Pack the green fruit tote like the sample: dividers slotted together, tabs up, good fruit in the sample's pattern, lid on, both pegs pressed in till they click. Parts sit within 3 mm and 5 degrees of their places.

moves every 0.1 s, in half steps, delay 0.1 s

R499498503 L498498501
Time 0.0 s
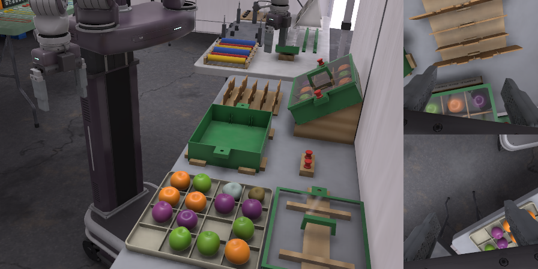C529 R421602472500600500563500578094e422490515 L572613626500600500563500578094e523506631

B502497505
B506489517
R499500498 L500500500 B511479533
B516470547
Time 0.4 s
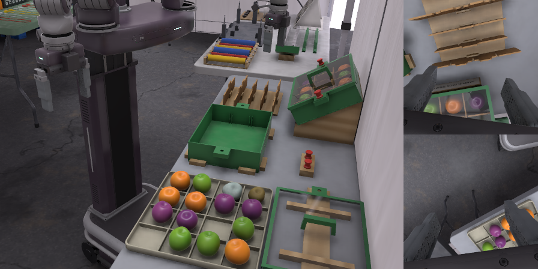C529 R425601469500600499560500580094e424490513 L570613628500600500560500580094e522506630

B521463559
B524458566
B525456570
B525458569
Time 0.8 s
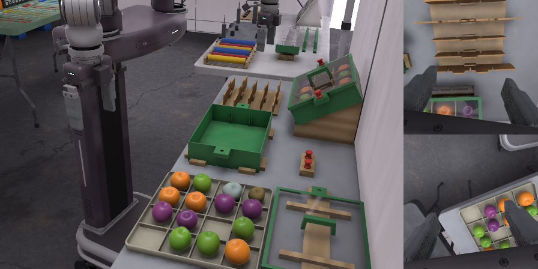C529 R447602449500600500545500589094e437490494 L562613631500600500545500589094e515506626

B523462562
B519467552
B513476538
B507486522
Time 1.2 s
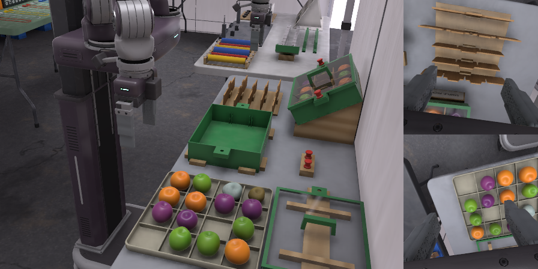C529 R473602434500600500529500596094e456490476 L555613633500600500529500596094e508506621

hold
hold
hold
hold
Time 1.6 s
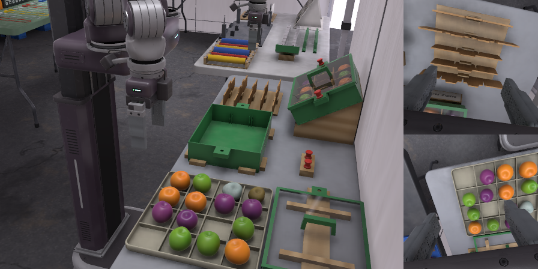C529 R476601433500600500526500596094e460490473 L553613635500600500526500596094e506506620

hold
hold
hold
hold
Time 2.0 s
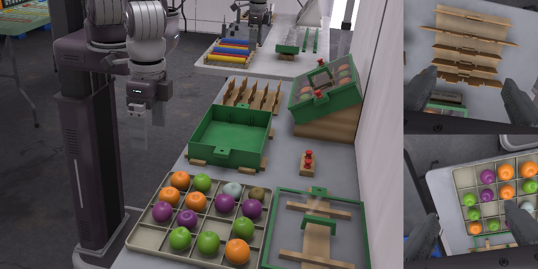C529 R477602433500600500527500596094e460490473 L553613634500600500527500596094e506506619

L502508502500490500460
L508516501500480500460
L514524501500472500460
L518530501500466500473
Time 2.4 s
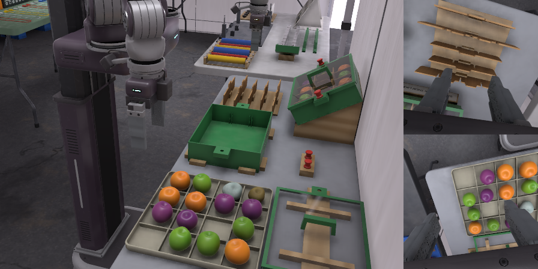C529 R476602433500600500527500596094e460490473 L554615634500600500517500599054e508508620

L518532501500462500500
L518532501500462498500
L518532501500462498500
L518532501500462498500
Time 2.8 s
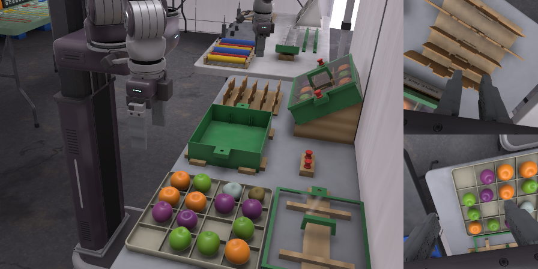C529 R476602433500600500527500596094e460490473 L559622634499600500490500599027e513513621

L518532501500462498500
L516532501500462498500
L516532503500462500500
L518532503500462500500
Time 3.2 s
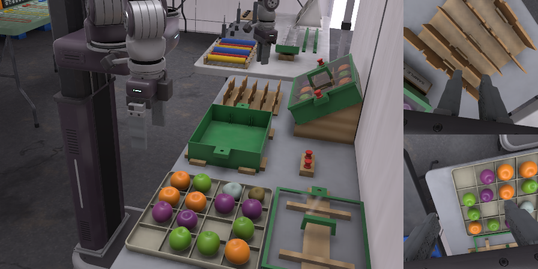C529 R476602433500600500527500596094e460490473 L563630634500600500462500592027e518519622

L518532501500462498500
L518532501500462498500
L518530501500462498500
L520530500500462498500
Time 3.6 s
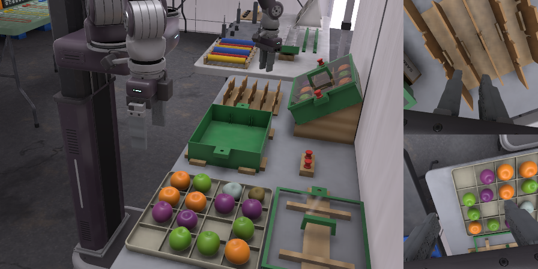C529 R476602433500600500527500596094e460490473 L567637634499600500437500578027e523526622

L522528500500462498500
L524526500500464500500
L526522500500464500500
L528520502500462498500
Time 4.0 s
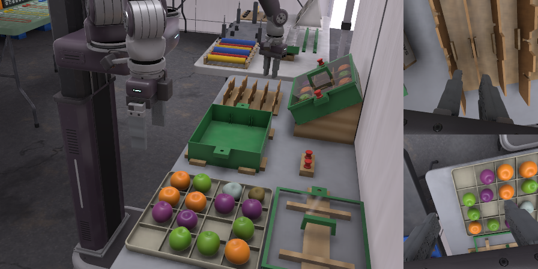C529 R476602433500600500527500596094e460490473 L572643634499600499418500557027e527533623

L530516502500462498500
L530514502500464498500
L526510500502472498500
L518506501502480498500
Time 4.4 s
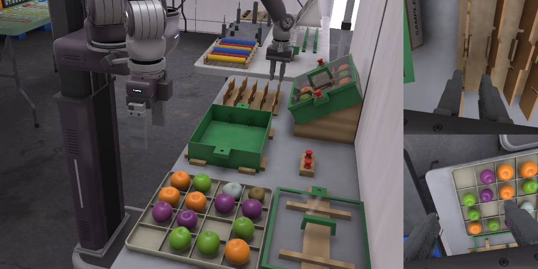C529 R476602433500600500527500596094e460490473 L579647634500600499406500533027e531539623

L508502499500488500500
hold
L498498500
hold
hold
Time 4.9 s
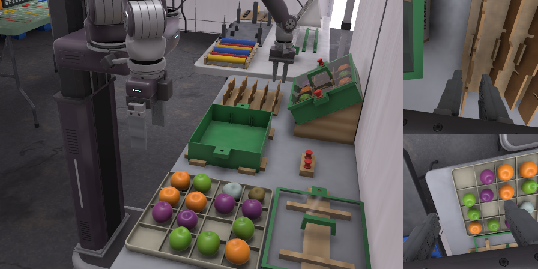C529 R476602433500600500527500596094e460490473 L581648634500600500403500526027e533541623

hold
hold
L496498502
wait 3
L500518500
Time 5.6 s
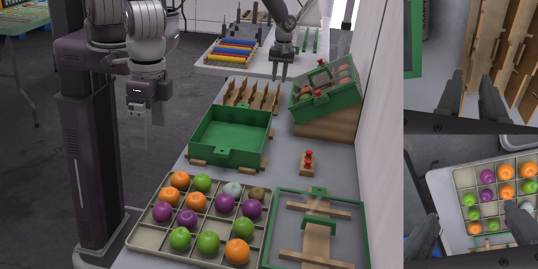C529 R476602433500600500527500596094e460490473 L580647635500600500404500526027e533541623

L500540498500500498500
L500548498
L502540500
L500524500
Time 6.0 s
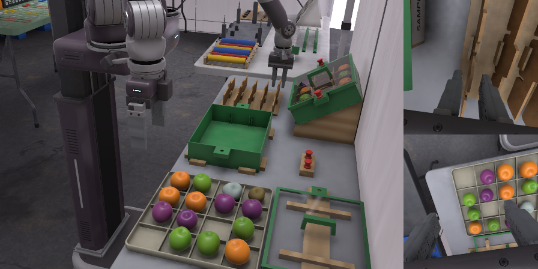C529 R476602433500600500527500596094e460490473 L581654634500600500404500526027e534547623

hold
L498498500
L498498500500500500473
hold
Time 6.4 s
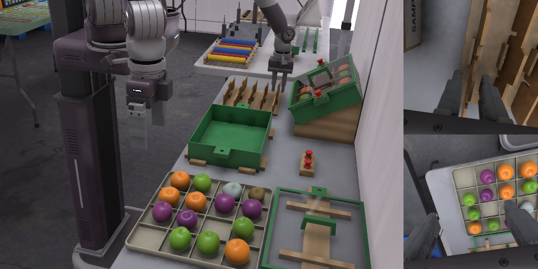C529 R476602433500600500527500596094e460490473 L581658634500600500404500526027e534550623

hold
hold
hold
hold
L498476500
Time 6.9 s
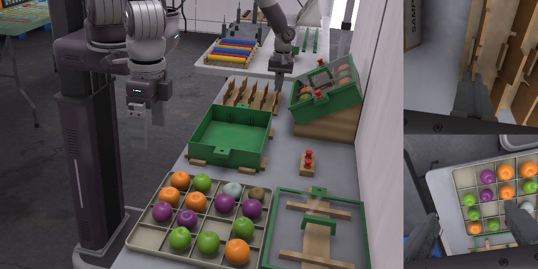C529 R476602433500600500527500596094e460490473 L581658634500600500404500526003e534550623

L498448500
L498424502e482446495
L496414502
L496424500
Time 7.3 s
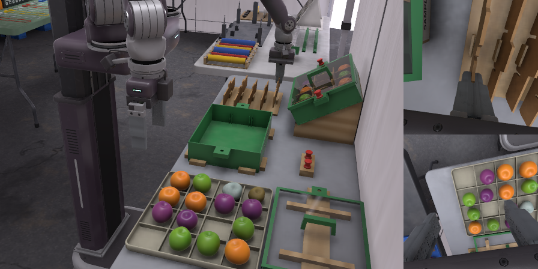C529 R476602433500600500527500596094e460490473 L581646634501600500404501526003e532542623

L496446500
L498472500
hold
hold
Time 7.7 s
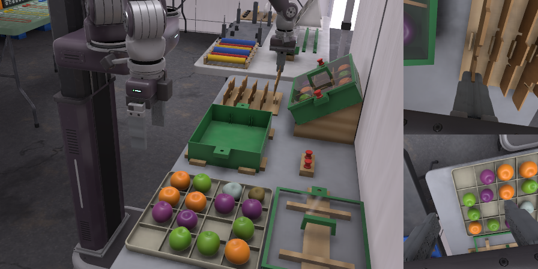C529 R476602433500600500527500596094e460490473 L581637634500600500404500526003e530533622

hold
L486498477
L474498448
L462498425
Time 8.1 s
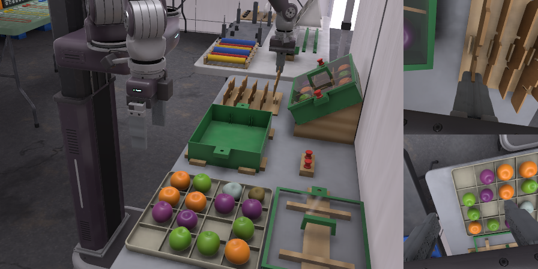C529 R477601433500600500527500596094e460490473 L579637631500600500404500526003e529533621

L457498409
L454498403
L452498401
L452500403
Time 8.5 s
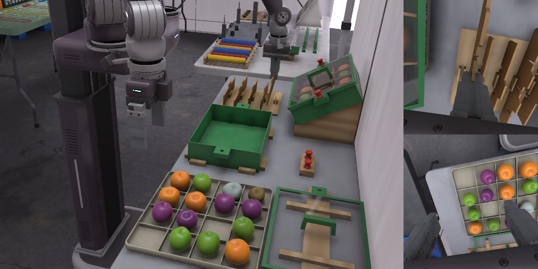C529 R476602433500600500527500596094e460490473 L570637612501600501403501526003e525527611

L450500404
L450498404
L450498402
L450498402
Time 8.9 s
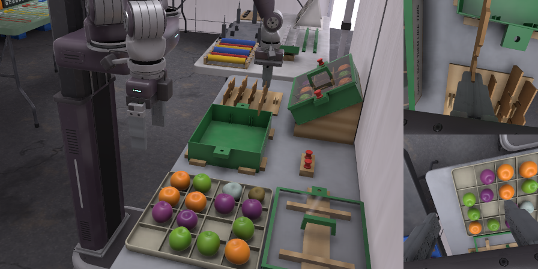C529 R476602433500600500527500596094e460490473 L560637591501600501403500526003e520523599

L448500402e472496446
L450498402498502500500e472498446
L450500402e474500446
L452506403e478506446
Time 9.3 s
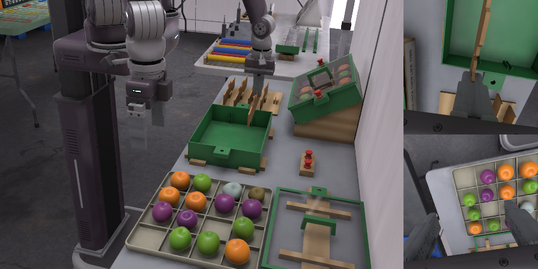C529 R476602433500600500527500596094e460490473 L550637570501600501404501527003e515522587

Re500500500 L453512407e478516448
L462514425
L472514448
L486508473
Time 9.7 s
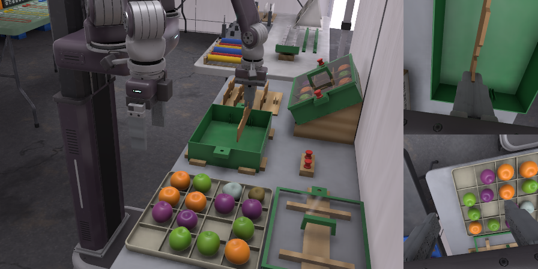C529 R476602433500600500527500596094e460490473 L541639552501600501404500527003e510524576

L495502492
hold
hold
hold
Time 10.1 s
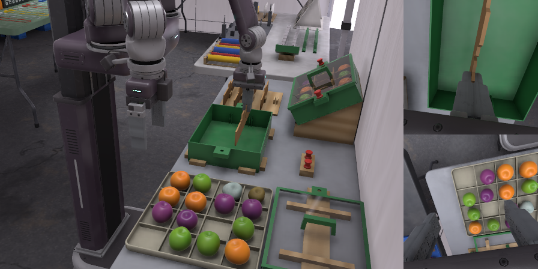C529 R476602433500600500527500596094e460490473 L540640550501600500404501527003e509525574

hold
L502510502
L502524502500498500500
L502532502
L500532500
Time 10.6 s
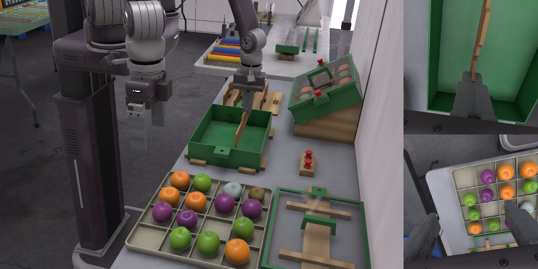C529 R476602433500600500527500596094e460490473 L540643549500600500404500526003e510528573

L498532502
L498532502
L500530502
L500530502
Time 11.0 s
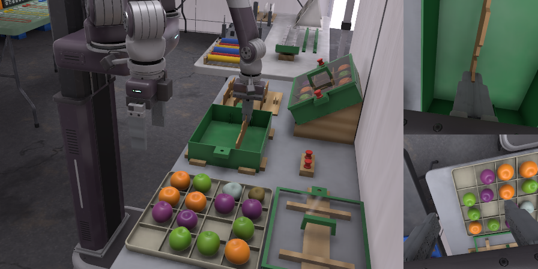C529 R476602433500600500527500596094e460490473 L541650549500600500403500526003e512533572

L498530502
L498528502
L498522502
L498514502
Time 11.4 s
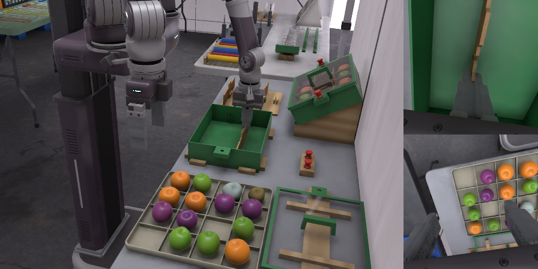C529 R476602433500600500527500596094e460490473 L541657549500600500403500526003e514539570

L498506502
hold
hold
hold
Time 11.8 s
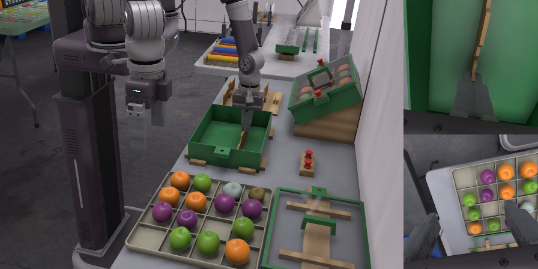C529 R476602433500600500527500596094e460490473 L541659549501600500404501526003e514540570

L498504502500500500523
hold
hold
hold
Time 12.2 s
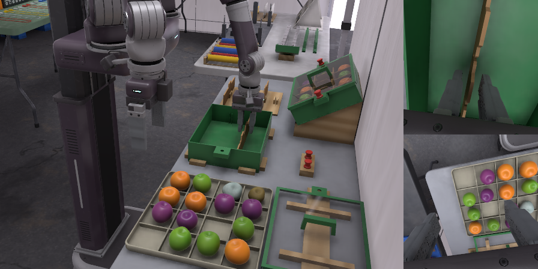C529 R476602433500600500527500596094e460490473 L541659549500600500404500526026e514541570

L498480502
L498454502
L499432514
L501424536
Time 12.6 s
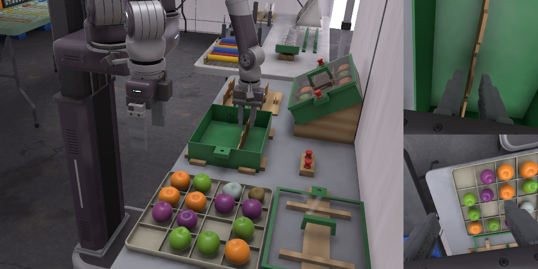C529 R476602433500600500527500596094e460490473 L541653549501600500404501526026e513537571

L503438566
L504468596502500502500
L505492612
L507500614e509490563
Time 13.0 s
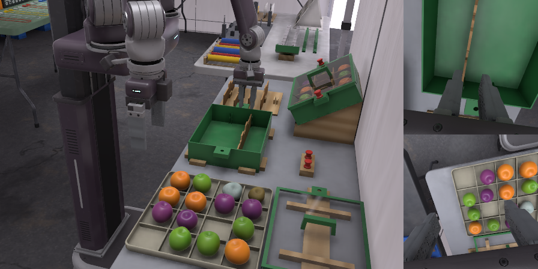C529 R476602433500600500527500596094e460490473 L541643565501600500404501527026e512525580

L507500614e507494566
L505500614e507494566
L503500616e507496566
L503500616e505498568
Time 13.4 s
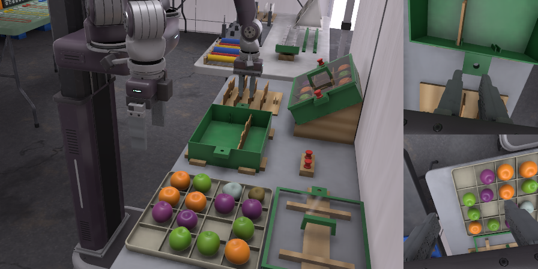C529 R476602433500600500527500596094e460490473 L543643588500600499404500526026e514523594

L505500616e503500568
L507498616
L507498616
L505498616
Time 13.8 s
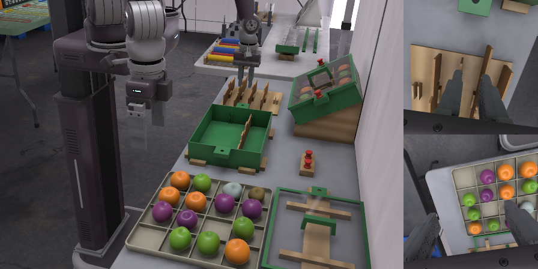C529 R476602433500600500527500596094e460490473 L544643612500600499404500527026e515523609

L505502616
L503510614
L504514600
L502518578
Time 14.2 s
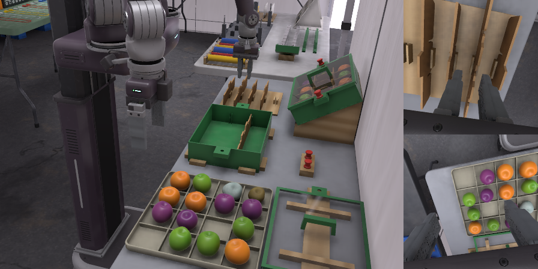C529 R476602433500600500527500596094e460490473 L546645635500600499404500526026e515525623

L500514550
L498506524
hold
hold
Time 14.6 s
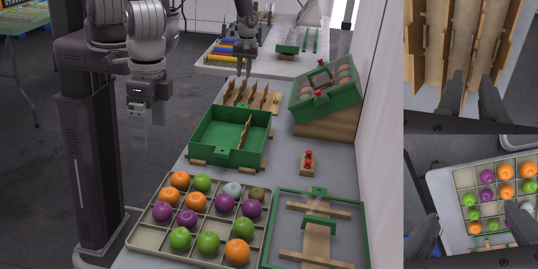C529 R476602433500600500527500596094e460490473 L546647644500600500404500527026e516529630

hold
L498522500
L500542500
L500550500
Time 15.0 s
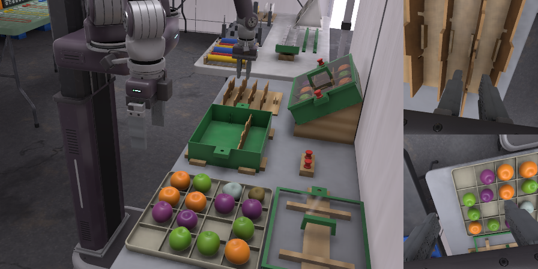C529 R476602433500600500527500596094e460490473 L546650644500600500404500526026e516530630

L500542500
L498526500
hold
hold
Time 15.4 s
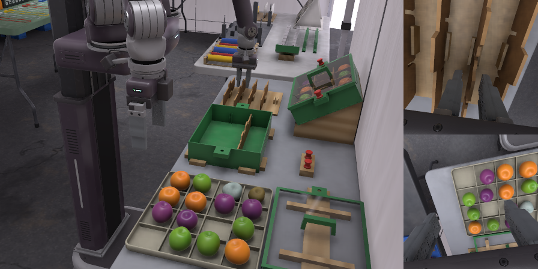C529 R477602433500600500527500596094e460490473 L546658644500600500404500526026e519537631

L498498500500500500474
L498498500
hold
hold
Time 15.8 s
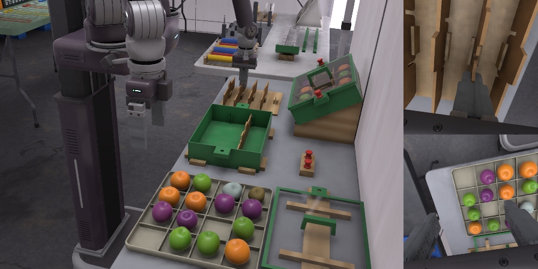C529 R476602433500600500527500596094e460490473 L546658644500600500404500526003e519537631

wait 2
L498476500
L500450500
L500424500
L498414498e467436487
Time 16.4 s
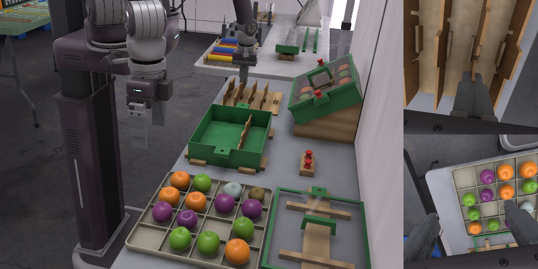C529 R477602433500600500527500596094e460490473 L546653644500600501404500526003e518533630

L496424498498500500500
L498446500
L500472502
L500490502
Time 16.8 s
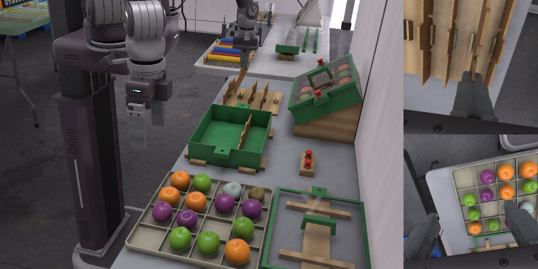C529 R476602433500600500527500596094e460490473 L546637643501600500404501527003e512521628

hold
hold
L492500475
L484500445
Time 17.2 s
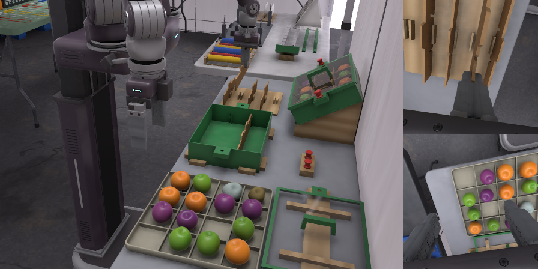C529 R477602433500600500527500596094e460490473 L546636644500600500404500526003e512521628

L478498420
L474496404
L472498394
L469500392
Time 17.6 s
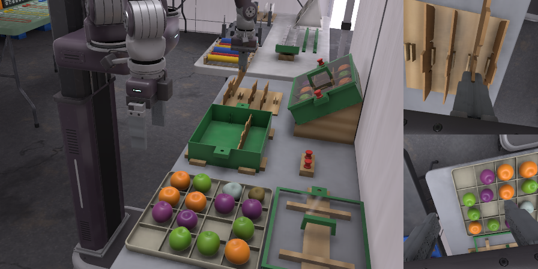C529 R476602433500600500527500596094e460490473 L543636628500600501404500526003e510518619

L470502394
L470502396
L472500396
L474498396e483498441
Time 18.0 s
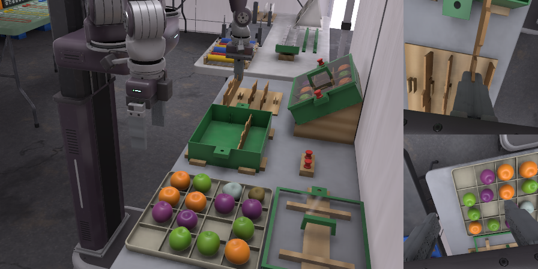C529 R476602433500600500527500596094e460490473 L536637605500600501404500526003e508516606

L472498396e481500441
L470498396e481500443
L472498394e483502443
L472500394e483508443
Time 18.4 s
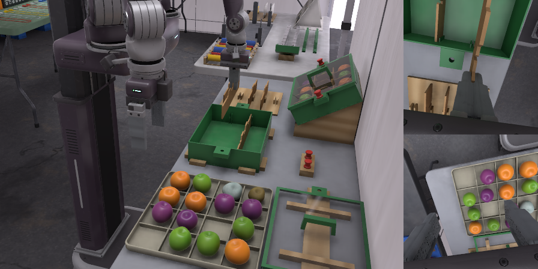C529 R476602433500600500527500596094e460490473 L531637583501600501404500526003e505515593

Re498500502 L472506396e485514443
Re500498500 L472512402e488520445
L476514422
L482514445
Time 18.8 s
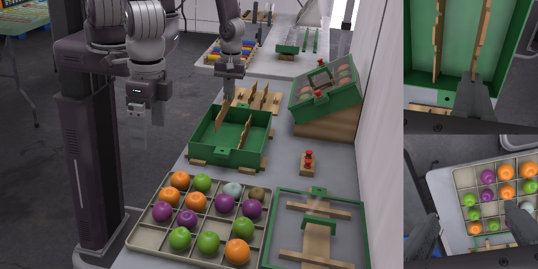C529 R476602433500600500527500596094e460490474 L525638561501600501404500526003e501518580

L490508473
L495502492
hold
hold
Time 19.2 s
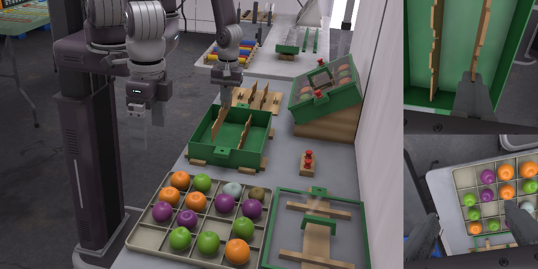C529 R476602433500600500527500596094e460490473 L523640554500600500404500526003e500520575

hold
hold
L500500502
L502500502
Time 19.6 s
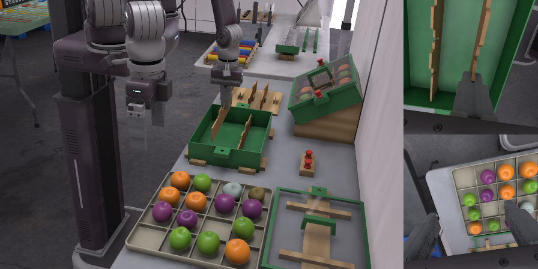C529 R476602433500600500527500596094e460490473 L523640554500600500404500527003e500520575

hold
hold
hold
L498510506
L498524506
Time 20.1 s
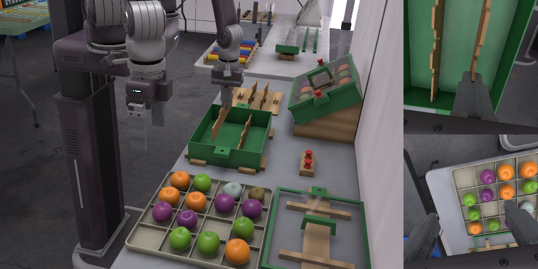C529 R476602433500600500527500596094e460490473 L523640554500600500404500526003e501521575

L500532506500498500500
L502532504
L500532502
L500532502
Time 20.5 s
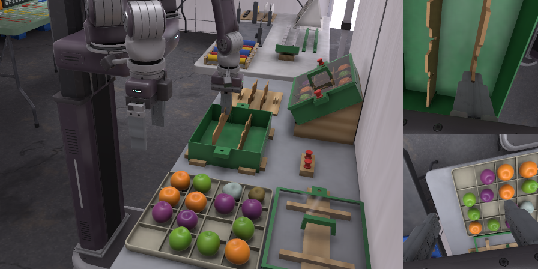C529 R476602433500600500527500596094e460490473 L523647554500600500403500526003e503526574

L498532502
L498530502
L498530502
L498528502
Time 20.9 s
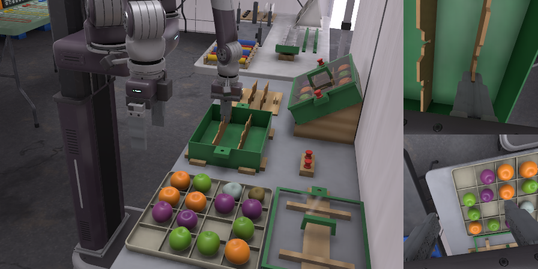C529 R476602433500600500527500596094e460490473 L523654554500600500403500526003e505532572

L498522502
L500514502
L500506502
hold
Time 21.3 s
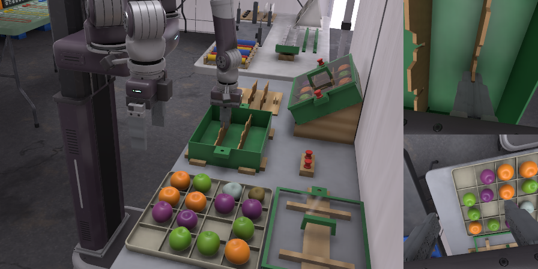C529 R476602433500600500527500596094e460490473 L523659554500600500403500526003e506536571

hold
L498504502500500500523
hold
hold
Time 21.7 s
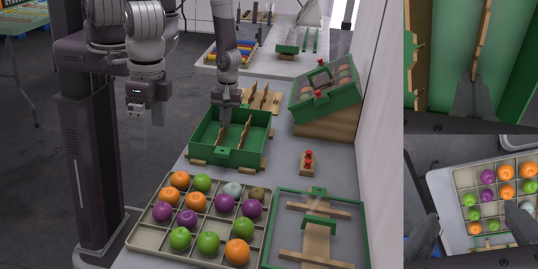C529 R476602433500600500527500596094e460490473 L523659554500600500403500526021e506536571

hold
L500492502
L500472502
L500448504
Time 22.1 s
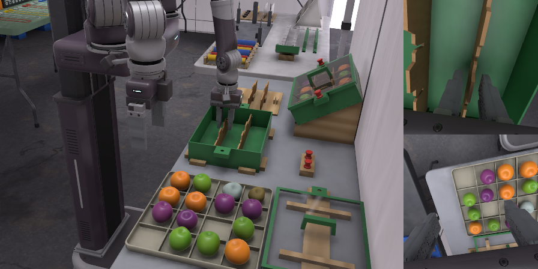C529 R476602433500600500527500596094e460490473 L523659554500600500403500526026e506536571

L505428518
L515424535
L533450560
Re500498500 L547480581e522488554
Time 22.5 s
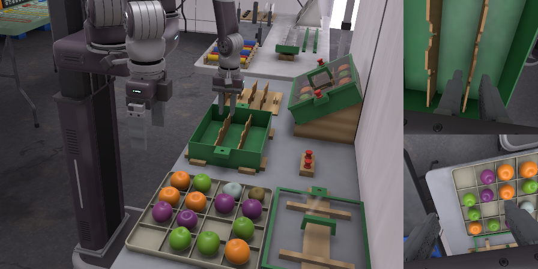C529 R476602433500600500527500596094e460490473 L525645557500600500403501526026e504524576

L553496592
L554500594
L552500594
L552498594
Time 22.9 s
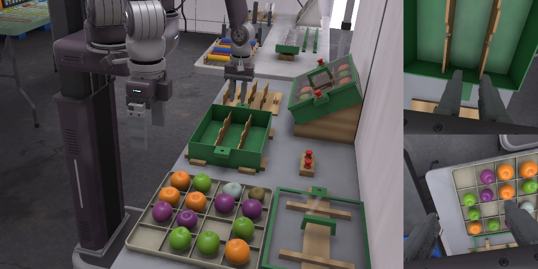C529 R476602433500600500527500596094e460490473 L536643575500600499403500526026e510522588

L550500594
L550502594
L552500594
L552498594502500500500
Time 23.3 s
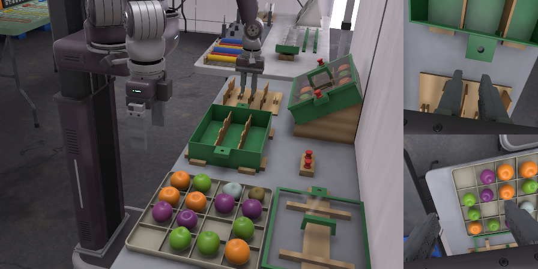C529 R476602433500600500527500596094e460490473 L547643594500600499403500526026e516524600

L552498594
L552500594
Re500500498 L549506592e518530551
L547514589
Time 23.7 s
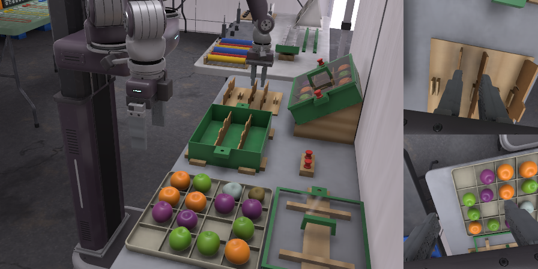C529 R476602433500600500527500596094e460490473 L558643613499600499403499526026e522527611

L536516571
L526516550
L514508527
L503502510
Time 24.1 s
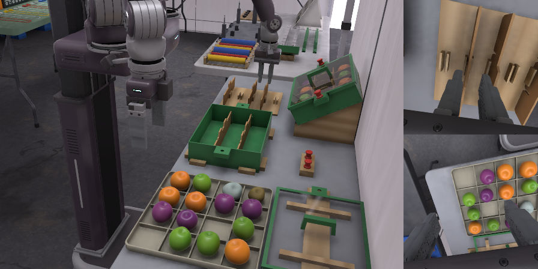C529 R477602433500600500527500596094e460490473 L566647628499600499403499526026e525534620

hold
hold
L500520500
L500542498
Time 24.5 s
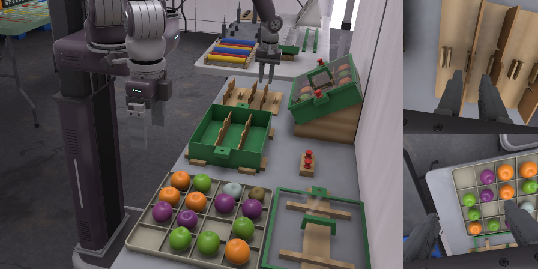C529 R476602433500600500527500596094e460490473 L567647629500600500403500526026e526534620

L498550498
L500542498500502498500
L498524500
L498506500500500498500
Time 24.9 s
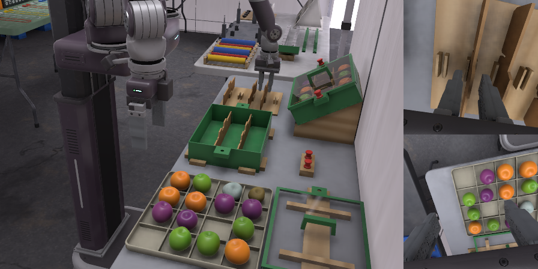C529 R477602433500600500527500596094e460490473 L567657629499600500404499526026e528542620

hold
L498498500500500500474
L498500500500500500500
hold
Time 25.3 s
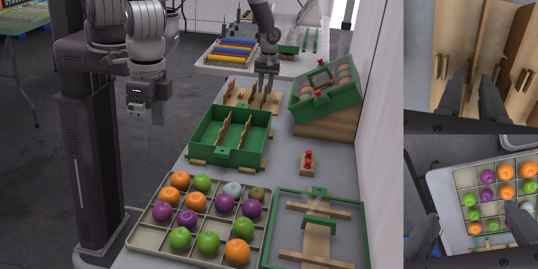C529 R476602433500600500527500596094e460490473 L567658629500600500404500527022e528543620

hold
hold
hold
L498476502
L498450502
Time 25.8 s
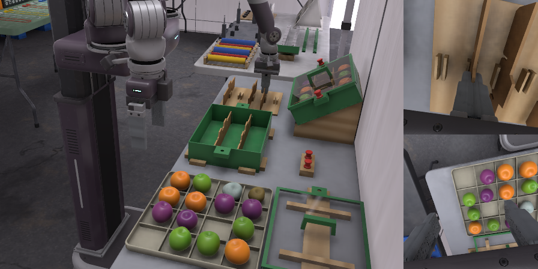C529 R476602433500600500527500596094e460490473 L567657629500600500404500527003e528543620

L500424502
L500414500
L500426500
L500446502
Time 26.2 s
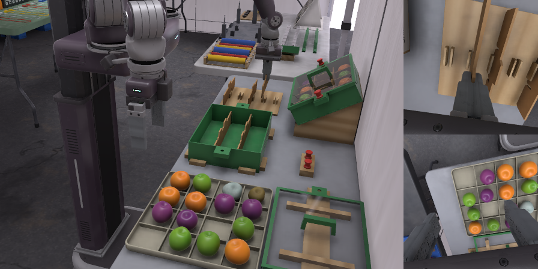C529 R476602433500600500527500596094e460490473 L567642629501600500404501527003e525531620

L500472502
L498490502
hold
hold
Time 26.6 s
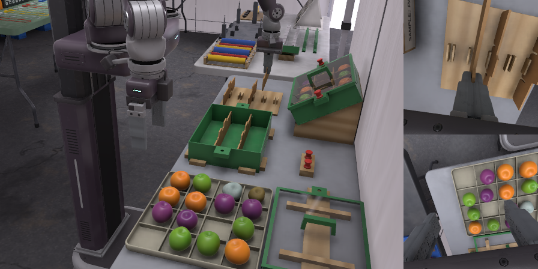C529 R477602433500600500527500596094e460490473 L567637629500600500404500526003e523526619

L491498485500510500500
L484498469500520500500
L476498456500528500500
L472500446500534500500
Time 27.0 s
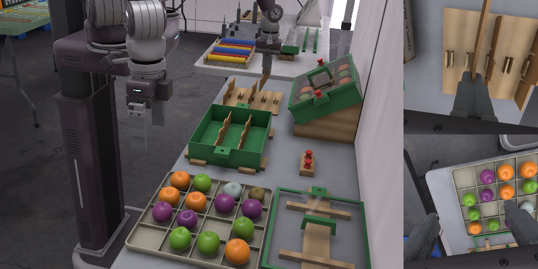C529 R476602433500600500527500596094e460490473 L565637625500600500407500536003e522525617

L471502442500538500500
L471500442498538500500
L469498442498538500500
Re500500498 L469498442498538500500e479494468
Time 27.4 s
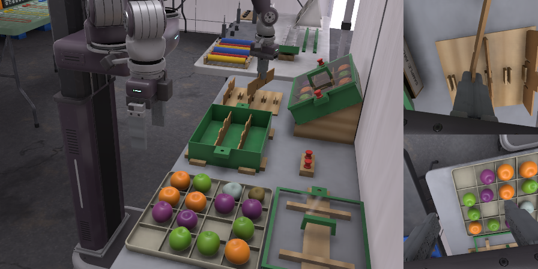C529 R476602433500600500527500596094e460490473 L559637612501600501420500560003e520523611

L469500442498538500500
L469500442500538502500
L471498442500538502500
L471498442498538500500
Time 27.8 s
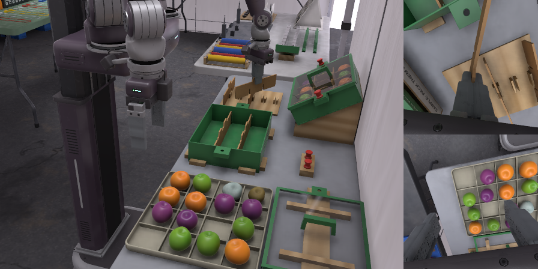C529 R476602433500600500527500596094e460490473 L553637600500600501440499580003e516521603

L469498442498538500500
L469498442498538500500
L471498442498538500500
L471498442498538500500
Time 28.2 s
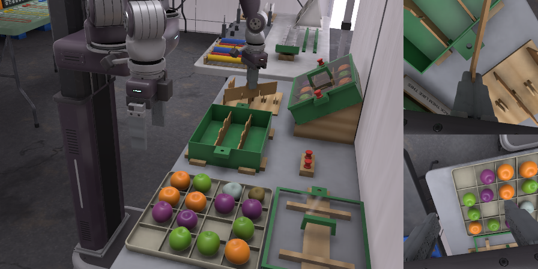C529 R476602433500600500527500596094e460490473 L547637587501600501465500594003e513520596

L469500442498538502500
L471500442498538502500
L473502444498538500500
L472506446500538500500
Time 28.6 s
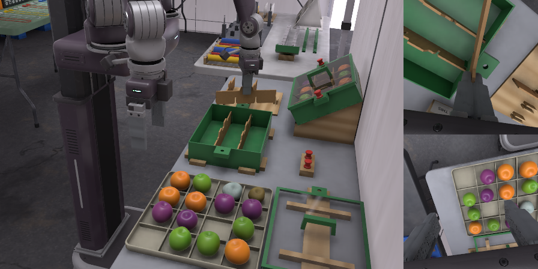C529 R476602433500600500527500596094e460490473 L541637574500600501492499600003e510519589

L472510446500538500500
L474512448498536500500
L481512457498528500500
L486510471498520502500
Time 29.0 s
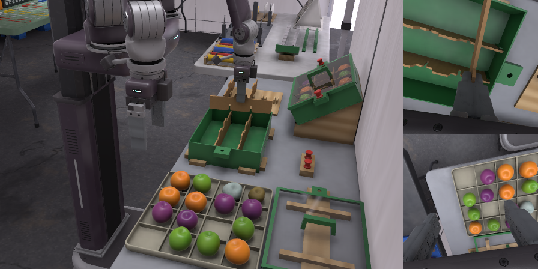C529 R476602433500600500527500596094e460490473 L536639563501600501519499598003e507521582

L493504485498512502500
L496500496
hold
hold
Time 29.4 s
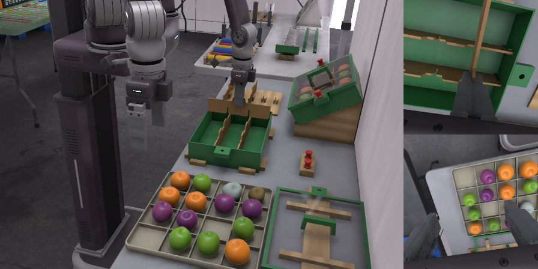C529 R476602433500600500527500596094e460490473 L534641560500600500526500597003e507522579

L498510504
L500524506
L500532506
L500532504
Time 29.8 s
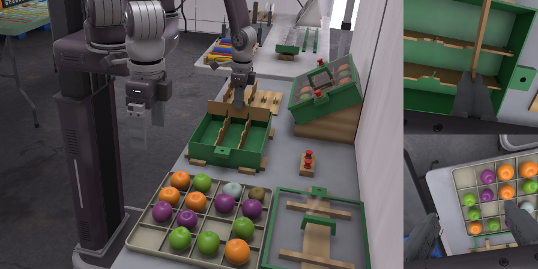C529 R476602433500600500527500596094e460490473 L534644560499600500526500597003e508524579

Re500500498 L498532504e502528498
L500530502498500498500
L500530502
L498530502
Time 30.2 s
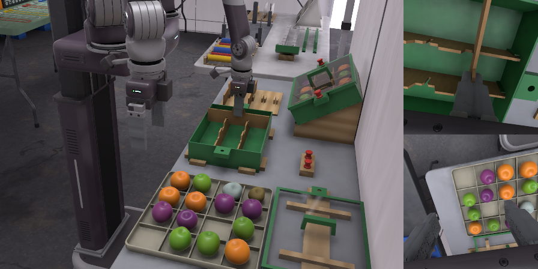C529 R476602433500600500527500596094e460490473 L535651560500600500526500597003e510530578

L498530502
L498528502
L500522502
L500514502
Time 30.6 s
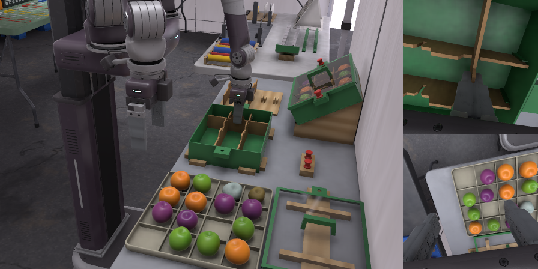C529 R476602433500600500527500596094e460490473 L535658560500600500526500597003e512536576

hold
hold
hold
L498502502500500498523
hold
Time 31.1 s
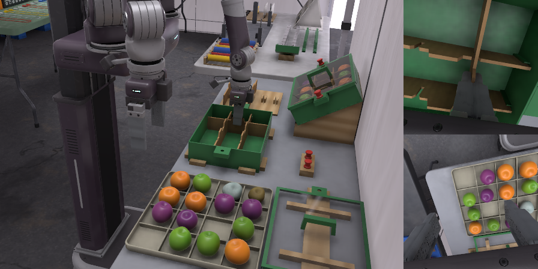C529 R476602433500600500527500596094e460490473 L535659560500600500526500597003e512537576

hold
hold
L500494502
L500470502
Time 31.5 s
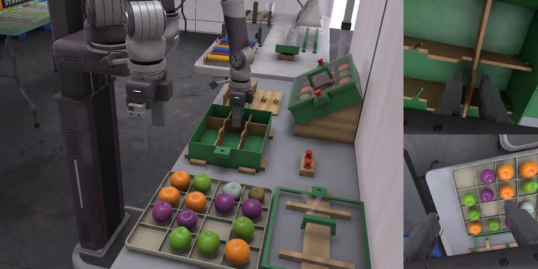C529 R476602433500600500527500596094e460490473 L535659560501600500526500597026e512537576

L500444504500498500500
L501430514500494502500
L504432528500486502500
L509454543500474500500
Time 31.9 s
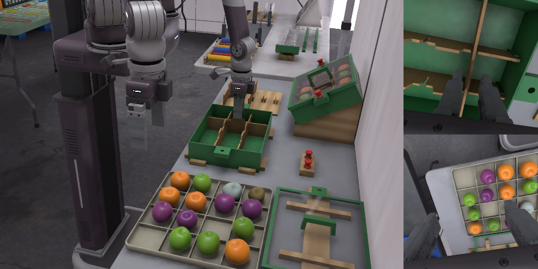C529 R476602433500600500527500596094e460490473 L535649561501600500524500597026e510529578

L514480555500466500500
L517494561500462502500
L517498565502460502500
L515500565502460500500
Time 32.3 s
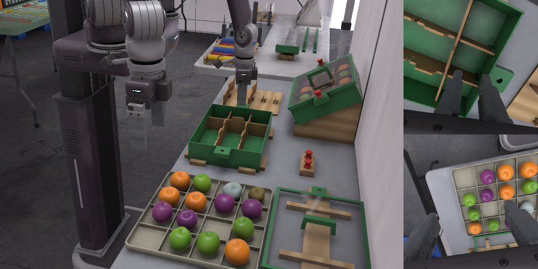C529 R476602433500600500527500596094e460490473 L538643571500600499502501600026e510523586

L515500565500460500500
L515498567500460500500
L515498569502462500500
L515498567502462500500
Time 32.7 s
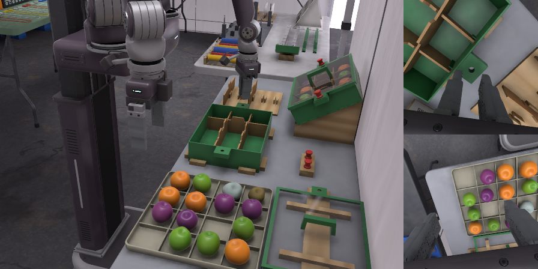C529 R476602433500600500527500596094e460490473 L542643585500600499473501596026e513523594

Re500500498 L515498565502460500500e503504538
L517498565502460500500
L517498565502460500500
L517498565500460500500
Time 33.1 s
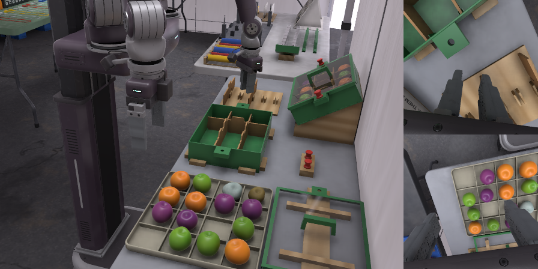C529 R476602433500600500527500596094e460490473 L545643598500600499447500585026e515523602

L515500567500462498500
L515500567502462500500
L517500565502460500500
L517502563502460500500
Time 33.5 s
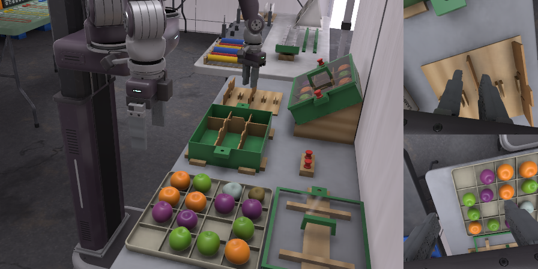C529 R476602433500600500527500596094e460490473 L549643612500600499425501567026e516524610

L515504563502460500500
L515508561502460500500
L515514559500462500500
L512514549500470498500
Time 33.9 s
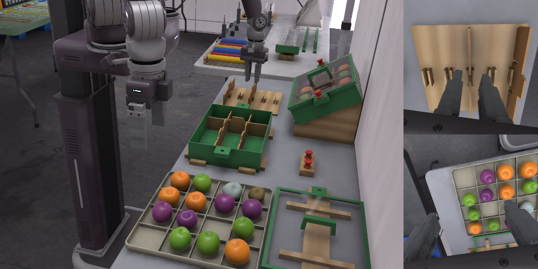C529 R476602433500600500527500596094e460490473 L553644624500600500409500542026e519527618

L509512535502478498500
L503506518502488500500
L500500506
hold
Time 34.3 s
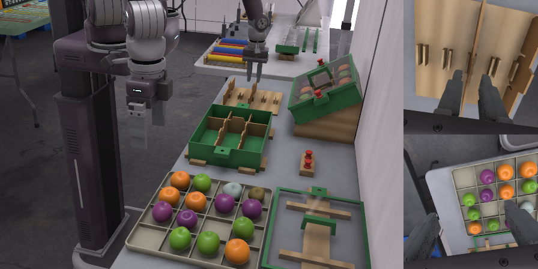C529 R477602433500600500527500596094e460490473 L555647632500600500403500526026e520530622

hold
hold
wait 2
L496498500
hold
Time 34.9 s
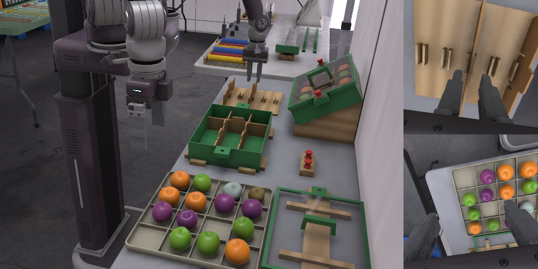C529 R476602433500600500527500596094e460490473 L555647632500600500403500526026e520530622

hold
hold
L500522502
L500542502
L500550500
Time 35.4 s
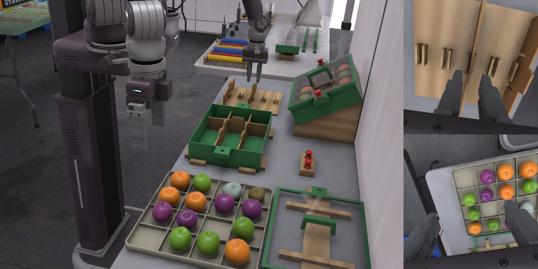C529 R476602433500600500527500596094e460490473 L555649632500600500403500526026e521531622

L502542500
L500524502
hold
L498498500
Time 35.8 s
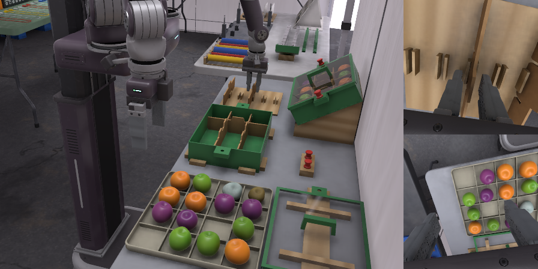C529 R477602433500600500527500596094e460490473 L555658632500600500403500526026e524539623

L498498500500500500474
hold
hold
hold
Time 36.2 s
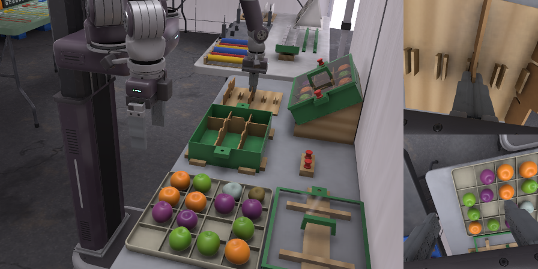C529 R476602433500600500527500596094e460490473 L555658632500600500403500526004e524539623

hold
hold
L498476500
L498450500
L498426498e473444492
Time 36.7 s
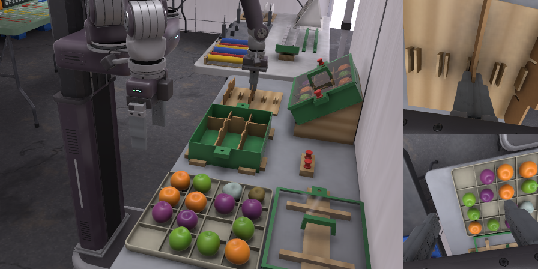C529 R477602433500600500527500596094e460490473 L555654632500600500403500526003e523537623

L500416498
L500428498500500500500
L498448500
L498472500
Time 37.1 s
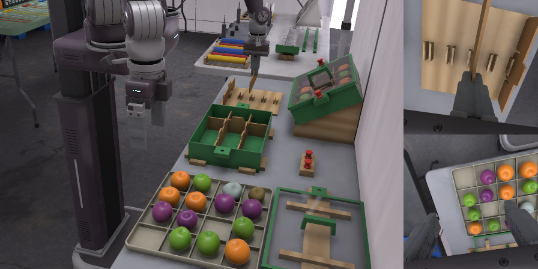C529 R476602433500600500527500596094e460489472 L555639632501600500403501526003e518525621

hold
hold
hold
L495498482500510500500
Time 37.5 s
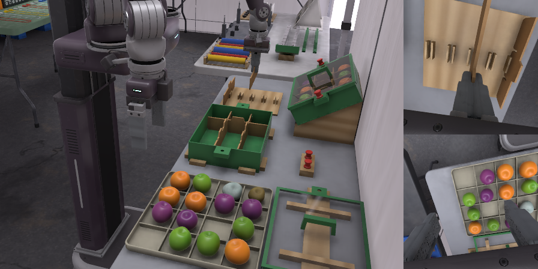C529 R477602433500600500527500596094e460489472 L555637632500600500403500526003e517523621

L487498463500520500500
L481498443500530500500
L479498431498536500500
L476500426498538500500
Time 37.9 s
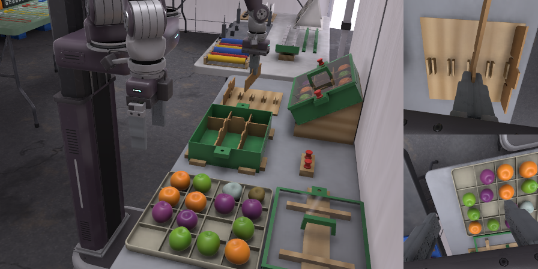C529 R476602433500600500527500596094e460489472 L553637622501600501409500542003e516521617

L476500426498538500500
L476498426498538500500
L474498426498538500500
L476498426498538500500
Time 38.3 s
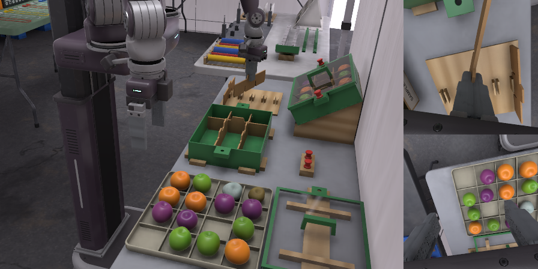C529 R476602433500600500527500596094e460489472 L548637606501600500424500565003e514519608

L476498426498538502500
L478498426498540502500
L476498426498538500500e485500459
L476498426498538500500e483500461
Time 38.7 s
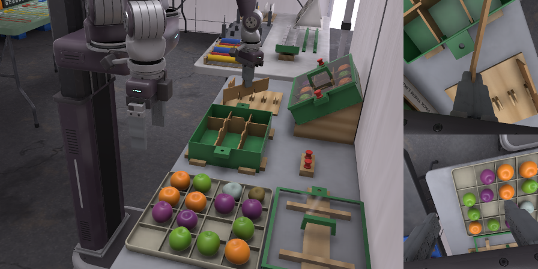C529 R476602433500600500527500596094e460489472 L544637590500600501446500584003e512518598

L476498426498538500500e485500461
L476496426498540500500e487500461
Re500500498 L476498426498538502500e485504461
L476498426498538502500
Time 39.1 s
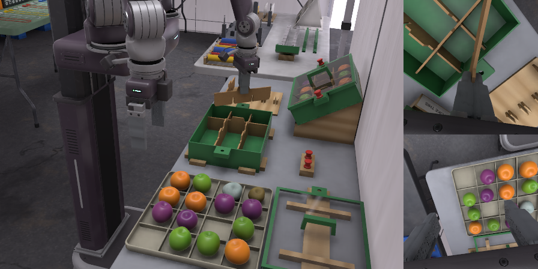C529 R476602433500600500527500596094e460490473 L539636574501600501472500596003e508518589

L476498424498538500500
L476500426498538500500
L476504428498538502500
L478508427496538500500
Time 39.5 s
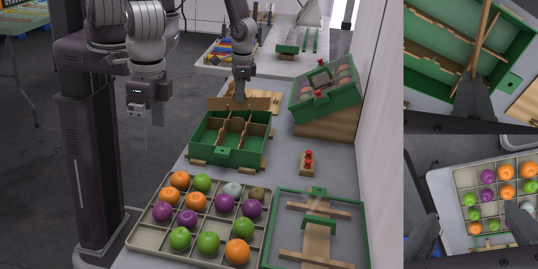C529 R476602433500600500527500596094e460489473 L534637558501600501499499600003e505519580

L479512431496538500500
L482512445498530500500
L487510461498522500500
L494506478498512500500
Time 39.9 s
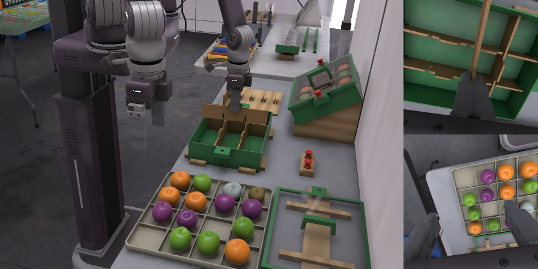C529 R476602433500600500527500596094e460489473 L530639545500600500523500597003e503523572

hold
hold
hold
hold
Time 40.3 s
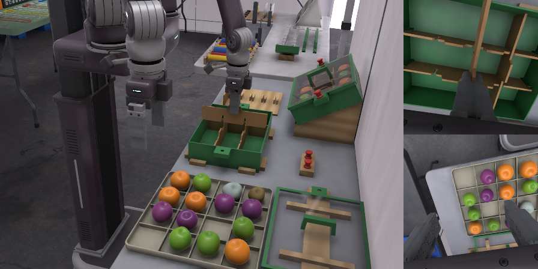C529 R476602433500600500527500596094e460489473 L529640543500600500526500596003e503524570

L498498502
hold
L498498504
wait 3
L502508502
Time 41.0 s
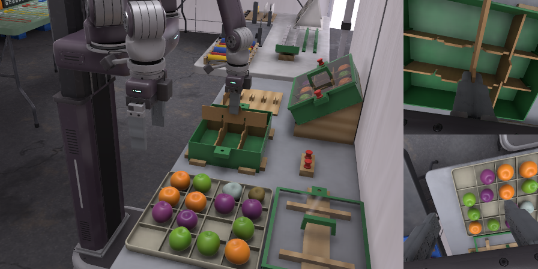C529 R476602433500600500527500596094e460489473 L529640543500600500526500596003e503524571

L502520502
L502526504
L500528504500500500500
L500528502
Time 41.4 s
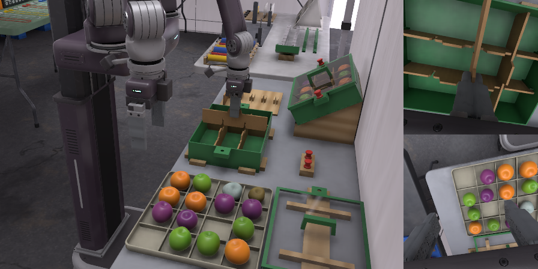C529 R476602433500600500527500596094e460489473 L530644543500600500526500596003e504527570

L498528502
L498526502
L498526502
L498526502
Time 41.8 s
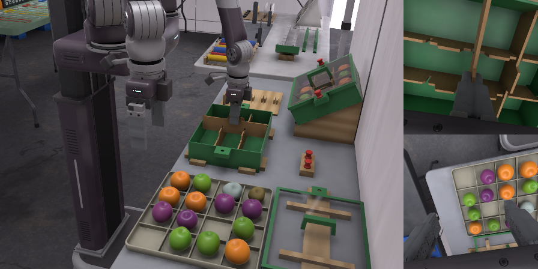C529 R476602433500600500527500596094e460489473 L530650543500600500526500596003e506532568

L498526502
L498524502
L500522502
L500518502
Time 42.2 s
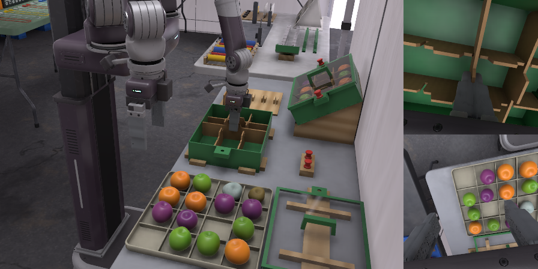C529 R476602433500600500527500596094e460489473 L530656543500600500526500596003e507537567

L500512502
L498504502
hold
hold
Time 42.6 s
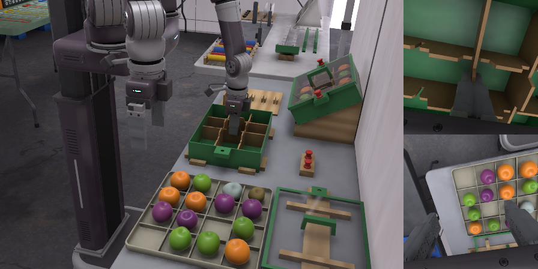C529 R476602433500600500527500596094e460489473 L530659543500600500526500596003e508539566

L498500502500500500523
hold
hold
hold
L500482502
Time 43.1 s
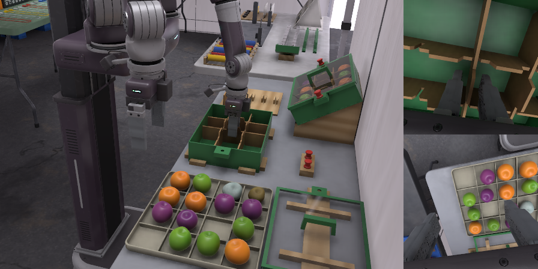C529 R476602433500600500527500596094e460489473 L530659543500600500526500596026e508539566

L500454504
L499434510500496500500
L498426524500490500500
L500440546500480500500e487448539
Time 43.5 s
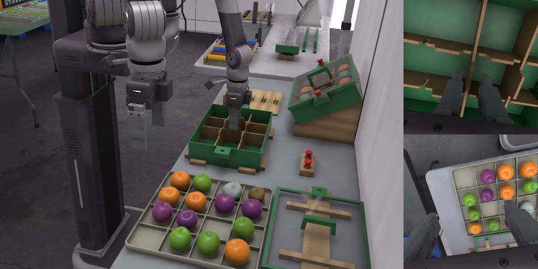C529 R476602433500600500527500596094e460489473 L530651544500600500525500597026e506532568

L501468566502470500500e492470545
L500490578502464502500e499484542
Re498504502 L501500584500462502500e507486544
L503500586500460500500
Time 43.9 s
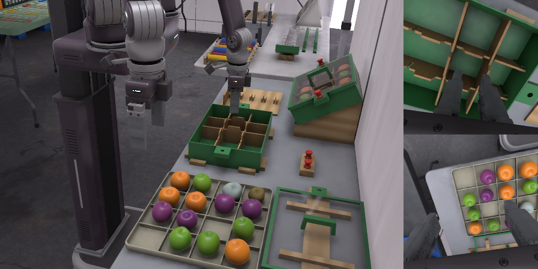C529 R476602433500600500527500596094e460489472 L530643556500600500506500600026e505524577

L501500586502460500500
L501498586502460500500
Re500500498 L501498586502460500500e517486541
L501498586502460500500
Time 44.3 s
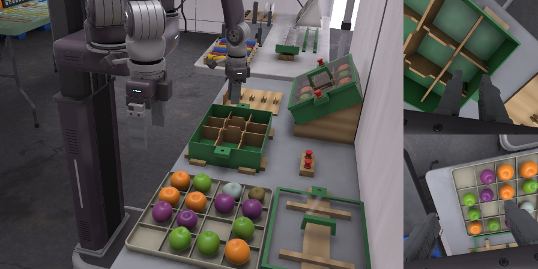C529 R476602433500600500527500596094e460490473 L531643573500600499477501597026e507522587

L501500586502460500500
L501500588502460500500
L499500588502462500500
L499500586502462500500
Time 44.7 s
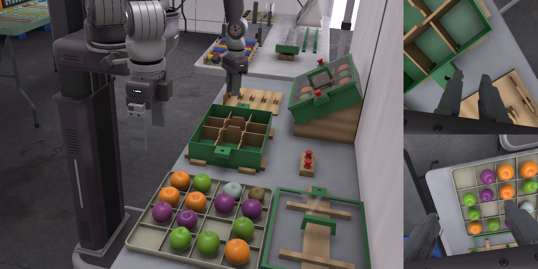C529 R476602433500600500527500596094e460490473 L531643591500600499450501587026e510520597

L501500586502460500500
L501500586502460500500
L501500586502460500500
L501500584502460500500
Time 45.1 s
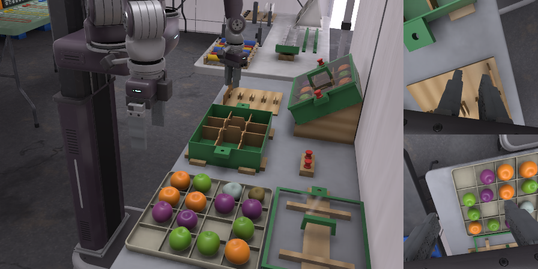C529 R476602433500600500527500596094e460490473 L532643609500600499428501569026e510519609

L501502586502460500500
L501506584504462500500
L502512582504462500500
L500516572502466502500
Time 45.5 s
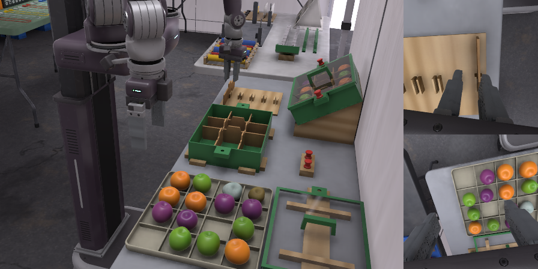C529 R476602433500600500527500596094e460490473 L532644626500600499411501546026e510520620

L500516556502472500500
L499510536502482500500
L499504516
L498500506
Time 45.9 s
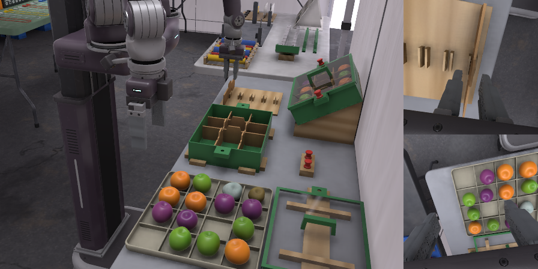C529 R476602433500600500527500596094e460490473 L533647638500600499404500527026e511524628

hold
hold
L498522500
L498544500
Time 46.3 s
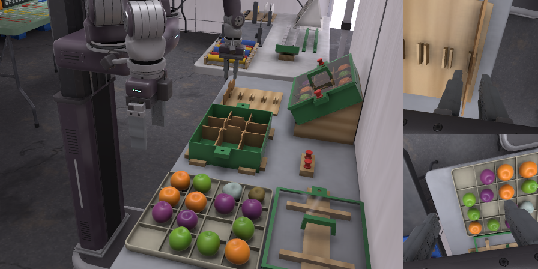C529 R476602433500600500527500596094e460490473 L533647639500600500404500527026e511524628

L498550500
Re500500498 L498544500e506540502
L498526500
hold
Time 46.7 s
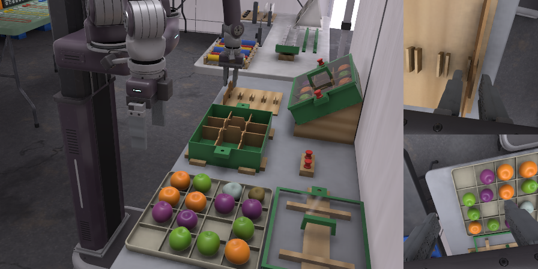C529 R477602433500600500527500596094e460489473 L532657638499600500404499527026e514533629

L498498500
L498498500500498498474
hold
L500500500500500500500
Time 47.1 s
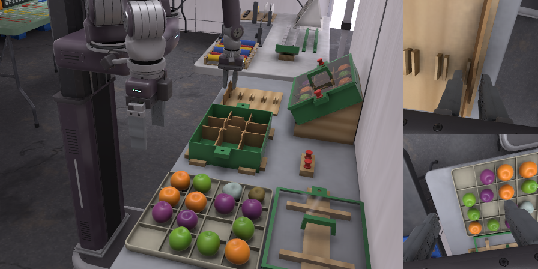C529 R476602433500600500527500596094e460489473 L532658638500600500403500526022e514534629

L500500500
hold
hold
hold
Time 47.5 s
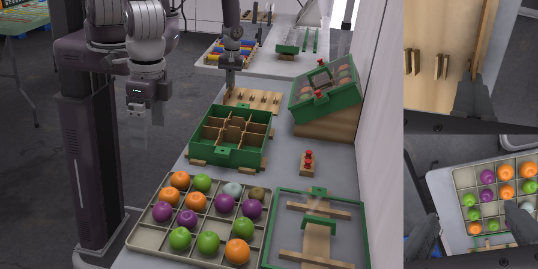C529 R476602433500600500527500596094e460489473 L532658638500600500403500526004e514534629

hold
hold
L500500500
hold
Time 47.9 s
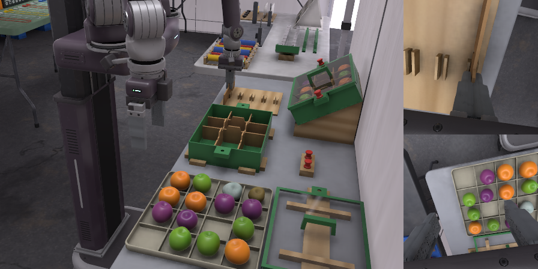C529 R476602433500600500527500596094e460489473 L532658638500600500403500526004e514534629

hold
L500476500
L498450500
L498426502
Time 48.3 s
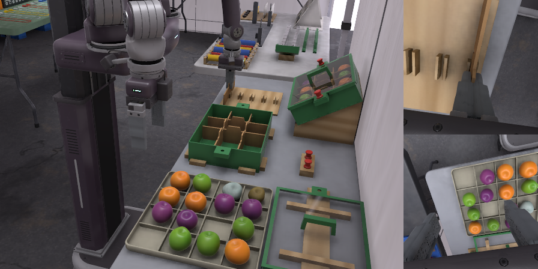C529 R476602433500600500527500596094e460489473 L532656638500600500403500526004e513532629

L498416500
L498426500
L498446500
L498472500
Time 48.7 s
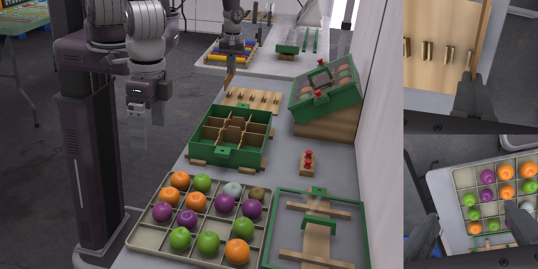C529 R476602433500600500527500596094e460489473 L532640638501600500404501526004e508519626

hold
hold
L498498478500510500500
L496498452500520500500
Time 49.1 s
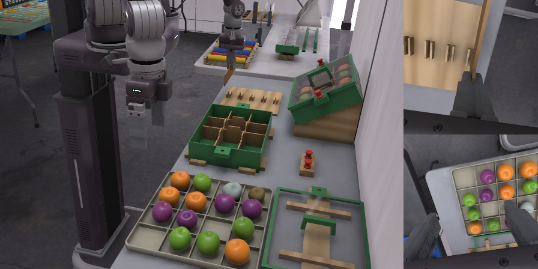C529 R476602433500600500527500596094e460489473 L532637638500600500403500526004e506516626

L494498426500530500500
L493500410500536500500
L492500402498538500500
L492500402496538500500
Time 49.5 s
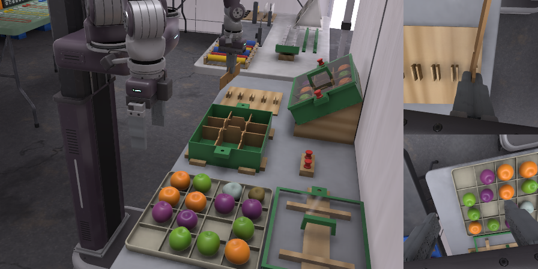C529 R476602433500600500527500596094e460489473 L531637624500600502411499545004e507515617

L492500404496538500500e496498444
L493498406498538500500e491498442
L492498404498538500500e491502442
L492500404496538500500
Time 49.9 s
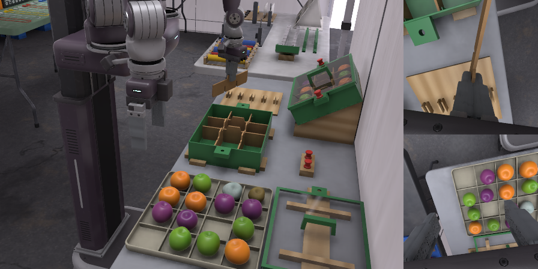C529 R476602433500600500527500596094e460490473 L530637604500600502426499568003e506514604

L492500404496538500500
L492500404496540500500
L492500404496540500500
L492500402498538500500
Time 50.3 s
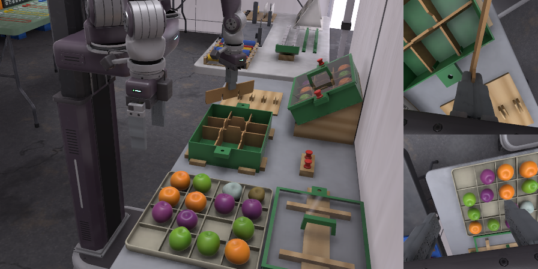C529 R476602433500600500527500596094e460490473 L529637583500600501448499586003e505515592

L490498404498538502500
L490498404498540502500
L493498406496540500500
L493498406496538500500
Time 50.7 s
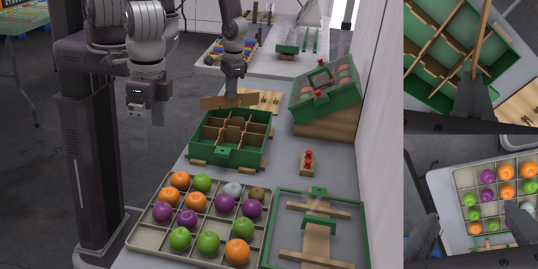C529 R476602433500600500527500596094e460490473 L528637563500600502474498597003e503517580

L492498404498538502500
L494500404498538502500
L495506406498538500500
L493512412498538500500
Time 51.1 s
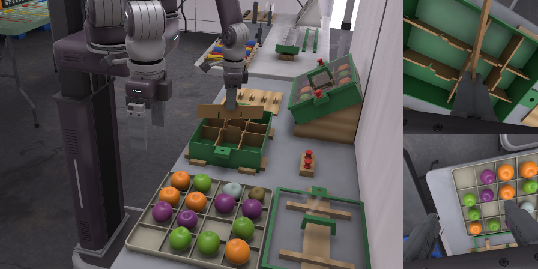C529 R476602433500600500527500596094e460490473 L526637542500600501502499600003e502520569

L492514430498530500500
Re500500496 L494512450496522500500e494530476
L496508474
L497502492498504500500
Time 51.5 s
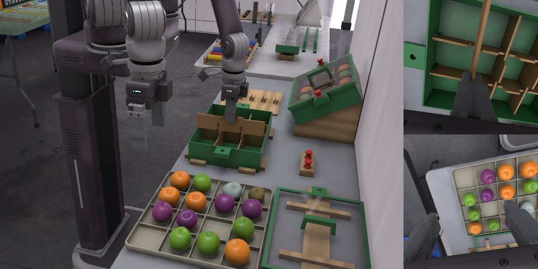C529 R476602433500600500527500596094e460490473 L525640527500600501524499597003e501527561

hold
hold
hold
hold
L500512504
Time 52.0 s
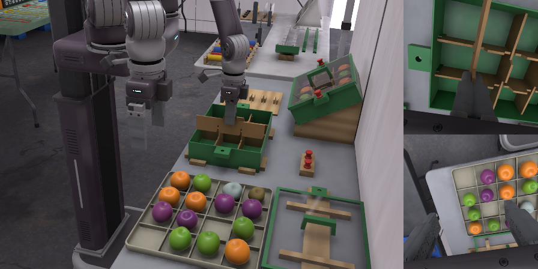C529 R476602433500600500527500596094e460490473 L525640525500600500526500597003e501528560

L500524504
L498530504
L498532502
L498532502
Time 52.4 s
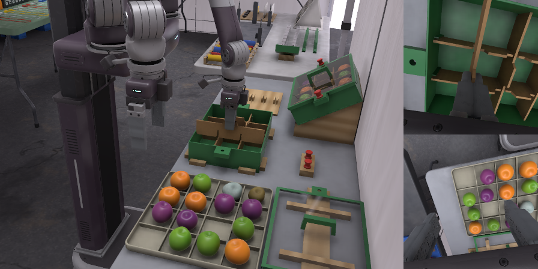C529 R476602433500600500527500596094e460490473 L525646526500600501526500597003e502531559

L498530502
L500530502
L500528502
L498528502
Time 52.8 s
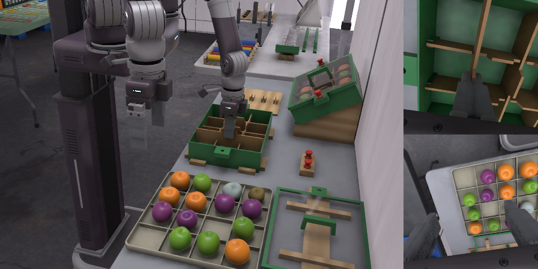C529 R476602433500600500527500596094e460490473 L525653526500600501526500597003e503537557

L498528502
L498522502
L498514502
L498506502
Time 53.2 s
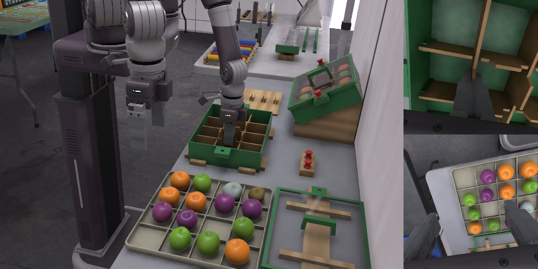C529 R476602433500600500527500596094e460490473 L525658526500600500526500597003e504542556

hold
L498502502500500500500
hold
hold
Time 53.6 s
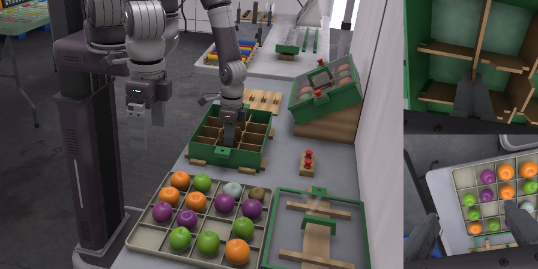C529 R476602433500600500527500596094e460490473 L525659526500600500526500597003e504542556

L498502502500500500523
hold
hold
hold
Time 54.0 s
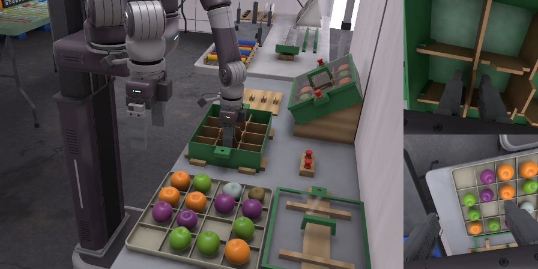C529 R476602433500600500527500596094e460490473 L525659526500600501526499597026e504543556

hold
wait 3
L500496504
hold
hold
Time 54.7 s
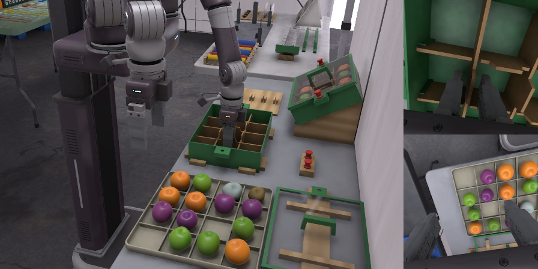C529 R476602433500600500527500596094e460490473 L525659526500600500526499597026e504543556

hold
R504518520500492500471 L498472502
R509542539500484500500 L498442504
R514562555500476500500 L499416512
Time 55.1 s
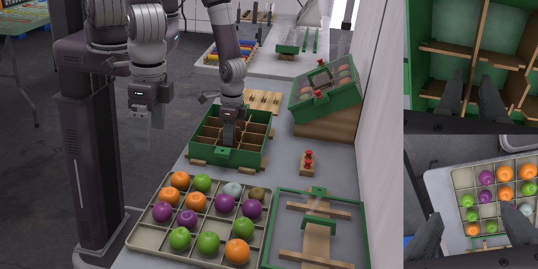C529 R477605435500600500523500597068e461490473 L525655526500600500526500597026e503541556

R517574565500472500500 L500408526500500500540
R517580569498470498500 L498426556500500500540
R518580571498468498500 L501454586500500502540
R518580573500468498500 L500476604502500502528
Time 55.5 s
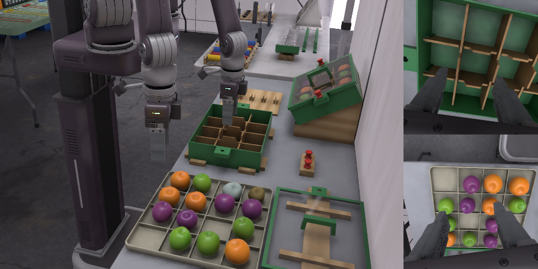C529 R481621448500600500502500600065e468497470 L525639534501600499526500597081e501525563

R520580571500468498500 L501486610
R518580571500468500500 L501490610
R518580571500470500500 L501490610
R520574575498470498500 L501490610
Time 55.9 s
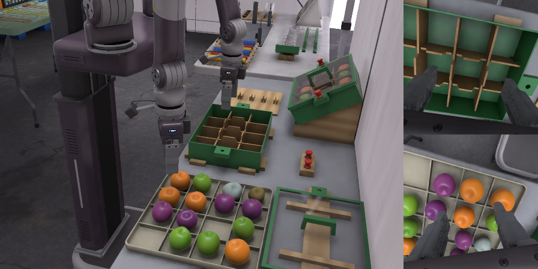C529 R485639463499600501479499598065e480510467 L526636556500600499526501596094e502517576

R520564577498470498500 L499492612
R515548569500474498500 L499492612
R512530551500482498500 L499492612
R506514530 L499492610502500500500
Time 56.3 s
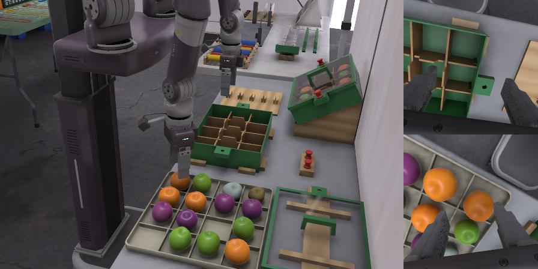C529 R489652478499600500460500592065e494524472 L526634579500600499526501596094e503512589

L499492612e513484563
Re487500507 L499490612e519482565
L499490612e511488565
R498498500500498500500 L499492612
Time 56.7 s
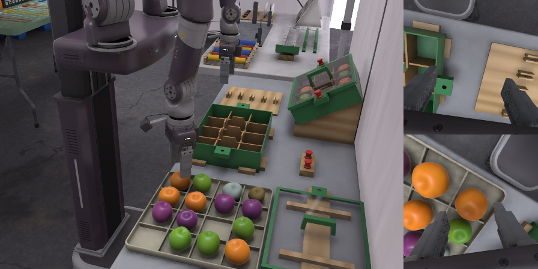C529 R490653480500600500459500591065e496526475 L526633602500600499526501596094e506509603

L501488610
L503490610
L503490610
L501490610
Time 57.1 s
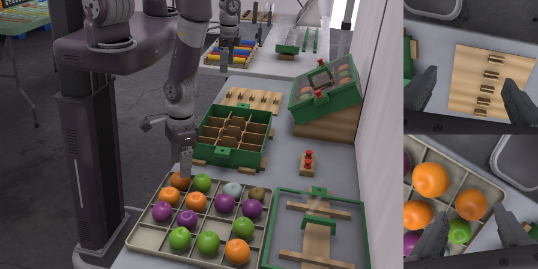C529 R490653480500600500458500591065e495526476 L527631625500600498526501596094e505508617

L498492606
L499492588
L499494564
L499496534
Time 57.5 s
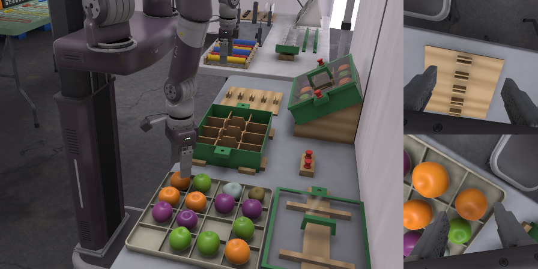C529 R490653480500600500458500591065e495526476 L528629645500600499526501596094e503508629

L497498512
hold
hold
hold
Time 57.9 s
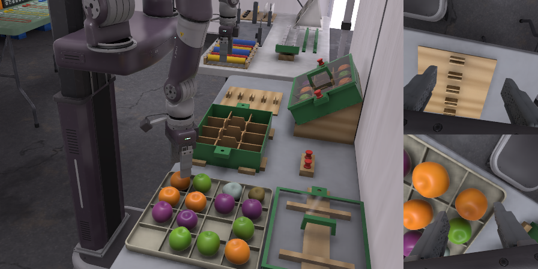C529 R490653480500600500458500591065e495526476 L527629648500600500526500596094e503509631

hold
L498498498
hold
hold
hold
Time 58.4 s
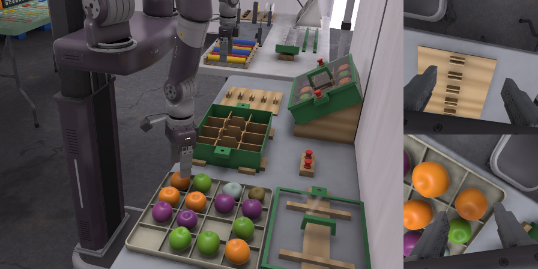C529 R490653480500600500458500591065e495526476 L527629648500600500526500597094e503508631

R498516502
R498534502
R498540502502500500500
R500532500
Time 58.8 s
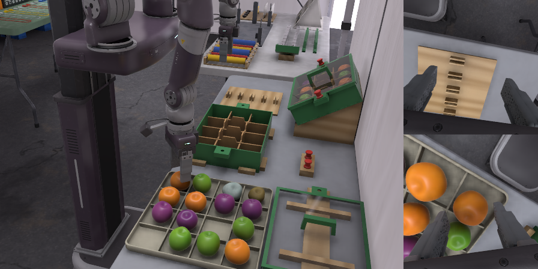C529 R490657480500600500458500591065e496530475 L527629648500600500526500597094e503508631

R498518500
hold
hold
R498498502500500498482
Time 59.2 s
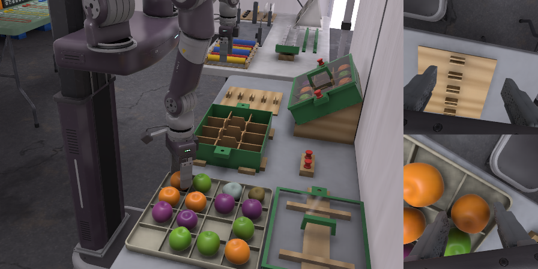C529 R490661480500600500458500591065e497535474 L527629648500600500526500597094e503508631

hold
hold
hold
hold
hold
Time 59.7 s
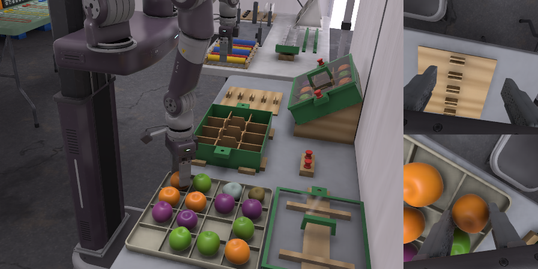C529 R490661480501600500458500591051e497535474 L527629648500600500526500597094e503508631

R498472498
R498444500
R503420508
R506412520
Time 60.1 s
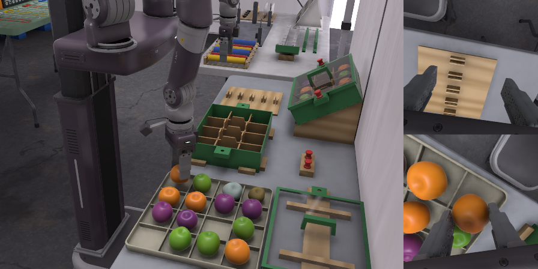C529 R490653480501600500458500591051e495529475 L528629647500600500526500597094e503508631

R508430527
R509456531
R506478520
R502492506
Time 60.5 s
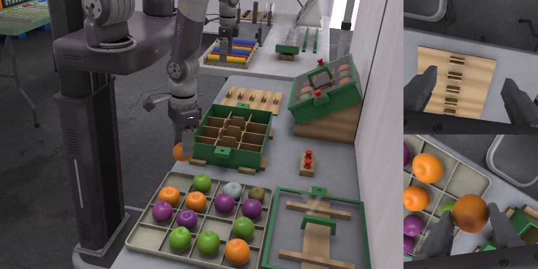C529 R492640486501600500458500591051e494514484 L527629648500600500526500597094e503508631

hold
hold
R505498516500510500500
R511496535500520500500
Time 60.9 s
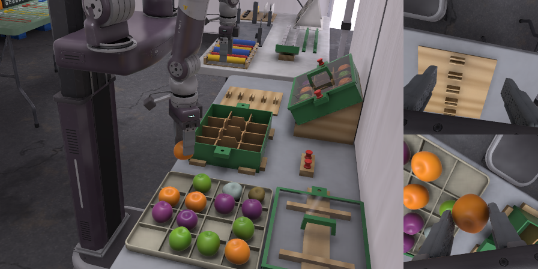C529 R492640486501600500459500591051e494513485 L527629648500600500526500597094e503508631

R518496553500528500500
R521496561500532500500
R523494566502536500500
R523494566502538500500
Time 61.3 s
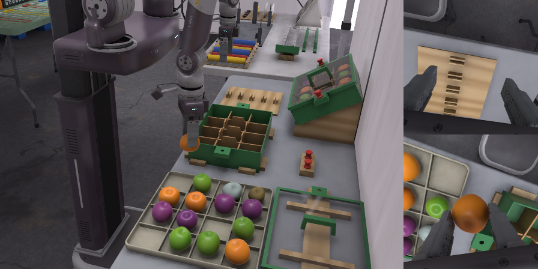C529 R496640498500600499479501598051e499513495 L528629648500600500526500597094e503508631

R523496566502538500500
R521496565502536500500
R523496564502536498500
R523498564502536498500
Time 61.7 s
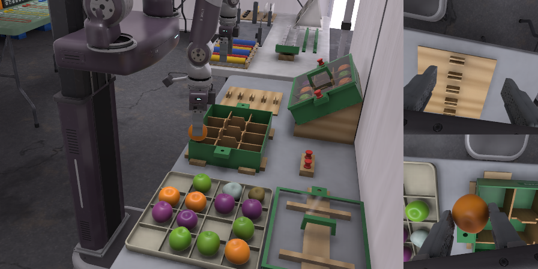C529 R502639512500600499506501600051e502512510 L528629648500600500526500597094e503508631

R518516553502530500500
R513534539502522500500
R508546519
R500544506
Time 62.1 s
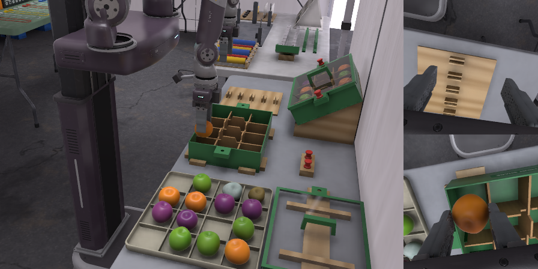C529 R506644523500600500526500597051e505516522 L527629648500600500526500597094e503508631

R496528498
R498508498
hold
hold
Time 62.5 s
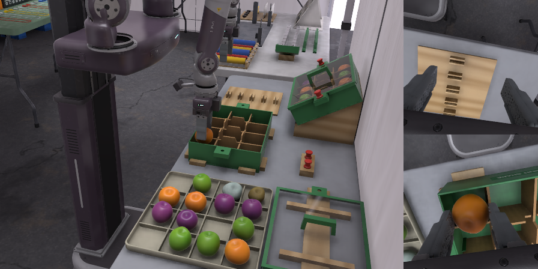C529 R506649523500600500526500597051e507522523 L528629648500600500526500597094e503508631

R498510500500502500500
R498524502
R498530500500500500500
R498528498500500500515
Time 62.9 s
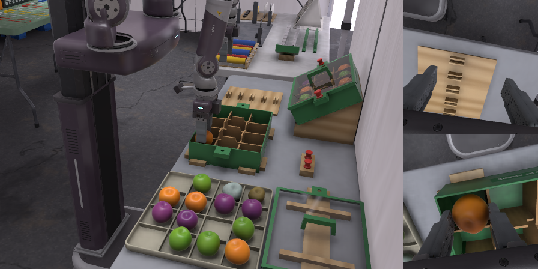C529 R506653523500600500527500596051e508525523 L527629648500600500526500597094e503508631

R498516498500500500504
hold
hold
hold
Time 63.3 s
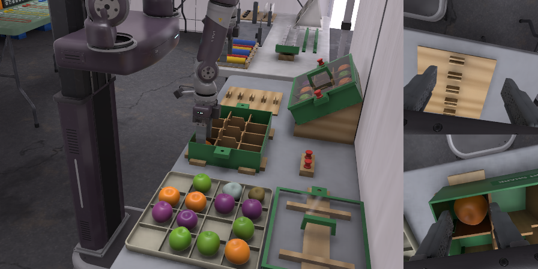C529 R506656523499600500527500596055e510529524 L527629648500600500526500597094e503508631

hold
hold
R498478500
R500456500
R500444498
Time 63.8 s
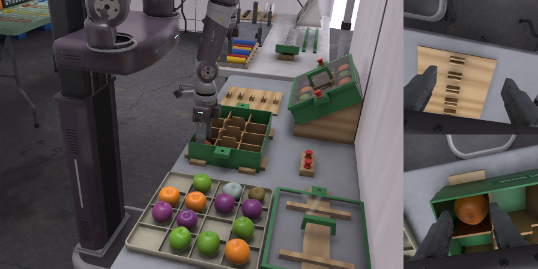C529 R506654523499600500527500596055e509527524 L528629648500600500526500597094e503508631

R499446490500496500500
R499466466500486500500 L498498498
R497488442500474500505
R496502424500468500500
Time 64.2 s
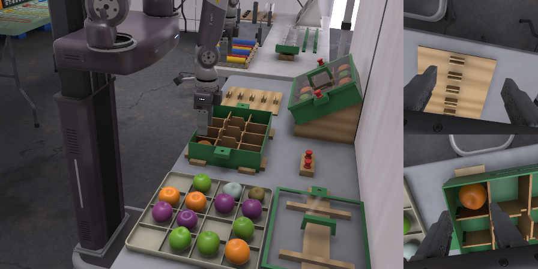C529 R506644520500600500522500598055e505517520 L527629648500600500526500597094e503508631

R496506418500466500500
R495508416498464500500
R493508416498464500500
R494510418498464500500
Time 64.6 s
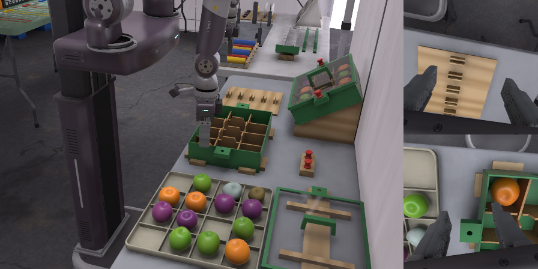C529 R506645504500600500498500600060e505518504 L528629648500600500526500597094e503508631

R496512418498466500500
R496520422498466500500
R496526428500468498500
R496526444500474498500
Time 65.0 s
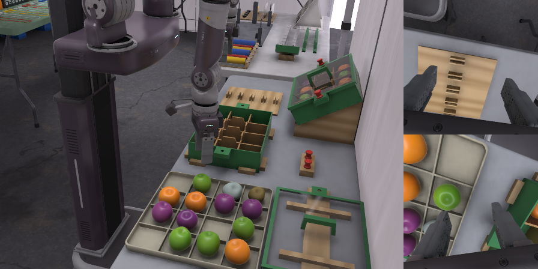C529 R505648487500600500472500596060e502521488 L528629648500600500526500597094e503508631

R497520462498480500500
R499510482
R500502494
hold
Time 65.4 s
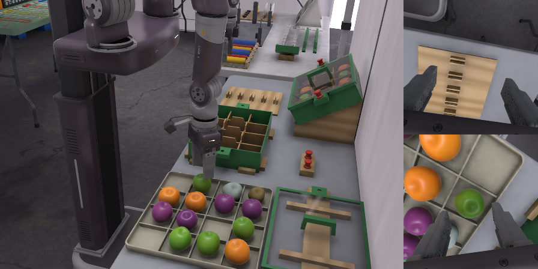C529 R505653478500600500458500591060e500526480 L528629647500600500526500597094e503508631

hold
R498516500
R498532498500498498500
R496536498
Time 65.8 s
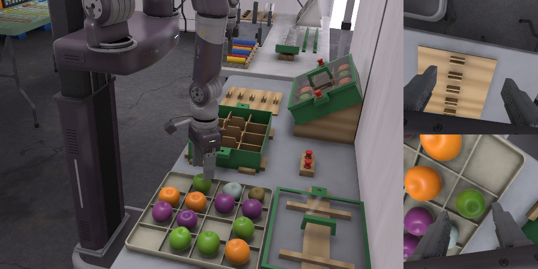C529 R505654478500600500459500591060e501527480 L528629648500600500526500597094e503508631

R496530500
R496518500
hold
hold
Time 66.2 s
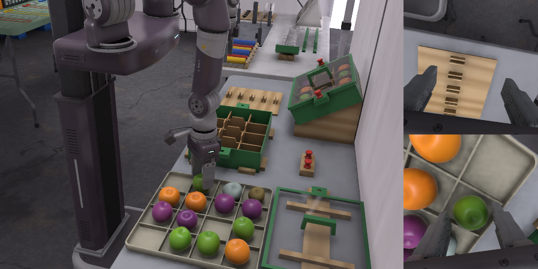C529 R505660477500600500458500591060e502533479 L528629647500600500526500596094e503508631

R498498500500500500482
R498498500
hold
hold
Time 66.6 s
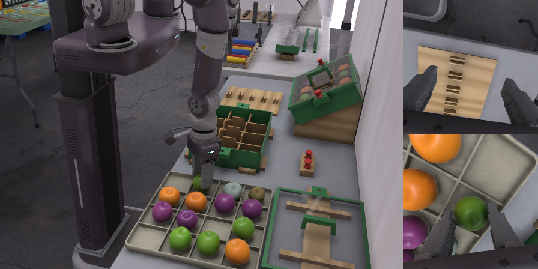C529 R505660477500600500458500591047e502533479 L528629648500600500526500597094e503508631

hold
hold
R498472500
R498444502
R503422510
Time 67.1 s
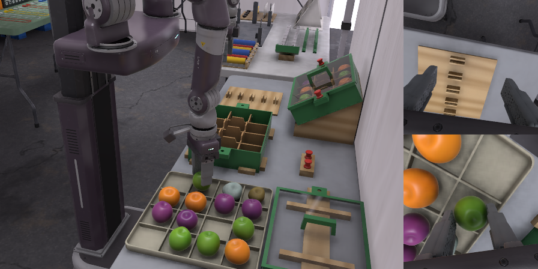C529 R505657477501600500458501591046e502531479 L528629647500600500526500597094e503508631

R506414520
R510430525e494434531 Le498500500
R512456527
R507480517
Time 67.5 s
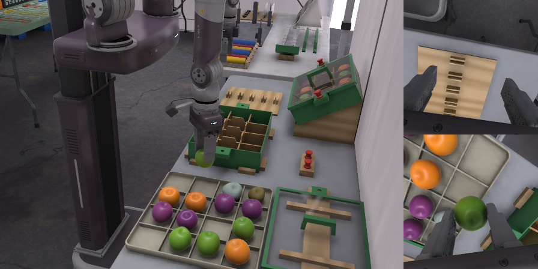C529 R506641482501600500458501591046e499516485 L527629648500600500526500597094e503509631

hold
hold
hold
hold
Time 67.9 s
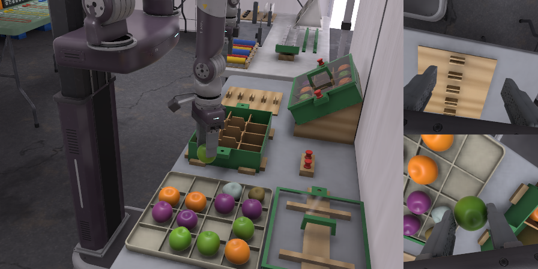C529 R507640483500600500458500591046e499513487 L528629648500600500526500597094e503509631

hold
R505498514500490500500
R512496529500480500500
R517496541500470500500
R520496549500464500500
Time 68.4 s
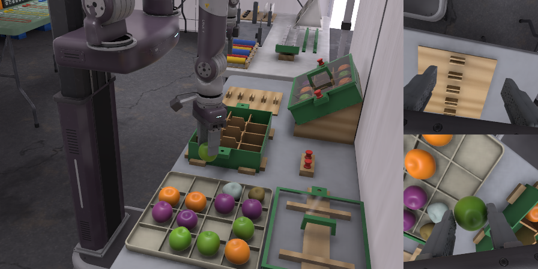C529 R508640486500600500451500587046e500513490 L528629647500600500526500597094e503509631

R522496552500462500500e508500550 Le502500500
R522496552500462500500
R522494550500462500500
R520494551500462500500
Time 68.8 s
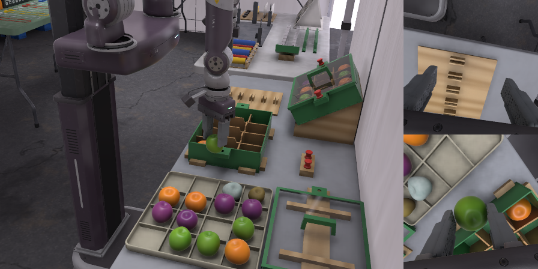C529 R514639497500600500430500571046e502513500 L528629648500600500526500597094e503509631

R522496550502462498500
R522496552502462498500
R520498551502460500500
R520502549500462500500
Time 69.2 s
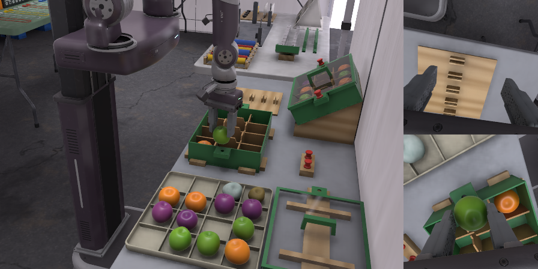C529 R519639508500600500413500548046e505513509 L528629648500600500526500597094e503508631

R519520539500470500500
R512542527502480500500
R505556516502490498500
R500560504
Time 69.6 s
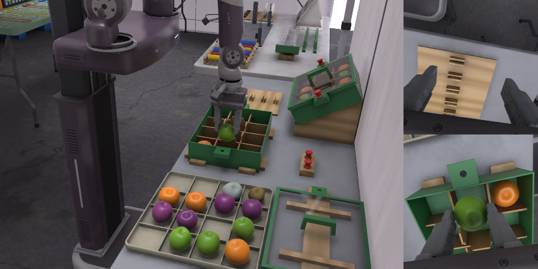C529 R523643517499600500404499527046e508518516 L528629648500600500526500597094e503508631

R498550498
R498538498500500498514
R498520498500500500504
hold
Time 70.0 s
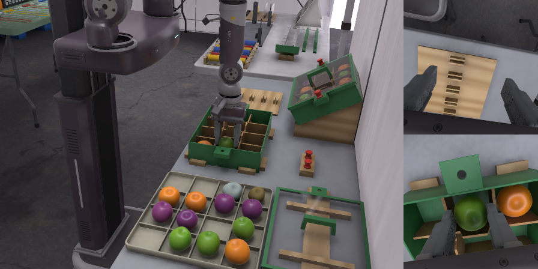C529 R523655517500600500403500526058e512528517 L528629648500600500526500597094e503508631

hold
hold
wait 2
R498472500
R498448494500502500500
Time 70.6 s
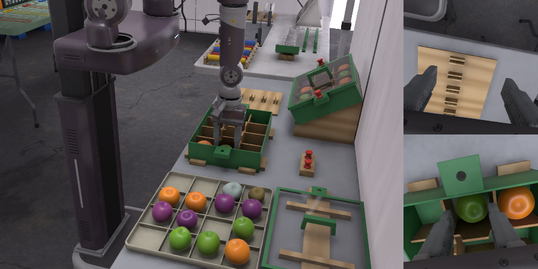C529 R523655517500600500404500526050e512529517 L528629648500600500526500597094e503508631

R495450466500512500500
R493468436500526500500
R491486416500534500500
R491498408500536500509
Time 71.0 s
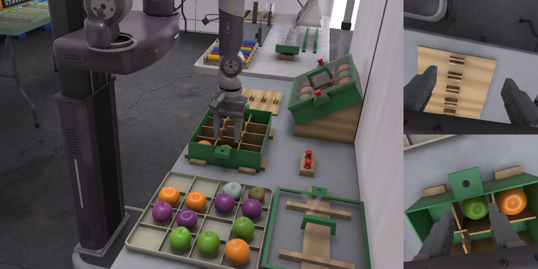C529 R522646511500600500406500535050e509521511 L527629648500600500526500597094e503508631

R490502404500538500500
R491500406500538500500
R491500406500538500500
R491502406498538500500
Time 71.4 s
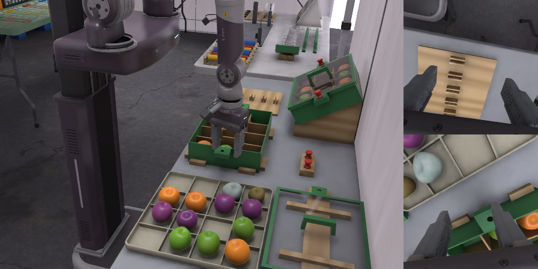C529 R521646491500600501419500559059e506521495 L528629648500600500526500596094e503508631

R490504404498538500500
R491506406498538500500
R491514410498538500500
R492524418498536500500
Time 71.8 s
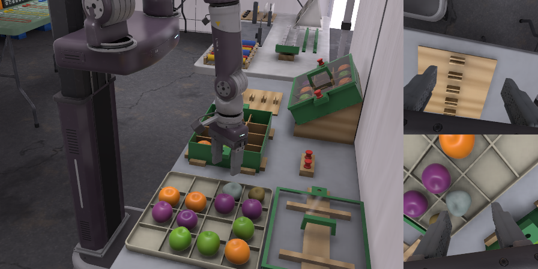C529 R520647472500600501438500578059e502523481 L528629648500600500526500597094e503508631

R493526434498530500500
R494522452498522500500
R496512474498512500500
hold
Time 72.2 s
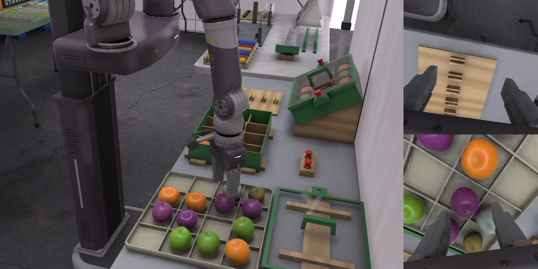C529 R518652458500600501457499590059e500529472 L528629647500600500526500597094e503508631

hold
hold
R500514500
R502530498
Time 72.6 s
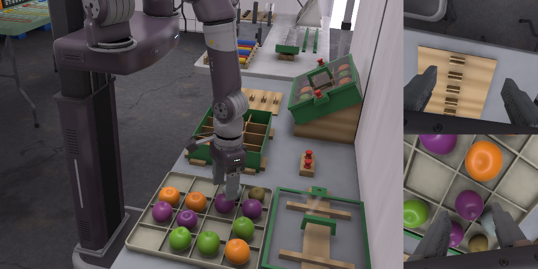C529 R518653457500600500458500591059e499530472 L527629648500600500526500597094e503508631

R502536498
R500530500
R500516502
hold
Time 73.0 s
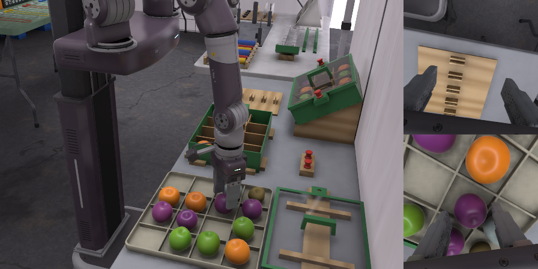C529 R519660457500600500458500591059e501537471 L528629647500600500526500597094e503508631

R498498500
R496498500500500498497
hold
R500498500500500500497
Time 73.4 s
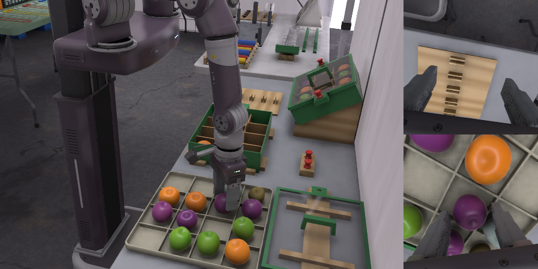C529 R519660457500600500458500591056e501537471 L527629648500600500526500597094e503508631

hold
R498498500500500500497
hold
R498498500500500500497
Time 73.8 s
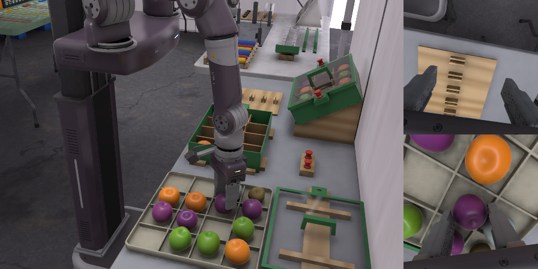C529 R519660457500600500458500591050e501537471 L528629647500600500526500597094e503508631

hold
R500500500500500500497
hold
hold
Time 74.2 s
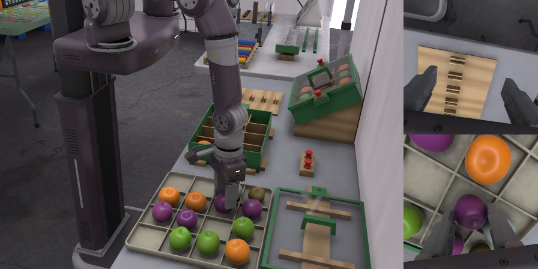C529 R519660457500600500458500591047e501537471 L527629648500600500526500597094e503508631

hold
R498474500500500500497
R498446500
R501420508
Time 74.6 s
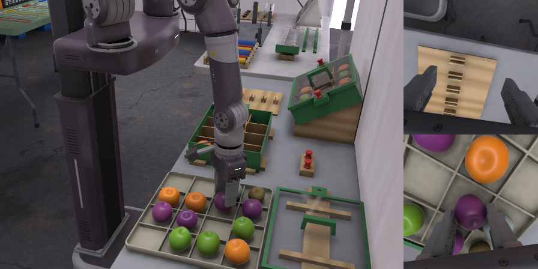C529 R519657457500600500458500591045e501536471 L528629647500600500526500597094e503508631

R503412518
R508428525
R510454529
R508480519
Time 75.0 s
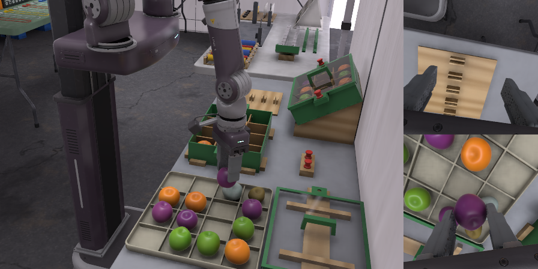C529 R520642461500600500458501591045e498521476 L527629648500600500526500597094e503508631

hold
R498498500
hold
hold
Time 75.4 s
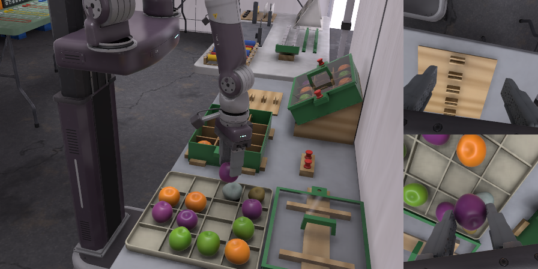C529 R521640462500600500458500591045e499519478 L528629647500600500526500596094e503508631

hold
R508496523500510500500
R516496549500520500500
R524494572500526498500
R529494586500532498500
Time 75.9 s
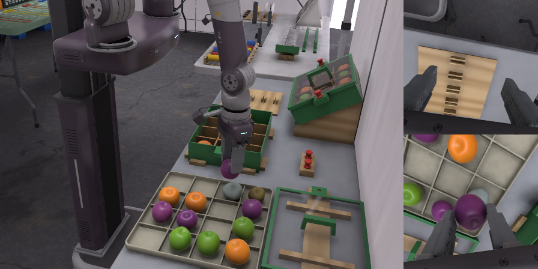C529 R523640467500600500465500594045e500518481 L527629647500600500526500597094e503508631

R531496592502536500500
R533496594502538500500
R534496594502536500500
R532496594502536500500
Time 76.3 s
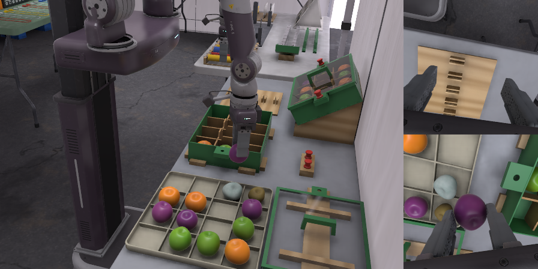C529 R530639486500600499490501599045e506517494 L528629648500600500526500597094e503508631

R532496594502538498500
R531498590502536498500
R526516576502528500500
R521536557502522500500
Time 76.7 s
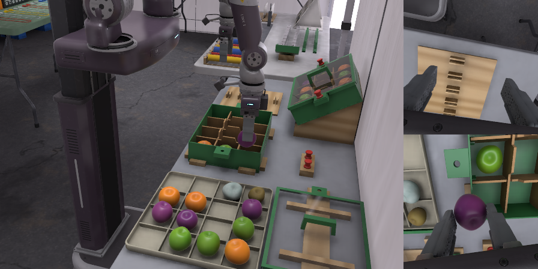C529 R537639506500600499516501599045e509517509 L528629648500600500526500597094e503508631

R510546529
R501544508
R496528500
hold
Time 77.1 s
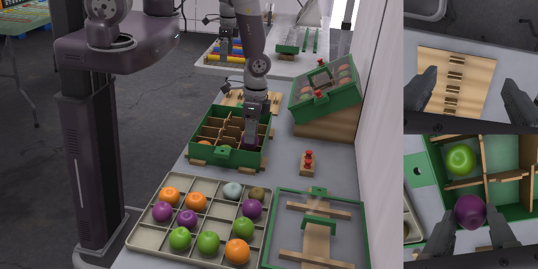C529 R540648513500600500526500597045e513526514 L528629648500600500526500596094e503508631

hold
hold
R500510498
R502522496
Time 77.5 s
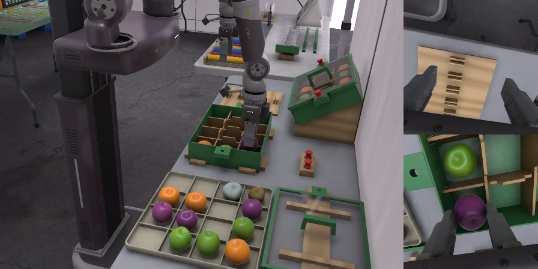C529 R540649513500600500526500597045e514527514 L527629648500600500526500597094e503508631

R502528496
R500526498500500500504
R498516500
hold
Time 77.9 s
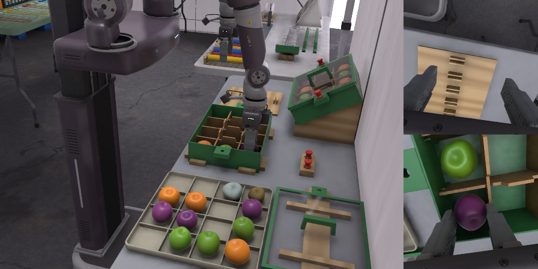C529 R540655513500600500526500597047e515532514 L528629648500600500526500597094e503508631

hold
hold
hold
hold
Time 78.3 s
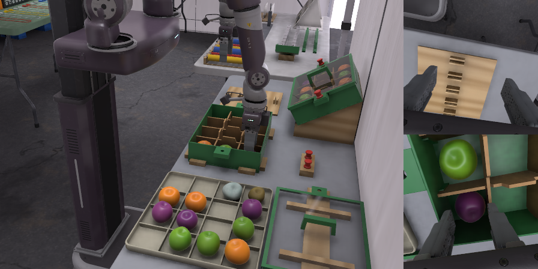C529 R540655513500600500526500597049e515533514 L528629648500600500526500597094e503508631

hold
R498478500
R498456500
R498444498
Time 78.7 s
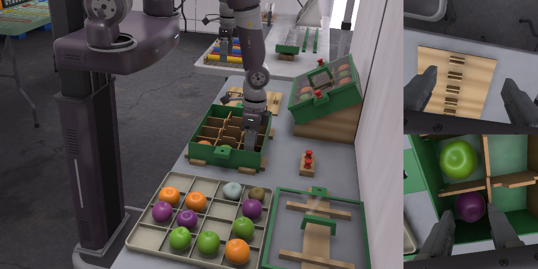C529 R540654513500600500526500597049e515531514 L528629648500600500526500597094e503508631

R497448492
R495466462500492500500
R490484429500482500511
R484498405500476500500
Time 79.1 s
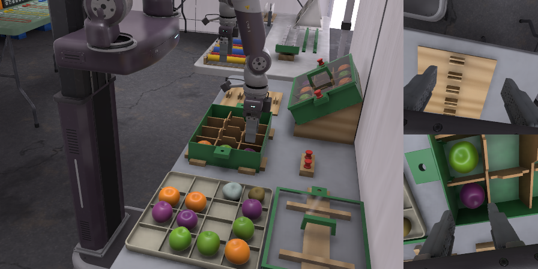C529 R540644510501600500524500597049e512523512 L527629648500600500526500597094e503508631

R484504397500476500500
R482506395498474500500
R482504395498474500500
R482504395498474500500
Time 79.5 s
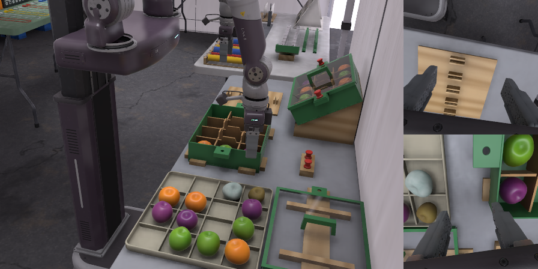C529 R537644489501600501506499600060e510523497 L528629648500600500526500597094e503508631

R481506393498476500500
R482506393498476500500
R484504395498474500500
R484504395498474500500
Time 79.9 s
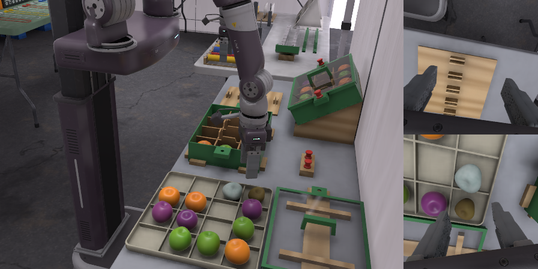C529 R534646467500600501487499599060e505526482 L528629648500600500526500597094e503508631

R482508395498474500500
R482516397498474500500
R482524403498476500500
R486528423498480500500
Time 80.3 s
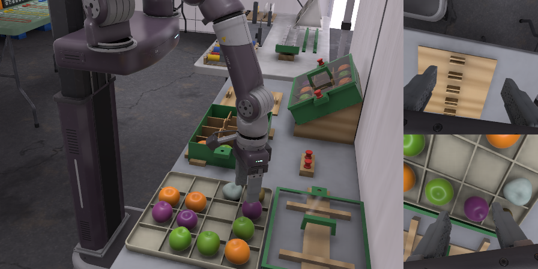C529 R531648445500600501468499595060e500532469 L527629648500600500526500597094e503508631

R492524446498486500500
R496514474
R497504492498498498500
hold
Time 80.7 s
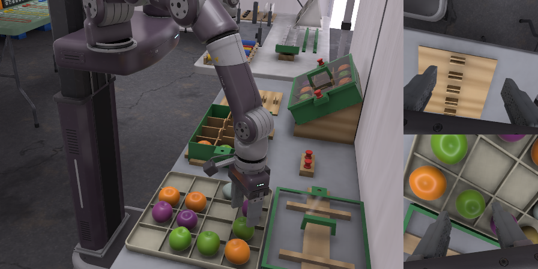C529 R529653433500600501459499591060e498540463 L527629647500600500526500597094e503508631

hold
R500514502498500500500
R500530502
R498536502
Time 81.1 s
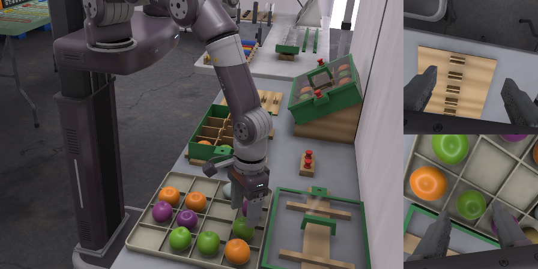C529 R529654433500600500458500591060e498541463 L527629647500600500526500597094e503508631

R498530502
R498516502
hold
hold
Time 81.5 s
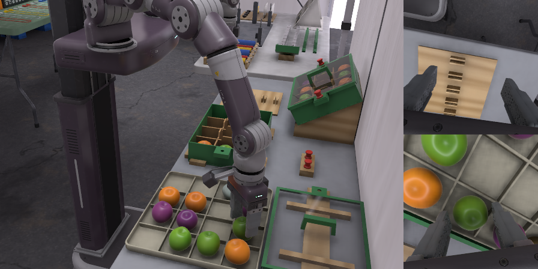C529 R529660433500600500458500591060e498547462 L528629647500600500526500597094e503508631

R498498500500498500482
hold
hold
hold
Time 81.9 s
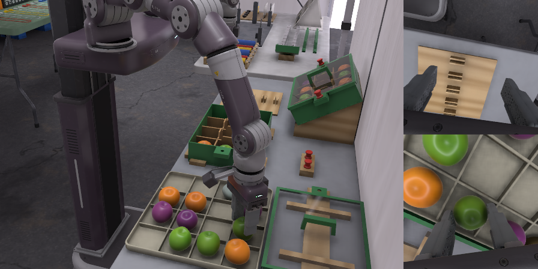C529 R529660433500600500457500590046e498547462 L527629647500600500526500597094e503508631

hold
hold
R498476502
R498448502
R497422510
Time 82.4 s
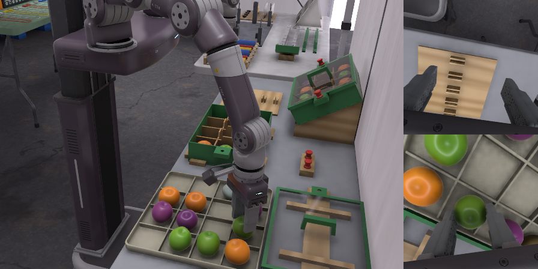C529 R529657434500600500457500590044e498545462 L528629647500600500526500597094e503508631

R496414520
R494428529
R493456533
R494478523
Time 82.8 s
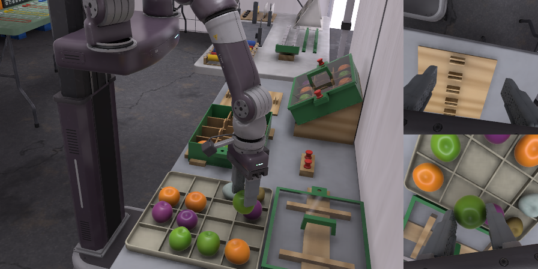C529 R528642438501600499458501591044e497530466 L527629648500600500526500597094e503508631

hold
hold
hold
R494498527500506500500
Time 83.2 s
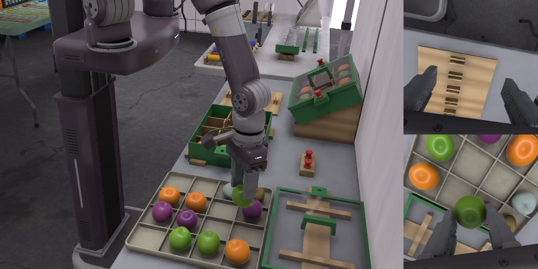C529 R527641440500600500457500590044e497527467 L528629647500600500526500596094e503508631

R490496555500512500500
R486496581500516500500
R484496598500518500500
R482496604500520500500
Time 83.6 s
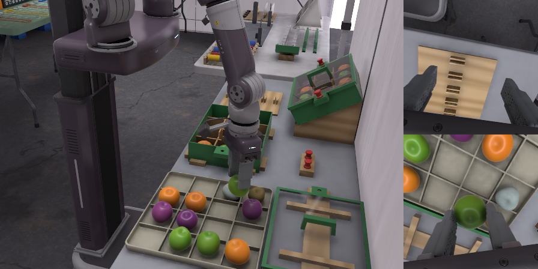C529 R526640453500600499466501594044e498523472 L527629647500600500526500597094e503508631

R480496604502522500500
R480496604502522500500
R480496606502520502500
R482496604502520500500
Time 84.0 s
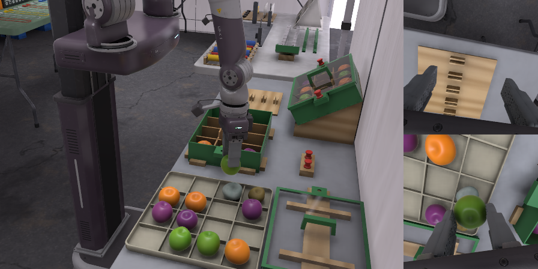C529 R522640475500600499481501598044e500517484 L527629648500600500526500597094e503508631

R480496604502520500500
R480496606502522500500
R482496606502522500500
R482496604502520500500
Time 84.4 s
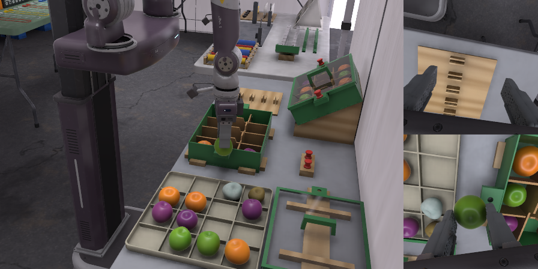C529 R518639497500600499497501600044e503514499 L528629648500600500526500597094e503508631

R480496604502520500500
R480496604500520500500
R480498604500522502500
R482498604500522502500
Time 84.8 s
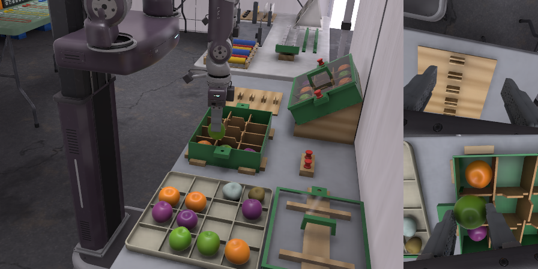C529 R514639519500600500512500599044e505512516 L528629648500600500526500597094e503508631

R486500599500520500500
R490524577500514500500
R496550550502510500500
R500558524
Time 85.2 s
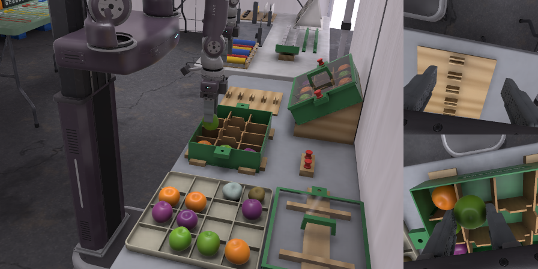C529 R510643537500600499525502597044e505515535 L527629648500600500526500597094e503508631

R500552506
R502542500
R502532500500500500504
R500516500e490520497
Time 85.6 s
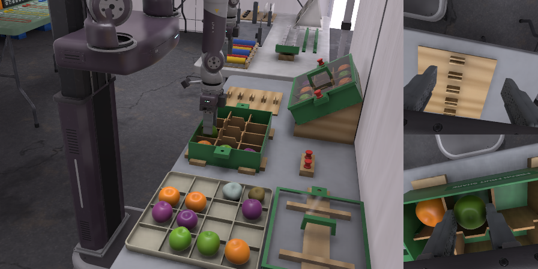C529 R511654539500600500526501596045e503527536 L527629648500600500526500596094e503508631

Re484508495
R500500500502500498500
Re481504493
Re488502497
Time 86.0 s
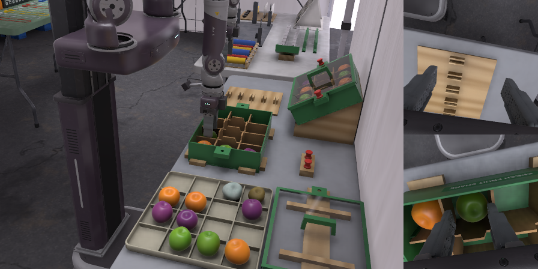C529 R511656539500600500527500596048e503529537 L528629648500600500526500597094e503508631

Re498500500
Re498500500
Re500500502
R498498498e500500502
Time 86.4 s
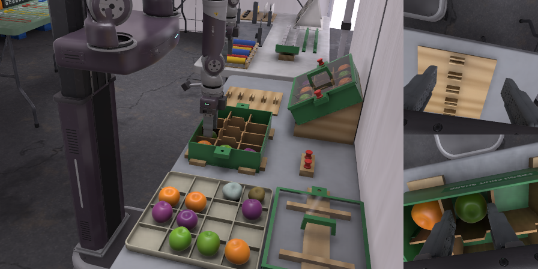C529 R511656539500600500527500596048e502529536 L528629648500600500526500597094e503508631

Re500500502
Re496500500
Re496500500
Re500500502
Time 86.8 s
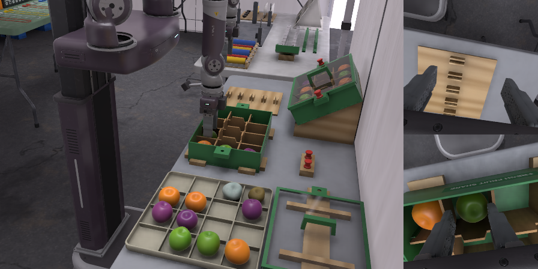C529 R511656539500600500527500596048e502529536 L528629648500600500526500597094e503508631

Re498500500
Re498502500
Re500500500
Re500500502
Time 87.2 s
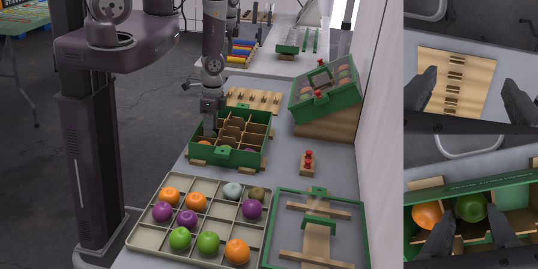C529 R511656539500600500527500596048e502529536 L528629648500600500526500597094e503508631

Re500500502
Re500502502
Re498500500
hold
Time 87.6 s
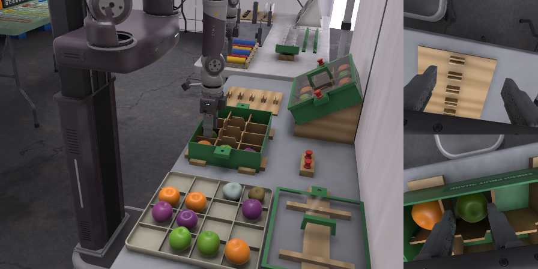C529 R511656539500600500527500596048e502529536 L528629648500600500526500597094e504508631

hold
R498474498
R502450494500498500500
R509450465500492500500
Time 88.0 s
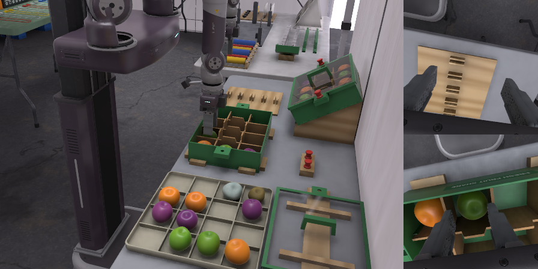C529 R511652539500600500526500596048e502527536 L528629648500600500526500597094e503508631

R517464432500484500500
R523480410500480500500
R522494400500478500512
R524502398498478500500
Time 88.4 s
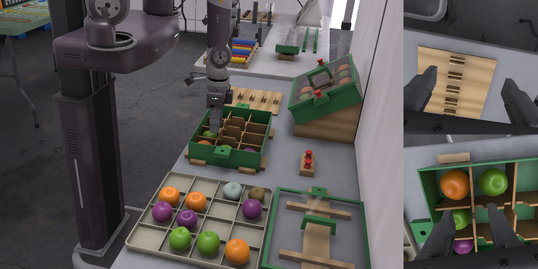C529 R515646525500600500515500599048e503520525 L527629648500600500526500597094e503508631

R526502398498478500500
R528500395500478500500
R530498395500476500500
R530498395498476500500
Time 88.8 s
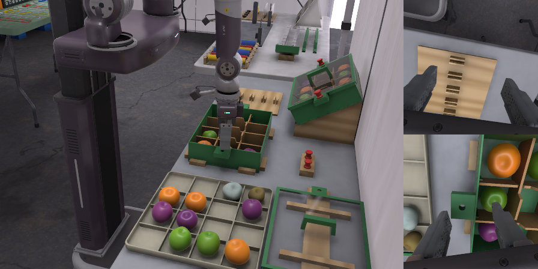C529 R521646504500600501499499600060e507521508 L528629648500600500526500597094e503508631

R526500396498478500500
R526502396498478500500
R526500396498478498500
R526500396498478498500
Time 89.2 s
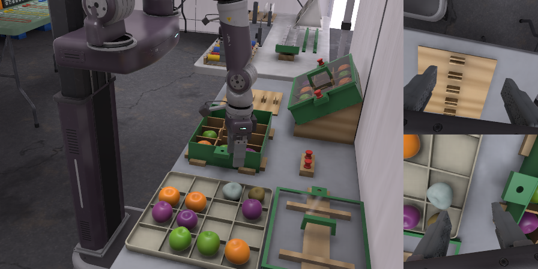C529 R527647482500600501482499598060e506523492 L528629648500600500526500597094e503508631

R526502396498476500500
R524514398498476500500
R523524406498478498500
R518528426498482498500
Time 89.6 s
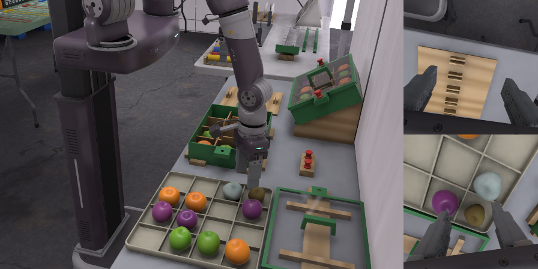C529 R533649461500600501465499594060e504529479 L527629648500600500526500597094e503508631

R512524449498488500500
R504512474498494500500
hold
hold
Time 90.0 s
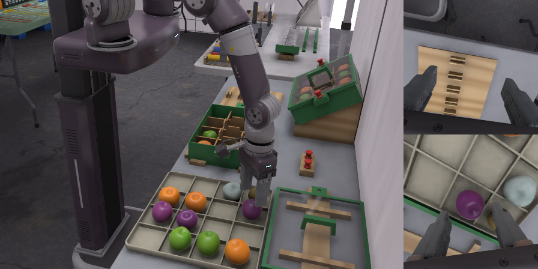C529 R536653452500600500458500591060e504537473 L528629647500600500526500597094e503508631

R498500500
R500502500
R500516500
R500530500
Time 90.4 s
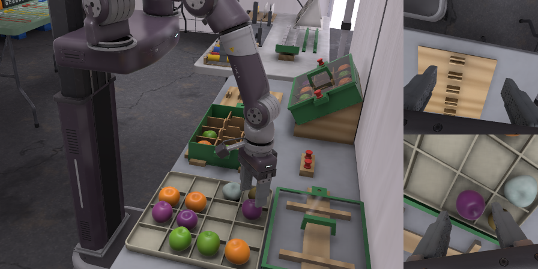C529 R536653452500600500458500591060e504538473 L527629648500600500526500597094e503508631

R500534500
R500530500500498498500
R498518500
R498504500
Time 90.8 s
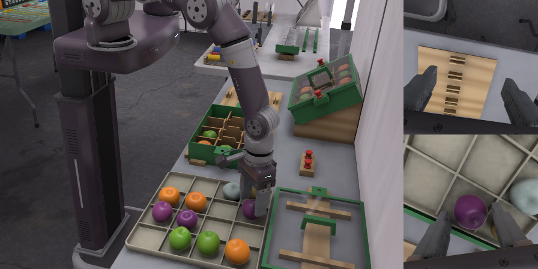C529 R536661452500600500457500590060e505544473 L528629647500600500526500597094e503508631

hold
R498498502500500500497
hold
R498498500500500500497
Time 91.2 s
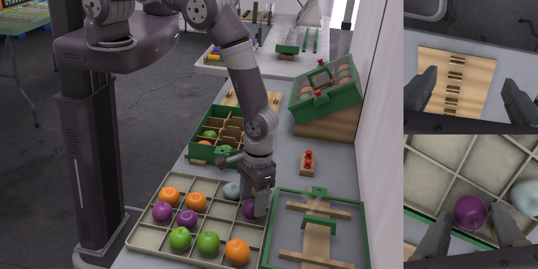C529 R536661452500600500457500590057e505544473 L527629648500600500526500597094e503508631

hold
R498498500500500500497
hold
R500500500500500500497
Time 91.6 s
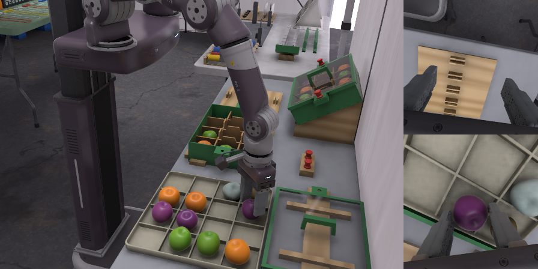C529 R536661452500600500457500590052e505544473 L527629647500600500526500597094e503508631

hold
R498498500500500500497
hold
hold
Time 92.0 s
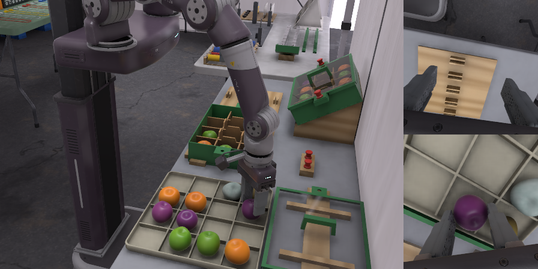C529 R536661452500600500457500590048e505545473 L528629647500600500526500597094e503508631

R498498500500500500497
hold
hold
R498474500
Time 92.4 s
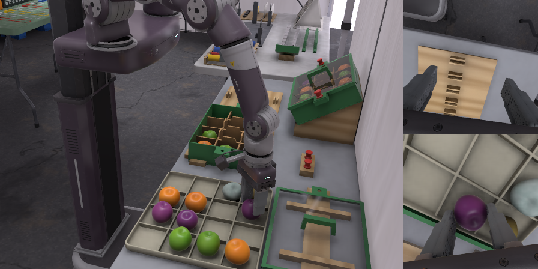C529 R536661452500600500457500590046e505544473 L528629647500600500526500597094e503508631

R498446502
R499420510500500500497
R496412520500500500500
R494428527
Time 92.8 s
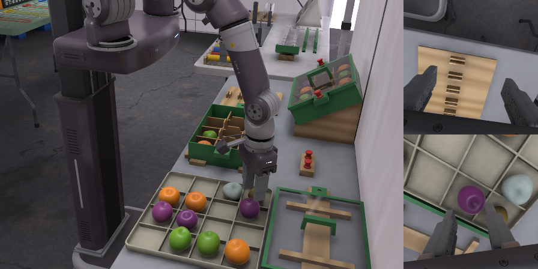C529 R536649453500600500457500591042e504535474 L527629647500600500526500597094e503508631

R494454531
R498478522
R499492508
hold
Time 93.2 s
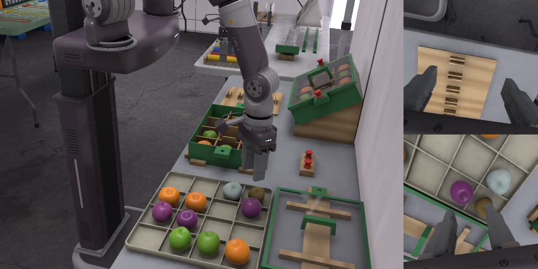C529 R535640458500600500457501591042e502525478 L527629648500600500526500597094e503508631

hold
R498518494500500500519
R499536488
R499548484
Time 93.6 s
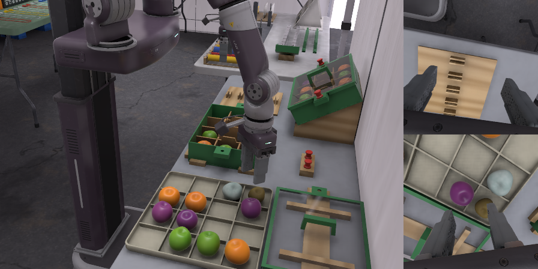C529 R535643457500600500457500590061e503526478 L527629648500600500526500597094e503508631

R499548482
R497548482
R499548486
R499546492
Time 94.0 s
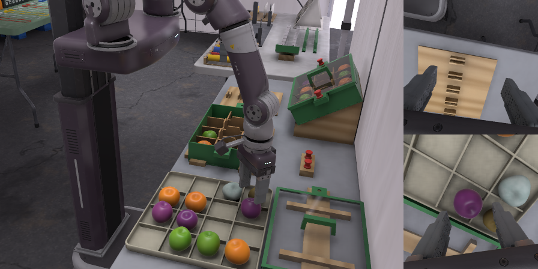C529 R535654453500600500457500590061e504536475 L528629647500600500526500597094e503508631

R498542496
R498524498500502498500
R498508500
hold
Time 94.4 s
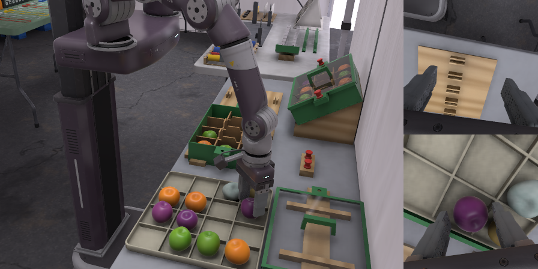C529 R535661453500600500458500591061e505544473 L528629647500600500526500597094e503508631

R498498502500500500497
hold
R498498500500500500497
hold
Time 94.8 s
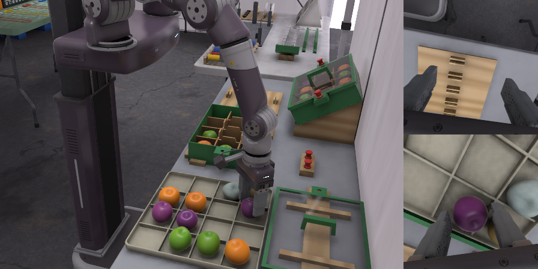C529 R535661453500600500458500591055e505544473 L527629648500600500526500597094e503508631

R498498500500500500497
hold
R500498500500500500497
hold
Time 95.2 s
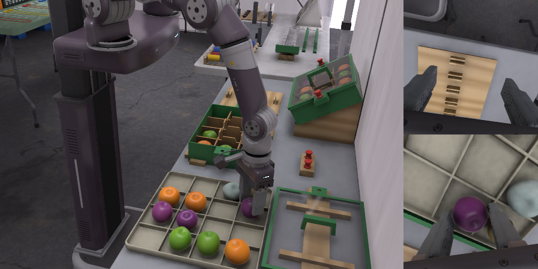C529 R535661453500600500458500591049e505544473 L527629647500600500526500597094e503508631

R498498500500500500497
hold
hold
R498500500500500500497
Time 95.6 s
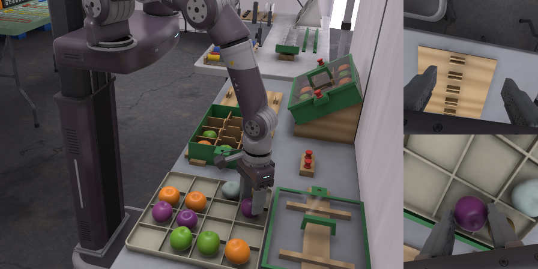C529 R535661453500600500458500591048e505544473 L528629647500600500526500597094e503508631

hold
hold
hold
R498472500
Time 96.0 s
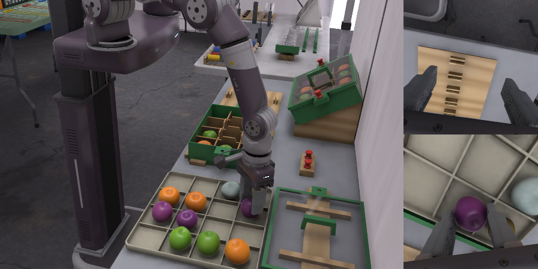C529 R535661453500600500458500591046e505544473 L527629648500600500526500597094e503508631

R498444502
R499418508500500498497
R497410518
R496426528
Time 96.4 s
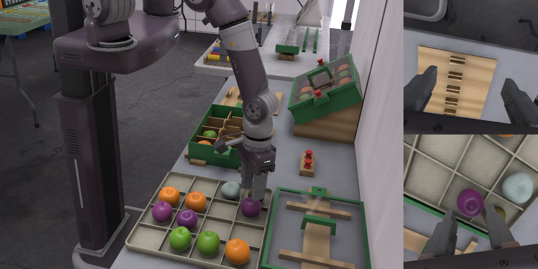C529 R535649454501600500458500591042e504535474 L528629647500600500526500597094e503508631

R495454533
R496478522
hold
R498498500500500502504
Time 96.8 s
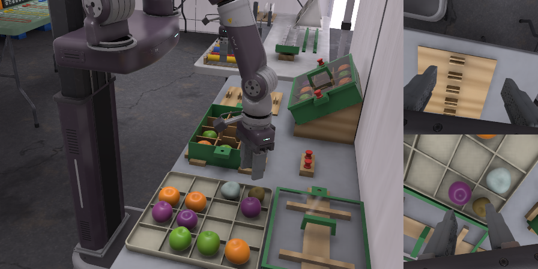C529 R534640459501600500458500591042e502524479 L528629648500600500526500597094e503508631

hold
R498498500500500500497
hold
hold
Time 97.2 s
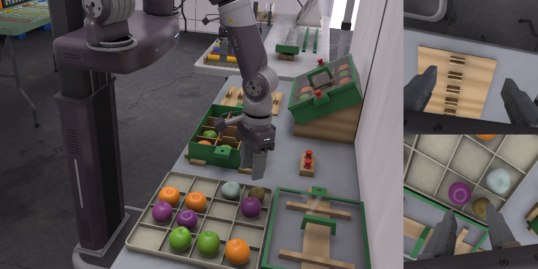C529 R534640459500600500458500591044e502524479 L528629647500600500526500597094e503508631

R502518494500500500518
R503538486
R501550482
R501550482
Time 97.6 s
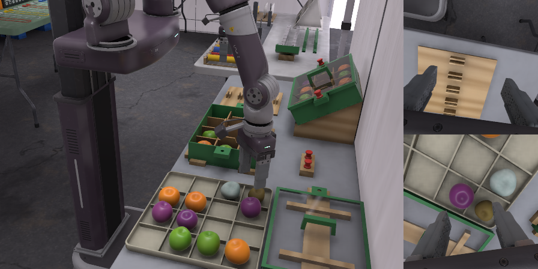C529 R535646457500600500458500591062e503528478 L527629648500600500526500597094e503508631

R501550482500498498500
R499550484
R499548490
R500544496
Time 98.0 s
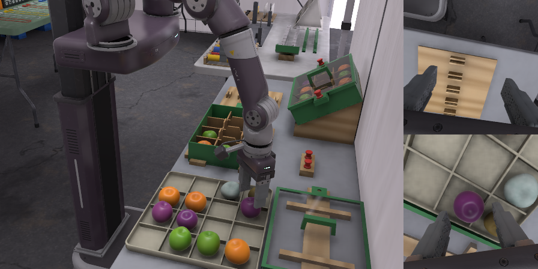C529 R535657454500600501457499590062e504539474 L527629647500600500526500597094e503508631

R498526500
R498508500
R498498500
R498498500500500500497
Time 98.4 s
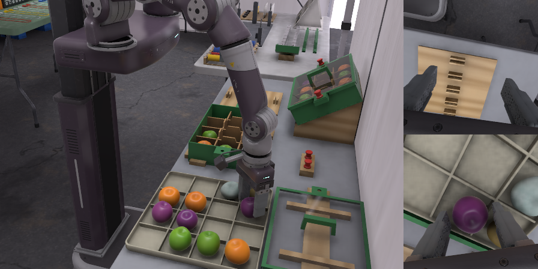C529 R535662453500600500457500590062e505545473 L528629647500600500526500597094e503508631

hold
R498498500500500500497
hold
R498498500500500500497
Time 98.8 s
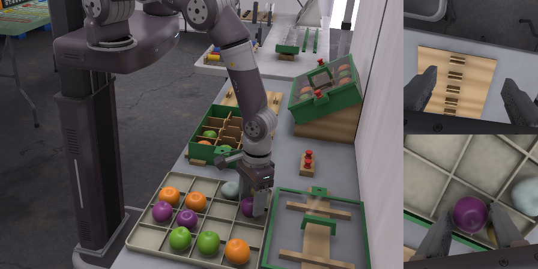C529 R535662453500600500457500590056e505545473 L528629647500600500526500597094e503508631

hold
R498498500500500500497
hold
R498498500500500500497
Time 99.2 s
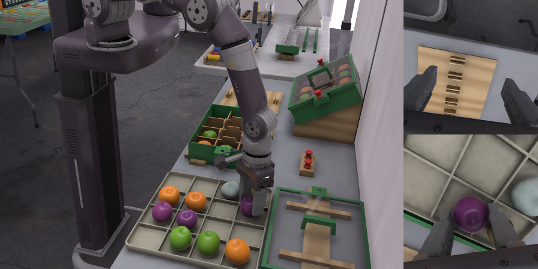C529 R535662453500600500457500590050e505545473 L527629647500600500526500597094e503508631

hold
hold
hold
R500472502500500498497
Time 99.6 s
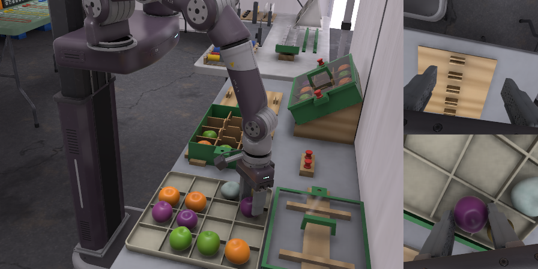C529 R535662453500600500457500590048e505545473 L527629647500600500526500597094e503508631

R500442502
R499416508
R495408518
R496424528
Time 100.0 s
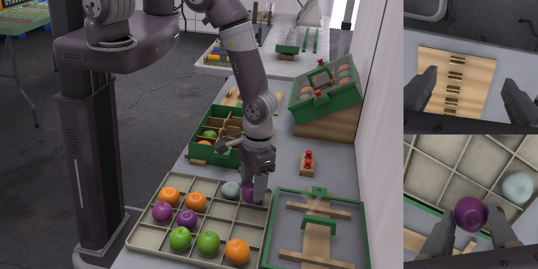C529 R535649454501600500458501591047e504535475 L527629647500600500526500597094e503508631

R497452532500500502500
R496478522
hold
hold
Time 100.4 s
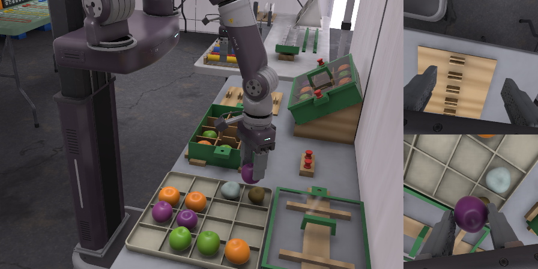C529 R535640460500600500458501591047e502524479 L528629648500600500526500597094e503508631

hold
R496496528
R493494559500498500500
R491494587
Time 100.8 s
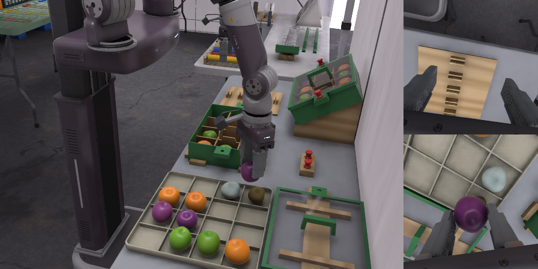C529 R534640463500600500457500591047e503524480 L527629647500600500526500597094e503508631

R488494601502496500500
R486494607502496500500
R487496609502496500500
R487496609502496500500
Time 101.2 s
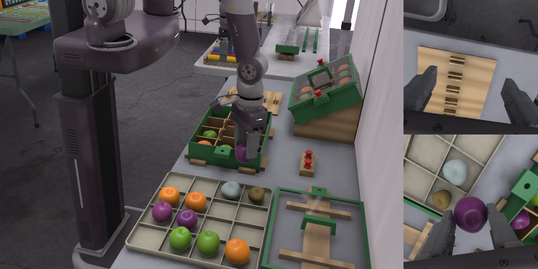C529 R532639485500600500455500589047e504519492 L528629648500600500526500597094e503508631

R486494607502496500500
R486494607
R488494607502496500500
R489494609
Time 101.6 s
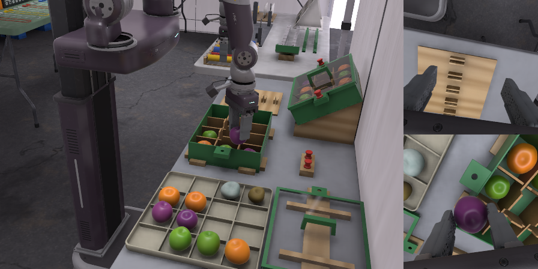C529 R530639508500600500453500588047e506516508 L528629648500600500526500597094e503508631

R486496607502496500500
R488508601502496500500
R491522589502496500500
R494540555
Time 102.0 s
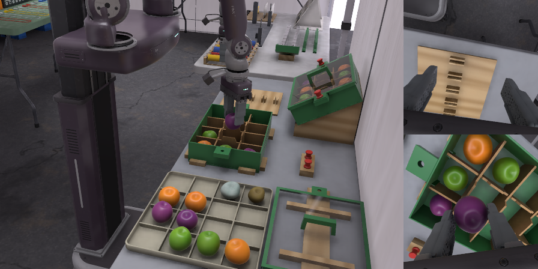C529 R528640530500600499451501587047e505516524 L527629648500600500526500597094e503508631

R496552520
R498550502
R500538498502500500504
R498520498
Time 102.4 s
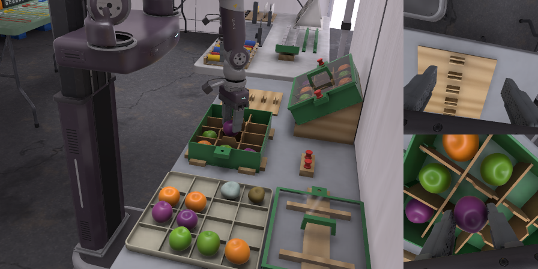C529 R528650535500600500450500587049e508525530 L528629648500600500526500596094e503508631

hold
hold
hold
hold
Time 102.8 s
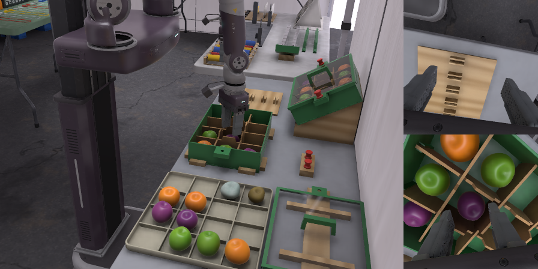C529 R527652535500600500450500587051e509527530 L527629648500600500526500597094e503508631

hold
hold
R496476494
R490458481
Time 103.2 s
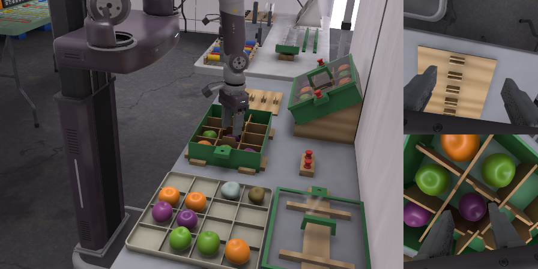C529 R527651535500600500450500587051e509527530 L528629648500600500526500597094e503508631

R480466449500502500500
R470488420
R466500404500504500500
R464502401500504500513
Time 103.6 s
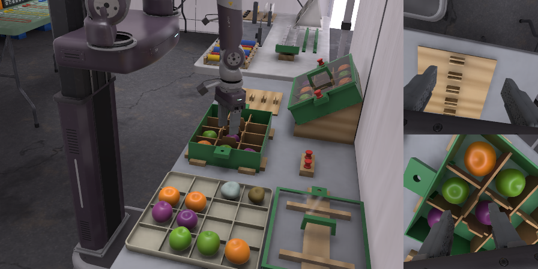C529 R523646523500600501451499587051e507521523 L527629648500600500526500597094e503508631

R464502401498504500500
R462500403
R462500403498502500500
R464502401500504500500e475504416
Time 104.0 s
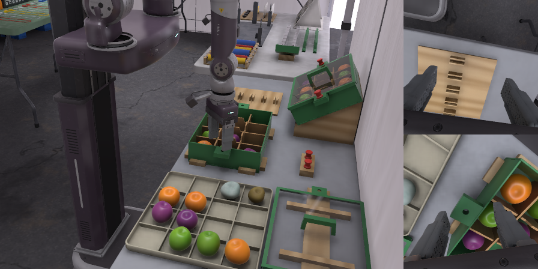C529 R516646502500600500453500588064e505520506 L528629648500600500526500597094e503508631

R464504401
R466502400500504500500
R466500400
R466504402500502500500
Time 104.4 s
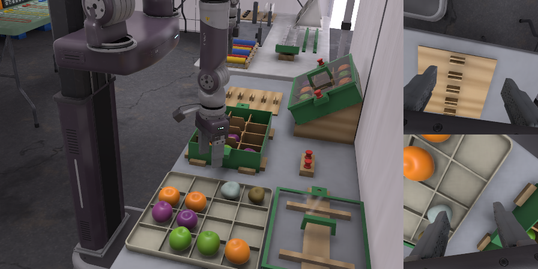C529 R509647481500600500456500590064e500521488 L528629648500600500526500597094e503508631

R468512406500504498500
R469522412
R472524430
R480522451498502500500
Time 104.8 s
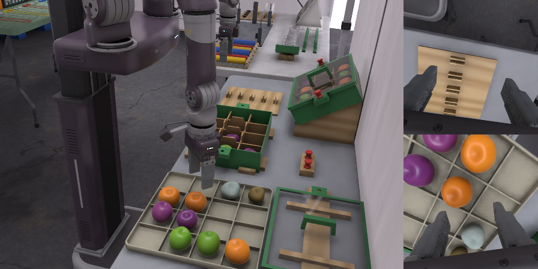C529 R503650462501600501457499590064e492524473 L528629647500600500526500597094e503509631

R488512475
R495504492
hold
hold
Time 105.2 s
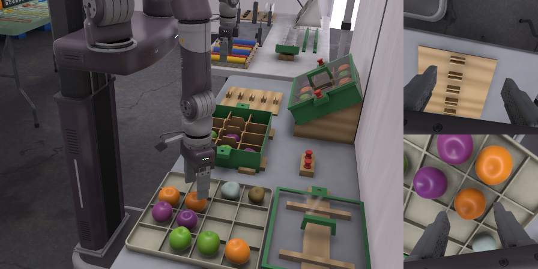C529 R501653458500600500458500591064e490527468 L528629647500600500526500597094e503508631

R498516498
R498532498
R496536498
R498530498
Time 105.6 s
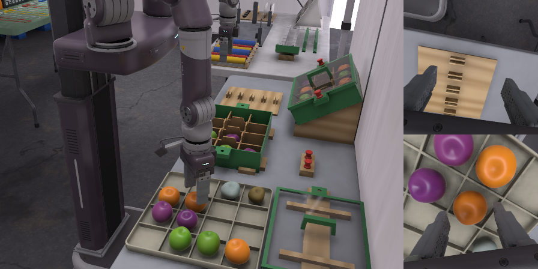C529 R501657458500600500458500591064e491531467 L527629647500600500526500597094e503509631

R498518500
hold
hold
R498498500500500500483
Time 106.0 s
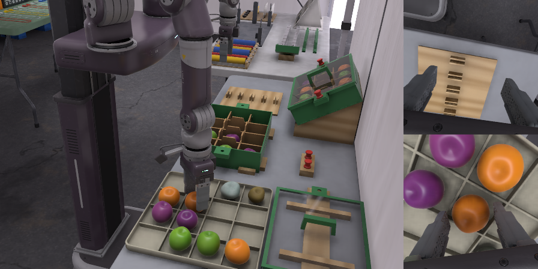C529 R501661457500600500458500591064e491535466 L528629647500600500526500596094e503508631

hold
hold
hold
hold
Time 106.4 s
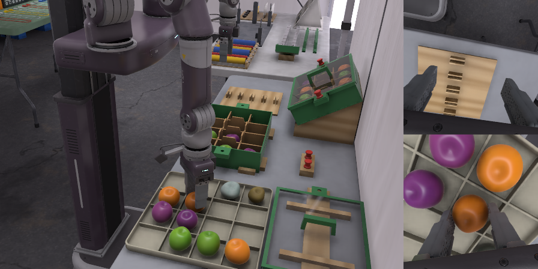C529 R501661457500600500458500591050e491535466 L527629648500600500526500597094e503508631

hold
R498472500
R498444502
R501422508
R505414516
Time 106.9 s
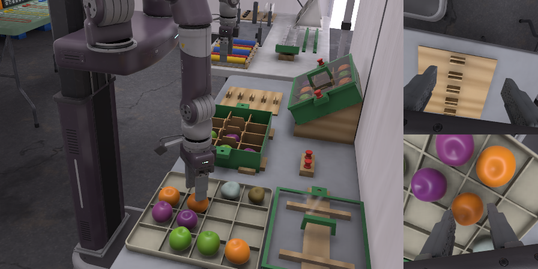C529 R501653458500600500458500591047e490529467 L528629647500600500526500596094e503508631

R512428525
R516454529
R510478519
hold
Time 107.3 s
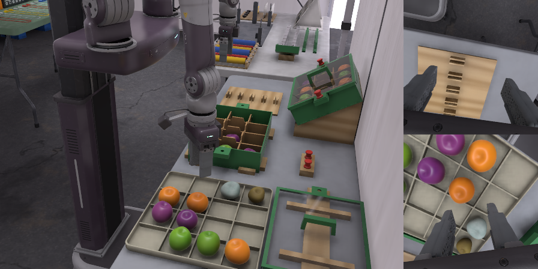C529 R503640463500600500458501591047e489516474 L527629648500600500526500597094e503509631

hold
hold
R497518492500500500519
R495538484
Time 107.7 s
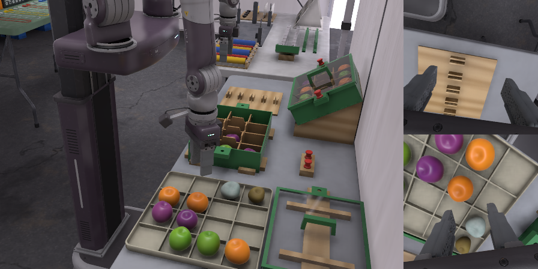C529 R504640463500600500458500591047e489516475 L527629647500600500526500597094e503508631

R492548481
R492548481
R493550483
R493550483
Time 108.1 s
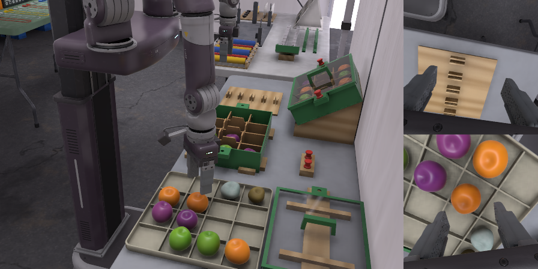C529 R502651459500600500458500591066e491524470 L528629647500600500526500597094e503508631

R495548488
R498542494
R498524498
R498506500
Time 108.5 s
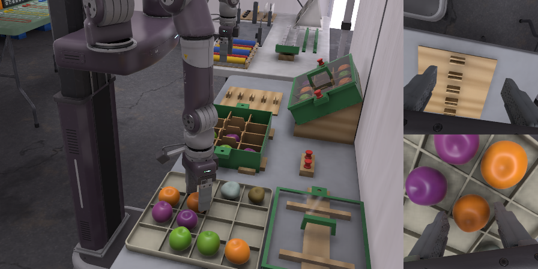C529 R502661456500600500458500591066e492535466 L528629647500600500526500597094e503508631

hold
R498498502500500500482
hold
hold
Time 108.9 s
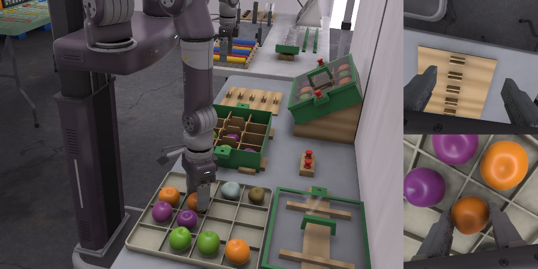C529 R502661457500600500458500591053e492536466 L527629648500600500526500597094e503508631

hold
hold
hold
hold
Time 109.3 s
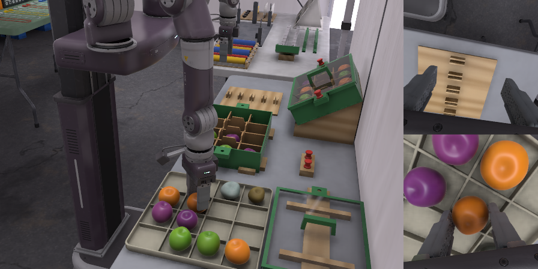C529 R502661457500600500458500591051e492536466 L527629647500600500526500597094e503509631

R498472500
R500444502
R503420510
R508410519
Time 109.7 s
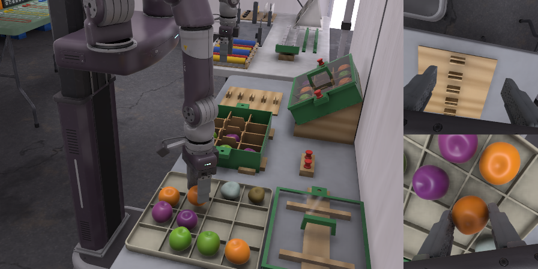C529 R502654457500600500458500591051e491530467 L528629647500600500526500597094e503508631

R512426527
R514452529
R510478519
R503492508
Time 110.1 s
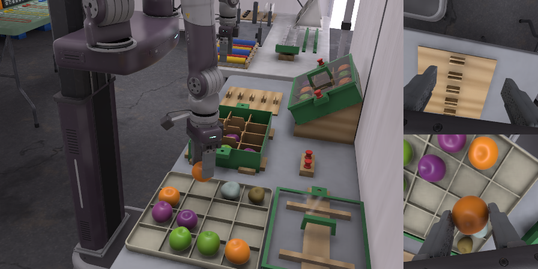C529 R505640462500600500458500591051e490517474 L527629648500600500526500597094e503509631

hold
hold
R512498523500508500500
R528498548500516500500
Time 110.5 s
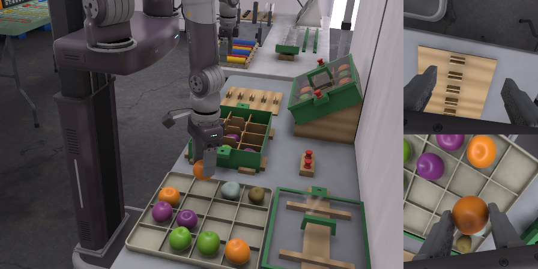C529 R505640463500600500458500591051e490516475 L527629647500600500526500597094e503508631

R540496569500520500500
R549494582500524500500
R551494590502526498500
R551494592502526498500
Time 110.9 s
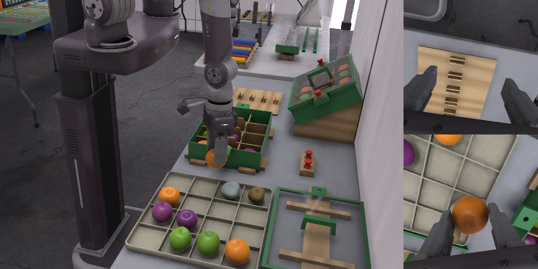C529 R515640478499600499474500596051e497515485 L528629648500600500526500597094e503508631

R551494590502528500500
R551494590502528500500
R553496592502526498500
R555496592502526498500
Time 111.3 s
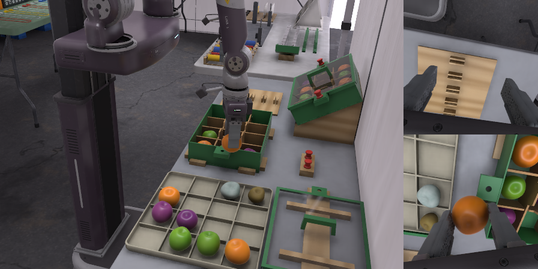C529 R526639497499600500493500600051e503515500 L528629648500600500526500597094e503508631

R553496592502528500500
R553494592502528498500
R553496592502526498500
R551500588502526498500
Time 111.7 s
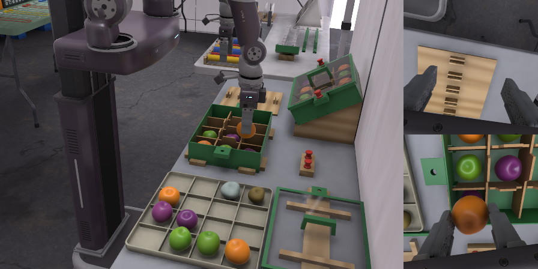C529 R538638517500600499513501599051e508517515 L528629648500600500526500597094e503508631

R539524567502520498500
R524550544502512498500
R510562521502506500500
R502558506
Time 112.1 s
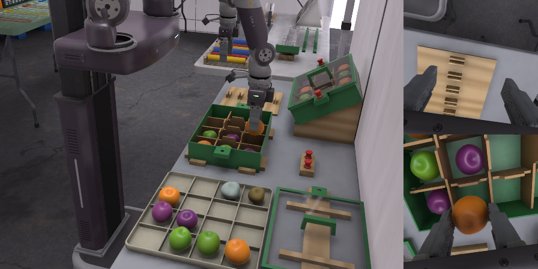C529 R545646529500600499526501597051e512525525 L528629648500600500526500597094e503508631

R498548500
R498536498502500498504
R498518498
R498504498500500498500
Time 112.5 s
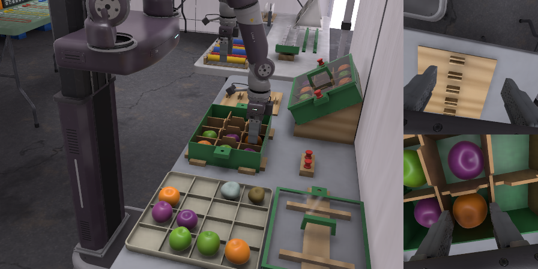C529 R545655530500600500526500596055e515535525 L528629648500600500526500597094e503508631

hold
hold
hold
hold
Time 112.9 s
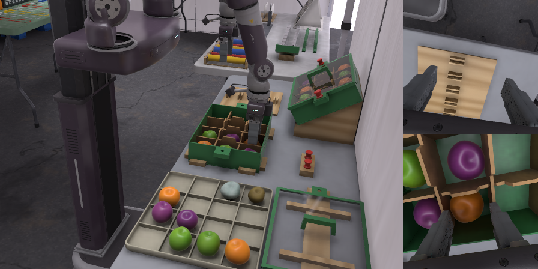C529 R545656530500600500526500597055e515535526 L528629648500600500526500597094e503508631

R498472500
R494448494500498500500
R474450472500490500500
R452466446500480500500
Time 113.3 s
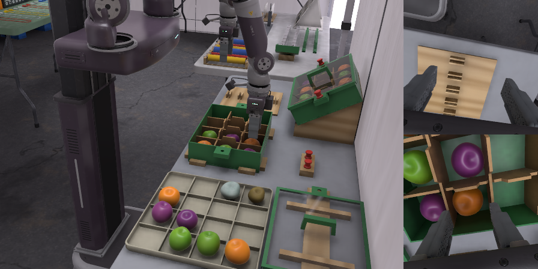C529 R544649529501600500525500597055e513530525 L528629648500600500526500597094e503508631

R436482429500472500500
R430494423500470502510
R426502422500470502500
R424502422498468500500
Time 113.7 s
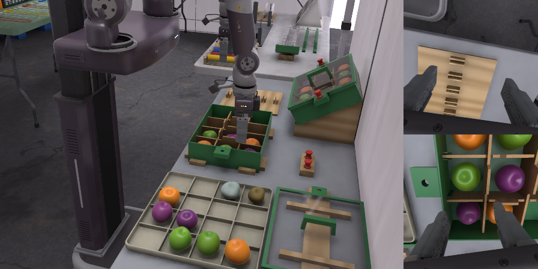C529 R531646514500600501505499600065e509523516 L527629648500600500526500597094e503508631

R424502422498468500500
R425502420500468502500
R425502420500468502500
R425500420500470500500
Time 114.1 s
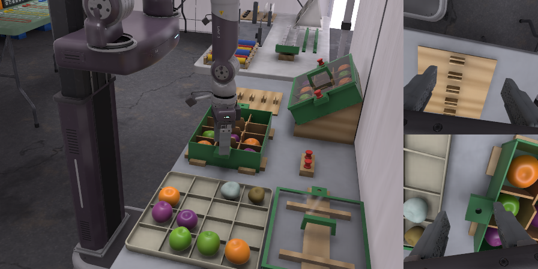C529 R516647498500600500482500598065e505521502 L527629648500600500526500597094e503509631

R424500422500470500500
R428500421500468500500
R431498419498468500500
R431500419498468502500
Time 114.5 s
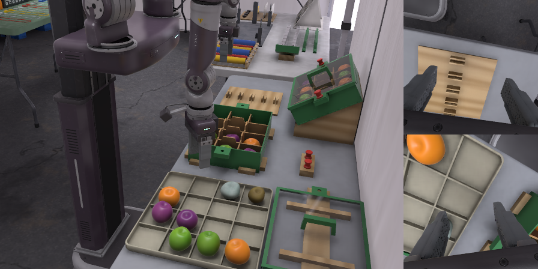C529 R501647481501600501460500592065e497520485 L528629647500600500526500596094e503509631

R432510421498468502500
R436520425498470502500
R449522438498476500500
R466520457498482500500
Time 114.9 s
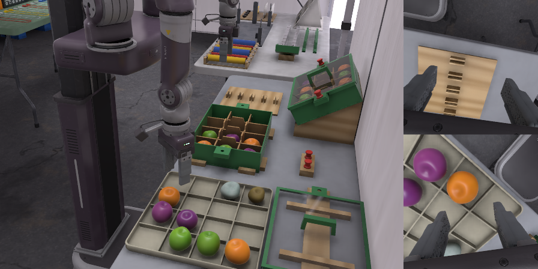C529 R486651466501600501441500580065e483523472 L527629648500600500526500597094e503509631

R482512475
hold
hold
hold
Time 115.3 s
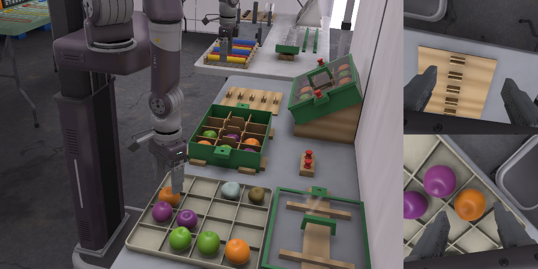C529 R483653462501600500436500577065e478526468 L527629647500600500526500597094e503508631

R500516500
R498532500
R498536500500500502500
R500530498
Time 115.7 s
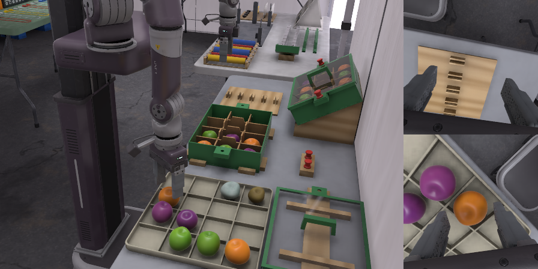C529 R483657462500600500436500577065e478530468 L527629647500600500526500597094e503509631

R500518500
hold
hold
R498498500500500500482
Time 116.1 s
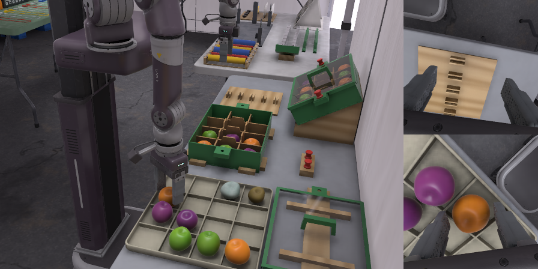C529 R483661462500600500436499577065e478534469 L527629647500600500526500597094e503508631

hold
hold
hold
hold
hold
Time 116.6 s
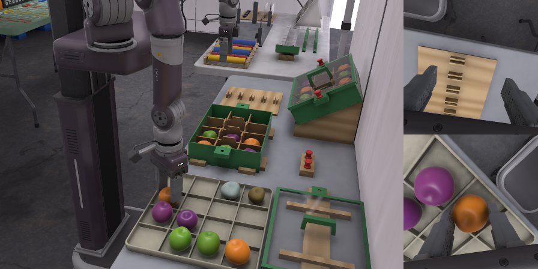C529 R483661462499600500436499577050e478534469 L527629648500600500526500597094e503509631

R500476500
R500448502
R503422508
R503414518
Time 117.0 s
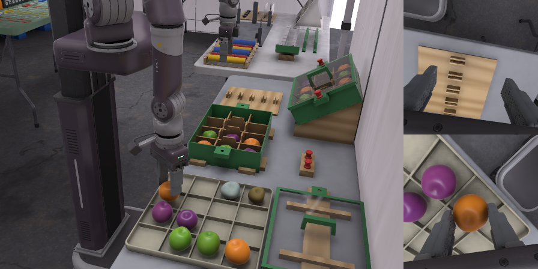C529 R484654462499600500436499577048e478529469 L528629647500600500526500597094e503509631

R506430526
R508456529
R506478522
hold
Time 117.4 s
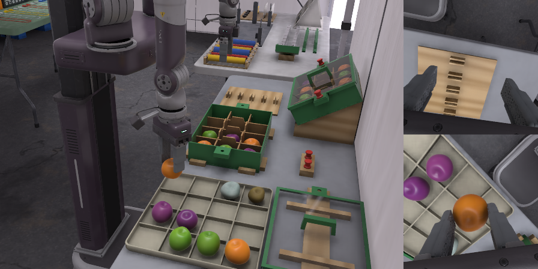C529 R485641467500600500436500577049e479515474 L527629648500600500526500597094e503509631

hold
hold
R506498528500508498500
R517496557500516498500
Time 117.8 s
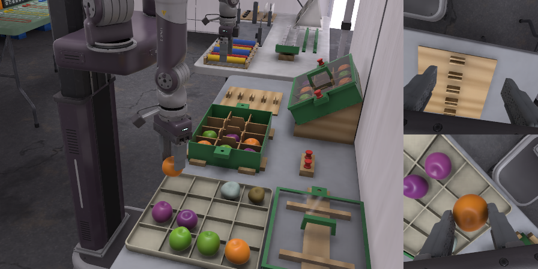C529 R486640468500600500437500577048e480514474 L527629647500600500526500597094e503508631

R524496580500524500500
R528496598500530500500
R530498604500532500500
R530498606502532498500
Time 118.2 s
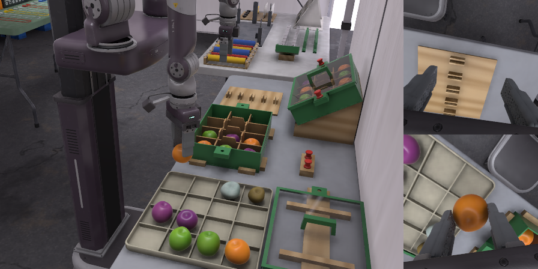C529 R492640486500600499452500588048e482514489 L528629648500600500526500597094e503508631

R528498606502532498500
R528500604500532500500
R528500602500532500500
R532496602502532500500
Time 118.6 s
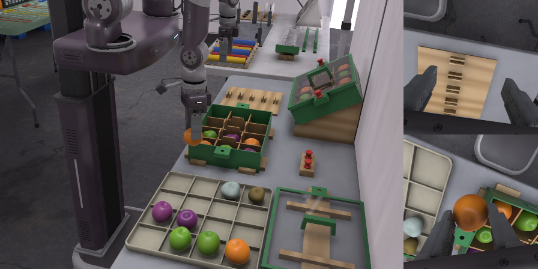C529 R498640508500600499474501597048e491513507 L527629648500600500526500597094e503508631

R536490605504532500500
R537490607504532500500
R536492605502532498500
R538492603502532498500
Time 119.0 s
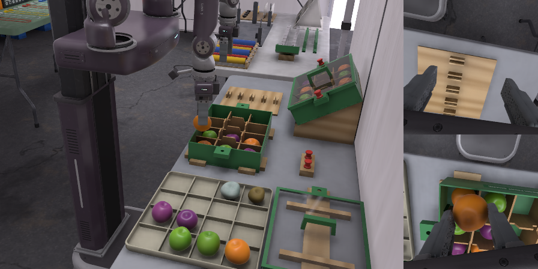C529 R505639530500600499498501600048e497513526 L527629648500600500526500597094e503508631

R540494605504532500500
R538498603504530500500
R531520584502524500500
R523544558502516500500
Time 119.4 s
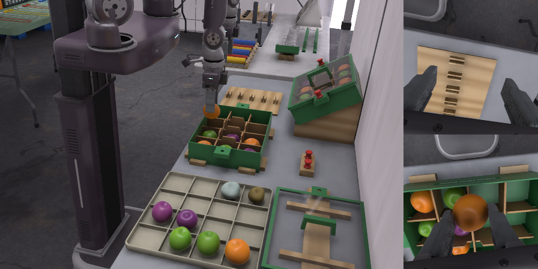C529 R512640551500600499520501598048e504513546 L528629648500600500526500597094e503508631

R514556531502508500500
R509556511
R504546504
R502534502502500498504
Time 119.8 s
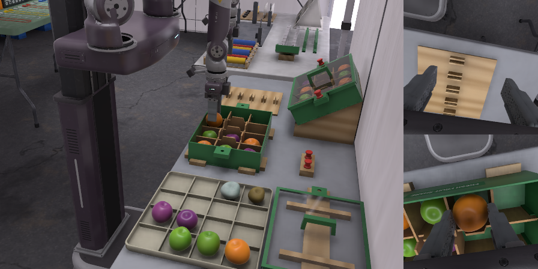C529 R514652557499600499525501597048e507524553 L528629648500600500526500596094e503508631

R500518500
hold
hold
hold
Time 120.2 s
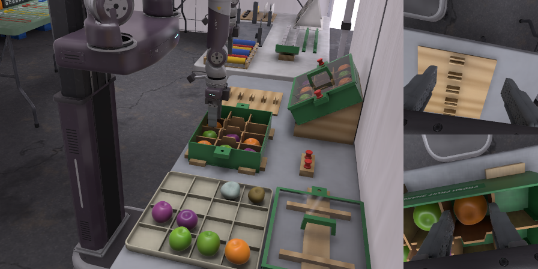C529 R515656557500600500525500597052e507529552 L527629648500600500526500597094e503508631

hold
hold
R496498498
hold
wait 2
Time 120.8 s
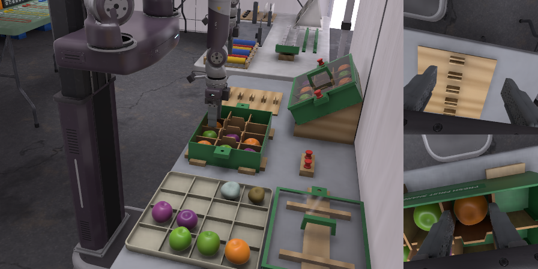C529 R515656557500600500525500597052e507529552 L528629648500600500526500597094e503508631

R496472496
R495448492
R489450469500496500500
R479468443500490500500
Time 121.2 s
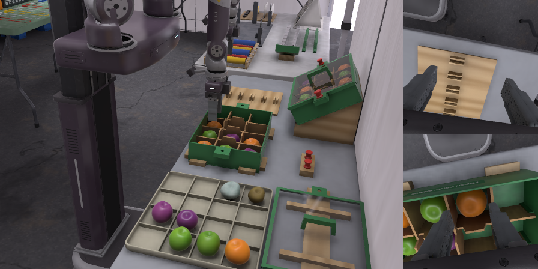C529 R515649556501600500525500597052e506524552 L528629648500600500526500597094e503508631

R474480422500486500500
R466492404500484500509
R464500397498482500500
R462504395498482500500
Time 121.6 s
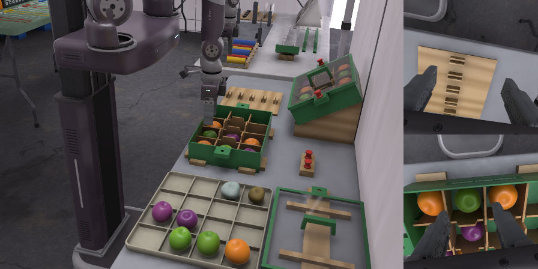C529 R510646539501600501515499599061e500519537 L528629648500600500526500597094e503508631

R462504397498482500500
R464504395498482500500
R464504395498482500500
R462504397500482500500
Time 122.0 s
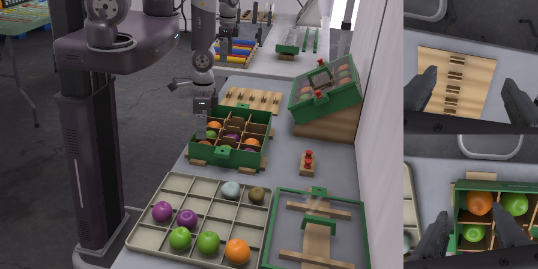C529 R503646517500600500501500600061e493520519 L527629648500600500526500597094e503509631

R462504401500482500500
R462502401500482500500
R466500398498482500500
R468500398496482500500
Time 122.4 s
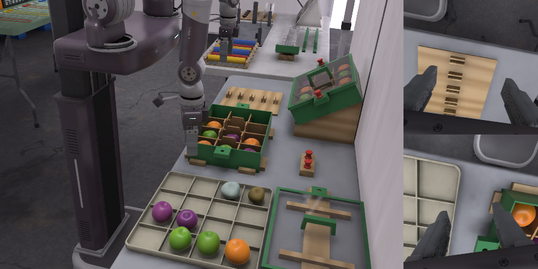C529 R495647495501600501487499599061e492520498 L528629648500600500526500597094e503509631

R470498398496482500500
R470496396498482500500
R472496394498482500500
R473498392498482500500
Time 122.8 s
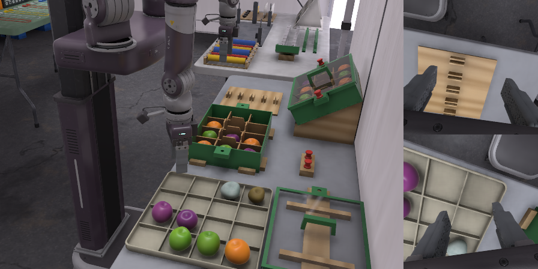C529 R488647475501600501474499597061e485520480 L527629648500600500526500597094e503509631

R472506394498482500500
R470518398498482500500
R475522412498484500500
R483522433498488502500
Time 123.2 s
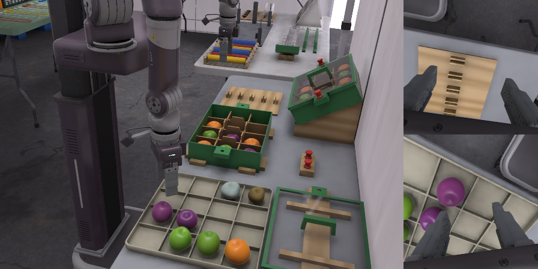C529 R482650454501600501461499592061e478523461 L527629647500600500526500597094e503509631

R491516461
R497506482496498500500
Re490504521
Re492502521
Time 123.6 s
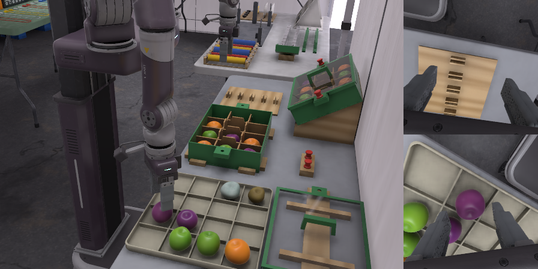C529 R480653447501600500458500591061e476527454 L527629647500600500526500597094e503508631

Re495502516
Re495502514
Re495502512
Re495502512
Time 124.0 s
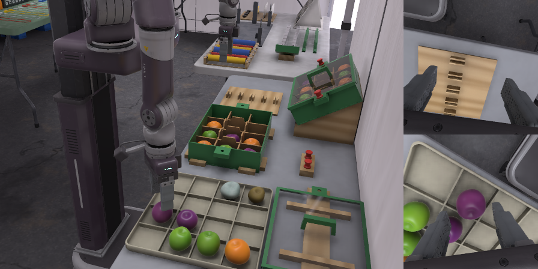C529 R480653447500600500458501591061e476527455 L527629647500600500526500597094e503508631

Re495502512
Re495502512
R500498502e495500512
Re495500512
Re495500512
Re495500512
Re495500512
Re495500512
Re495500512
Re495500512
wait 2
R500516502
R500532502
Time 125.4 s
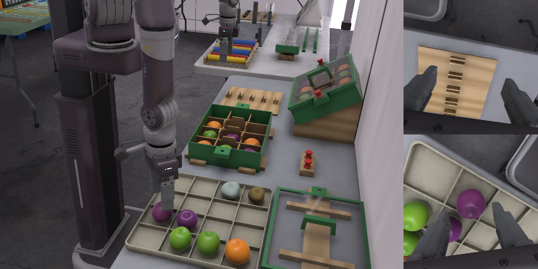C529 R481653447500600500458501591061e476527455 L527629647500600500526500597094e503508631

R500536502
R500530502502500500500
R500518502
hold
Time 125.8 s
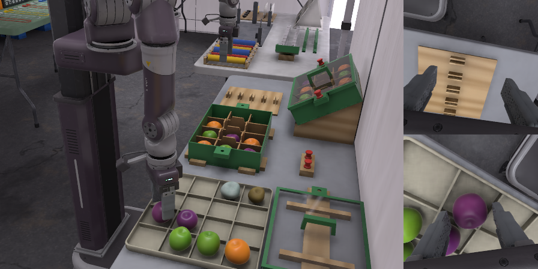C529 R481661447500600501458499591061e477534454 L527629647500600500526500597094e503508631

R498498500498500500500
R498496500498500500497
hold
R498498500500500500497
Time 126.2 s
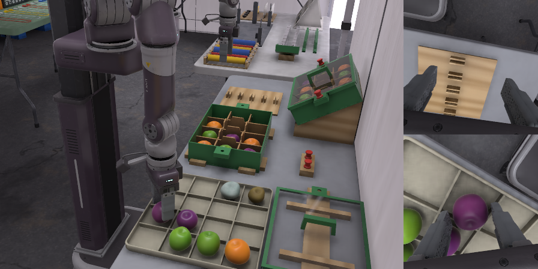C529 R481661447500600500458500591058e476534455 L527629647500600500526500597094e503508631

R498500500
R498500500500500500497
hold
R500498502500500500497
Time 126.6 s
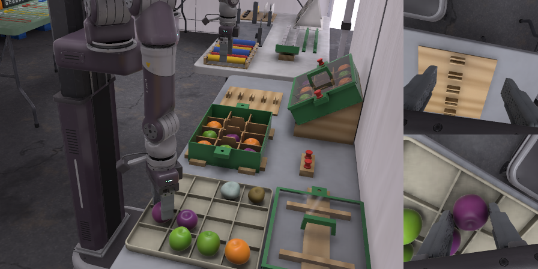C529 R481661447500600500458500591052e476535455 L527629647500600500526500597094e503508631

hold
R498498500500500500497
R498498500
hold
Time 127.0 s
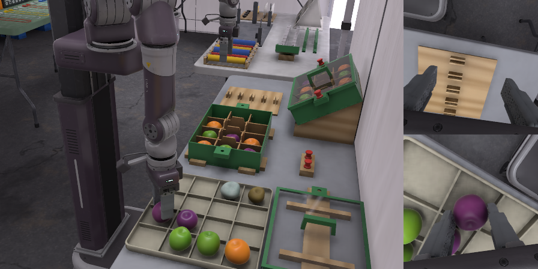C529 R481661447500600500458500591048e476534455 L527629647500600500526500597094e503508631

R498498502500500500497
hold
hold
R500498500
hold
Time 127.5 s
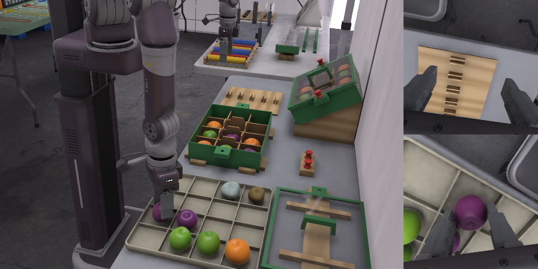C529 R481661447500600500458500591047e476534455 L527629647500600500526500597094e503508631

hold
R498472502
R498442502
R503418508
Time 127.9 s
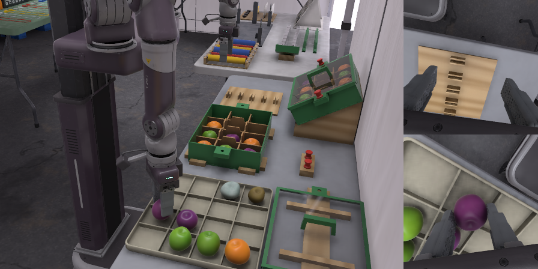C529 R481657447500600500458500591047e476533455 L527629647500600500526500597094e503509631

R505412518
R510428527
R512454531
R508478521
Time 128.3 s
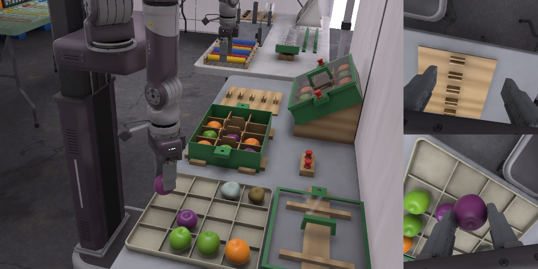C529 R483641451500600500458500591047e477516458 L527629647500600500526500597094e503509631

hold
hold
hold
hold
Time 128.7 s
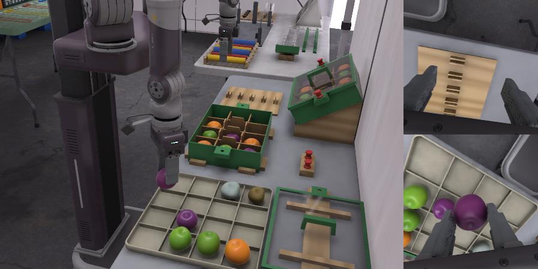C529 R484640453500600500458500591047e478513460 L527629647500600500526500597094e503508631

hold
R512498527
R526498554
R536496575500498500500
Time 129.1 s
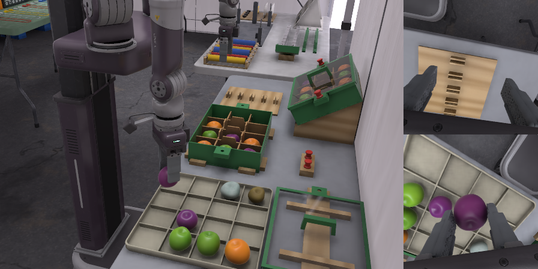C529 R485640456500600500458500591047e479513462 L527629647500600500526500597094e503508631

R541498593
R544498601500496498500
R544496603
R544496601502498498500
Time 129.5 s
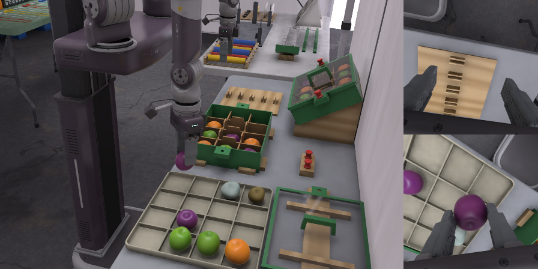C529 R495640475500600499456500590047e486513479 L528629648500600500526500597094e503508631

R544496599502498500500
R542498601502496500500
R544500601e562498577 Le498500500
R542502601502498498500
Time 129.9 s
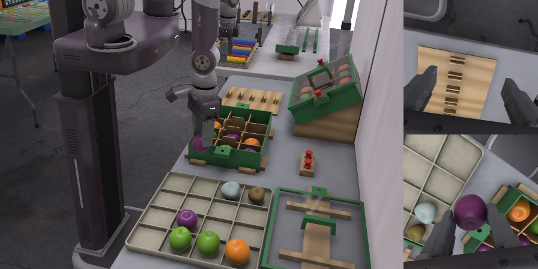C529 R505638497499600500454500589047e494512498 L528629648500600500526500597094e503508631

R542502599500498498500
R542500597
R544498597502496498500
R542496599
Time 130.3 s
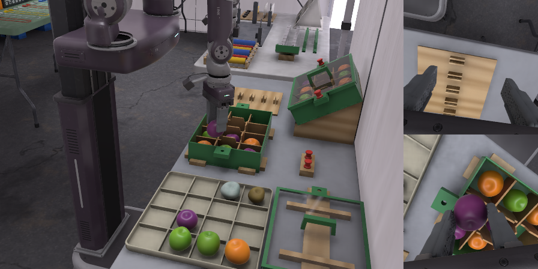C529 R515638517500600499453500588047e502512515 L528629648500600500526500597094e503509631

R544494599
R548492599502498498500
R546496597502496500500
R543508591
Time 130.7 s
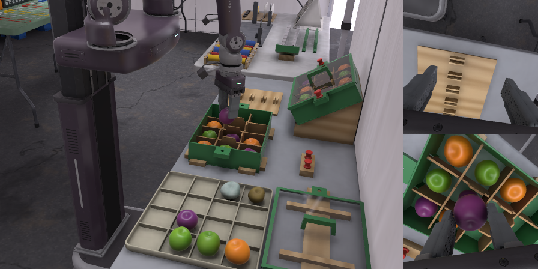C529 R525638538500600499451501587047e504514531 L528629648500600500526500597094e503509631

R539524581
R524540550502498498500
R510552519
R500548504
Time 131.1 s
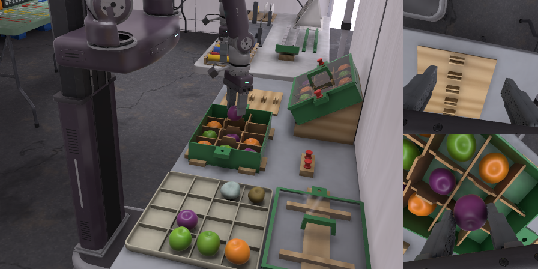C529 R532645552500600499450500587047e506522541 L528629648500600500526500597094e503509631

R498538500502500498504
R498520500
R498506498
hold
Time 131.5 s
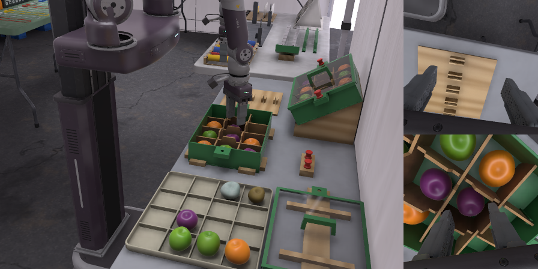C529 R532652552500600500450500586051e508529543 L528629648500600500526500597094e503508631

hold
hold
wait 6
R497476488
R494456474
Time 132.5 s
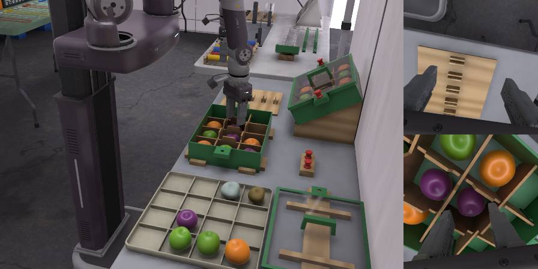C529 R532651552501600500450500587051e508529542 L528629648500600500526500597094e503509631

R487464443500502500500
R481486411
R479498393500502502500
R479500389500502502509
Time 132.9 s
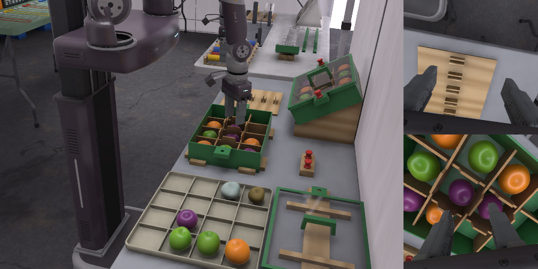C529 R529645538501600501451500587051e508522534 L527629648500600500526500597094e503509631

R479500391498502500500
R478502393498502500500
R477502391498502500500
R477502389498502500500
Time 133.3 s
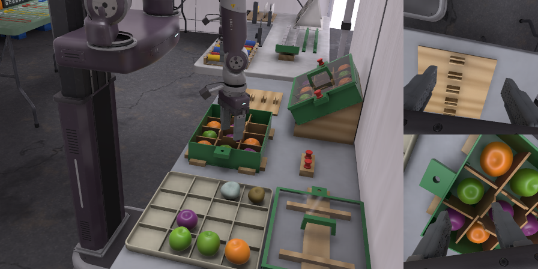C529 R525646516500600501452499588060e509521517 L528629648500600500526500597094e503509631

R477502389498502500500
R477502391498502500500
R477500391498502500500
R477498391498502500500
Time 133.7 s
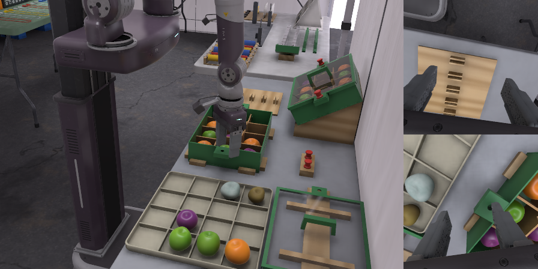C529 R521646493500600501453500588060e506521499 L528629648500600500526500597094e503509631

R475498392
R475500392500502500500
R477500391498504500500
R479500391
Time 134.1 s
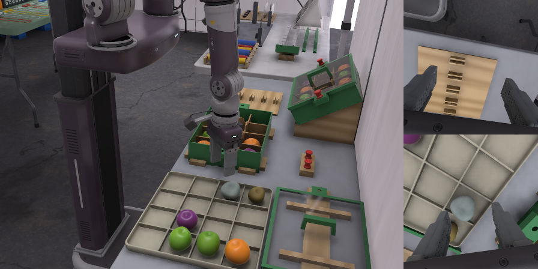C529 R517646470501600501455499589060e500522482 L527629648500600500526500597094e503509631

R479502391498502500500
R479500391
R479500391498502500500
R480504393
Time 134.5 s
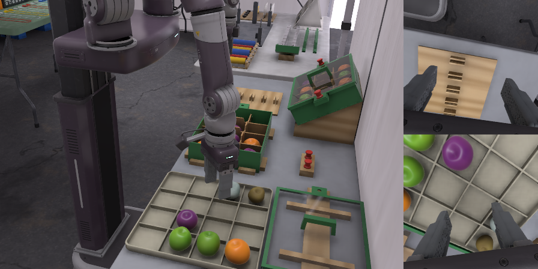C529 R513647448501600501456499590060e493525468 L528629647500600500526500597094e503509631

R478512393498502502500
R480522399
R484526421498502500500
R488522445
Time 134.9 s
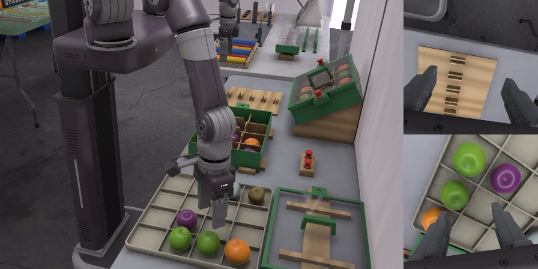C529 R509650426500600501457499590060e487533457 L527629647500600500526500597094e503509631

R492512471
hold
hold
R500498502498502500500
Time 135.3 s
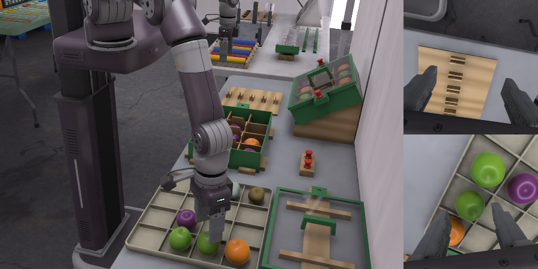C529 R508653421500600501457499590060e485539453 L527629647500600500526500597094e503509631

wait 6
R500498502
hold
hold
hold
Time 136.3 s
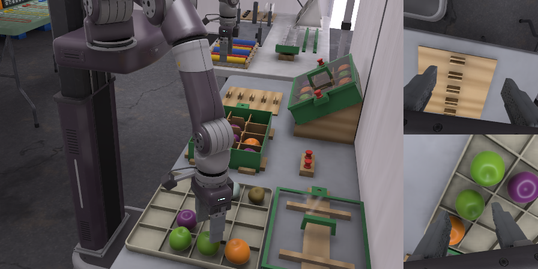C529 R508653421500600500458500591060e485538454 L527629647500600500526500597094e503509631

R498512500
R498528500
R498534500
R500528500
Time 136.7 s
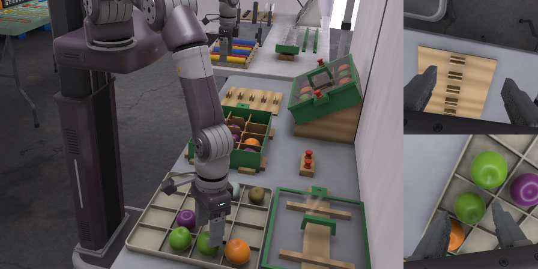C529 R508657421500600500458500591060e486541453 L527629647500600500526500597094e503509631

R498516500500498498500
hold
hold
R498496502500500500483
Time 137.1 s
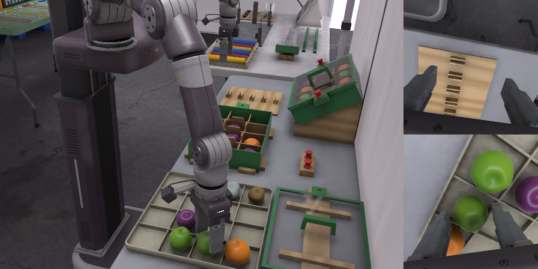C529 R508660421501600500457500590060e486545453 L527629647500600500526500597094e503509631

hold
R500498500
hold
hold
hold
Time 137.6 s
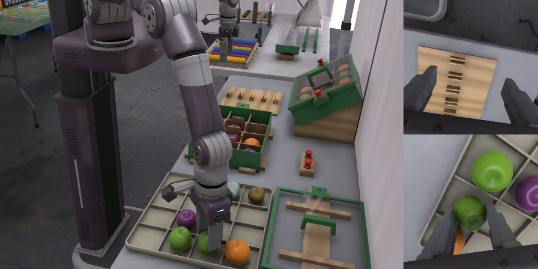C529 R508660421500600500457500590045e486545453 L527629647500600500526500597094e503509631

R498476500
R498450502
R501424510
R504414522
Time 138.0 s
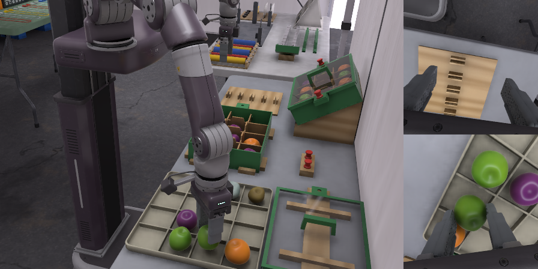C529 R508653421501600500457500590045e485540453 L528629647500600500526500596094e503509631

R508430529
R509454531
R506478522
hold
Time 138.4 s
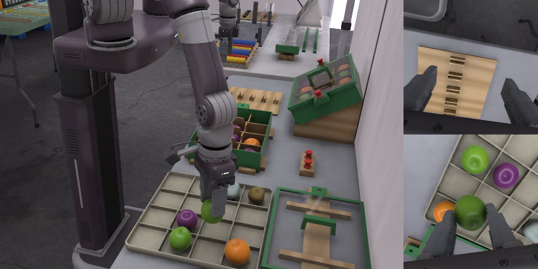C529 R510641427501600500457500591045e486527458 L527629648500600500526500597094e503509631

hold
hold
R504496526500504500500
R514496555500510500500
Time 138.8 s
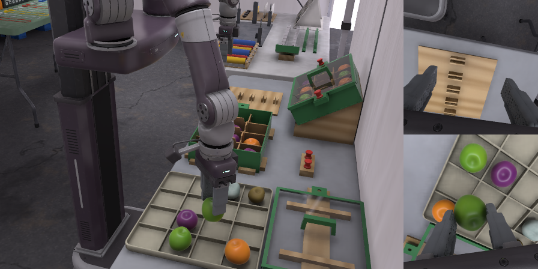C529 R510641427500600500458500591045e486526459 L527629647500600500526500597094e503509631

R524496580500514500500
R530494594500516500500
R532496602500516500500
R532496602500516500500
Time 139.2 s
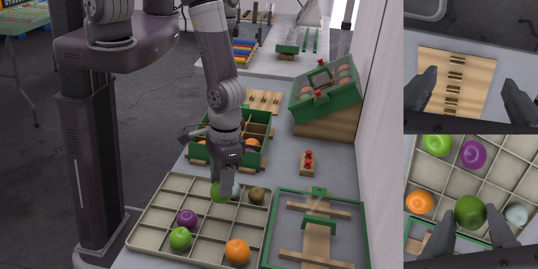C529 R516640445500600500467500595045e491522466 L528629647500600500526500597094e503509631

R532496602502518500500
R532496604502518500500
R532498604502516500500
R532498602502516500500
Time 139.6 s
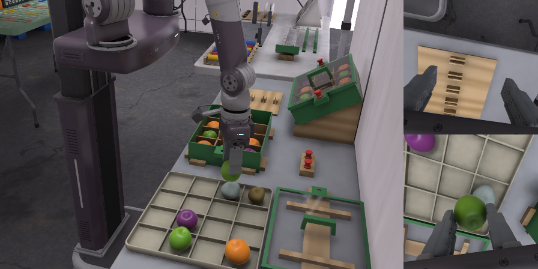C529 R523640466500600499480501598045e498519479 L527629647500600500526500597094e503509631

R532496602502518500500
R532496604502518498500
R532496602502516498500
R532498602502516500500
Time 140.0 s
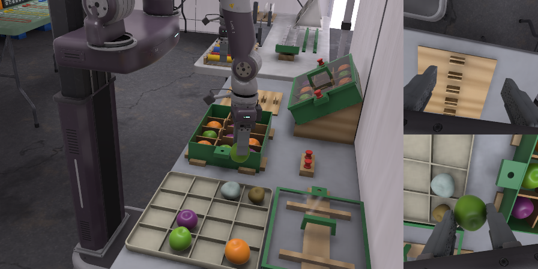C529 R530639488500600499492501600045e505517494 L528629648500600500526500597094e503509631

R532498602502518500500
R532496602502518500500
R532494604502518500500
R534496604502516498500
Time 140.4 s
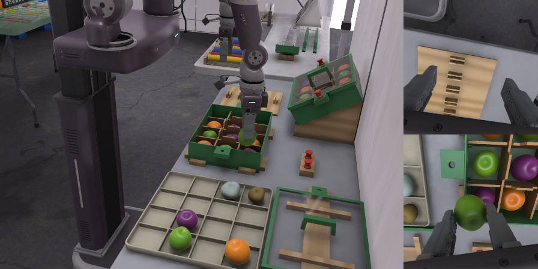C529 R537639510499600499505501600045e509518510 L528629648500600500526500597094e503509631

R532496602502516498500
R534496602502518500500
R534496602502518500500
R534500598502516498500
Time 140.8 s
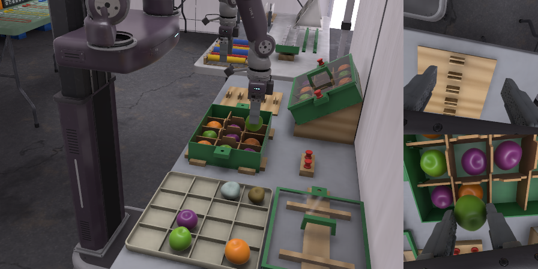C529 R545639532499600499518501598045e510520525 L528629648500600500526500597094e503509631

R524524578502512498500
R516550555502508500500
R508560527502504500500
R503558508
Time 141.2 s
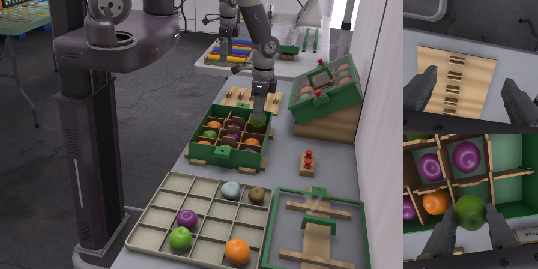C529 R549646547499600499525501597045e512529536 L528629648500600500526500597094e503508631

R498548500
R498536498502500498504
R500518498
R498506498
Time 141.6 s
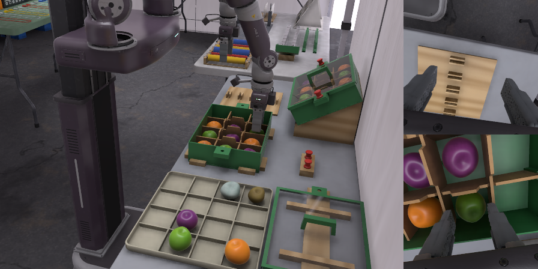C529 R550655547500600500526501597049e514538537 L528629648500600500526500597094e503508631

hold
hold
hold
hold
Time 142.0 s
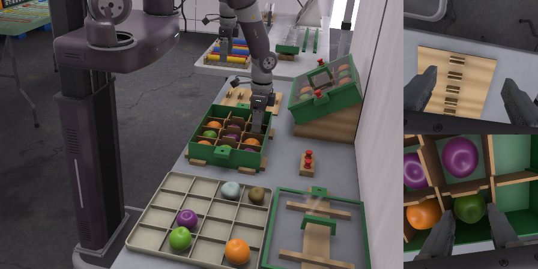C529 R550656547500600500526500597049e514539537 L528629648500600500526500597094e503509631

R498498498
hold
hold
R498472496
R493446491
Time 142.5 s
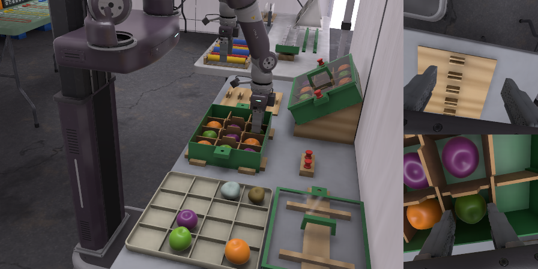C529 R549655547500600500526500597049e514539537 L528629648500600500526500597094e503509631

R477448462500492500500
R460468429500484500500
R453486409500480502500
R448496402500478502512
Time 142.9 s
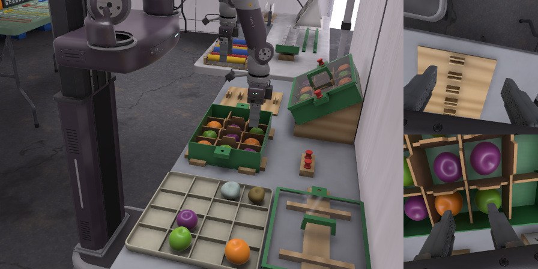C529 R544646537501600500519500598049e512528532 L527629648500600500526500597094e503509631

R448500400498476500500
R448500402498476500500
R448500402498478502500
R446500400498478502500
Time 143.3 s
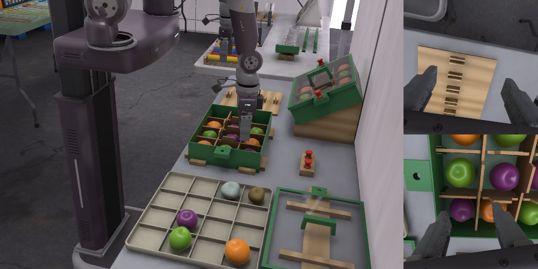C529 R534646516500600500502500600061e511523518 L528629648500600500526500597094e503509631

R446502400498478500500
R448502400500478500500
R448502400500476500500
R448500400498476500500
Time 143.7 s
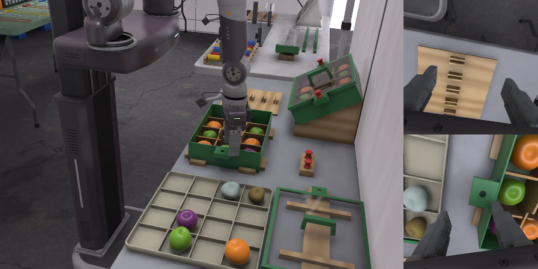C529 R524646495500600501485499599061e507522501 L528629648500600500526500597094e503509631

R446500400498478502500
R446500400498478502500
R446500398498478500500
R446500400498478500500
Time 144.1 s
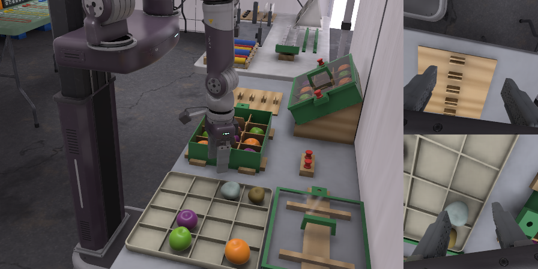C529 R513647475500600501469499595061e500521484 L528629648500600500526500597094e503509631

R448500400498478500500
R448502400498476500500
R448512402498476500500
R451522410498478500500
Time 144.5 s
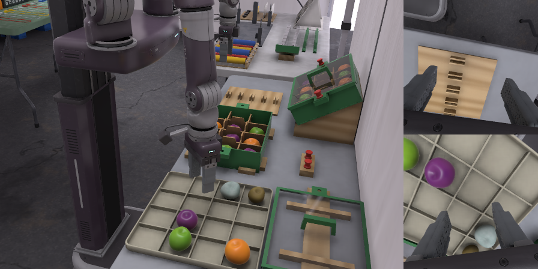C529 R502647454501600501453500588061e490522469 L528629647500600500526500597094e503509631

R462526427498482502500
R472524450498488502500
R484516473498494500500
hold
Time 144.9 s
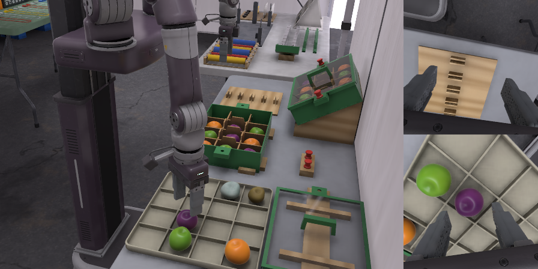C529 R495653440500600501443499582061e483529459 L527629647500600500526500597094e503509631

hold
hold
hold
hold
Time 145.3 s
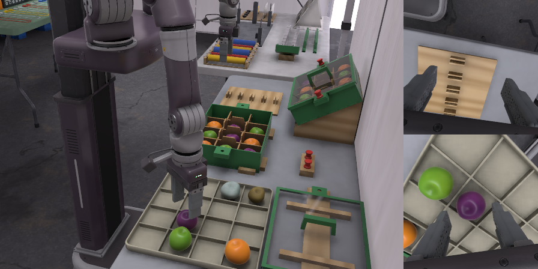C529 R495653440500600500443500582061e482529458 L527629647500600500526500597094e503509631

R500498502
hold
hold
hold
R498518500
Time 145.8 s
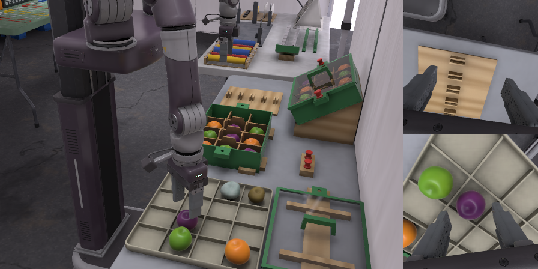C529 R495653440500600500443500582061e482529458 L527629647500600500526500597094e503509631

R500534500500498500500
R500540502
R500532502
R498518502
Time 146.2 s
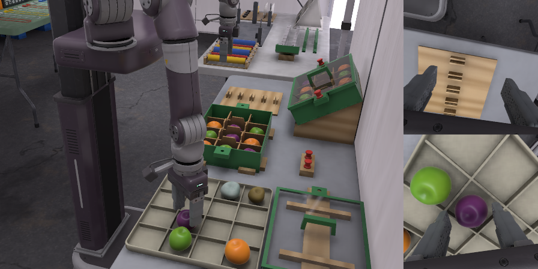C529 R496660440500600501442499582061e483535457 L528629647500600500526500597094e503509631

hold
hold
R498498502500500500497
hold
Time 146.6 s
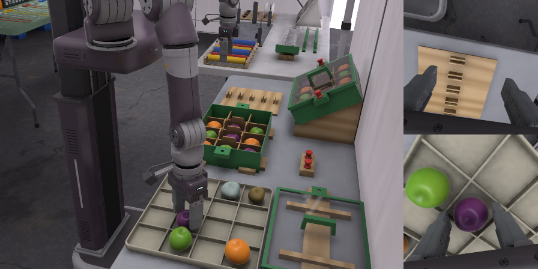C529 R496661440500600500442500582060e484537457 L527629647500600500526500597094e503509631

R498498500500500500497
R498498500
R498498500500500500497
hold
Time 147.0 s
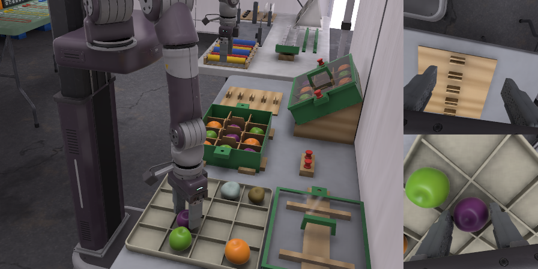C529 R496661440500600500442500582051e484537457 L528629647500600500526500597094e503509631

R498498500498500500497
hold
R498498502500500500497
hold
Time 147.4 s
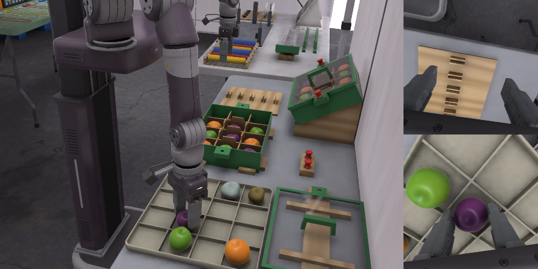C529 R496661440500600500442500582049e484537457 L527629647500600500526500597094e503509631

hold
hold
R500472500500500500497
R500444502
R501420510
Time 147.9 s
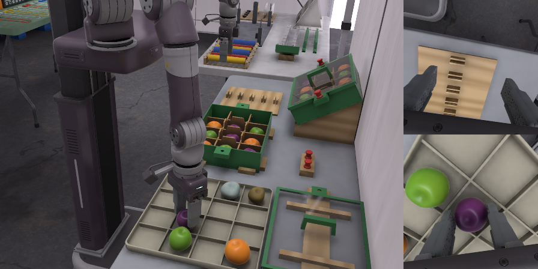C529 R496659440500600500443500582047e484535457 L528629647500600500526500597094e503509631

R502410520
R504426528
R505454532
R504478522
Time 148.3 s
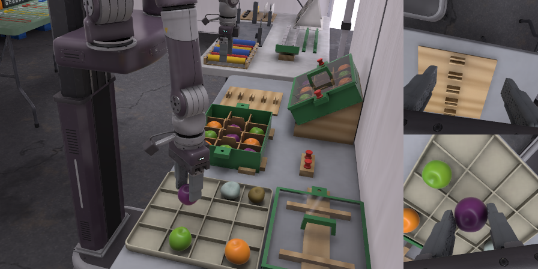C529 R496643443500600499443501582047e482520463 L527629648500600500526500597094e503509631

hold
hold
hold
R502498528500504500500
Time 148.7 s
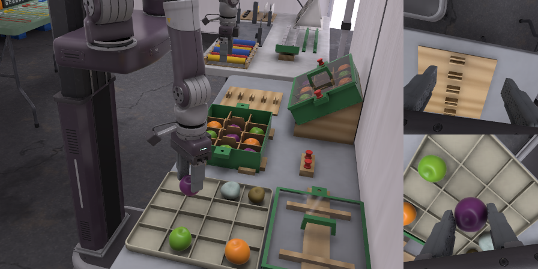C529 R497640446500600500443500582047e483517465 L528629647500600500526500597094e503509631

R509496558500510500500
R513494583500516498500
R516494599500520498500
R517496607502522500500
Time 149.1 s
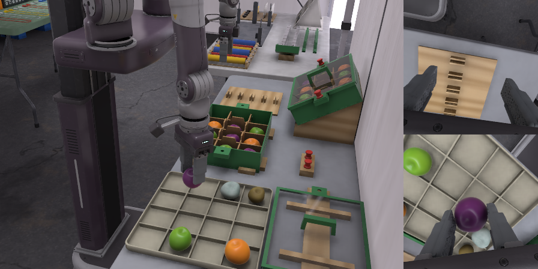C529 R499640456500600500448500586047e486515470 L527629647500600500526500597094e503509631

R516498607502522500500e532492572
R516498607502520500500
R515496607500520500500
R515494607500522500500
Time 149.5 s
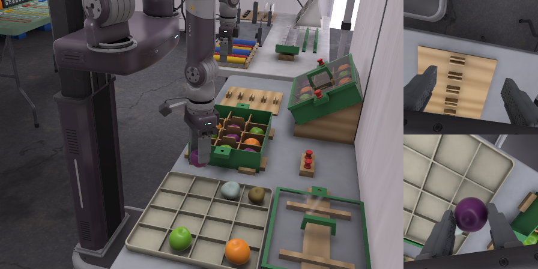C529 R503640479500600500462500593047e493514484 L527629647500600500526500597094e502509631

R518496605502522500500
R522494605502520500500
R519492607502520500500
R518492605502522500500
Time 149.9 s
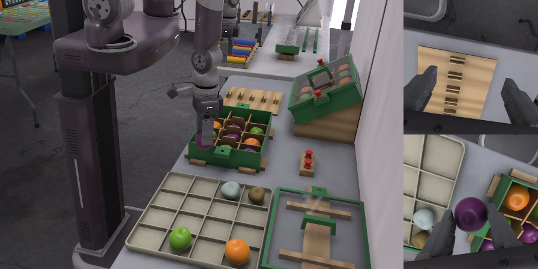C529 R506640502500600499477501597047e499513503 L528629648500600500526500597094e502509631

R520492605504522500500e493496589
R520492605504520500500e492498547 Le504498504
R520492605502520500500
R523492609502520498500
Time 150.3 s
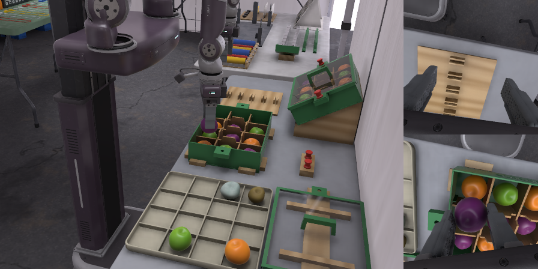C529 R509639524500600500492500600047e501512523 L528629648500600500526500597094e503509631

R521494609502522500500
R523494609502522500500
R522496607502520500500
R523494609502520500500e406534526 Le500500502
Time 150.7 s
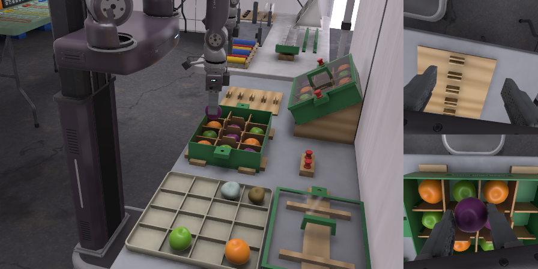C529 R513639546500600499508501600047e505512543 L528629648500600500526500597094e503509631

R524494606500520500500
R514508597496522498500
R511524585496522496500
R506544548
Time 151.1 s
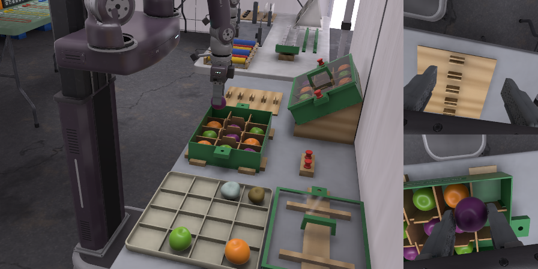C529 R518640567499600501521500598047e495518551 L528629648500600500526500597094e503508631

R505546516
R502530502
hold
hold
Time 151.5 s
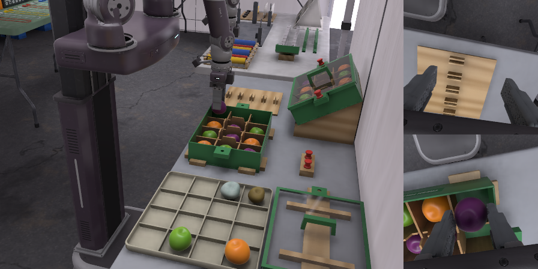C529 R519649573500600500525500597047e495528556 L528629648500600500526500597094e503508631

hold
hold
hold
R500506498500502498500
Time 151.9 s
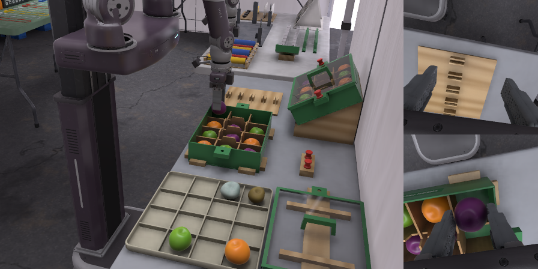C529 R518649573500600500526500597047e495528556 L527629648500600500526500597094e503508631

R502514498
R500520498
R500522498500500500500
R498522498
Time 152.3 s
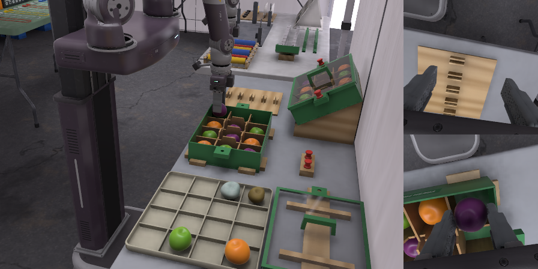C529 R519651573501600500526500596047e496530556 L527629648500600500526500597094e503508631

R498520498500500500503
R498512498
hold
hold
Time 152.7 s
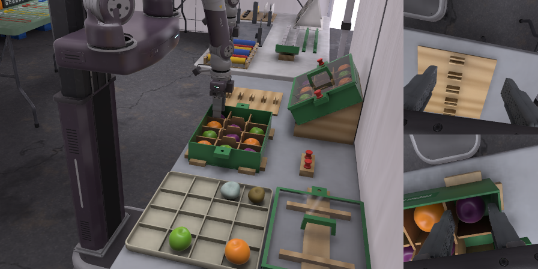C529 R519656573500600500526500596050e497534557 L528629648500600500526500597094e503508631

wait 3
R498498498
hold
hold
R498478496
R496456494
R495444492
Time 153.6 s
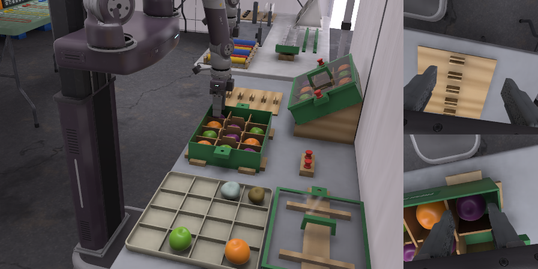C529 R519653573501600500526500596050e497533556 L528629648500600500526500597094e503508631

R495448486
R491464459498496500500
R486482427498490500511
R484494405500486502500
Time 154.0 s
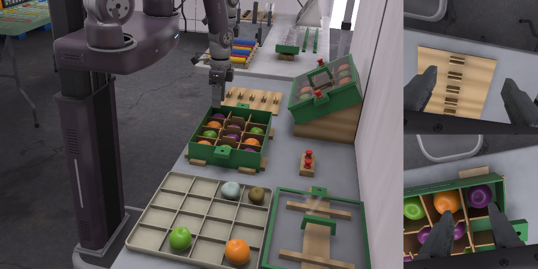C529 R518644566501600500524500597050e495523552 L527629648500600500526500597094e503508631

R482500395500486502500
R479502391498486500500
R480502393498486500500
R478502393498486500500
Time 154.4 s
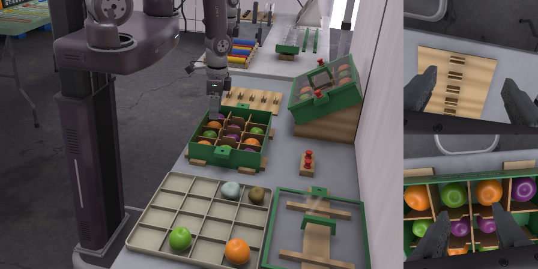C529 R514644545500600500514500599061e497519540 L528629648500600500526500597094e503508631

R478504393498486500500
R480504393500486500500
R481502393500486500500
R483500393498486500500
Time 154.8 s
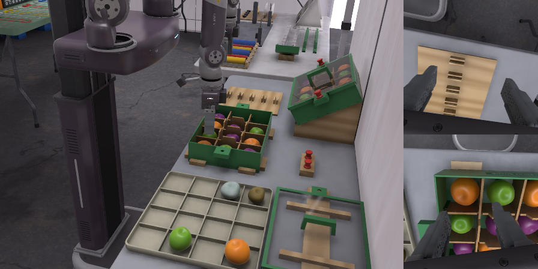C529 R509645522500600501503499600061e502518524 L527629648500600500526500597094e503509631

R483498393498486500500
R483498393498486500500
R483500393498486500500
R483498391496486500500
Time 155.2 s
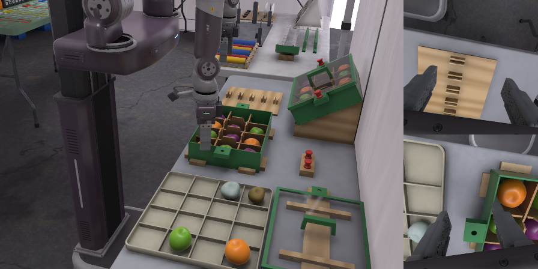C529 R505645500501600501493499600061e499519504 L527629648500600500526500597094e503509631

R483498391496486500500
R483498391498486500500
R481500391498486500500
R483500389496486500500
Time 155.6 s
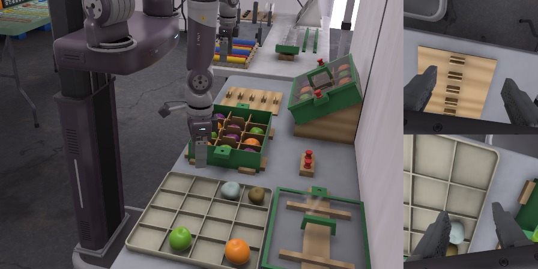C529 R501646478501600501482499598061e495519484 L527629648500600500526500597094e503509631

R486498395496488500500
R490498419498490500500
R493498442498492500500
R497498456
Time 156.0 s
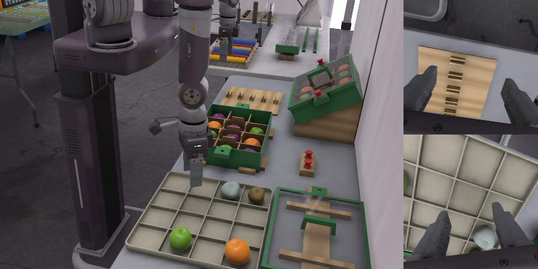C529 R498646460501600501474499597061e492519466 L527629647500600500526500597094e503509631

R497498460498496500500
R493500460498494502500
R492500448500494502500
R488500423502490500500e465510465 Le500500500
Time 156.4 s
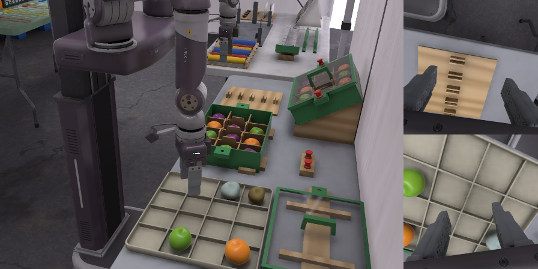C529 R497646451500600499470501595061e490520460 L528629647500600500526500597094e503509631

R486504401502488500500
R483510389504484498500
R486514399502486496500
R484528431500488500500
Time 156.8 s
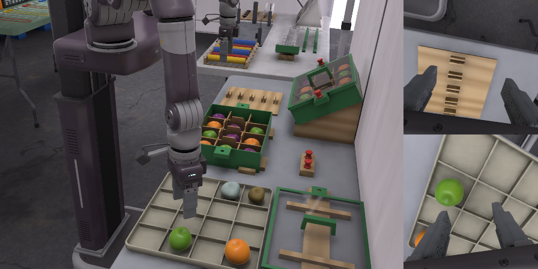C529 R494648431500600501462500593061e482524452 L527629647500600500526500597094e503508631

R491522457498492500500
R497510482
R498502498
hold
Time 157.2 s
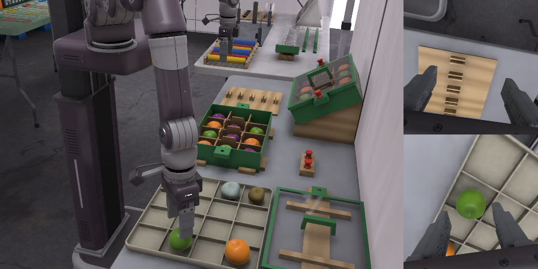C529 R492652423500600501458500591061e479531447 L528629647500600500526500597094e503509631

hold
R498498500
R498500500
R500514500
R500530502
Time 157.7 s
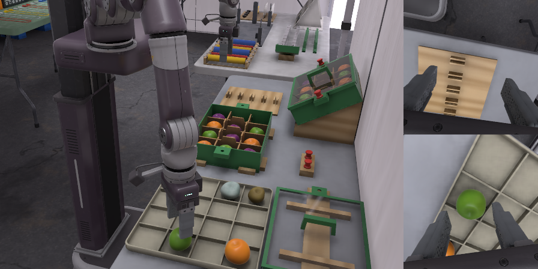C529 R492652423500600500458500591061e479531447 L527629647500600500526500597094e503509631

R500538502
R500534502498500500500
R498522502
hold
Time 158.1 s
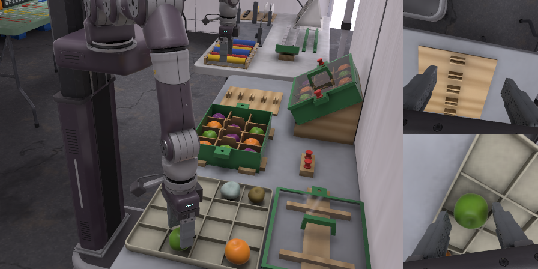C529 R493660423500600500458500591061e480538446 L527629647500600500526500597094e503509631

hold
R498498502500500500482
R498498502
hold
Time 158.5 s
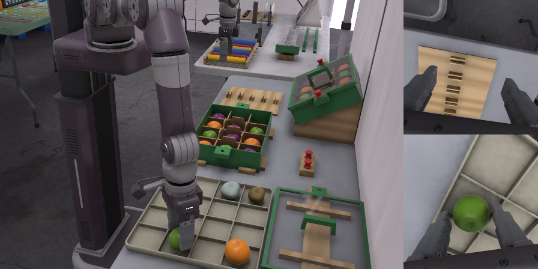C529 R492661423500600500458500591050e480539446 L527629647500600500526500597094e503509631

hold
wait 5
R498496502
hold
hold
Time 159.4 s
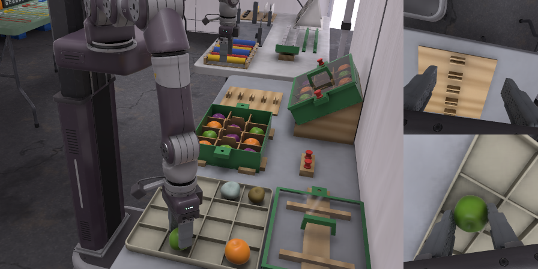C529 R492661424500600500458500591047e480539446 L527629647500600500526500597094e503509631

hold
R498472502
R498444504
R501420512
R504410522
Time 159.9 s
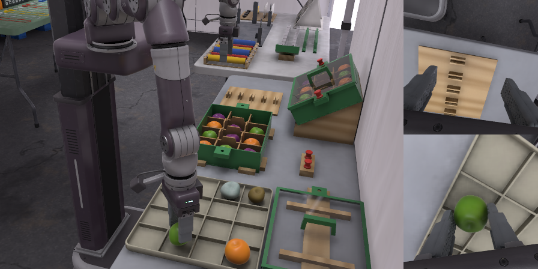C529 R492655424500600499458501591047e480533447 L528629647500600500526500597094e503509631

R506426530
R509454531
R506480522
hold
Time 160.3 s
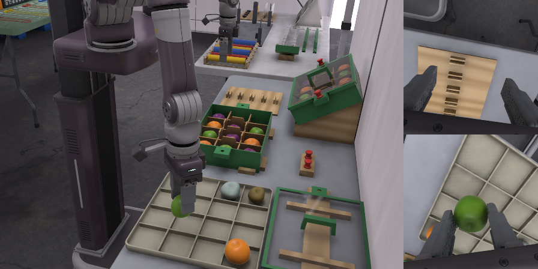C529 R494641429500600499458501591047e480519453 L527629648500600500526500597094e503509631

hold
hold
R506496528500494500500
R517496559500490500500
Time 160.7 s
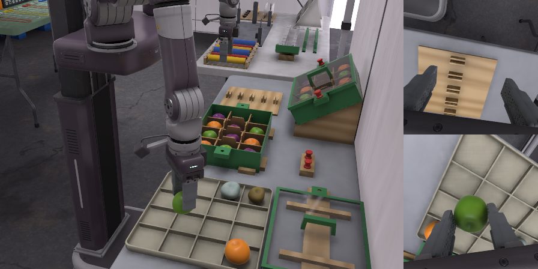C529 R494640430500600500458500591047e480519453 L527629647500600500526500597094e503509631

R525494586500486500500
R528496602500482500500
R531496608502480500500
R530496606502480500500
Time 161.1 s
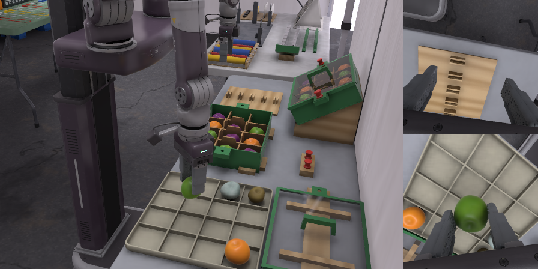C529 R499640446500600499449501586047e488515461 L527629647500600500526500597094e503509631

R528496596502482500500
R523496586502484500500
R521498587500486500500
R526498596500484500500
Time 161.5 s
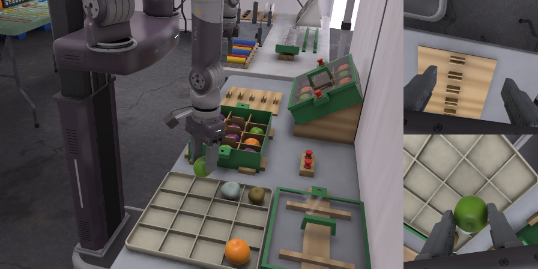C529 R506639467500600500438500578047e498513473 L528629647500600500526500597094e503508631

R528498604500482500500
R530496606500480500500
R532496604500480500500
R532498604502480500500
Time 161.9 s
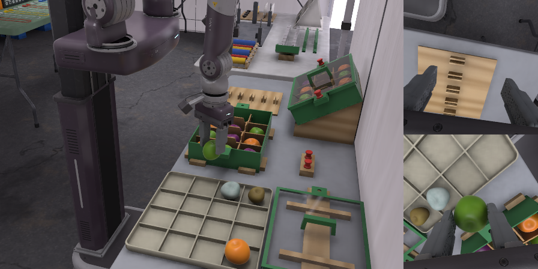C529 R512639488500600499429501570047e507512490 L528629648500600500526500597094e503508631

R532498604502480500500
R532496606502480500500
R534494606502480498500
R534494606500480500500
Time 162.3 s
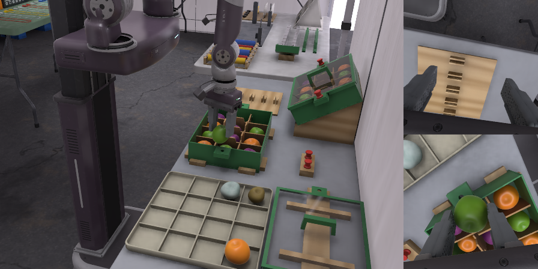C529 R518639511500600500419500559047e512512511 L528629648500600500526500597094e503508631

R535494608500480500500
R535494608500480500500
R533496608500480498500
R533498608502480500500
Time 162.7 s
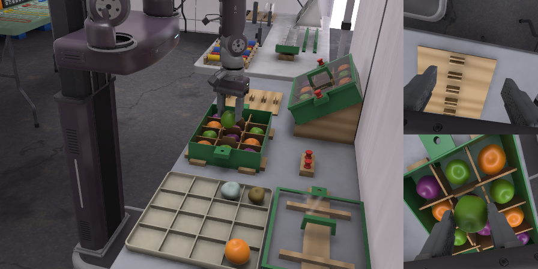C529 R526638533500600499411500546047e511513530 L528629648500600500526500597094e503508631

R533498608502482500500
R531498608502482500500
R528506600502482500500
R523530582504484500500
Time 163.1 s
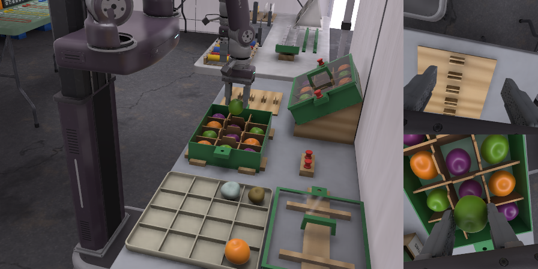C529 R533638556500600499406500534047e508516546 L528629648500600500526500597094e503508631

R517552557504490498500
R510560527
R502558506
R500548498
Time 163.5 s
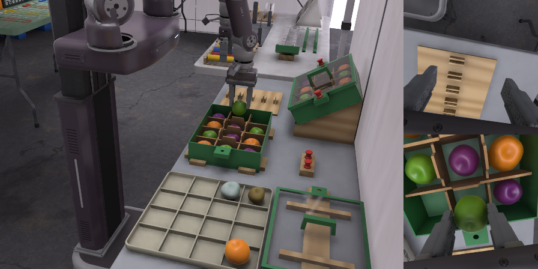C529 R536648569500600500403500526047e509528554 L528629648500600500526500597094e503508631

R498534498500500500514
R498514500500500500505
hold
R500498498
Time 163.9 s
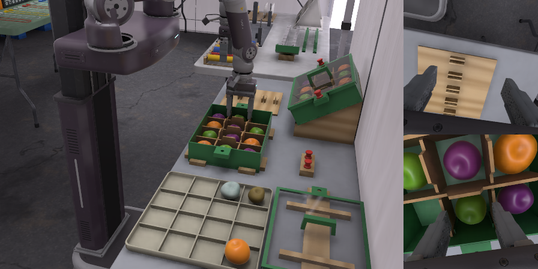C529 R536656569500600500403500526052e511535554 L528629648500600500526500597094e503508631

hold
hold
hold
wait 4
R496472496
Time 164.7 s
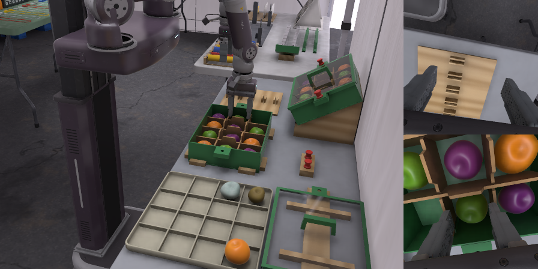C529 R537656569500600500403500526052e511535554 L528629648500600500526500597094e503508631

R495446490
R495448458500506500500
R492466422500512500500
R490484398500516500500
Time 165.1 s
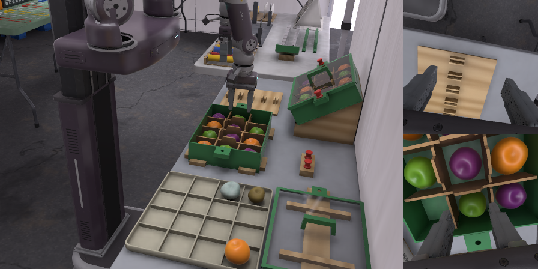C529 R536648565500600500404500528052e510527551 L528629648500600500526500597094e503508631

R489494391500518500513
R489498389498518500500
R487498389498518500500
R487500389498518500500
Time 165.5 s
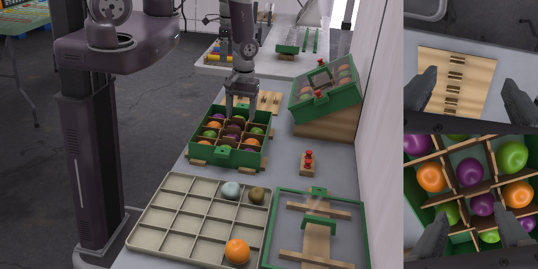C529 R535646543501600500408500539065e514522537 L528629648500600500526500596094e503508631

R487500389500518500500
R489500387500516500500
R489500387498516500500
R487502387498518500500
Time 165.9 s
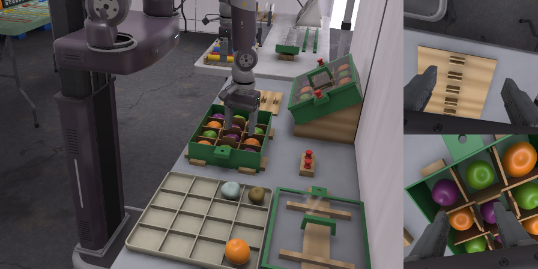C529 R533646520501600501414500551065e516521519 L528629648500600500526500597094e503508631

R487502389498518500500
R489500389498518500500
R489498389500518500500
R491498386500518500500
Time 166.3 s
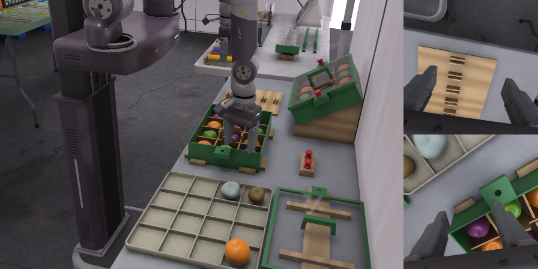C529 R530646497500600500421500561065e514521500 L528629648500600500526500597094e503509631

R489498387498518500500
R489500387498518500500
R489500389498518500500
R489498391498518500500
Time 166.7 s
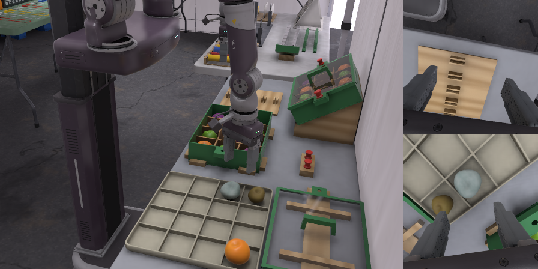C529 R529646474500600501430500571065e509522483 L528629648500600500526500597094e503508631

R491498390498518500500
R491500388498518500500
R489500387498518500500
R487500387498518500500
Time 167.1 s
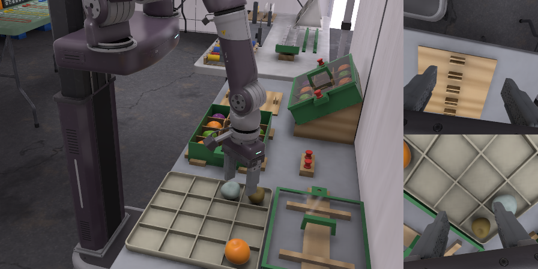C529 R527646450500600501440499580065e502527469 L527629648500600500526500597094e503508631

R487502389498518500500
R489510391498518500500
R490520396498516500500
R492526418496514498500
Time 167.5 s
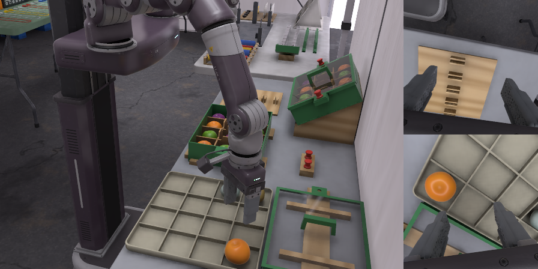C529 R525647427500600501451499587065e496535458 L527629647500600500526500597094e503508631

R494526444496510498500
R496514472
R497504490498502500500
hold
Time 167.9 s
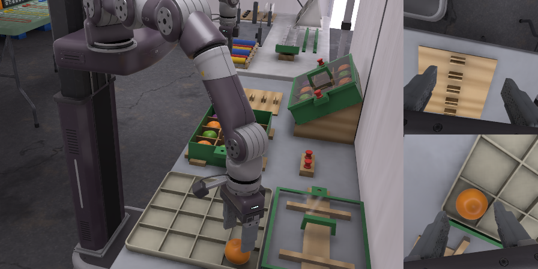C529 R524652414500600500457500590065e492546453 L527629647500600500526500597094e503508631

hold
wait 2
R500498502
hold
R500498502
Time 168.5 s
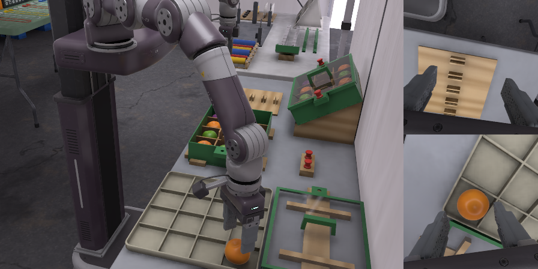C529 R524652414500600500458500591065e492547453 L527629647500600500526500597094e503508631

hold
hold
R498516502
R498534504
R498542506
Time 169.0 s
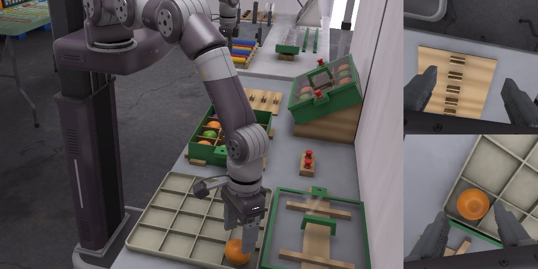C529 R524654414500600500458500591065e493548453 L527629647500600500526500597094e503508631

R500534506
R500520504
hold
hold
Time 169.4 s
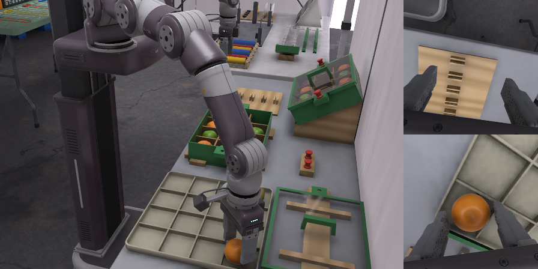C529 R524661415500600500458500591065e493555454 L528629647500600500526500597094e503508631

R498498502500500500483
hold
hold
hold
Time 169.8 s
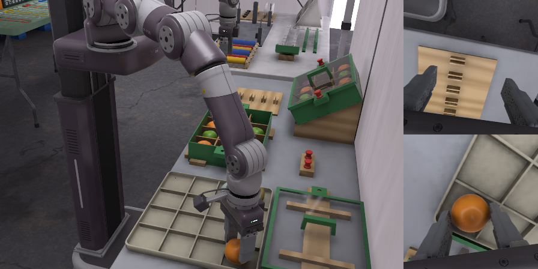C529 R524661415500600500458500591054e493555454 L527629647500600500526500597094e503508631

hold
hold
R498470500
R498442502
R499416510
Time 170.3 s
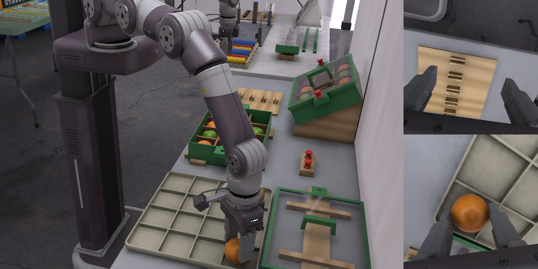C529 R524659415500600500458500591052e493553454 L528629647500600500526500597094e503509631

R502408520
R504424530
R505450534
R502476524
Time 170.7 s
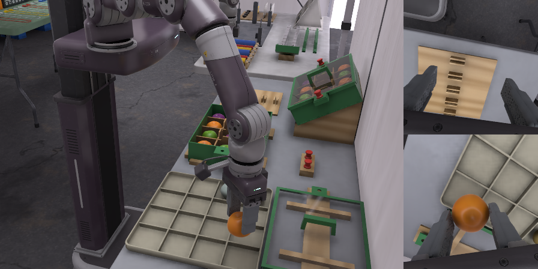C529 R525643419500600499458501591052e493535456 L527629647500600500526500597094e503508631

hold
hold
hold
hold
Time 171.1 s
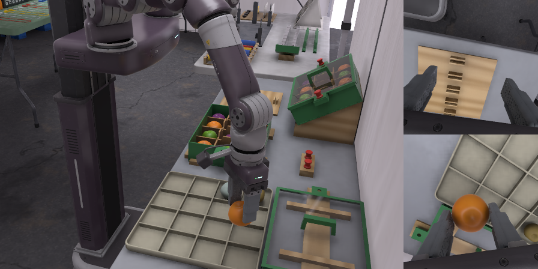C529 R525640422500600500458500591052e494532457 L528629647500600500526500596094e503508631

R504496528500504498500
R513496557500508498500
R517496587500512500500
R518496603502514502500
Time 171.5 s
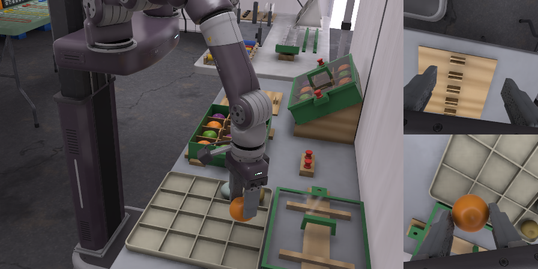C529 R527640427501600500460501592052e495529460 L527629647500600500526500597094e503508631

R521494609502514500500
R521494609502514500500
R519496611502516500500
R519498609502516500500
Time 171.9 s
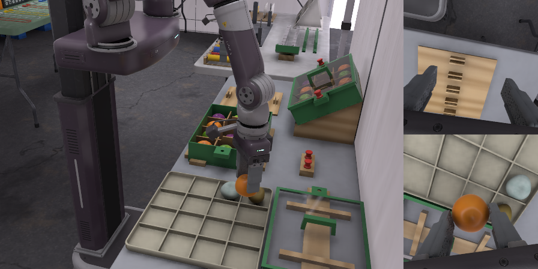C529 R531640449501600500470501595052e502523471 L528629647500600500526500597094e503508631

R519496607502514500500
R519494609502514500500
R521494611502516500500
R521498611502516500500
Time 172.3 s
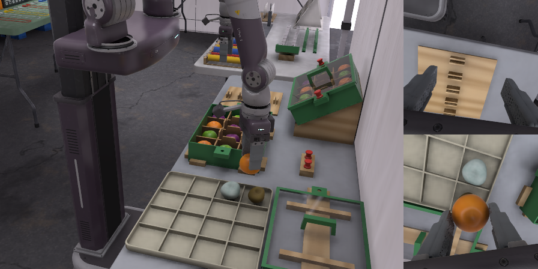C529 R536639472501600499481501598052e508519485 L528629647500600500526500597094e503508631

R523498611502514500500
R521496609502514500500
R520496607502516500500
R520496607502516500500
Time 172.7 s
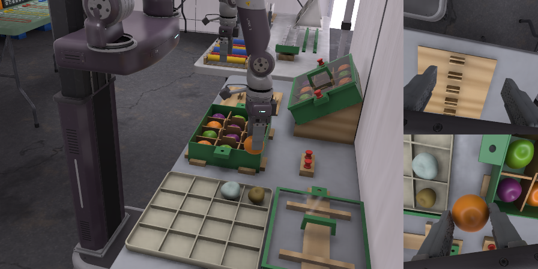C529 R540639495500600499493501600052e512517501 L528629648500600500526500597094e503508631

R521496609502514500500
R521496609502514500500
R522498607502516500500
R522498607502516500500
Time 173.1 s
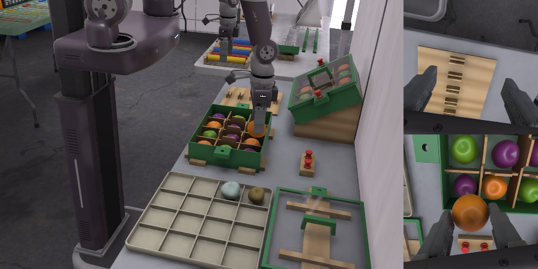C529 R545638518500600499504501600052e514518518 L528629648500600500526500597094e503508631

R521498609502514498500
R521496609502514498500
R519496609502514500500
R519500607502514500500
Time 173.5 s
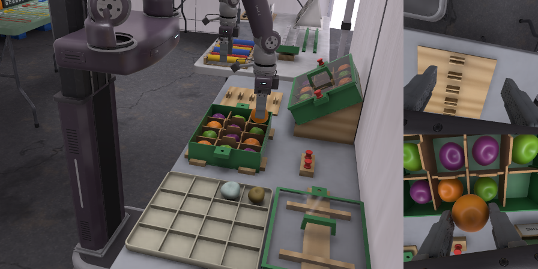C529 R550638541500600499515501599052e514521533 L528629648500600500526500597094e503508631

R517516593502514500500
R512534575502512500500
R507546544
R501546514
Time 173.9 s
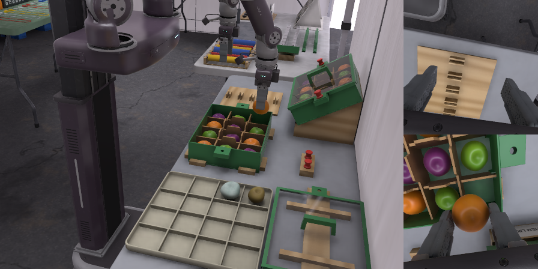C529 R553642561500600499525501597052e513530545 L528629648500600500526500597094e503508631

R498530498
hold
hold
hold
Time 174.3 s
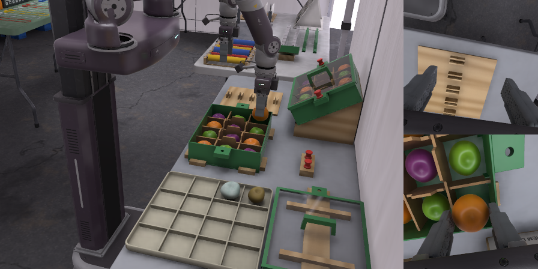C529 R554649563500600500526500597052e514536546 L528629648500600500526500596094e503508631

hold
hold
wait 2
R498506496
R498514496
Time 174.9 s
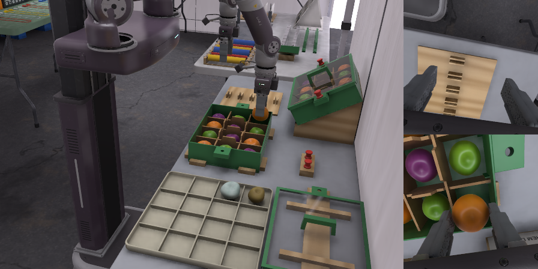C529 R554649563500600500526500597052e514536546 L528629648500600500526500597094e503508631

R498520496
R498522498
R498522498
R498520498500500498514
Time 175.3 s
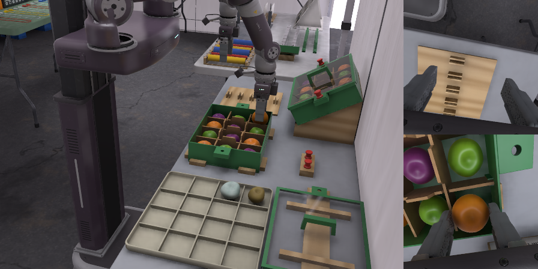C529 R554654563500600500526500597052e515540546 L528629648500600500526500597094e503508631

R500510498500500498505
R498502500
hold
hold
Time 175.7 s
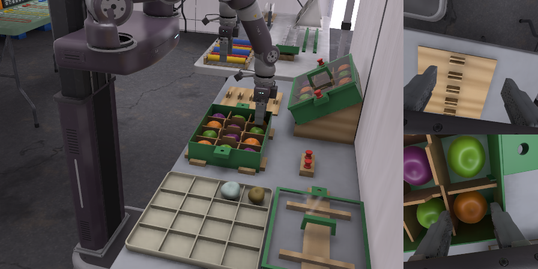C529 R554656563500600500526500597057e515542547 L528629648500600500526500597094e503508631

hold
hold
R498476496
R498454494
R497444490
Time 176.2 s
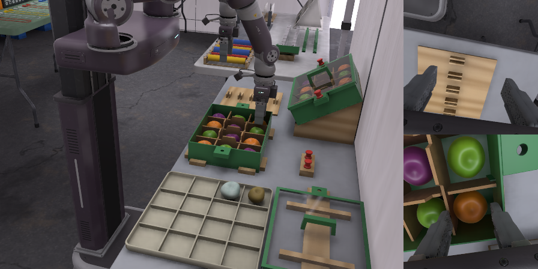C529 R554654562501600500526500597057e515541546 L528629648500600500526500597094e503508631

R495446482
R497462456
R500482426500502502483
R502496404
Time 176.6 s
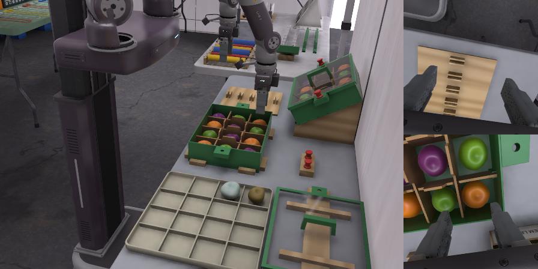C529 R554644558501600500526500597057e514530543 L527629648500600500526500597094e503508631

R504500395500500500500
R501502392
R499502390
R499500392
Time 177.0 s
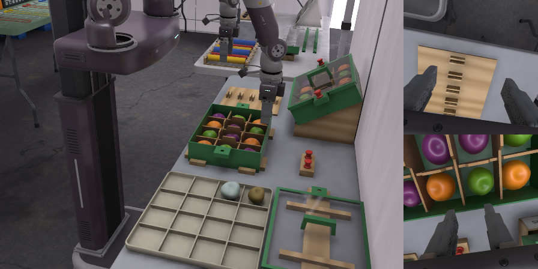C529 R555644536500600501526499596040e517528529 L528629648500600500526500596094e503508631

R497502390
R499502390
R501502392
R501502392
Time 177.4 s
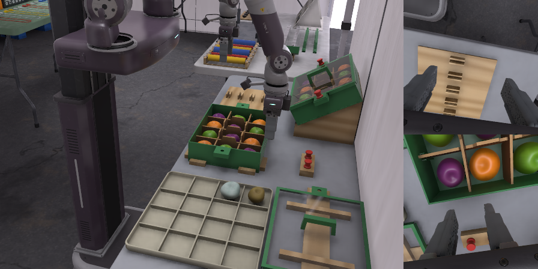C529 R555644513501600501526499596040e518528514 L528629648500600500526500597094e503508631

R501500392
R501500392
R499500390
R499500390
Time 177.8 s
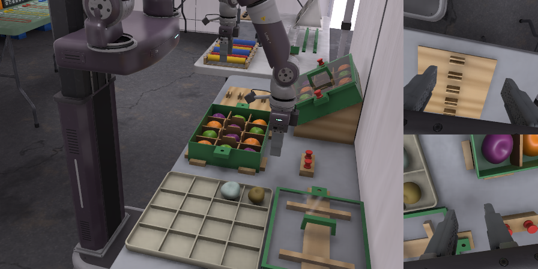C529 R556645491500600501526499597040e517530499 L528629648500600500526500597094e503508631

R501500390
R501502390
R500504396
R501506416
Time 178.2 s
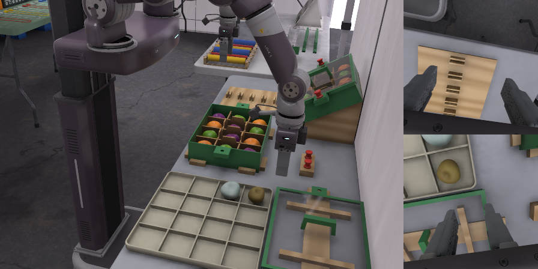C529 R556645467500600501526499596040e514535485 L528629648500600500526500597094e503508631

R499508440498502500500
R499504466
hold
hold
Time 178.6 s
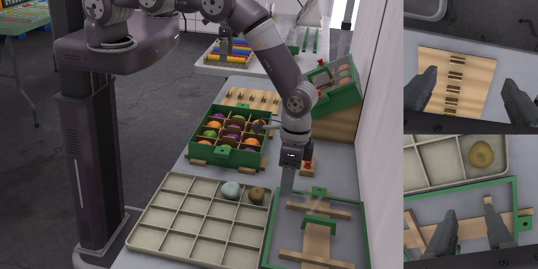C529 R556647454500600501527499596040e512541478 L528629647500600500526500597094e503508631

hold
hold
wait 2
R498500502
hold
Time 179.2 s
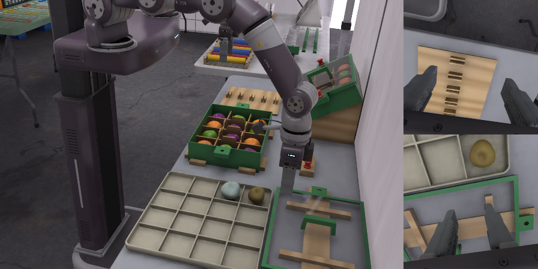C529 R556647454500600500527500596040e512541478 L528629647500600500526500597094e503508631

hold
hold
B504498500
B514491500
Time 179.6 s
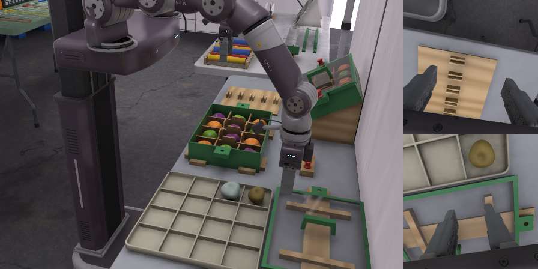C529 R556647454500600500527500596040e512541478 L528629647500600500526500597094e503508631

B527483500
B537477500
B541474500
R504502496 B537477500
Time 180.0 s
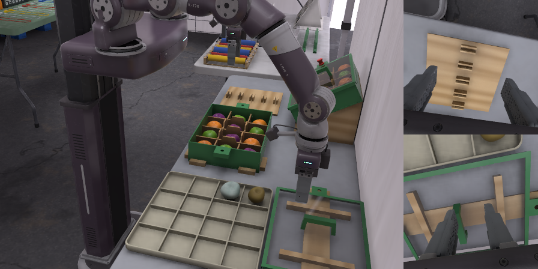C529 R566647444500600500527500596040e520542469 L537629637500600500526500597094e511508622

B527484500
B512493500
hold
hold
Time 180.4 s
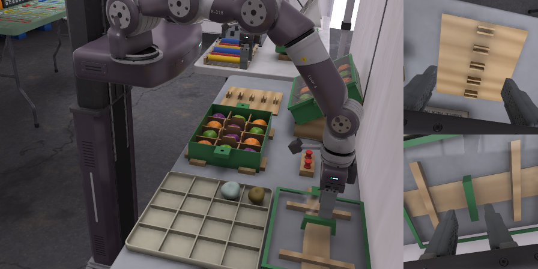C529 R574648435500600501527500596040e529540459 L545629628500600500526500596094e520508613

hold
hold
hold
hold
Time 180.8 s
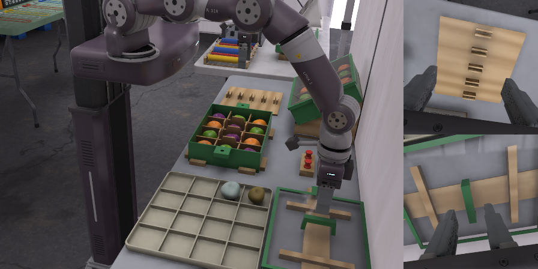C529 R573647436500600500527500596040e529541460 L545629629500600500526500597094e520509613

hold
hold
hold
hold
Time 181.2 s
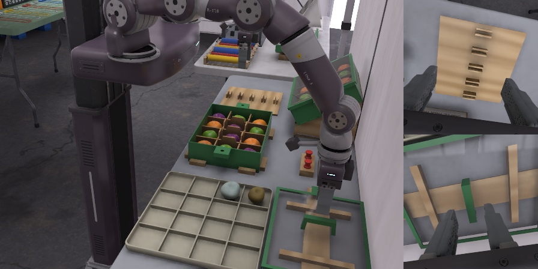C529 R573647436500600500527500596040e529541460 L544629629500600500526500597094e520508613

R500516498
R498534498
R498544498
R498546500
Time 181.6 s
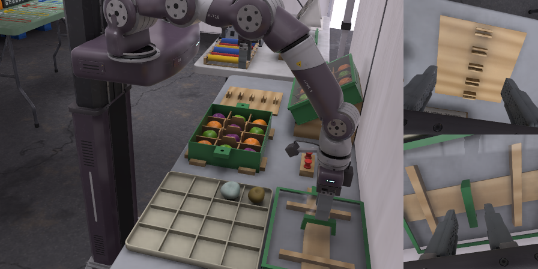C529 R573652435500600500527500596040e529545459 L545629629500600500526500597094e520508613

R498540500
R498532500
R498518500
R496506500500498500500
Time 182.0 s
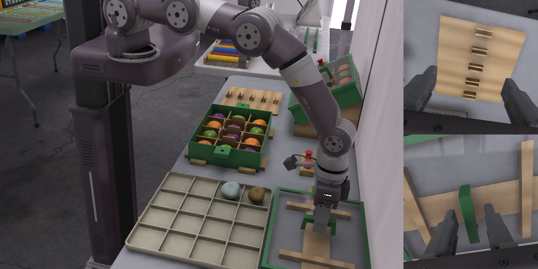C529 R573660435500600500527500596040e529553459 L544629629500600500526500597094e520508613

hold
R498496500500500500460
hold
hold
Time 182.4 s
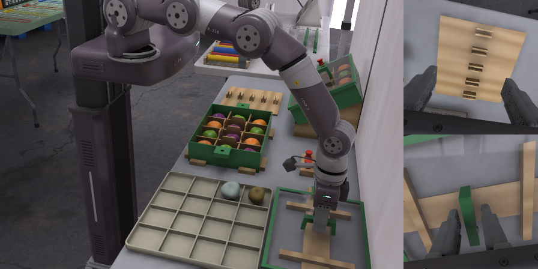C529 R573660435500600500526500596017e529554459 L544629629500600500526500597094e520508613

hold
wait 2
R500472500
R498444502
R497418510
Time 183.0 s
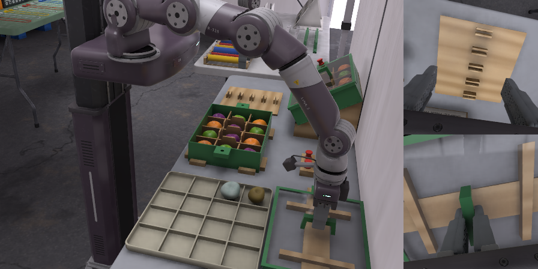C529 R573659435500600500527500596013e529552459 L545629629500600500526500597094e520508613

R490410523500500500500
R486426531
R485454535
R488478523
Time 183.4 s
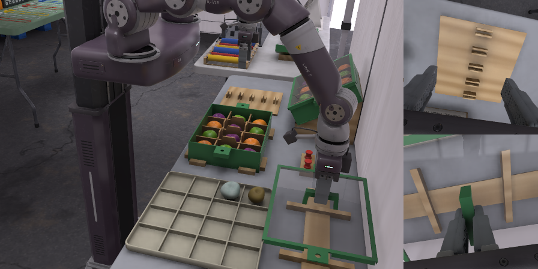C529 R572642439501600500527500596013e528535462 L544629629500600500526500597094e520508613

R495490508
hold
hold
R484496521
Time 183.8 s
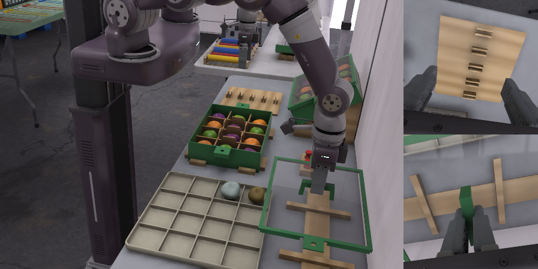C529 R570640442500600500526500596013e528531463 L545629629500600500526500597094e520508613

R470494547
R455492568
R444492581
R441494587
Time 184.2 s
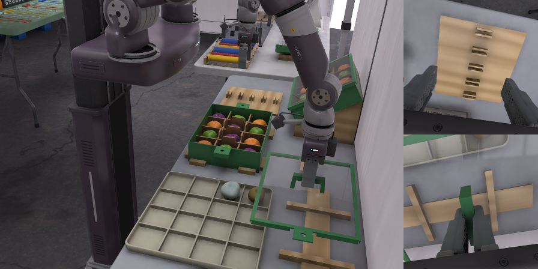C529 R565640451500600500527500596013e527526467 L544629629500600500526500597094e520508613

R441494587
R443494587
R443494587
R441496587
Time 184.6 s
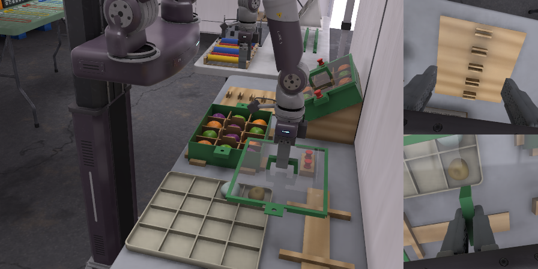C529 R553639469501600499527500596013e526517477 L544629629500600500526500597094e520508613

R441496587
R441496587
R443496589
R449496592
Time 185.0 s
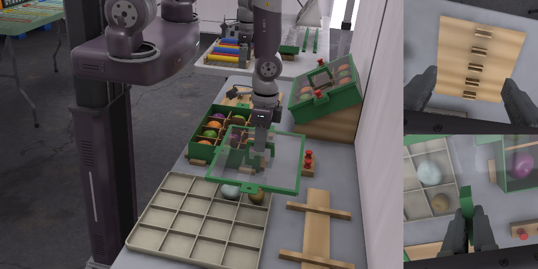C529 R541639488500600500527500596013e525513490 L544629629500600500526500597094e520508613

R455498594
R463500595
R472500599500498500500
R484500602
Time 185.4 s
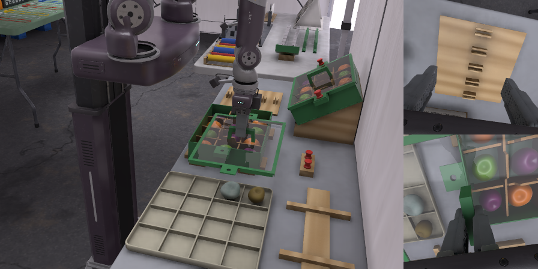C529 R531639508500600500527500596013e524512507 L545629629500600500526500597094e520508613

R492502605
R502504606
R508504602
R511502583
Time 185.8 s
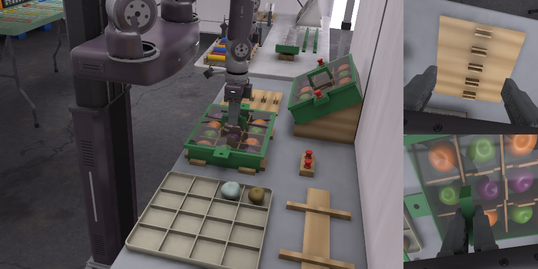C529 R528641529500600500527500596013e521514526 L544629629500600500526500597094e520508613

R511500561
R509500531
R503498510
hold
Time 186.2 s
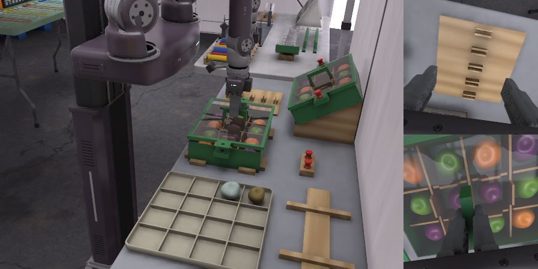C529 R530642542500600500526500596013e519516536 L545629629500600500526500597094e520508613

hold
R498506502
R496516504
R494518502
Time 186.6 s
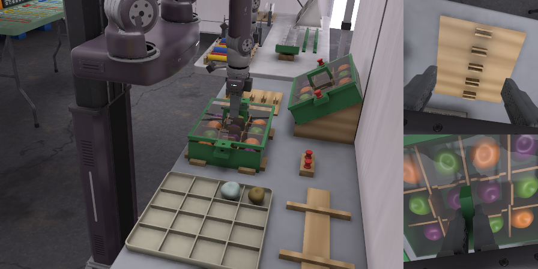C529 R530642543500600500526500597013e519516536 L544629629500600500526500597094e520508613

R496516500
R498512498500500500500
R498510498500500502524
R496506498
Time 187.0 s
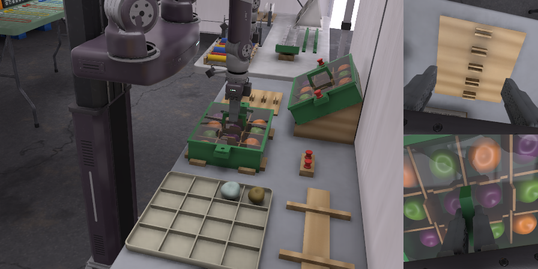C529 R530646543500600500526500597013e520520537 L545629629500600500526500597094e520508613

R498502498
hold
hold
hold
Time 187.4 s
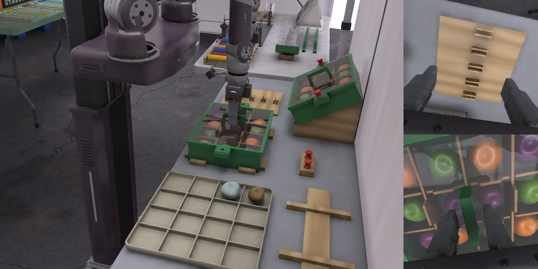C529 R530647543499600500526500597037e521521537 L544629629500600500526500597094e520508613

hold
hold
R496498498
hold
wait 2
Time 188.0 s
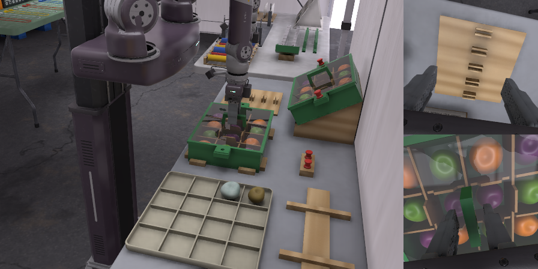C529 R529647543499600500526500597037e521521537 L544629629500600500526500597094e520508613

R502472498
R509448493
R540460477
R575488460
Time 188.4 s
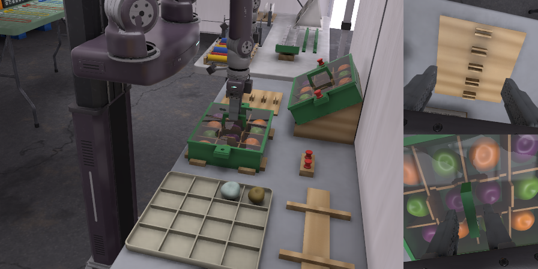C529 R530642543500600500526500597037e519516536 L545629629500600500526500597094e520508613

R596506450
R600510450500500498500
R600512450
R598514450
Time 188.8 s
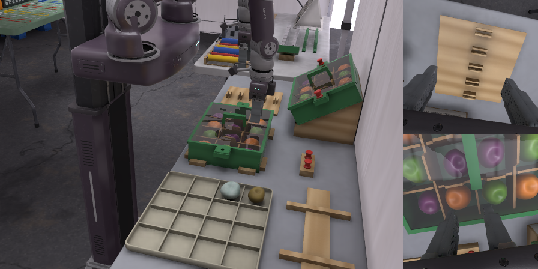C529 R549641534499600500526500597037e527519525 L545629629500600500526500597094e520508613

R596514450
R594516450
R592528451
R585542455
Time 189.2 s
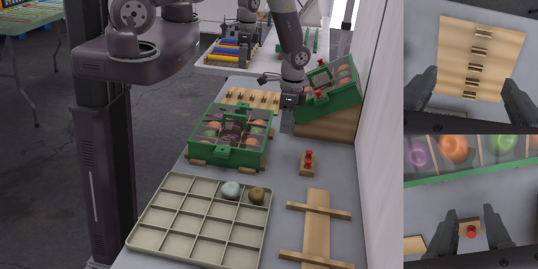C529 R570645524499600500526500597037e534528515 L544629629500600500526500597094e520508613

R566544467
R544538478
R521522488
hold
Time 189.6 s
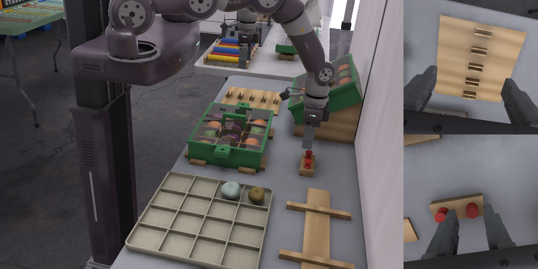C529 R584654517499600500526500597037e539544510 L545629629500600500526500597094e520508613

R500500498
hold
R500502500
R500516500
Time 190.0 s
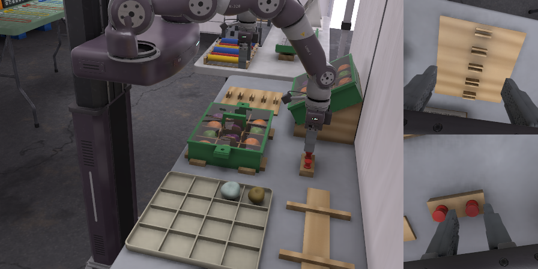C529 R585655516500600500526500597037e539546509 L544629629500600500526500597094e520508613

R500532500
R500538500
R502532502500500498500
R502518500
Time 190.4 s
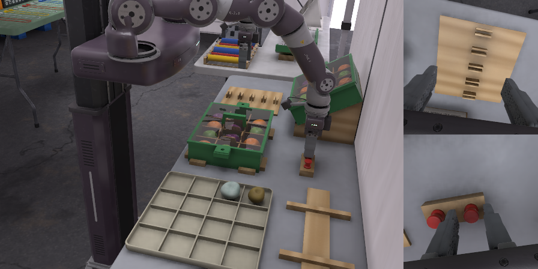C529 R586661516500600500526500597037e539552509 L545629629500600500526500597094e520508613

hold
hold
R496498500500500500462
hold
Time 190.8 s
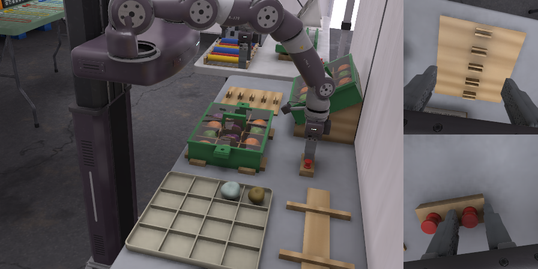C529 R586663516500600500526500597037e539555509 L545629629500600500526500597094e520508613

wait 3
R498498498
hold
hold
R498482498
R498464496
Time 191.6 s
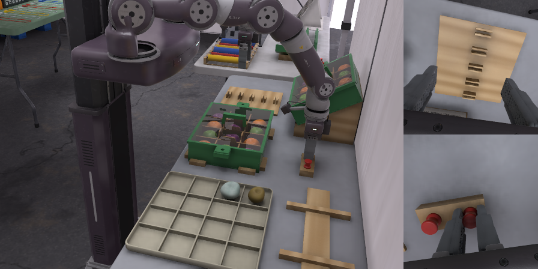C529 R586663517500600500526500597020e539555510 L545629629500600500526500597094e520508613

R498446496
R496436498
R491428507
R485428513
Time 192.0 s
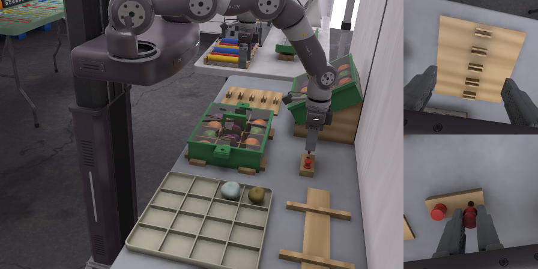C529 R586653516501600500526500597020e539545509 L545629629500600500526500597094e520508613

R481444518
R481466518
R487484511
hold
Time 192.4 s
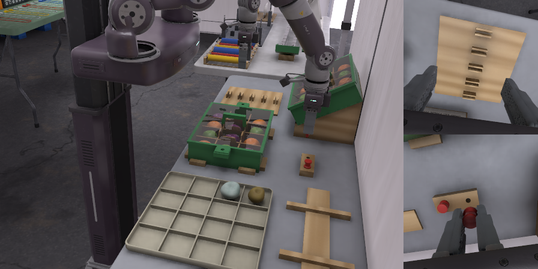C529 R583642520501600500526500597020e536533511 L544629629500600500526500597094e520508613

R498498500
hold
R494498502
R481496518
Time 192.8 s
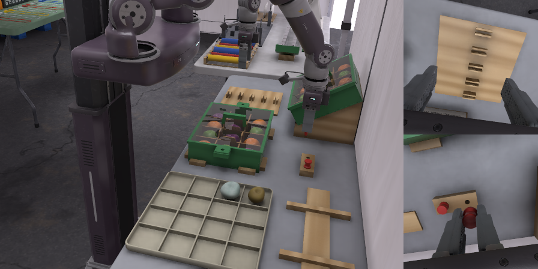C529 R582641520500600500526500597020e536532512 L545629629500600500526500597094e520508613

R465494537
R446494556
R435492569
R434490575
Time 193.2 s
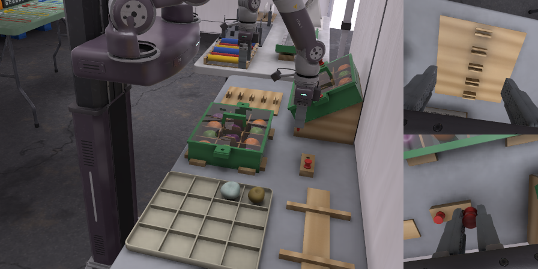C529 R576641528501600499526500597020e534529517 L545629629500600500526500597094e520508613

R432490578
R434490579
R434492579
R438496583
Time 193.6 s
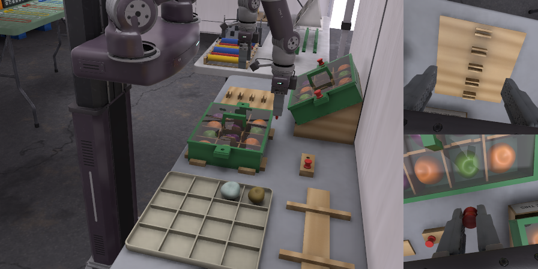C529 R562639544501600499526501597020e527523529 L544629629500600500526500597094e520508613

R445498585
R449500588
R451502590
R455508590
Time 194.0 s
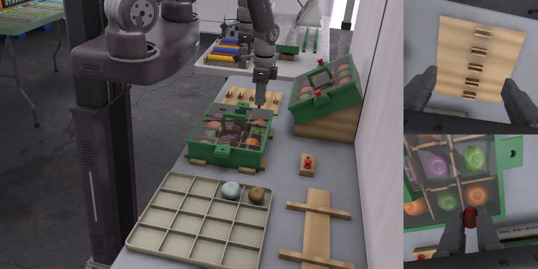C529 R550639563501600499526501597020e520523541 L544629629500600500526500597094e520508613

R459514586
R467516569504500500500
R476514548
R488508523
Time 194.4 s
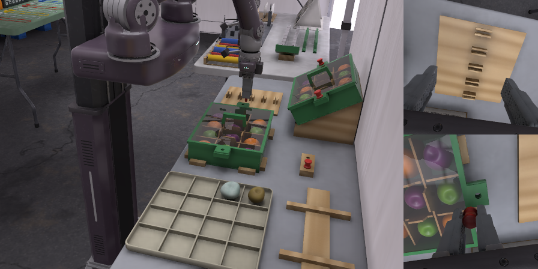C529 R542642580501600499526500597020e513527551 L544629629500600500526500597094e520508613

R494502506
hold
hold
R500506498
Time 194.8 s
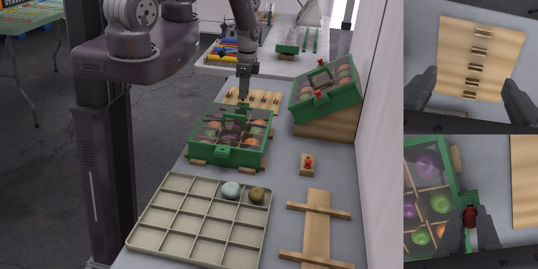C529 R541643583500600501526499597020e512529553 L544629629500600500526500597094e520508613

R502512496498502500500
R500514496
R500514498500500500500
R498516498
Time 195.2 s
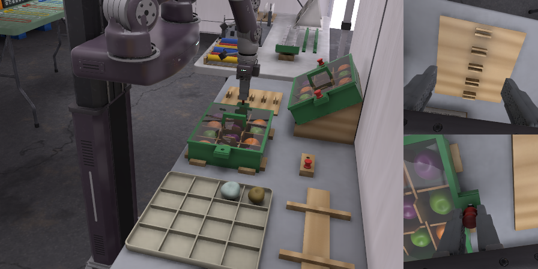C529 R541645583500600500527500596020e513531553 L544629629500600500526500597094e520508613

R498516498
hold
hold
hold
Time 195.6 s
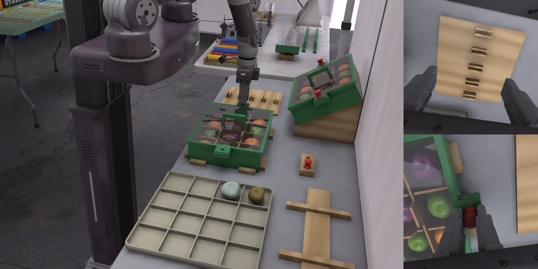C529 R541648583500600500526500596020e513534554 L544629629500600500526500597094e520508613

R498510498
R498518498
R500522498
R500524498
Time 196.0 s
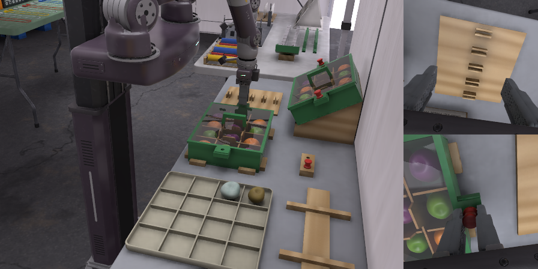C529 R541649583500600500526500596020e513535554 L544629629500600500526500597094e520508613

R500514498
R500508498
hold
hold
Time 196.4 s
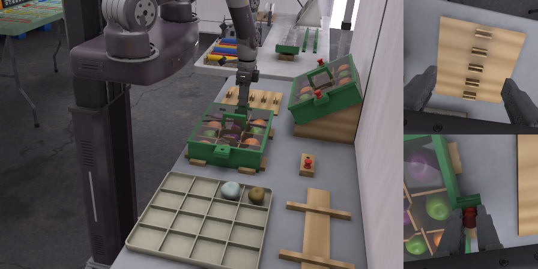C529 R541650583501600500526500596020e513535554 L544629629500600500526500597094e520509613

hold
R500506498500500500515
R500504498500500500512
R500502498
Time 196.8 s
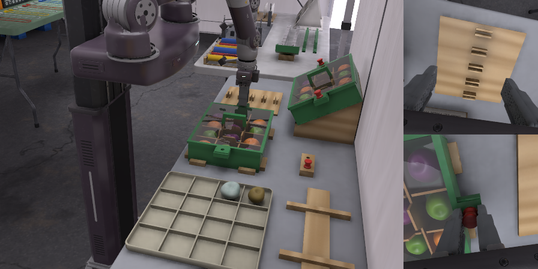C529 R541650583500600499526501596034e513535554 L544629629500600500526500597094e520508613

hold
hold
hold
hold
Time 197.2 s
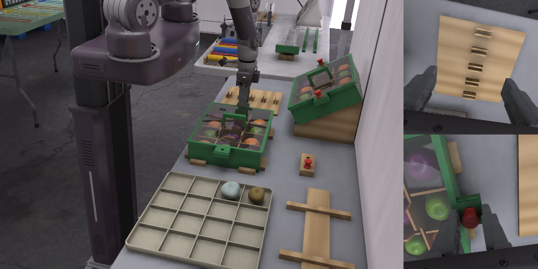C529 R541650583500600500526500596032e513536554 L544629629500600500526500597094e520508613

R498498500
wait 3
R498472498
R500446494500500500505
R512442469
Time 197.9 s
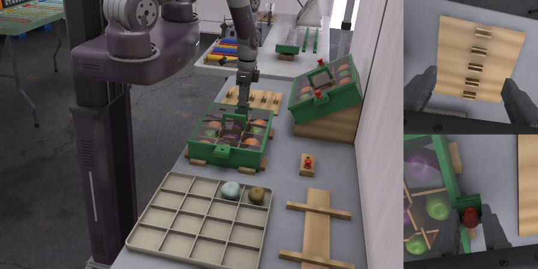C529 R541648583500600500526500596032e513534554 L544629629500600500526500597094e520508613

R523456440
R532476417
R537492405
R540500401
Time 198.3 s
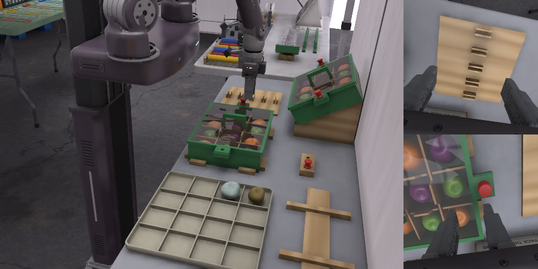C529 R546639572500600500526500596037e516524546 L544629629500600500526500597094e520508613

R542502402500500500500
R542504402
R547506404
R549510404
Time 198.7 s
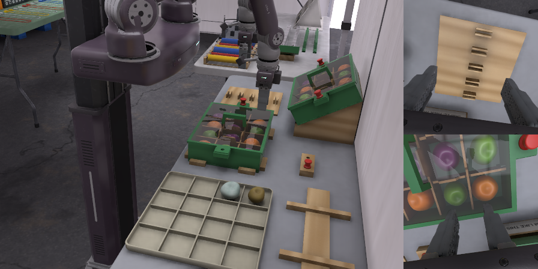C529 R555640552500600501526499596037e524522534 L545629629500600500526500597094e520508613

R548512402
R551512404
R551514406
R551514406
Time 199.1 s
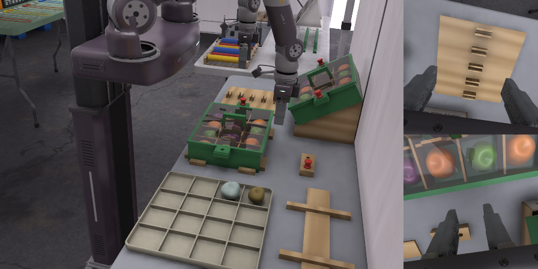C529 R566642532500600501526499596037e531525520 L545629629500600500526500597094e520508613

R551518408
R547532414
R542546420
R533546439
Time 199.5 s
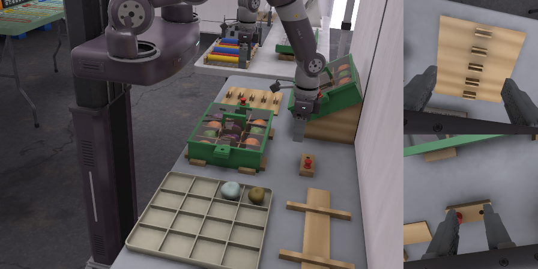C529 R576647513499600501527500596037e536533507 L544629629500600500526500597094e520508613

R523536458
R510520479
R501506492
hold
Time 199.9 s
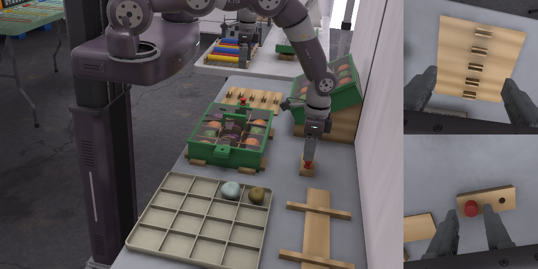C529 R582655503499600500526500596037e539543501 L545629629500600500526500597094e520508613

hold
R500516498
R500534498
R500542500
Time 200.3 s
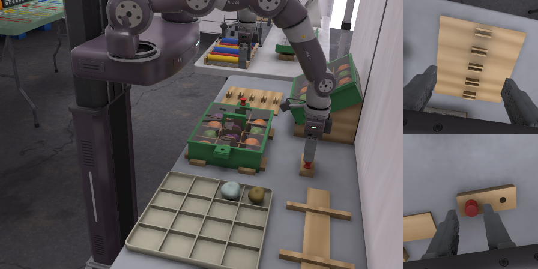C529 R582656503500600500526500596037e539544501 L544629629500600500526500597094e520508613

R502534500
R500520500500498498500
hold
hold
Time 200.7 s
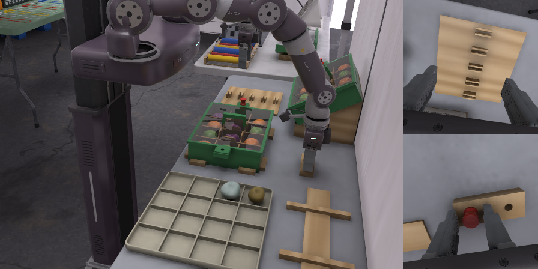C529 R582663503500600500526500597037e539551501 L545629629500600500526500597094e520508613

R498498498500500500463
R498498498
hold
hold
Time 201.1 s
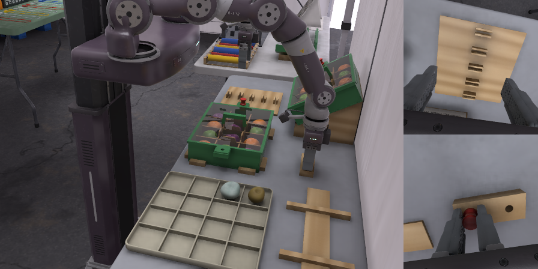C529 R582664503500600500526500597021e539551501 L544629629500600500526500597094e520508613

hold
hold
R498482498
R500462500
R498446500
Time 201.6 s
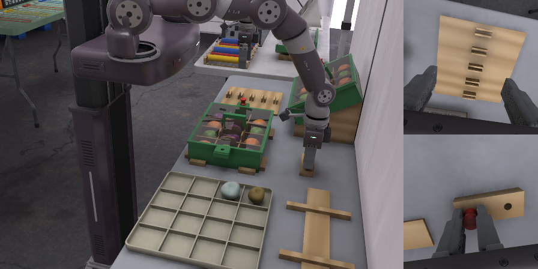C529 R582661503500600500526500597021e539550501 L545629629500600500526500597094e520508613

R496438500
R488430503
R481428508
R477444510
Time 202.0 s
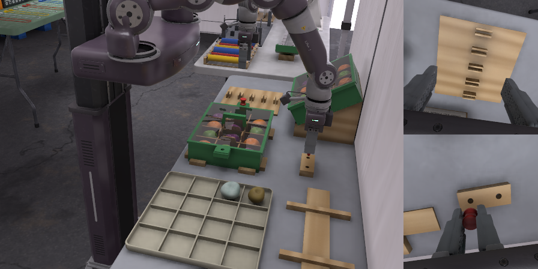C529 R581648504501600500526500597021e538538501 L545629629500600500526500597094e520508613

R475466510
R483484507
R492494503
hold
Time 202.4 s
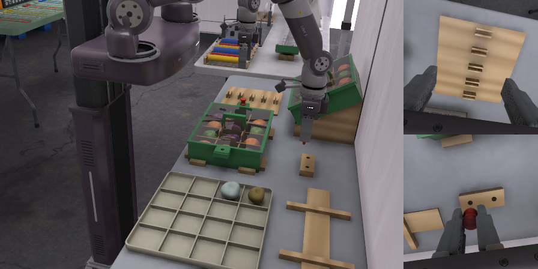C529 R578641506500600500526500597021e535529503 L544629629500600500526500597094e520508613

hold
R470496496
R440494497
R413494495
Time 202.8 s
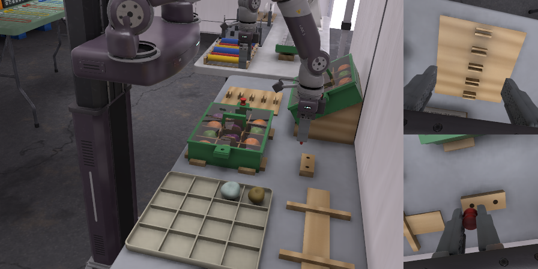C529 R574641506500600500526500597021e535527503 L545629629500600500526500597094e520508613

R399494494
R391494495
R387494495
R387496495500502502500
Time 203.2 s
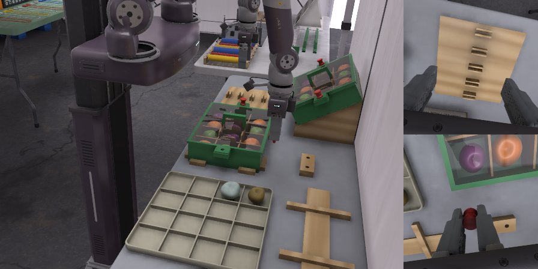C529 R553640505501600500526500597021e530518503 L544629629500600500526500597094e520508613

R387496495
R389502495
R393508492e498502504 Le498500500
R413514493
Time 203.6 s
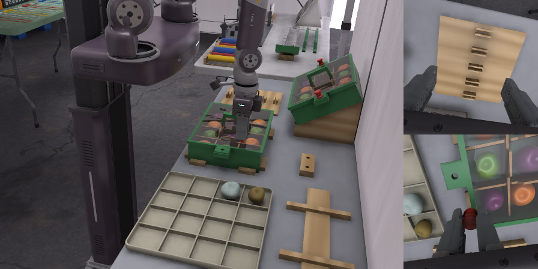C529 R530640504501600500526500596021e526513503 L544629629500600500526500597094e520509613

R439514495
R466510497
hold
hold
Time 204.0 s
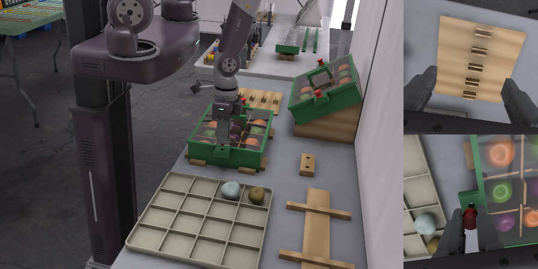C529 R519643503500600500526500596021e526516504 L545629629500600500526500597094e520509613

hold
R500506500
R500514500
R498518500
R498518500
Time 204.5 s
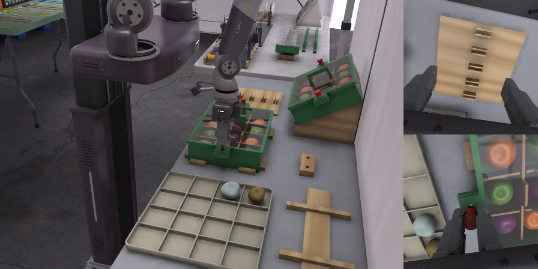C529 R519645503500600500526500596021e527518504 L544629629500600500526500597094e520509613

R498516500
R498514500500500498500
R498510500
hold
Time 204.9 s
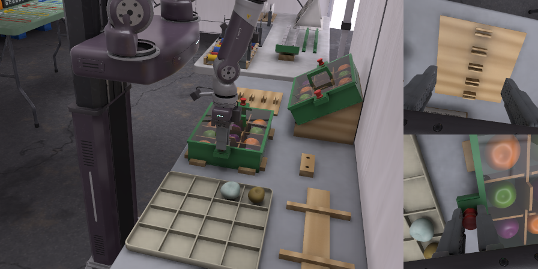C529 R519648503500600499527501596021e529522505 L544629629500600500526500597094e520509613

hold
hold
R500508500
R500518500
R500522500
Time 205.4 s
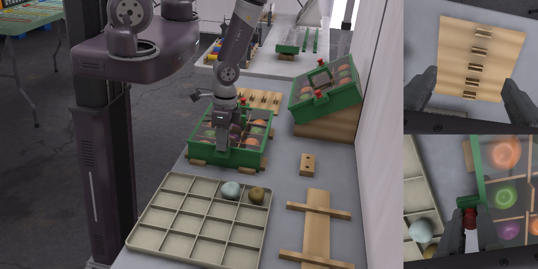C529 R519649503500600499527501596021e529523505 L544629629500600500526500597094e520509613

R500522500
R500514500
R500508500
hold
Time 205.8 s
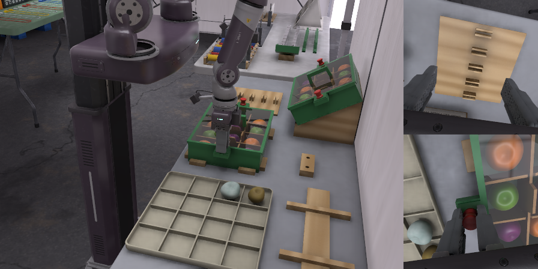C529 R519650503501600499527501596021e530524505 L544629629500600500526500597094e520509613

hold
hold
R500504500502500500515
R500502500502500500511
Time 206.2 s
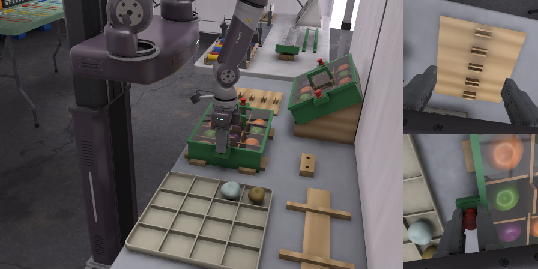C529 R519650503500600499527500596023e530524505 L544629629500600500526500597094e520509613

hold
hold
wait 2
R498476500
R500452498500500500540
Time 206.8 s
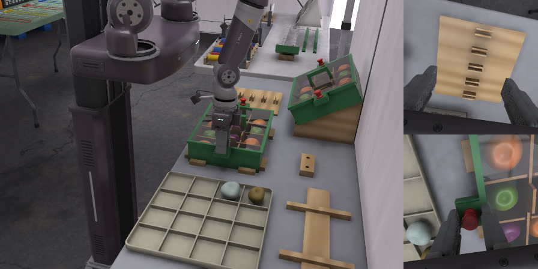C529 R519651504500600500526500596032e530524504 L544629629500600500526500597094e520509613

R501428484500500500540
R502416470500500500540
R502418454500500500522
R504428446
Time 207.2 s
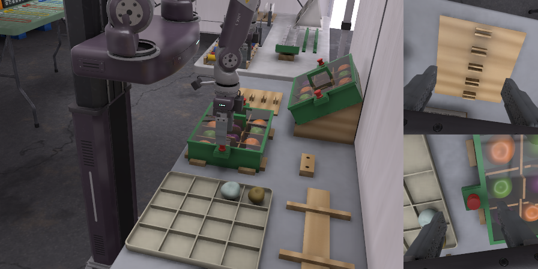C529 R520637501501600500526500596086e523510501 L545629629500600500526500597094e520509613

R502444452
R501460464
R500478480
R500492494
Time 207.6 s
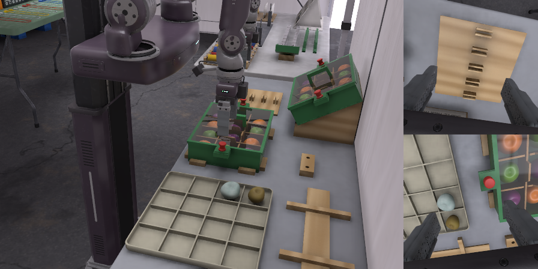C529 R521625491501600500526500596094e515498492 L544629629500600500526500597094e520509613

hold
hold
hold
hold
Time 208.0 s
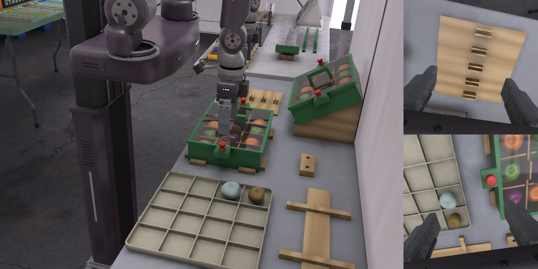C529 R521624490500600500526500596094e514497491 L545629629500600500526500597094e520509613

hold
hold
hold
hold
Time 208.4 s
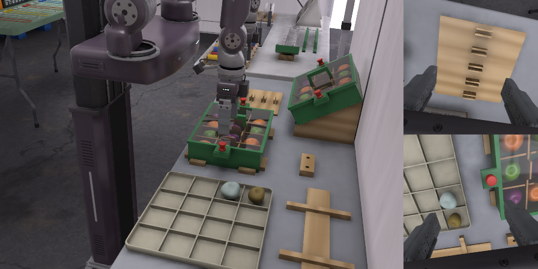C529 R521624490500600500526500596094e514497491 L544629629500600500526500597094e520509613

hold
hold
hold
hold
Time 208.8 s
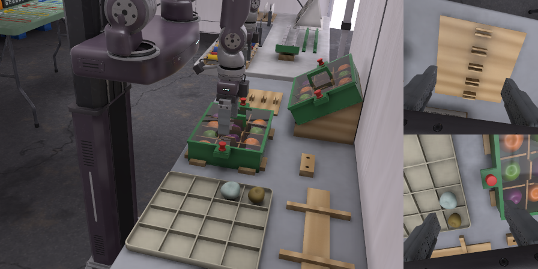C529 R521624490500600500526500596094e514497491 L544629629500600500526500597094e520509613

done
